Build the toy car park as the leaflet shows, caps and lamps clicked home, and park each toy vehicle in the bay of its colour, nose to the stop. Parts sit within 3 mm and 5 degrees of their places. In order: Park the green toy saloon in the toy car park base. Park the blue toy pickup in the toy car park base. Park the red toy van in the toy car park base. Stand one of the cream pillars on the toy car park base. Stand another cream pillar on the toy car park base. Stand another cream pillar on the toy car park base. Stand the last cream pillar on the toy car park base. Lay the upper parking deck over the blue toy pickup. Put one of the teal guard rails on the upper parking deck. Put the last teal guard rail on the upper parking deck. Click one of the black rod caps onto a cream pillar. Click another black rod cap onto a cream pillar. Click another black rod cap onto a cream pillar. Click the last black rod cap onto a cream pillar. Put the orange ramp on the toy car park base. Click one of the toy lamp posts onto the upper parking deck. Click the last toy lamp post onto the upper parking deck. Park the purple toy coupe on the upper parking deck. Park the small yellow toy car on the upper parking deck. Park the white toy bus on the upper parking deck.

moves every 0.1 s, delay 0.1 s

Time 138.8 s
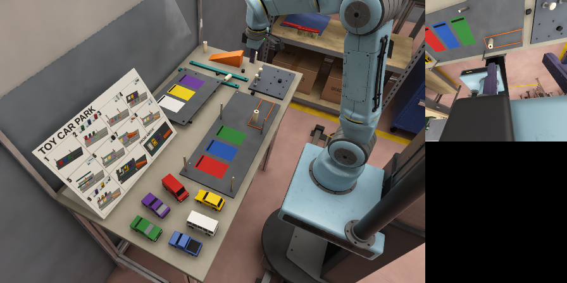C551 R534650467500600500545500589072e584572408

hold
R499501497
R497502493
R495505486
R492508479
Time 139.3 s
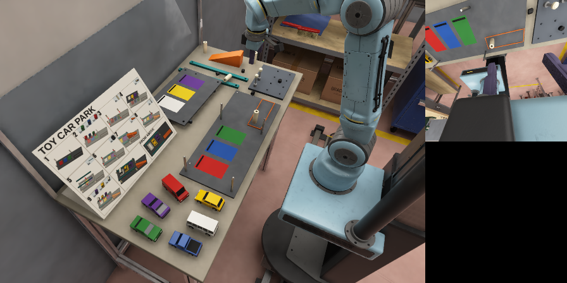C551 R533651464500600500545500589072e584572406

R488510471
R485512465500500500497
R485514463
R485514462500500500497
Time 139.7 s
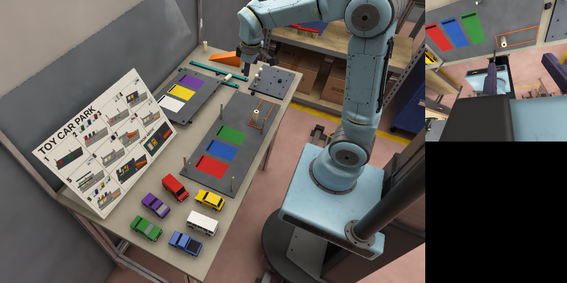C551 R528655452500600500545500589069e585571403

R485514461
R485513462
R485513463
R485514462
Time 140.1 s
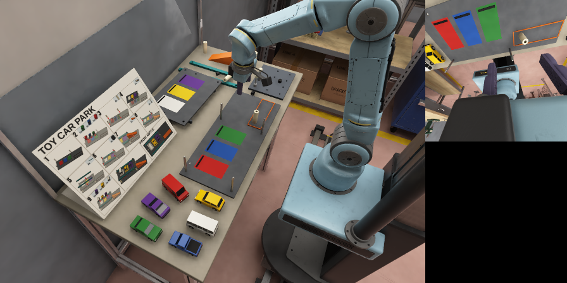C551 R521662433500600500545500589068e583571399

R484514462
R485514462500500500497
R486513465
R488511469
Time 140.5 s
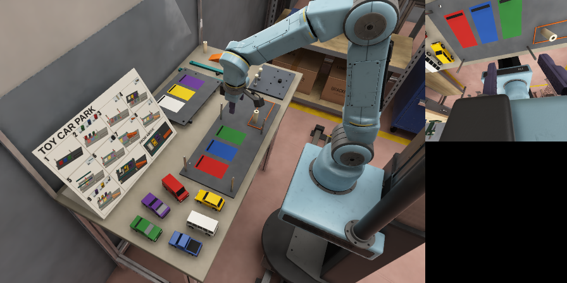C551 R515667418500600500545500589065e580572397

R491509477
R494506485
R497503492
hold
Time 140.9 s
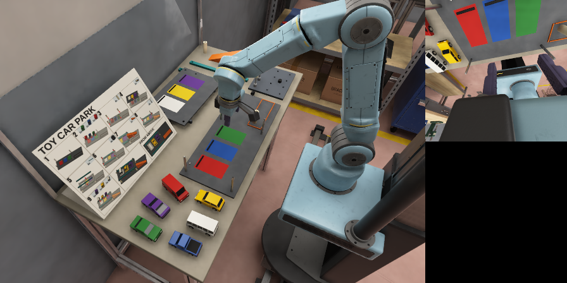C551 R511671409500600500545500589065e576573395

R500500500
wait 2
R499500498
R496501494500500500503
R493503488500500500503
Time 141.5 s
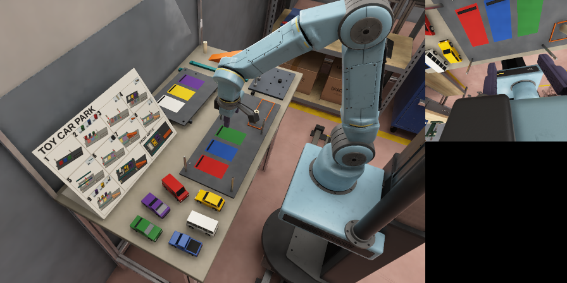C551 R510671408500600500545500589066e576573394

R489504481500500500497
R485505474
R481506469500500500494
R479507466
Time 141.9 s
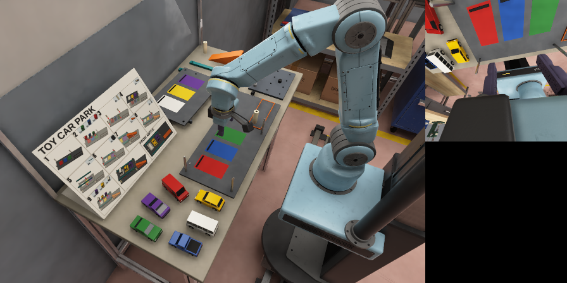C551 R505673399500600500546500589062e572574393

R479507465
R479507465
R479507464
R479508463
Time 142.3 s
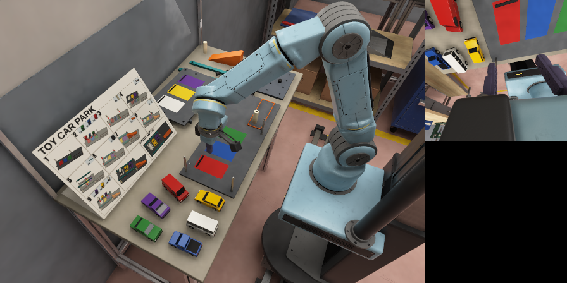C551 R495676382500600500546500589062e561579387

R479508464499500500503
R478507464
R479507465500500500497
R480507465
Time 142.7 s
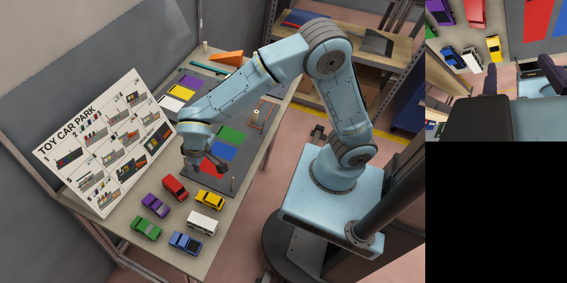C551 R486679368500600500546500589065e554583382

R480507466
R481507468
R484506473500500501504
R488504480
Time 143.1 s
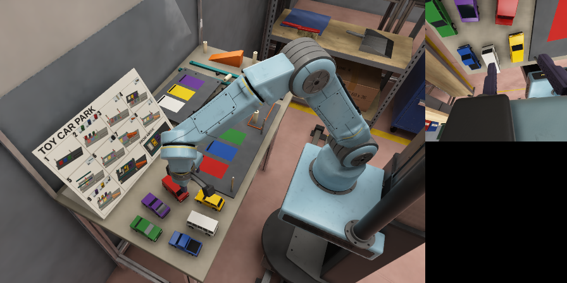C551 R477682352500600500546500589064e545591373

R492503487
R496502493
hold
R500500500
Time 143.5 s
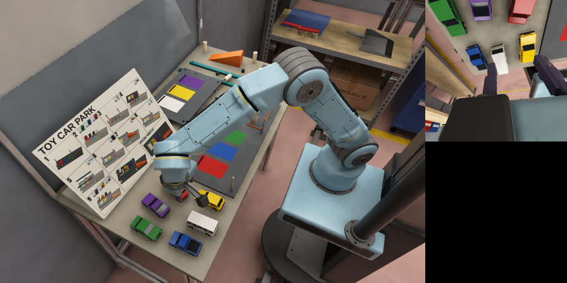C551 R475683349500600500546500589059e543593371

hold
hold
R498501499
R495502497500500500503
R489505493500500500503
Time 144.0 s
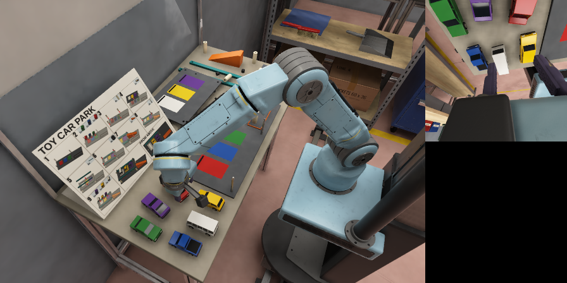C551 R474684348500600500546500589059e542593371

R482507489500500500496
R476511486500501500500
R470513484500501500493
R468513482500501500500
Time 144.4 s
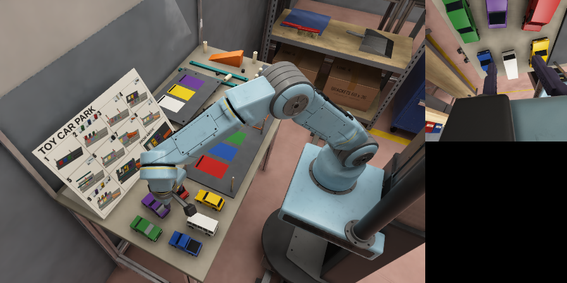C551 R464688342500600500546500589054e533603367

R467514481500502500500
R469514482
R471515484
R477516487499501501500
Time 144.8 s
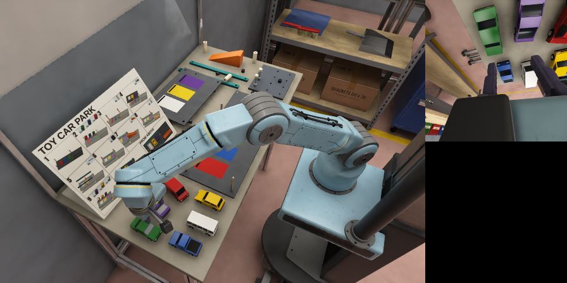C551 R452693335501600500548499588054e525615362

R484517490499501501503
R490516494500501500503
R495515497500500500503
R499511499500500500496
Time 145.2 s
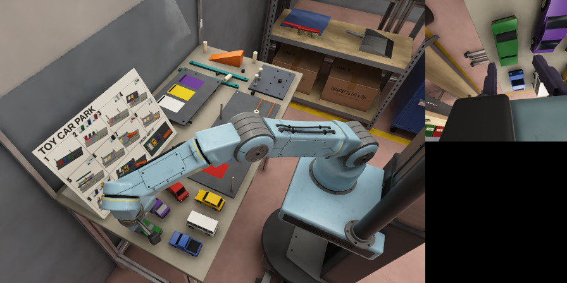C551 R445700332500600500549500587058e519627359

R500507501
R499504500
hold
R500500500
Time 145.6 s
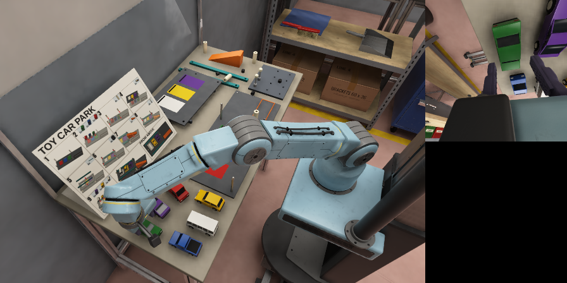C551 R445703332500600500549500587053e518629358

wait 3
R500502500
R500505500500500500503
R501510500
R501513501500500500496
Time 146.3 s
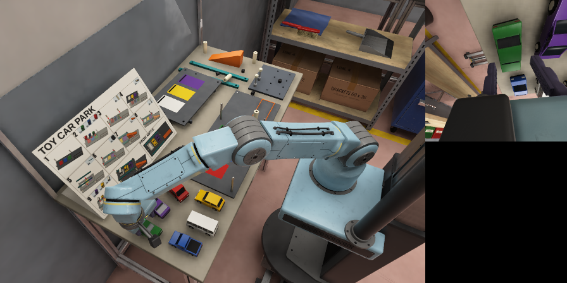C551 R445705332500600500549500587056e518630358

R500515501
R500515501500500500493
R501512501
R501509502
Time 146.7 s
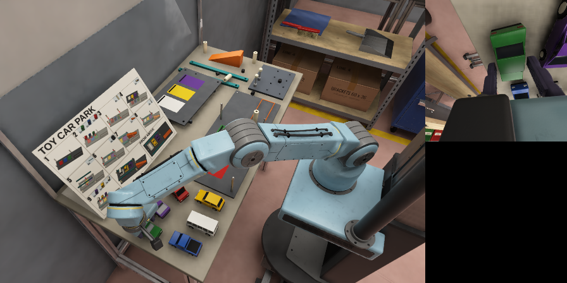C551 R445711332500600500549500587048e517632358

R501505501
R500503501
R500501500
R500501500500500500503
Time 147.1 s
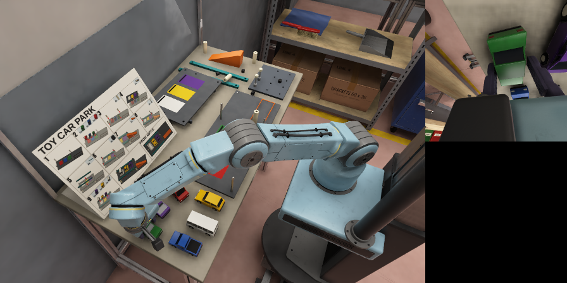C551 R445713333500600500549500587048e517633358

R500500500500500500503
R500500500500500500496
hold
hold
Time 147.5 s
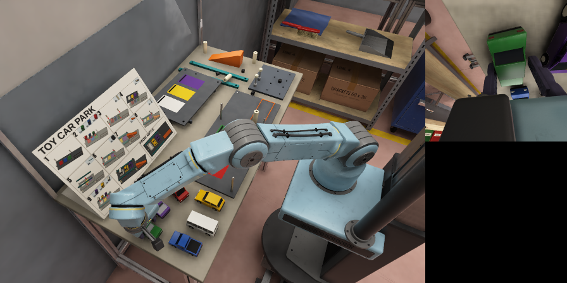C551 R445713333500600500549500587047e517633358

hold
R501500500500500500488
hold
hold
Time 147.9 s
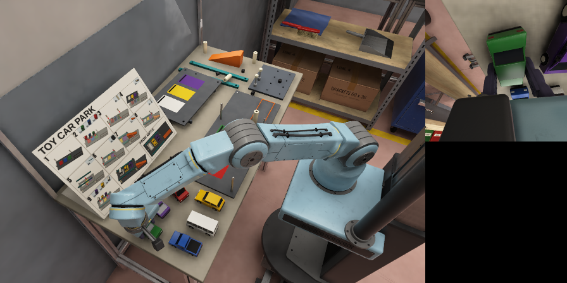C551 R446713333500600500549500587041e517633358

hold
hold
R499499500500500500490
hold
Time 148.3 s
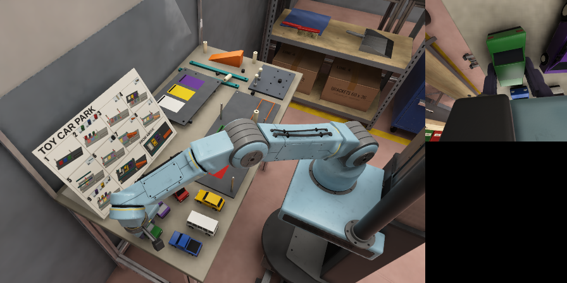C551 R445713332500600500549500587040e517633358

R500500500
hold
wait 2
R500497500
R500493500
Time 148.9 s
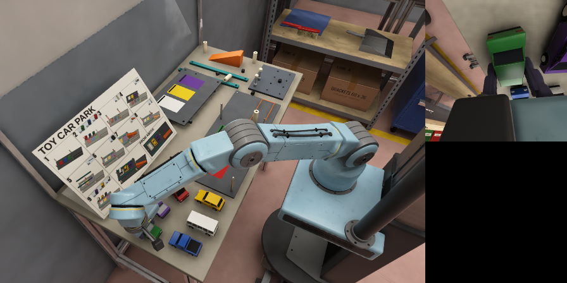C551 R445713332500600500549500587040e517633358

R500486500
R501481501
R502477502500498500500
R504477505500496500500
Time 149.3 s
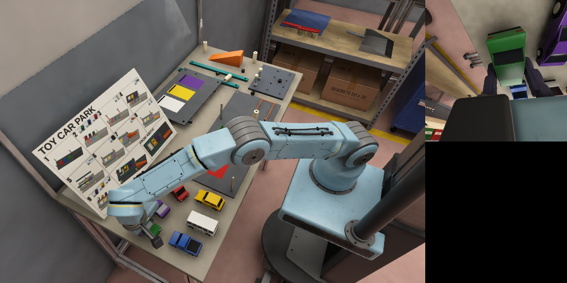C551 R446708333500600500549500587040e518630359

R507478509500492500500
R511481514500489500500
R513483518500486500500
R515485521500484500500
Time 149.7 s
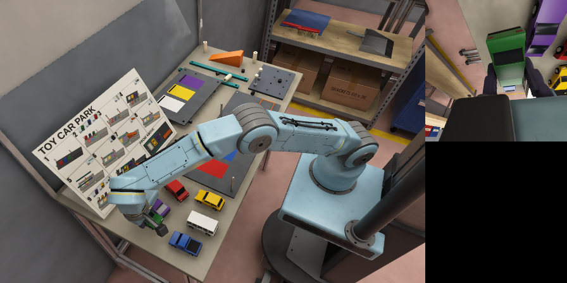C551 R449699336500600500539500592040e521621362

R516486520500483500500
R517485521500483500500
R517485521500483499500
R517486522501483499500
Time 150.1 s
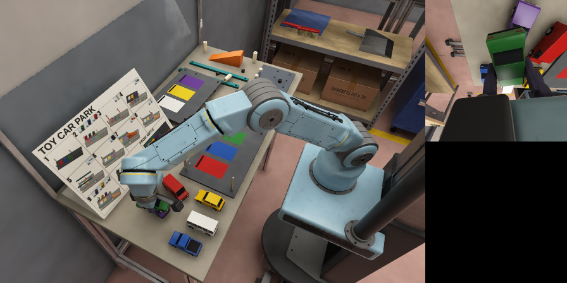C551 R456692345500600500515501599040e527609370

R516487521501484500500
R516487521500484500500
R516488521500483500500
R515490521500483500500
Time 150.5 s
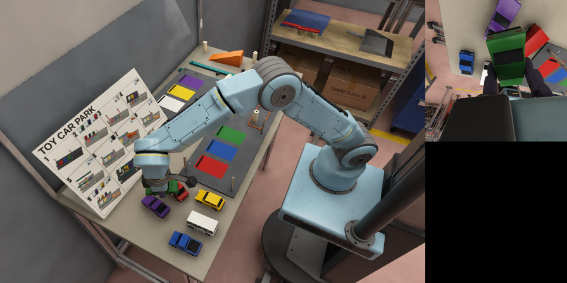C551 R463686354500600500489500599040e533601378

R514493518500483500500
R513495518500483500500
R513498518500483499500
R513499518500483500500
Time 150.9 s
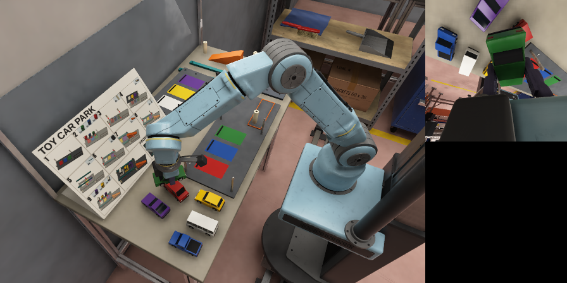C551 R469683363500600500464500593040e538594385

R512499518500483500500
R513498518500483500500
R513499518500484500500
R513499518500484500500
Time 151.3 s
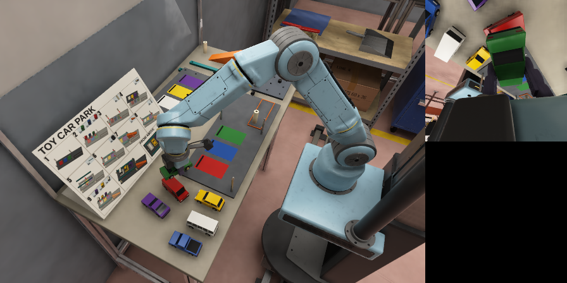C551 R475683371500600500441500581040e543591391

R513499518500483500500
R513499518500483500500
R513498518500484500500
R513499518500484500500
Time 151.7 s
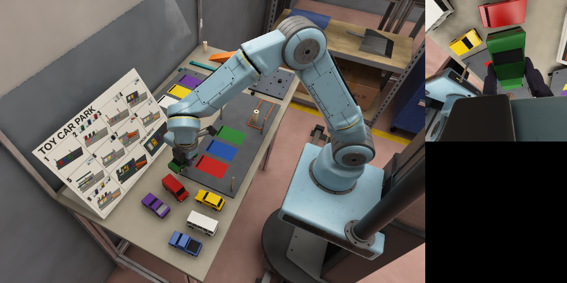C551 R481682380500600500420500560040e548587398

R513499519500483500500
R513499518500483500500
R513499518500483500500
R513499518500483500500
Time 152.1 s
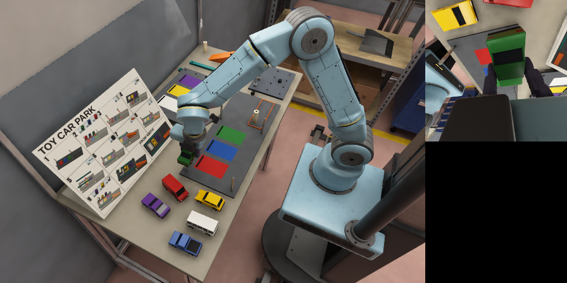C551 R486682387500600500409500541040e552585402

R513499519500483500500
R512499518500483500500
R512499518500484500500
R513499518500483500500
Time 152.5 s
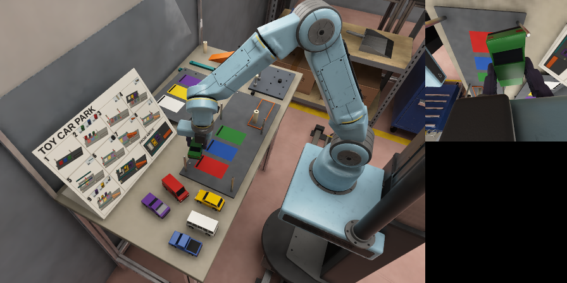C551 R492682395500600500401500516040e557583407

R513500518500483500500
R513500518500483500500
R513499518500484500500
R513499518500484500500
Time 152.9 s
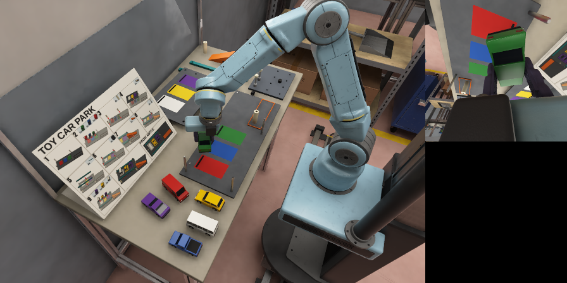C551 R497681403500600500400500490040e562581412

R512500519500483500500
R513500519500483500500
R513500520500483500500
R513501521500483500500
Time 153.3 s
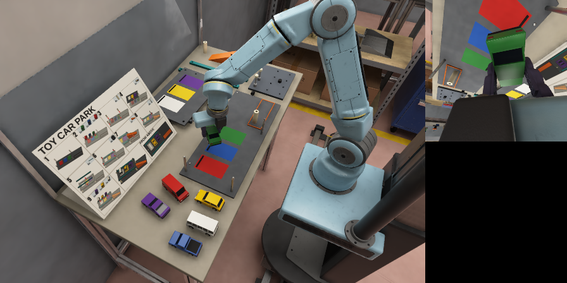C551 R503681411500600500406500465040e567580416

R513503521500484500500
R513504521500484500500
R513504522500483500500
R512504522500483500500
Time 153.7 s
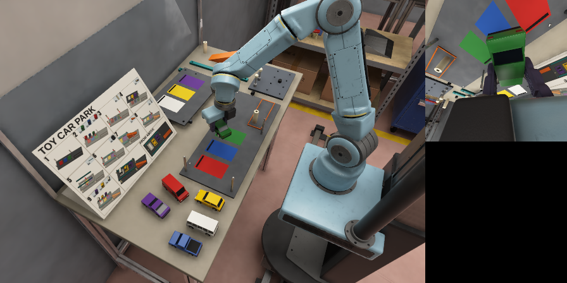C551 R509682420500600500418500442040e572579420

R512504523500483500500
R513504523500484500500
R513505521500484499500
R513506519500484499500
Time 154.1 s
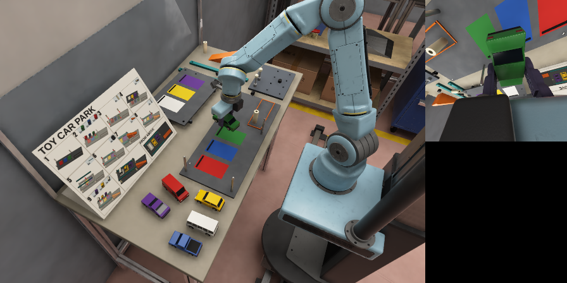C551 R515684431500600500438500421040e577580427

R510510516500487500500
R508514513500491500500e503508518
R504520508500494500500e498511521
R503524504e493512518
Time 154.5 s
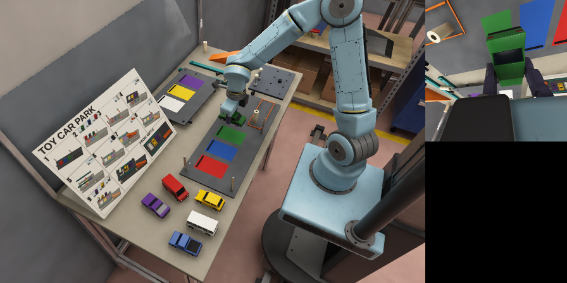C551 R519689437500600500452500412040e579582432

R501522501
R500518500
R500511500
hold
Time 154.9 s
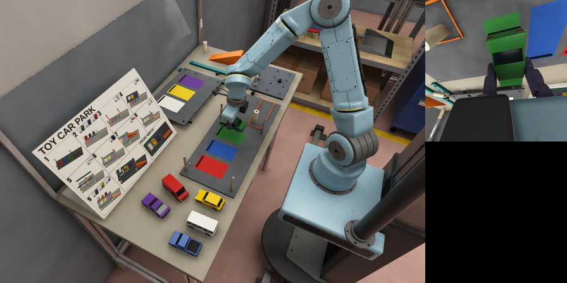C551 R520699438500600500454500411040e574587439

hold
hold
R500503500
R500506500
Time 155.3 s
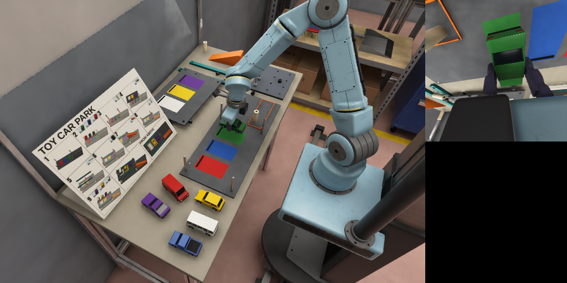C551 R520699438500600500454500411040e574587439

R499505500
hold
hold
hold
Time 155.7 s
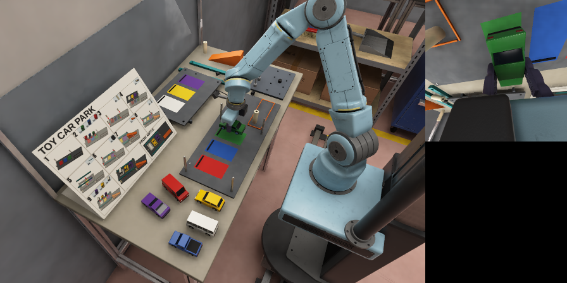C551 R520701438500600500454500411040e573588439

R500502500
R500506500
R500510501
R500514501
R500515501
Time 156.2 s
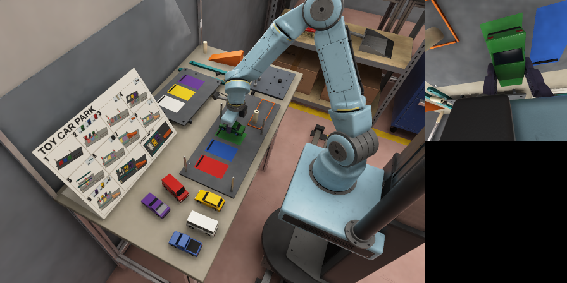C551 R520703438500600500454500411040e572590440

R499515500
R500512500
R500509500
R500506500
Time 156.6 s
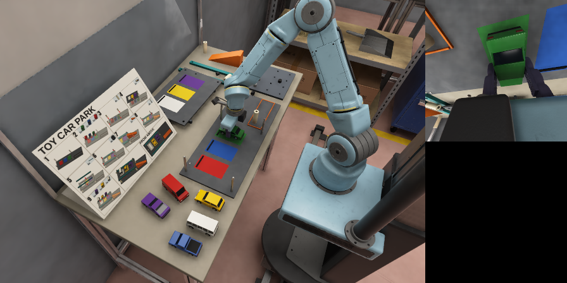C551 R519710439500600500454500411040e568593442

hold
R500501500
hold
hold
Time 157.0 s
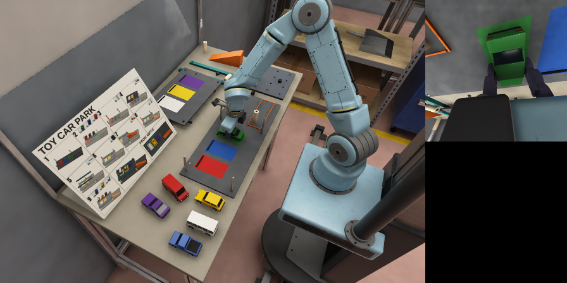C551 R519711439500600500454500411040e566594443

hold
hold
hold
R500500500500499500514
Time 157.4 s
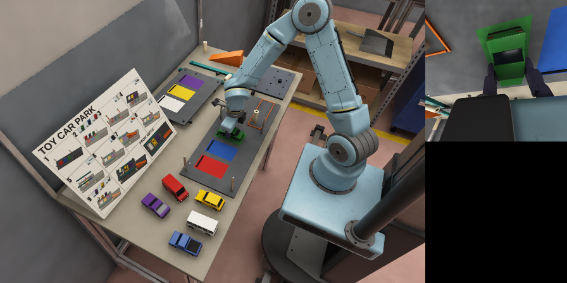C551 R519711439500600500454500411040e567594443

R500500500500499500510
hold
hold
hold
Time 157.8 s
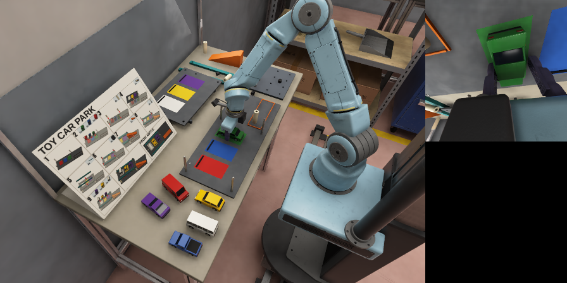C551 R519711439500600500455500411050e567594443

hold
R501499500
R501497500
R500493501
R500489501500500500505
R501484501
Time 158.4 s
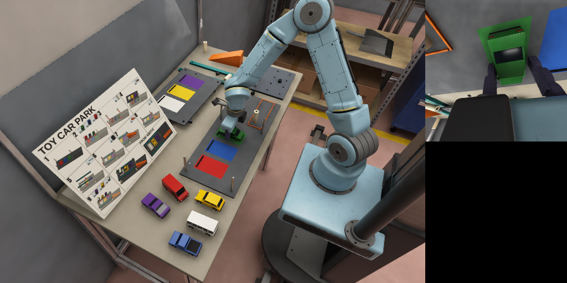C551 R520709439500600500455500411050e569592442

R501481500
R501482501
R500483500
R500488500
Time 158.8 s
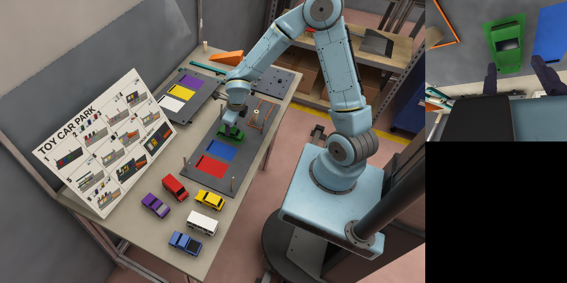C551 R520701439500600500455500411055e574588440

R500493500
R500496501500501500503
hold
R500500500500500500497
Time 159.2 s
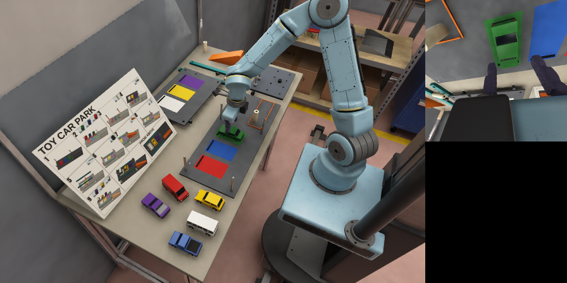C551 R520698439500600500455500411056e575587439

hold
hold
hold
hold
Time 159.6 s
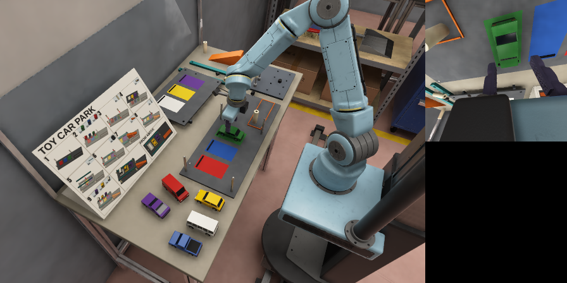C551 R520698439500600500455500411053e575587439

R500497500
R500492499
R500484499
R499479499
R498476496
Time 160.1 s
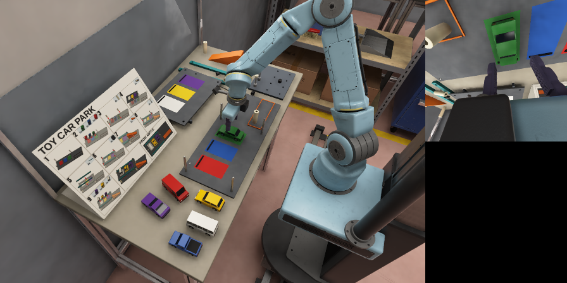C551 R520693439500600500455500411053e579584436

R497476491
R494480482
R491487474500499500500
R487493466
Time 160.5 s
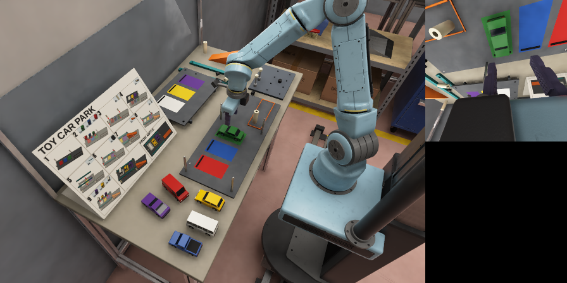C551 R518684433500600500455500411053e580581430

R485497460500499500500
R484500458
R485500459500499500500
R485500459500498500500
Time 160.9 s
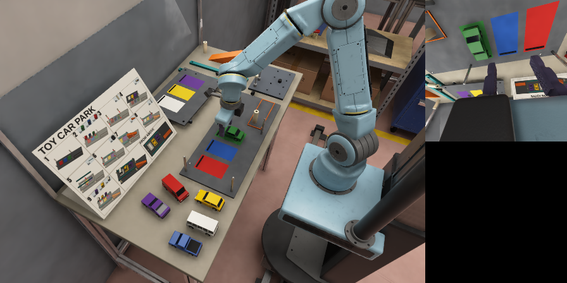C551 R512683418500600500456500410053e575580425

R485500458
R484499458500499500500
R485499458500499500500
R485499459
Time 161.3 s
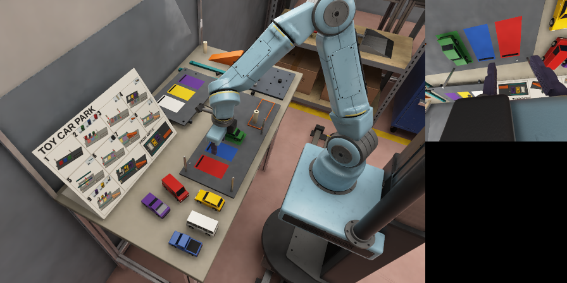C551 R505683397500600500458500409053e564582418

R485499459500499500500
R486500459500498500500
R486501459
R485503459
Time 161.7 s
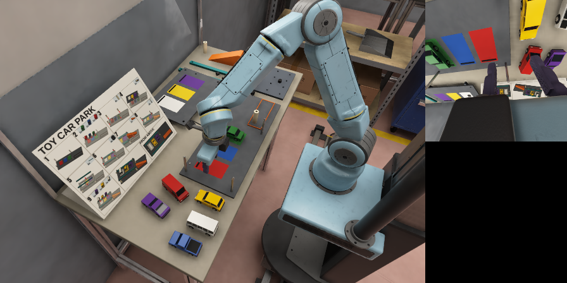C551 R499683382500600501460501409053e557584413

R485505458
R486507458
R487508459
R486508459
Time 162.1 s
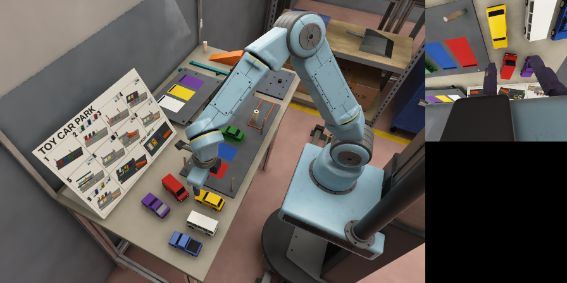C551 R493685364500600501460501408053e547589405

R486507459
R486507460
R486508460
R488511465
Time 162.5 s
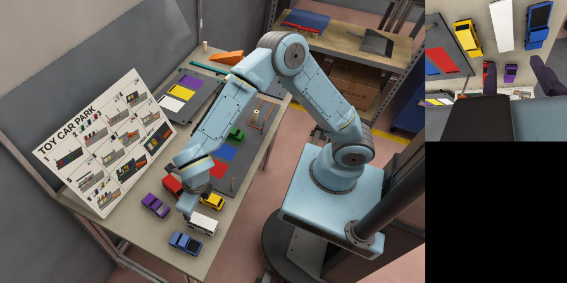C551 R486688345500600501460501408053e537596394

R490514471
R493518479
R496521487
R498521495
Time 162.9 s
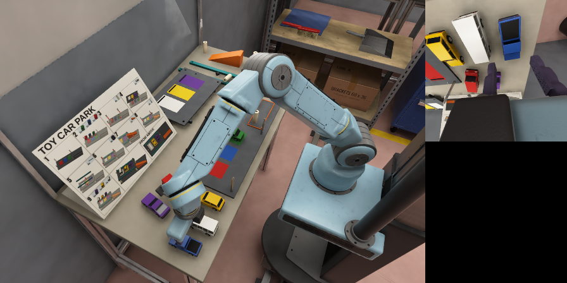C551 R482694332500600501460501408053e530603385

R500520498
R500515500
R500509501
hold
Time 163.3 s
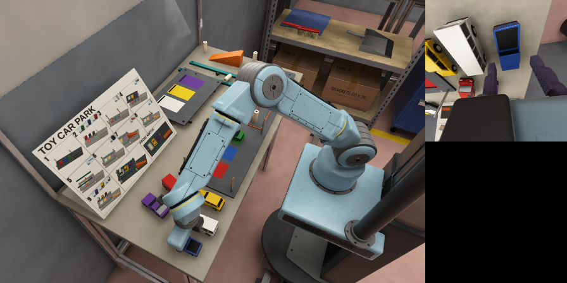C551 R482702331500600501460501408053e526608383

hold
R500500500
hold
hold
R500502500
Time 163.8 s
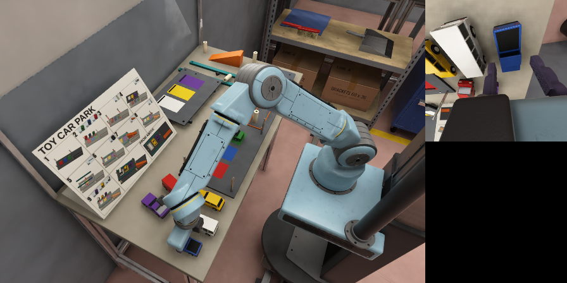C551 R481703331500600500460500408053e526608383

R500505500500500500503
R500510500
R499513500500500500496
R498515499
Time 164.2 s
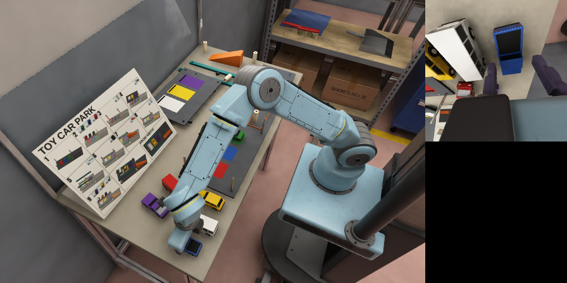C551 R481707331500600500460500408054e525610383

R498515499499500500494
R499512499
R500509500
R500506499
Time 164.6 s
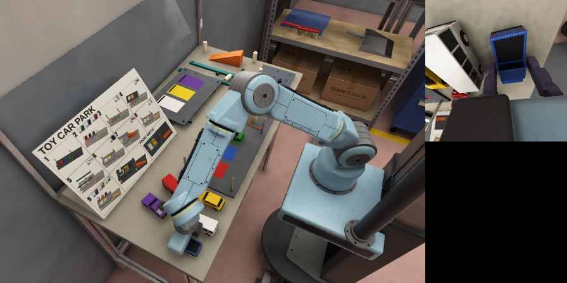C551 R481712331500600500460500408048e523613382

hold
R499501499
hold
R500500500
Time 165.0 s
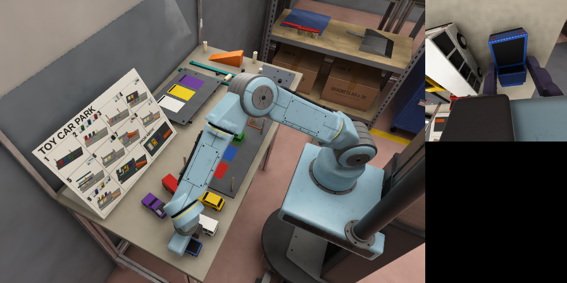C551 R481713331500600500460500408048e522614382

hold
R500500500500500500487
hold
hold
hold
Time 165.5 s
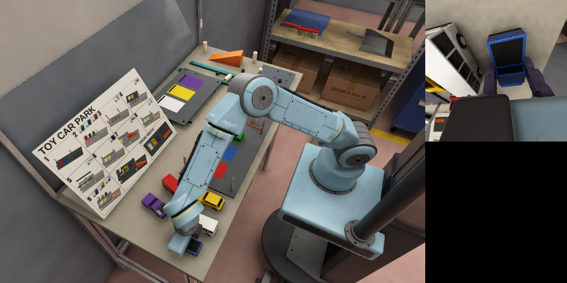C551 R481713331500600500460500408041e522614382

hold
hold
R500500500500500500490
hold
hold
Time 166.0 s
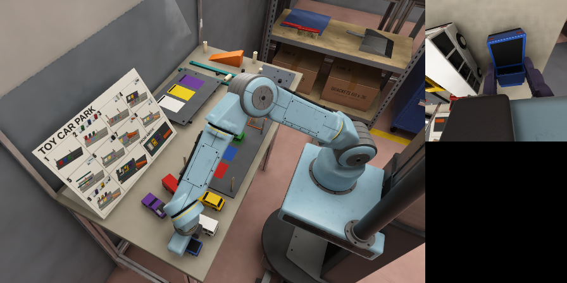C551 R481713331500600500460500408040e522614382

hold
hold
R500497500
R500493500
R500487500
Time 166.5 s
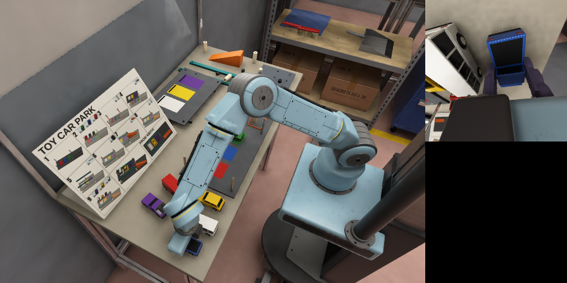C551 R481713331500600500460500408040e522613382

R500482501
R502477503
R503474507
R505472515
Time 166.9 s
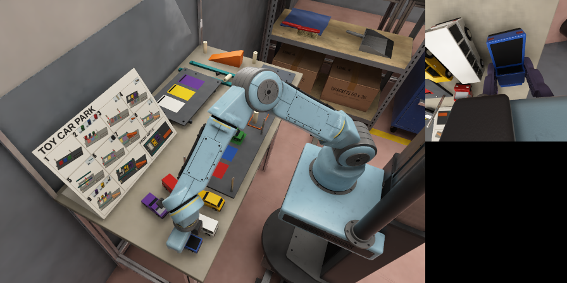C551 R481706331500600500460500408040e525610383

R507473522
R509474529
R510476532
R511479535
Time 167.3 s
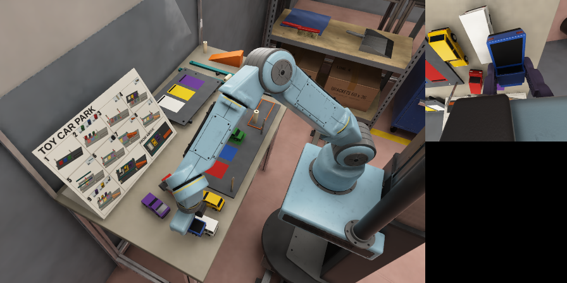C551 R484693342500600500460499408040e535598393

R512482537
R513486539
R512491540
R512496541501501500500
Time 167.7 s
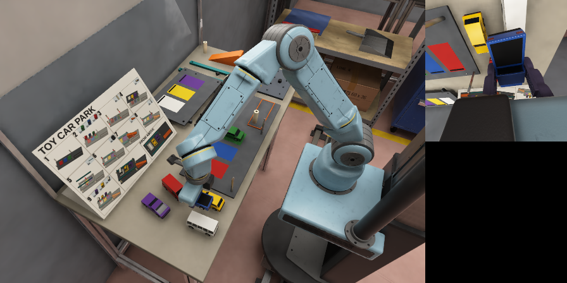C551 R489686356500600500460499408040e543592401

R512499542501502500500e519491523
R513499542
R513500542500501499500
R513500542500502500500
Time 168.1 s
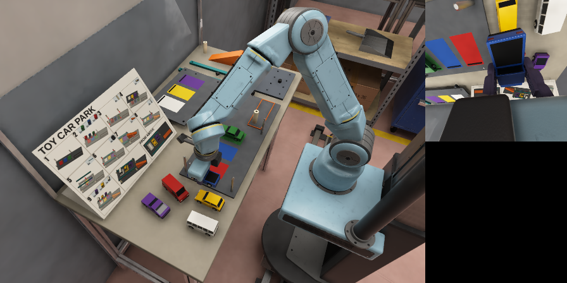C551 R495685374500600500458500409040e551587411

R512500542
R512499542500501500500
R513500542
R513502541500501500500
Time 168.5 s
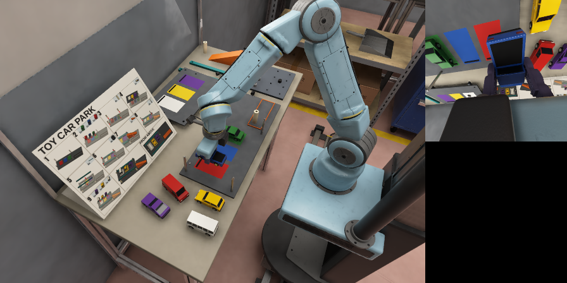C551 R500685393500600500457500410040e560584418

R513504540500502500500
R513510536
R512516533
R511522527
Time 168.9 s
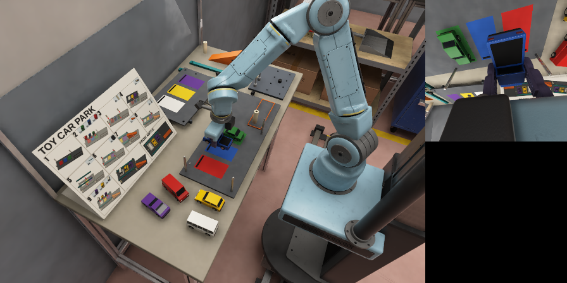C551 R506687410500600500455500411040e567584425

R509526519
R505527510
R503526504
R501523502
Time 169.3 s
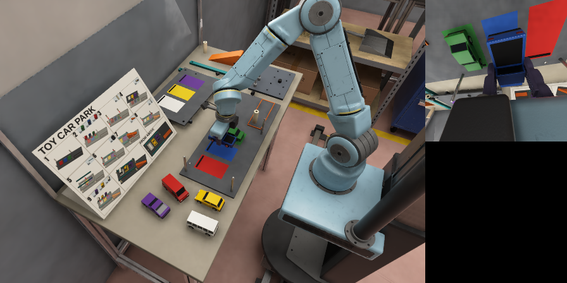C551 R510699419500600500455500411040e563589432

R500520501
R500514500
R500509500
R500504499
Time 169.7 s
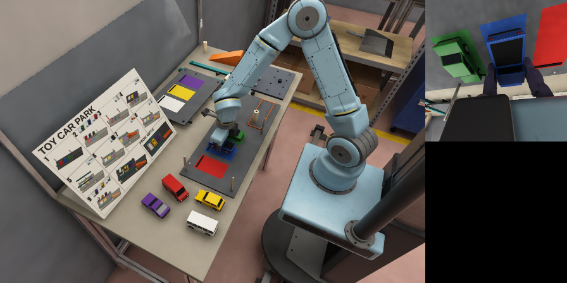C551 R510707420500600500455500411040e559592433

hold
hold
hold
R500501501
R500502501
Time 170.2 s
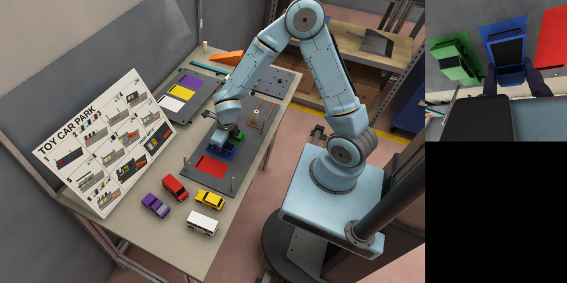C551 R510708419500600500455500411040e559592433

R500504500
R500505500
R500506500
R500506501
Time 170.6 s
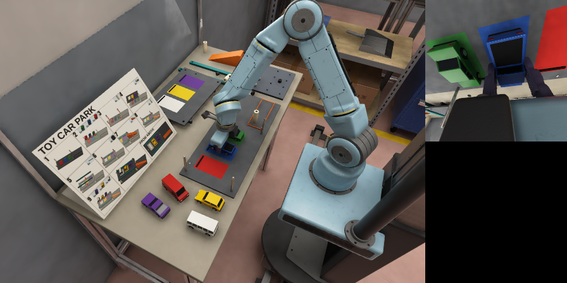C551 R510709420500600500455500411040e558593433

R500505500
R500503500
hold
hold
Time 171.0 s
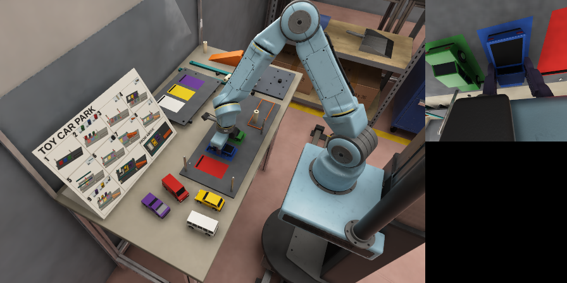C551 R510711420500600500455500411040e556594434

hold
R500500500500500500515
R500500500500500500510
hold
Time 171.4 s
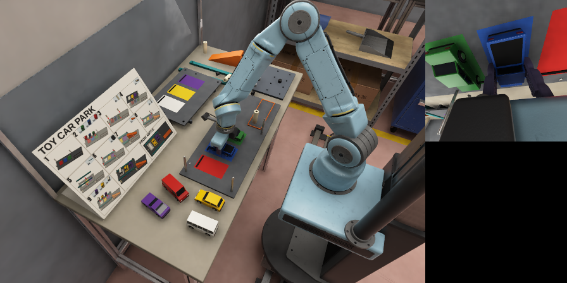C551 R510711420500600500455500411040e556594434

hold
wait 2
R500499500
R500497501
R501493501
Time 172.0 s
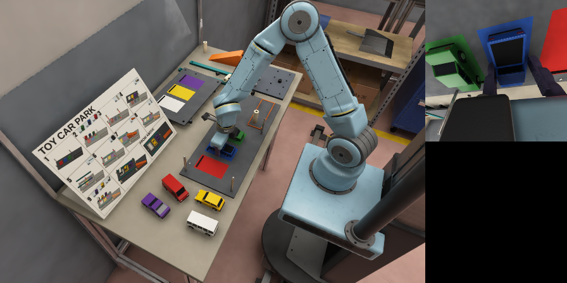C551 R510711420500600500455500411050e556594434

R501489501500500500505
R501484500
R500481501
R500481501
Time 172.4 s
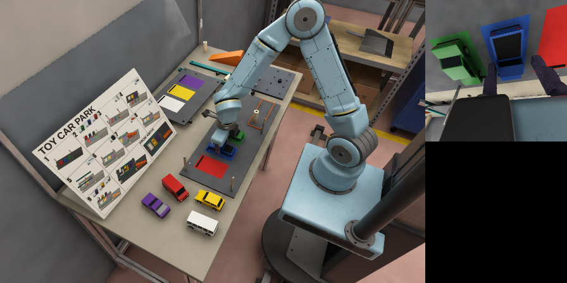C551 R510707420500600500455500411055e560592433

R500483500
R500487499
R500493500
R499497500500500500503
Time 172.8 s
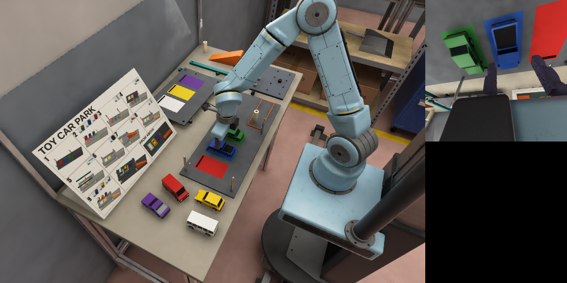C551 R510699420500600500455500411055e565588432

R499499500500500500503
R500500500500500500503
R500500500500500500495
hold
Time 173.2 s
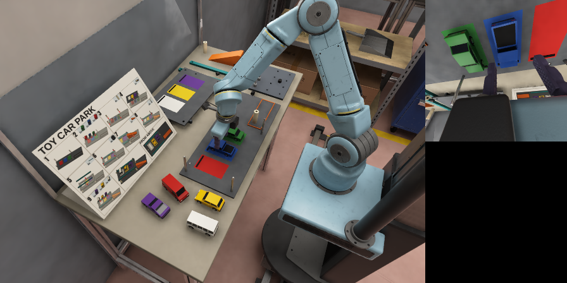C551 R510698420500600500455500411058e565588432

hold
hold
hold
R500497499
R499493498
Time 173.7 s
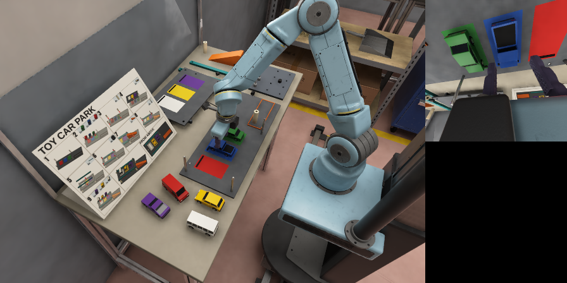C551 R510698420500600500455500411053e565588432

R497487496
R496482494
R493478490500501500500
R491477487500502499500
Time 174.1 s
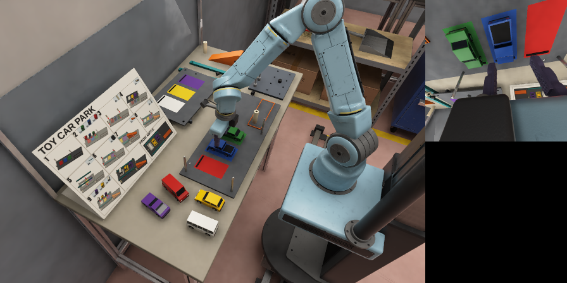C551 R509693418499600500455500411053e567586430

R486482482500504499500
R481487477500506500500
R477492472500507500500
R475496469500508500500
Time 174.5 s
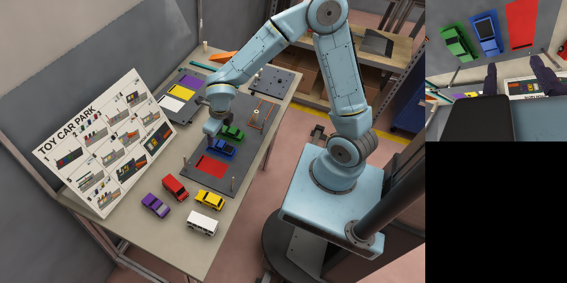C551 R503685411500600500450500413053e566584425

R473499468500509500500
R473499467500509500500
R473500467500508500500
R474501467500508500500
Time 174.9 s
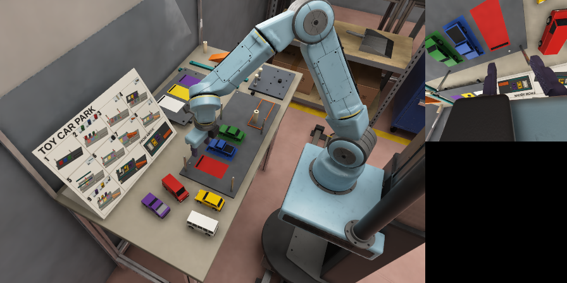C551 R492684397500600500439500421053e556587419

R474505469500507501500
R475509470500505501500
R477515473500503500500
R480520477
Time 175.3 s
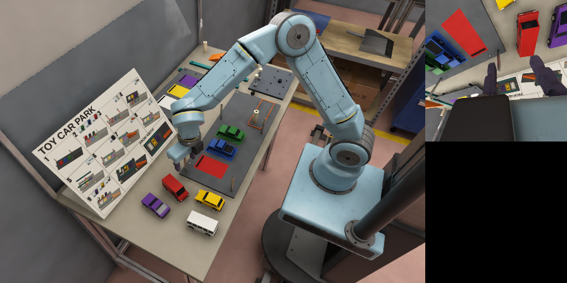C551 R480686383500600500431500428053e544593412

R485523484
R490524489500500501500
R495522494
R498518498
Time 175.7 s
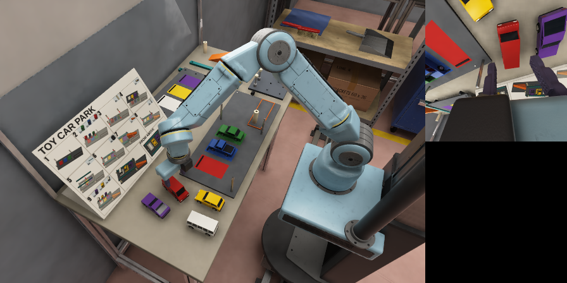C551 R473695375500600500430500428053e534601408

R500513500
R500508500
R500504500
hold
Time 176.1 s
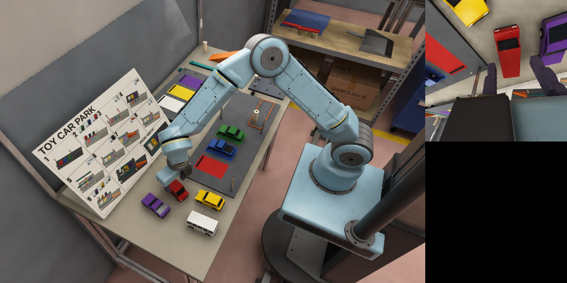C551 R473702375500600500430500428053e532604408

hold
hold
R500502500
R500505500
R500510500
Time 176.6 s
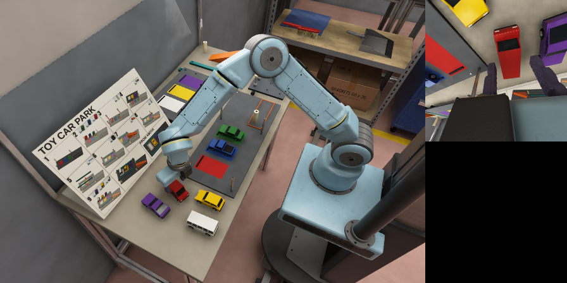C551 R473702375500600500430500428053e531604408

R500513500500500500497
R499514500500500500507
R499514499
R499513499
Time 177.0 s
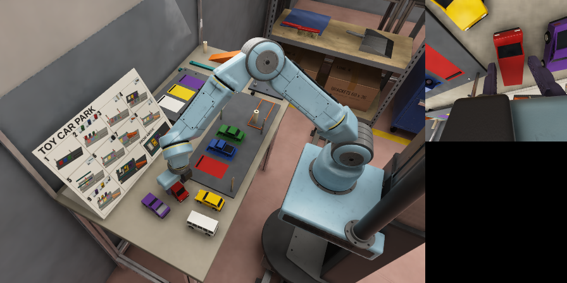C551 R473707375500600500430500428050e529607408

R499510499500500500497
R499505500500500500507
R499502500
hold
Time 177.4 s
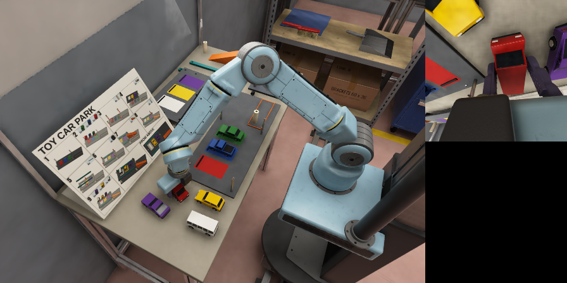C551 R472712374500600500430500428047e527609407

hold
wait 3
R500500500500500500488
hold
hold
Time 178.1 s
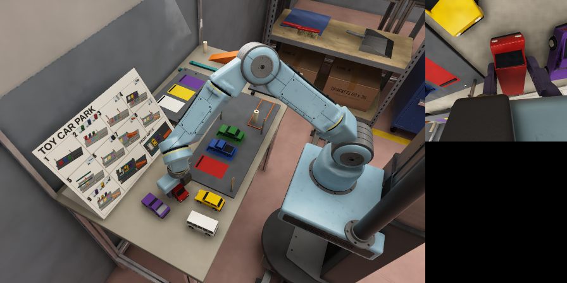C551 R472712375500600500430500428043e527610407

hold
hold
hold
R500501500500500500490
hold
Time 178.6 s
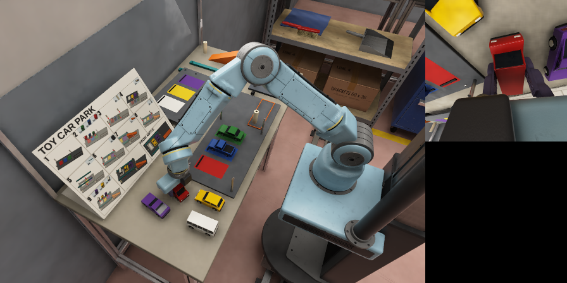C551 R472712374500600500430500428040e527610407

hold
hold
hold
R500498500
R500494500
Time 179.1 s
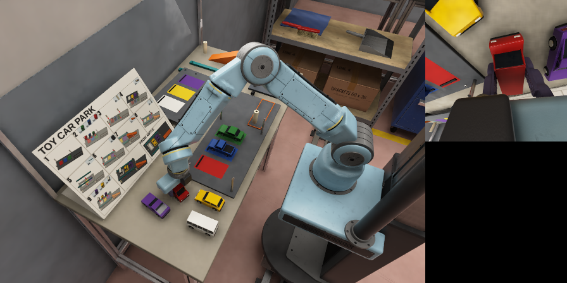C551 R472712374500600500430500428040e527610407

R501487500
R501481500
R500475500
R500471500500501500500
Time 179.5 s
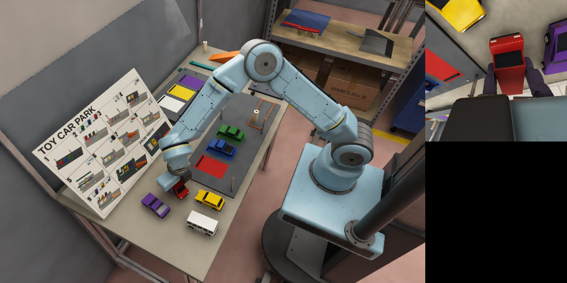C551 R472705375500600500430500428040e530605407

R500467499500503500500
R501466499500504500500
R502469499500507500500
R503473500500510500500
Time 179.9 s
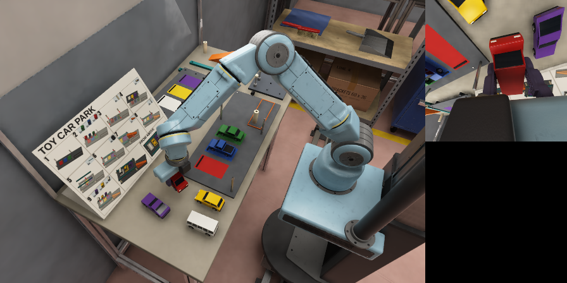C551 R473693374500600500428500431040e535600407

R503481502500512500500
R503490503500514499500
R503496503500516500500
R504498502500517500500
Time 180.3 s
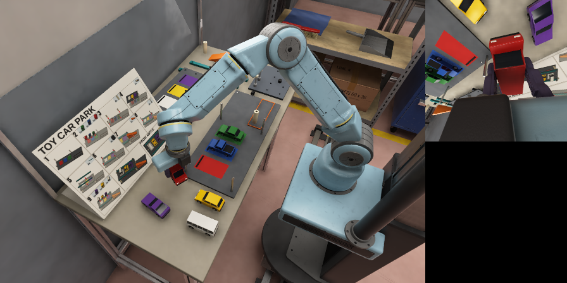C551 R474684375500600500417500445040e539595405

R505499503500517500500
R504500503500516500500
R504500504500516500500
R504499504500516500500
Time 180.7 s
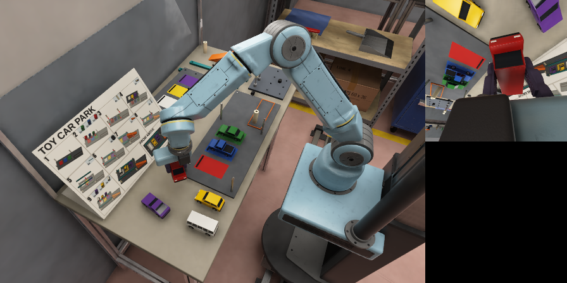C551 R476684376500600500405500468040e542593404

R505499503500517500500
R505500503500517500500
R505500503500516500500
R504500504500516500500
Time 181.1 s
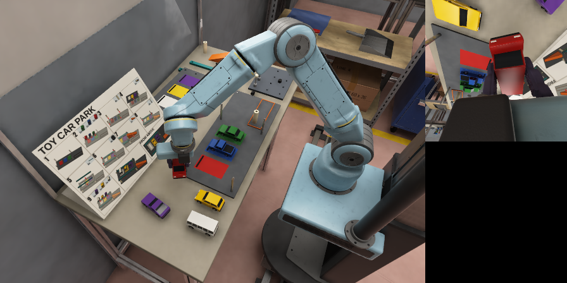C551 R478684378500600500400500493040e544591403

R504499504500517500500
R505499503500517500500
R505499504501516500500
R504499503500516500500
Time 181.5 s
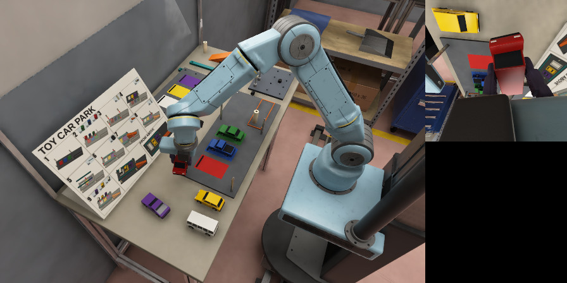C551 R480684379500600500402500521040e546589401

R504500503500517500500
R504500504500517500500
R504499504500516500500
R504499504500516500500
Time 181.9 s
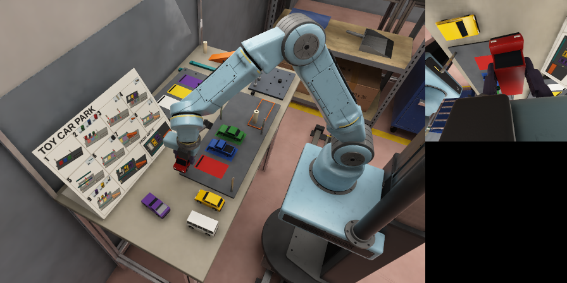C551 R481684381500600500409500542040e547588400

R504499503500516500500
R504499503500517500500
R505499503500517500500
R505499504500517500500
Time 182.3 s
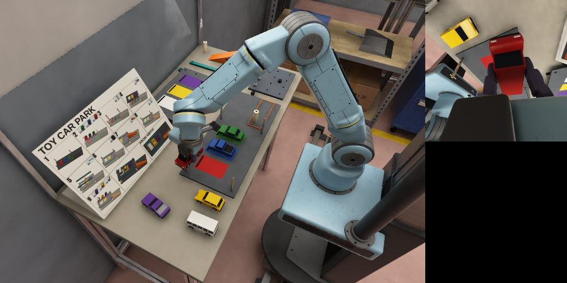C551 R483683382500600500423500564040e549587399

R504500504500516500500
R504500503500516499500
R504499503501516499500
R504499504501516500500
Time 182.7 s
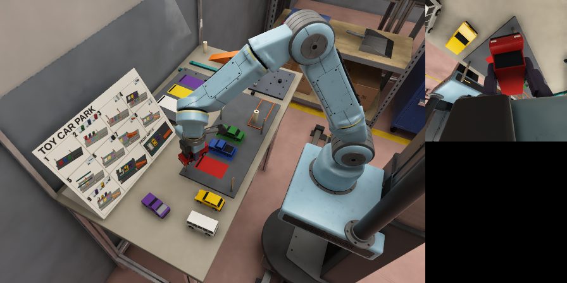C551 R485683384500600500442500581040e551585397

R504499504500517500500
R504500503500517500500
R505500503500516500500
R505499503500516500500
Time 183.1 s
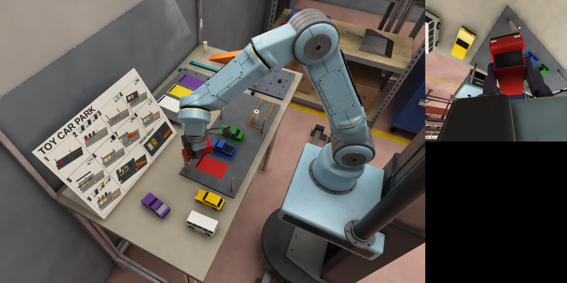C551 R487683386500600500467500594040e553584395

R505499503500517500500
R504500503500517500500
R504500503500516500500
R505499504500516500500
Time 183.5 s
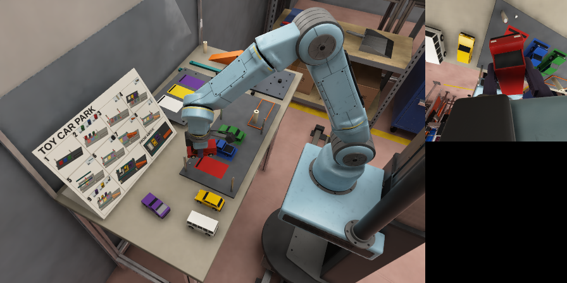C551 R489683387500600500489500599040e554583394

R505499504500516500500
R504499504500517500500
R504500503500516500500
R505501503500516500500
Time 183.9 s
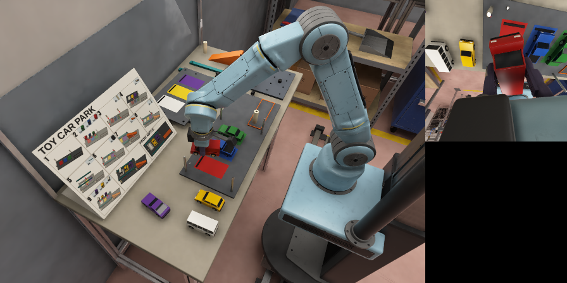C551 R491683389500600500514500599040e556582393

R505506505500516500500
R505513506500514500500
R506521506500511499500
R506527505500509499500
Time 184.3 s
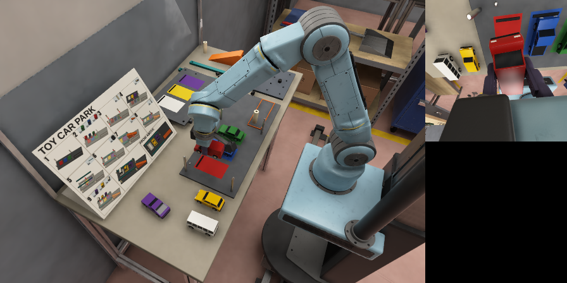C551 R494687391500600500539500592040e555583392

R503529504501505500500
R502529502500503500500
R501524501
R501520501
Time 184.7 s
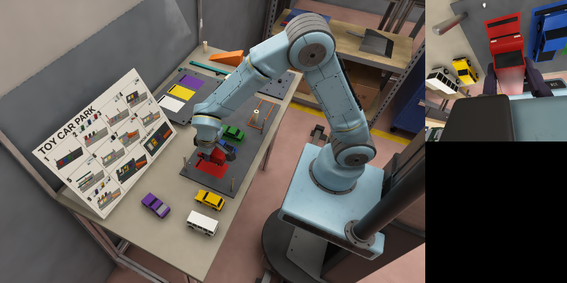C551 R495698392500600500545500589040e549586393

R500514500
R499508500
R500504500
hold
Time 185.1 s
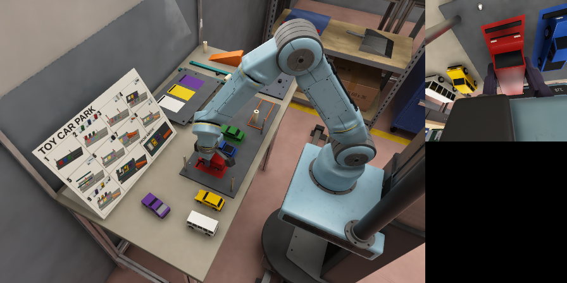C551 R495705392500600500546500589040e545589393

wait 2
R500500500
R500502500
R500504500
R500505500
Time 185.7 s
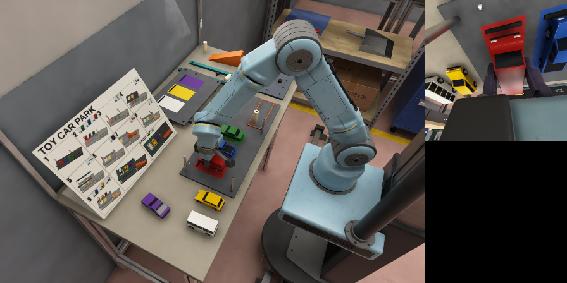C551 R495705392500600500546500589040e545589393

R500506500
R500508500
R500508500
R500506500
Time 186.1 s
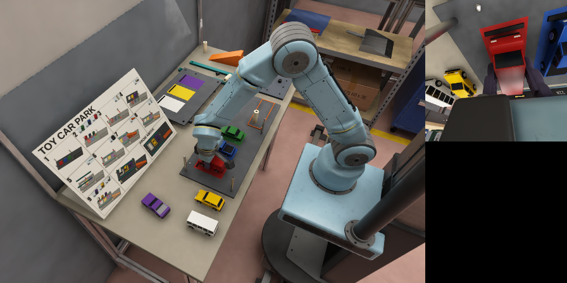C551 R495708392500600500546500589040e543591393

R500503500
R500502500
hold
hold
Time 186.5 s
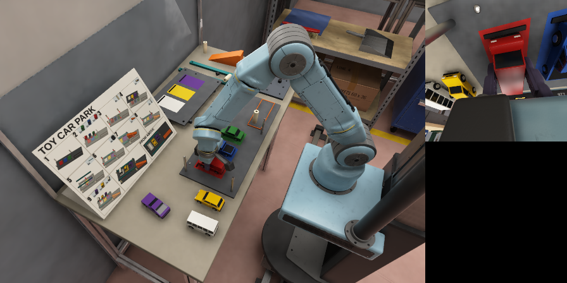C551 R495710392500600500546500589040e542592393

R500501500500500500500
R501501500500500500515
R501501500500500500510
R500501500
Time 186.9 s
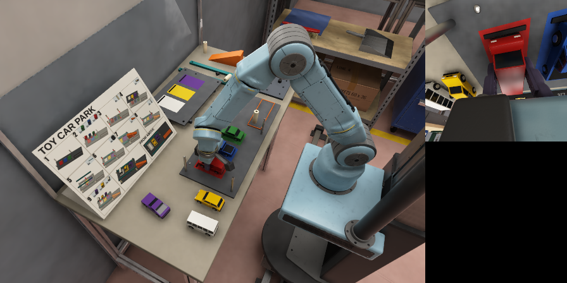C551 R495710392500600500546500589042e542592393

hold
hold
hold
R500498500
R500496500
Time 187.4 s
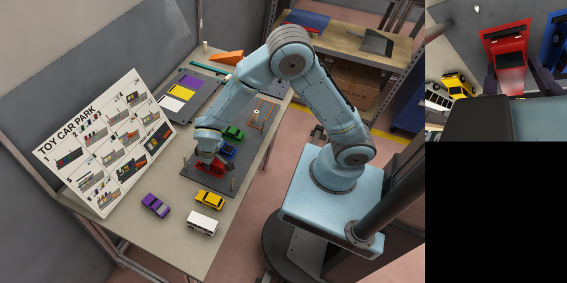C551 R495710392500600500546500589050e542592393

R499491499e505495503
R499485499
R500477500
R502472500500500500503
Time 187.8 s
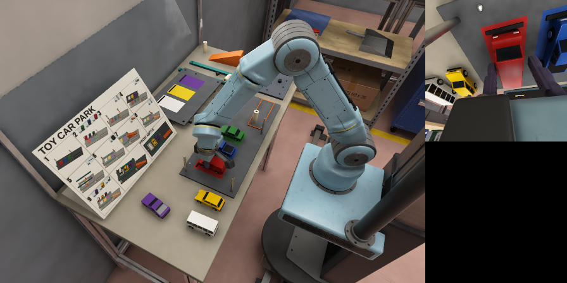C551 R495705392500600500546500589050e544590393

R502468502
R503468504500500500494
R504472505
R505476505500500500492
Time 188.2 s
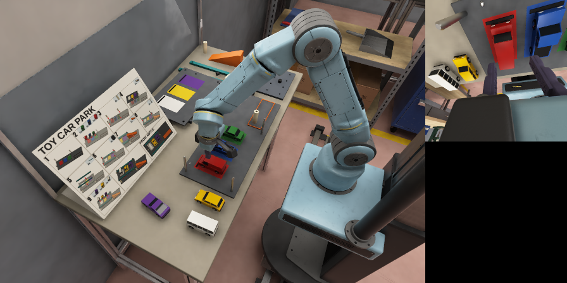C551 R496691393500600500546500589049e553583393

R504484504
R503490502
R501496501
hold
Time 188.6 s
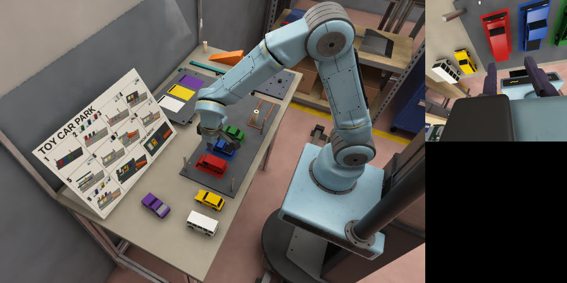C551 R498685395500600500546500589045e559580394

hold
R503500504
R507500509500500500503
R513500517500500500503
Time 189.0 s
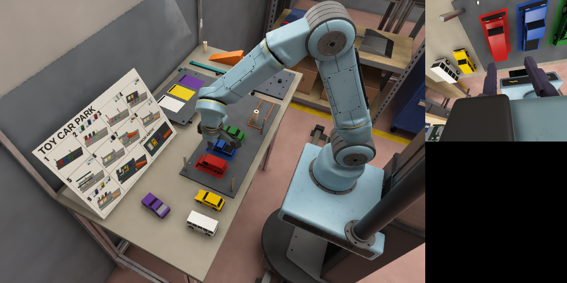C551 R499685396500600500546500589045e559580394

R518501523500500500496
R524501529
R527501533
R528501534
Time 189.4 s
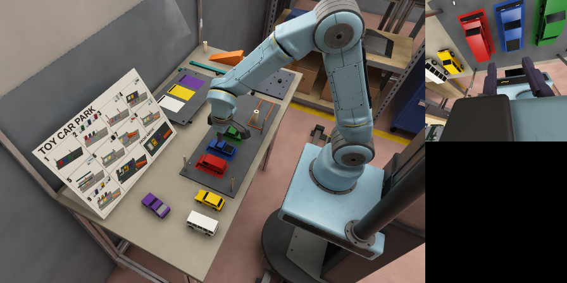C551 R509685409500600500546500589041e566577399

R528501534500500499496
R528501535
R528501535500500500500
R528501535
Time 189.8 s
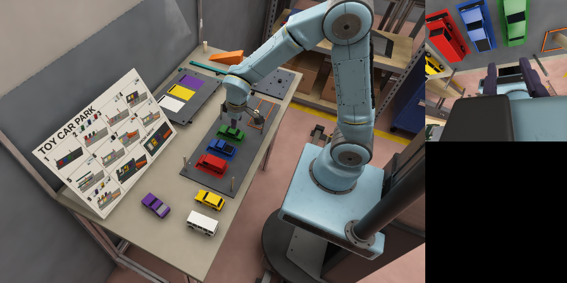C551 R520686422500600500546500589037e571575402

R528501536501500500496
R528502534
R527503532500500500500
R524506529
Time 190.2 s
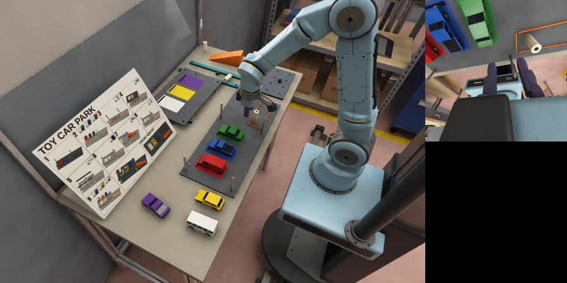C551 R532686437500600500545500589033e577574407

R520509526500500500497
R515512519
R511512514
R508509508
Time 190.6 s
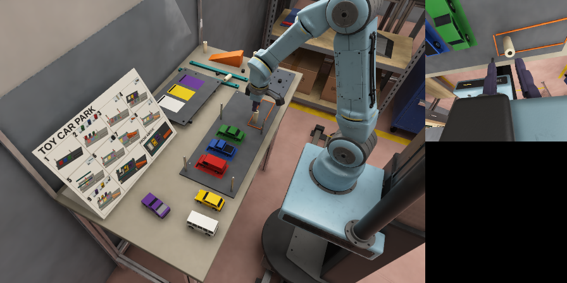C551 R540691447500600500545500589030e578576414

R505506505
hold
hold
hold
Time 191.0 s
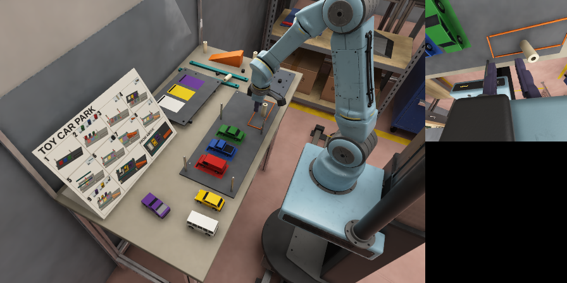C551 R542693449500600500545500589030e577576416

R502500502
R505501505
R510501510
R514501514
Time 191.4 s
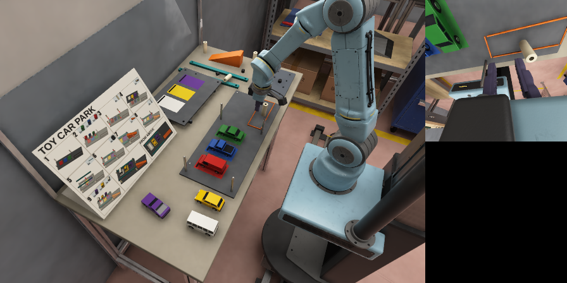C551 R543693450500600500545500589030e578576416

R516502517
R516504516
R513506513
R509507509
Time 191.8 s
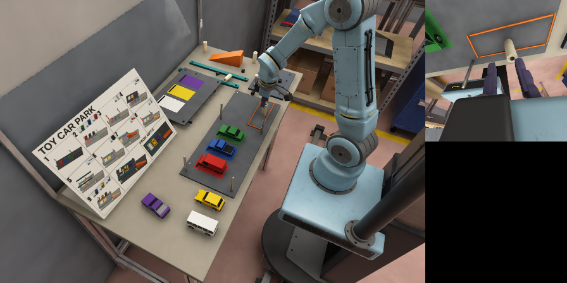C551 R551695458500600500545500589030e580577421

R504506504
R501504501
hold
hold
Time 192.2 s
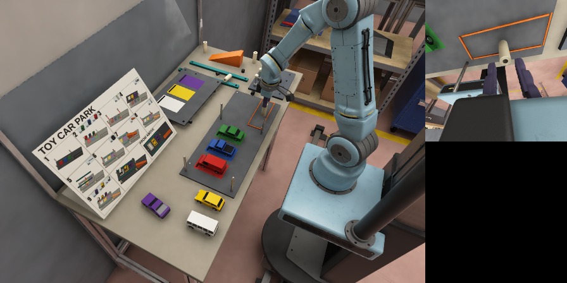C551 R552696459500600500545500589030e580578422

hold
R500502500
R500504501500500500503
R500506501500500500503
R500509501500500500496
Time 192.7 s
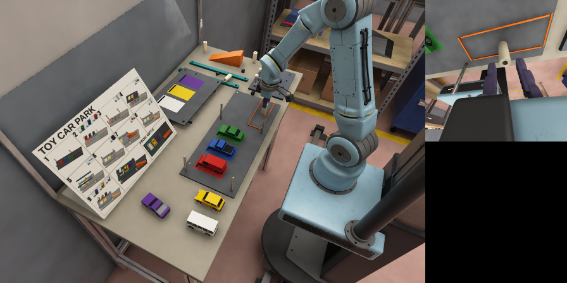C551 R552698459500600500545500589033e579578424

R501511501
R501511502
R501510501
R500507501
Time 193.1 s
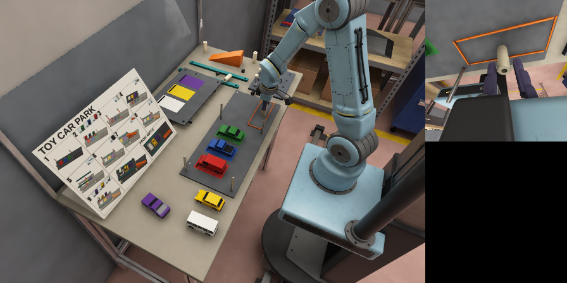C551 R552702460500600500545500589027e577580427

R500504501
R500503501500500500503
R500502500500500500503
R500500500500500500497
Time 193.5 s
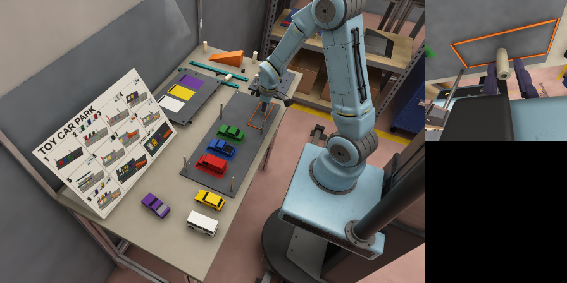C551 R552704460500600500545500589030e576581428

hold
hold
hold
hold
R500500500500500500489
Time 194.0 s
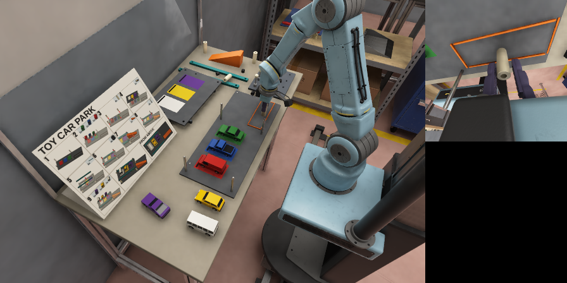C551 R552704460500600500546500589025e576581428

hold
hold
R500500500500500500493
hold
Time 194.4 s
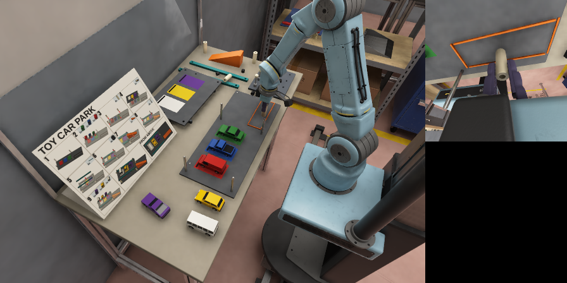C551 R552704460500600500545500589018e576581428

hold
R500497500
R500493500
R501488500
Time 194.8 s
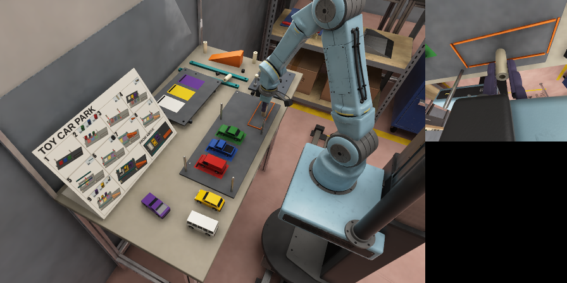C551 R552704460500600500546500589018e576581428

R500482499
R499476498
R498473497
R496469493
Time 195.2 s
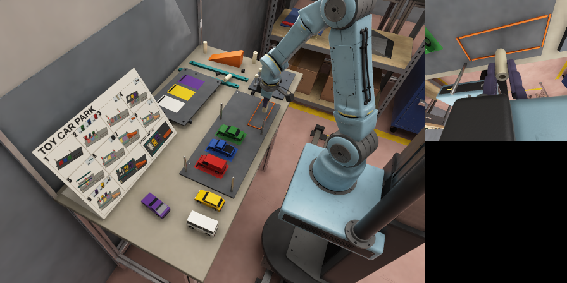C551 R552696459500600500545500589018e580578423

R494468488
R491470481
R488474476
R486480470
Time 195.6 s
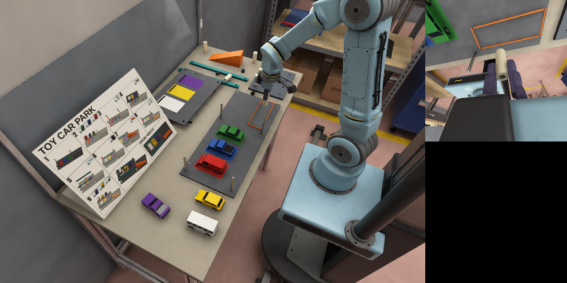C551 R549682454500600500546500589018e587573411

R485487466
R485494463
R485498461
R485500459
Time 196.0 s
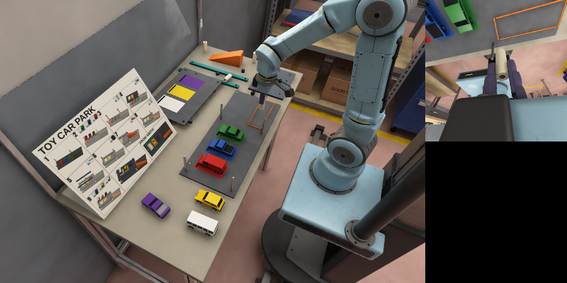C551 R542676438500600500546500589018e591570401

R484500459
R484500459
R484500459
R484500459
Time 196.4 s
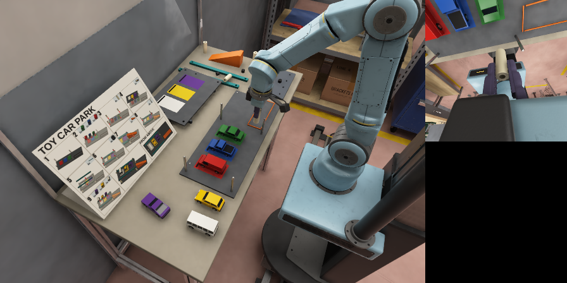C551 R536676422500600500546500589018e591569397

R483500460
R484500459
R485500459
R485500459
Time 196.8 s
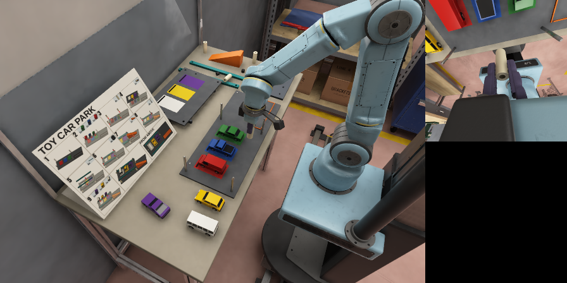C551 R529676404500600500546500589018e588570394

R484500460
R483501460
R483501459
R483503461
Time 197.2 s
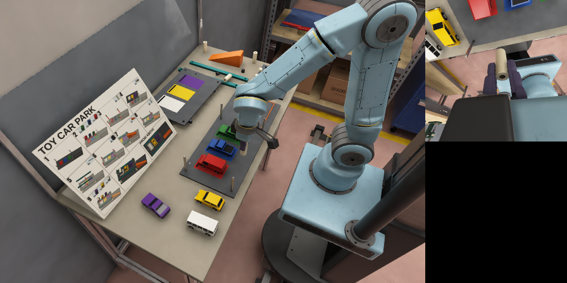C551 R522676386500600500546500589018e583571392

R484504466
R488506473
R492506481
R495505490
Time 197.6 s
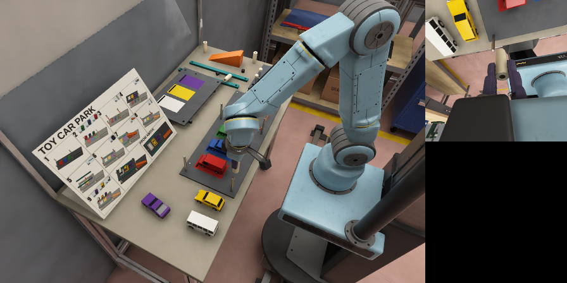C551 R516678371500600500546500589018e574573389

R498504496
hold
hold
hold
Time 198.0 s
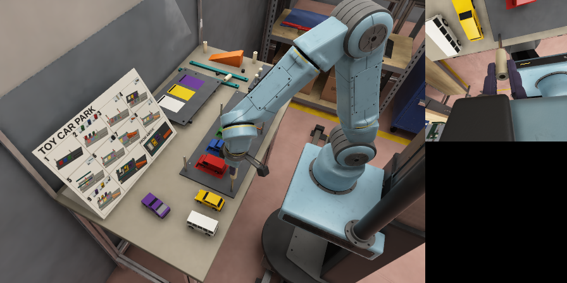C551 R514680369500600500546500589018e572574388

R500501501
hold
R500503501
R500504501
R499505500
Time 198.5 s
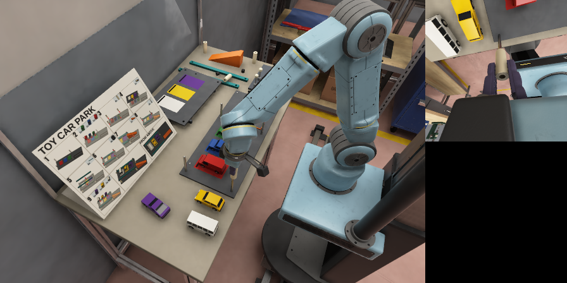C551 R514681369500600500546500589018e571574388

R499506500
R500506500
R501506500
R500506500
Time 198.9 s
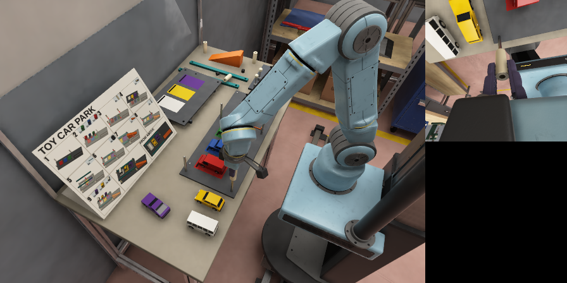C551 R514683369500600500545500589018e570575388

R500505500
R500503500
hold
R500501500
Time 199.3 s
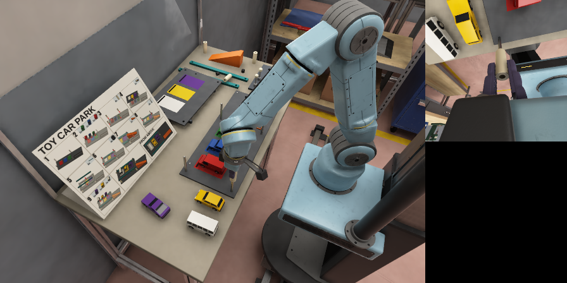C551 R514685369500600500546500589018e568575388

hold
hold
hold
R500502500
R500505500
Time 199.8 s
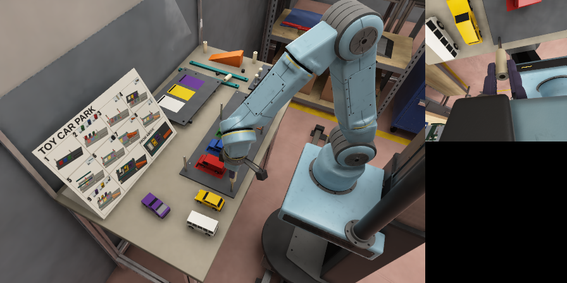C551 R514685369500600500546500589018e568576388

R500510500
R500514500
R500518500
R500521500
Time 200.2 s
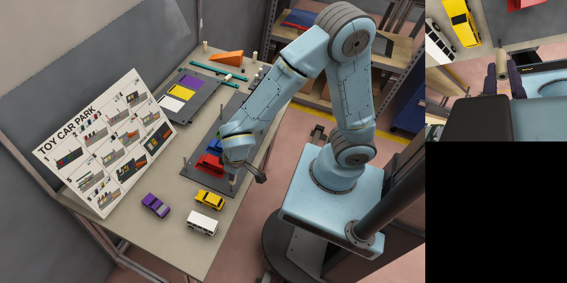C551 R514691369500600500545500589018e563578388

R500522500
R500520500
R500517500
R500514500
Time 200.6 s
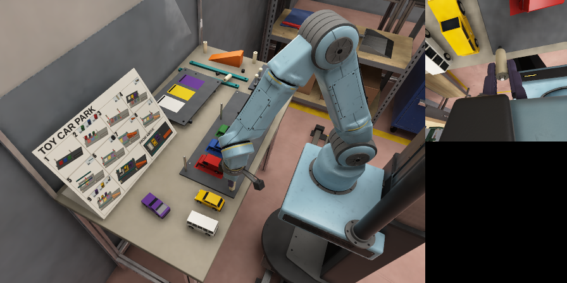C551 R514700369500600500545500589018e556581387

R500511501
R500507500
R500504500
R500503500
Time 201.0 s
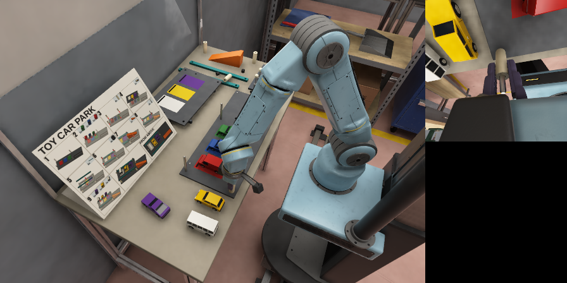C551 R514704369500600500545500589018e553583386

hold
hold
hold
R500500500500500500515
R500500500500500500511
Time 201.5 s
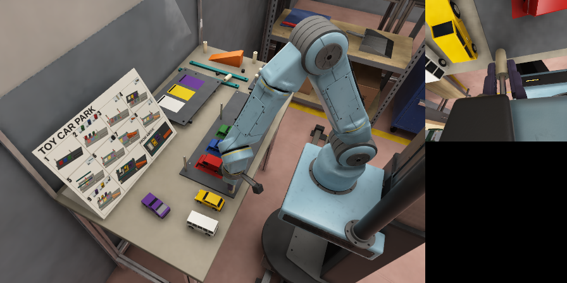C551 R514704369500600500545500589018e553583386

hold
hold
hold
hold
R500499500
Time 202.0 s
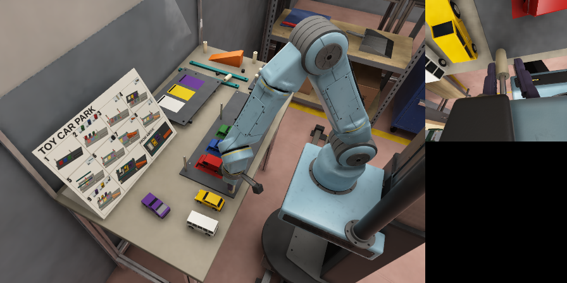C551 R514704369500600500545500589029e553583386

R499497500
R499492499
R500487498
R500480498
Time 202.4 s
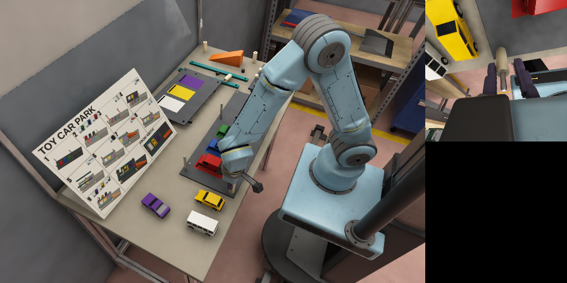C551 R514701369500600500546500589029e556582386

R499474499500500500504
R499474500
R500478500
R501484500500500500497
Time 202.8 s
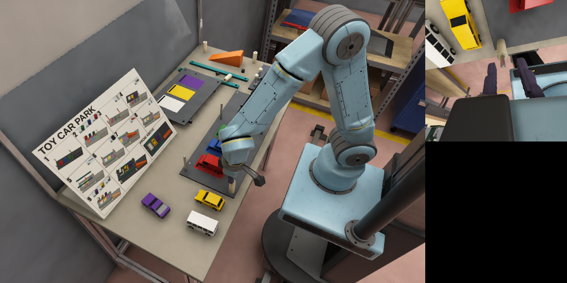C551 R514691368500600500546500589033e562578387

R500490500
R500495500
hold
hold
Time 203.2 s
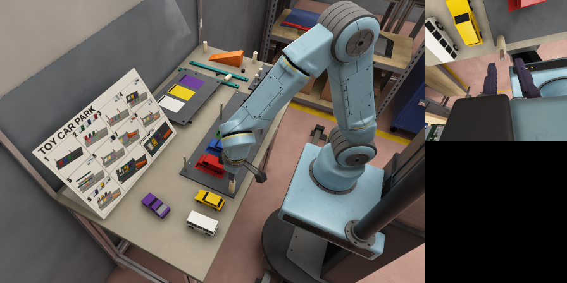C551 R514687368500600500546500589030e566576387

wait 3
R500499504
R500497510
R501493518
R502490525
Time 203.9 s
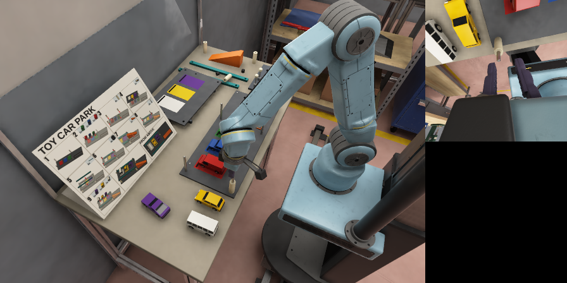C551 R514686371500600500546500589030e567576388

R504490533
R505491538
R507493540
R508495540
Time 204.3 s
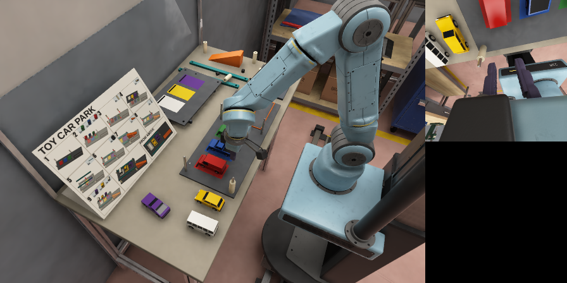C551 R516682386500600500546500589030e573574393

R509498541
R509499542
R509500543
R509500542
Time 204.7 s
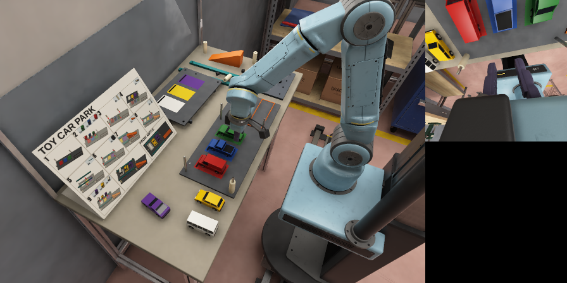C551 R520681404500600500545501589030e577573398

R510500542
R510500542
R510500541
R510501541
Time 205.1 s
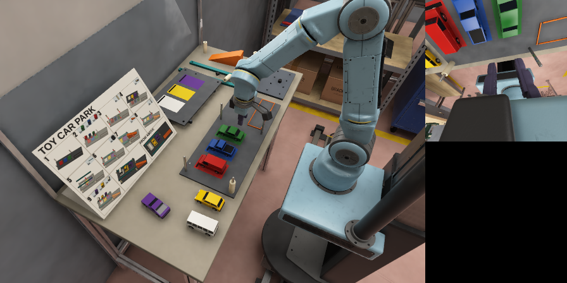C551 R524681423500600500546501589030e579573403

R510501542
R509500542e502504519
R509499543
R510499543
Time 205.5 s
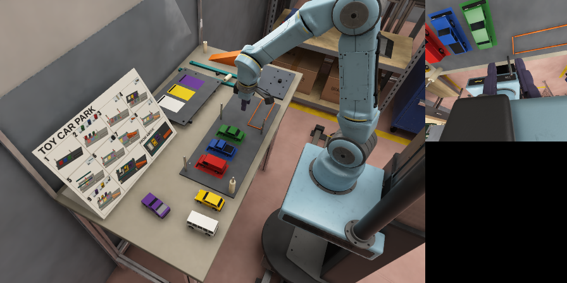C551 R528681441500600500545500589030e580574410

R509500541
R509501541
R510501541
R510500541
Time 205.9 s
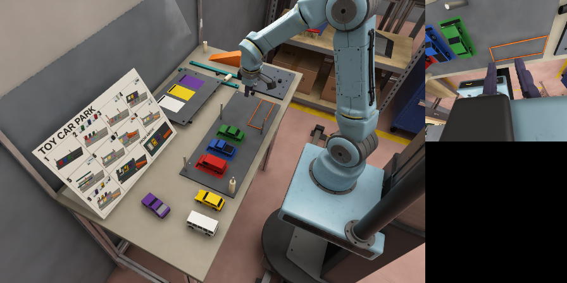C551 R533681459500600500546501589030e580576418

R509499541
R509499542
R509501542
R510501541
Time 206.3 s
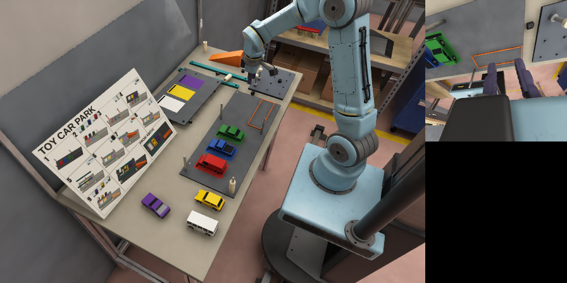C551 R537681478500600500545500589030e580580427

R508500536
R507500530
R504501520
R503500513
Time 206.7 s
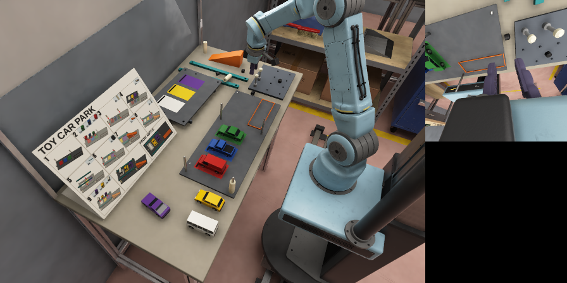C551 R540681492500600500546500589030e580584436

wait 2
R500500500
hold
R500500501
R501501505
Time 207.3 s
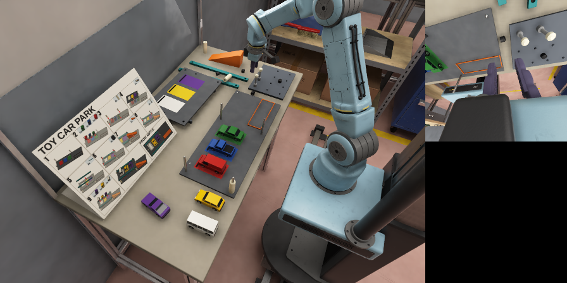C551 R541681495500600500546500589030e580585438

R502501511
R504502520
R505503529
R506504538
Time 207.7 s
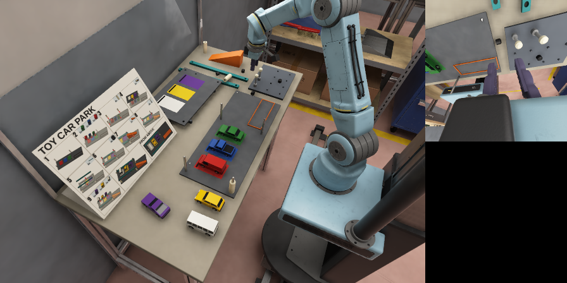C551 R542682501500600500546500589030e579589444

R508504542
R509504545
R509504545
R508505544
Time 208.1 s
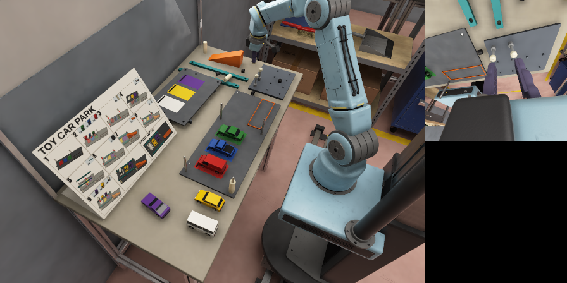C551 R545683517500600500546500589030e579596453

R508505544
R507506543
R507507541
R506511536
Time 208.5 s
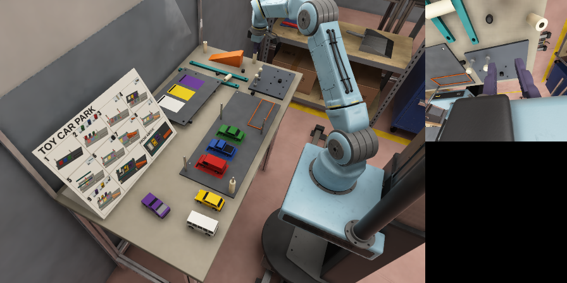C551 R549686539500600499546501589030e579613468

R506514532
R505518525
R503519519
R501517511
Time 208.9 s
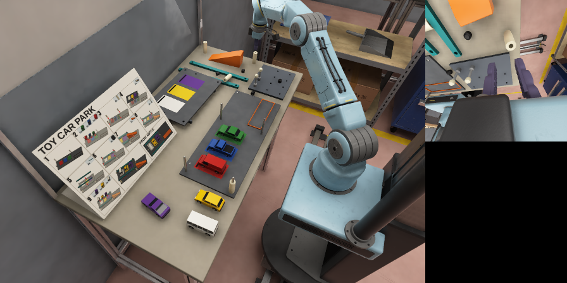C551 R551691550500600500546500589030e578625475

R501514506
R501509503
R500506501
hold
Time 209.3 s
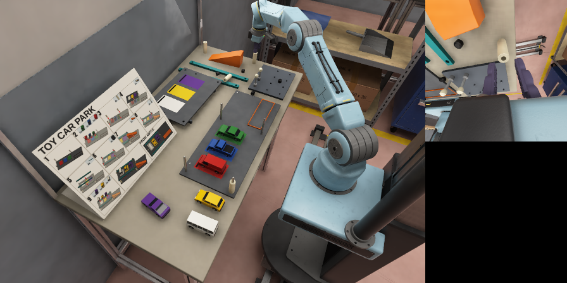C551 R552698554500600500546500589030e578632478

hold
R500500500
hold
R500501500
R500502500
R499504501500500500503
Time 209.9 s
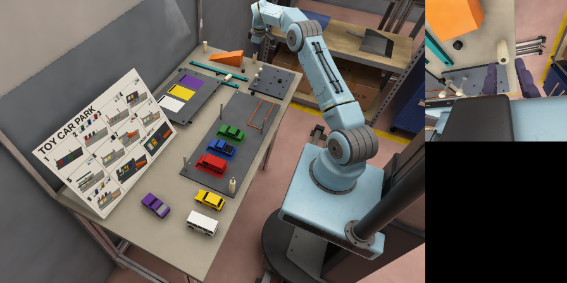C551 R552698554500600500546500589030e578632478

R499507501
R499510501500500500496
R500511501
R500512501500500500493
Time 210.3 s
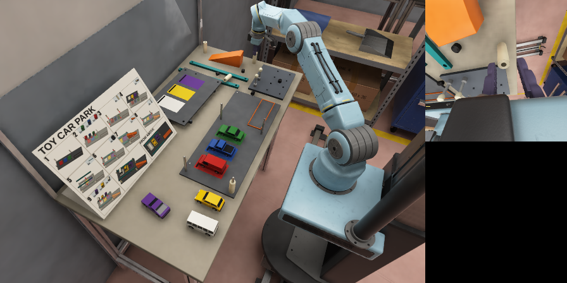C551 R551701554500600500546500589032e578633479

R500511501
R500508501
R500504501
R501502501
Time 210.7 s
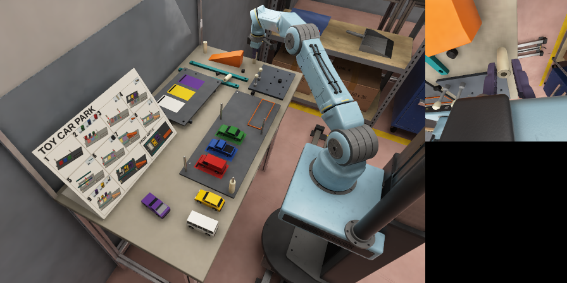C551 R551705555500600500546500589025e578636480

hold
R500501500
hold
hold
R500500500500500500489
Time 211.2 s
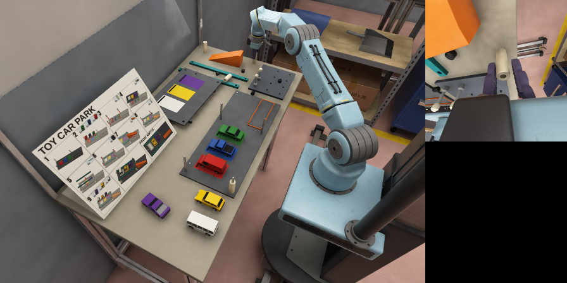C551 R551706555500600500546500589025e578636480

hold
hold
R500500500500500500493
hold
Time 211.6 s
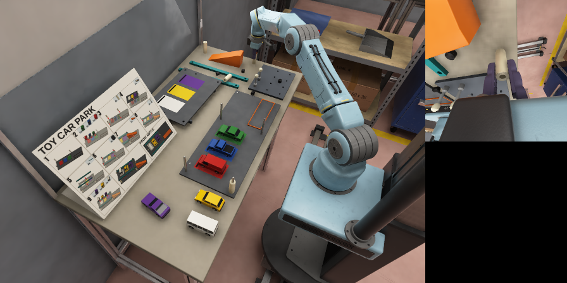C551 R551706555500600500546500589018e578636480

hold
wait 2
R500497500
R500493500
R500487500
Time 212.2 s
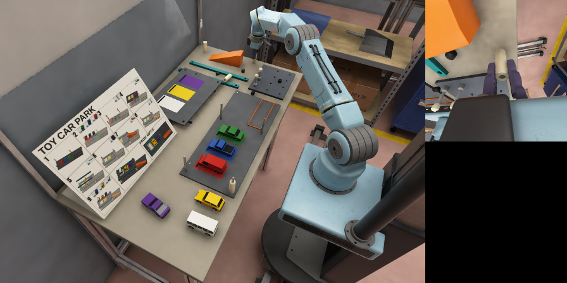C551 R551706555500600500546500589018e578636480

R499481498
R498474493
R496469488
R494465482
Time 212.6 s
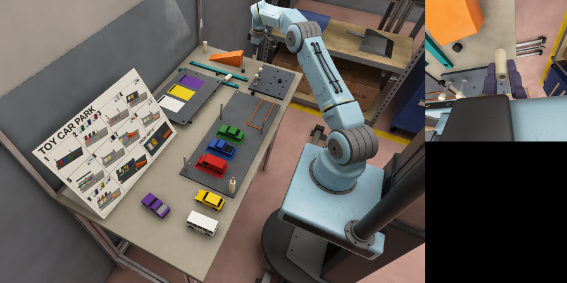C551 R551696553500600500546500589018e578628477

R493464476
R491465470
R488470467
R485479464
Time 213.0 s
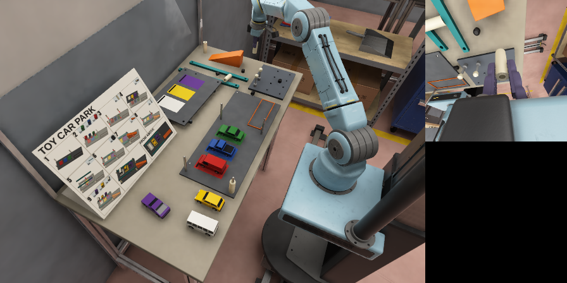C551 R548683544500600500546500589018e578615469

R483486460
R481493457
R479498455
R478500455e496478474
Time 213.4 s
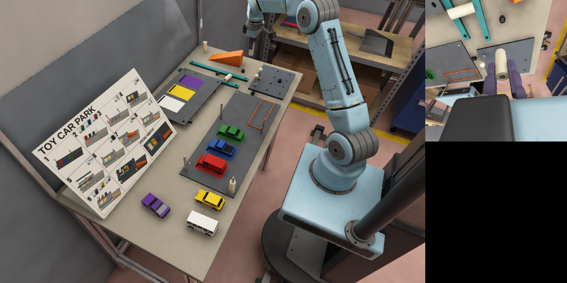C551 R541676527500600500546500589018e576601457

R478499455e496481476
R478499455
R478500455
R479500455
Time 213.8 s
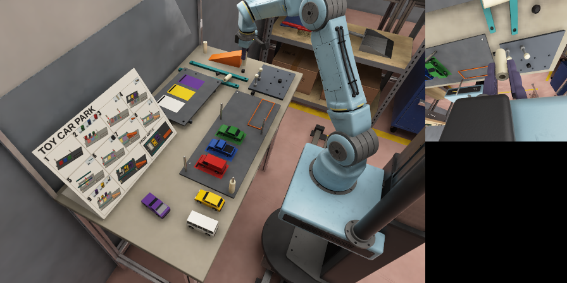C551 R531676507500600500546500589018e574592445

R479500455
R478499455
R479499455
R479500454
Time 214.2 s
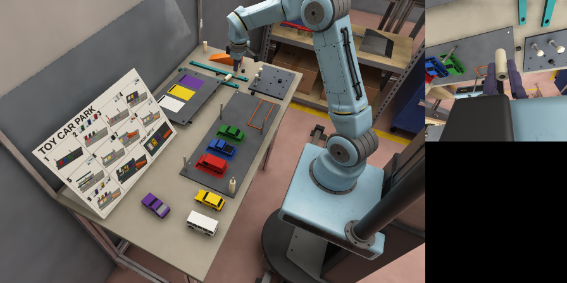C551 R520676485500600500546500589018e571585432

R479500454
R479500455
R478499455
R479499456
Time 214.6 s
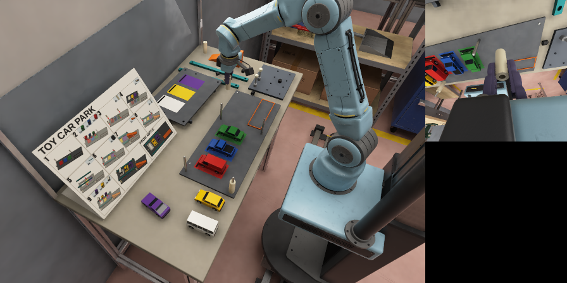C551 R512676467500600500546500589018e568583425

R479500455
R479500455
R478500455
R479500455
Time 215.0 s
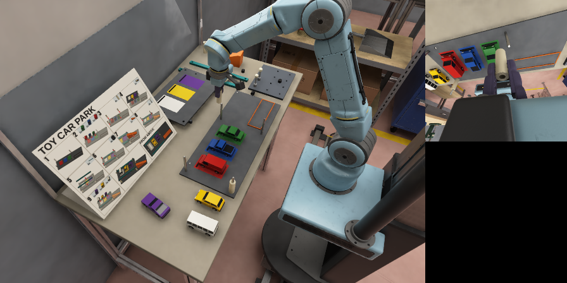C551 R503676447500600500546500589018e565581416

R479500455
R479500455
R478500455
R478500454
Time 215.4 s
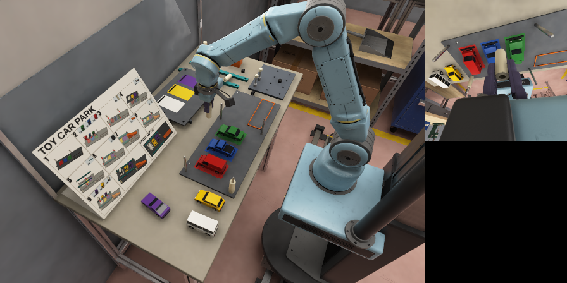C551 R493676427500600500546500589018e560582409

R479500455
R479500454
R478501456
R479504459
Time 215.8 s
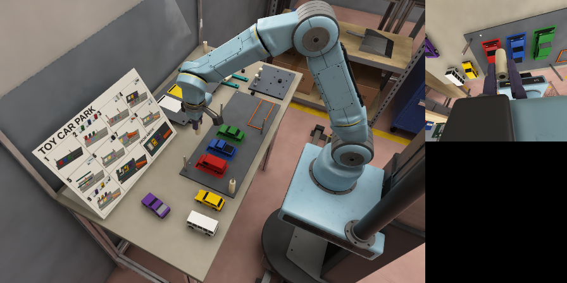C551 R484675407500600500546500589018e554584402

R481506464
R485507472
R490507482
R495506491
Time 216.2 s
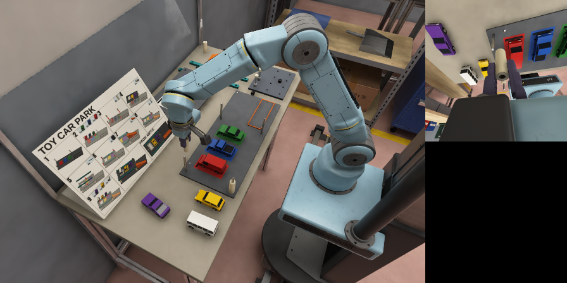C551 R476678392500600500546500589018e547588395

R498505497
R500503499
hold
hold
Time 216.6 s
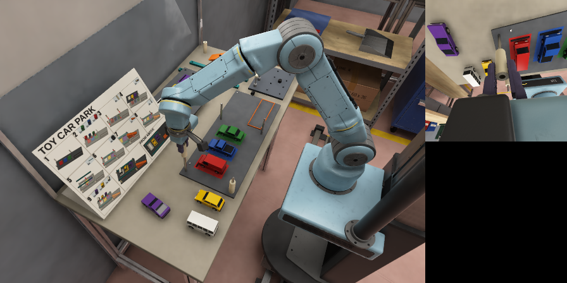C551 R474680389500600500546500589018e545589394

hold
R500501500
R500502500
R500504500
R500505500
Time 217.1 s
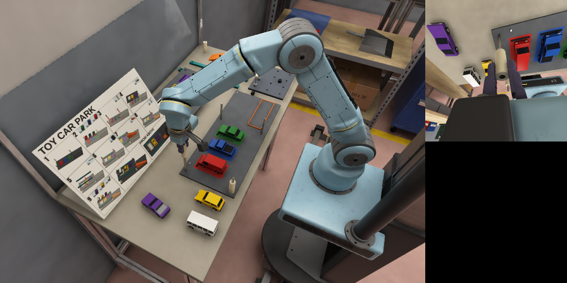C551 R474680389500600500546500589018e545589394

R500507500
R500510500
R500514500
R500517500e492507504
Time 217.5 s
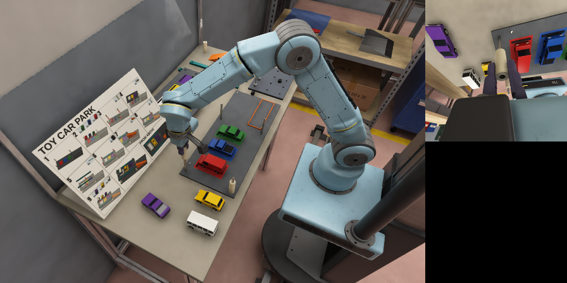C551 R474683389500600500546500589018e544590395

R500520500
R500522500
R500524500
R500524501
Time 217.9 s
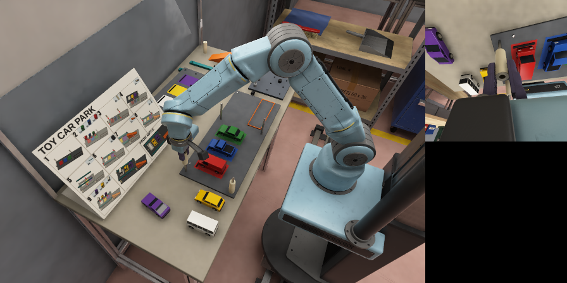C551 R474693389500600500546500589018e539594396

R500520501
R500517500
R500513500
R501509500
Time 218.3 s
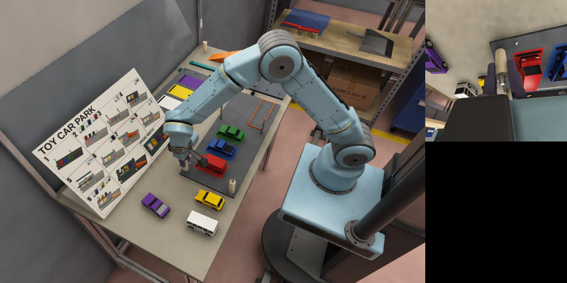C551 R474702389500600500546500589018e535598396

R500505500
R500503500
hold
hold
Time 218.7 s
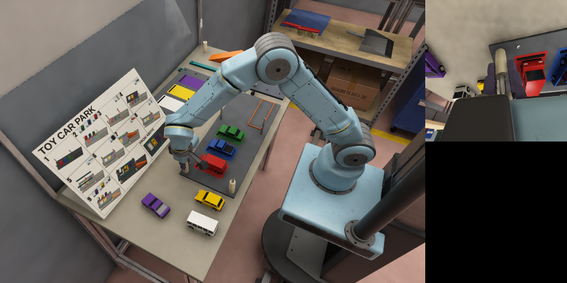C551 R474704389500600500546500589018e535598396

hold
R500500500500500500515
R500500500500500500511
hold
hold
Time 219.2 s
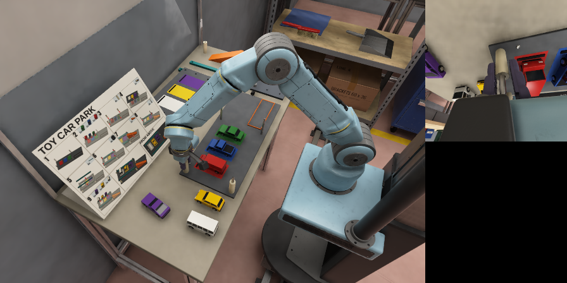C551 R474704389500600500546500589026e535598396

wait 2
R500499499
R500496499
R499491499
R499486499
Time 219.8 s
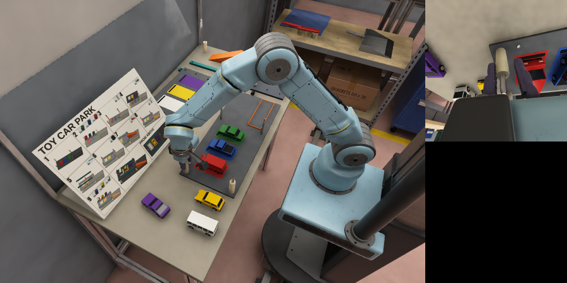C551 R474703389500600500546500589029e535598396

R499479499
R500473499500500500504
R500473500
R499476500
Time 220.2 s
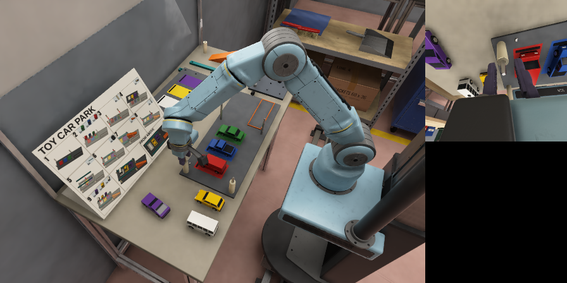C551 R474695389500600500546500589029e539594395

R499482500500500499497
R500489500
R500496500
R500499500
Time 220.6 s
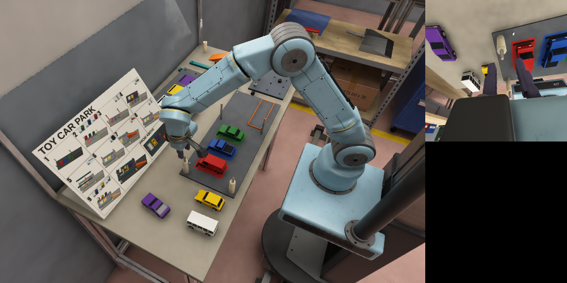C551 R474686389500600500546500589030e542591395

hold
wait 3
R502499504500498500500
R504498510500497499500
R508496519499494498500
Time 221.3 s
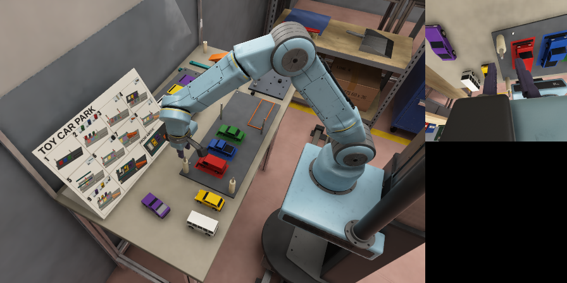C551 R474686389500600500545500590030e543591395

R511495527498491496500
R514494535498489495500
R515494538499488495500
R516494540499487494500
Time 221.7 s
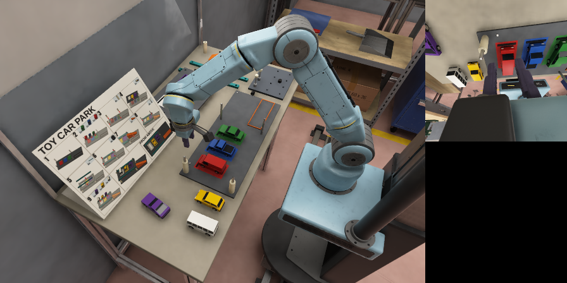C551 R480684403507600498531500595030e546590404

R515495540499486494500
R514496539500486494500
R514498536501486494500
R513500536502485494500
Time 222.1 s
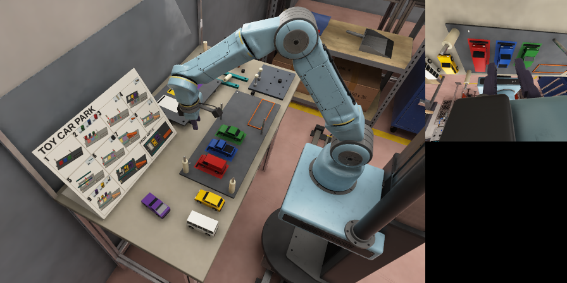C551 R485682418514599499513499599030e548590410

R512501536502485494500
R512501535503485494500
R512501535503485493500
R512502535503485493500
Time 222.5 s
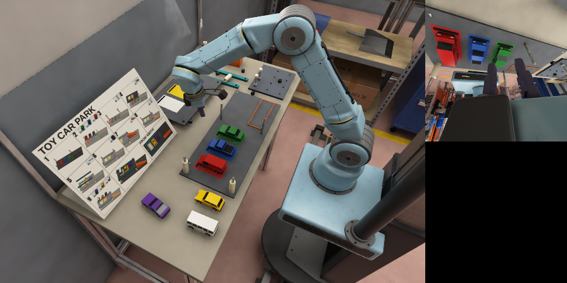C551 R491682433523597506490496599030e548591415

R511502535503485494500
R511501535503485494500
R510501535502485494500
R511502536502485494500
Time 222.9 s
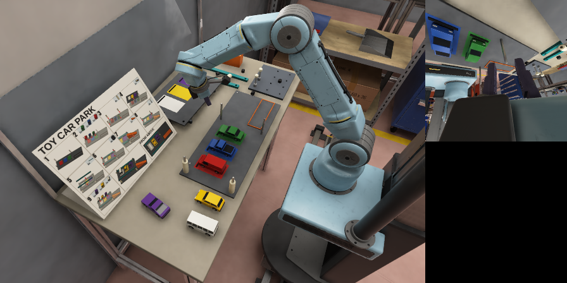C551 R496682449530594516467494594030e548593420

R512502535503485494500
R512501534503484494500e503503512
R511501534503484494500
R511502535503485494500
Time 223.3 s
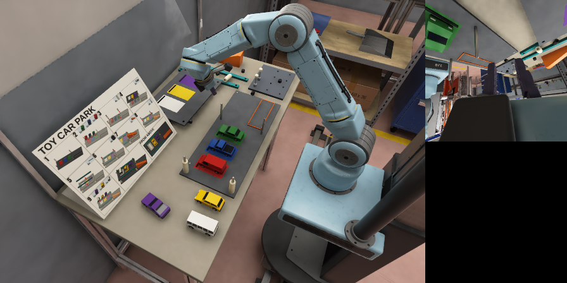C551 R501683464533590527445495584030e549594425

R510502535503485494500
R510502535503485495500
R511503535503486495500
R512508535503488495500
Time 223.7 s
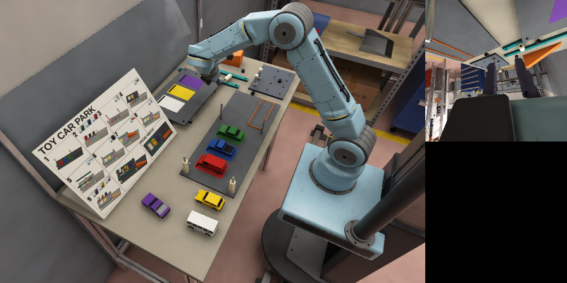C551 R506684481533586540425498567030e550596430

R512513537503489496500
R511517537503490497500
R512519537503491498500
R511521533503492499500
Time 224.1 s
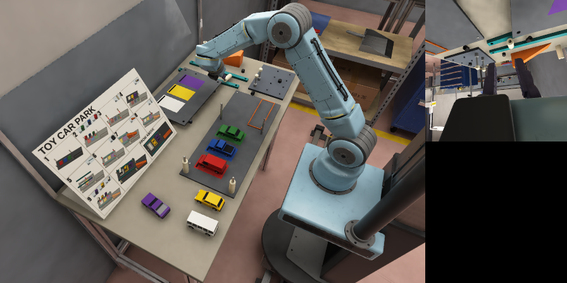C551 R511690497531582548416500554030e550601437

R511520530502493499500
R509519524501496500500
R508518519501498500500
R506516513
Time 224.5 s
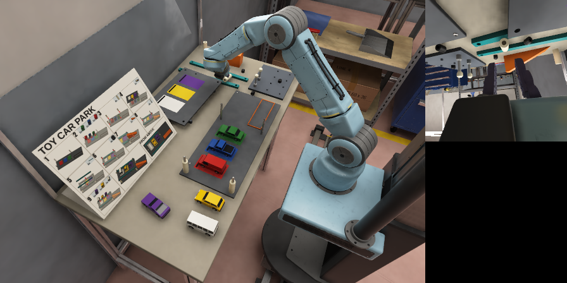C551 R516698509528580553412500547030e550605442

R505514510501499500500
R504510507
R502505504
hold
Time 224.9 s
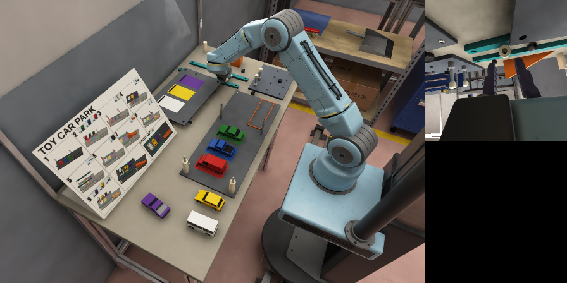C551 R518704513528580554411500545030e549609446

R500501500
hold
hold
R500502502
R500504503500500500503
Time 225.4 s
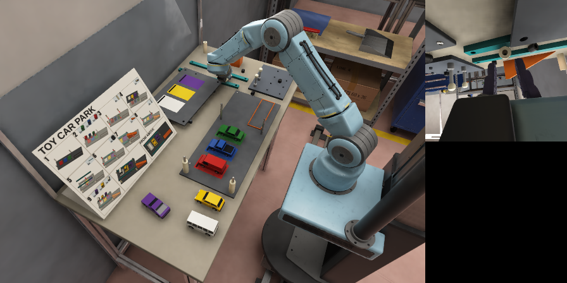C551 R518705514527580554411500545030e549609446

R501508506
R502510508500500500494
R502512509e501510511
R502512509500500500496e501510511
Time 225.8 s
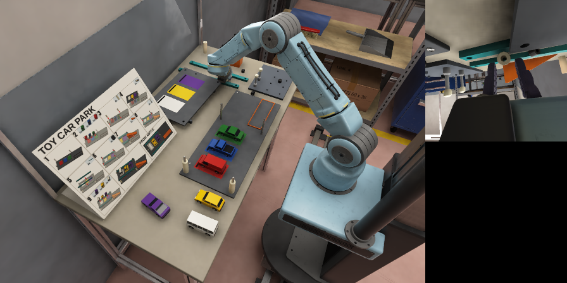C551 R519708517528580554411500545027e548612448

R501509508
R500507506
R500505504
hold
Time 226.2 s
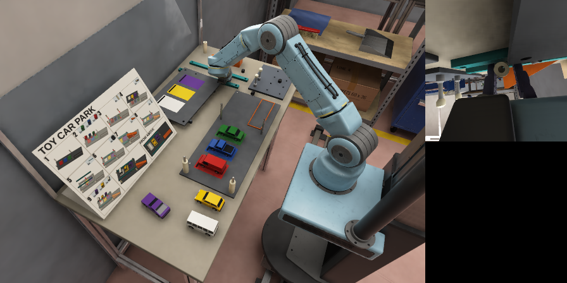C551 R519712520528580554411500545026e548615452

R500501501500500500503
R500500500500500500503
R500500500
R500500500500500500496
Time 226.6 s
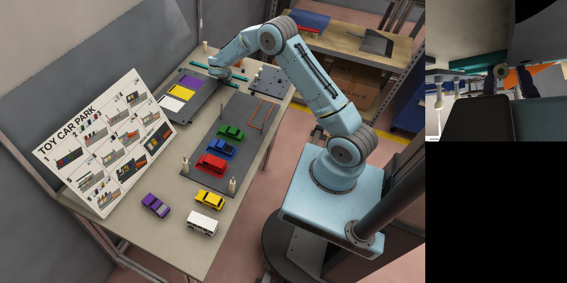C551 R519713520528580554411500545029e548616452

hold
hold
hold
R500500500500500500489
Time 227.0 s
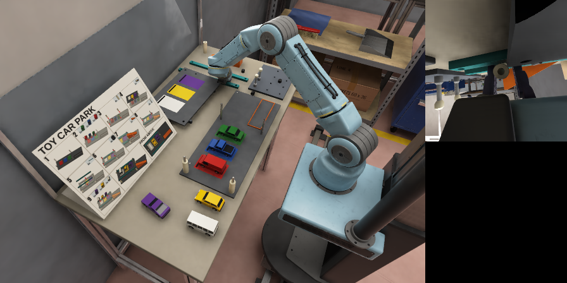C551 R519713520528580554411500545025e548616452

hold
hold
R500500500500500500493
hold
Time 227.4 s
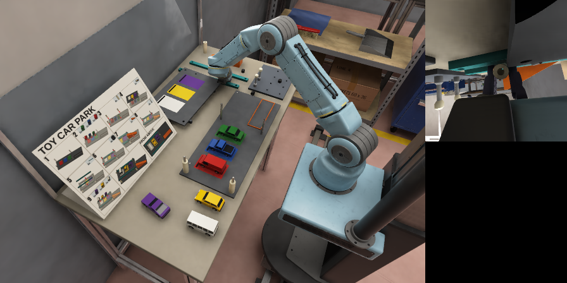C551 R519713520528580554411500545018e548616452

hold
R500498500
R500496499
R500492499
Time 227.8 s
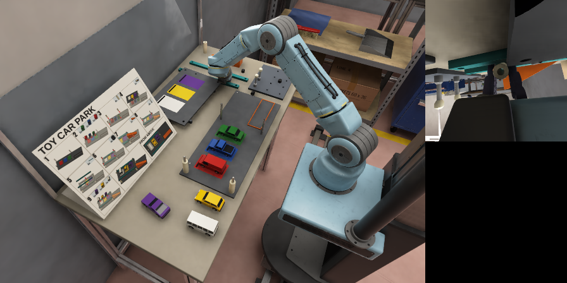C551 R519712520528580554411500545018e548616452

R499488499
R499484498498500501500
R499481496496500502500
R499478494494500503500
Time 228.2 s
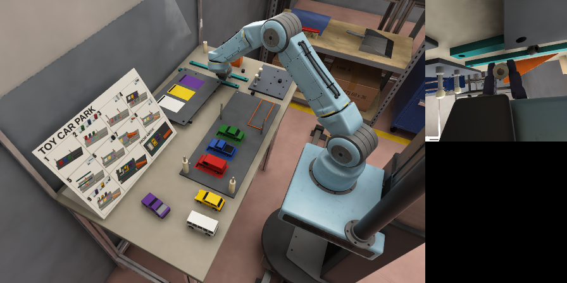C551 R519707519527581552411500545018e550613451

R498475491491500505500
R498473489487500507500
R498473487485500507500
R497474484484500507500
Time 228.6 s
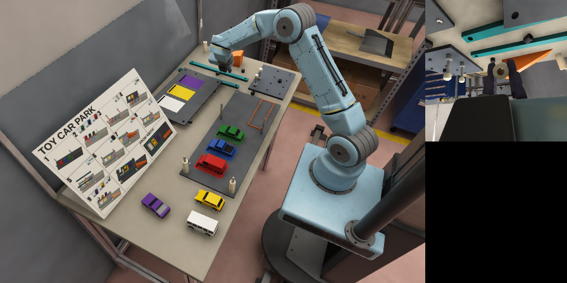C551 R518694514519591537411500545018e561604451

R497476481484500508500
R497481478485501508500
R497486474485501508500
R496491469484500507500
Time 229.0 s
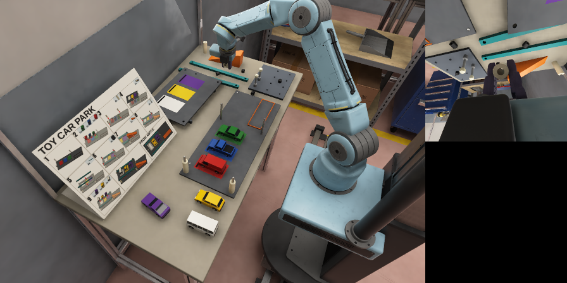C551 R516686506509598518411500546018e568600452

R496492467484500508500
R495493467484500508500
R496494467484500508500
R496494466484500507500
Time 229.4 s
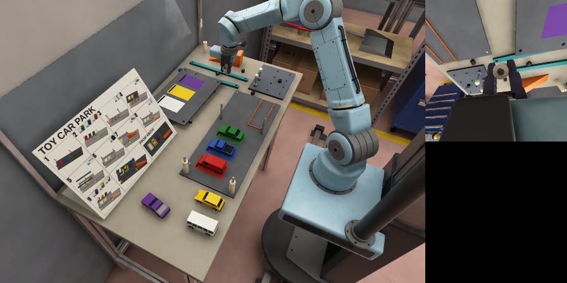C551 R514682492497600495411500545018e576597452

R497493465484500507500
R496493466484500508500
R496493466484500508500
R496493467485500507500
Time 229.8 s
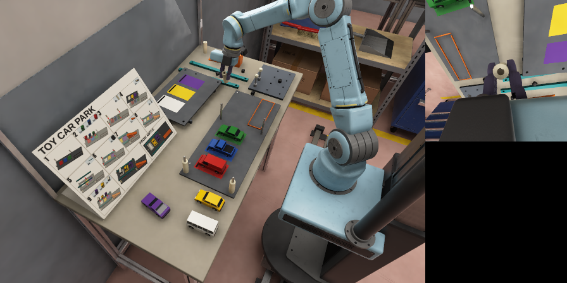C551 R513679476484594470411500545018e584595454

R496493467485501507500
R496495466485501507500
R496497467486500507500
R496502471489500505500
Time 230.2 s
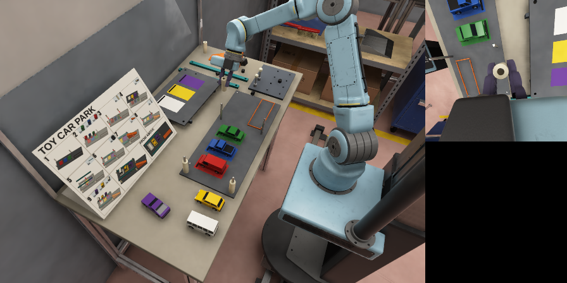C551 R511676463476585453411500546018e588595455

R497507477493500503500
R497509483496500502500
R498510490
R499508495
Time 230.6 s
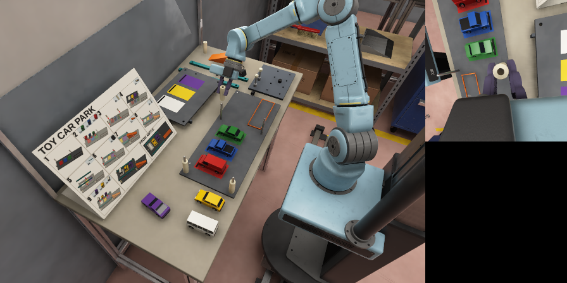C551 R510679454472579445411500546018e589596457

R499506499
hold
hold
hold
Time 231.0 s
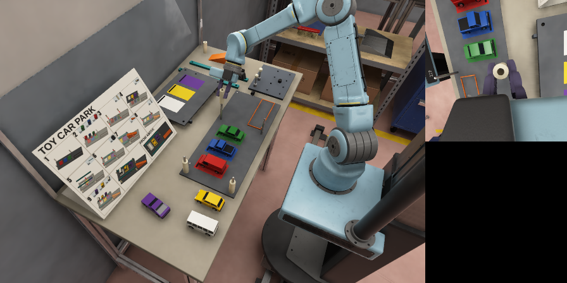C551 R509681453472579445411500546018e589598458

R500501500
hold
R500503500
R500505500
R500506500
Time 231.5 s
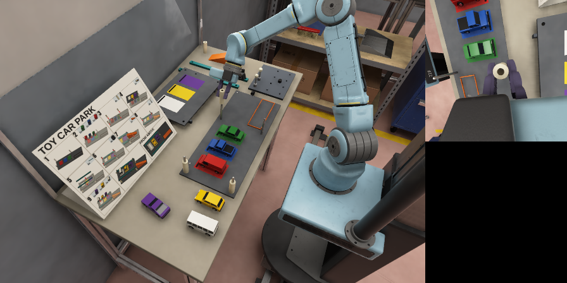C551 R509682453472579445411500546018e588598458

R500507500
R500509500
R500512500
R500515500
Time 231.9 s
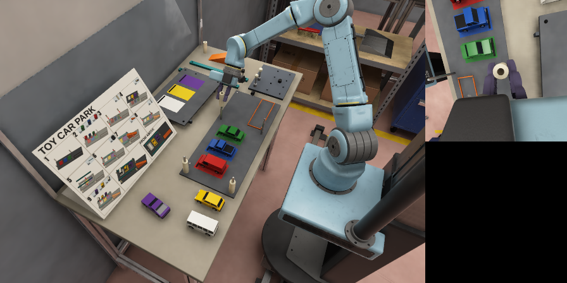C551 R509686453472579445411500546018e588599459

R500517500
R500520500
R500522500
R500521500
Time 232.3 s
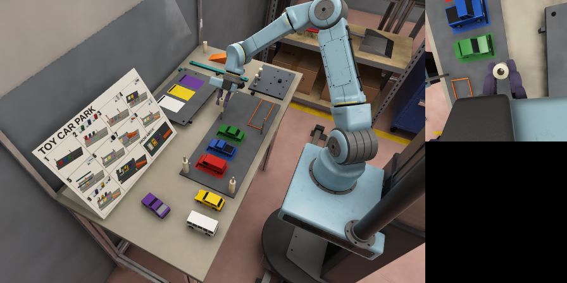C551 R509694453472579445411500546018e586603463

R500520500
R500518500
R500515500
R501511500
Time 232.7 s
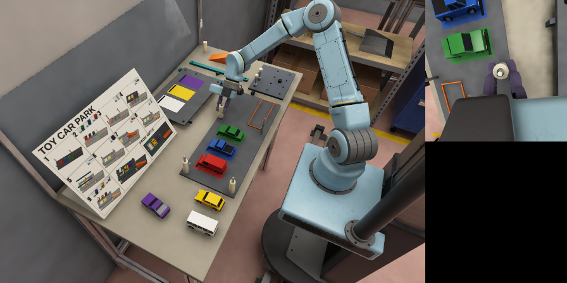C551 R509703453472579445411500546018e584610467

R501508500
R500505500
hold
R500501500
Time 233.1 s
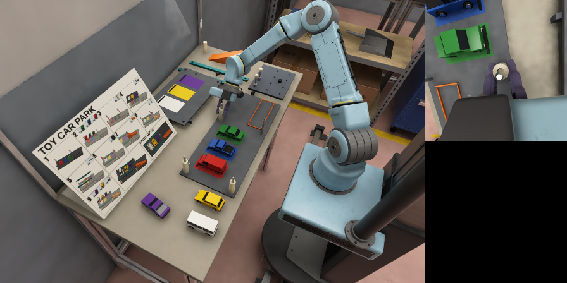C551 R509705453472579445411500546018e583611468

hold
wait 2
R500500500500500500515
R500500500500500500511
hold
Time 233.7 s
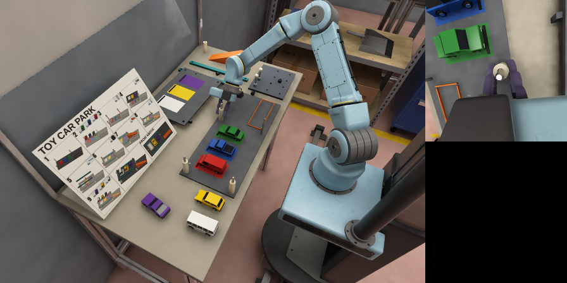C551 R509705453472579445411500546021e583611468

hold
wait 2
R501499500
R502497501
R503494503
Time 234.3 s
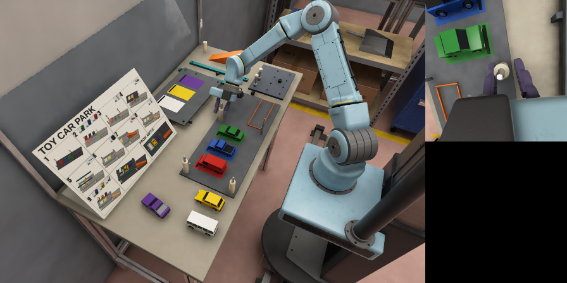C551 R510705453472579445411500546029e583611468

R504491506
R506487509
R507483511
R507481513
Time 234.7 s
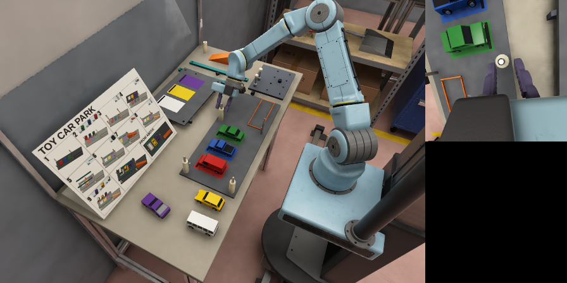C551 R512700456472579445411500546029e586609467

R507479515500502500504
R507475517500504500500
R507472517500506500500
R505473516500506500497
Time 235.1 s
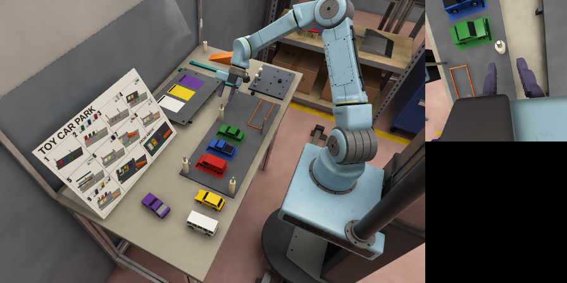C551 R515689464469579447414500551033e593602463

R504477514499506500500
R503484510499505500500
R502490506500504500500
R501495502
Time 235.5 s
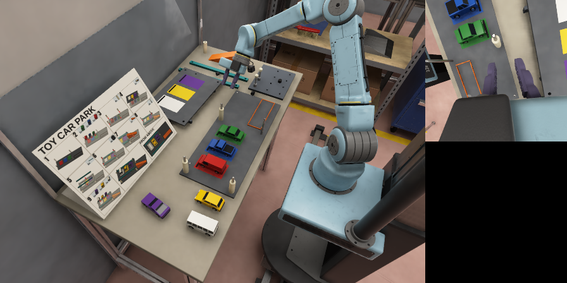C551 R517681468465579449418500557030e596599461

hold
R500500501
hold
hold
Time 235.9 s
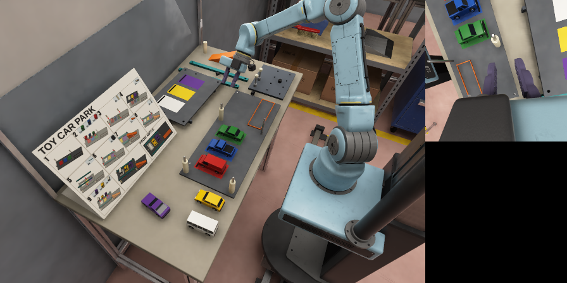C551 R517680469465579450418500557030e596599460

B500495500
B500486500
B500476500
B500467500
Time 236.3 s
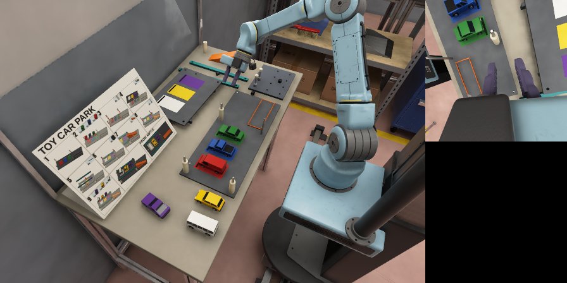C551 R519680474465579450418500557030e599599465

B500458500
B500450501
B500444501
B500439500
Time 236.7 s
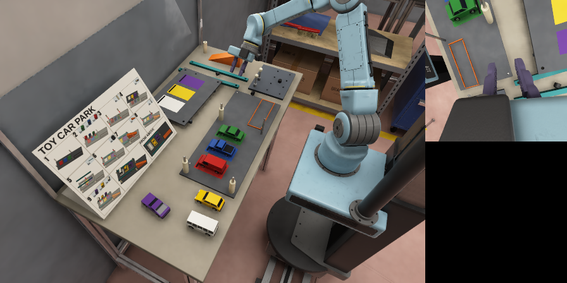C551 R528680492465579450418500557030e608599484

B500437500
B500435500
B500434501
B500436501
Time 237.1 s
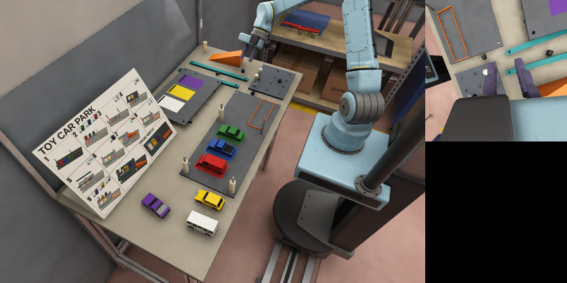C551 R540680514465579449418500557030e617599503

B500438500
B499442500
B499448500
B500455500
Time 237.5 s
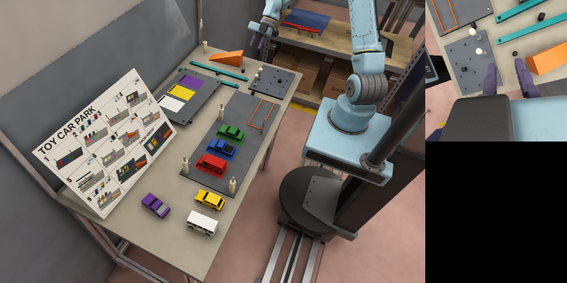C551 R552680538465579449418500557030e630599527

B500463500
B500472500
B500482500
B500491500
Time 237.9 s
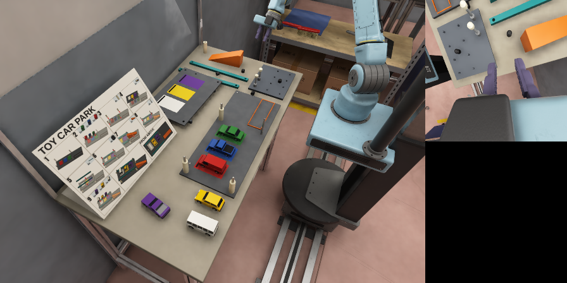C551 R559680551465579449418500557030e637599542

R500500499
hold
hold
hold
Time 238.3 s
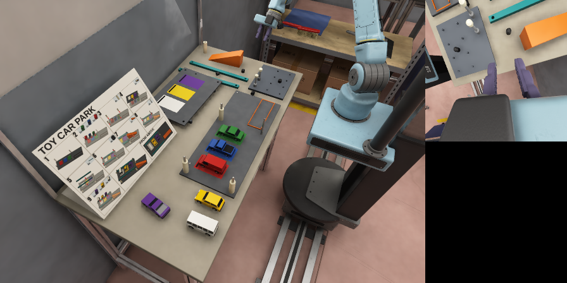C551 R559680552465579449418500557030e638599544

R498500500500502500500
R494500501500504500500
R489500502500508500500
R485500502500511499500
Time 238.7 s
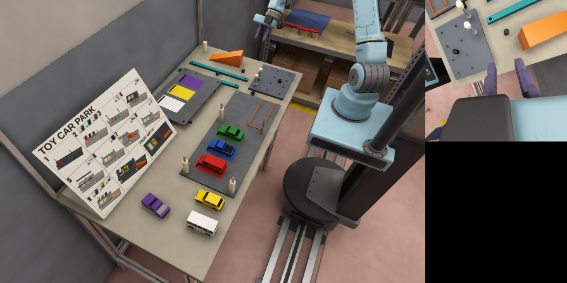C551 R557681553463579451420500561030e638598544

R482500502501514499500
R479500502501516499500
R478500503500517499500
R478500504501517500500
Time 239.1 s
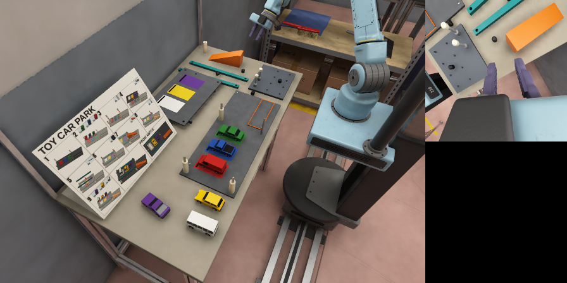C551 R548681554453580462438501579030e633596541

R478500504501517500500
R479499503501517499500
R478499503501517499500
R478499503501517499500
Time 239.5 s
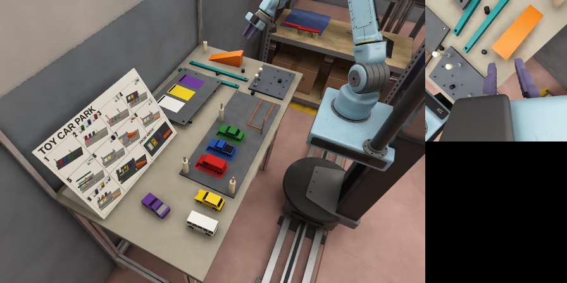C551 R538680555446581476460501592030e626594537

R479499504500517499500
R478499504500517500500
R478500504501517500500
R479500504501517499500
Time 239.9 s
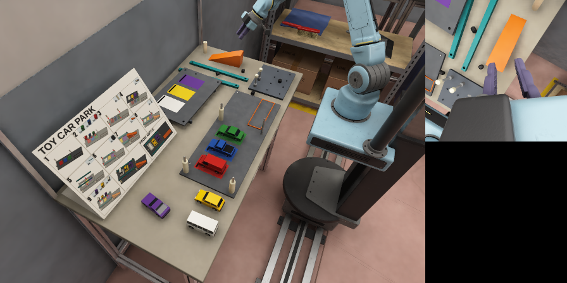C551 R529680557442581491485501599030e618593531

R479501504501517499500
R480501505501517499500
R480502506500516499500
R480503506500517499500
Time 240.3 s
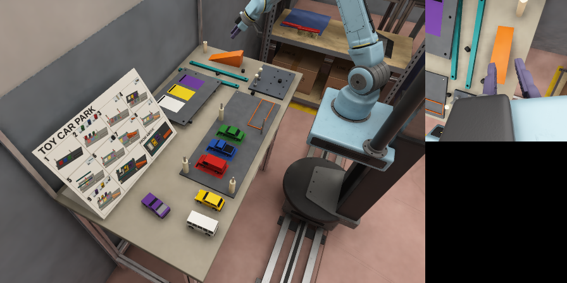C551 R520681559443582505510501599030e607593523

R480504507500517499500
R480503507500517499500
R481503507500517499500
R481504507500517499500
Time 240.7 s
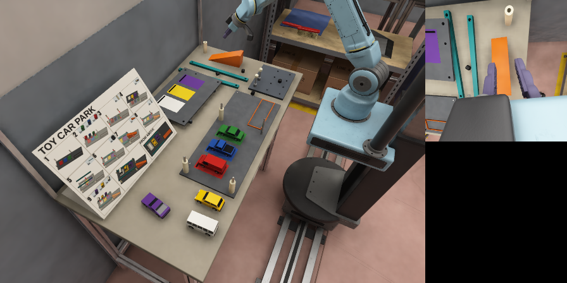C551 R512682562447583518533501594030e598594517

R481504507500517499500
R481503507500517500500
R481503507500517500500
R482504507500517499500
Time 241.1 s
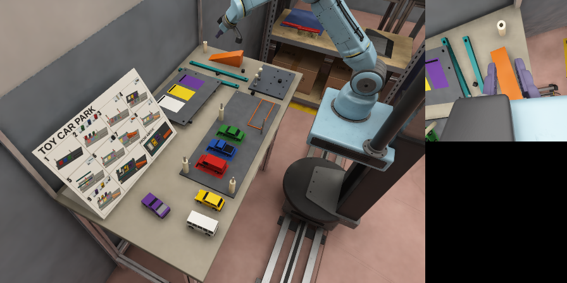C551 R504683565453583530556501583030e584600506

R481504507500516499500
R482505506500515499500
R485508507501513499500
R486511506501509500500
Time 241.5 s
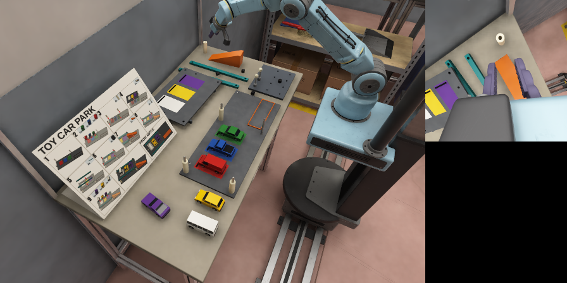C551 R495686569464584541575500566030e569612496

R489514508500505500500
R493517509500503500500
R495517507
R495515505
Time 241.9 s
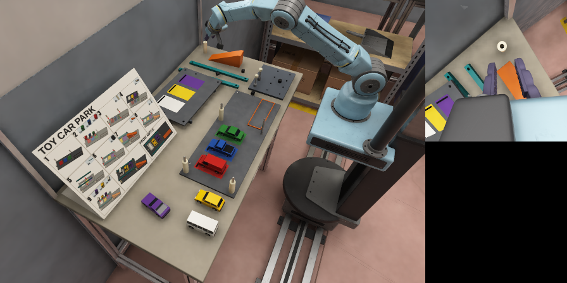C551 R491693572466584543579500562030e564621497

R496510505
R498507503
R499503501
hold
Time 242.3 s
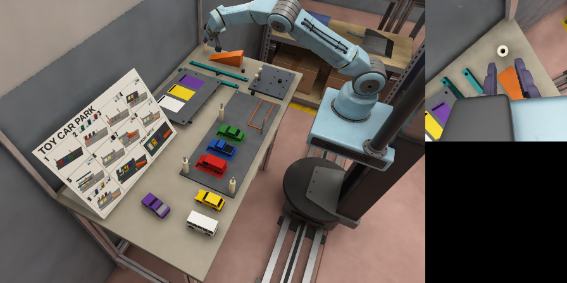C551 R490696573466584543579500562030e563623499

hold
hold
R500502500
R499504502
R498507504
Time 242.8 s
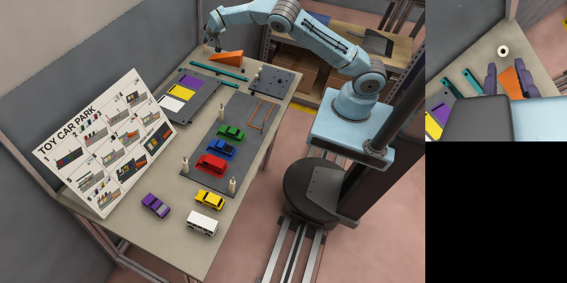C551 R490697574466584543579500562030e562624499

R496510505500500500503
R495512507500500500503
R496514508500500500497
R496513508
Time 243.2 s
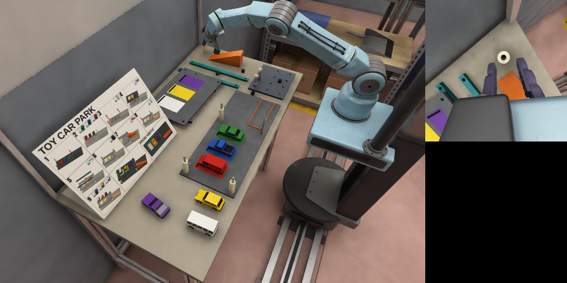C551 R489701576466584543579500562033e561628501

R497511507500500500493
R498509505
R499506504
R499504503
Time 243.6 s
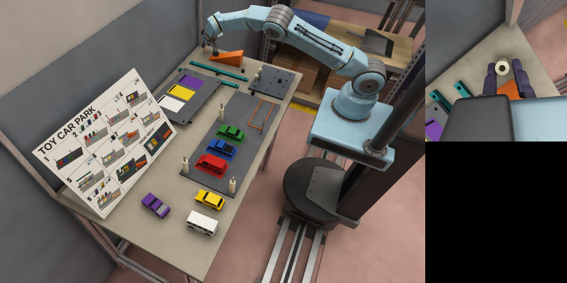C551 R487706579466584543579500562026e560634505

hold
hold
R500500500
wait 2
R500500500500500500488
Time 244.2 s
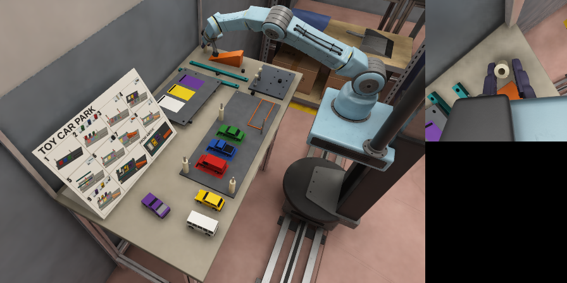C551 R487707579466584543579500562026e560634505

hold
hold
hold
hold
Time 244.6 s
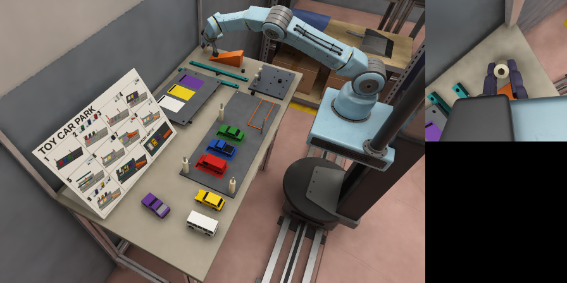C551 R487707579466584543579500562018e560634505

R500500500500500500493
R500500500500500500504
hold
hold
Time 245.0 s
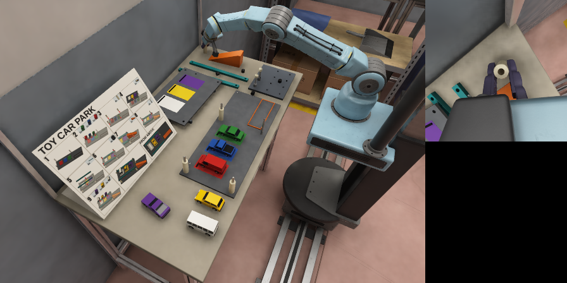C551 R487707579466584543579500562018e560634505

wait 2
R500498500
R500495500
R500491499
R500487498
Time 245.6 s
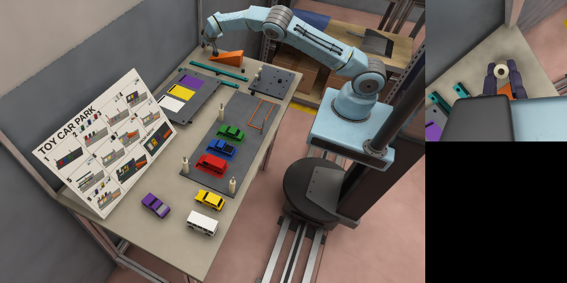C551 R487705579466584543579500562018e560633505

R503482496
R506477494
R508471490
R510469485500499500500
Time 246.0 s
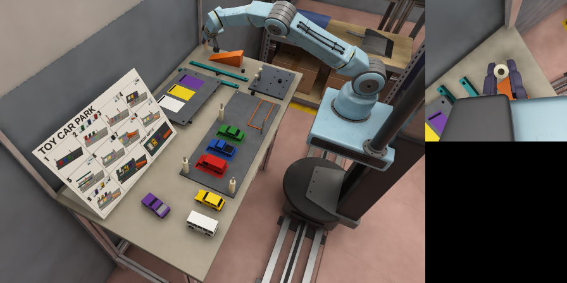C551 R488698578466584543579500562018e562628503

R512471481500496500500
R513476478500493500500
R513483475500490500500
R512490472500486499500e520470493
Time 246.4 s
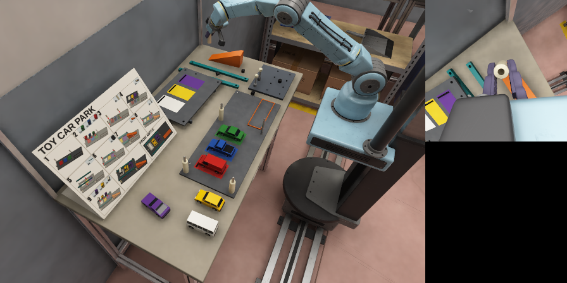C551 R494685568463583540574500568018e570610496

R513494471499484499500e522472498
R513496470499483500500
R513496469500483500500
R512496470500484500500
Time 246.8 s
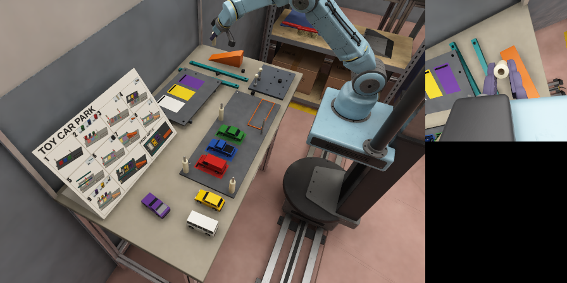C551 R499682557456584532558500582018e578601496

R512496470500484500500
R513496470499483500500
R513496469499483500500
R513496470500483500500
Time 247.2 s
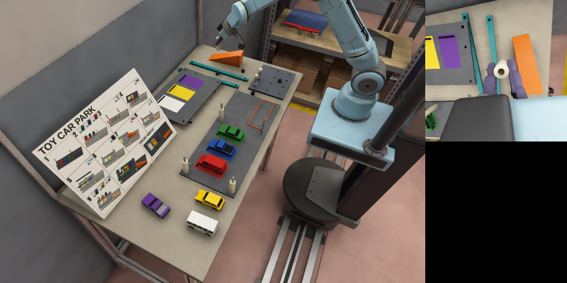C551 R505681544449584519536500593018e589592499

R514496470500483500500
R514496470500483500500
R513497470499483500500
R513497469499483500500
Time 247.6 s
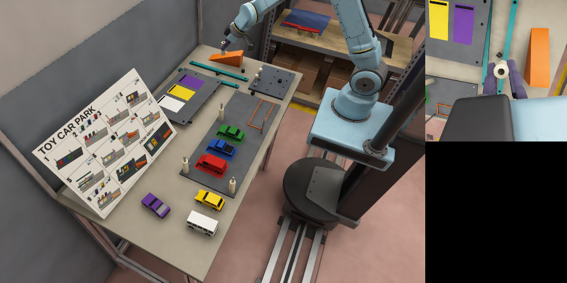C551 R511679530446584506511499599018e599587503

R514497470500483500500
R514497470500483500500
R513497470499483499500
R513497470499483499500
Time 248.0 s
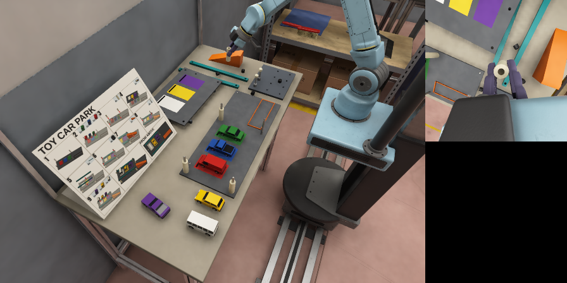C551 R516677517446584492485499599018e606584506

R513497469500483500500
R514498469500483500500
R513499469500483500500
R513499468499483500500
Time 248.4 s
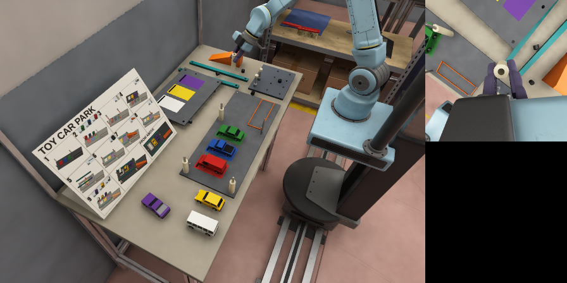C551 R523676501451584477457500590018e612582508

R513500469499484500500
R513500469500483500500
R514499468500483500500
R514499469500483500500
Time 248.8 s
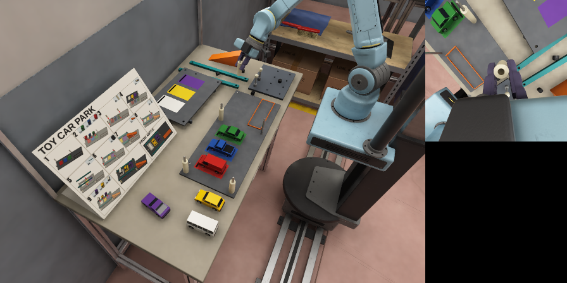C551 R528676489457584466438500578018e613582509

R514500470500483499500
R513500471499483499500e498500497
R513499470499483500500e498500496
R513499470500484500500e497500498
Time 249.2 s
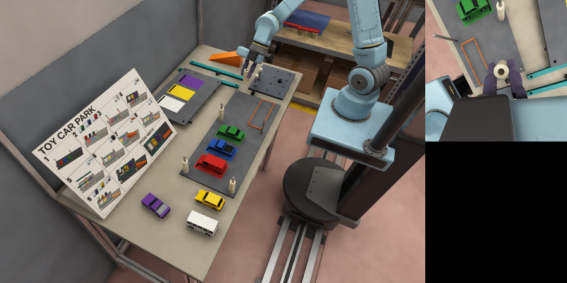C551 R535676474469584455418500557018e613582508

R514499469500483500500e496501498
R514500470500483500500
R514500470500483500500
R513499470500483500500
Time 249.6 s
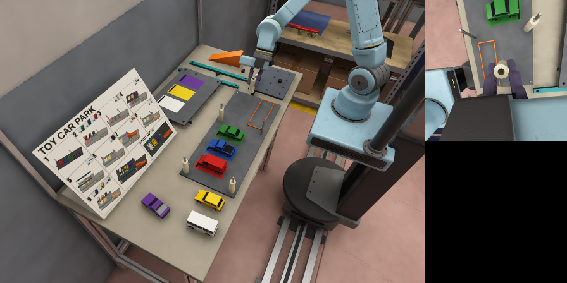C551 R540676463479584450407500538018e612582507

R513499470500483500500
R513500470500484500500
R514501469499484500500
R513502470500486500500
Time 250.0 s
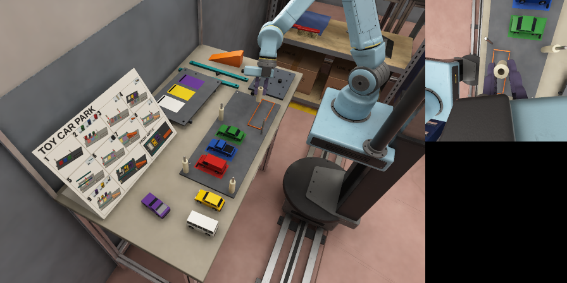C551 R547675447494584446400500510018e606583505

R510504473500489499500
R508506476500493500500
R505509483500496500500
R504509489
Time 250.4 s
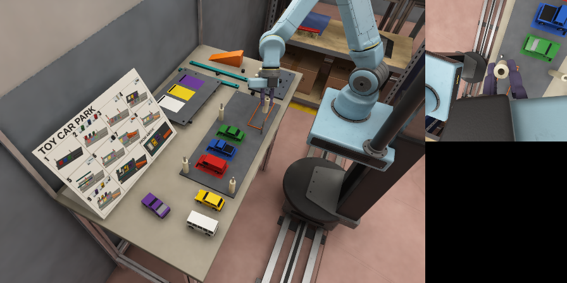C551 R550677437502584446400500496018e602585502

R501507495
R500504499
hold
hold
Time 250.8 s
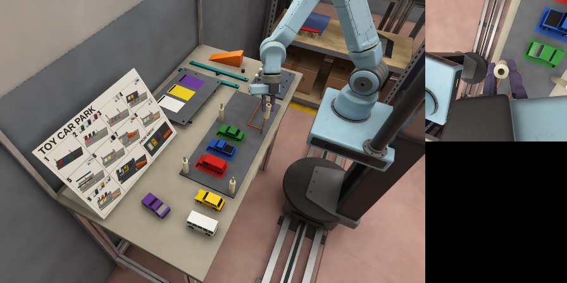C551 R551680434503584446400500494018e599586501

hold
R499501500
hold
R499501500
R499502500
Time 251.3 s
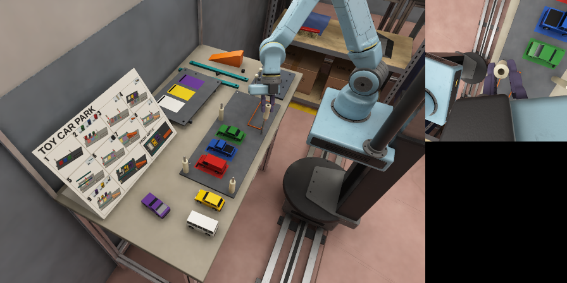C551 R551681434503584446400500494018e599586501

R498503500
R498503500
R499502500
hold
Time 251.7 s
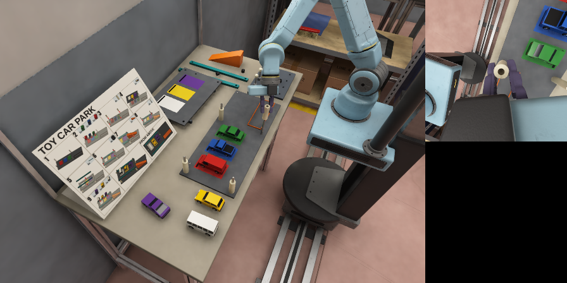C551 R550682434503584446400500494018e598587501

hold
R500501500
R500502500
R501503500
R501504500
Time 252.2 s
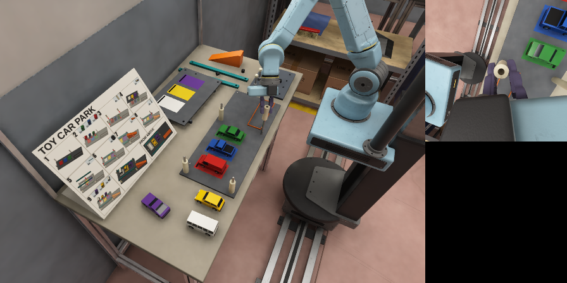C551 R550682434503584446400500494018e597587501

R500506500
R500509500
R500513500
R500516500
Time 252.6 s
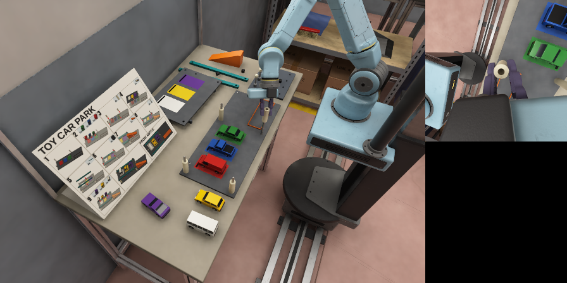C551 R550687434503584446400500494018e594589502

R500519500
R500521501
R500523501
R500522500
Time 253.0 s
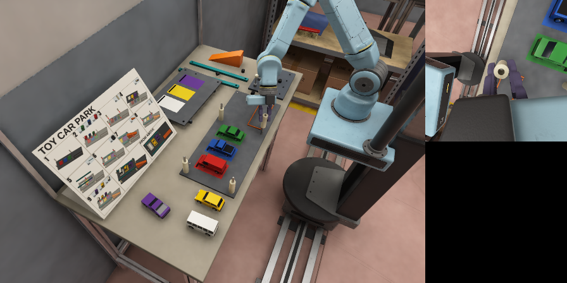C551 R550695434503584446400500494018e590593503

R500519500
R500516500
R500513500
R500509500
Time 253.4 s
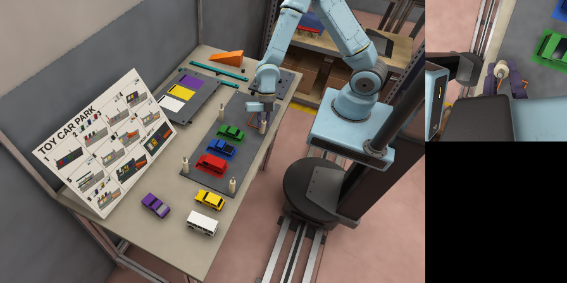C551 R550703434503584446400500494018e584599504

R500505500
R500502500
R500501500
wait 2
R500500500500500500514
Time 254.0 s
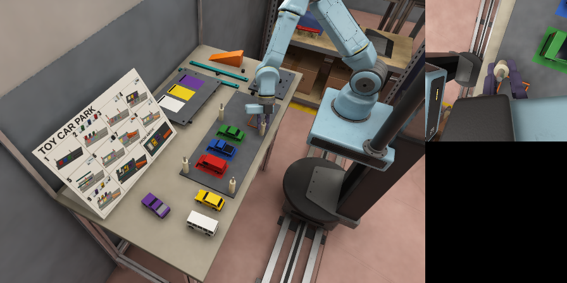C551 R550705434503584446400500494018e582600504

R500500500500500500511
hold
hold
hold
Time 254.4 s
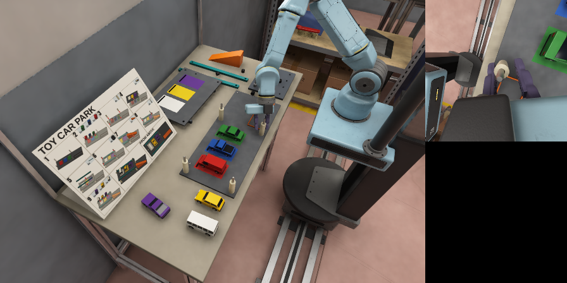C551 R550705434503584446400500494029e582600504

hold
R501499501
R501497502
R501492504
R501487506
R501481509
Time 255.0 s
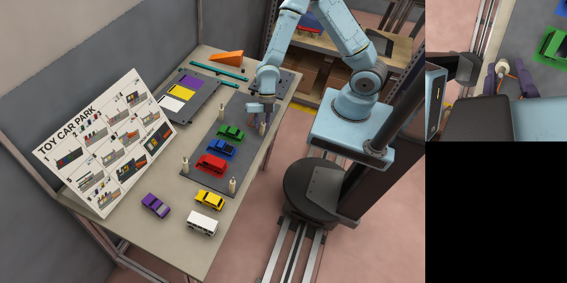C551 R551703435503584446400500495029e584599505

R500477512
R498473514
R496471515500500500504e523484503
R495471514e522485501
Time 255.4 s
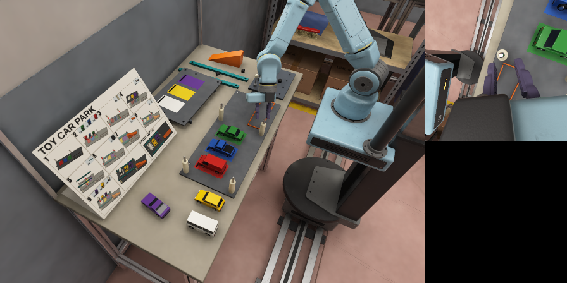C551 R551693440503584446400500495029e592593507

R495473512e519488501
R496480509499500500497e514492501
R497487506e509495501
R499494503
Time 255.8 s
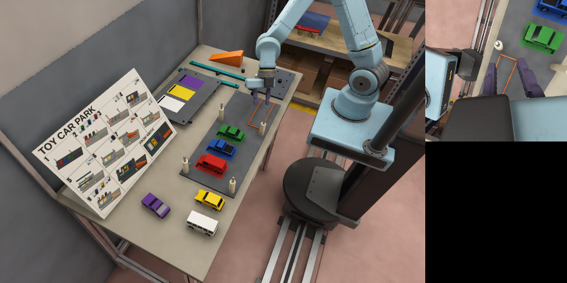C551 R549681446502584445400500495031e601587508

hold
R500500500
hold
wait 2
R498500502502500501500
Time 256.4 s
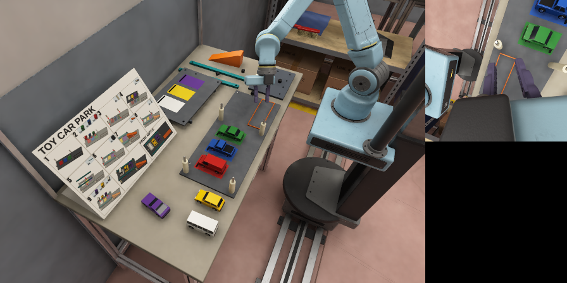C551 R548680446503584445400500495030e602587508

R496500504503501502500
R494500507505502505500
R491500511507502508500
R489500513510502510500
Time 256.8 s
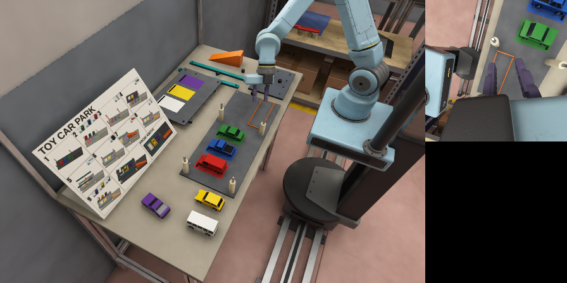C551 R547680448499586449400496496030e603585506

R487500516511503511500
R487499516511503511500
R487499518512503511500
R486499517512503512500
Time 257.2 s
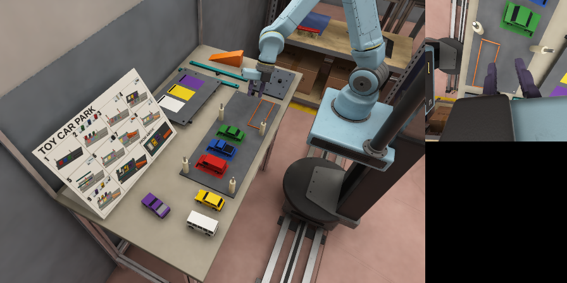C551 R541680456481592465402479498030e608580496

R486498517512504512500
R486498517512504512500
R487498516512503512500
R488498516511503511500
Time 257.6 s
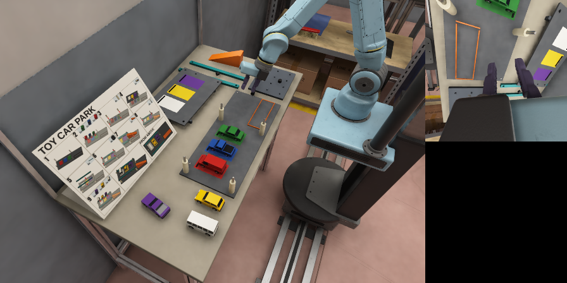C551 R535680463463591483407462498030e611576486

R488497516510503511500
R490498513509502509500
R493499510507502507500
R493499508506502506500
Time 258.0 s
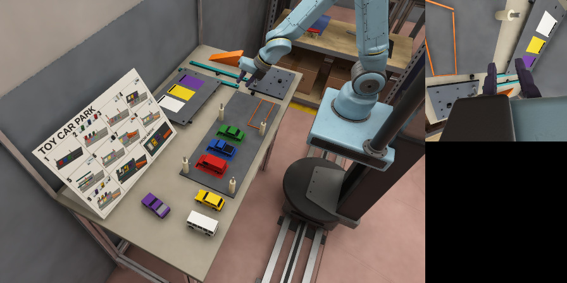C551 R530679469451587496413451495030e612575478

R493498508506502505500
R493499508505502505500
R492501508505502506500
R491502508505503506500
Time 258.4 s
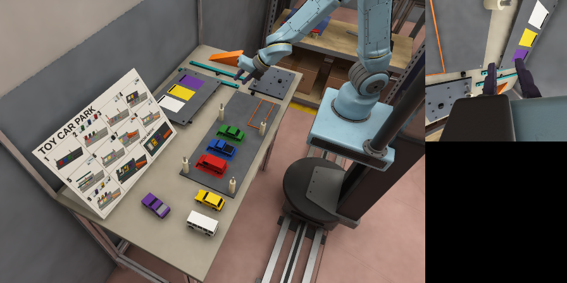C551 R527678473443582505418443493030e610576464

R491501507504503507497
R486503509503504509500
R479507510503507511494
R473510510502508513500
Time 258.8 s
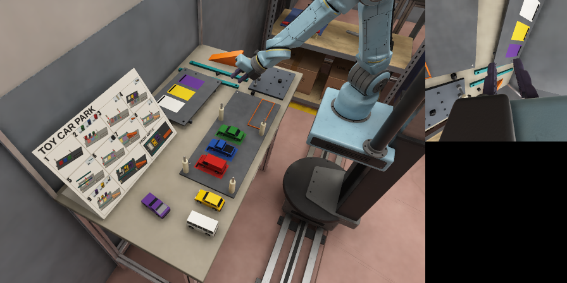C551 R523679476436576512424436494027e607579455

R471512509499509513500
R471514510498510514500
R471515508498510514495
R473516507498509513500
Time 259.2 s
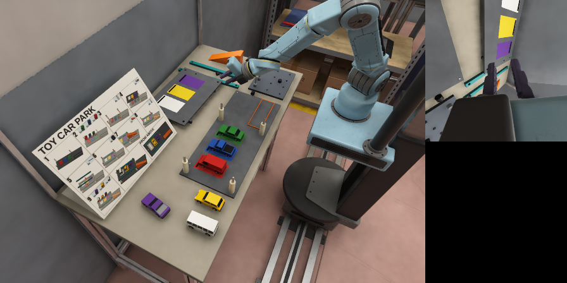C551 R509685480423560523440421505022e591594438

R474516507499509513500
R478516504500508513500
R483517500501507512500
R489516498501505510500
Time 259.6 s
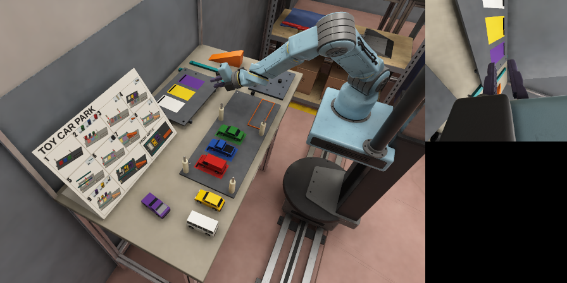C551 R499691482417547531455412512019e582606430

R494515496502504508503
R497511496502503506500
R498507497502502504500
R499503499501501502496
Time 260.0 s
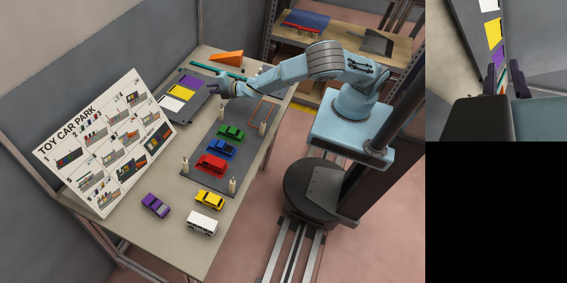C551 R496697481414535537468406512022e577620420

hold
hold
hold
hold
R500503500
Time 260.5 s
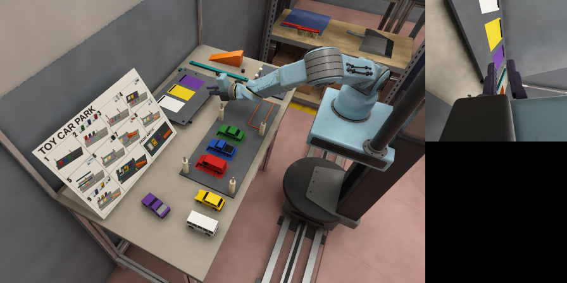C551 R496698481414533538469406512018e577621419

R500506500
R500509499
R500512499
R499516498
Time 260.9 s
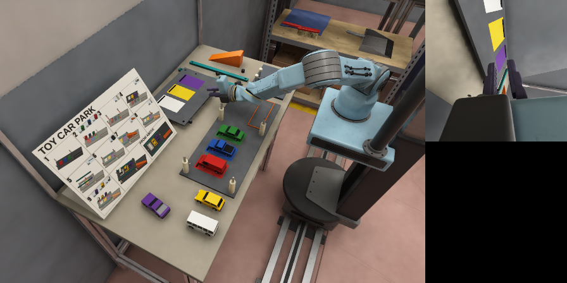C551 R496701481414534538469406512018e575624419

R498517498
R497517498
R498514499
R499512500
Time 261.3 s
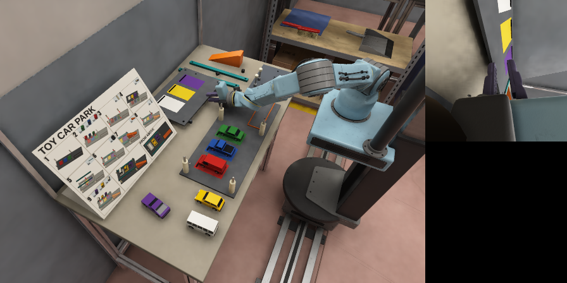C551 R495708480414534538469406512018e573631417

R499508500
R499505500
R499503500
hold
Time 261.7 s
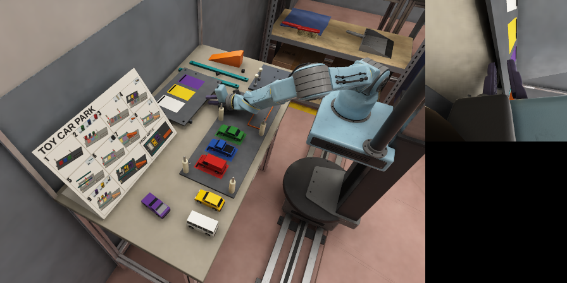C551 R494711480414533538469406512018e572633417

hold
hold
R499500501
R498501501
R497502502
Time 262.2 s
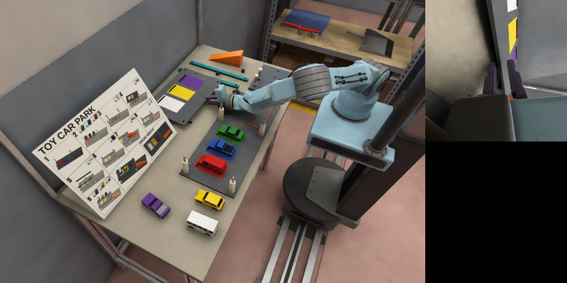C551 R494711480414533538469406512018e571634417

R497502502
R495502503
R494502503500500500503
R494502503500500500503
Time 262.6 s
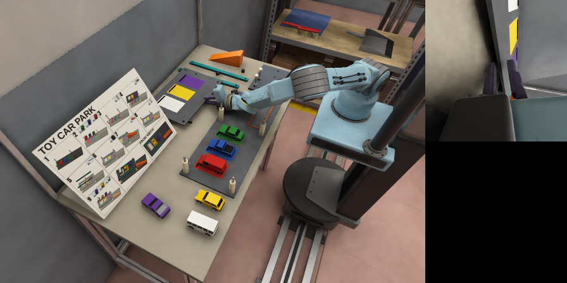C551 R492712481414533538469406512019e570635419

R494501503500500500496
R494500503
R495500502
R497500501
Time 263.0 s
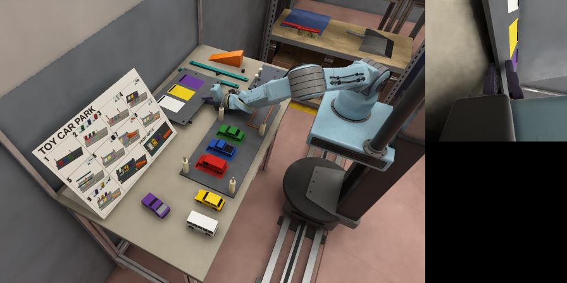C551 R490713483414534538469406512015e569636420

R498500501
hold
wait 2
R500499500500500501500
R500498500
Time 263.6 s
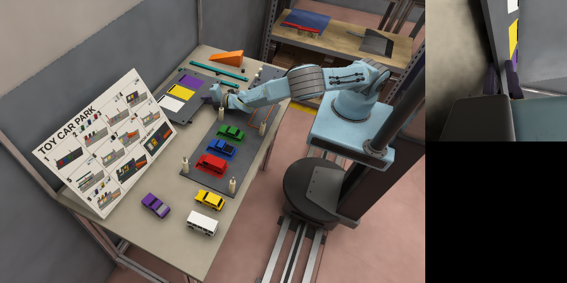C551 R489713483414534538469406512015e568636420

R500496500500500502500
R499493500500500503503
R499491500500501504503
R500490500500501504496
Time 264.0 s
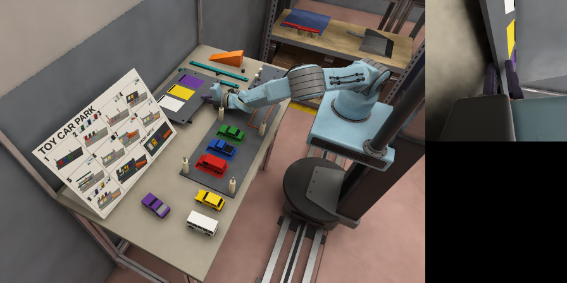C551 R489710483413530538472405512018e569636419

R500490500500500504500
R499490501500500504500
R499490500501500504500
R499490500502500504500
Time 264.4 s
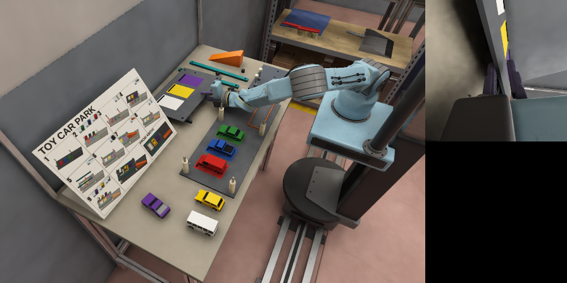C551 R488707483412526539477403512018e570635419

R499492501502500503496
R499493501501500503500
R499495500501500502500
R499497500501500501500
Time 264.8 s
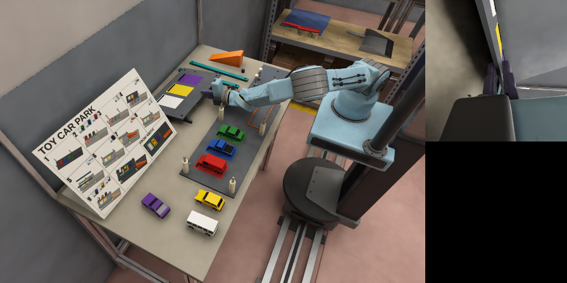C551 R488703483410520539482402510010e570635418

hold
hold
hold
R500499500500500500490
hold
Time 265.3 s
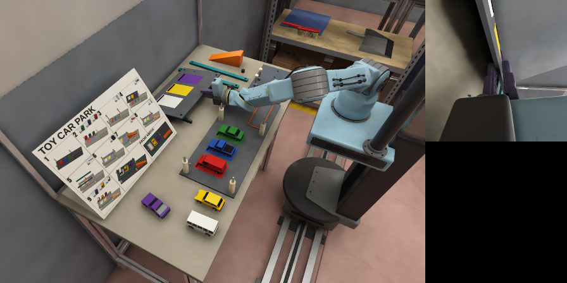C551 R488702483410519539483402509010e570636417

hold
hold
hold
hold
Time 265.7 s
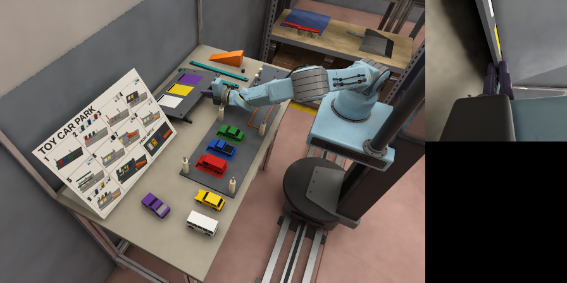C551 R488702483410520539483402509005e570635418

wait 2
R500499500500500501500
R500499500500500502500
R500498500501500503500
R500496501502500503500
R500495500502500503500
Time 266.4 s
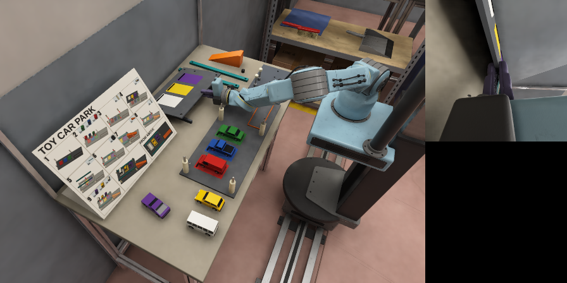C551 R488702483410518540484402509005e570636417

R500494500502500504500
R500495500502500504500
R501495500502500504500
R501496500502500503500
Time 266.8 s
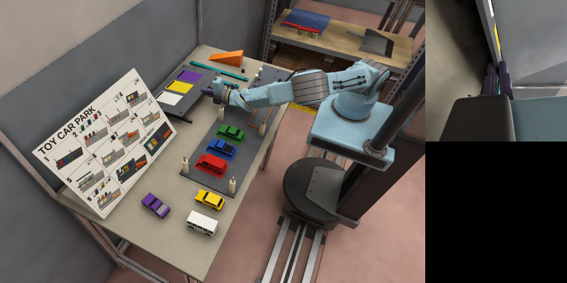C551 R488700483409513540489401507005e571637416

R500498500501500502500
hold
R500499500
hold
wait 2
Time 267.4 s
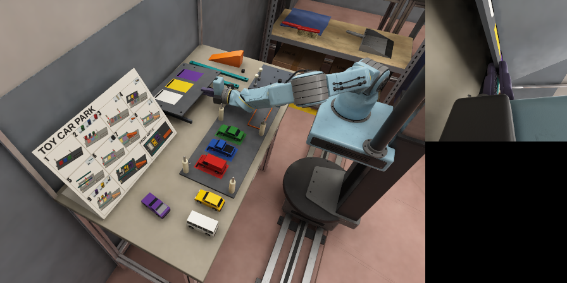C551 R488699483409511540490401506005e571638415

Re498495506
Re496489512
Re496488514
R500498500501500502500e497490511
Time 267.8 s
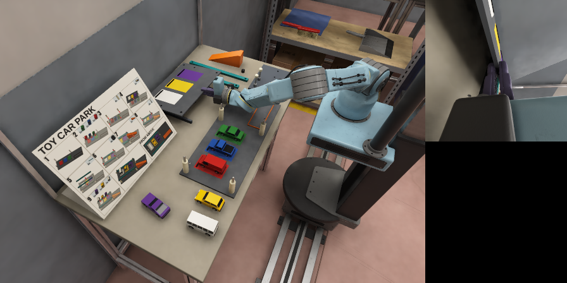C551 R488699483409511540490401506005e570635418

R500497500e499495505
R500494500501500502500e501497500
R500491499501500502500e502498497
R501488499502500503500e504497497
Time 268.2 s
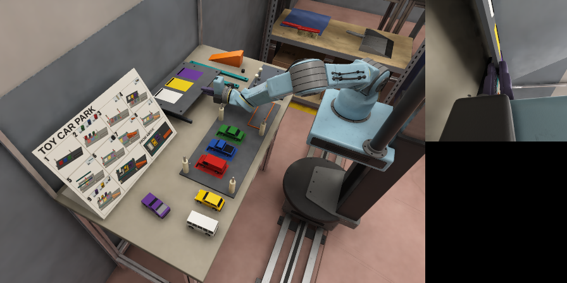C551 R488697483409509540492400505005e570632421

R502486500502500504500e504496497
R503483500502500505500e506494496
R504479498502500505500e507491495
R506479496502500504500e509489495
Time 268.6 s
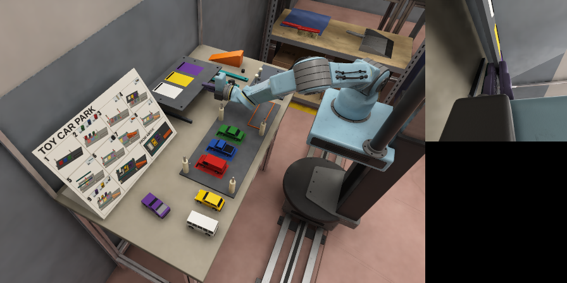C551 R489691483409504540497400502005e571630420

R508478495502500504500e511487494
R511480495502500503500e513487493
R514481492e514486492
R518485490501499502500e515487491
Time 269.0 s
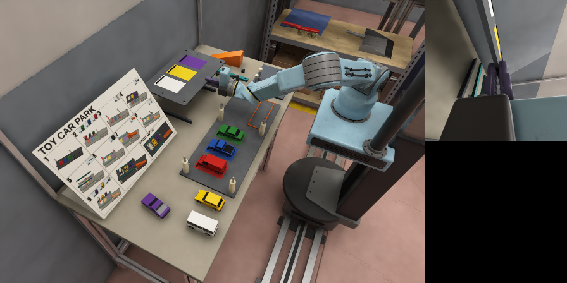C551 R493682481409500540500400500005e576624418

R520488488e516489489
R522492487501500502500
R525495485
R527498483
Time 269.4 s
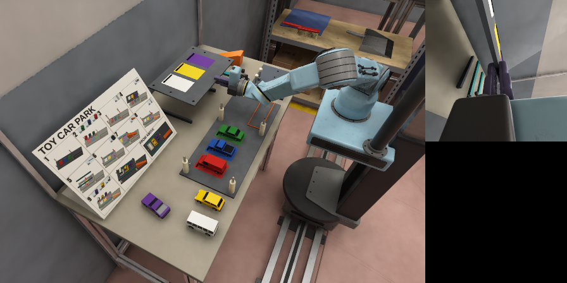C551 R504677474408498540502400499005e585618412

R528498483500499501500
R529498483
R529499483
R528499481
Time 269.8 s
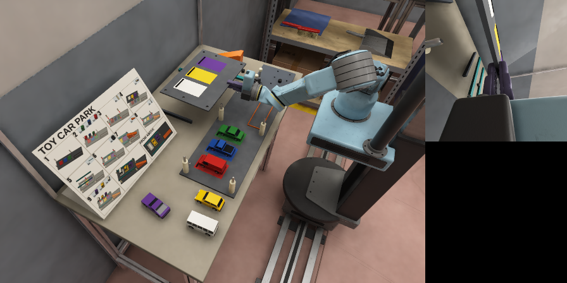C551 R515677468408498539502400500005e592616407

R526500482
R524500481500499501500
R521500478
R517499475
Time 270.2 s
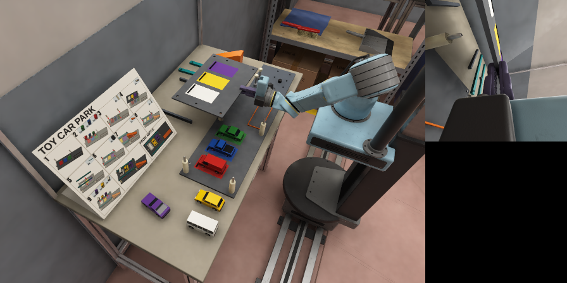C551 R526677459408498538502400500005e603614400

R514500471501499500500
R510500470
R506500468
R503500466e520499493
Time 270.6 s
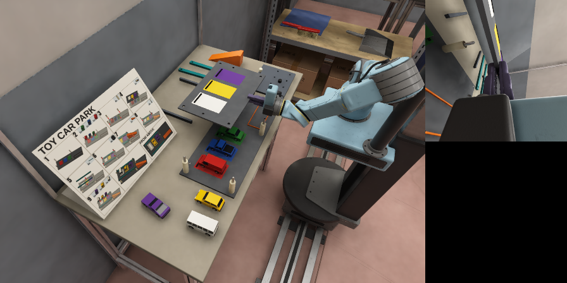C551 R532677447408498538502400499005e614613395

R502501466500499501500e519500494
R502500466e519502492
R502499466e517501493
R503499466e512498497
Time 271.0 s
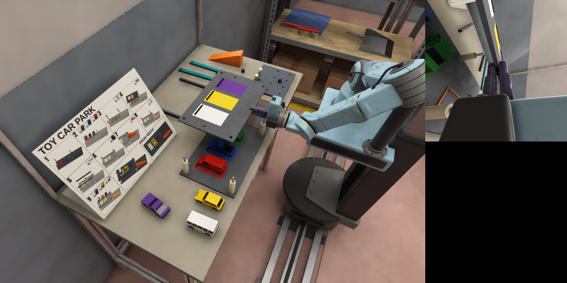C551 R533677430407498538502400500005e625613391

R503500466500498501500e506495502
R502500467e502495503
R501502469e500498501
R501503472e501503497
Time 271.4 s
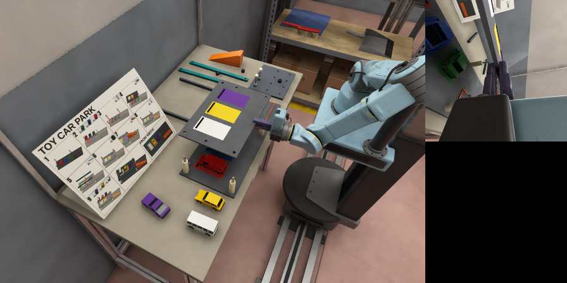C551 R534678417407498536502400500005e626611392

R500506475e500506495
R499508479e497508495
R499511486
R499511491
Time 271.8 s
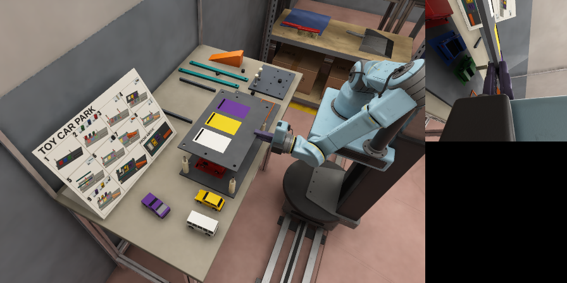C551 R534681407407498536502400500005e626613391

R499511494
R499510497
R500508499501500501500
R501506500
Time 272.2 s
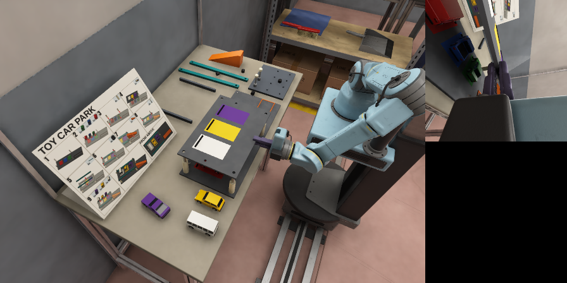C551 R534686405407498536502400500005e625618388

R500504500
hold
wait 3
R500500500
hold
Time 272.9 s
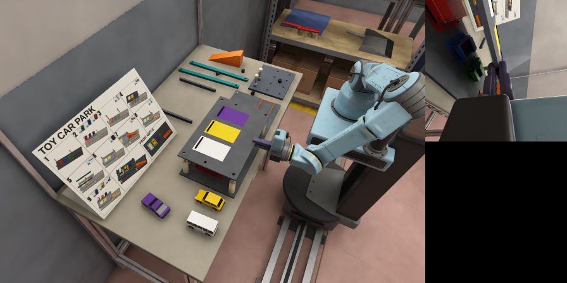C551 R534688405407498536502400499005e625619387

R500502500
R501503500
R501503501
R500503501
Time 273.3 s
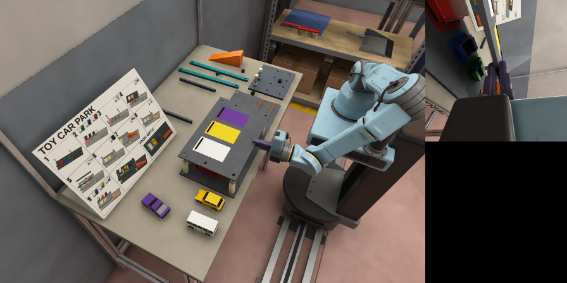C551 R534689405407498536502400499005e624620386

R500504500
R500504500
hold
R500500500
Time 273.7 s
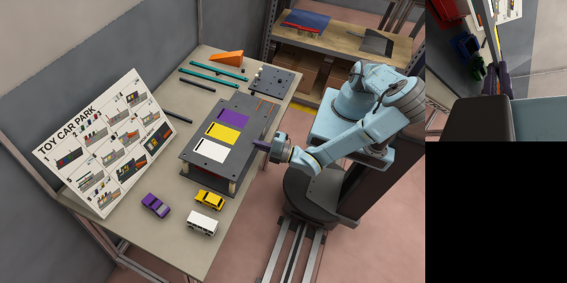C551 R534691405407498536502400499005e624622386

R500500500
hold
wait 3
R500500500
R500501500
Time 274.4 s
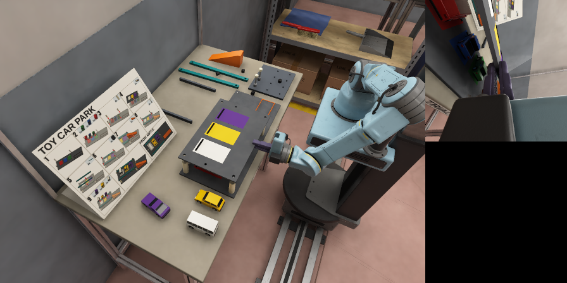C551 R534691405407498536502400499005e624622385

R500502500
R500502500
R500503500
R500503500
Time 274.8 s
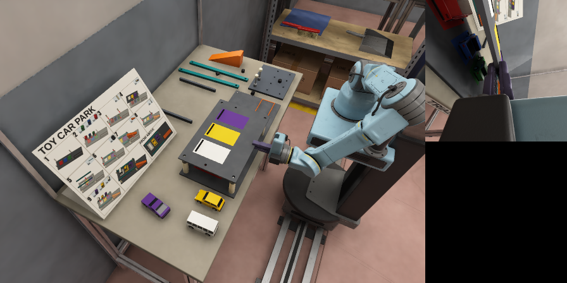C551 R534692405407498536502400499005e624623385

R500503500
R500502500
R500502500
hold
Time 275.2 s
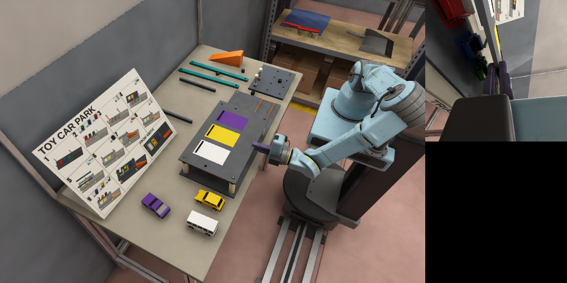C551 R534693405407498536502400499005e624624384

R500500500
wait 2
R500500500
hold
R500502500
R500503500
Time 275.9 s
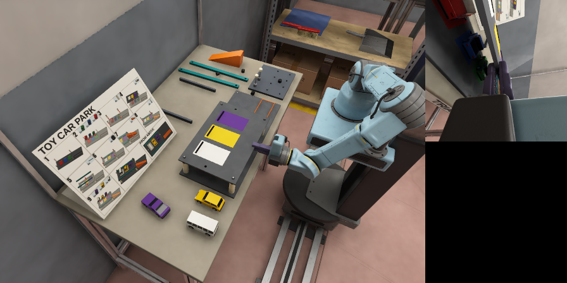C551 R534694405407498536502400499005e624625384

R500503500
R500504500
R500505500
R500505500
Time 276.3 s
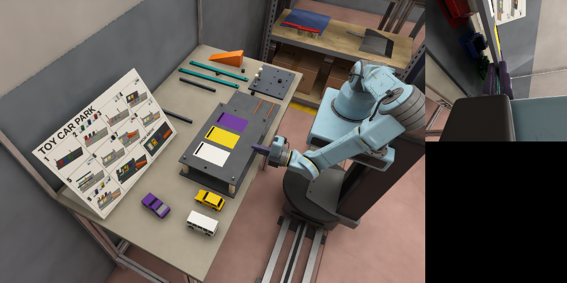C551 R534696405407498536502400499005e623627383

R500503501
R500502500
R501502500
hold
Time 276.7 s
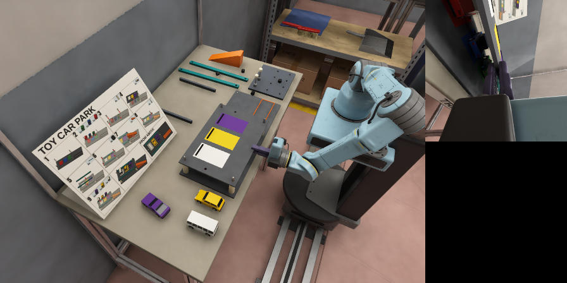C551 R534698405407498536502400499005e623629383

hold
R500501500500500500514
R500501500500500500510
hold
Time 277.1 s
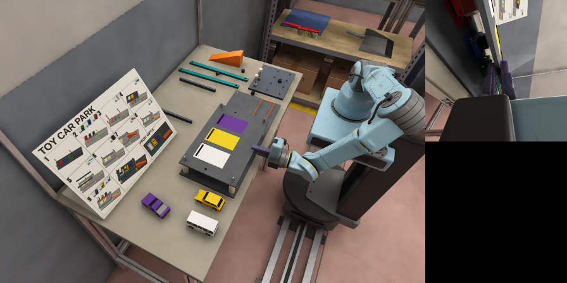C551 R534698405407498536502400499012e623629383

hold
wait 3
R501501500
R504502499
R507502497500500500505
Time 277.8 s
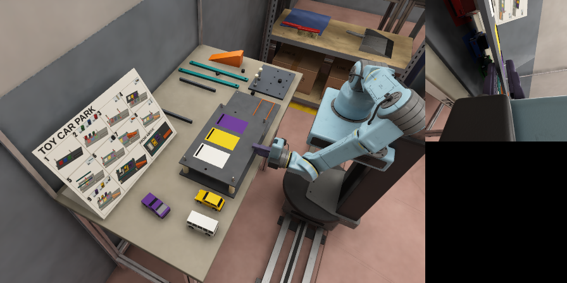C551 R534698405407498536502400499016e623629382

R511501496e502496501
R513501495500500500503e498492504
R513500495e498492504
R511500495e501494503
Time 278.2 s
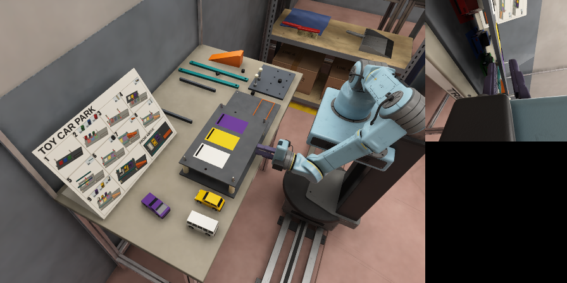C551 R539699403407498536502400499019e624627383

R508500497e502497501
R505500498
hold
hold
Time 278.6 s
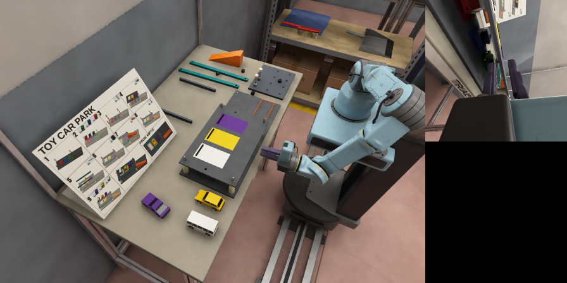C551 R542699402407498536502400499019e625626383

hold
hold
R500498501499500499500
R501494501499500498500
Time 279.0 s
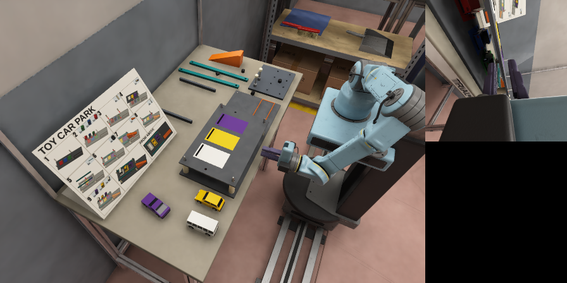C551 R542698402407499536501400500019e625625384

R502489503499499496500
R502484504498499494500
R501480505497499492500
R501477507497498491500
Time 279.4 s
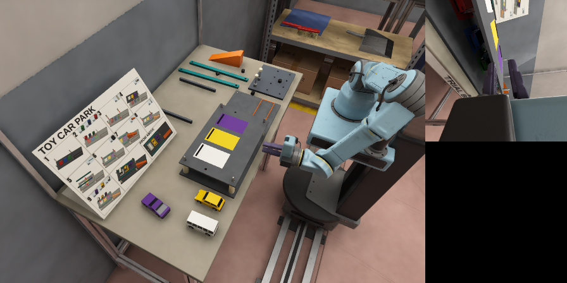C551 R543693403407506535495400502019e624618388

R500476508496497489500
R499478508495497487500
R497479509494498486500
R495482509493498487500
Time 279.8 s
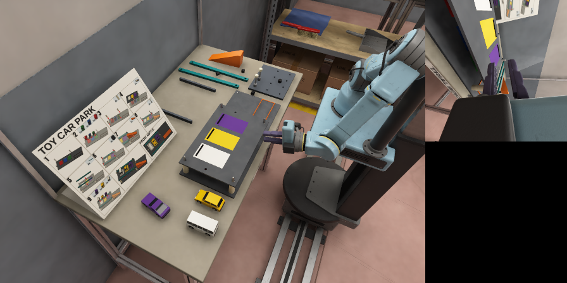C551 R543683406408524530477403508019e623600403

R493485508491498489500
R491489507489499491500
R489492507486501494500
R487495506485502496500
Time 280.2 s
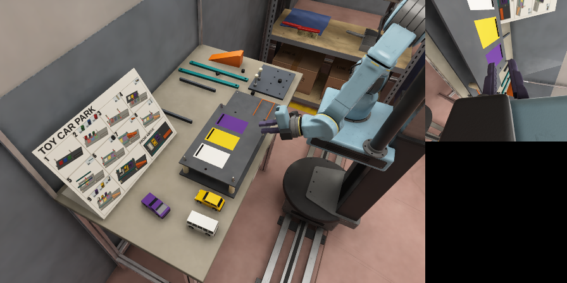C551 R539677410413542524462410522019e621587419

R486496505484502496500
R486496506484502496500
R486497507484501496500
R486497506484501496500
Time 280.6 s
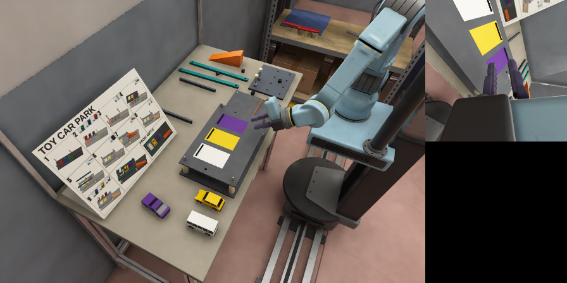C551 R533676413416552515458420543019e618583428

R485497508484502496500
R484497509484502495500
R481497512485502494500
R478498515486502493500
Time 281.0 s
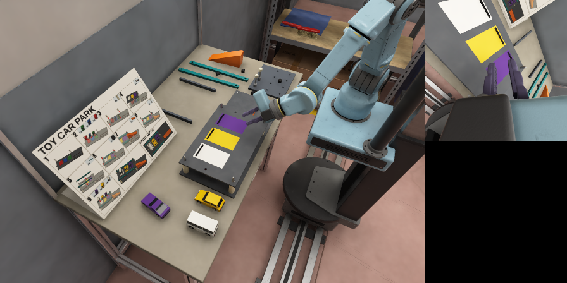C551 R526674416420560504455436562019e614581436

R475500519486502492500
R473501522486503491500
R474502524487503491500
R476502526488504490500
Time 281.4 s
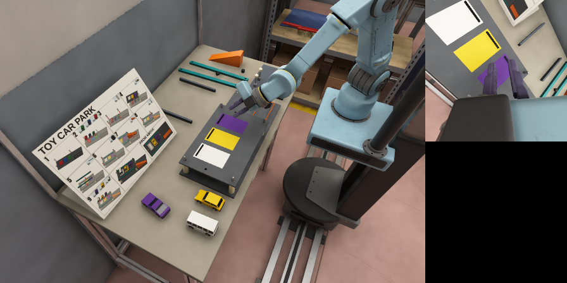C551 R515674425428569493451456575019e607581445

R479503531490506489500
R483503534491507489500
R485503536493508489500
R486503539494509488500
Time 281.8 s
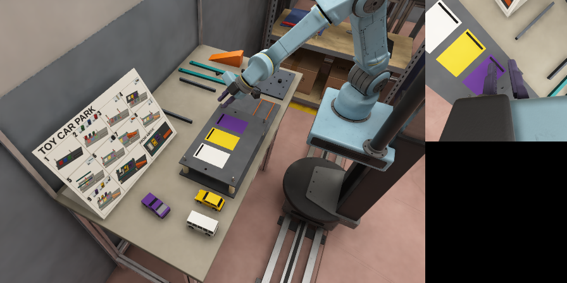C551 R507676439439578488453476585019e601583450

R487503537494509488500
R487504539493510488500
R488505538494510488500e479515502
R489505537495510489505e478516502
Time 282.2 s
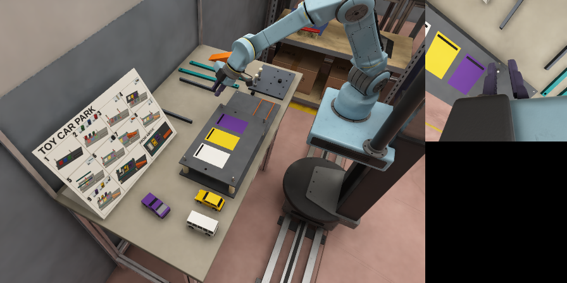C551 R501677456453587488463493593019e594587449

R492506536497511490500
R495507538498512490500
R496508538499513491500
R497509538500514491500
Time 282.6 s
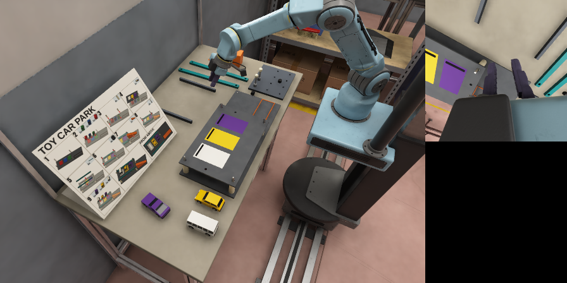C551 R498680472465593491479502598024e585594451

R498509537500514491500
R498509536500514492500
R499509537500514492504
R499509536500514491500
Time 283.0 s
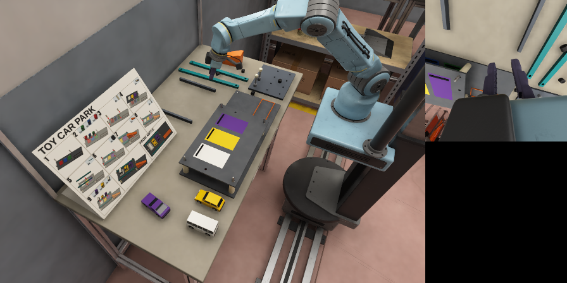C551 R497685490478597498504503600025e575603455

R498510537500515491500e478523512
R498510535500514492500e479524513
R498508531500512493500
R498507527500510494500
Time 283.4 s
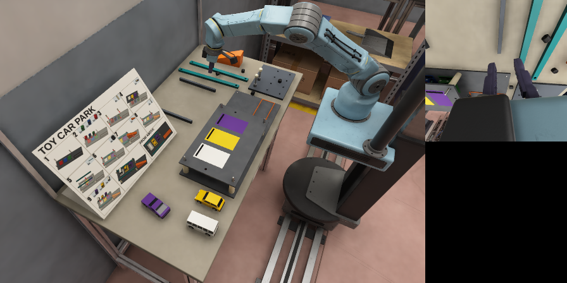C551 R496689505490599501525501597028e566612461

R499505519500507495500
R499503512500504497500
R500501505500502499500
R500500502
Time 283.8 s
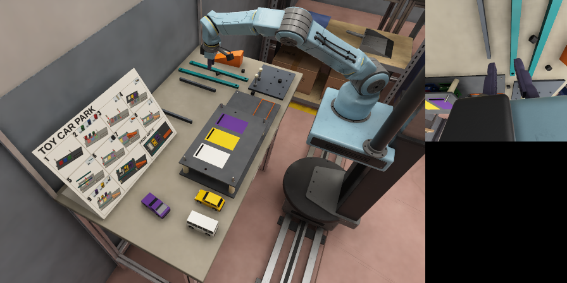C551 R496690511495600501532500595028e563616465

hold
hold
R499503502500501500500
R498506505
R497511509500502499500
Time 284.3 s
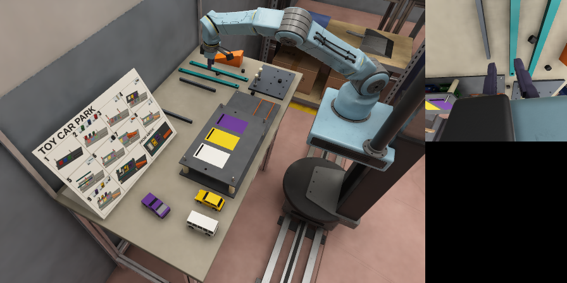C551 R496690512495600502533500594028e563617466

R496515513499504498500
R495520515499505497500
R495524515499504498500
R496524513499503499500
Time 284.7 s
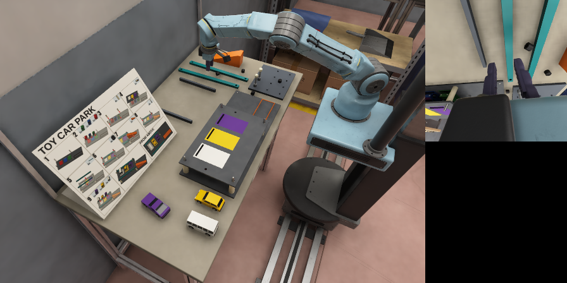C551 R494697517498600501538500593028e559623471

R497522510499503499503
R497521505500502499503
R499520502500501500497
R500517501500500500500e496510498
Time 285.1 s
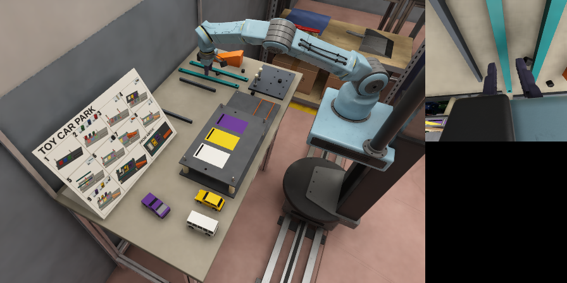C551 R493708521500600500541500591031e555632475

R501514501500500500494e496509498
R500510501
R501507502
R501504502
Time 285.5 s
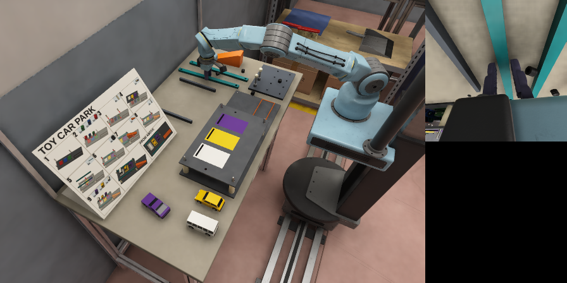C551 R493713522500600500541500591023e554635475

R501503501
hold
R500500500
hold
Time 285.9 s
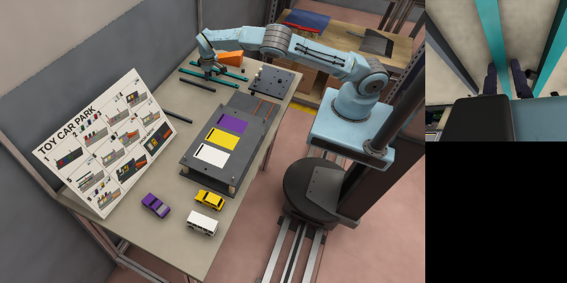C551 R493715522500600500542500591023e554635475

hold
hold
R500500500500500500488
hold
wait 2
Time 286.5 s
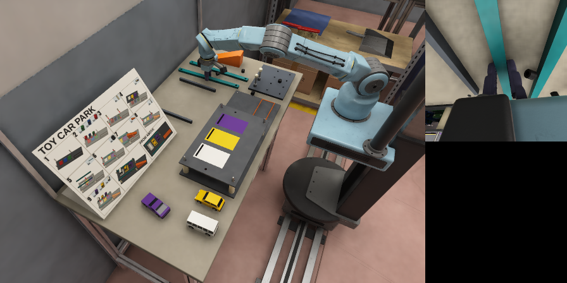C551 R493715522500600500542500591018e554635475

hold
hold
R500500500500500500490
hold
hold
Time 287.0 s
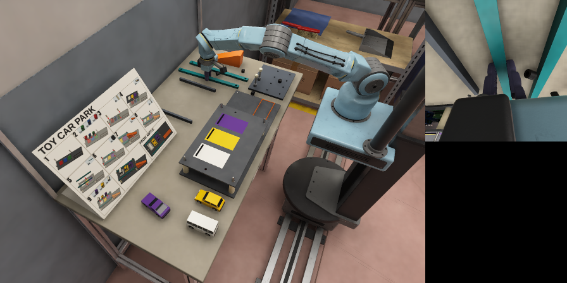C551 R493715522500600500542500591017e554635475

hold
hold
R500498500
R500496500
R500492500
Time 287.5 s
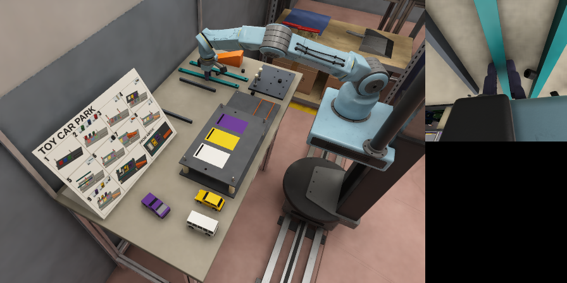C551 R493714522500600500542500591017e554635475

R500488499
R501482497
R503478495500499500500
R504474493
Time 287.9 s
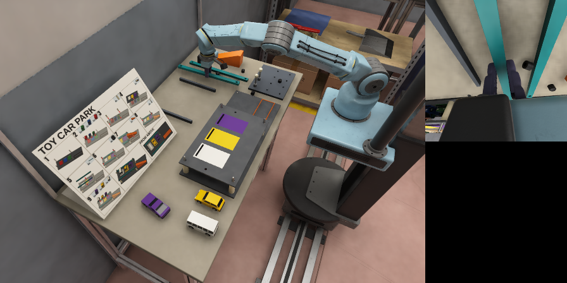C551 R493708521500600500541500591017e555632475

R505472490
R507471489501499499500
R507471487501498499500e510482486
R506474485500497500500e510483486
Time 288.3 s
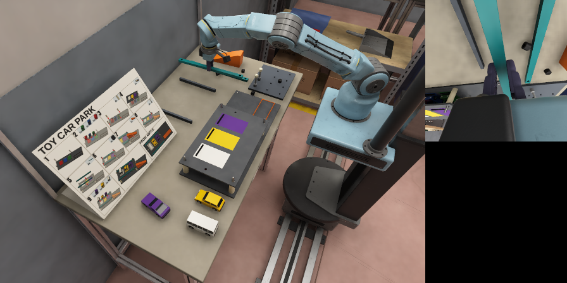C551 R496695517500600501540499592017e559623471

R506478482500495500500
R506483479500492499500
R505490475500489499500
R504494473500487500500
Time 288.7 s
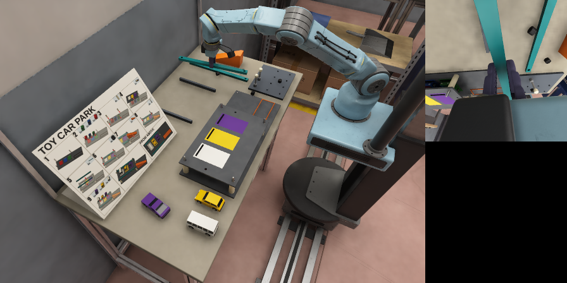C551 R499687509501600501531499595017e563616465

R505495472500487500500
R504496471500487500500
R504497471500486500500
R505496472500486500500
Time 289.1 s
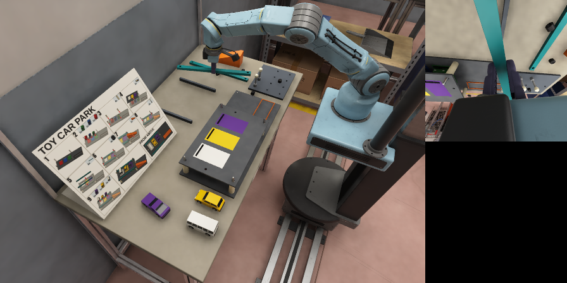C551 R500685496500600501511499599017e568610459

R505495471500487500500
R504496472500487500500e509493485
R504497472500486500500
R503497472500486500500
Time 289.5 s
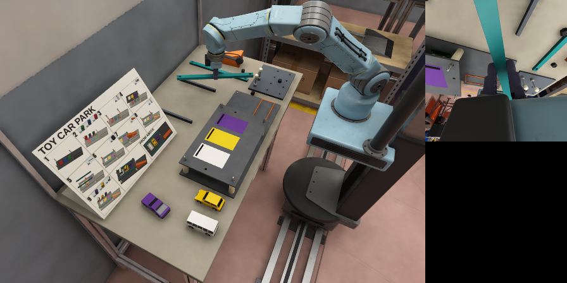C551 R502683484500600501490499600017e572606453

R502497474500487500500
R501499476500487500500
R500500476500487500500
R499500477500486500500
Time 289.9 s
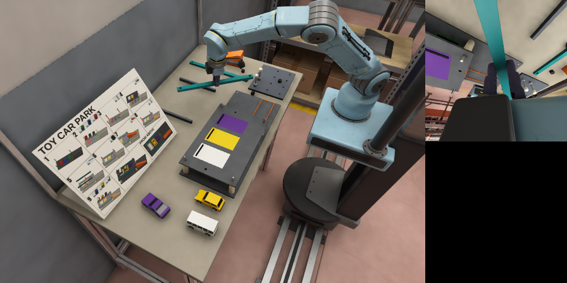C551 R503683473500600501470499596017e576604448

R498499478500486500500
R499499478500487500500
R499499477500487500500
R499500477500487500500
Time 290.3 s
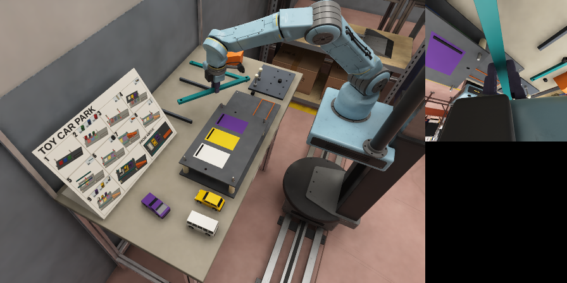C551 R502682461500600501449499586017e577603445

R498500478500487500500e502502492
R499500478500486500500e502502491
R499500478500486500500
R499500478499487500500
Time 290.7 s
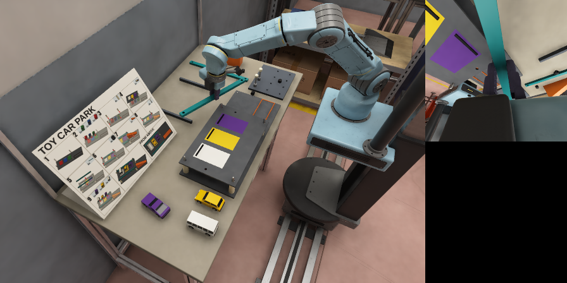C551 R502682453500600501434499575017e578603442

R499500477499487500500
R498500477500487500500
R497500477500487500500
R496501476500489500500
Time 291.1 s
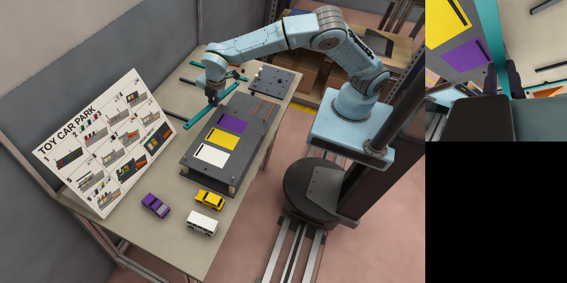C551 R501682443499600501420499561017e578604440

R494501476500492500500
R491502475500494500500
R490503475500495500500
R490503476500495500500
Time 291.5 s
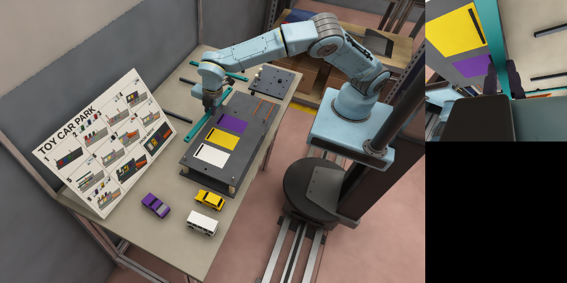C551 R497683431500600501413499550017e576609436

R490503478499496500500
R492505483499498500500
R494507488500499500500e495513492
R497509493500499500500
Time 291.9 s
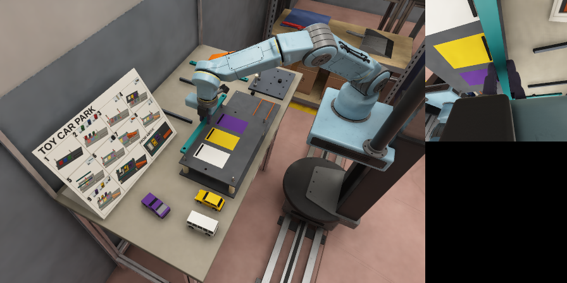C551 R494685423500600500411500546017e573615433

R499509497
R500507501
R500505501
hold
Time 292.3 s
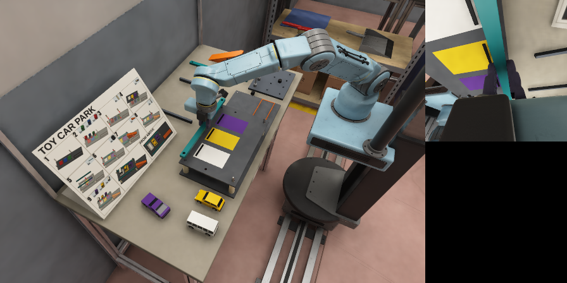C551 R494689422500600500411500546017e572616433

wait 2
R500500500
R500501500
R500502500
R500503500
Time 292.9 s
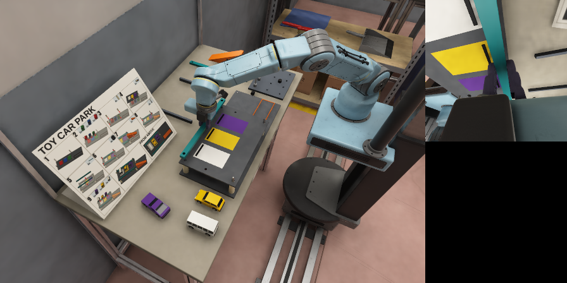C551 R494689423500600500411500546017e572617433

R500503500
R500504500
R500504501
R500504501
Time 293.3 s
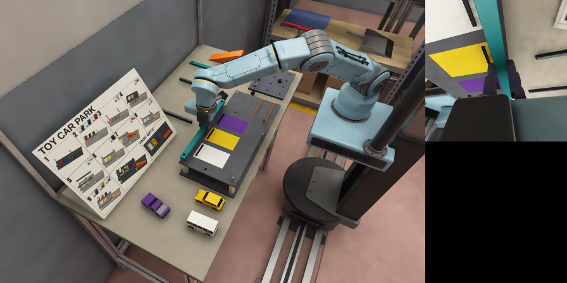C551 R494691423500600500411500546017e572617432

R500504500
R500504500
hold
R500501500
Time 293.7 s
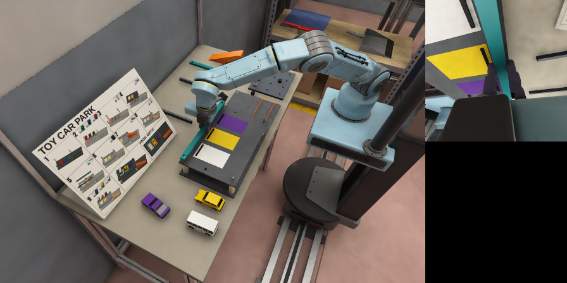C551 R494692423500600500411500546017e571618432

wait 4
R500501500
R500502500
R500503500
R500504500
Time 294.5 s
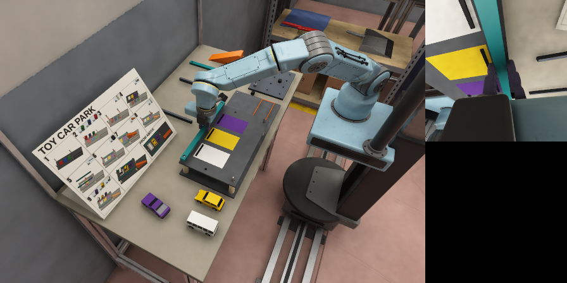C551 R493693423500600500411500546017e571618432

R500505500
R500504500
R500503500
R500502500
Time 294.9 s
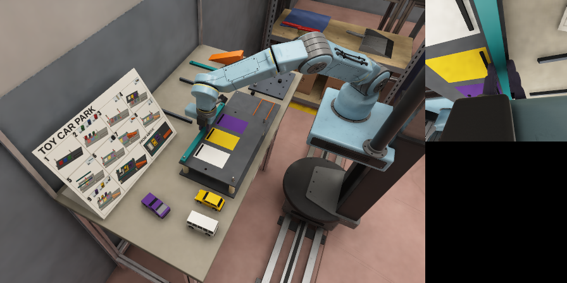C551 R493695423500600500411500546017e571619432

hold
hold
R500500500500500500515
R500500500500500500509
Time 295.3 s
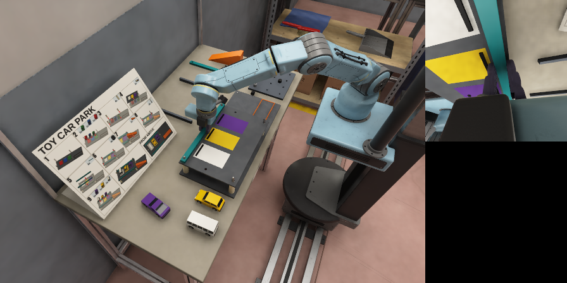C551 R494695423500600500411500546017e571619432

hold
hold
hold
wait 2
R501498500
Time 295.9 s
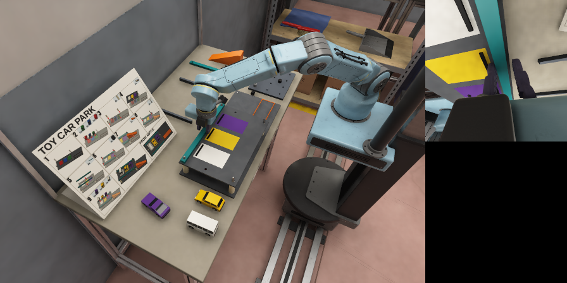C551 R494695423500600500411500546026e571619432

R501495499
R501492499500500500504
R501488499
R501485500
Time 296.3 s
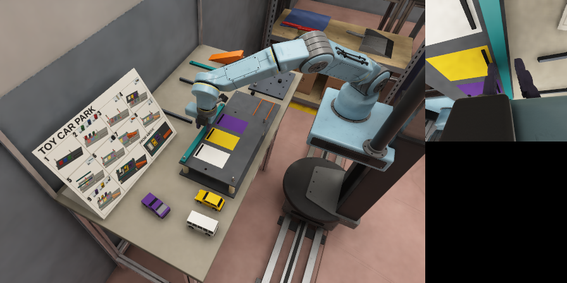C551 R494693422500600500411500546030e571618432

R501484500
R500486500
R500491500
R500495500500500500503
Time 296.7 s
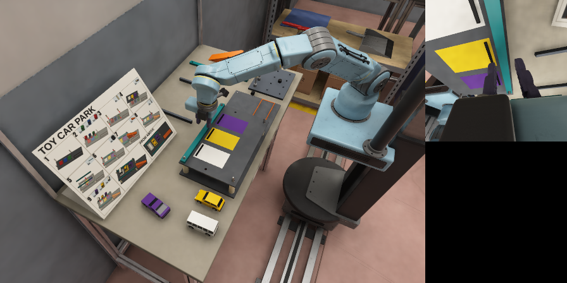C551 R494686422500600500411500546030e573615433

R500497499
hold
R500500500500500500495
hold
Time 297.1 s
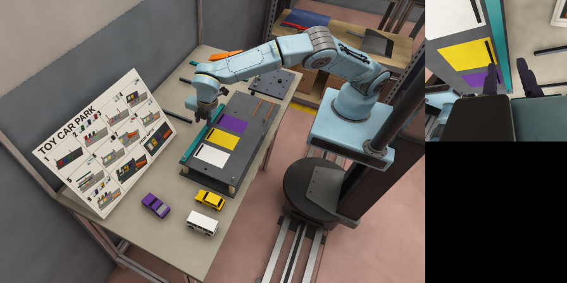C551 R494685422500600500411500546033e573615433

hold
hold
R501498504500501500500
R502496510500502500500
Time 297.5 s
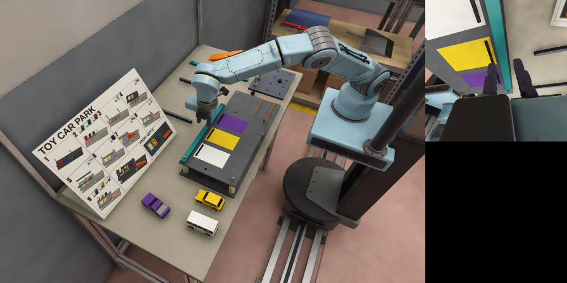C551 R494686422500600500411500546028e573615433

R502493519500505500500
R503493527500507500500
R504494534500510500500e504489509
R505495538500513500500
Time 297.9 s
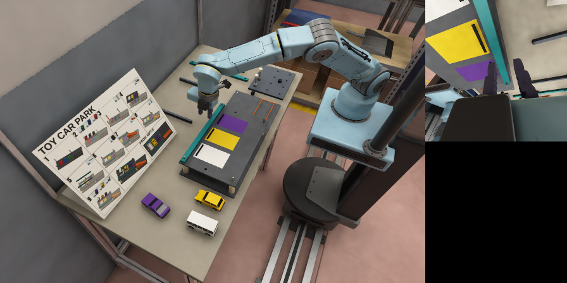C551 R495683432499600500415500553028e574611436

R504499539500515499500
R503502540500516500500
R502504539500517500500
R503503540500517500500
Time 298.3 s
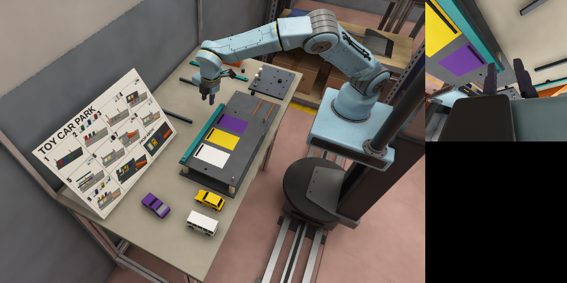C551 R497683449500600500430500572028e575607442

R503503539500517500500
R504503539500517500500e496500510
R503503539500517500500
R502503539501517500500
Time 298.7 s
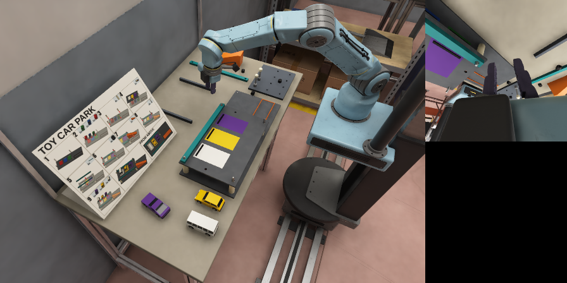C551 R499684467500600500451500587028e574606447

R502502539501516500500
R503503539500516500500
R503504540500517500500
R503504540500517500500
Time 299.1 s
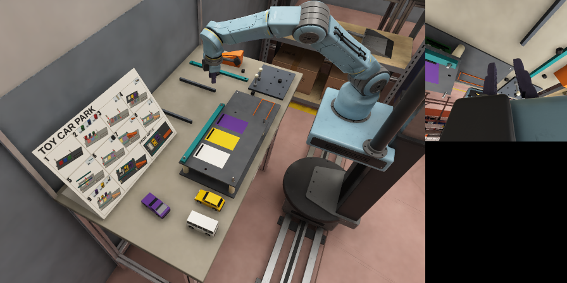C551 R500685484500600500475500597028e572607453

R503503538500516500500e492507514
R503503538500516500500e492508514
R503503539500517500500e491508516
R503503539500517500500
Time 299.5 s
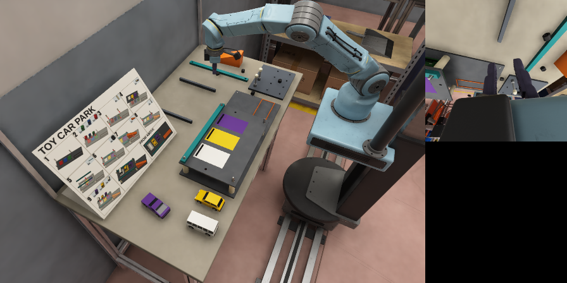C551 R501687501500600500500500600028e568609460

R503503539500517500500
R503503538500517500500
R502506538500516500500
R501510538500514500500
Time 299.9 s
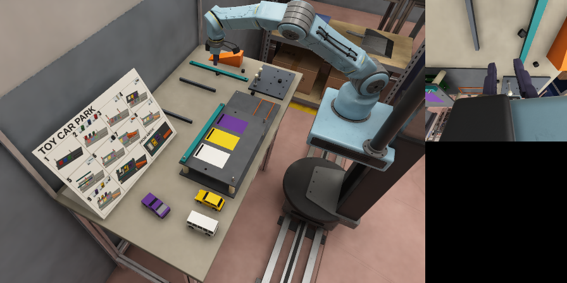C551 R503688518500600500526500597028e565613469

R499517535500511500500
R497522531500509500500
R496525524500507500500
R496526519500505500500e489522512
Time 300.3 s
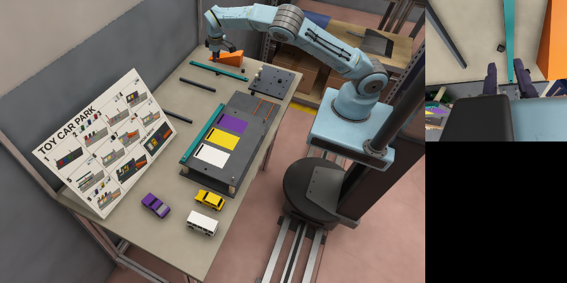C551 R502696533500600500541500591028e560621479

R498522511500503500500e492518507
R499518505
R500512502
R499508501
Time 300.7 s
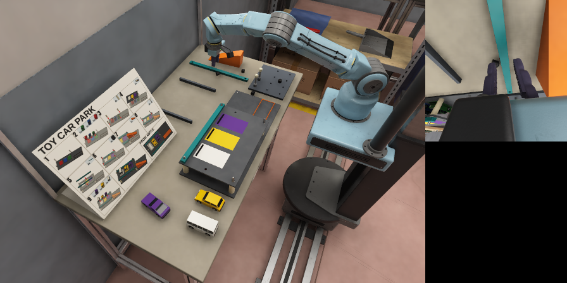C551 R501706537500600500545500590028e557629483

hold
R500501500
hold
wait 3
R500502500
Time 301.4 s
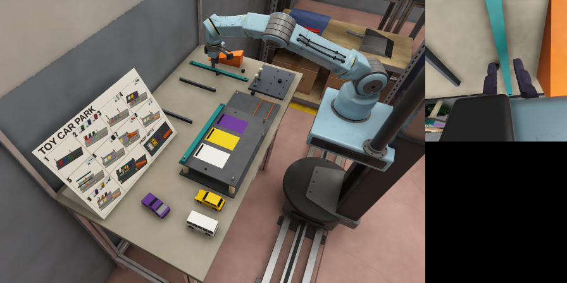C551 R501707537500600500545500590028e557629483

R500504500500501500503
R500508500
R501510501500500500495
R501512501
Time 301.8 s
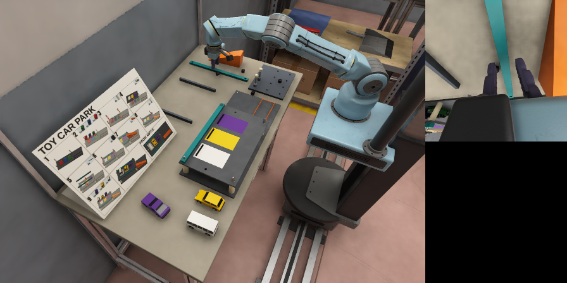C551 R501709537500600500545500589031e556630483

R501512501500500500495
R501510501
R501507502
R501504501
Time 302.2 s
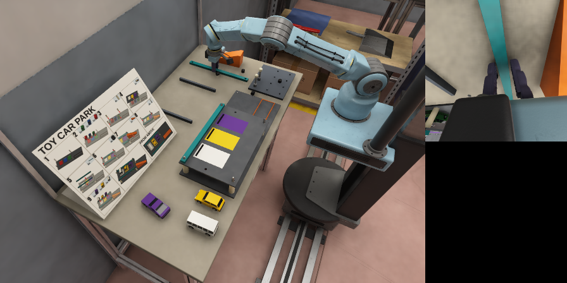C551 R501714538500600500545500589023e555633484

R500502501
R500501500
hold
hold
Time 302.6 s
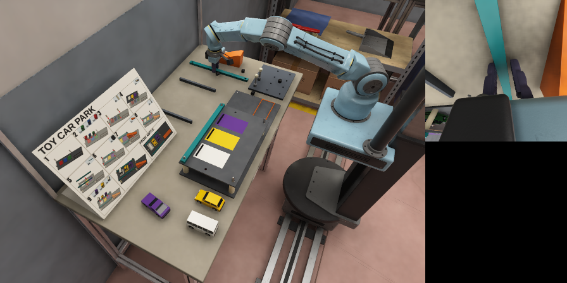C551 R502715538500600500545500589023e555633485

hold
hold
R500500500500500500488
hold
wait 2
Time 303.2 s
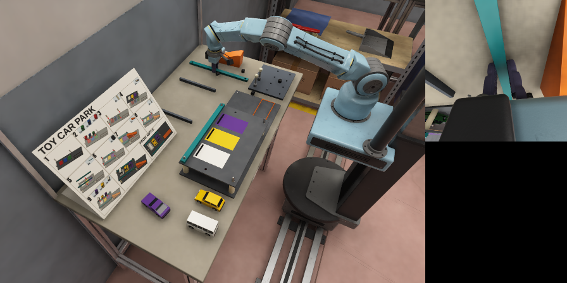C551 R502715538500600500545500589018e555633485

hold
hold
R500500500500500500490
hold
hold
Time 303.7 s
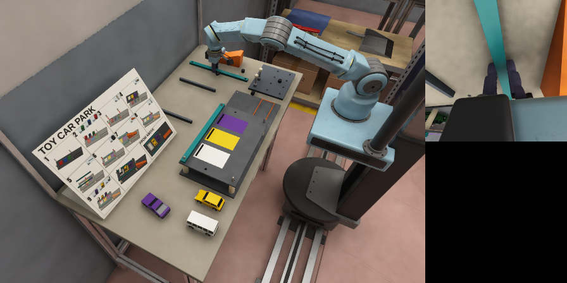C551 R502715538500600500545500589017e555633485

hold
hold
R500498500
R500496500
R500492500
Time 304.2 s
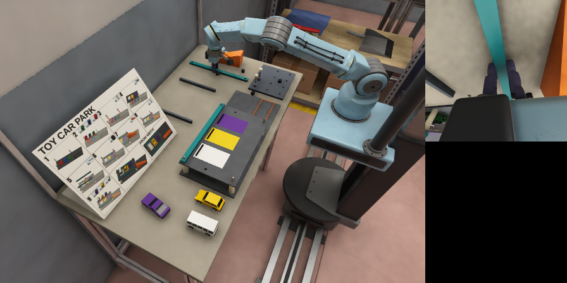C551 R502714538500600500545500589017e555633485

R500488500
R501483499
R501479498
R501475497e505488494
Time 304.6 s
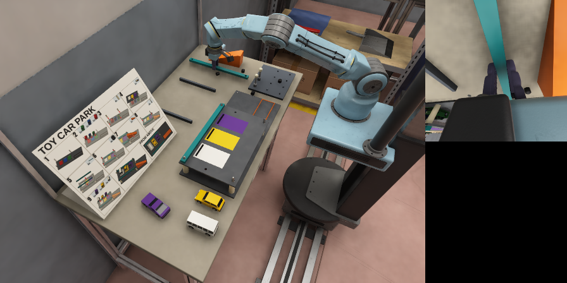C551 R502709538500600500545500589017e556630484

R502472496500499500500
R502470495
R503470493500498499500
R504474487500496499500
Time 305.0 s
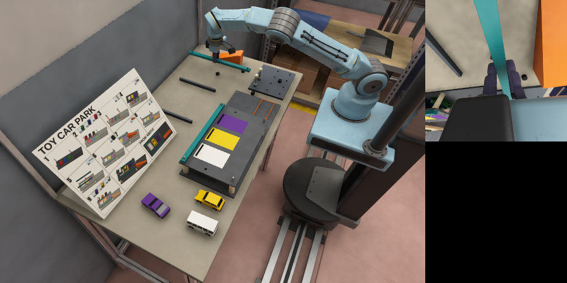C551 R503696536500600500544500590017e560622481

R505479480500494500500
R508486474500491500500
R510491468500489500500
R510494465500488500500e512482474
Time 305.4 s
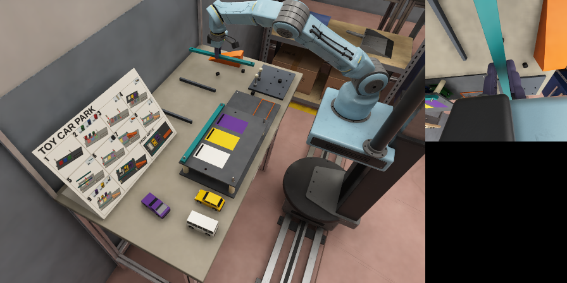C551 R506688526500600500534500594017e565613473

R510494464500488499500e513483474
R511495464500488499500e514483476
R511495463500487500500
R511495464500487500500
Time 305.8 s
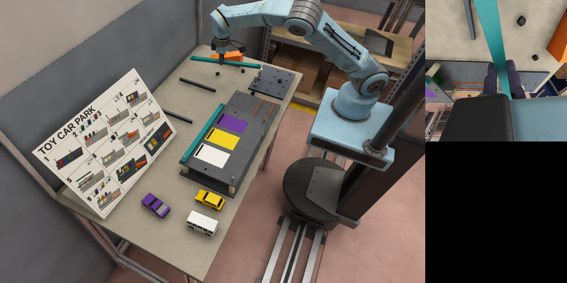C551 R510686512501600500518500598017e570607465

R510495464500487500500
R510494464500488500500
R510494464500488499500
R510495464500487499500
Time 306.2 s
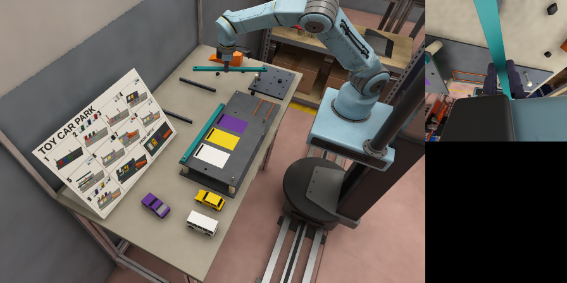C551 R514683496500600500499500600017e577599456

R510496463500487500500
R509497464500487500500e515491483
R508498464500487500500e514493483
R508500462500487500500e514494485
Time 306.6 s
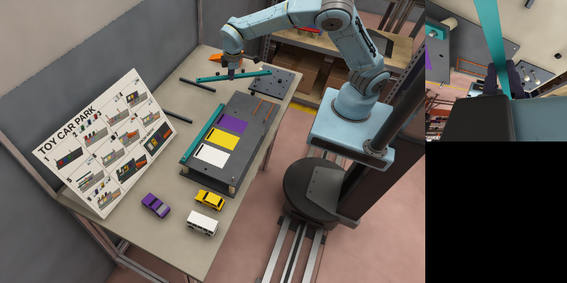C551 R519682479500600501477499597017e586594448

R508500463499487500500e513494487
R508500463499487499500
R507500464500487500500
R507500463500487500500
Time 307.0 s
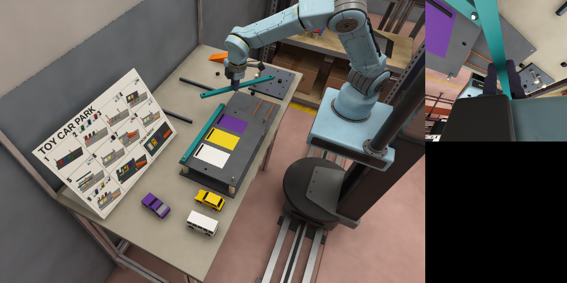C551 R522682462501600500458500591017e592591442

R507500464500487500500
R507501464500487500500
R508500463500487500500
R507500463500487500500
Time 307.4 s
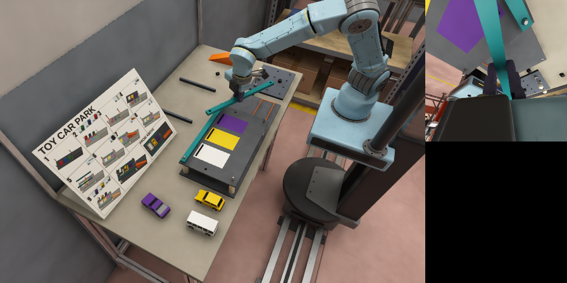C551 R525682448500600500443500582017e595590439

R507500464500487500500
R507500464500487500500e508501487
R507500463500487500500e508502486
R507500463500488500500e507502487
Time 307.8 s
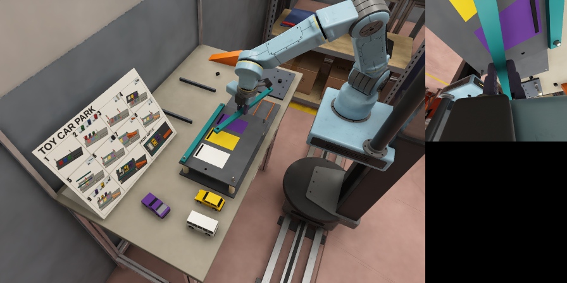C551 R528682432500600501427500569017e599590434

R506500465500488500500e505503489
R506501467500490500500e504504489
R504502468500492500500e503505488
R502502470499494500500e501506488
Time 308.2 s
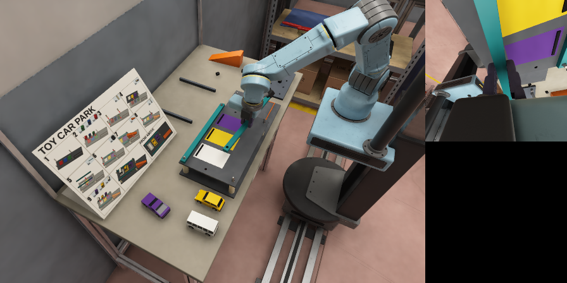C551 R531682417500600501416499555017e601592428

R502503472499495500500
R502504475500496500500
R502505477500497500500
R501506483500498500500
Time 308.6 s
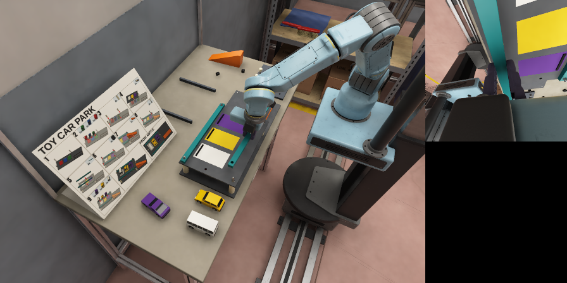C551 R532683404500600501412500548017e601594423

R501507489500498500500
R500509494
R500509498
R500507500
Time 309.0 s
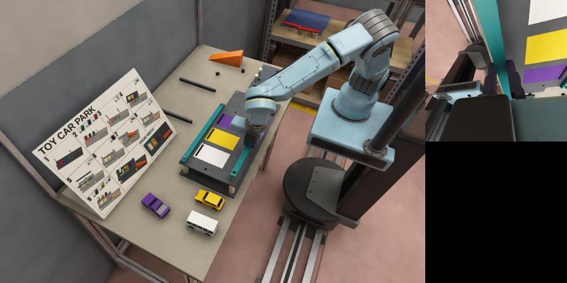C551 R532687399500600501411500545017e600597420

R500504500
hold
hold
hold
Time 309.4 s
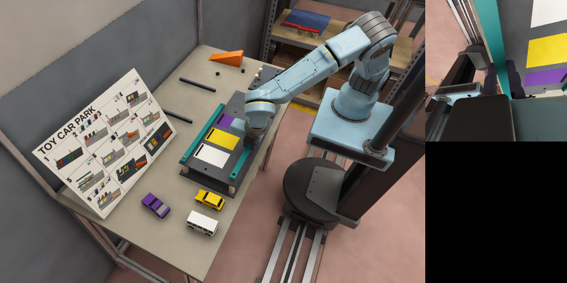C551 R532689399500600501411500545017e600598420

R500500500
R500501500
R500502500
R500503500
R500504500
R500504500
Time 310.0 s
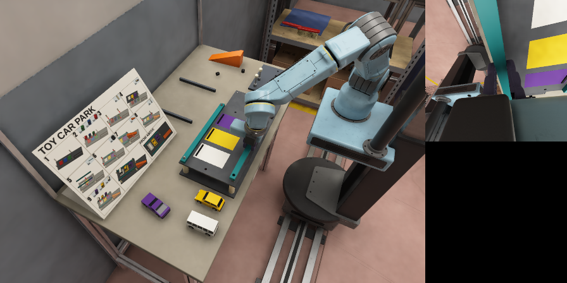C551 R532690399500600501411500545017e599598420

R500504500
R500504500
R500504500
R500503500
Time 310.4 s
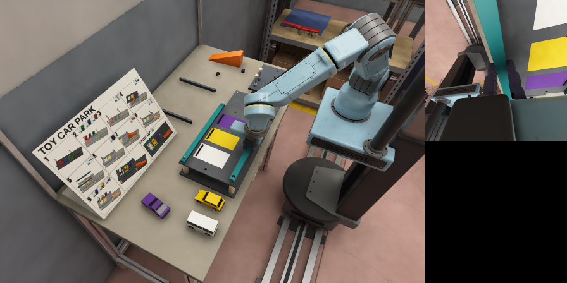C551 R532692398500600501411500545017e599599419

R500502501
hold
R500500500
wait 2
R500501500
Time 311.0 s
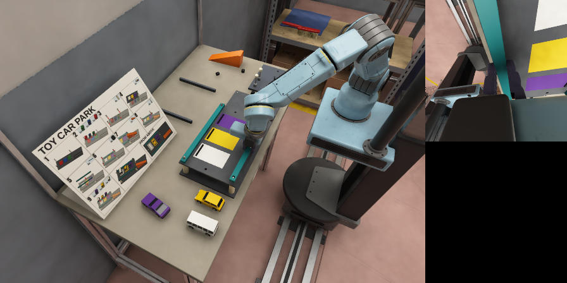C551 R532692399500600501411500545017e599599419

hold
R500502500
R500503500
R500504500
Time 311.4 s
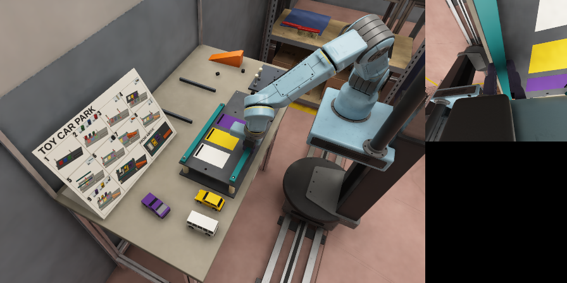C551 R532693398500600501411500545017e598599419

R500505500
R500504500
R500504500
hold
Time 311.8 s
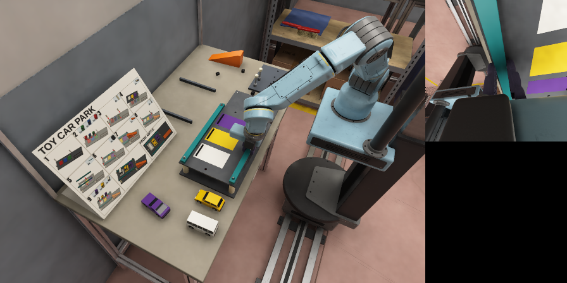C551 R532695398500600500411500546017e598600418

R500502500
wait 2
R500500500
hold
R500500500500500500514
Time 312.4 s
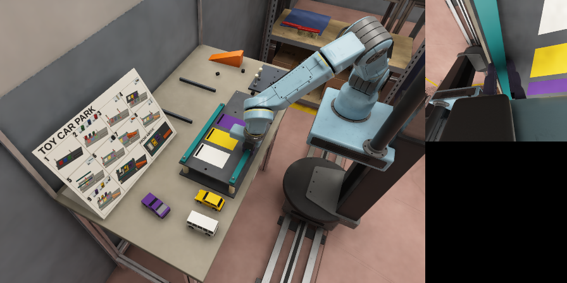C551 R532696398500600500411500545017e597600418

R500500500500500500509
hold
hold
hold
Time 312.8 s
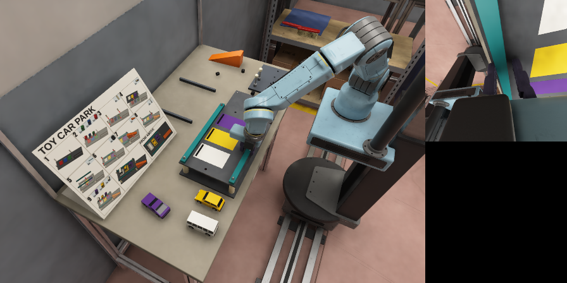C551 R532696398500600500411500545026e597600418

hold
R500499500
R501498500
R501495500
R501491500
R501486501
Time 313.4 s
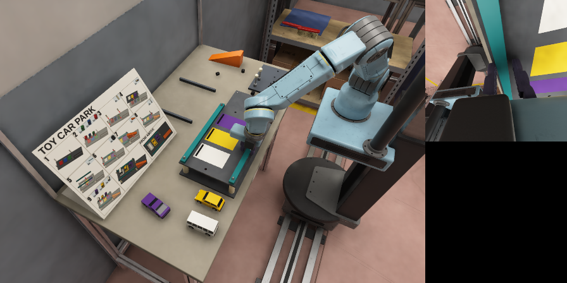C551 R532695398500600500411500546026e598600419

R502483501
R502483501
R501485502e507495501
R500488501e505497500
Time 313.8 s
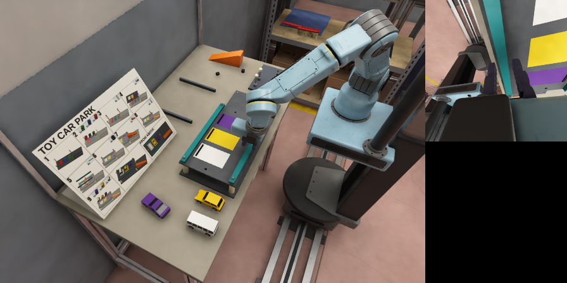C551 R533687399500600500411500546026e601596421

R501493500
hold
hold
hold
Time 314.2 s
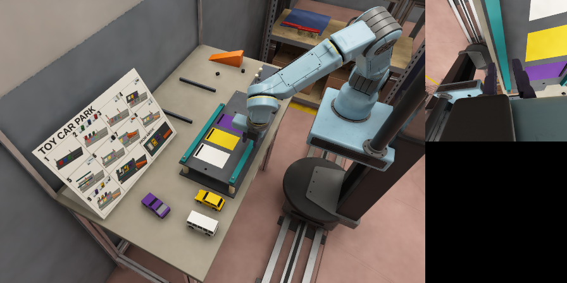C551 R533685399500600500411500546026e602595421

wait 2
R502500504500501500500
R504500510500503500500
R507499519500507500500
R511499526500510500500
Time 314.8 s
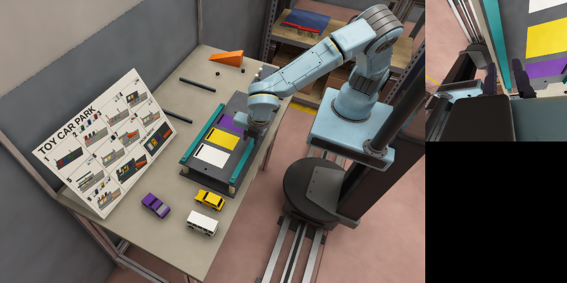C551 R534685402500600500412500548026e603594422

R514500534500512500500
R515500538500513500500
R516500540500514500500
R518500540500514500500e512487514
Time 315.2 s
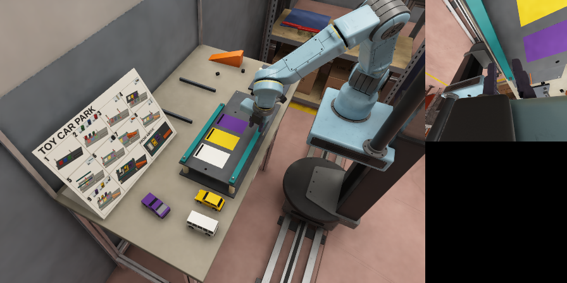C551 R540685417500600500423500564026e606588428

R518500541500514500500
R517500540500514500500
R516500540500515499500
R517500540501515499500
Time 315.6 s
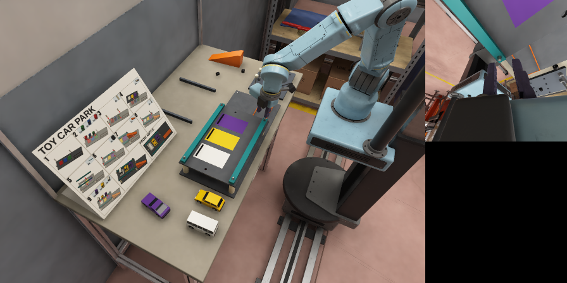C551 R549685437500600499441500581026e612582437

R516501540501514500500
R515502539500514500500e505493513
R515504538500515500500e502495510
R515506538500516500500e500497511
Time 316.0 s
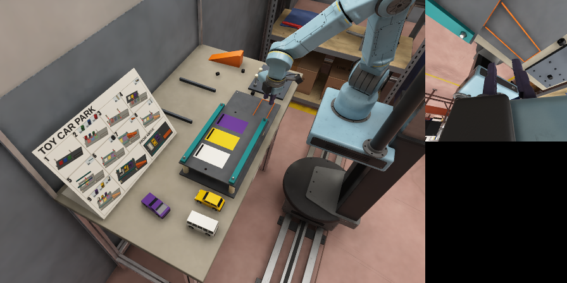C551 R556686455500600500461500592026e614578444

R514507538500517500500
R513507539500517500500
R513507537500516500500
R513507538501516500500
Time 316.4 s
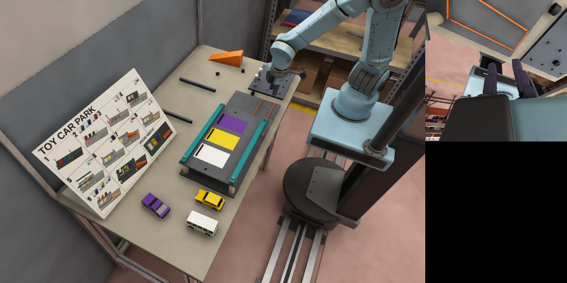C551 R561688469500600499482501598026e613578448

R513507538501516500500
R514507538500516499500
R513507539500516499500e488503511
R513507538500517500500e487504511
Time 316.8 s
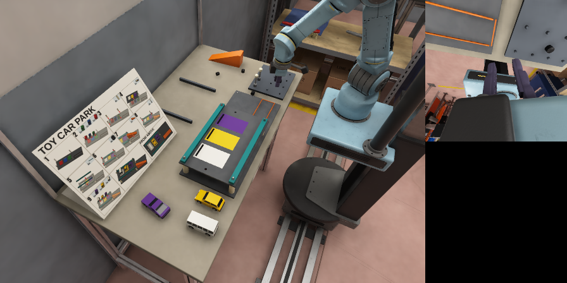C551 R567691486500600499507501600026e610578454

R513506537500517500500e487504514
R513507538501516500500e485504516
R512511535501515500500e481507518
R511515531500513500500e479509519
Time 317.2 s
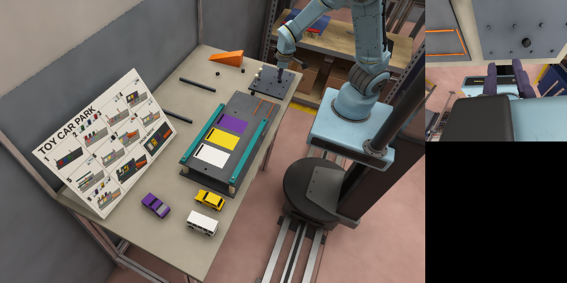C551 R573695502500600500531500595026e604579460

R509518525500510500500
R508519518500507500500
R505516511501504500500
R503511506501502500500
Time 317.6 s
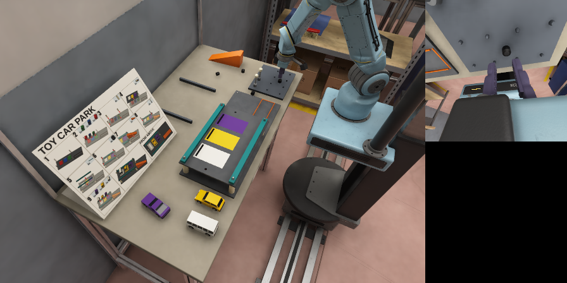C551 R577703512500600500544500590026e595584469

R501505502
hold
R500500500
hold
hold
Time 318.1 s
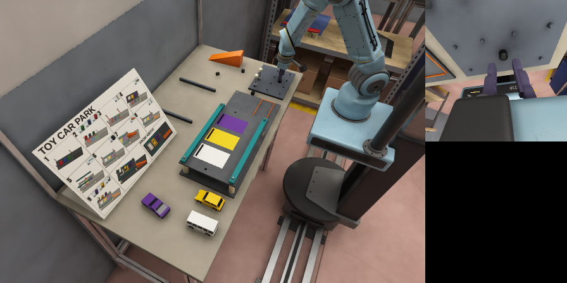C551 R577705513500600500545500589026e593585471

R500502500
R500505500
R501508500
R501510501500500500503
R501512502
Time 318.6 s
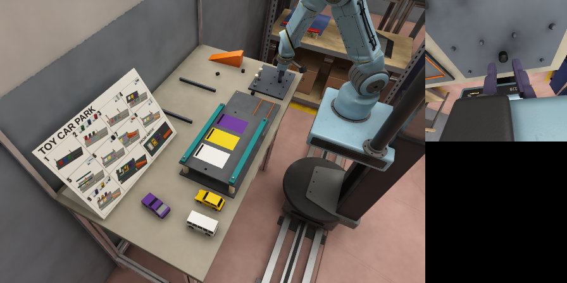C551 R578707513500600500545500589026e590587473

R501512502499500500495
R501509502
R501505502
R501503501
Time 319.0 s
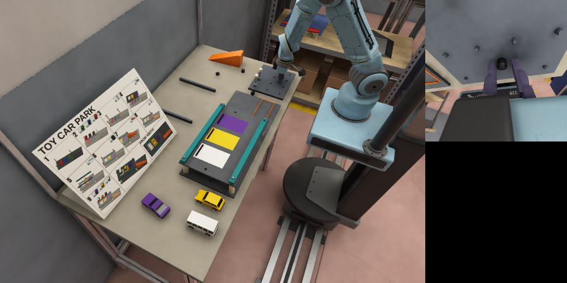C551 R578711514500600499545500589023e588588477

hold
hold
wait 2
R500500500501500500486
hold
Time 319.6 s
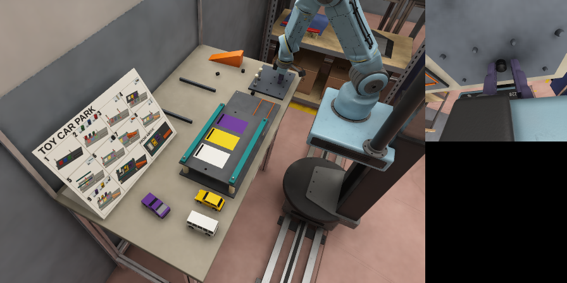C551 R578712514500600499545500589023e588589478

hold
hold
hold
hold
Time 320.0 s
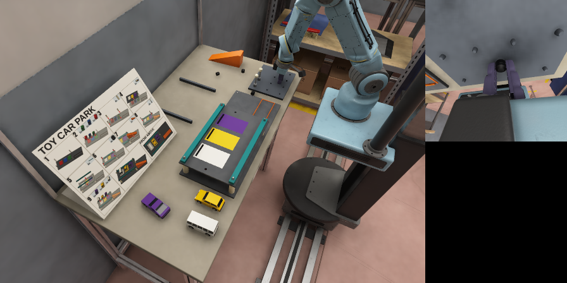C551 R578712514500600500545500589016e588589477

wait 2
R500495500
R499490499
R497483494
R495478488
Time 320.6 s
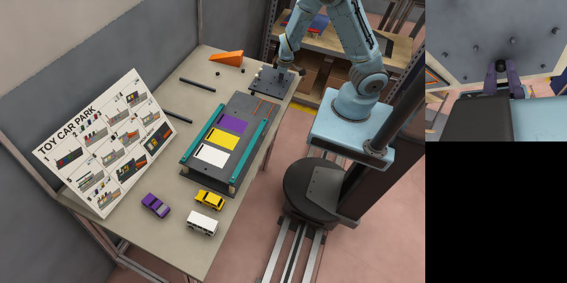C551 R578709514500600500545500589016e591586474

R493474479
R490474472e522488465
R488476467e523490465
R487478464e524492469
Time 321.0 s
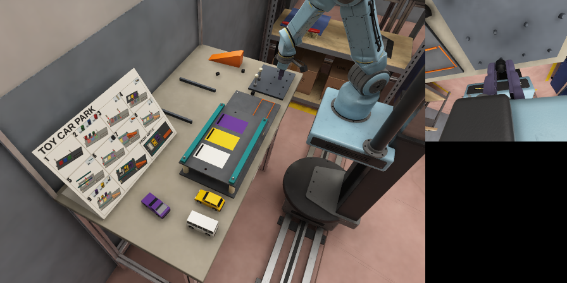C551 R575699506500600501545500589016e598582463

R487481462499500500500e523493472
R486485461
R485489460
R486492459
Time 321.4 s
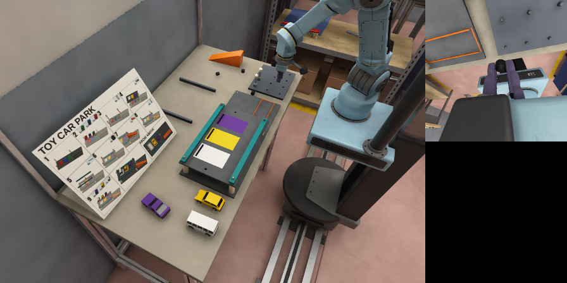C551 R568690487500600500545500589016e609579448

R486494458
R486495458
R486495458e508506475
R486496458
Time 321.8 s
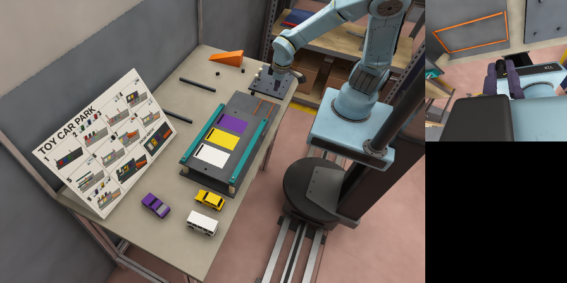C551 R563688471500600500545500589016e613580441

R486496458
R485496458
R484497458
R483499459e500512476
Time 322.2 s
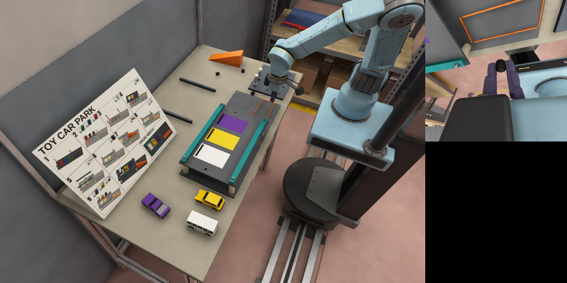C551 R556686453500600500545500589016e616583431

R485501464
R487502469
R490502479
R493502486
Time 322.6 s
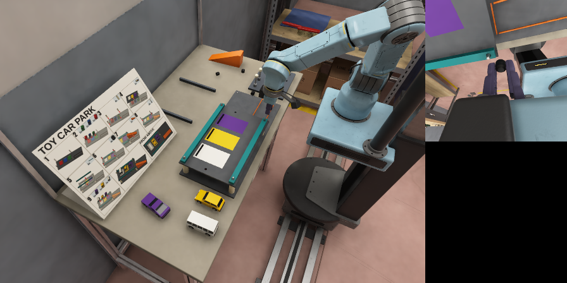C551 R550686437500600500545500589016e615588422

R497501493
hold
hold
R499501501
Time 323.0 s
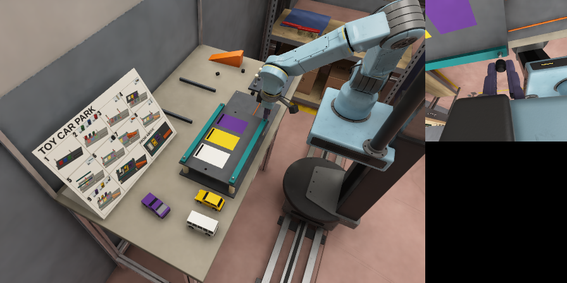C551 R548686433500600500545500589016e614590420

R499502501
R499504501
R500505500
R500505500
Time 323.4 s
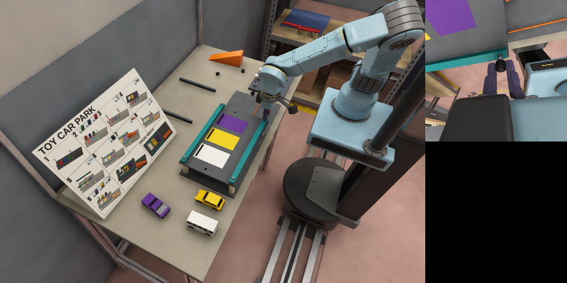C551 R548688433500600500545500589016e613590420

R500505501
R500505501
R500504500
R500504500
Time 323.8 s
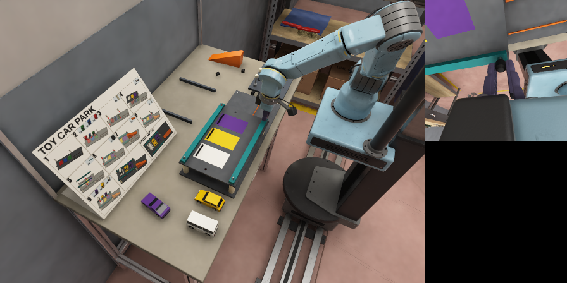C551 R548690434500600500545500589016e612591419

R500504500
R500503500
R500502500
hold
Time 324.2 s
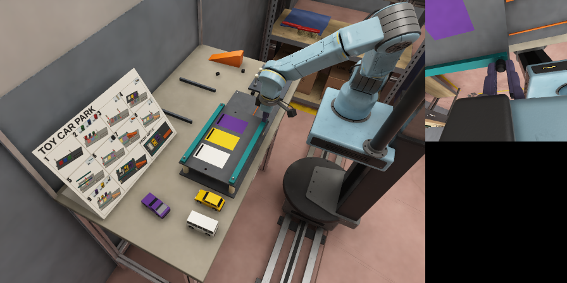C551 R548691434500600500545500589016e612591419

R500501500
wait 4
R500501501
R500502501
R500502500
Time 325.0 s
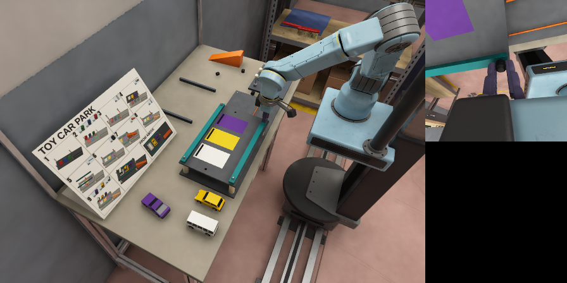C551 R548692434500600500545500589016e611592419

R500502500
R500503500
R500503500
R500504500
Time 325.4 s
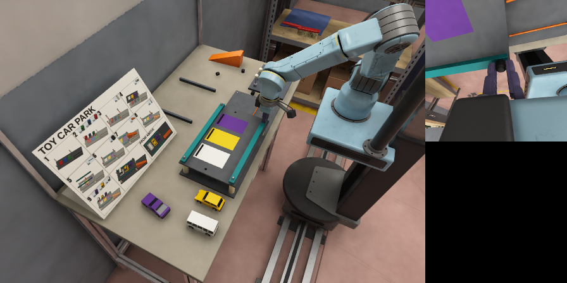C551 R548692434500600500545500589016e611592418

R500505500
R500506500
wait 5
R500504501
R500503501
R500502501
R500501500
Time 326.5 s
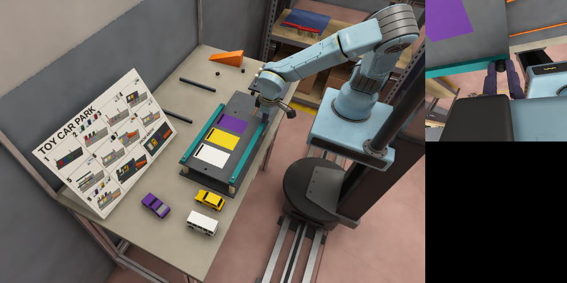C551 R548693434500600500545500589016e611592418

R500499500
hold
R500498500
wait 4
R500499500
hold
hold
R500500500
hold
hold
R500500500500500500514
R500500500500500500510
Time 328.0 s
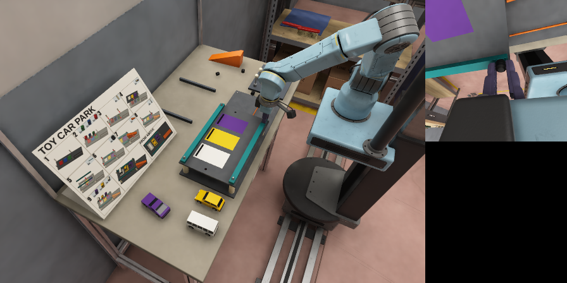C551 R548693433500600500545500589016e611592418

hold
hold
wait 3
R500498500
R500494499e504500498
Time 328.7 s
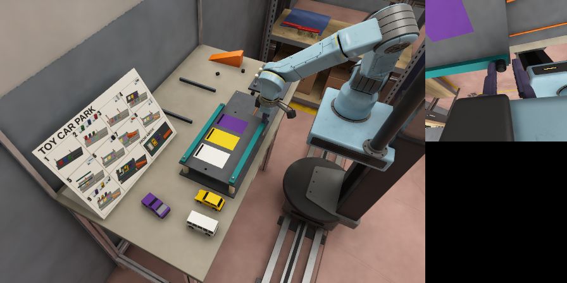C551 R547692433500600500545500589026e611592419

R500490499
R500488499
R499486499
R499488499
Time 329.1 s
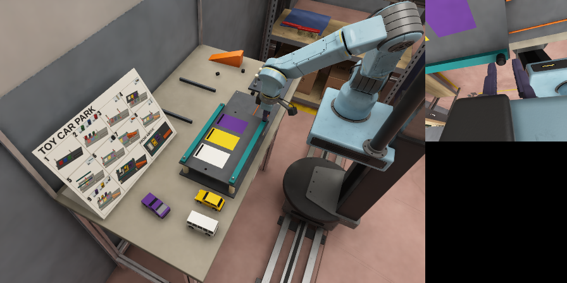C551 R548688433500600500545500589026e613591419

R500491500
R500495500
hold
hold
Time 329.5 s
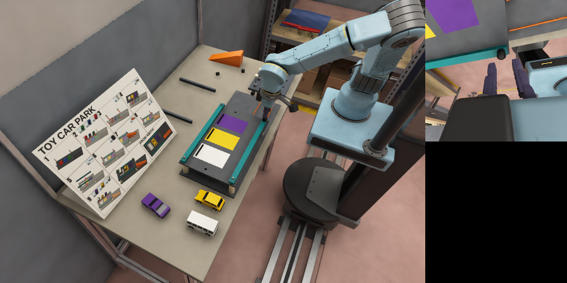C551 R547684433500600500545500589026e615589420

hold
R499500505500499500500
R496499510500497500500
R492499518500495500500
R488498525500493500500
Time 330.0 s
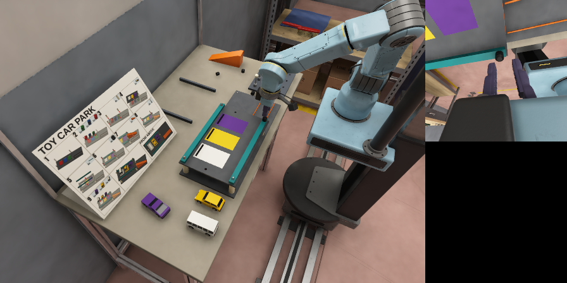C551 R546684436500600500542500591026e612589423

R485497533500491500500
R483497537500489500500
R482497539500488500500e479501519
R482497539500488500500
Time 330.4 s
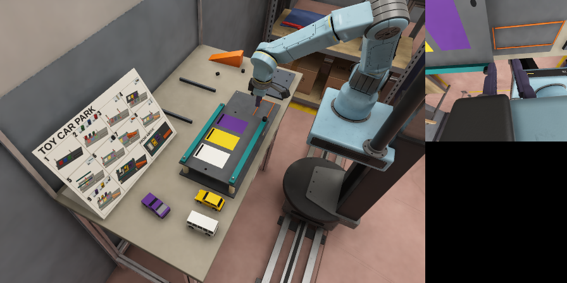C551 R541683448500600500531500595026e606588429

R482497539500488500500
R482497540500489501500
R483498540500489501500
R484500539500489501500
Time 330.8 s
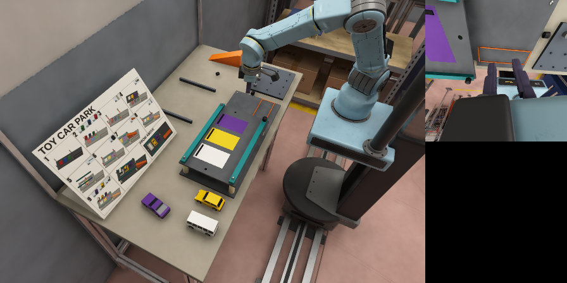C551 R533682466500600500513500599026e597589439

R484504540500488502500
R485507540500489503500
R485509539500489503500e481508524
R485510539499489503500e481509525
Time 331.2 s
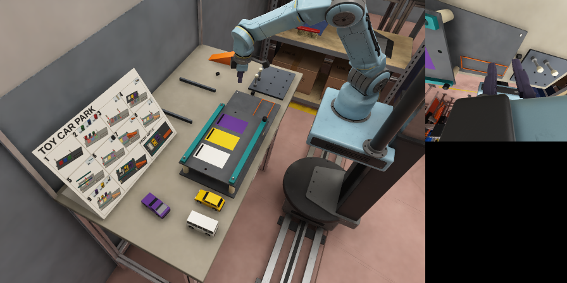C551 R526683483498600499496501600026e589591450

R486510539499489504500e483509527
R486510540499489504500
R486511539500489504500
R486511538500489504500
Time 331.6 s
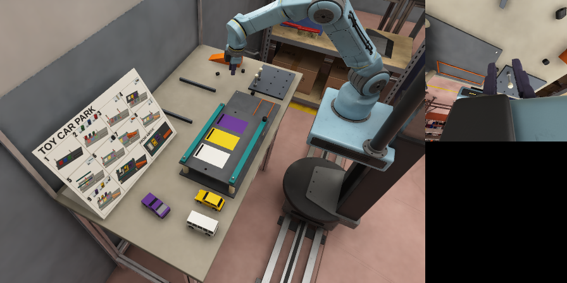C551 R519688500493600497478502598026e581595462

R487510538499489504500
R486511539499489504500
R487516535499490504500
R489521531499491503500
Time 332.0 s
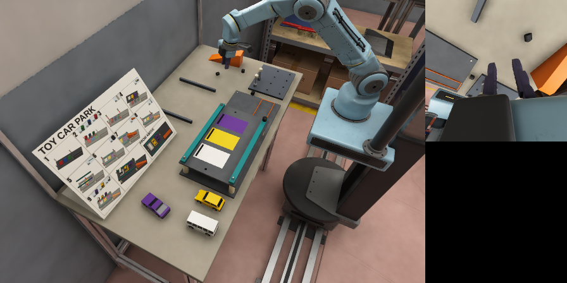C551 R513693517488599494462501592026e575601477

R491522525499494503500
R493521519500496502500
R496517511
R498512506500499501500
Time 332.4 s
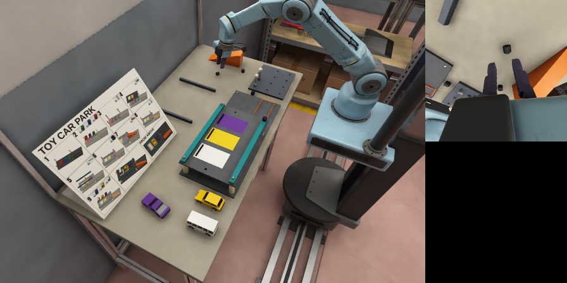C551 R509702529486599492452500588026e570608489

R499505502
hold
hold
R500500500
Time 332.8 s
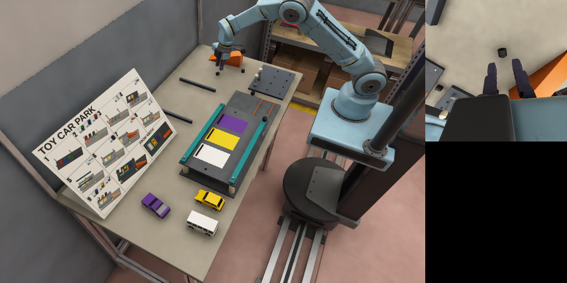C551 R509705530485598492451500587026e569610491

hold
R500502500e497503497
R500505500500500499500
R499510500501500498500
R498513500501500498500
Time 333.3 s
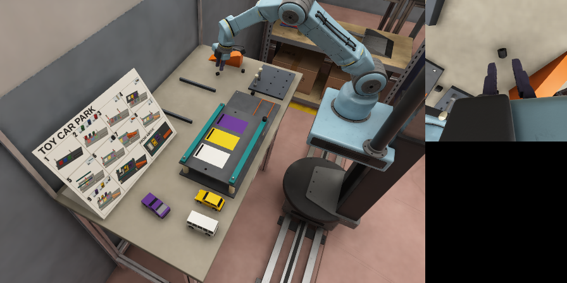C551 R509707530486599492452500587026e567612490

R498514500501500498500
R498514500501500498503
R498511501501500498500
R499507501501500499497
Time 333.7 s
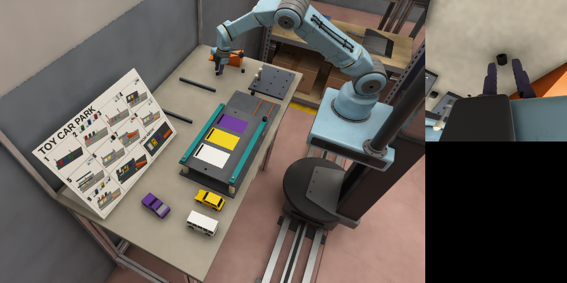C551 R508713530489599493452500587028e564617490

R499504501
hold
hold
hold
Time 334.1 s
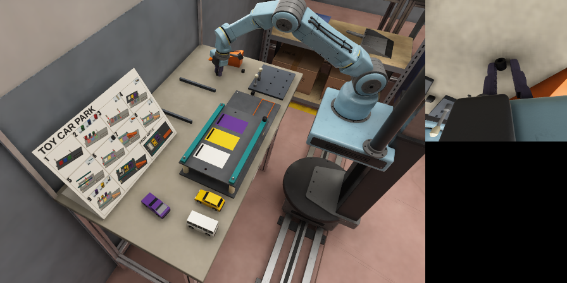C551 R507714531489599494452500587023e564617490

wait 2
R500500501500500500487
hold
R500500500
hold
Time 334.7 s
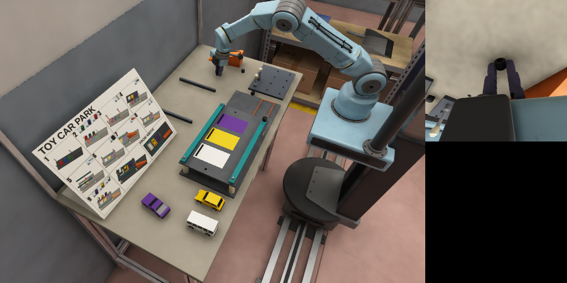C551 R507714531489599494452500588016e564617490

hold
hold
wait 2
R500495500
R500489500
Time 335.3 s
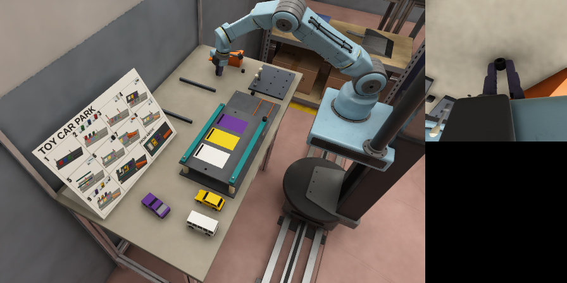C551 R507713531489599494452500588016e564617490

R501481499500501500500
R501475498500502499500
R501472495500505498500
R500473493501509496500
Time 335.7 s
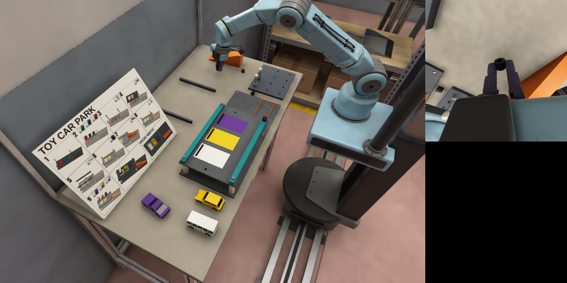C551 R508705530490599495454500589016e566613488

R500477489501512495500
R499482487501514494500e498499478
R500484486502516494500
R500485485502515494500
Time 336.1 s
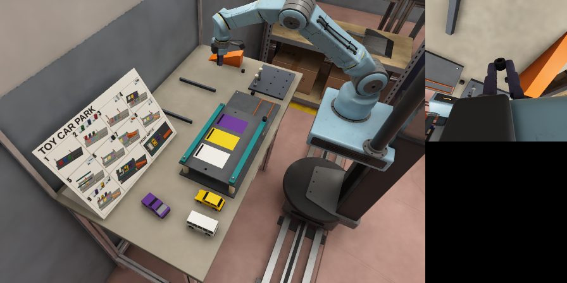C551 R508695524498600498475501597016e567610478

R501484486501516494500
R501485486501516493500
R500487486500515493500
R501489486499515494500
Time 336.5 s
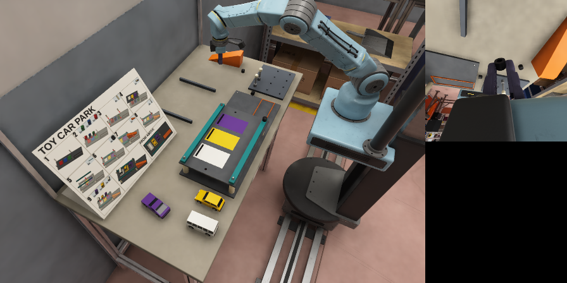C551 R508688519506600499496501600016e566610473

R501491487498515494500
R501494486497515493500
R501496486496515493500
R502496486495515494500
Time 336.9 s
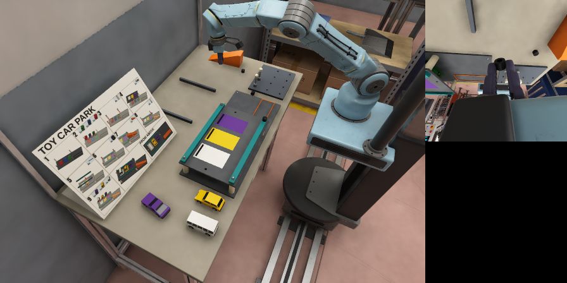C551 R508685513515599494520503598016e565612470

R502496487495515494500
R501496487495515493500e495508499
R501497487496515493500
R501497485496515494500
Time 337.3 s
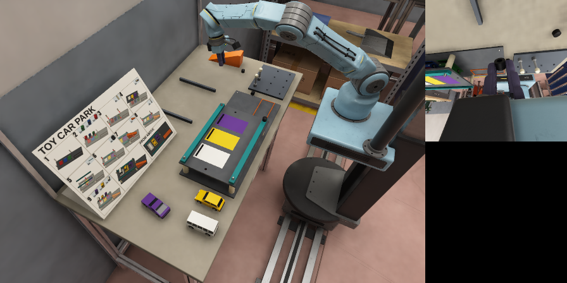C551 R509683507521596483542507590016e564615470

R501496486495515494500
R501496487495515494500
R501496487495515493500
R501495486495515493500
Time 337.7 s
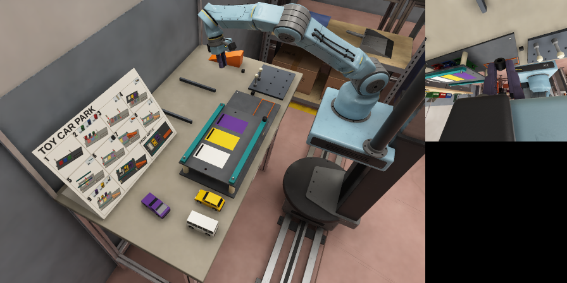C551 R510681500525592469565507576016e562616471

R500496486496515494500
R500496486496515494500
R500496486495515494500
R501496486495515494500
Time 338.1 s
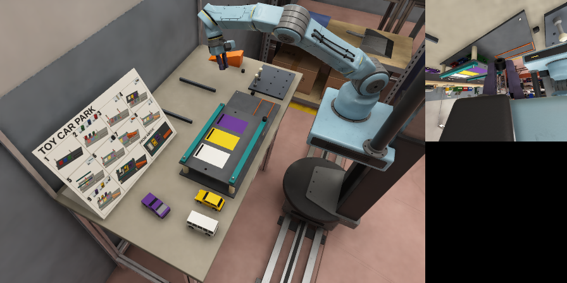C551 R510679495525588459579505561016e562617470

R501496486495515494500
R500496486495515495500e500501494
R500498488494514496500e500501493
R500499487492514498500
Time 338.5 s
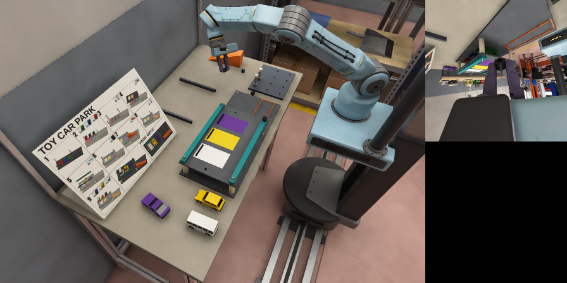C551 R510678489522582447591502541016e562617469

R500500487491514500500
R499500487491515501500
R499501487491514501500
R499501487491514501500
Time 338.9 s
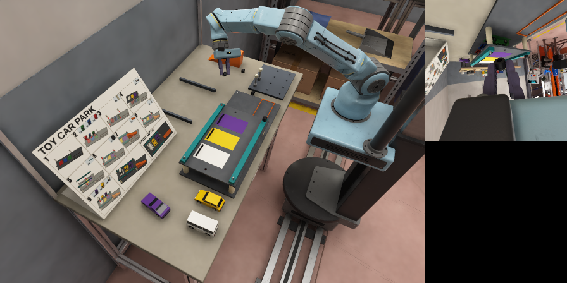C551 R510678483509574434598506519016e563616465

R499501487490514501500
R499501488490514501500
R499501488491514501500
R499500488491514502500e502501485
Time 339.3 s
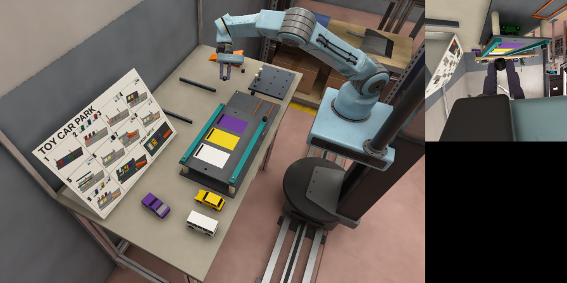C551 R509679477490563423599509494016e564615460

R499500488491514502500
R499501488491514501500
R500501488490514501500
R500501488490514501500
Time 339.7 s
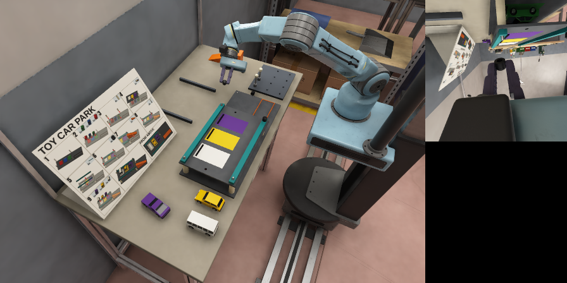C551 R509679472474553419596509475016e565615455

R499501489490514501500
R499501488491514502500
R499501488491514502500
R499501489490514502500e502508479
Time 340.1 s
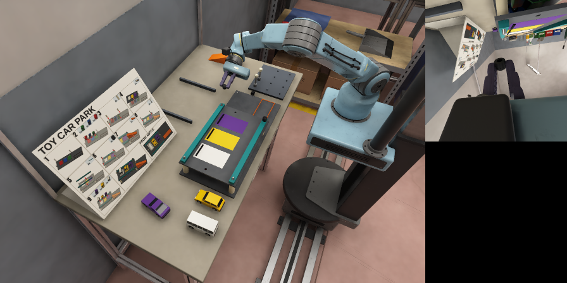C551 R508679467456540420588506454016e566616449

R498502489490514502500e501510477
R498504488491514503500
R498507488492514504500
R497509488492514505500
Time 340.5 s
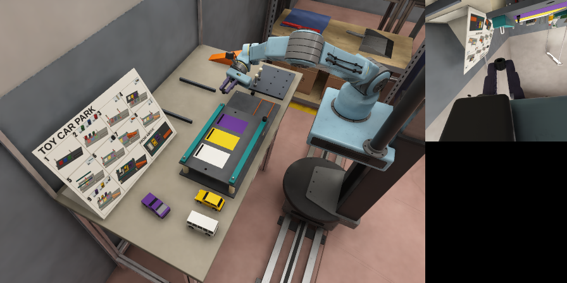C551 R508680462438527427576501435016e567620439

R497509489494512506500
R498507491495510506500
R499506494496507504500
R499504497497505502500
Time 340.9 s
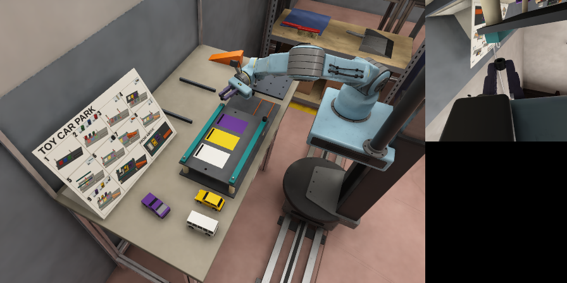C551 R507684457424515436564500423016e568626430

hold
R500500499
hold
hold
hold
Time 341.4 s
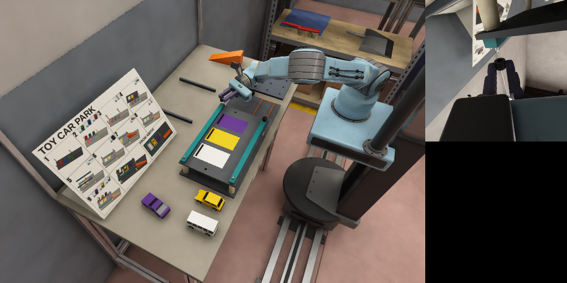C551 R506684457422513439562499421016e568627428

hold
R500501500
R500502499
R500504499
R500505500e498507498
R499505500
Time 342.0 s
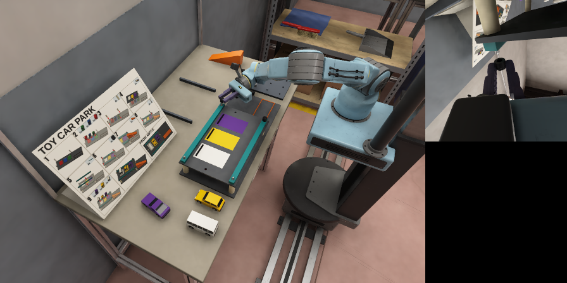C551 R506686457422513439562499421016e567629428

R499505500
R500505500
R500505500
R500504500
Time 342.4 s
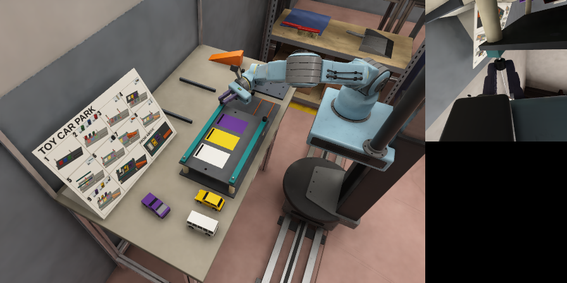C551 R506688457422513439562499421016e566631428

R500504500
R500503500
R500502500
hold
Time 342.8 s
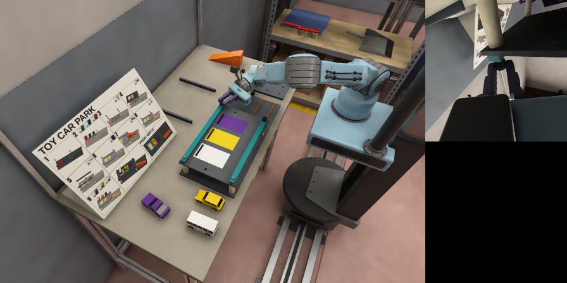C551 R506689457422513439562499421016e566631428

R500501500
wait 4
R500501500
hold
R500501500
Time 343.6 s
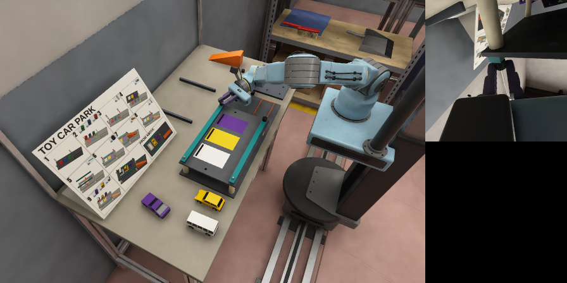C551 R506690457422513439562499421016e566632428

R500502500
R500503500
hold
R501503500
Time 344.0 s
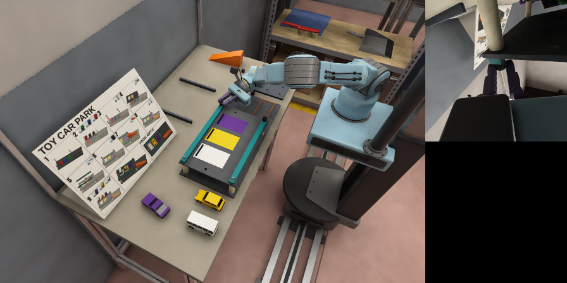C551 R506690457422513439562499421016e565632428

R500504500501500500500
hold
R500505500
hold
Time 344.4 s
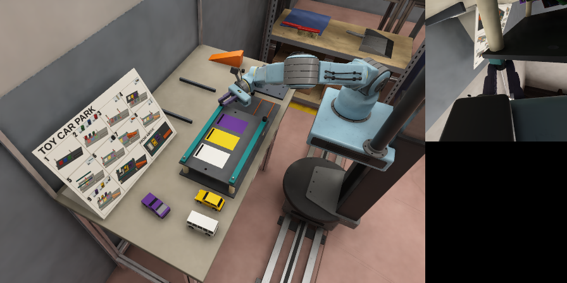C551 R506690457422512439562500421016e565632428

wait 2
R500503500
R501502500
R501501500
R501500500
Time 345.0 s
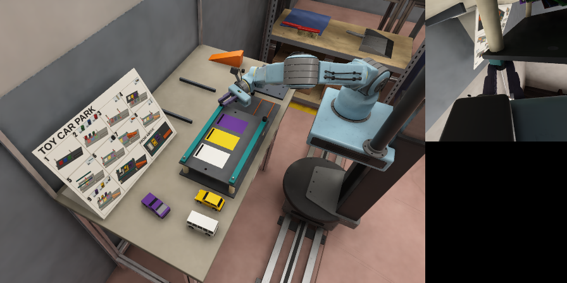C551 R506690457422512439562500421016e565632428

R501499500
hold
R501498500
hold
hold
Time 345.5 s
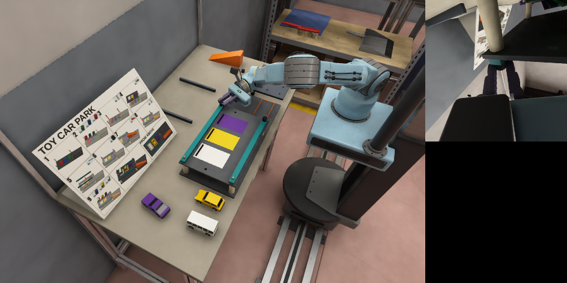C551 R506690457422513439562500421016e566632428

hold
R501499500
hold
R500500500
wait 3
R500500500500500500515
R500500500500500500510
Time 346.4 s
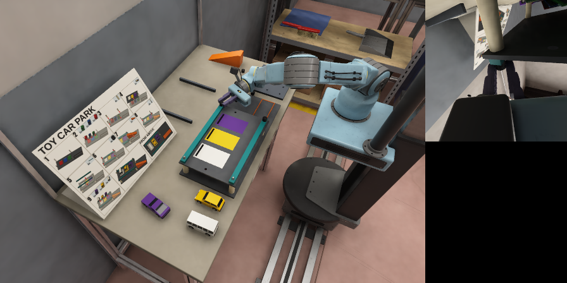C551 R506690457422513439562500421016e566632428

hold
hold
R501500500
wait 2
R500500500
R500499500
R501496501
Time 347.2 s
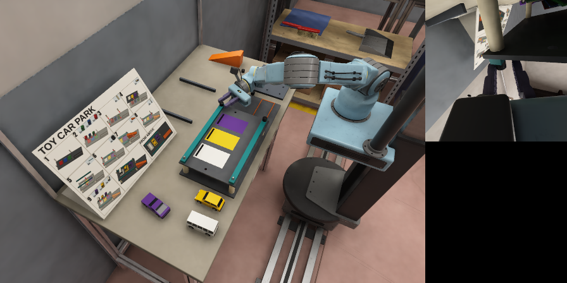C551 R506690457422513439562500421026e566632428

R502492502
R502489503e503493500
R502489503e503493500
R502490502e503493500
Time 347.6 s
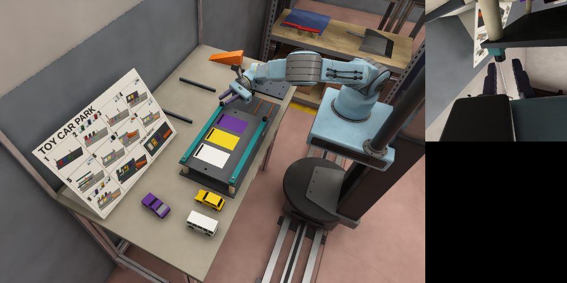C551 R507687458422513439562500421026e566630429

R502492502
R501496501
hold
hold
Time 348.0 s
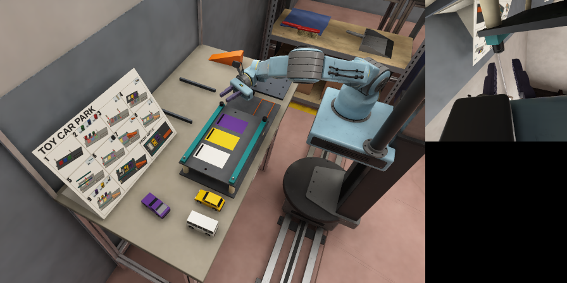C551 R508684458422513439562500421026e567627429

hold
R500499500501499499500
R501498501502497498500
R502496502503494497500
R503494503505492495500
R504492504507489494500
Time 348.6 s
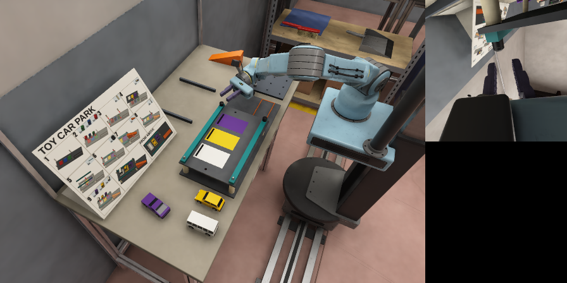C551 R508683459425517436565500424026e567625431

R505492504507488493500
R504493505508487494500
R505495505509486495500
R505496506509486496500
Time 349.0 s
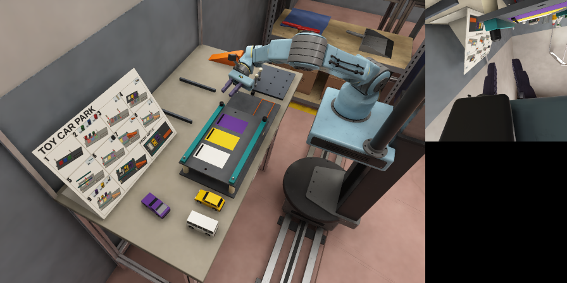C551 R510680460440531426578501437026e568619436

R505498506508487498500
R505499506509486499500
R505499506509486499500e500496512
R505499506509486499500e500497510
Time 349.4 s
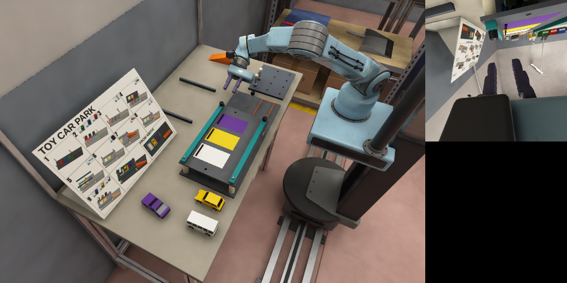C551 R512679463457543421589505455026e569614444

R505499506509486499500
R505499507509486499500
R505500507509486499500
R505500507509486499500
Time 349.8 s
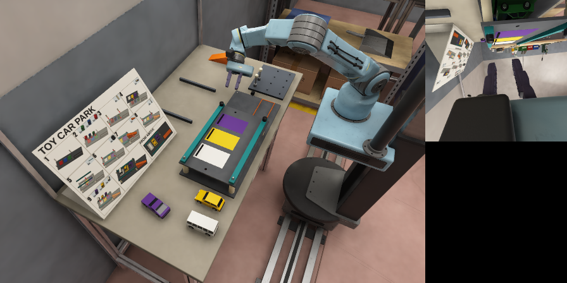C551 R515679466477556420597509479026e569612449

R505500507509486499500
R505500507509486500500
R505500508509486500500
R505499508509486499500
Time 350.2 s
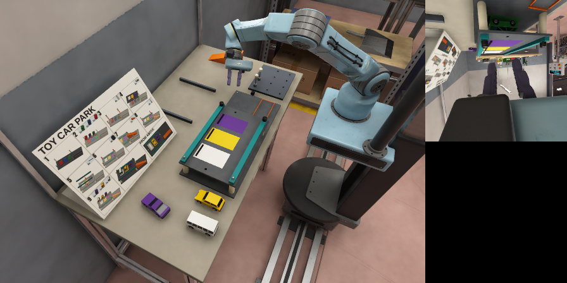C551 R517679469492566425599510499026e569610452

R504499508509486499500
R504500508509486499500
R505500508509486499500e499501499
R504499507509486499500
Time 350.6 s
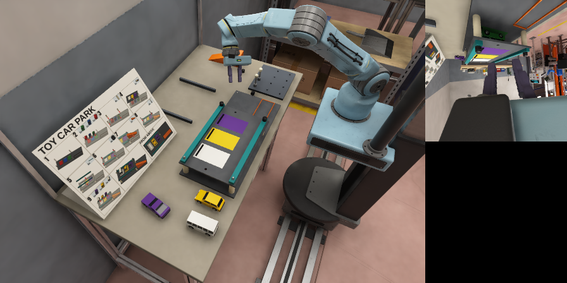C551 R519678473510576436597507524026e569610454

R504499507509486500500
R505500508508486501500
R506500508507486501500
R506501507506486502500
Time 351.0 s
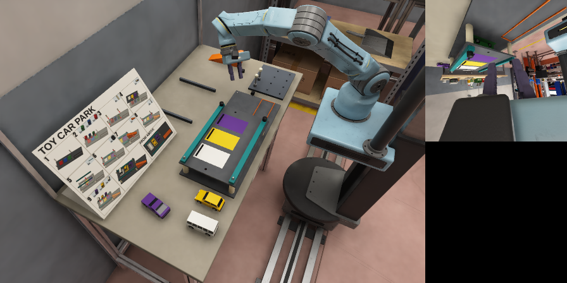C551 R521678477522584450589503545026e570609454

R506501506504485504500
R507502505503484505500
R508502505503485505500
R508502505503485505500e506495494
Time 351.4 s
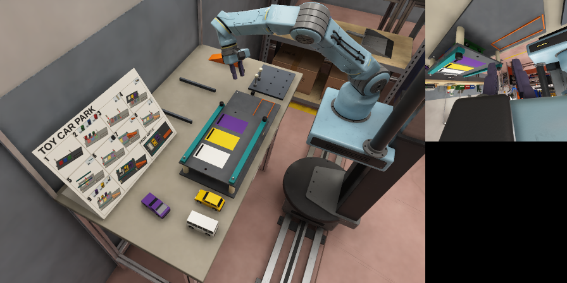C551 R523679479527587460579504562026e571607454

R508503506502485506500
R508503505502484506500
R508502505502484505500
R507502505503485505500
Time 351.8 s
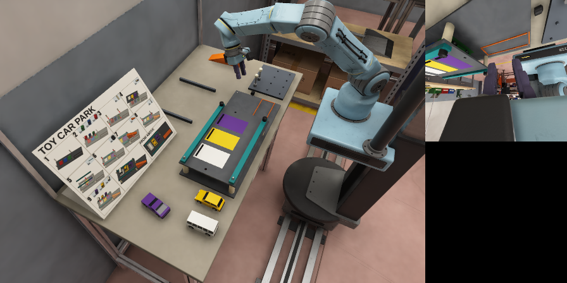C551 R527680481528591469561508579026e574604452

R507503505503485506500
R507502505502485506500
R507502505502485505500e508493495
R507502505503485505500
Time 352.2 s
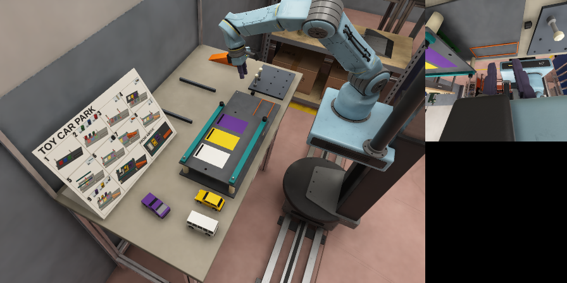C551 R530681484526594479540509591026e578600451

R507502505503484506500
R507502505502484506500
R507502505502485505500
R507501505503485506500
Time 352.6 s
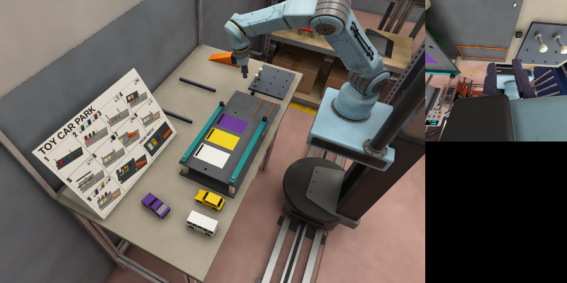C551 R533682486522597488517509598026e582597450

R507502505503485506500
R506502505502485505500
R506502505502485505500e510492499
R507502505502485506500
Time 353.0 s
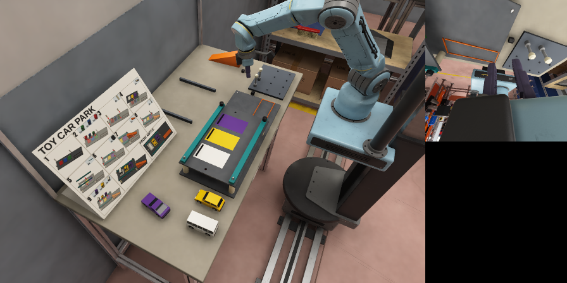C551 R536683488515599496493505600026e587592450

R507503504502484506500
R506504504501484505500
R506506504501484503500
R507508505500484503500
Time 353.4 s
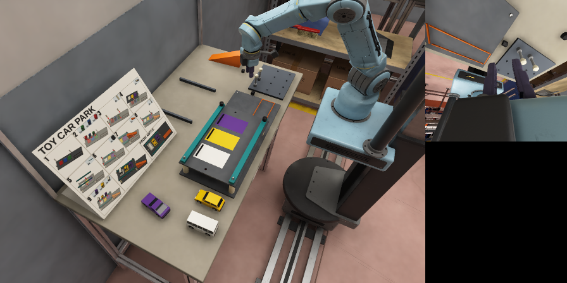C551 R539684490507600501469502595026e592588451

R508509504499484503500
R508509504499484502500
R507509504499484502500
R506510505498484502500e501498510
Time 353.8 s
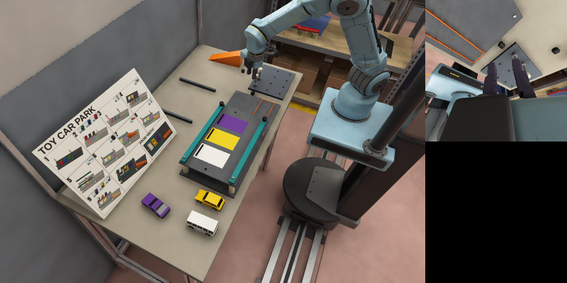C551 R542688492503600501447501585026e594586456

R507510505498483502500
R507510504498483502500
R507508503499485502500
R505505502499491501500
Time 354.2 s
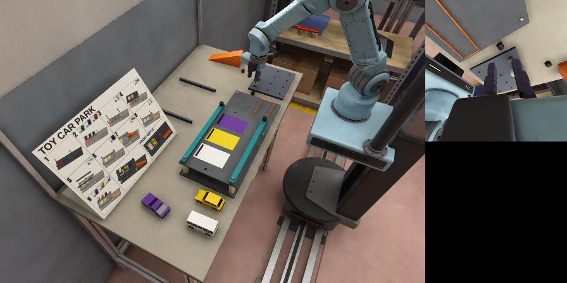C551 R545692494500600499427501568026e594585461

hold
R500500500500500500500
R500500500
R500502500500499500500
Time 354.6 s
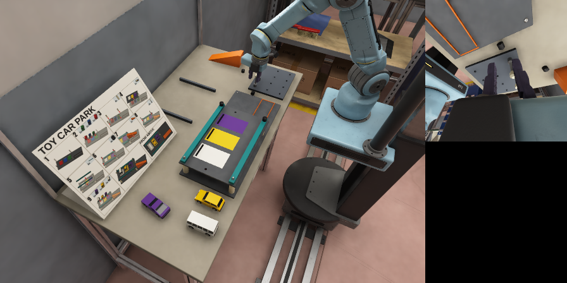C551 R546694494500600498422501562026e594585463

R502508502500494501500
R505514503499489501500
R506519505499489501500
R504520505499491501500
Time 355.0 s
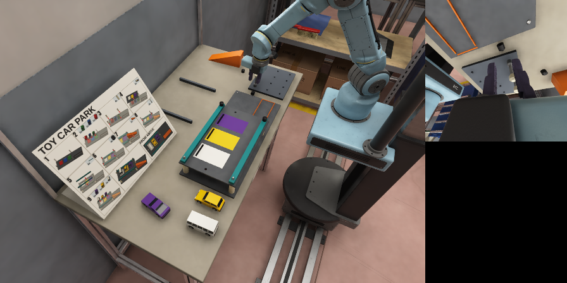C551 R548698495499600498415500553026e592586467

R502517503500494500500
R501512502500497500500
R501506500
hold
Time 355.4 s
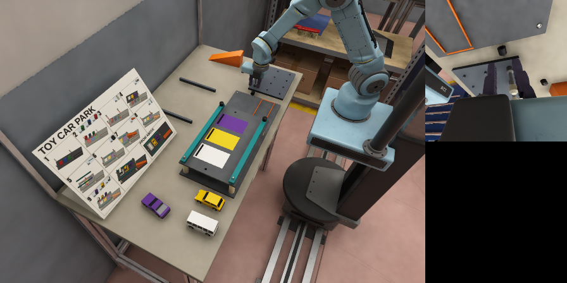C551 R549705496499600497412500547026e589588470

R500500500
hold
hold
R500502500
R499504500
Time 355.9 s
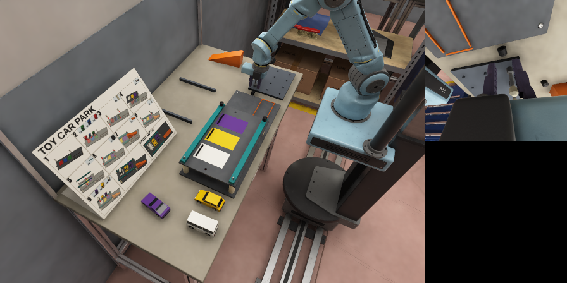C551 R549705496499600497412500547026e589588470

R499507500
R499509500
R499512501
R499514500e489508501
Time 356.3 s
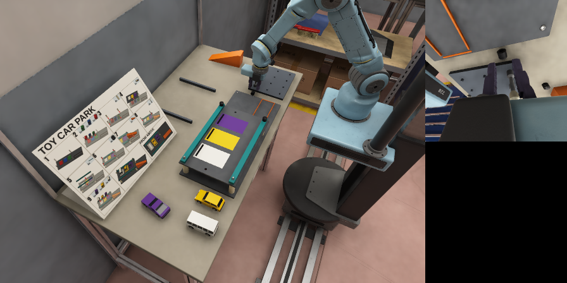C551 R548708496499600497412500547026e587589471

R499513500e490508500
R498510501500500500503
R498507501500500500503
R498505501500500500497
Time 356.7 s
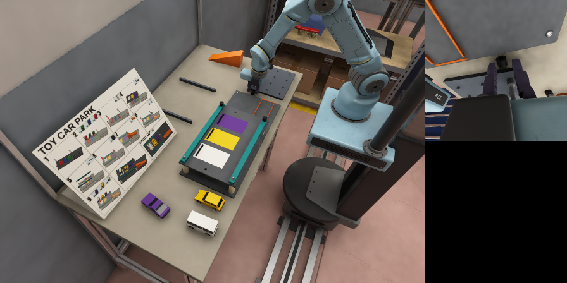C551 R548713497499600497412500547027e583593471

R499503500
hold
hold
R500500500
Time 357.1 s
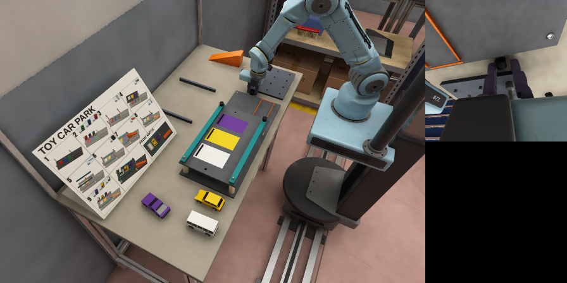C551 R547714497499600497412500547024e581594472

hold
hold
hold
hold
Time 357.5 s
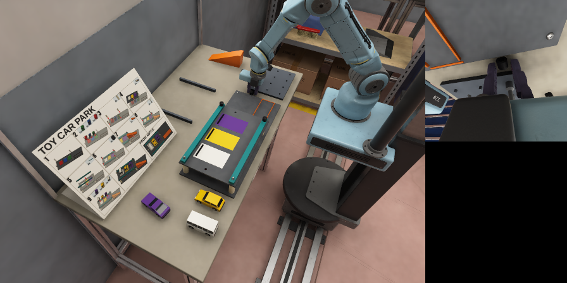C551 R547714497499600497412500547024e581594472

R500500500500500500486
hold
hold
hold
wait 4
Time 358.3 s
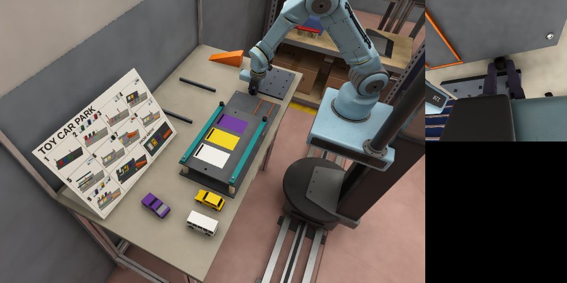C551 R547714497499600497412500547016e581594472

hold
hold
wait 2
R500495500
R500489500
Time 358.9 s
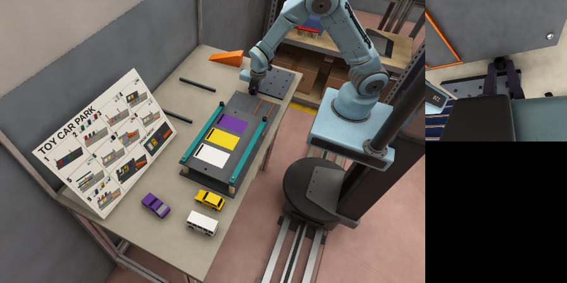C551 R547714497499600497412500547016e581594472

R500480499
R499472497501499500500
R498467492502497500500
R498466486503495499500
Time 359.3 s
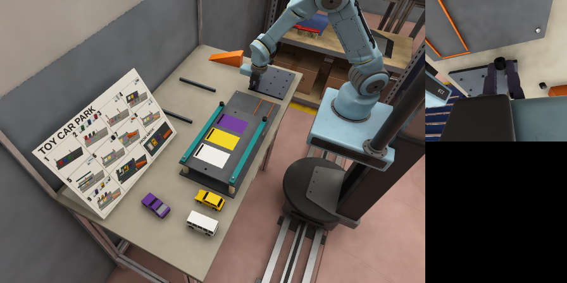C551 R547702495498600498411499545016e590587468

R497469477504493498500
R495473469506491497500e519491470
R494477465507489497500e517494469
R494480464507488498500e516496472
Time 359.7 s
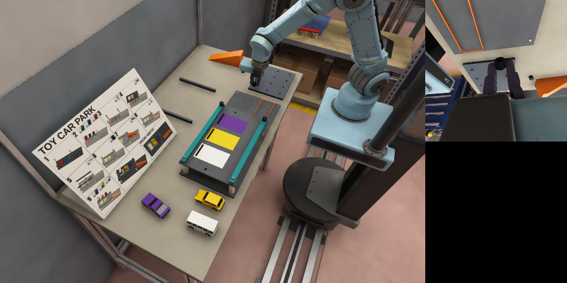C551 R545691485501600505406499535016e597583459

R493482464508488498500
R494485463509488498500
R493489463510488499500
R494492464511489500500
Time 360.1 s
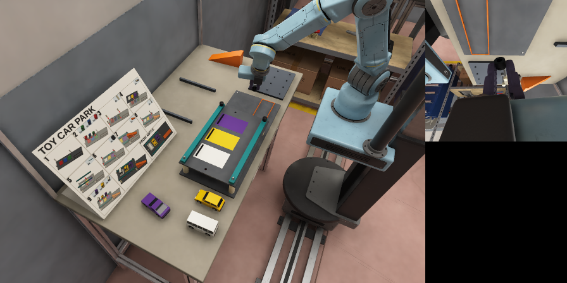C551 R543684469502598518401499517016e603582447

R494495464512489501500
R493496464513489502500e509510465
R493496465513489501500e509512464
R492495464512489501500e509513467
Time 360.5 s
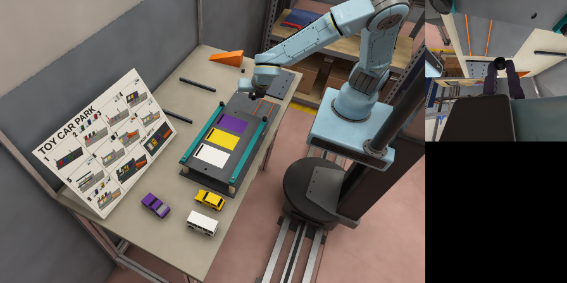C551 R540681453496593536400495500016e607585434

R492495465512489501500
R493495465513488501500
R493495464513488502500
R493495464513489502500
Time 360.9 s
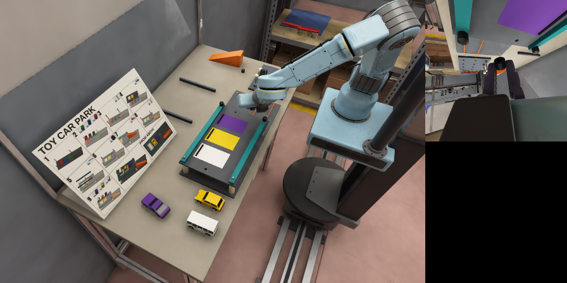C551 R536679438487585551402496482016e611591420

R493495464512489501500
R493496464512489501500e509519471
R493497466512489503500
R493498467512489504500
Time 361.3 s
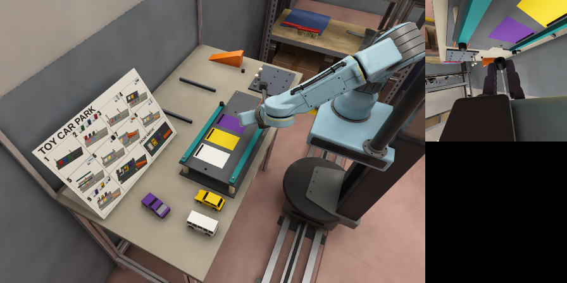C551 R533677420473572564407498463016e616601405

R492500469511489506500
R491501470511489507500
R491502470511489508500
R491503471511490508500
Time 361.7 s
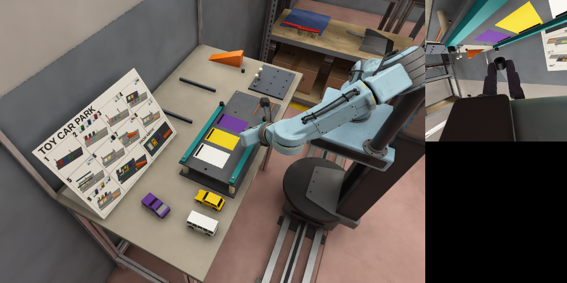C551 R529677408458559569414497450016e619607397

R492503470511490508500
R492503471511489508500
R493503471510489508500
R492503470510489509500e504521488
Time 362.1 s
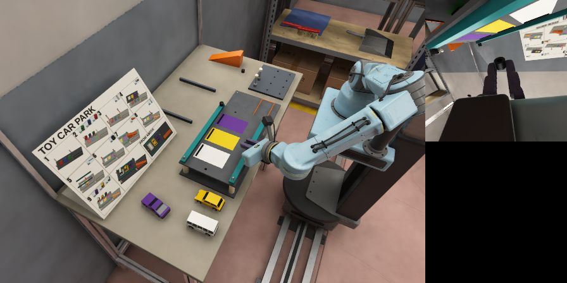C551 R526678394439540568424497435016e624621386

R492503471511489509500e498516492
R491504472511489508500e496516493
R490505473510489509500e496520491
R488507476509490509500e498525490
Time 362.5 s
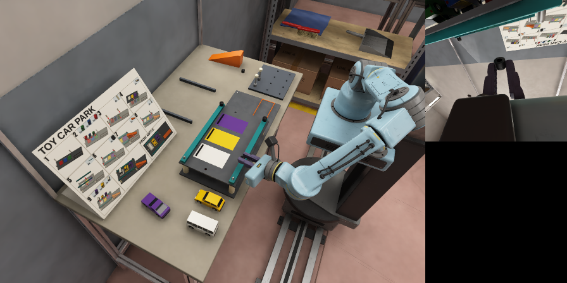C551 R522680381424520562436499423016e623629382

R487509479507491509500e497525490
R488509484506492508500e497523492
R490508490504494505500e498518494
R494505494503496503500e500512496
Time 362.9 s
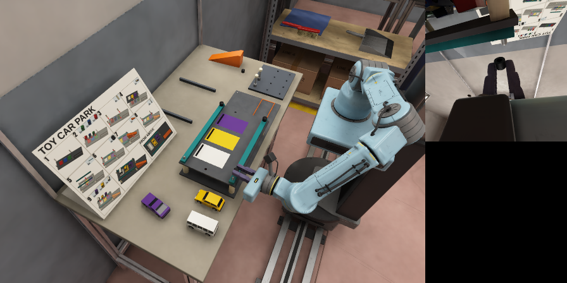C551 R517683374417507555445500416016e622637379

R497501497
R499501499500499501500
hold
hold
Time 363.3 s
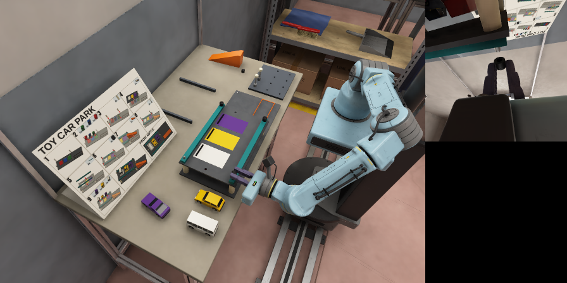C551 R516684373415504553447500415016e622641378

R500500500
R500501500
R500503500
R500505500
R500506500
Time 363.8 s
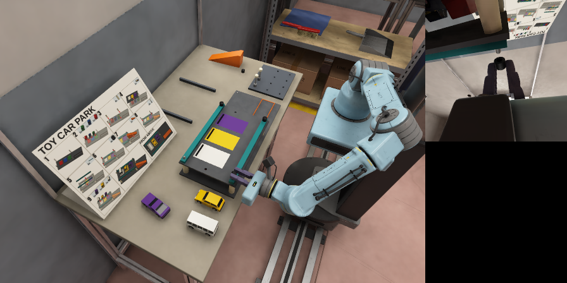C551 R516685373415504553447500415016e622641378

R500505500
R500504500
R500504499
R500504499
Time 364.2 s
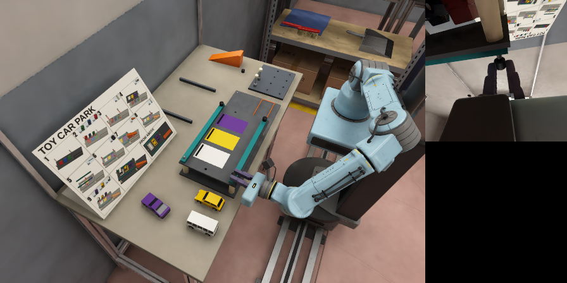C551 R516687373415504553447500415016e621642378

R500504500
R500503500
R500503500
hold
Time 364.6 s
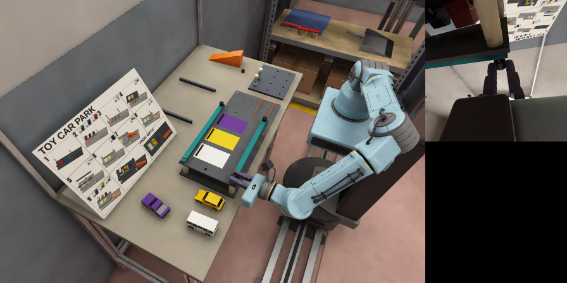C551 R515689373415504553447500415016e621644377

hold
hold
R500501500
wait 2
R501501500
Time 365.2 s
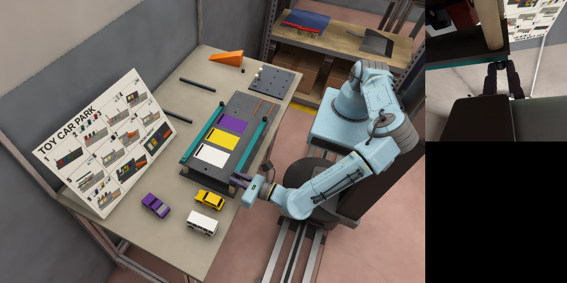C551 R515689373415504553447500415016e621644377

R500502500
R500503500
hold
R500503500
R500504500
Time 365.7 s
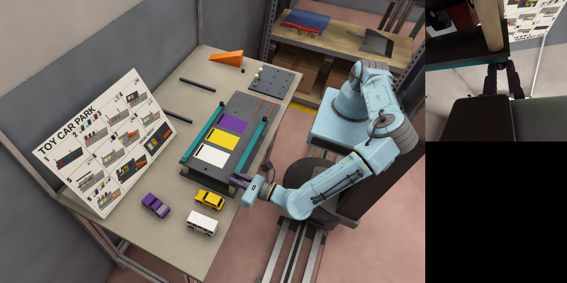C551 R515690373415504553447499415016e621645377

R500505500
hold
hold
hold
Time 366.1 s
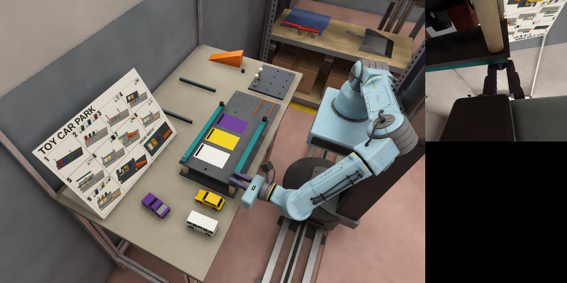C551 R515690373415503553447499415016e621645377

R501505500
hold
hold
R501506500
R501507500
hold
hold
R501508500
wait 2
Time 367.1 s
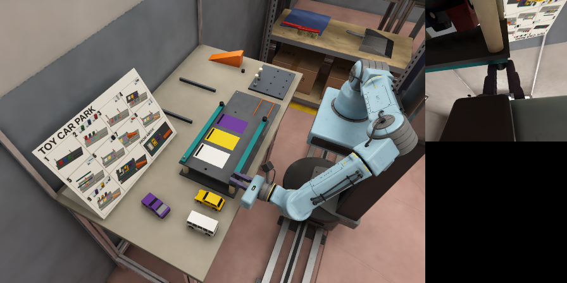C551 R515690373415503553447499415016e621646377

hold
hold
R501506500
R501505500
R501504500
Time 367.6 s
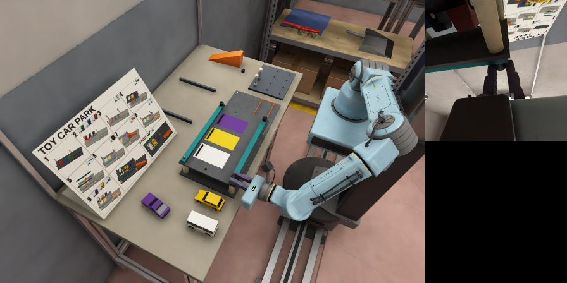C551 R515690373415503553447499415016e621646377

R501503500
R501502500
R501501500
R501499500
R501498500
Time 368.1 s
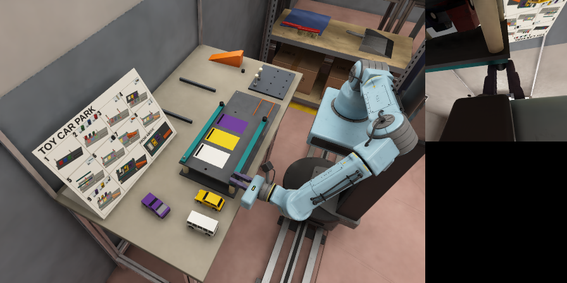C551 R515690373415504553447499415016e621645377

hold
R501497500
hold
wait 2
R501498500
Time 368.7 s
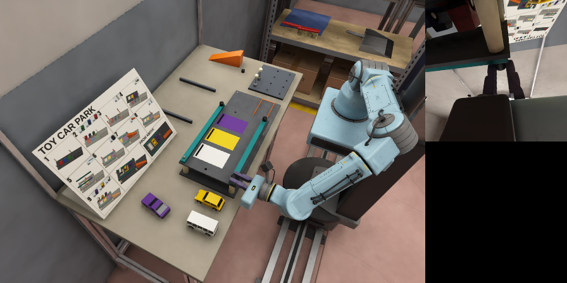C551 R515690373415505553447500415016e621645377

hold
R501499500
hold
R501500500
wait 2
R501500500500500500515
R501500500500500500510
hold
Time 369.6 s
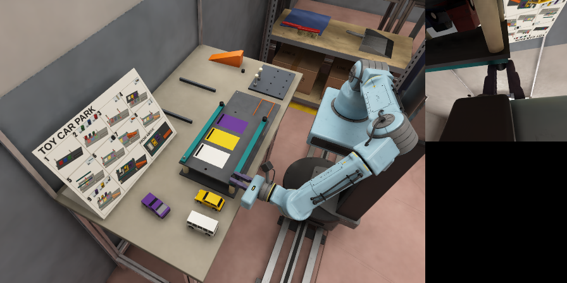C551 R516690373415504553447500415018e621645377

hold
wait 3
R500498501
R501495501
R503492500
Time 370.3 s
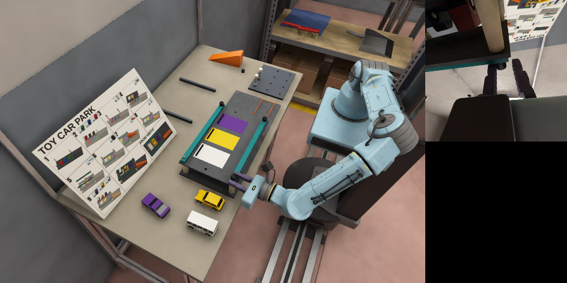C551 R516690373415504553447500415026e621644377

R504490499
R503490499e501490503
R502491499e499491504
R502492499
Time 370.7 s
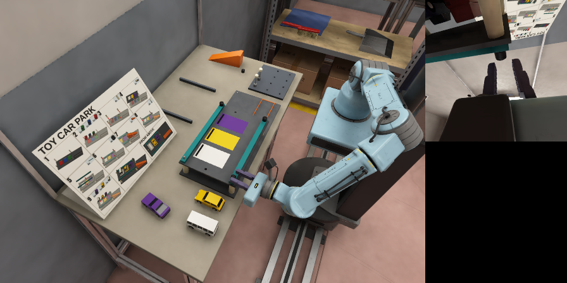C551 R517685373415504552447500415026e622640378

hold
hold
hold
hold
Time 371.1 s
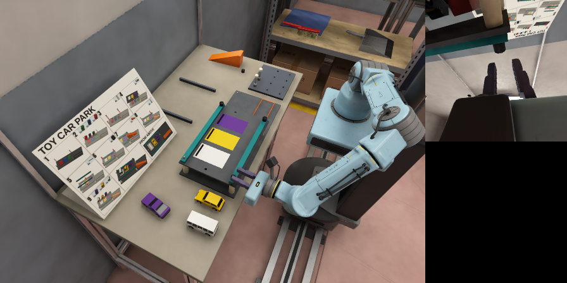C551 R518684373415504552447500415026e623639379

R501498501499501499500
R502497503498503497500
R504496506497505495500
R506496509495507493500
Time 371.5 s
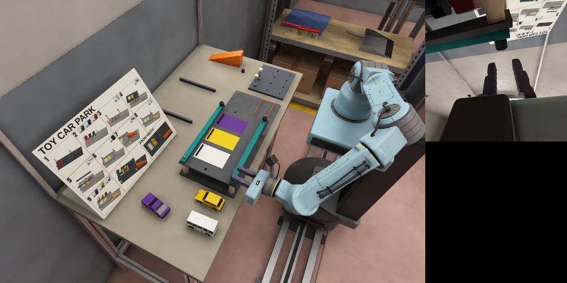C551 R518683374417508555445500417026e622638379

R509493511493509492500
R510491513492511491500
R510492515492512491500
R509493516491512491500
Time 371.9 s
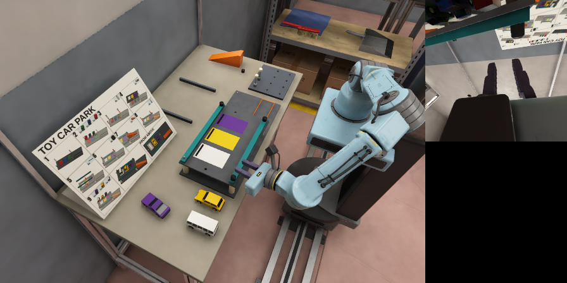C551 R522680379427524564433499425026e620629383

R508495518491512493500
R508496521491513495500
R508498524491514497500
R507498525491514498500
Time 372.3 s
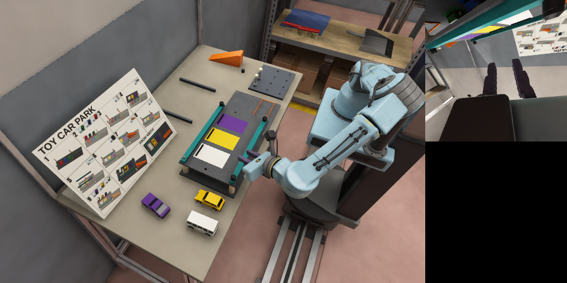C551 R526678389445541573419495442026e616620390

R507499525491514499500
R506499525491515499500
R507499525492515498500
R507499525491514498500
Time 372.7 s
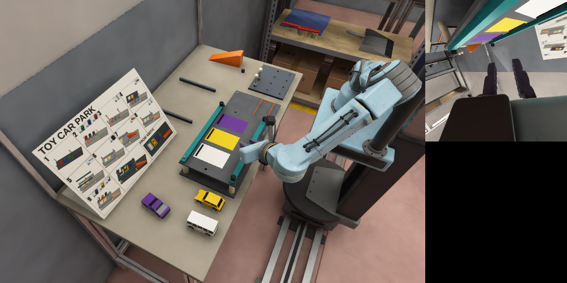C551 R529677398460550577409491459026e613615394

R507499525491514499500
R507499525491514499500
R507499524491514498500
R507499524491515498500
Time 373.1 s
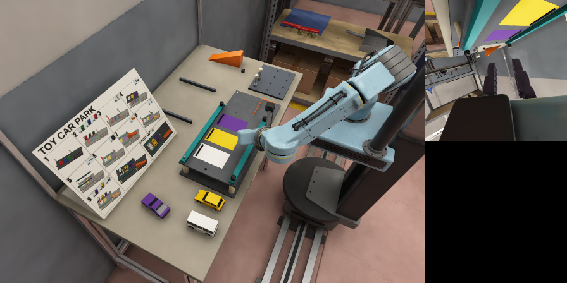C551 R533677410480563575402489483026e609608403

R507499524491515499500
R507499523491514499500
R507499524491514499500e494488516
R506499524491514498500e494488516
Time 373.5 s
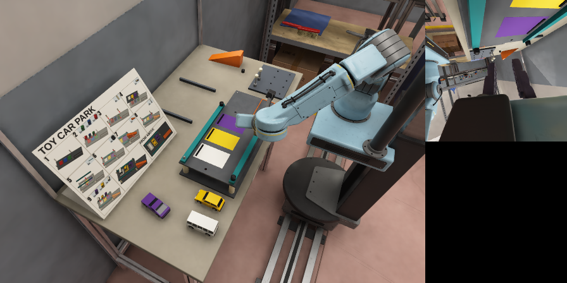C551 R536677421497573568401490507026e605602410

R506498523491514498500
R506497523491514499500
R507498523491515499500
R507499522491515499500
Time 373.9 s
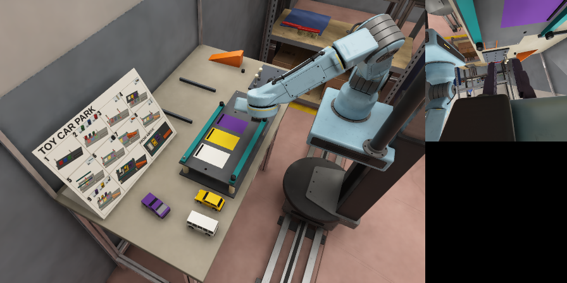C551 R538676430511581558404494526026e603598416

R505500523492514499500
R504500522493514501500
R503500522495515503500
R502500521496515504500
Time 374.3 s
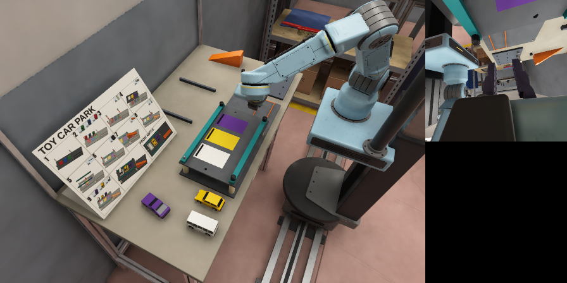C551 R540676440521587545412497547026e601593425

R501501521497515505500
R500501521498516506500e500496508
R500501521498515506500e500497506
R500502520498515506500
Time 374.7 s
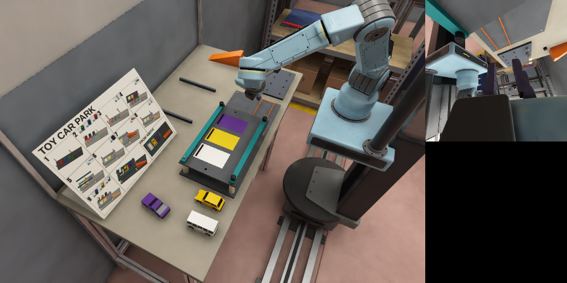C551 R541676449524590536426493567026e600591430

R500501521499516507500
R499501521499516507500
R499502521498515506500
R499502521498515506500
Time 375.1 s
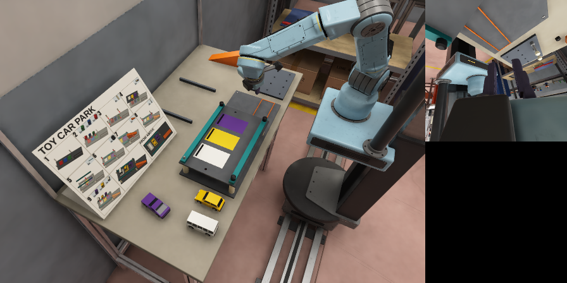C551 R541677458522593528445488583026e600589434

R499502520498515506500
R499501521498515507500
R499501521498515507500
R500501521499516506500
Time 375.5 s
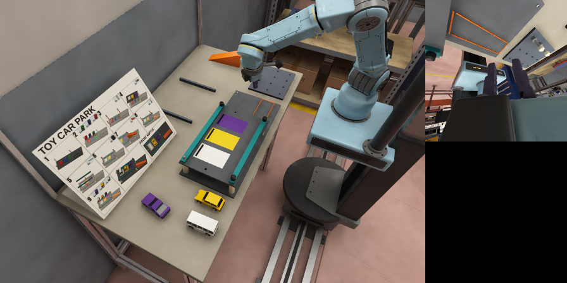C551 R540678468518596519469487594026e599587439

R499502521499516506500
R499502521498515506500
R499501521498515507500e498499507
R498501522498515507500e497499506
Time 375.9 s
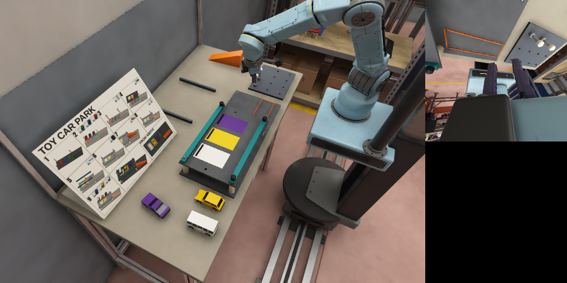C551 R540678476514598514490487599026e598587442

R499502521498515506500
R499502522498516506500
R499501522499516507500
R499501521499515507500
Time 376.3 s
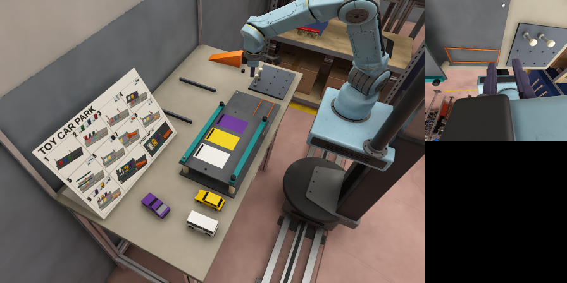C551 R539679487505599509518491598026e596586447

R499501521498515506500
R498501521498515506500
R498502521499516506500
R499502521499516506500
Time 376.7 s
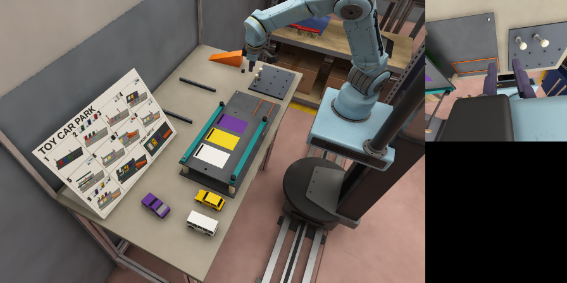C551 R539680495499600506538495592026e595586450

R498504522500515506500
R498505522501515505500
R497507522502516504500e488510498
R497508521503515504500
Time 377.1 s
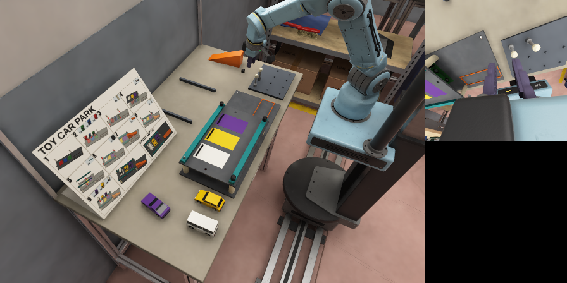C551 R538682505492599507559499580026e593587453

R498505512503509502500
R500501504
hold
hold
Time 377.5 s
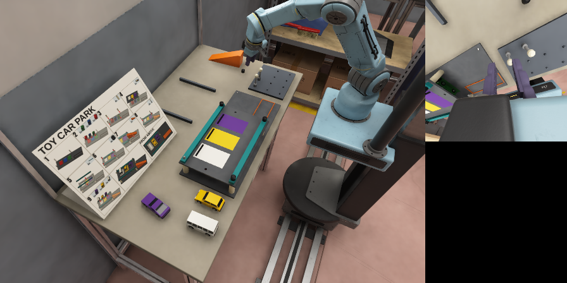C551 R537683509491599511568498573026e589590452

hold
hold
hold
R500500499
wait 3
R499505509501507501500
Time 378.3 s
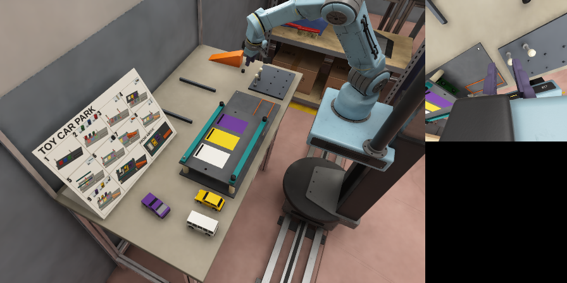C551 R537683509491599511568498573026e589590451

R497509518503514503500
R496511523504516503500
R497510522505516503500
R497510521505516503500
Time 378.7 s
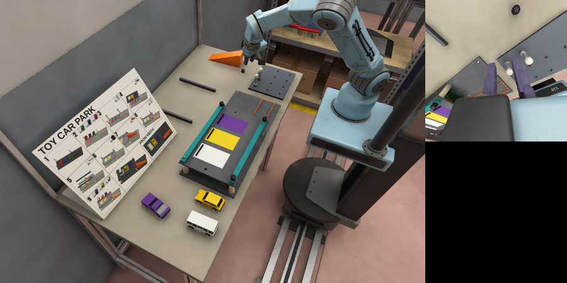C551 R536687517490598518581498558026e584594451

R497510521504516503500
R498510522504516503500
R498512522504516503500
R498515520504514503500
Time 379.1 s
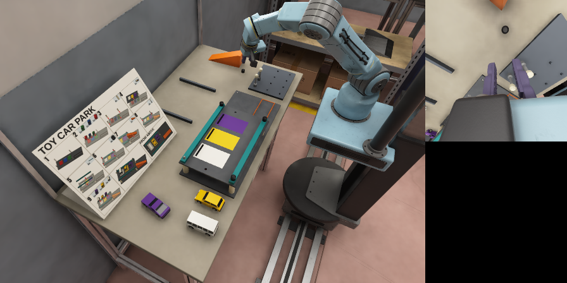C551 R535692526491596526593498537026e577602451

R499520519504514502500
R499523514503511501500e480526499
R499524511502509501500
R500519507502506501500
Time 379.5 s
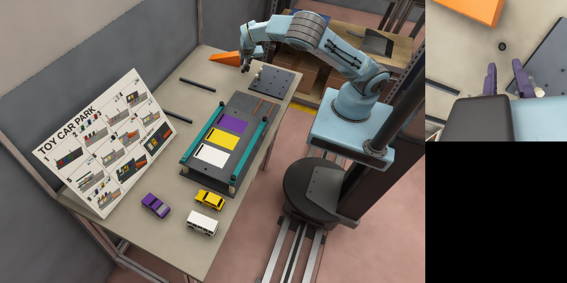C551 R534702534495594533599500517026e566614452

R501513503501503501500
R501506501
hold
R500500500
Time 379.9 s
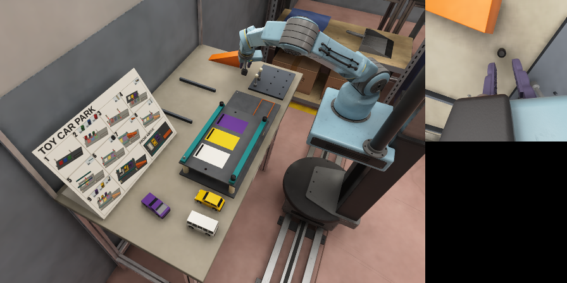C551 R535705535495594534599500514026e565617452

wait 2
R500502500
R499505501
R499509504
R499512505
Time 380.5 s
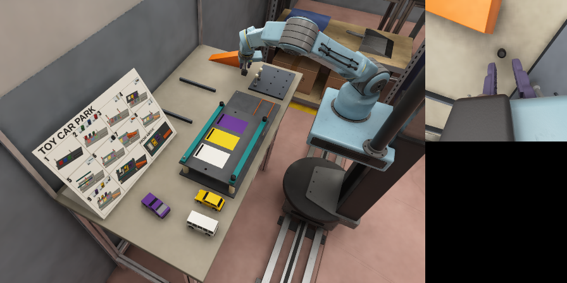C551 R535706535495594534599500514026e564617453

R500513505
R500513505500500500503
R501510504500500500503
R501507503500500500497
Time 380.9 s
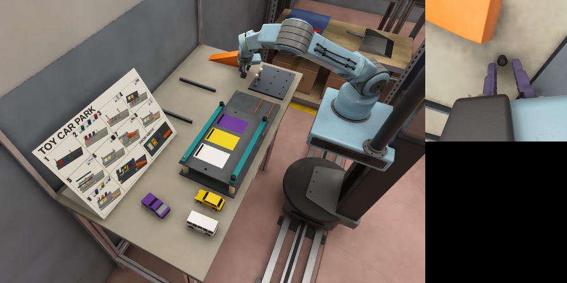C551 R534712537495594534599500514029e562620456

hold
R500501501
hold
hold
R500501500500500500486
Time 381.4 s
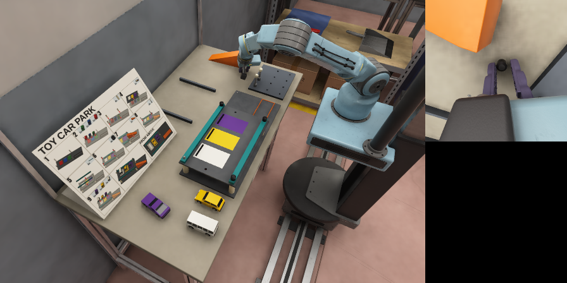C551 R535714538495594534599500514023e561621457

hold
hold
R500500500
hold
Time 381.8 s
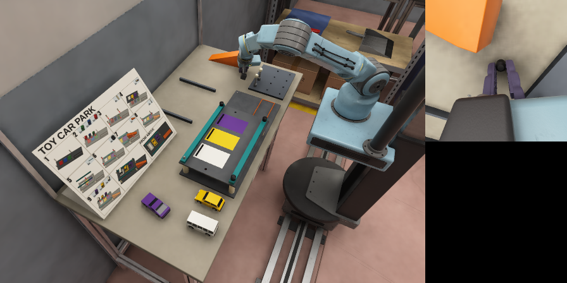C551 R535714538495594534599500514016e561621457

hold
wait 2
R500495500
R500488500
R500479499
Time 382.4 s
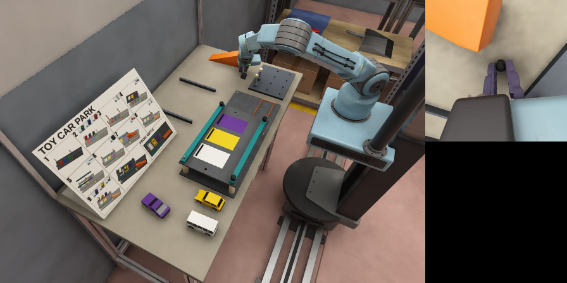C551 R535712538495594534599500514016e562620457

R499472497
R496467492500497500500
R493467486500494500500e514485484
R489471478500492500500e515486480
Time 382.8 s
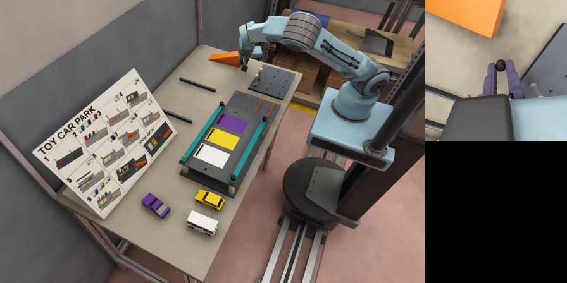C551 R534700535494594533598500517016e566614454

R486476470500489499500
R484479465500487499500
R483480463500487500500
R483483461500486500500
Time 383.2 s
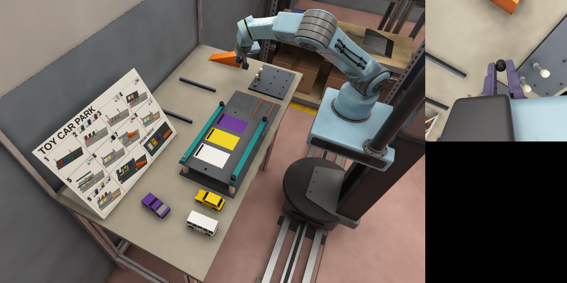C551 R527689522489594532594500534016e573608445

R483485460500486500500
R483489460500486500500e515493482
R484493459500485500500e514494483
R485496459500485501500e513495486
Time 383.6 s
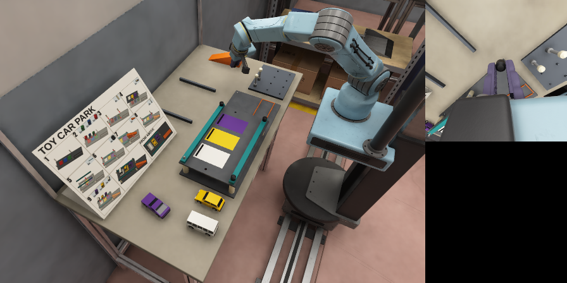C551 R519683502482594529583499555016e582603435

R485497457499485501500
R485497456500485500500
R485497457500485500500
R485498456500485500500
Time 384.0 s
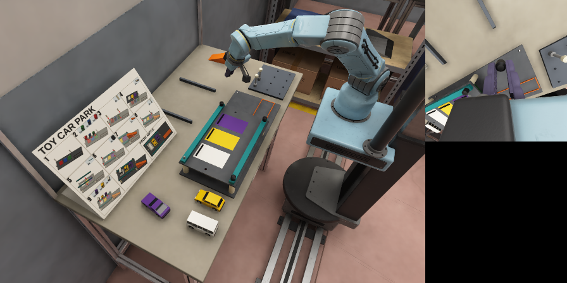C551 R513682486476594524570500571016e586601431

R485498456500485500500
R484498456500485500500e505502489
R484497457499485500500e504503490
R484498456499485500500
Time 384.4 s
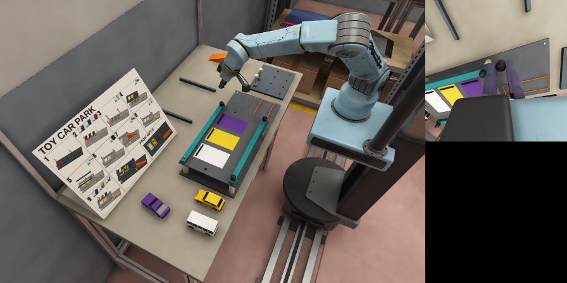C551 R507681467471594518553500585016e589601426

R485498456500485500500
R485498456500485500500
R485499457500485500500
R485500456500486501500
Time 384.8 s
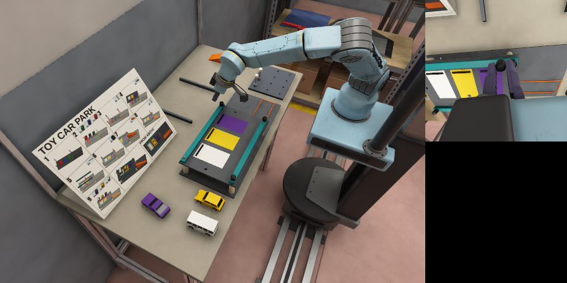C551 R499680445468594510529500596016e590603422

R485502456500487501500
R485502456500488500500e494514490
R485503457499488500500e492516490
R485503457499488500500
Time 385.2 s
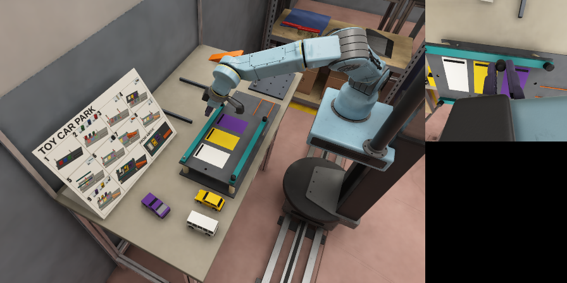C551 R493681428466594505513499599016e588607419

R485504458500488500500
R485504458500488500500
R485504457499488500500
R483505458499489501500
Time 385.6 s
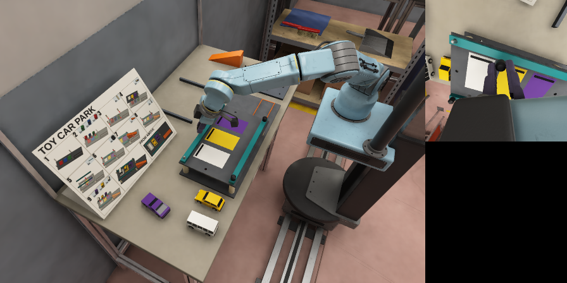C551 R487682409466594498494500600016e584615416

R481506460500490501500
R481507465500491500500
R482507472500493500500
R487505481499496500500
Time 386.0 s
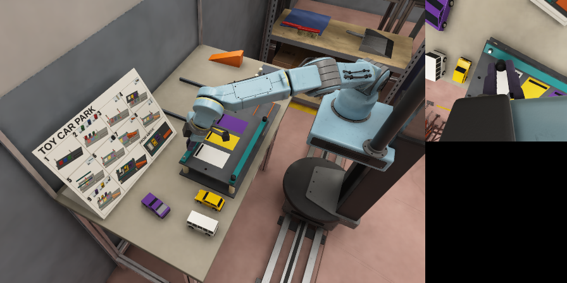C551 R479685393467594494480500598016e576627416

R491504488
hold
hold
R500499500
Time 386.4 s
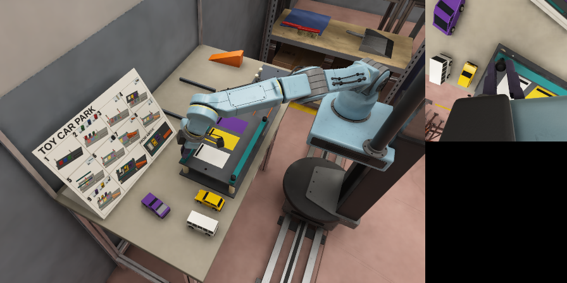C551 R475686389467594492478500598016e570636418

R500500500500499500500
hold
hold
R500500500
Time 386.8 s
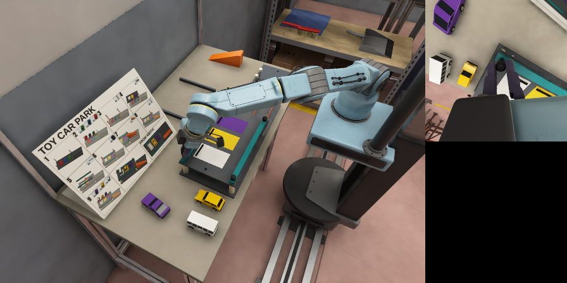C551 R475686389467594492477500597016e570636418

R500502500
R500503500
R500504500
R500505500
R500506501
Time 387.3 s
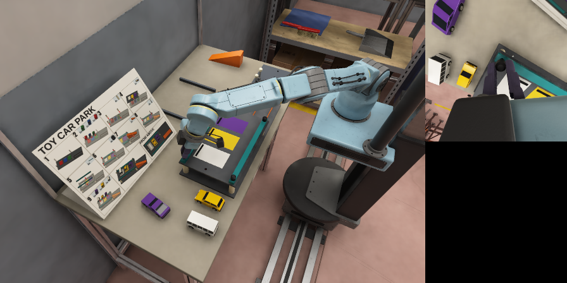C551 R475687389467594492477500597016e570636418

R500505501
R500504500
R500504500
R500503500
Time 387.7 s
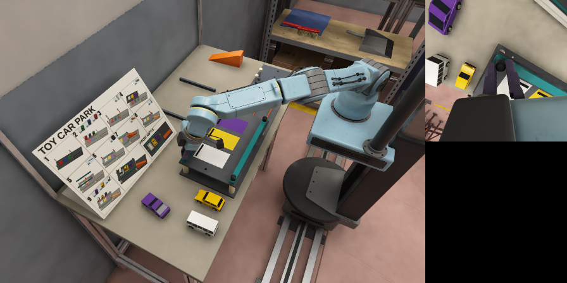C551 R475689389467594492477500597016e570637417

R500502500
R500503500
hold
hold
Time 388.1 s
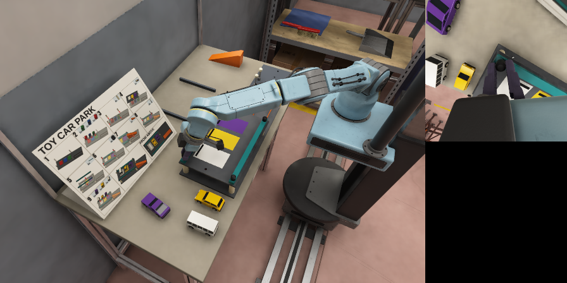C551 R475691389467594492477500597016e570637417

hold
R499501500
hold
R500502500
R500502500
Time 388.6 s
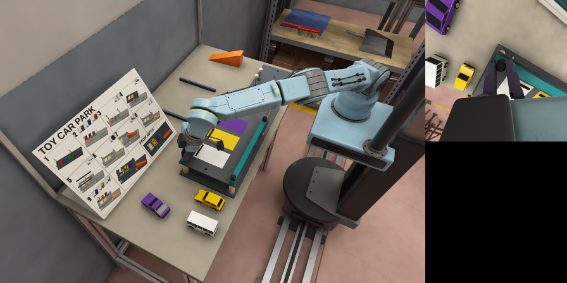C551 R475691389467594492477500597016e570637417

R500503500
R500503500
R499504500
R499505500
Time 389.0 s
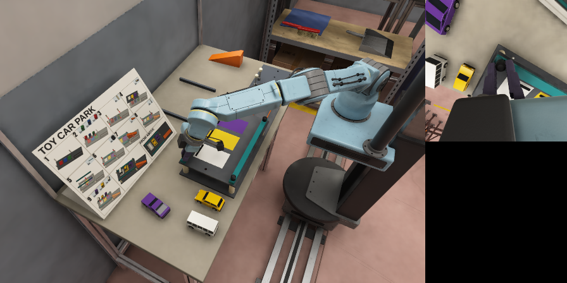C551 R475692389467594492477500597016e570637417

R499506500
R499507500
hold
R499507500
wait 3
R499506500
hold
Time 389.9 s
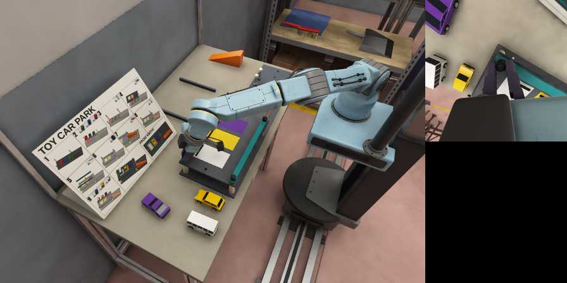C551 R476692389466594492477500597016e570637417

R499505500
R499503500
R499502500
R499501500
R499500500
R499499500
R499498500
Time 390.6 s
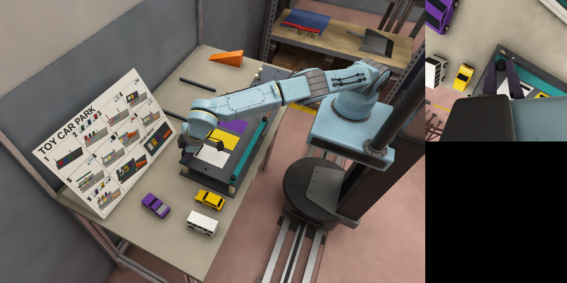C551 R475692389467594492477500597016e570637417

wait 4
R499499500
hold
R499500500
hold
R500501500
hold
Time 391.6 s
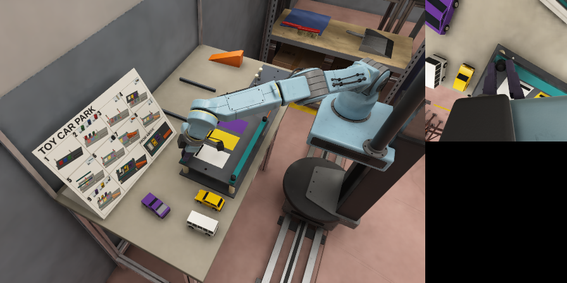C551 R475692389467594492477500597016e570637417

hold
R500501500500500500514
R500501500500500500510
hold
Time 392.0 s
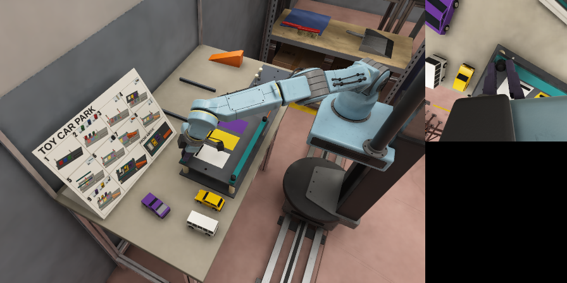C551 R476692389467594492477500597023e570637417

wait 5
R499500501
hold
hold
R500499501
R500498501
R500494500
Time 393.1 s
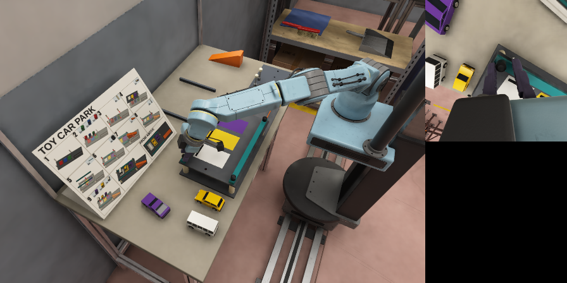C551 R475692389467594492477500597026e570637417

R500489500
R501485499
R501484499
R501487499
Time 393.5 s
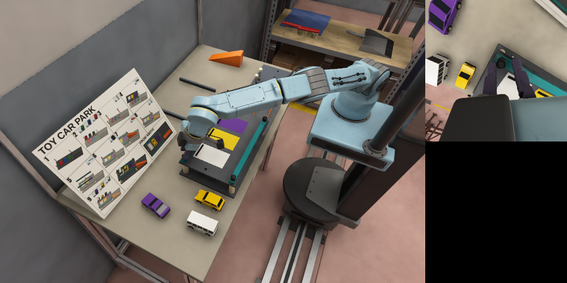C551 R476688389467594492477500597026e570636417

R501491500
hold
R500499500
hold
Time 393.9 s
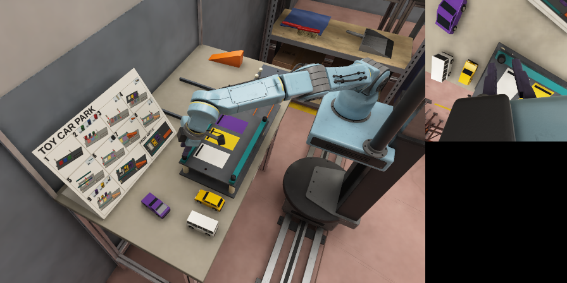C551 R476684389467594492477500597026e571634418

hold
R502499504500501500505e503498497
R503497510500502499500e506492497
R506494518500503498500e507484500
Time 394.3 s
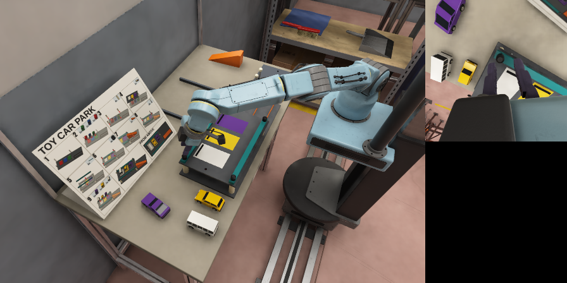C551 R476684390467594492478500598031e571634417

R508491527500503497505
R510492534501504497500
R511492539501505497500
R512495541501505496500
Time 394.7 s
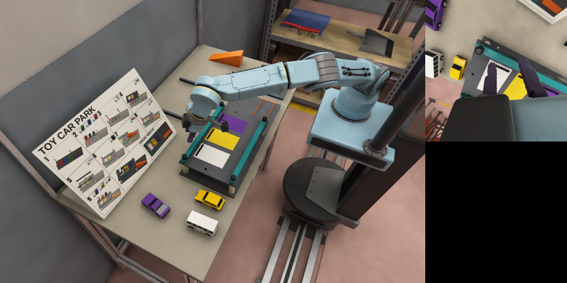C551 R480680403470595495484500599036e575625419

R511497542501505496505
R510499543500505497500
R510499544500505497500e504484512
R511500544500505497500e503487511
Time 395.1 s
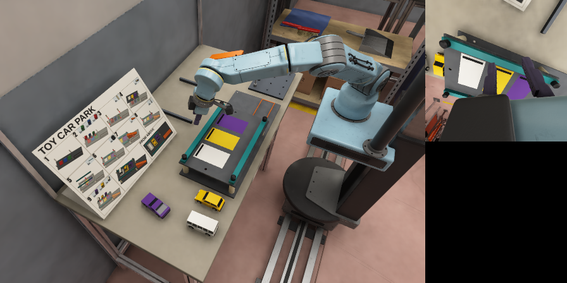C551 R486679424475597497492501600041e578614425

R511501543501505497505
R511501542500505497500
R510501544500505496500
R510500543500505496500
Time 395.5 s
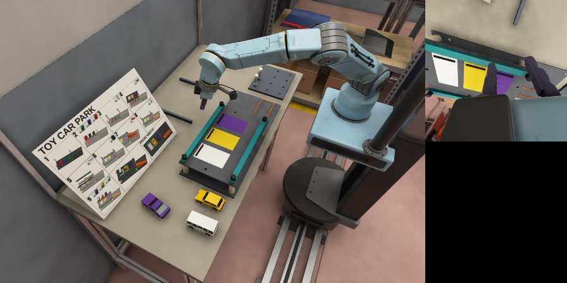C551 R490679443480598499500501600046e579608432

R511500543500505497504
R512500543501504497500
R512501542501504497503e498494514
R511501543500505497500e497496515
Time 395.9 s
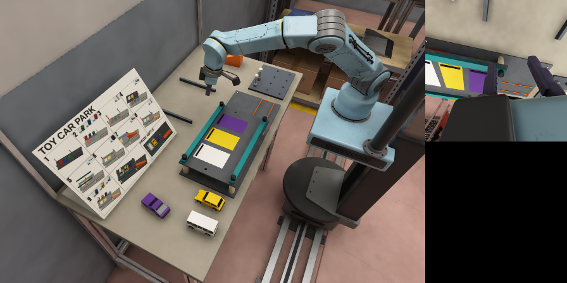C551 R495680459484599500505501600052e578605438

R511500543500505497500
R511501544500505497500
R511502542500505497503
R511503543500505497500
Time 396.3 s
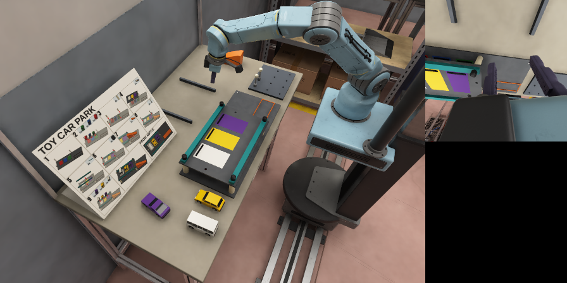C551 R500680478488599501513501599055e577603446

R510503543500504497500
R511504543500504498500e493502519
R511505542500504498503
R511505541500504498500
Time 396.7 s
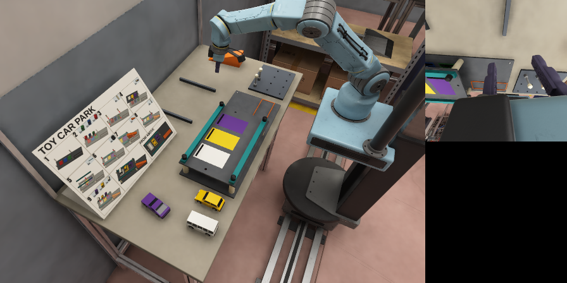C551 R505682499492600501520500598059e574603457

R511505542499504498500
R511506542499504498500
R511506542500504497500
R511506542500504497500e492509522
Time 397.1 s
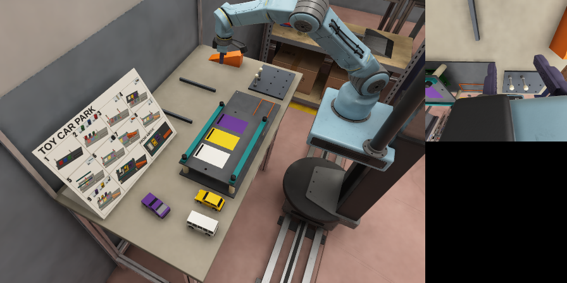C551 R509684515495600501526501597059e572604466

R511506542500504498504e492509523
R511507542499504498500e493509526
R511509540499504498500
R510514537500504499500
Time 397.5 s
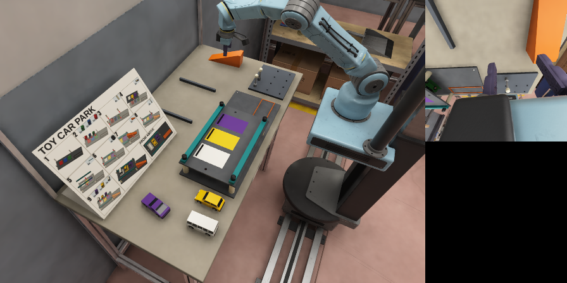C551 R514687534499600500531501595063e568608476

R509519534500503499500
R508521529500503500500
R507521522500503500500
R506516514
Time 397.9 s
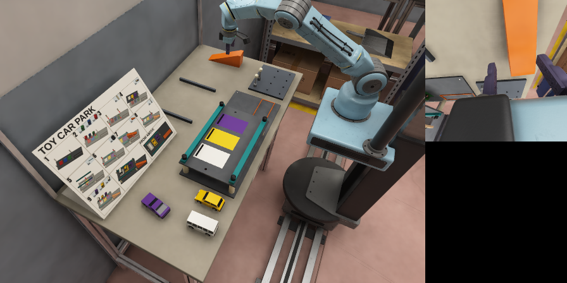C551 R518695547500600499536501593063e566613487

R503511510
R501504504
hold
hold
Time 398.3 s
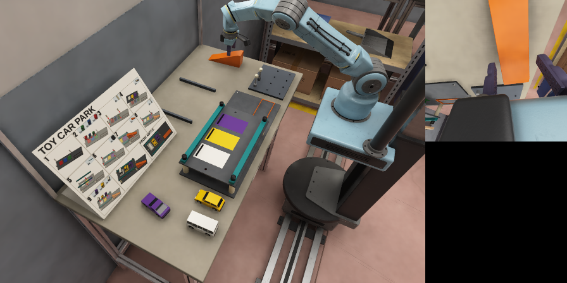C551 R519699551500600500537500593063e565616491

hold
R500502500
R500505500
R501509501
R501513501
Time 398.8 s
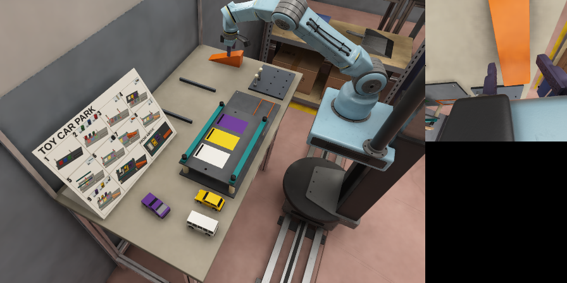C551 R520701551500600500537500593063e564617491

R501516500e495509499
R501517500500500500503
R501515501
R501512502500500500495
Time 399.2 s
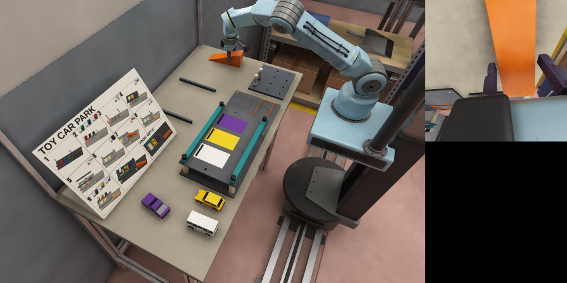C551 R520707551500600500537500593066e563620491

R501508502
R500505502
hold
R500501501
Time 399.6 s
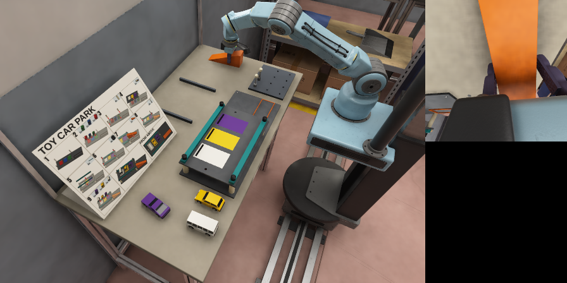C551 R520711552500600500537500593060e562622492

hold
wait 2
R500500500500500500484
hold
hold
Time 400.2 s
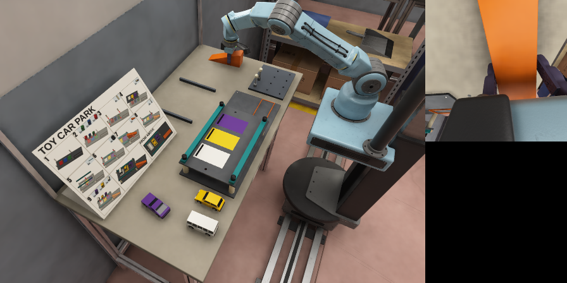C551 R520711552500600500537500593055e562622493

hold
hold
hold
R500500500500500500490
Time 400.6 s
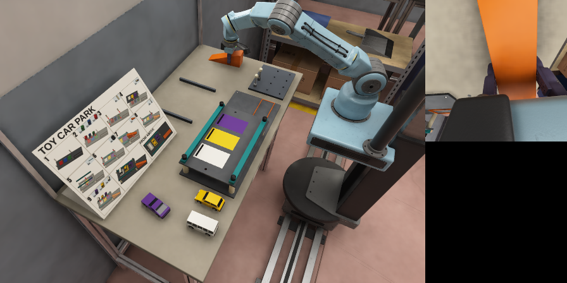C551 R520711552500600500537500593051e562622493

hold
hold
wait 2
R500496499
R500489499
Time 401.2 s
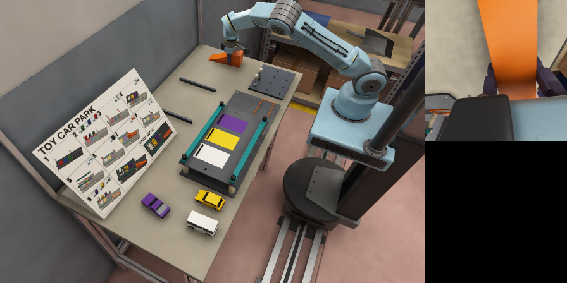C551 R520711552500600500537500593051e562622493

R499479497500501500500
R498473493500502500500
R498471485500505500500
R498473478500508500500
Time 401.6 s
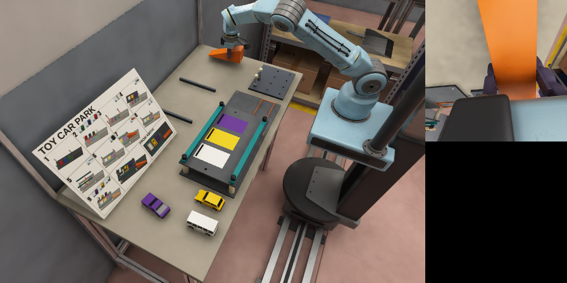C551 R520702550500600500539500592051e564618491

R496478470500512500500e503488470
R495483463500515500500
R495486460500516500500
R496487460500516499500
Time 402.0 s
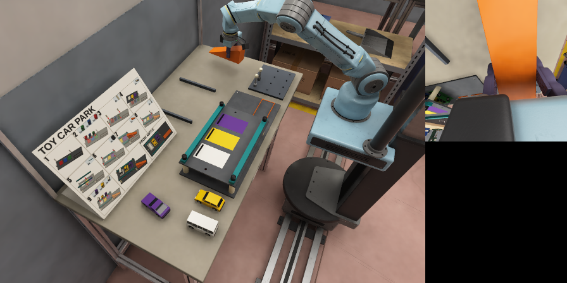C551 R518692533499600500559500581051e566611475

R496488459500516499500
R495488458500517500500
R498489461500517500500e506498466
R500491464500516500500e506499467
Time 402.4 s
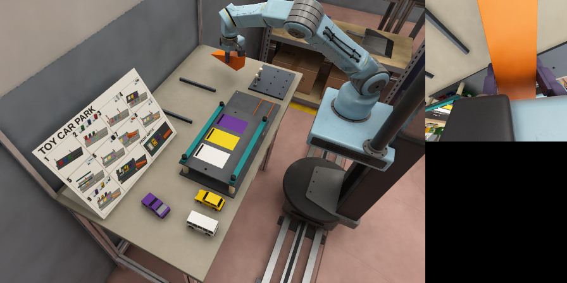C551 R516687516500600500578500563051e569608460

R503495467500516500500
R506496472500517500500
R509499475500517499500
R510500476500516499500
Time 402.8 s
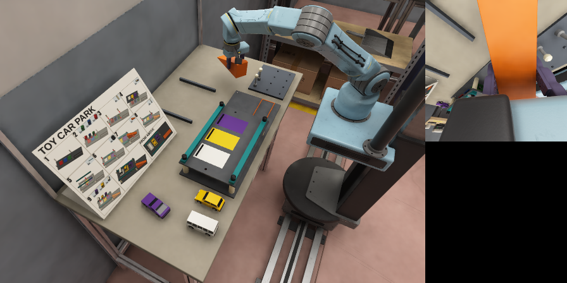C551 R518685504500600500590500544051e572608450

R511500476500516500500
R511499477500516500500
R511499477499517500500
R510499476500517500500e509505474
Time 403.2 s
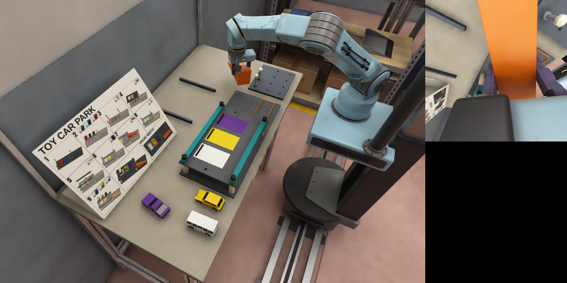C551 R523685494500600500598500520051e576607439

R510500476500516500500
R511500475500516499500
R511500477500517499500
R511500476500517500500
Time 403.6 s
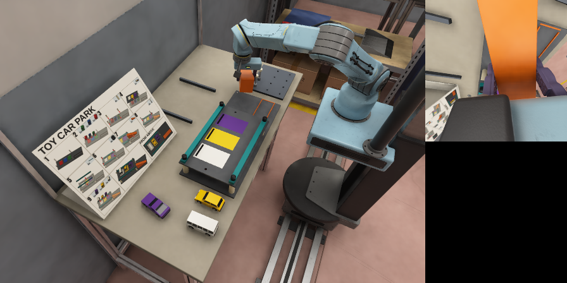C551 R527685483500600500600500494051e580609428

R512502477500516500500
R513505477500515500500
R517510476500514500500
R520514476500513500500e514513473
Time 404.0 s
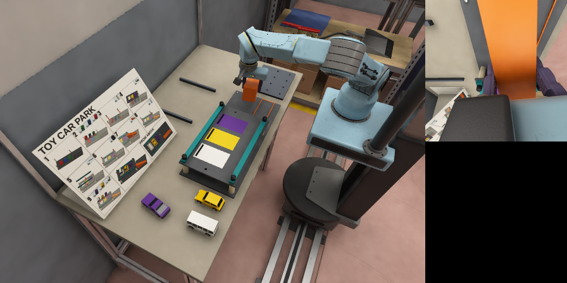C551 R534687471500600500595500468051e588613414

R521521478499511499500e511517473
R519527480499508499500
R514528485500505500500
R508526489500503500500
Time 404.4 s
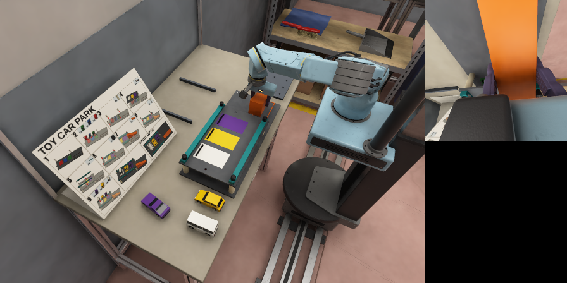C551 R542698463500600500590500456051e592620404

R504520493
R501513497
R500506499
hold
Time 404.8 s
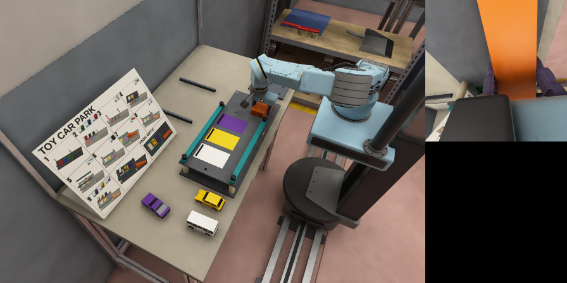C551 R543705461500600500589500455051e591624402

hold
R500500500
R500501499
R500502499
R500503499
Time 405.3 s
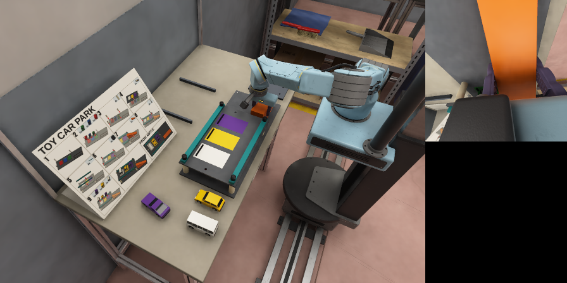C551 R543705460500600500589500455051e591625401

R500504500
R500505500
R500504500
R500503500
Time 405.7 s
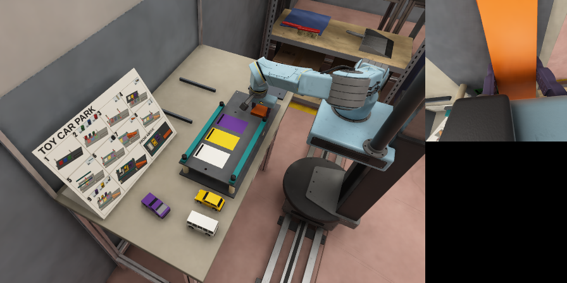C551 R543707460500600500589500455051e590626401

R500503500
R500503500
R500503500
hold
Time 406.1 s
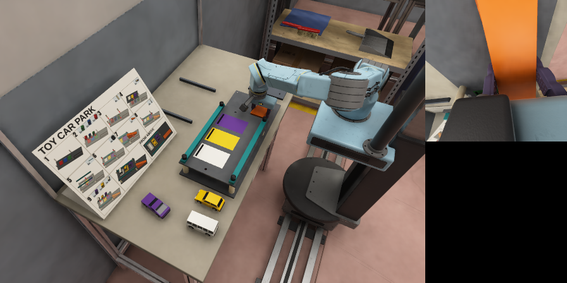C551 R543708460500600500589500455051e590627401

R500501500
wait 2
R500501500500500500515
R500501500500500500511
hold
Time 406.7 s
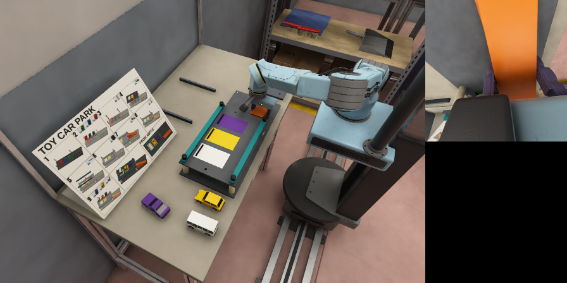C551 R543709460500600500589500455057e590627401

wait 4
R500499500
R499497501
R498494501
R498488501
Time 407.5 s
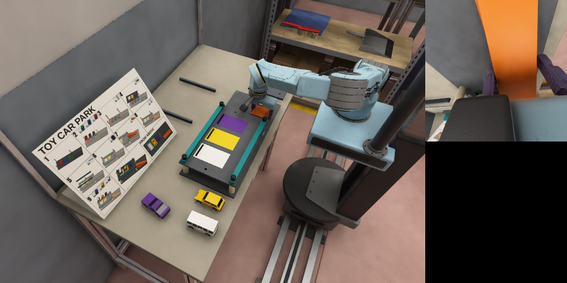C551 R542708461500600500589500455062e590627401

R499481500
R499478500e508489502
R499478500e507490502
R500483500e506490502
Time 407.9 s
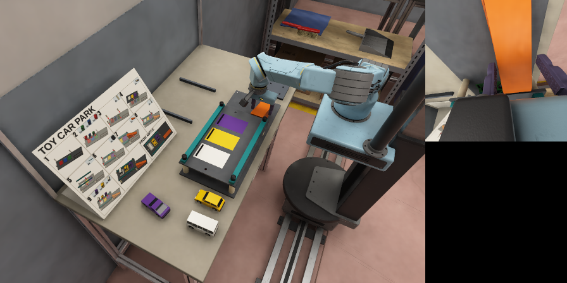C551 R542701461500600500589500455062e592623402

R500489500
R500495500
hold
hold
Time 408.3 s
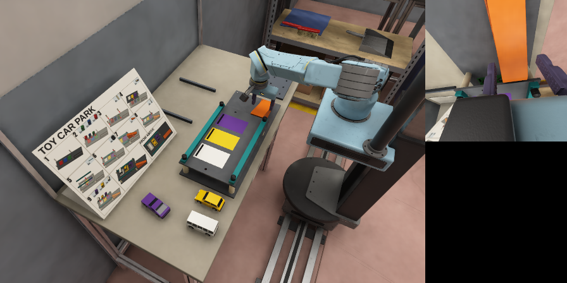C551 R542696461500600500589500455062e594620403

hold
R500499504500500500503
R501497509500500500492
R502495517
R502493524500500500483
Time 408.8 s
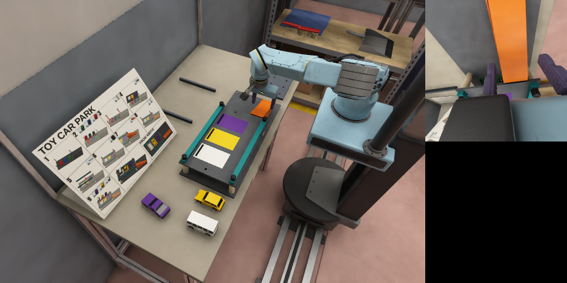C551 R542695462500600500589500455063e593619404

R503491531
R504490535500500500491
R504491538
R502494540500500500494
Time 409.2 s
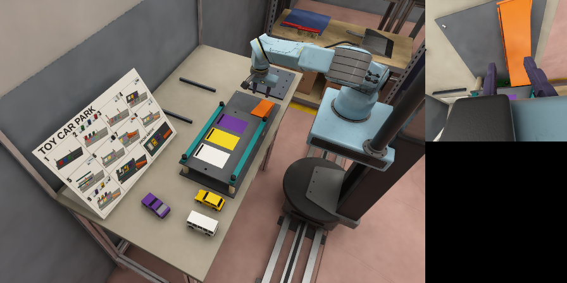C551 R544691475500600499589500455039e588614413

R502497540e481497527
R501500540501500500495
R501503539
R501504538500500500500
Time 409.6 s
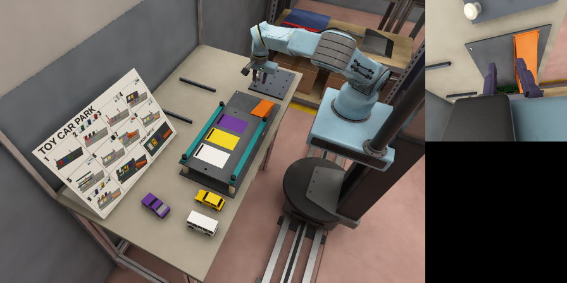C551 R545690493500600500589500455028e580611425

R502505533
R503505527
R502505518
R501504511500500500503
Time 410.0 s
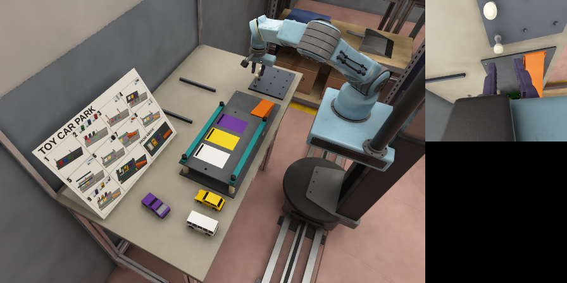C551 R545692507500600500589500455028e574611437

R500502504500500500503
R500500501500500500497
R500500500
hold
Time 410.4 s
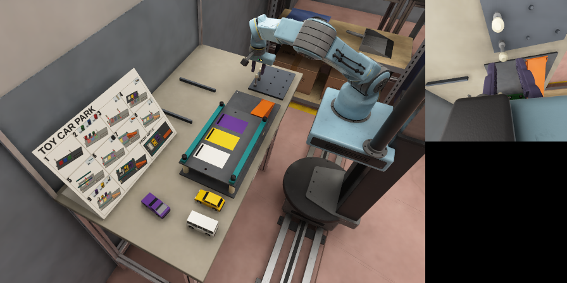C551 R546693510500600499589500455028e572612439

hold
hold
R501502500
R501505500
R501509499
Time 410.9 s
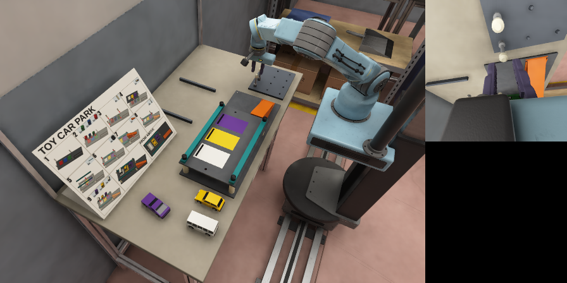C551 R546693510500600499589500455027e572612439

R501512499501500500503
R501513499
R502513499500500500497e494510498
R502509499
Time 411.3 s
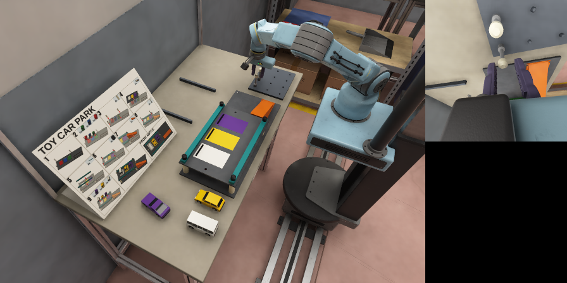C551 R546698510500600500589500455030e571614439

R501506499500500500493
R501503499
R501502500
hold
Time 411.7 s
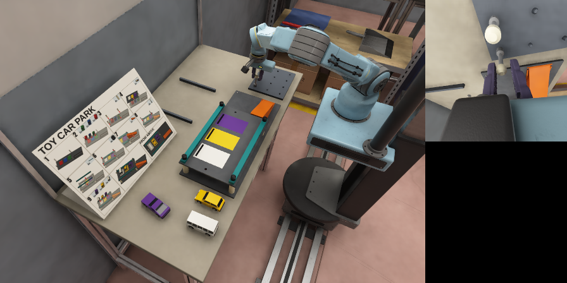C551 R547701509500600500589500455023e569617438

hold
hold
R500500500500500500487
hold
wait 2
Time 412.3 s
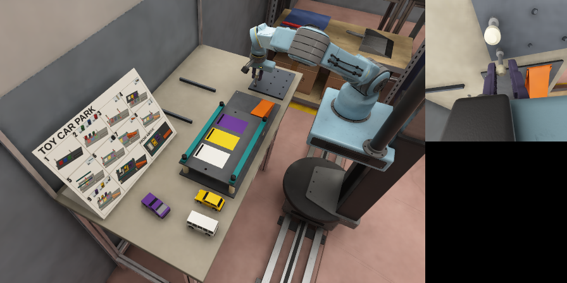C551 R547701509500600500589500455015e569617438

hold
hold
R500500500500500500490
hold
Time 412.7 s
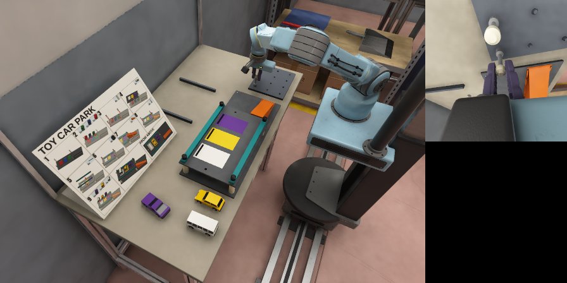C551 R547701509500600500589500455015e569617438

hold
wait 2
R500499500
R500498500
R500497500
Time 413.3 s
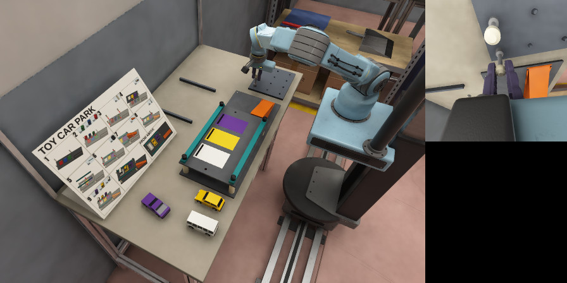C551 R547701509500600500589500455014e569617438

R500495500
R500490500
R500486499
R498481495
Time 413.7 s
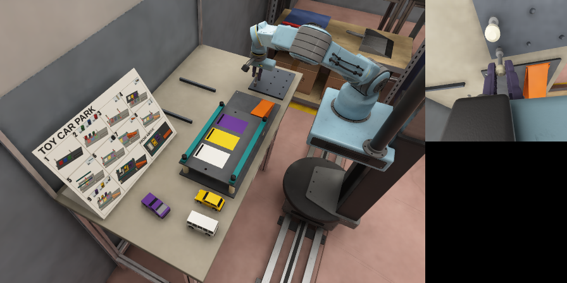C551 R547699509500600500589500455014e570615438

R496477490
R492476481
R488476474
R484479468e515497477
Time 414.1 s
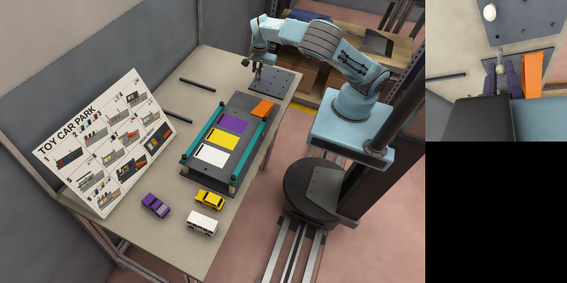C551 R545688503500600500589500455014e578609432

R483481465e514500476
R483484462
R483486461
R482490461
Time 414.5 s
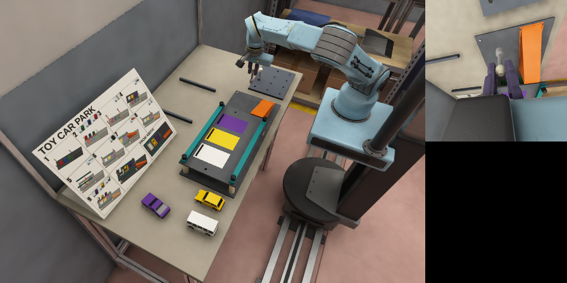C551 R538681490500600500589500455014e583609425

R482493460
R483496460
R483498459e507512481
R483500460e505513482
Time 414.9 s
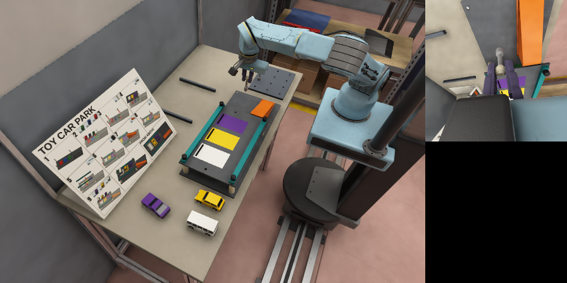C551 R530677472500600500589500455014e588611416

R482501461e504512484
R484502466e502511488
R486503472e501511491
R491502480
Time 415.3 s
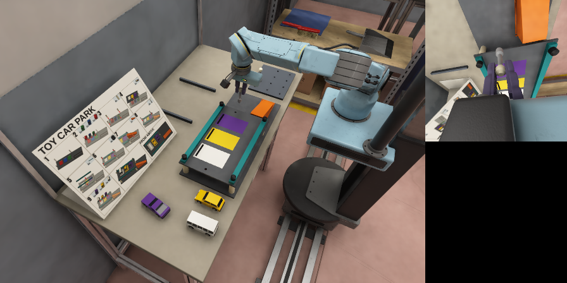C551 R523678456500600500589500455014e589616409

R494502488
R497502494
hold
hold
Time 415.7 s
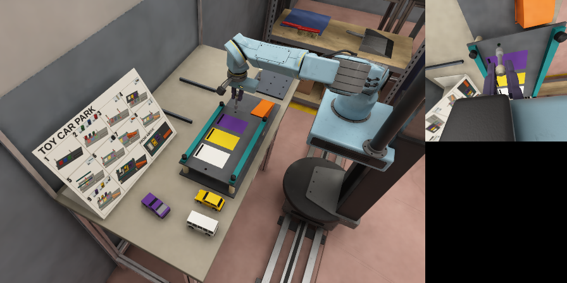C551 R520679450500600500589500455014e589619408

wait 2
R500501500
R500504501
R500506501
R500506501
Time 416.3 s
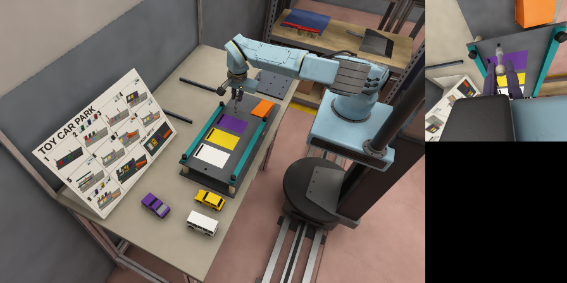C551 R520680450500600500589500455014e589620407

R500506500
R500506500
R500505500
R500503500
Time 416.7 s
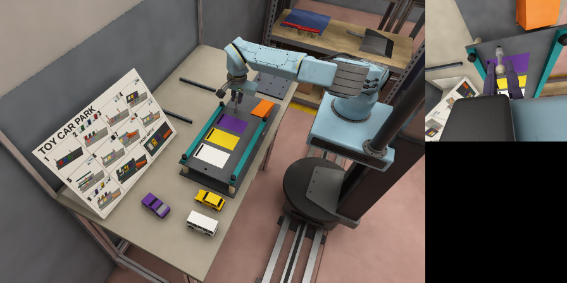C551 R520682450500600500589500455014e588621407

R500503500
R500503500
R500503500
hold
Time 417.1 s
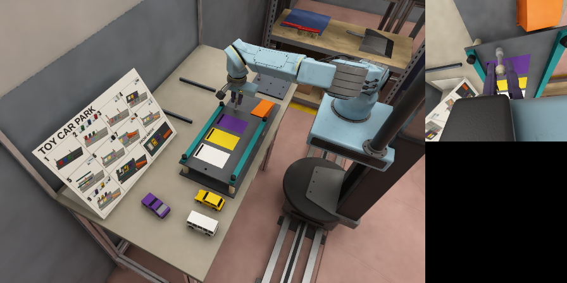C551 R520684450500600500589500455014e588622407

R500501500
hold
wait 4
R500501500
R500502500
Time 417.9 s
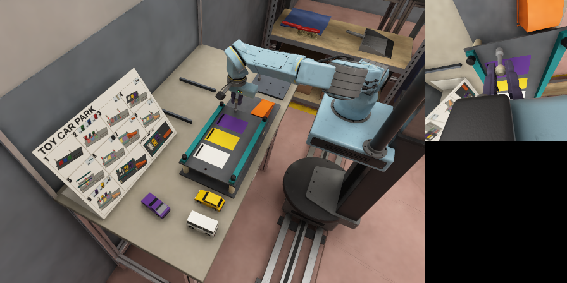C551 R520684450500600500589500455014e588622406

R500502500
R500502500
hold
R500502500
hold
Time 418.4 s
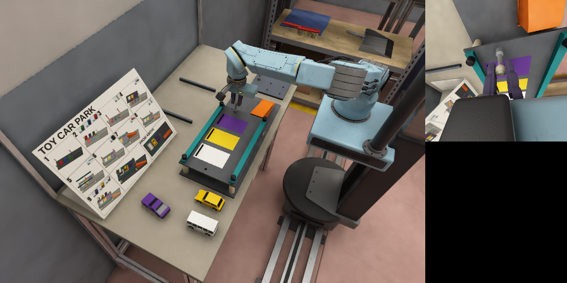C551 R520685450500600500589500455014e588622406

hold
hold
hold
hold
R500502500
R500503500
hold
R500504500
hold
R500505500
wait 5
R500504500
R500502500
R500501500
R500500500
R500499500
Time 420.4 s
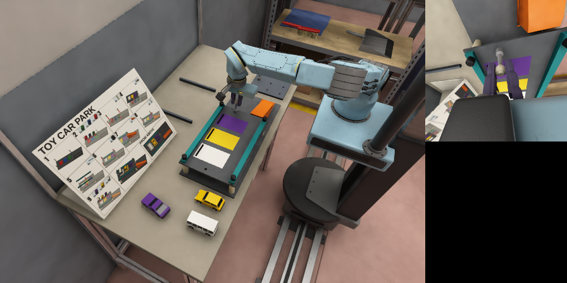C551 R520685450500600500589500455014e588622406

R500498500
hold
R500498500
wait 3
R500499500
hold
R500500500
hold
hold
R500500500
hold
hold
R500500500500500500514
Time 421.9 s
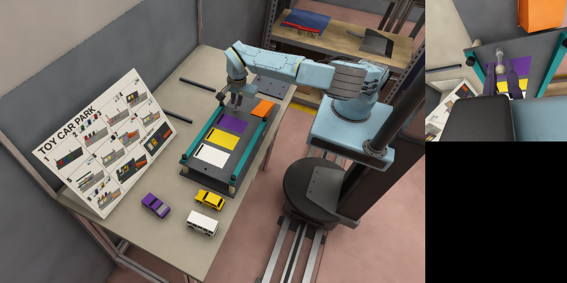C551 R520685450500600500589500455014e588622406

R500500500500500500511
hold
hold
hold
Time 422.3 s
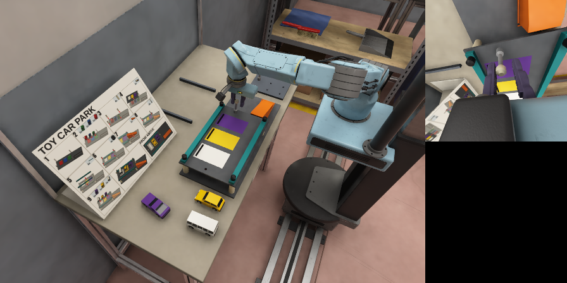C551 R520685450500600500589500455026e588622406

hold
R500500500
R499498500
R499494500
R499489501
R499486501
R499485500
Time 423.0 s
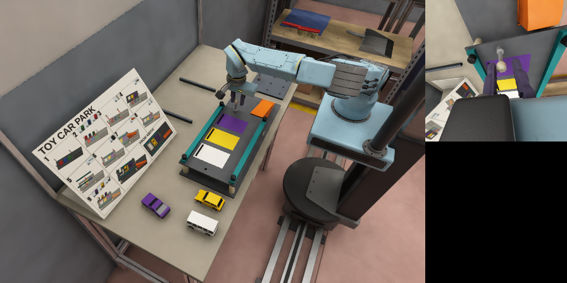C551 R519682450500600500589500455026e588620408

R500486500
R500488500e502496501
R500494500
hold
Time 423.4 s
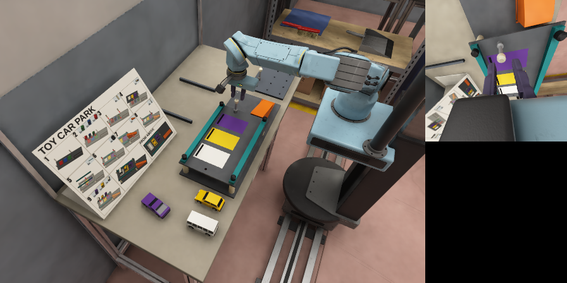C551 R519676450500600500589500455026e589618409

hold
hold
R502500504500499500500
R504500508500496500500
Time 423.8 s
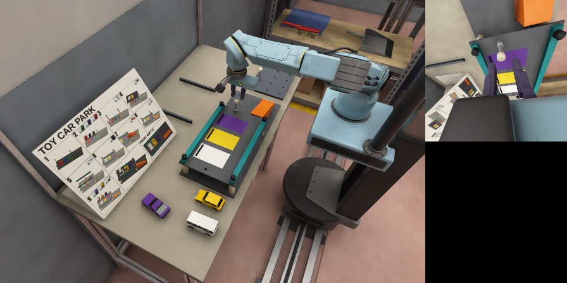C551 R520676451500600500590500456026e589617409

R507499514500493500500
R510499519500489500500
R513499525500486500500
R515499528500485500500
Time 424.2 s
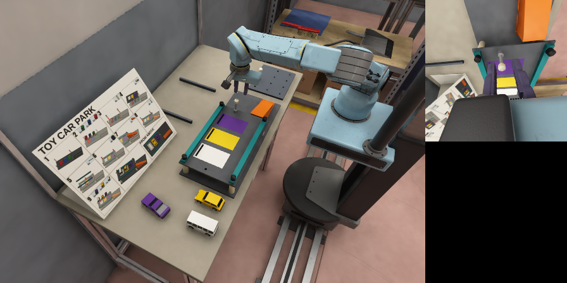C551 R524676459500600500596500470026e590612413

R515501528500484500500
R513502526500484500500e500486515
R512503524500484500500e499488514
R511504522500484500500
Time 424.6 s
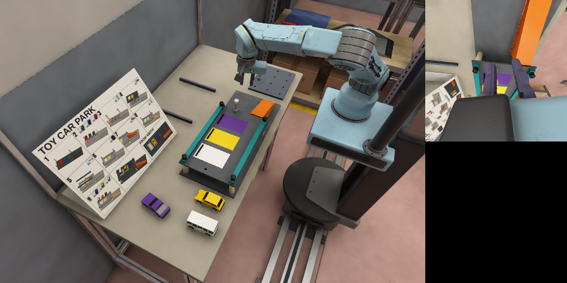C551 R529676469500600500600500491026e591606418

R510504521500484500500
R510504521500483500500
R510505520500484500500
R511505520500484500500
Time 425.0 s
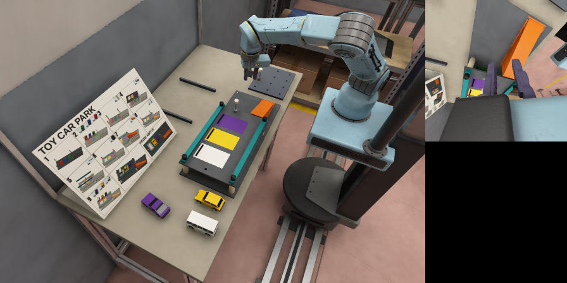C551 R534678478500600499599500517026e591600426

R511505521501484500500
R511505521501484500500
R510505520500483500500
R510504521500484499500e499493518
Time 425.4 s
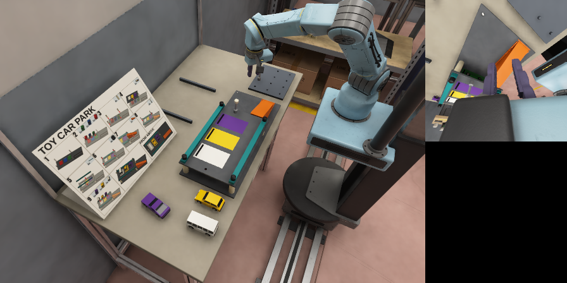C551 R539681487500600500591500540026e591596434

R510504521500484500500e499494517
R510505520500484500500
R511506521500484500500
R510507521500484500500
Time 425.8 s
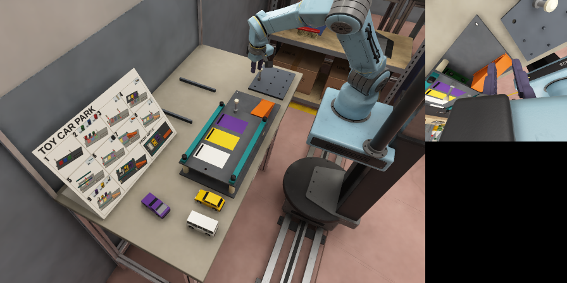C551 R543683497500600500579500562026e590592442

R511508522500484500500
R512509524501484500500
R512511525501484500500
R512513525500485500500
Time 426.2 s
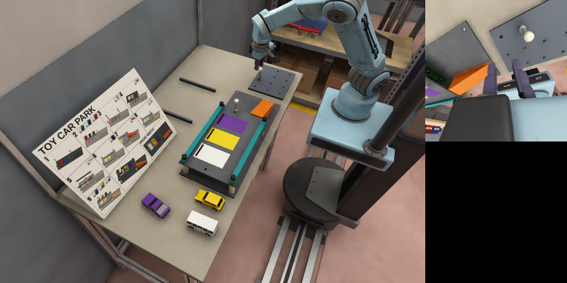C551 R548687507500600500561500579026e590590452

R511513522500488500500
R510511519500491500500e494502515
R507508513500494500500
R504506509
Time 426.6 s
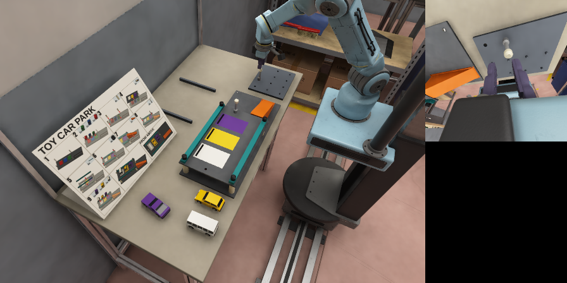C551 R553692516500600500546500589026e587590462

R503503504
hold
R500500500
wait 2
R499502500
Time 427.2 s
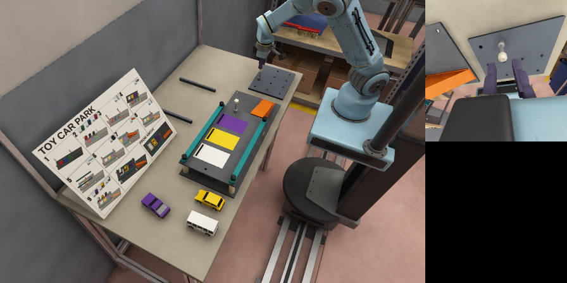C551 R553693517500600500546500589026e586590464

R499505500500499500500
R500509501
R501511501500500500503
R500513501500500500503
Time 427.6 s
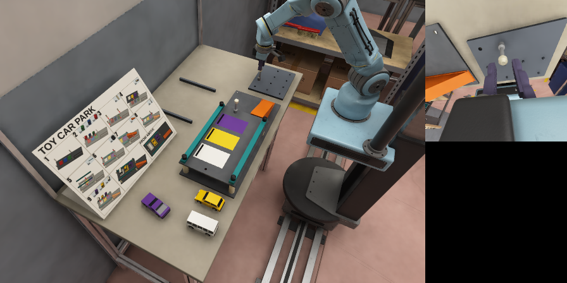C551 R553697518500600500545500589028e584592465

R500512502500500500494
R501510502
R501506502
R500503501
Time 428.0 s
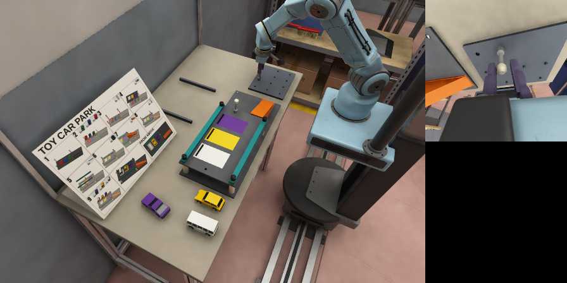C551 R554701518500600499545500589022e582594466

R500501501
hold
hold
hold
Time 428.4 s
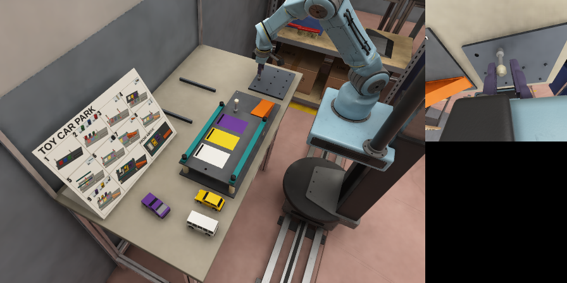C551 R554701519500600500545500589022e582594467

R500500500500500500487
hold
hold
hold
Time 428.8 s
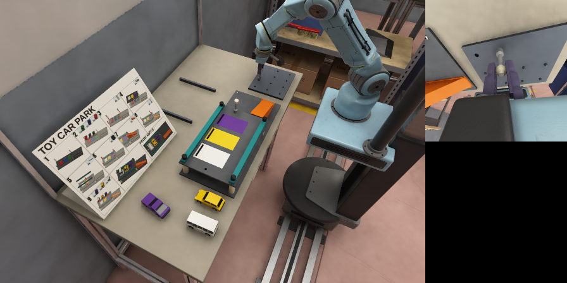C551 R554701519500600500545500589015e582594467

hold
hold
R500500500500500500490
hold
hold
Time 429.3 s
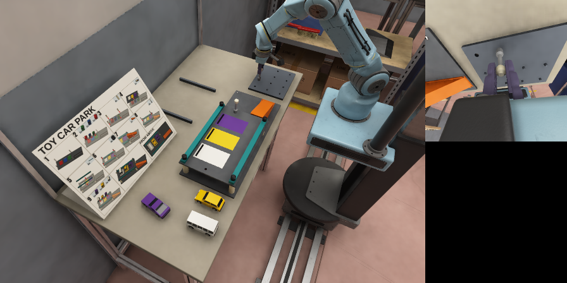C551 R554701519500600500545500589015e582594467

hold
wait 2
R500498500
R500496500
R500494500
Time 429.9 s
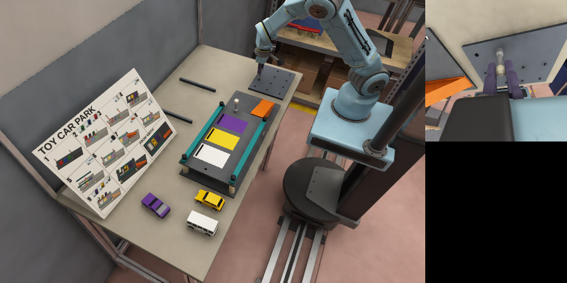C551 R554701519500600500545500589014e582594467

R500490499
R500486498
R500481494
R500478489
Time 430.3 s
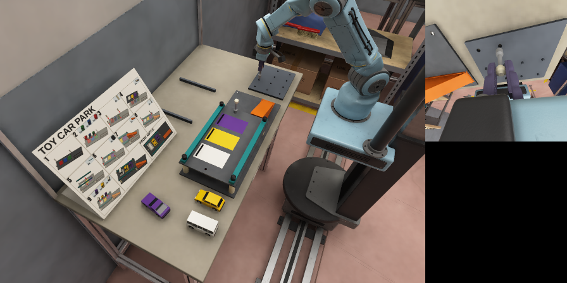C551 R554696518500600500545500589014e584592466

R499476480e518488481
R498477472e520489476
R497480465
R497482460500500500500
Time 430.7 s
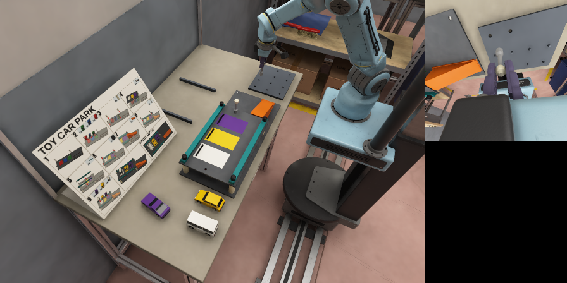C551 R553685508500600500545500589014e592586458

R495485459
R494488459
R491490458
R490492458e511501477
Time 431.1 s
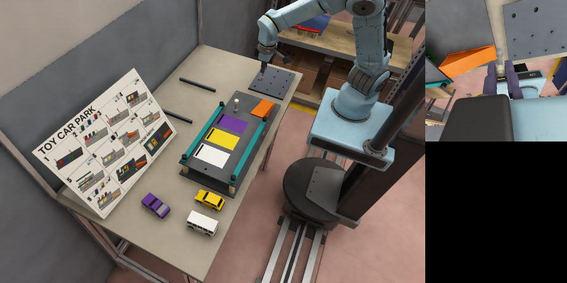C551 R550679488500600500545500589014e604582446

R489494462
R491496468
R494497478
R496498487
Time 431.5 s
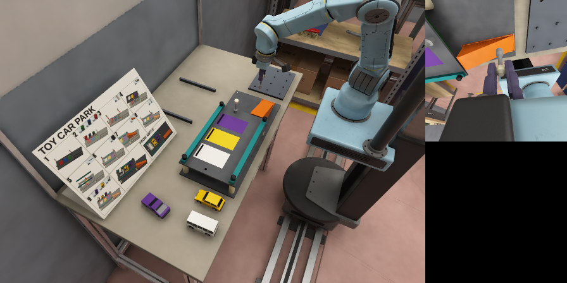C551 R546676474500600500545500589014e607583439

R498499494
R500500498
hold
hold
B500503500
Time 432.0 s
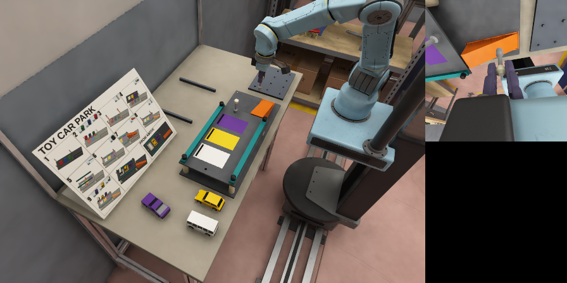C551 R546676472500600500545500589014e607583438

B500509500
B500518500
B500527500
B500536500
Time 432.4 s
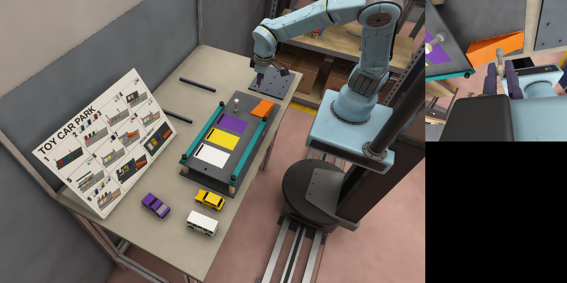C551 R544676468500600500545500589014e605583435

B500544500
B501552500
B501557500
B500560500
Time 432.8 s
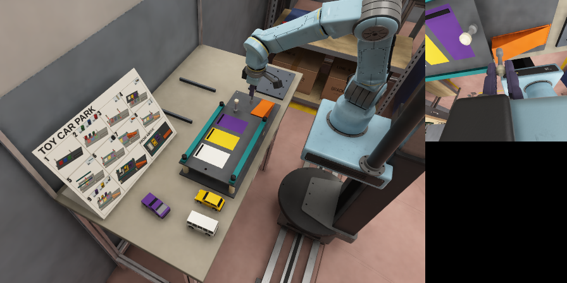C551 R534676449500600500545500589014e597583418

B500564500
B500566500
B500567499
B500565499
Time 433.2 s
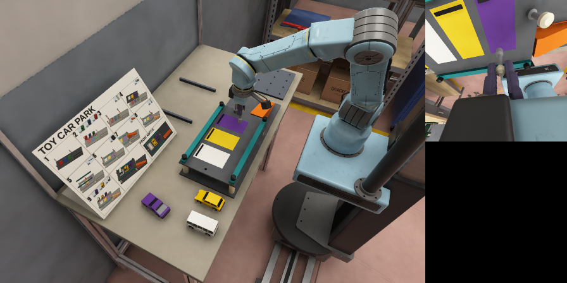C551 R520676421500600500545500589014e581583387

B500564500
B500560500
B500555500
B500548500
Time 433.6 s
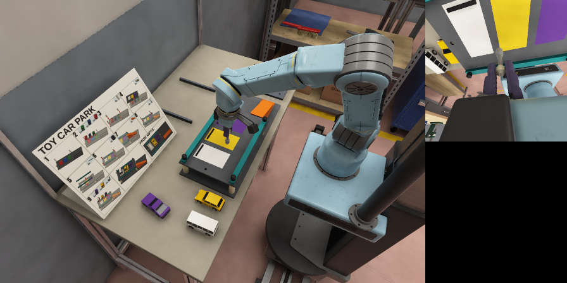C551 R509676400500600500545500589014e572583369

B500541500
B500533500
B500524500
B500515500
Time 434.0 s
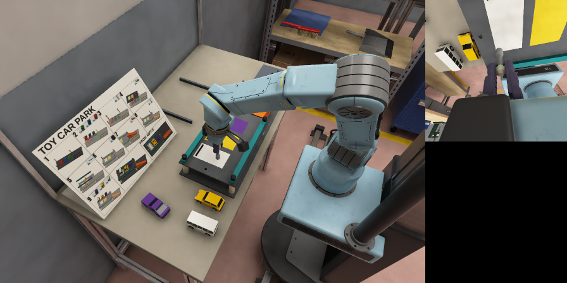C551 R502676385500600500545500589014e563583352

hold
hold
hold
hold
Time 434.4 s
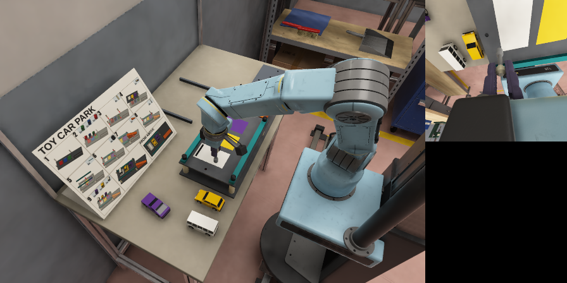C551 R501676383500600500545500589014e562583349

hold
hold
R498501500
R496501499
R492503497
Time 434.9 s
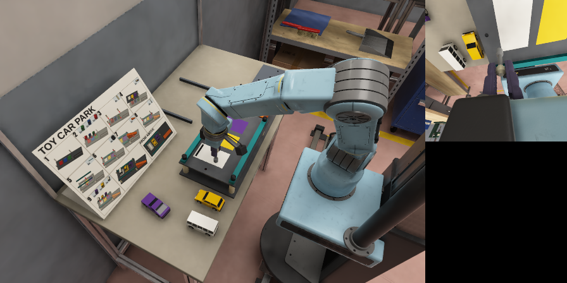C551 R500677383500600500545500589014e561584349

R490504496
R488505496
R488505497
R490506497
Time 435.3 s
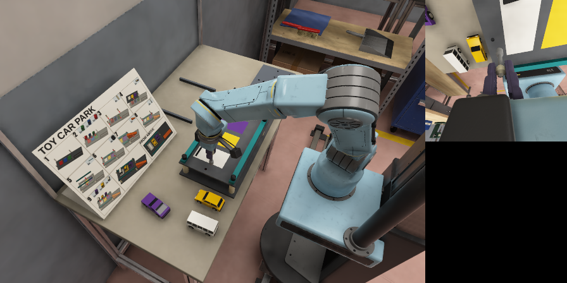C551 R496678381500600500545500589014e557587347

R493507498
R496507499
R497505499
R498504499
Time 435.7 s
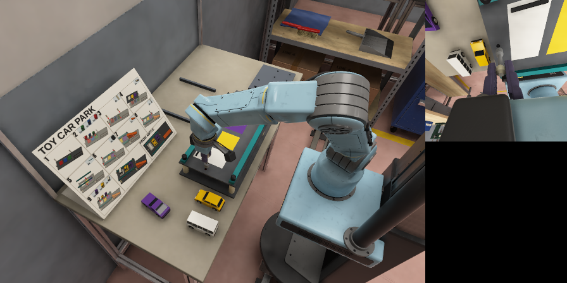C551 R493681381500600500545500589014e554589346

hold
R500501500
hold
hold
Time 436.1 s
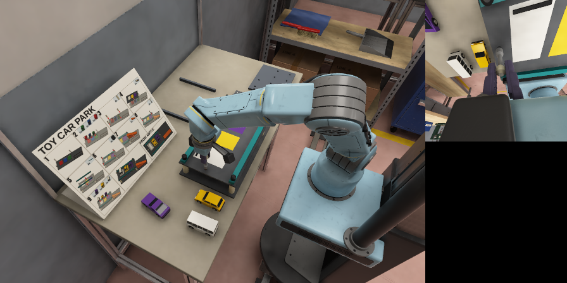C551 R492682380500600500545500589014e553589346

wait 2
R500501500
R499502500
R500502500
R500502500
R500503501
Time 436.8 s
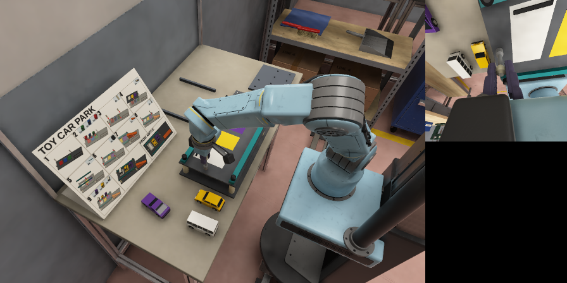C551 R492683380500600500545500589014e553589346

R500503501
R500503500
R500503500
R500503500
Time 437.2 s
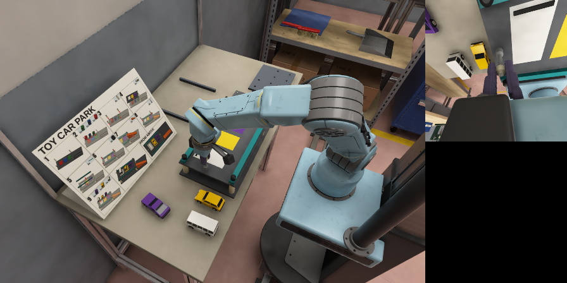C551 R492684381500600500545500589014e552590346

R500502500
hold
R500502500
hold
hold
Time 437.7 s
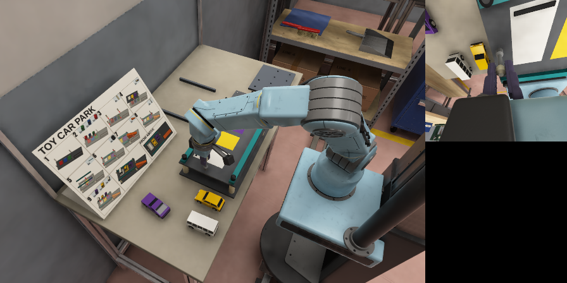C551 R492685381500600500545500589014e552590346

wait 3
R500502500
hold
R500503500
R500504500
hold
R500505499
hold
hold
R500506500
hold
hold
R500505500
hold
R500504500
R500503499
R500502500
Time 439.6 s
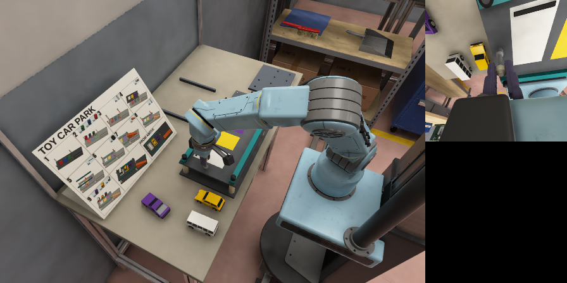C551 R492685381500600500545500589014e552590346

R500500500
R500499500
hold
R500498500
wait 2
R500499499
R500500499
hold
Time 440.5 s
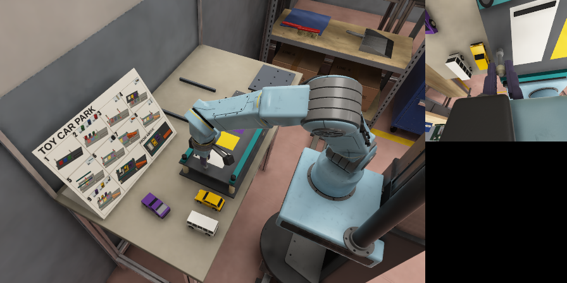C551 R492685381500600500545500589014e552590346

R500501500
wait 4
R501500500
R501501500
hold
hold
R501501500500500500514
R501501500500500500511
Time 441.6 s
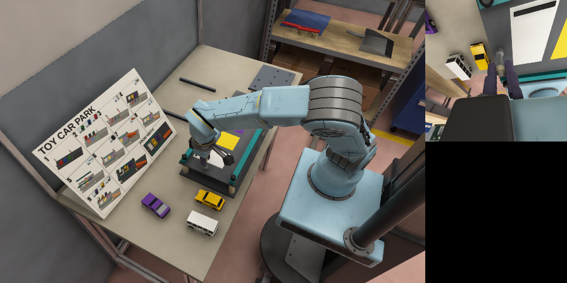C551 R492685381500600500545500589014e552590346

hold
hold
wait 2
R500499500
R499496499
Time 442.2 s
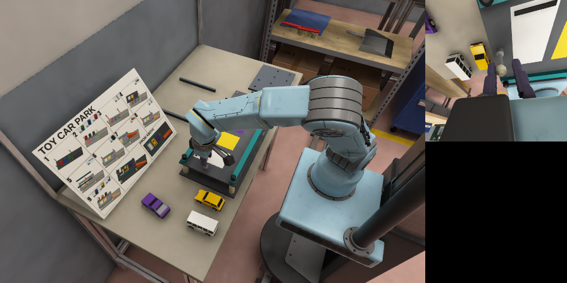C551 R492685380500600500545500589026e552590346

R499490499
R500486499e506497499
R500487499
R499490499
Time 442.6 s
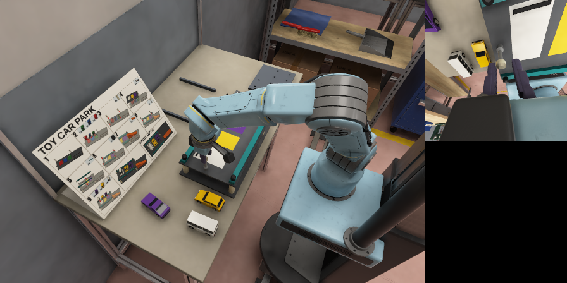C551 R492680380500600500545500589026e554589346

R500494501
R500498500
hold
hold
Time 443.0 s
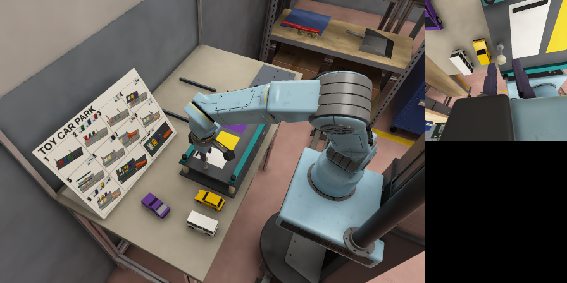C551 R492678380500600500545500589026e555588346

R499498500
R497496499500500500505
R492494495500501500500
R487494490500502500507
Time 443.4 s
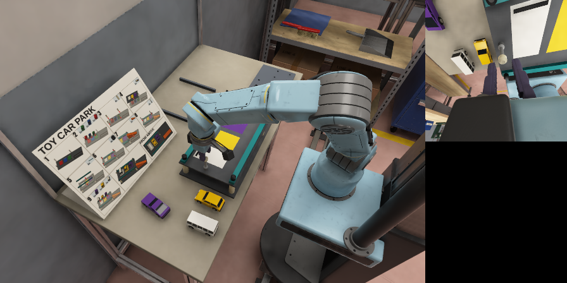C551 R491677379500600500545500589028e555588346

R480496485500502500500
R474498482500503500506
R471503480500504500500
R469508479499504500506
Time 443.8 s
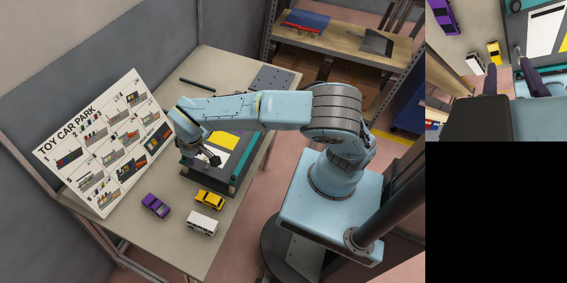C551 R480676372500600500550500587039e549594342

R468514479499504500500e477526487
R469517480500504500505
R470519480500504500500
R471521481500504501503
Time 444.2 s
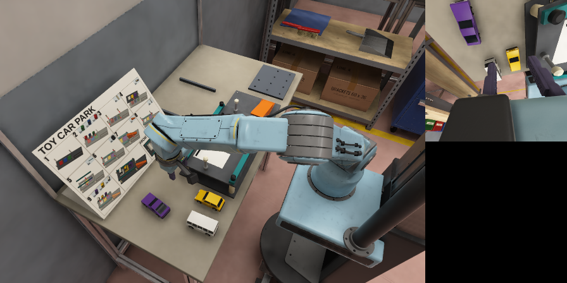C551 R468682364501600500554500584049e542602338

R472522483500504501500
R475522484
R478522486500502500500
R481523488500502500500
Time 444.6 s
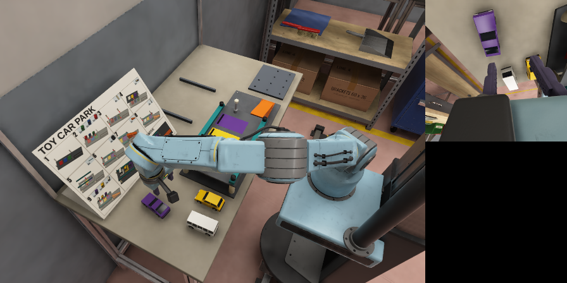C551 R456691356500600500558500581052e532614336

R485521490
R488516493499501501500
R492511495
R495508496500501500500
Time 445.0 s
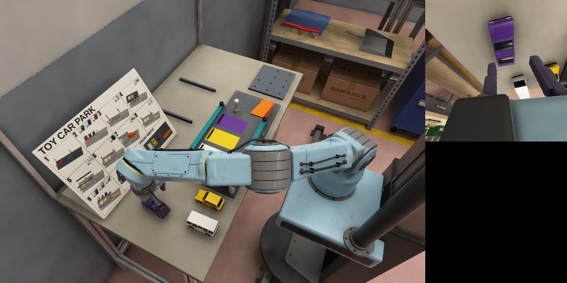C551 R450699352500600500560500580052e526623335

hold
hold
hold
hold
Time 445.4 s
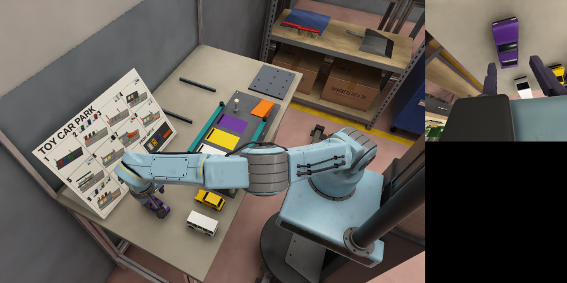C551 R449701352500600500560500580052e525625335

R500505500e499505496
R499511500
R499517499
R499520500
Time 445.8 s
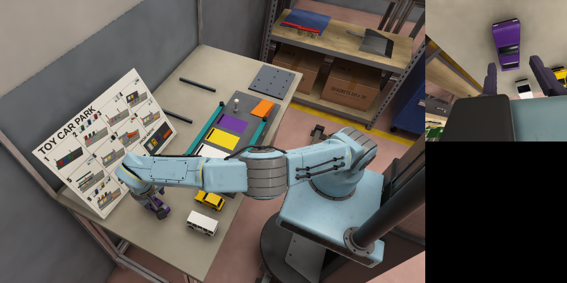C551 R449704352500600500560500580052e525627334

R500519500
R501516501
R502510502
R502505501
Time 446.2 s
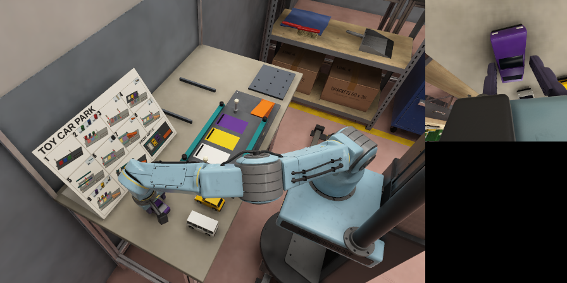C551 R449712352500600500560500580052e523631334

hold
hold
hold
R500500500501500500483
hold
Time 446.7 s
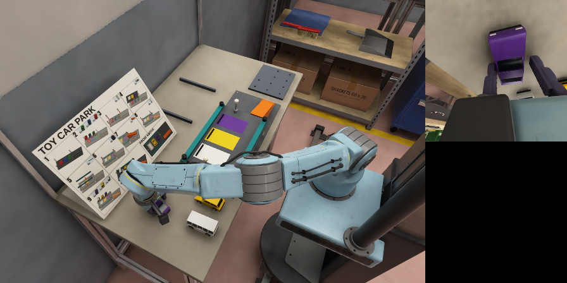C551 R450712352500600500560500580052e523632333

R500500500
hold
hold
hold
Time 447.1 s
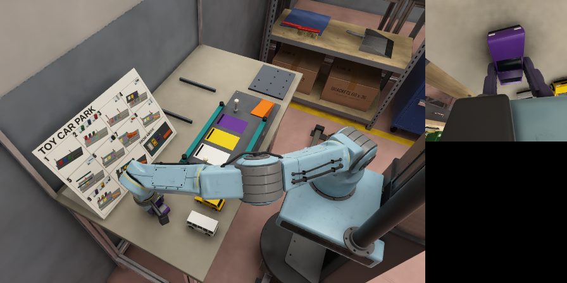C551 R450712352500600501560499580040e523632333

hold
R500500500500500500490
hold
hold
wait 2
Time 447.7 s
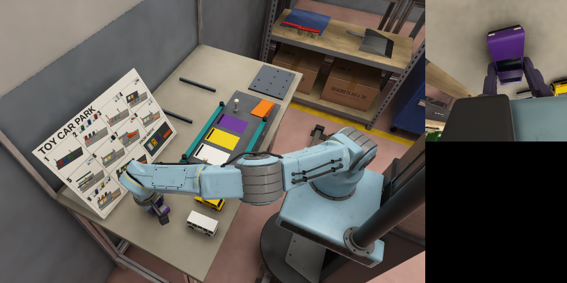C551 R450712352500600501560499580040e523632333

R500498500
R500495500
R500489501
R501484502
R503478504
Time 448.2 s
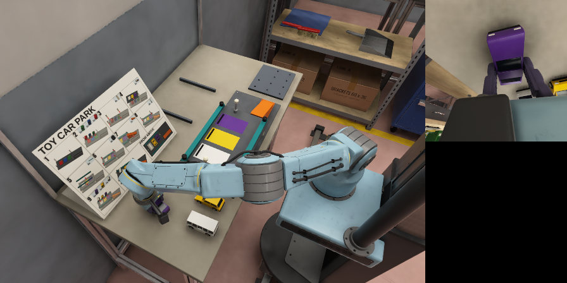C551 R450710352500600501560499580040e524630334

R505473507
R508470512499498500500e509479505
R512470516499497500500
R515470521500497500500
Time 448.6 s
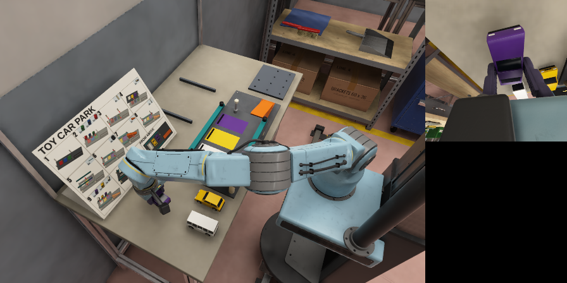C551 R452699355500600500559500580040e527623335

R516472525500496500500
R517476528500496500500
R519480530500497499500
R521485532500497499500
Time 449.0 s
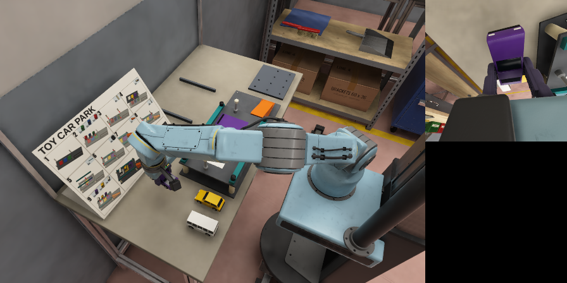C551 R459687366499600500555501584040e532611340

R521490535500497500500e510482513
R522492537501498500500
R523494536501498500500
R525496534500498500500
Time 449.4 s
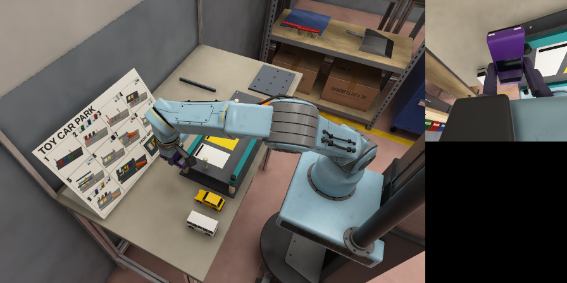C551 R468682381500600500552500586040e537602347

R527498533500498500500
R528500531500498499500
R530501530500498499500e509488513
R531502529
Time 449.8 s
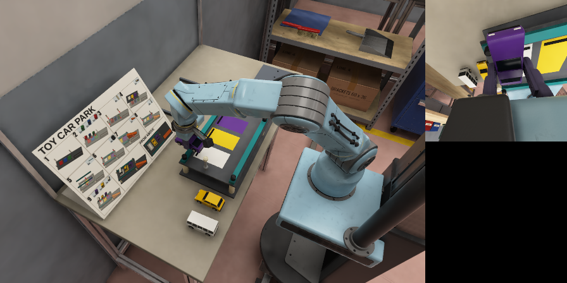C551 R482681397500600499548501588040e542593356

R531502528501499500500
R531502530501498500500
R531502528
R529503527500499500500e507491515
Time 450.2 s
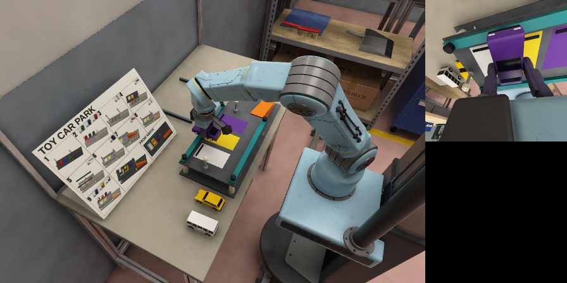C551 R495682410500600500546500589040e547588363

R528503526500499500500e505493514
R525504525
R524505523
R522506521
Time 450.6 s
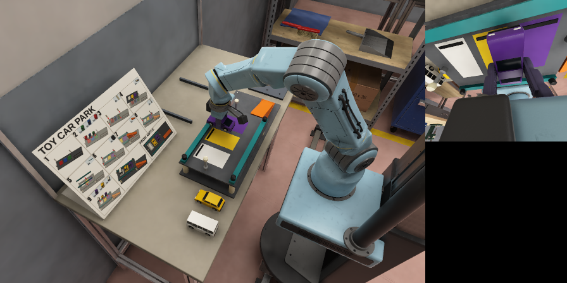C551 R507684421500600500545500589040e549585370

R519507519
R515508515
R510508511
R506507507
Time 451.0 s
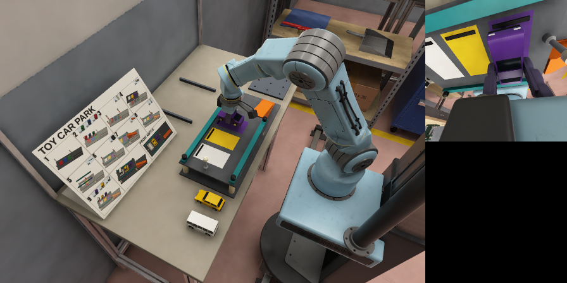C551 R514687428500600500545500589040e549584374

R502505503
R500503501
R500501500
hold
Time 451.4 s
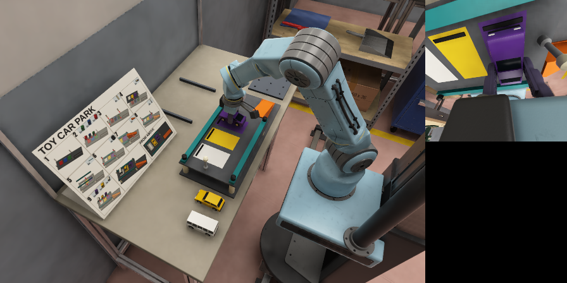C551 R516689430500600500545500589040e547585376

hold
R500502500
R500506500
R499508501
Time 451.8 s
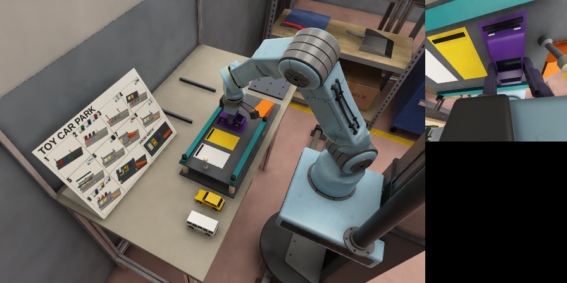C551 R516690430500600500545500589040e547585376

R499508501
R500506500
R500503499
R500501500
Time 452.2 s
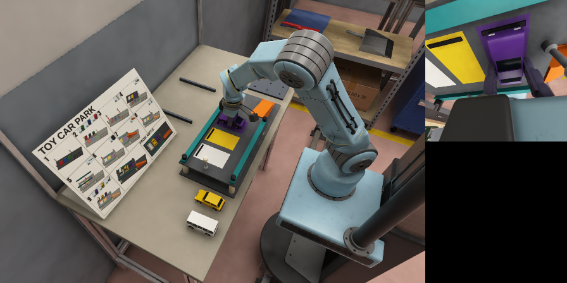C551 R516693430500600500545500589040e545587377

hold
hold
R500500500500500500515
R500500500500500500509
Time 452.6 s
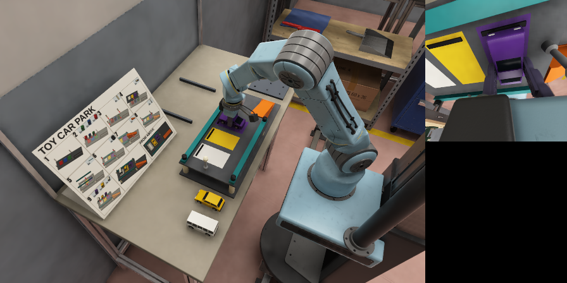C551 R516693430500600500545500589041e545587377

hold
hold
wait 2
R500499499
R499496498
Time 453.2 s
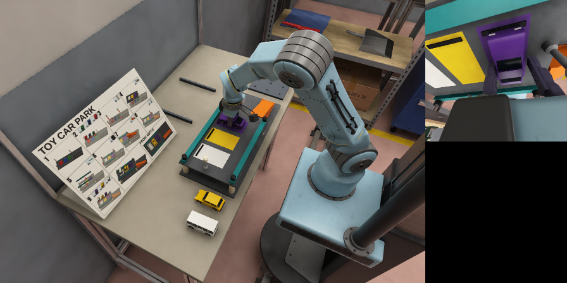C551 R516693430500600500545500589049e545587377

R499490498e504498493
R499486499e507496493
R499487499
R500490500
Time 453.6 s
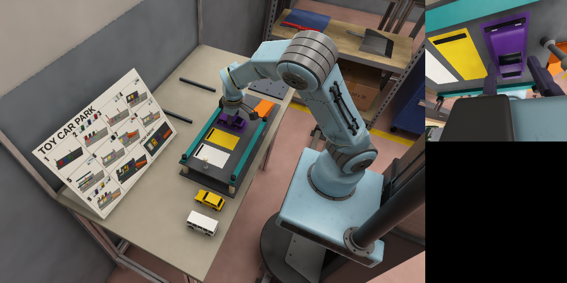C551 R515689429500600500545500589049e548585375

hold
hold
R500500500
hold
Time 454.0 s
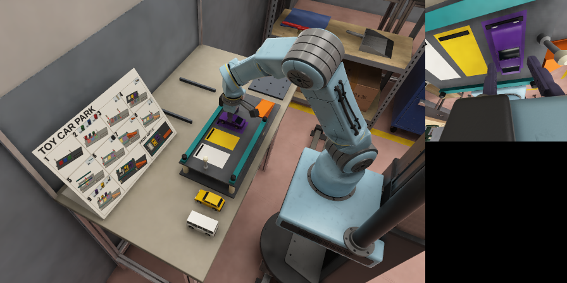C551 R515687429500600500545500589049e548585375

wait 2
R499498498
R499496495
R499494489
R498494481
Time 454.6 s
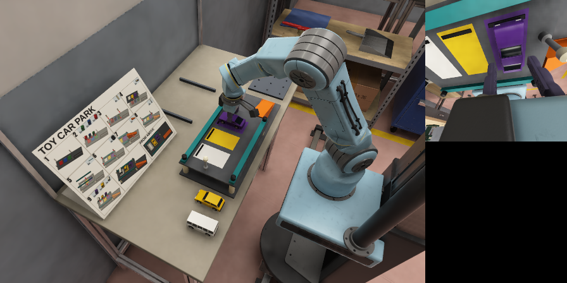C551 R515686428500600500545500589049e549584374

R497494471
R497495464
R497497459
R497499457e514498475
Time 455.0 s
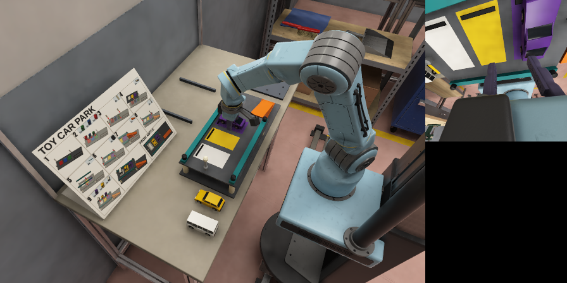C551 R514683412500600500545500589049e557581365

R495500457e512500474
R494501458
R491501459
R488502459
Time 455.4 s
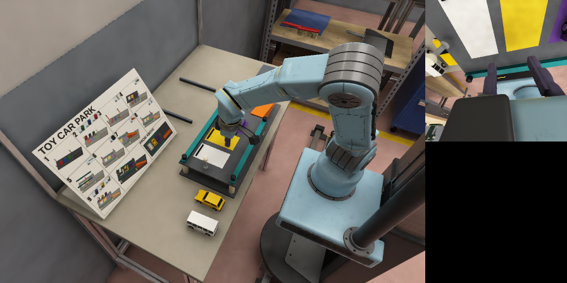C551 R511683396500600500545500589049e561581357

R484503460
R482504461e498510476
R482504461e497512475
R482504461e497512477
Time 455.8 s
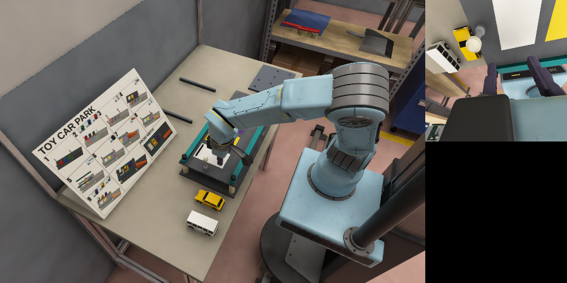C551 R503685376500600500545500589049e561586344

R484506464e496512479
R485510467
R487515472
R490519478
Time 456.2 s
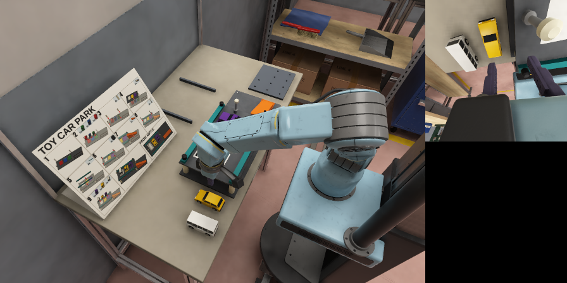C551 R497688362500600500545500589049e560590337

R492522485
R495524491
R498521495
R500517498
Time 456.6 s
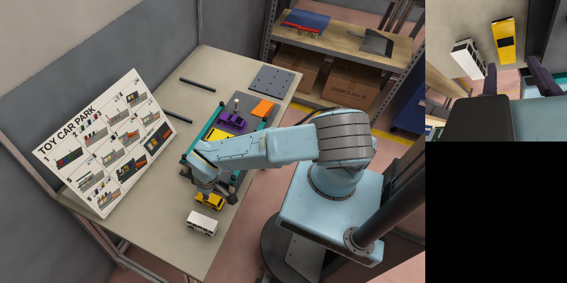C551 R494699356500600500545500589049e553597332

R500512500
R500508500
hold
R500501500
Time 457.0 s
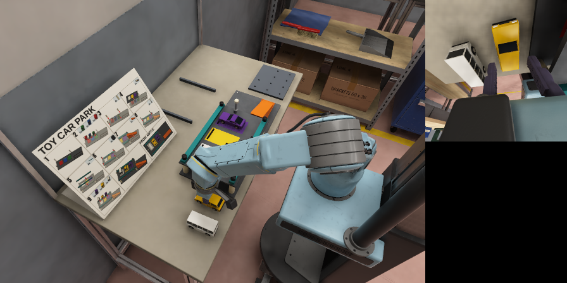C551 R494703356500600500545500589049e552599331

hold
hold
R500504500e498504496
R500509501
R500513501
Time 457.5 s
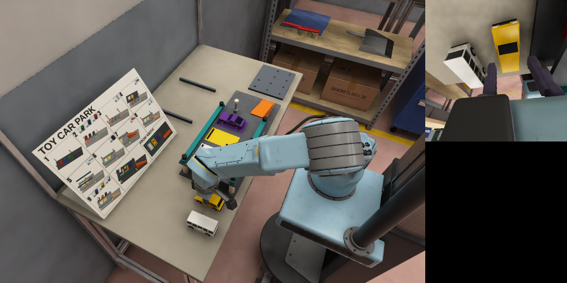C551 R494704356500600500545500589049e551600331

R500515501
R500514501
R500512501
R500507501
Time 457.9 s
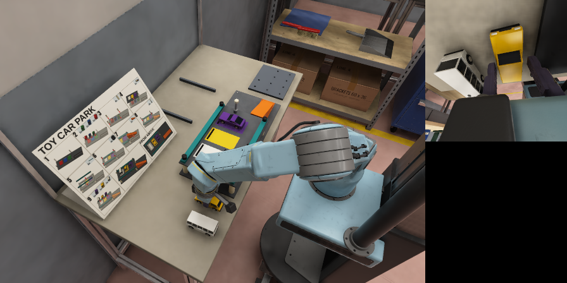C551 R494710357500600500545500589049e548603330

R501503501
R501501501
hold
hold
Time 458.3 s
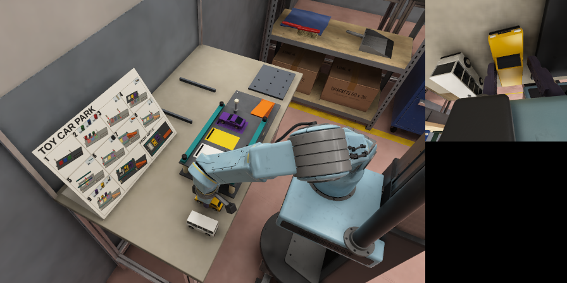C551 R494711357500600500545500589049e547604330

hold
R500500500500500500486
hold
hold
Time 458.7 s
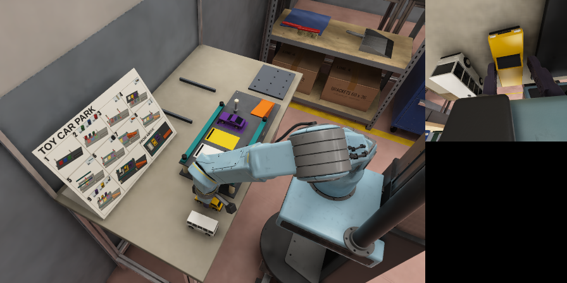C551 R494711357500600500545500589042e547604330

hold
hold
hold
R500500500500500500490
hold
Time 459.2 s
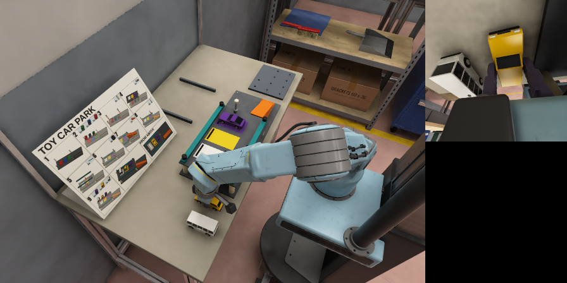C551 R494711357500600500545500589040e547604330

hold
hold
hold
R500498500
R500496500
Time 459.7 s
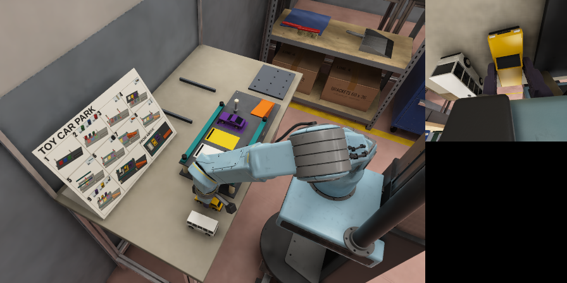C551 R494711357500600500545500589040e547604330

R500491500
R500486500
R501479500
R502472499
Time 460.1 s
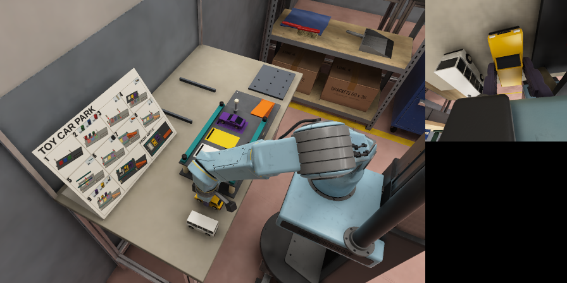C551 R495707357500600500545500589040e550600331

R504467498e520485502
R505465499
R508464501
R512465505
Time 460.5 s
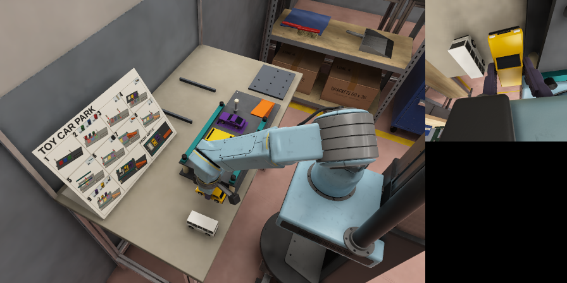C551 R496694357500600500545500589040e557595332

R516470511
R518477518
R519486526
R520492532e511487518
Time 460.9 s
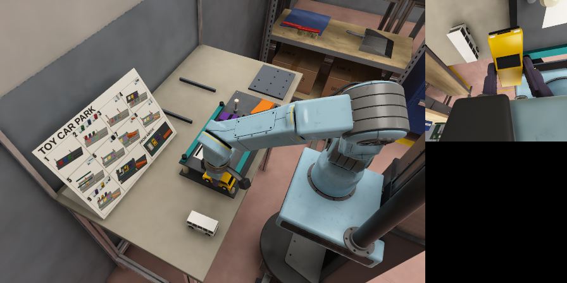C551 R503681361500600500545500589040e567585339

R519496536
R517499536
R512502538
R506504540
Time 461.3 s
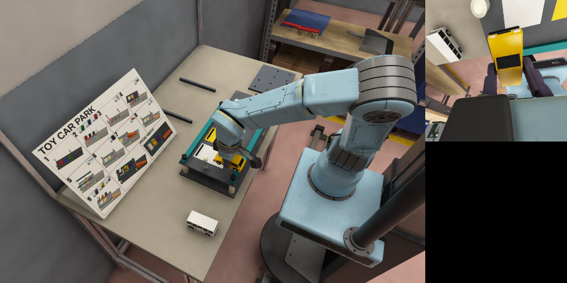C551 R512679378500600499545501589040e570579350

R500506540
R496507539e477506513
R492507538e474508512
R490508536e474509514
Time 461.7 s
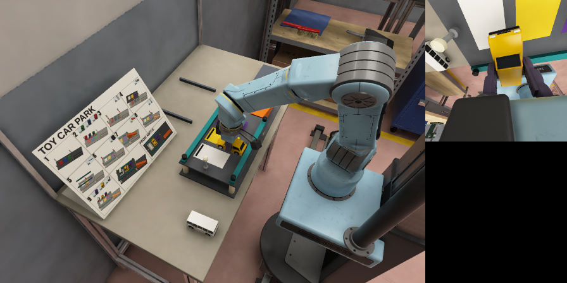C551 R512681394500600500545500589040e564580356

R489509531e475510513
R490509525
R492508518
R495508512
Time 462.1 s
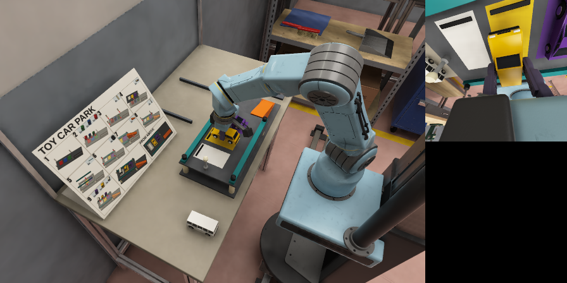C551 R507685407500600500545500589040e553584362

R497506507
R499504503
R500502500
hold
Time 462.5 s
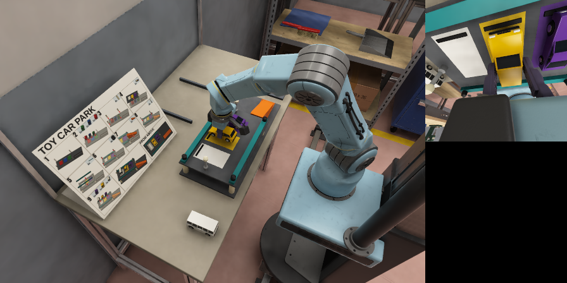C551 R506688411500600500545500589040e549586364

hold
hold
R500503500
R500506500
R499508501
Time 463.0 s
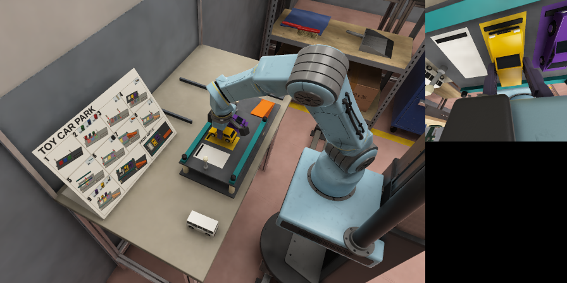C551 R506689411500600500545500589040e548587364

R500508501
R500506500
R500503500
R500501500
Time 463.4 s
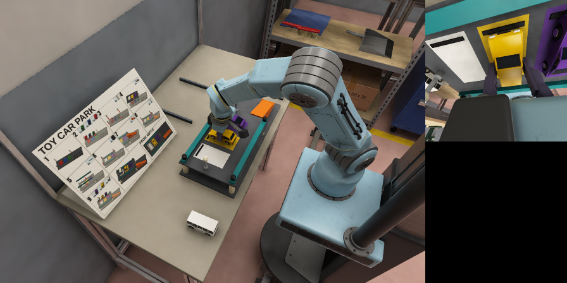C551 R506692411500600500545500589040e546588364

hold
hold
R500500500500500500515
R500500500500500500509
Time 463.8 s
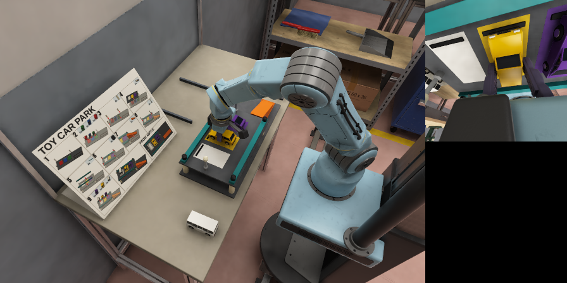C551 R506692411500600500545500589040e546588364

hold
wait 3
R500499499
R500496499
R499491498
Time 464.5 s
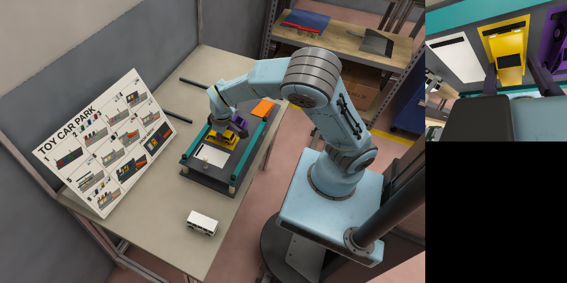C551 R506692411500600500545500589049e547588364

R499486499
R500486499
R500490500
hold
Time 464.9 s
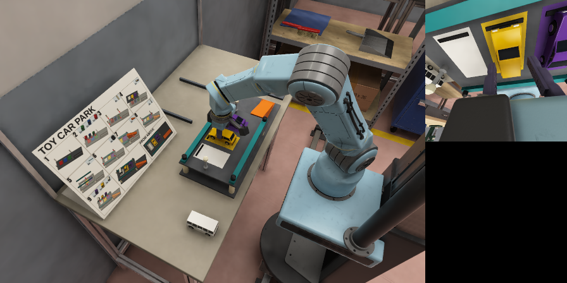C551 R506687410500600500545500589049e550586364

R500499500
hold
hold
R499498498
R499495494
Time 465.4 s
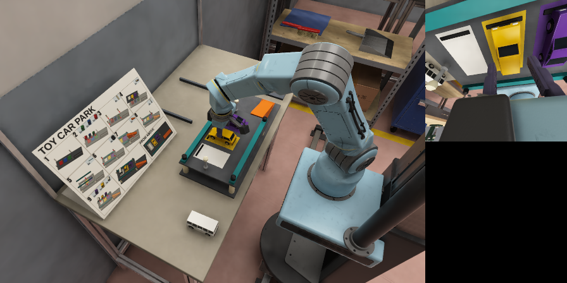C551 R505686410500600500545500589049e551585363

R500493487
R500493479e511497486
R500495468500499500500e513498481
R500496460
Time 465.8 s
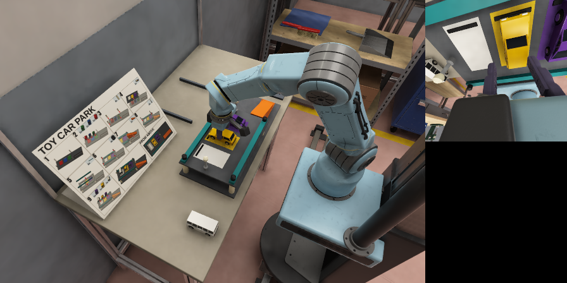C551 R505683405500600500545500589049e554584360

R500498457500499500500
R499500456
R497502455
R494503456500499500500e507506476
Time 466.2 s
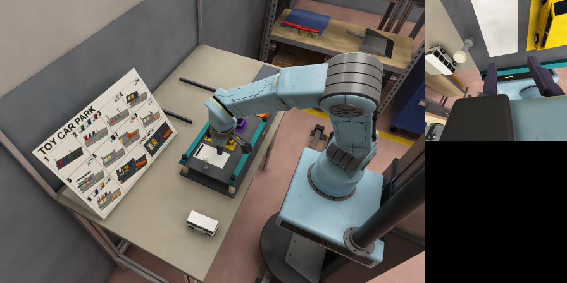C551 R505682387500600500544500590049e561583351

R490504457e503509475
R487506457500499500500e500511477
R486507457e498513478
R485508459499499500500e496514478
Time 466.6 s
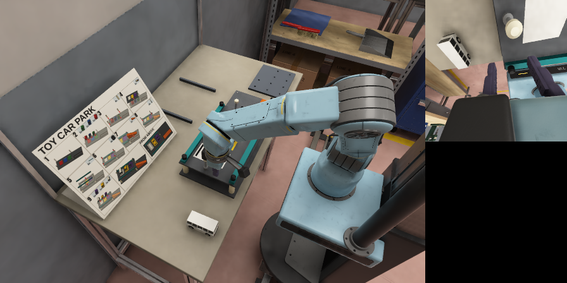C551 R500685365500600500543500590049e562588338

R485508459499498500500e495515478
R485509461
R486511464
R488513467500499500500
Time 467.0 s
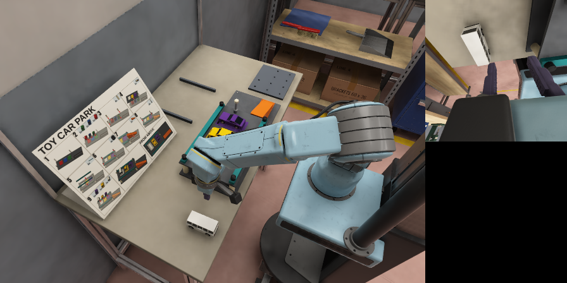C551 R495688350500600500541500591049e561593331

R490515473
R492517478
R494517485
R496515491
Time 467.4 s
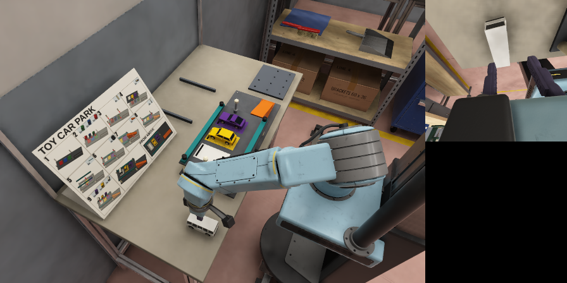C551 R490694337500600500541500591049e558600324

R498511496
R499507498
R500504500
Re500503497
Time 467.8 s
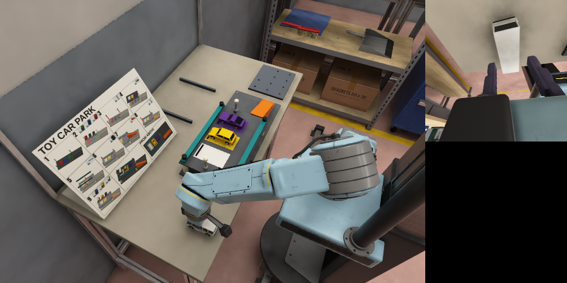C551 R489699335500600500541500591049e556603322

hold
hold
R500503499
R500507499
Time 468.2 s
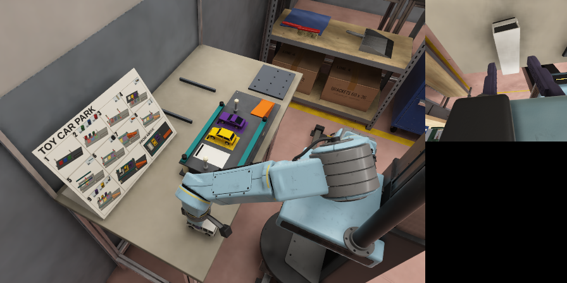C551 R489700335500600500541500591049e555604321

R500513500
R500517500
R500518500
R501516500
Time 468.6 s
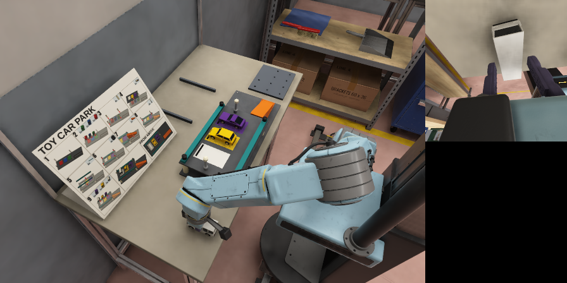C551 R489706335500600500541500591049e553608320

R501513501
R501510503
R501506503
R501503502
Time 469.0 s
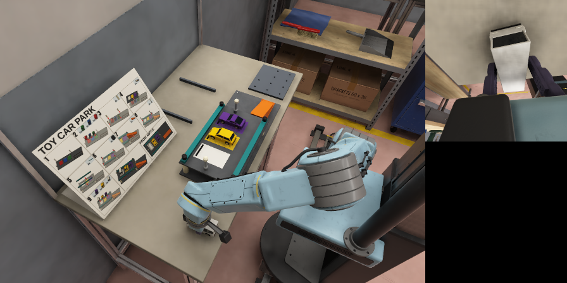C551 R489711335500600500540500591049e551609320

R500501501
hold
hold
hold
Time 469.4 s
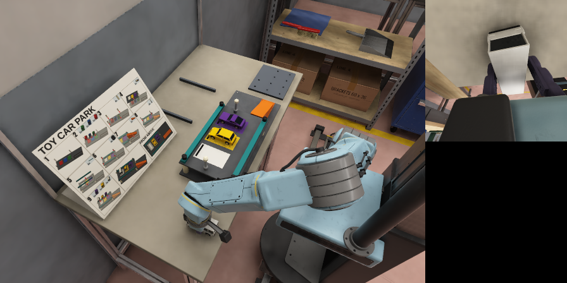C551 R489712336500600500541500591049e551609320

R500500500500500500486
hold
hold
hold
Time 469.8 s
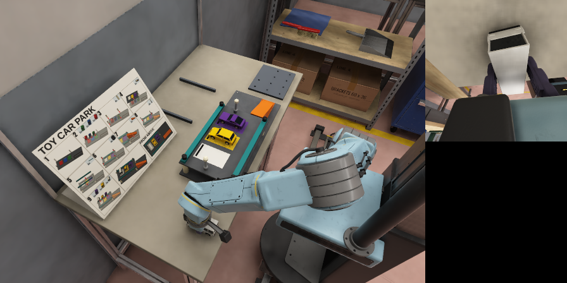C551 R489712336500600500541500591041e551609320

hold
hold
R500500500500500500490
hold
hold
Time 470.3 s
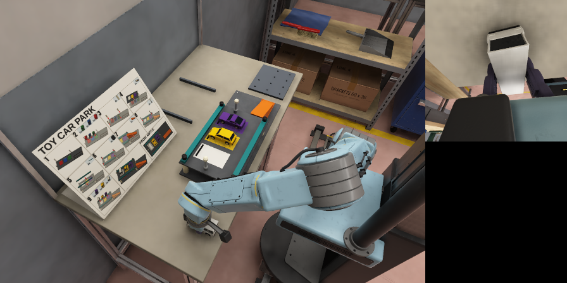C551 R489712336500600500541500591040e551609320

hold
hold
R500498500
R500495500
R500489501
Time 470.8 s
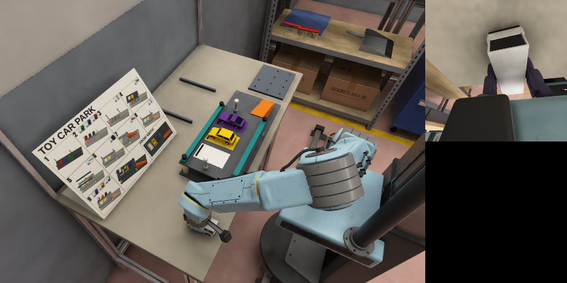C551 R489712336500600500541500591040e551609320

R501483502
R503477505e511488504
R504472509
R508469513
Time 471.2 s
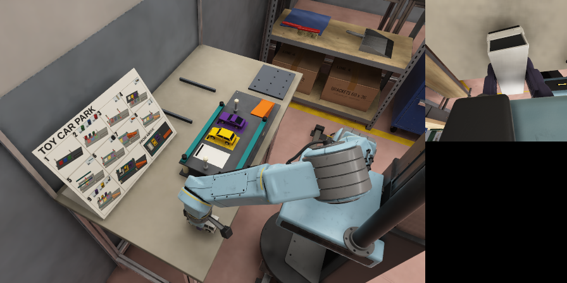C551 R490705337500600500541500591040e554605322

R511468519500501500500
R514469523
R515470526
R517472530500501500500
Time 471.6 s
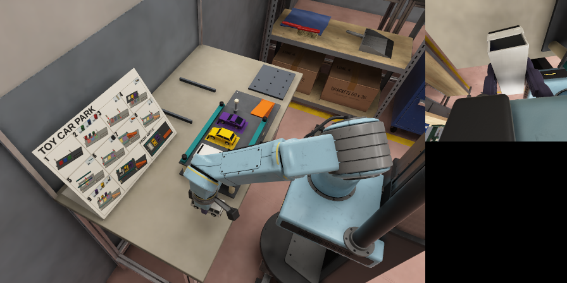C551 R494691345500600500541501591040e561595328

R518477532e515480519
R519484535500501499500e513483519
R520489537501501499500
R520494540501501500500
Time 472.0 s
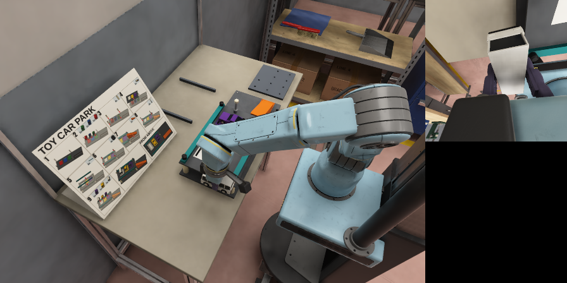C551 R502681358500600499543501590040e568586338

R519497540500501500500
R515501538500502500500
R510504536
R500505531e486502509
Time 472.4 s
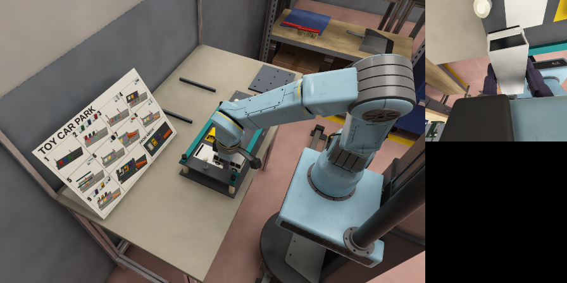C551 R511680378500600499545501589040e569580350

R491505527
R482506521
R476507517
R476510512
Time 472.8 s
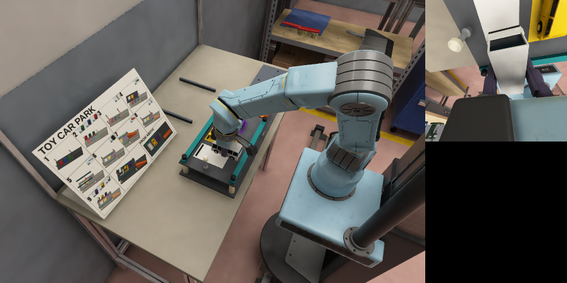C551 R506682389500600500545500589040e559583352

R479511508500501500500
R484510505
R489509502
R494507500
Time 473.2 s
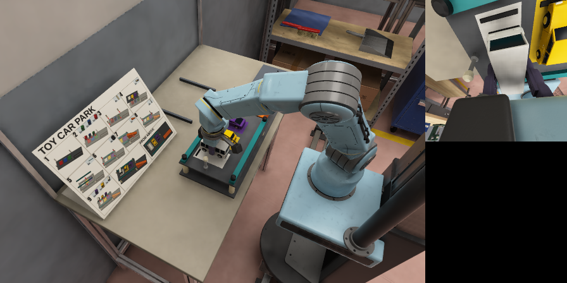C551 R498686392500600500545500589040e551588353

R498505500
hold
hold
hold
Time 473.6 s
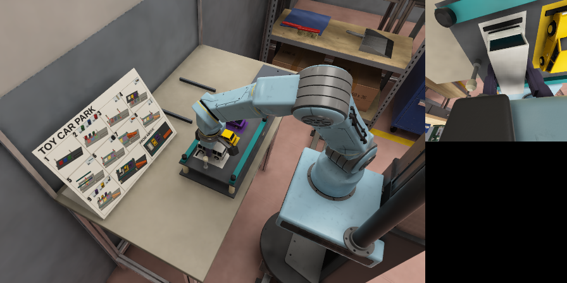C551 R496689392500600500545500589040e549589353

R500503500
R500506500
R500509500
R500509500
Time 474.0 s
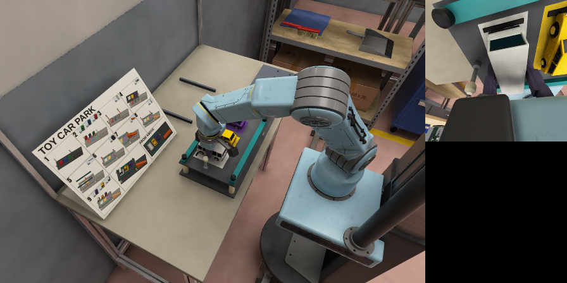C551 R496691392500600500545500589040e548590353

R500506500e496505496
R500503500
hold
hold
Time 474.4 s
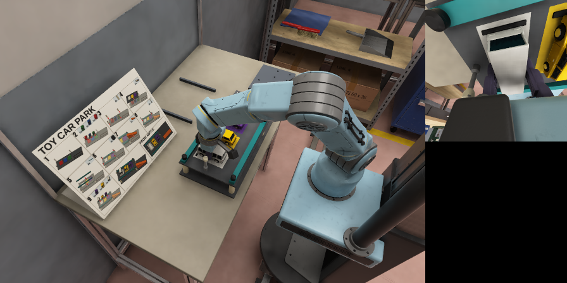C551 R496693392500600500545500589040e547592352

hold
hold
hold
R500501500500500500515
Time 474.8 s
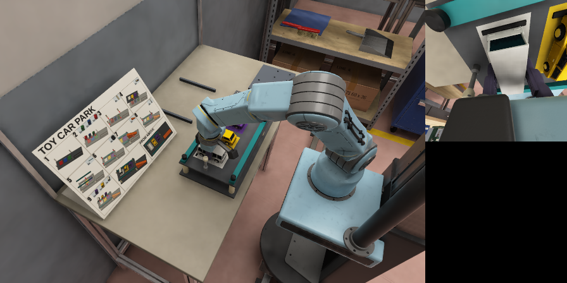C551 R496693392500600500545500589040e547592352

R500501500500500500509
hold
hold
hold
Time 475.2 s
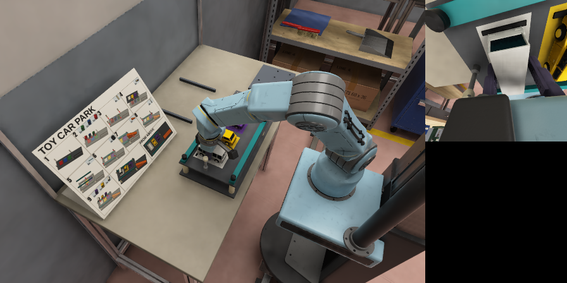C551 R496693392500600500545500589049e546592351

hold
R500498499
R499496498
R499491498
R499486498
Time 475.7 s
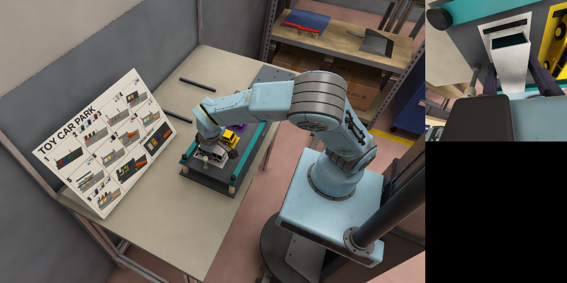C551 R496692391500600500545500589049e547591351

R500486499
R500490500
R499495500
hold
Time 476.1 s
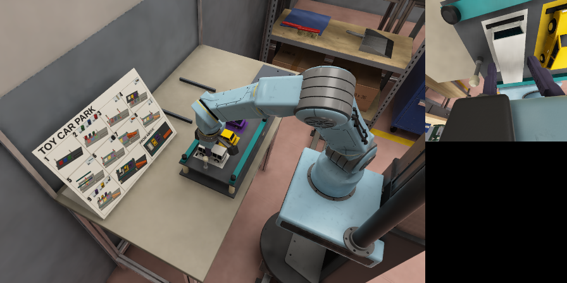C551 R496687391500600500545500589049e550589352

R500500500
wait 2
R500497500
R500494500
R501488500
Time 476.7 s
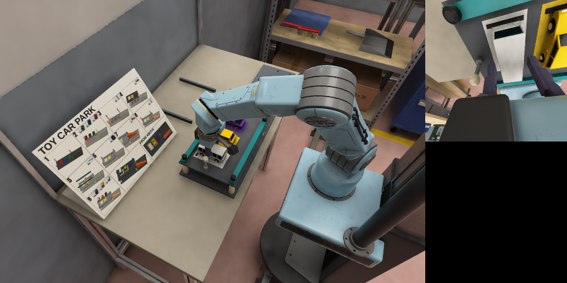C551 R496686391500600500545500589049e551589352

R503483501500500500504
R508478504
R513474507500500500509
R519472509e526483509
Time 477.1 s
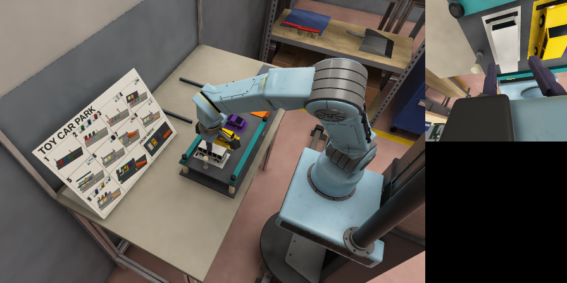C551 R498677392500600500545500589055e558583354

R523471511500500500505e529482511
R526471513e534481516
R528473514500500499505
R529474515
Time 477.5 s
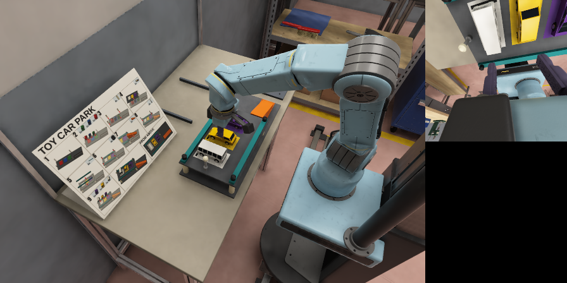C551 R507666396499600500546500589063e569577359

R529475515500499500503
R524480513
R519484510
R514489508500500499500e527494541
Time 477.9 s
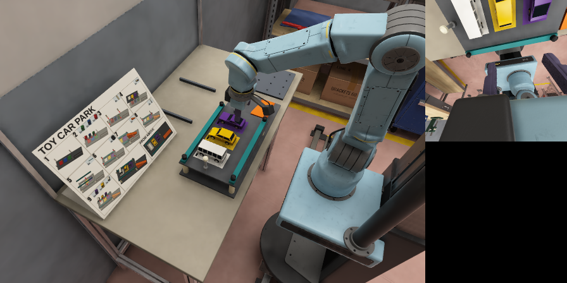C551 R519656403499600500545500589071e586570371

R510493507e521497540
R505495504e514499526
Re507500511
hold
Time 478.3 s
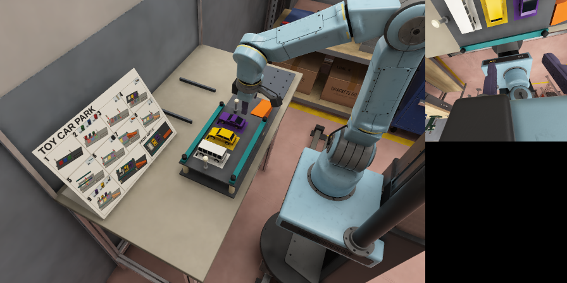C551 R523652405500600500545500589071e596568387

R500500499
hold
hold
hold
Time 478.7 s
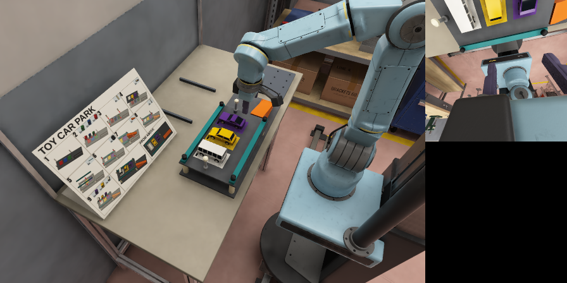C551 R524652405500600500545500589071e597568388

hold
hold
hold
hold
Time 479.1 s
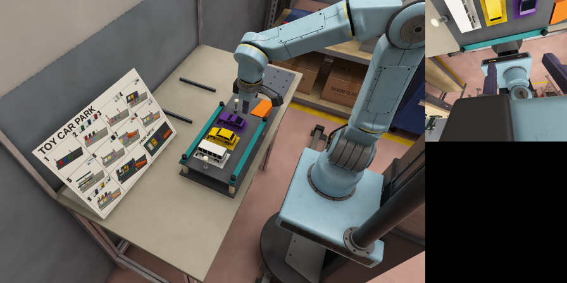C551 R524652405500600500545500589071e597568388

hold
hold
hold
hold
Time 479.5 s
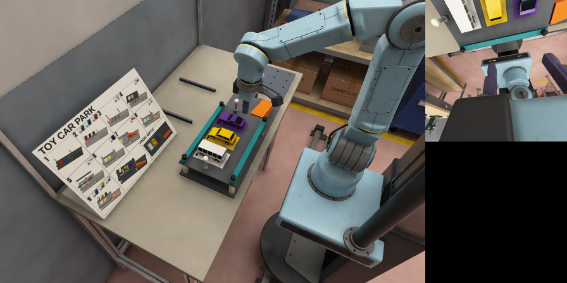C551 R524652405500600500545500589071e597568388

done
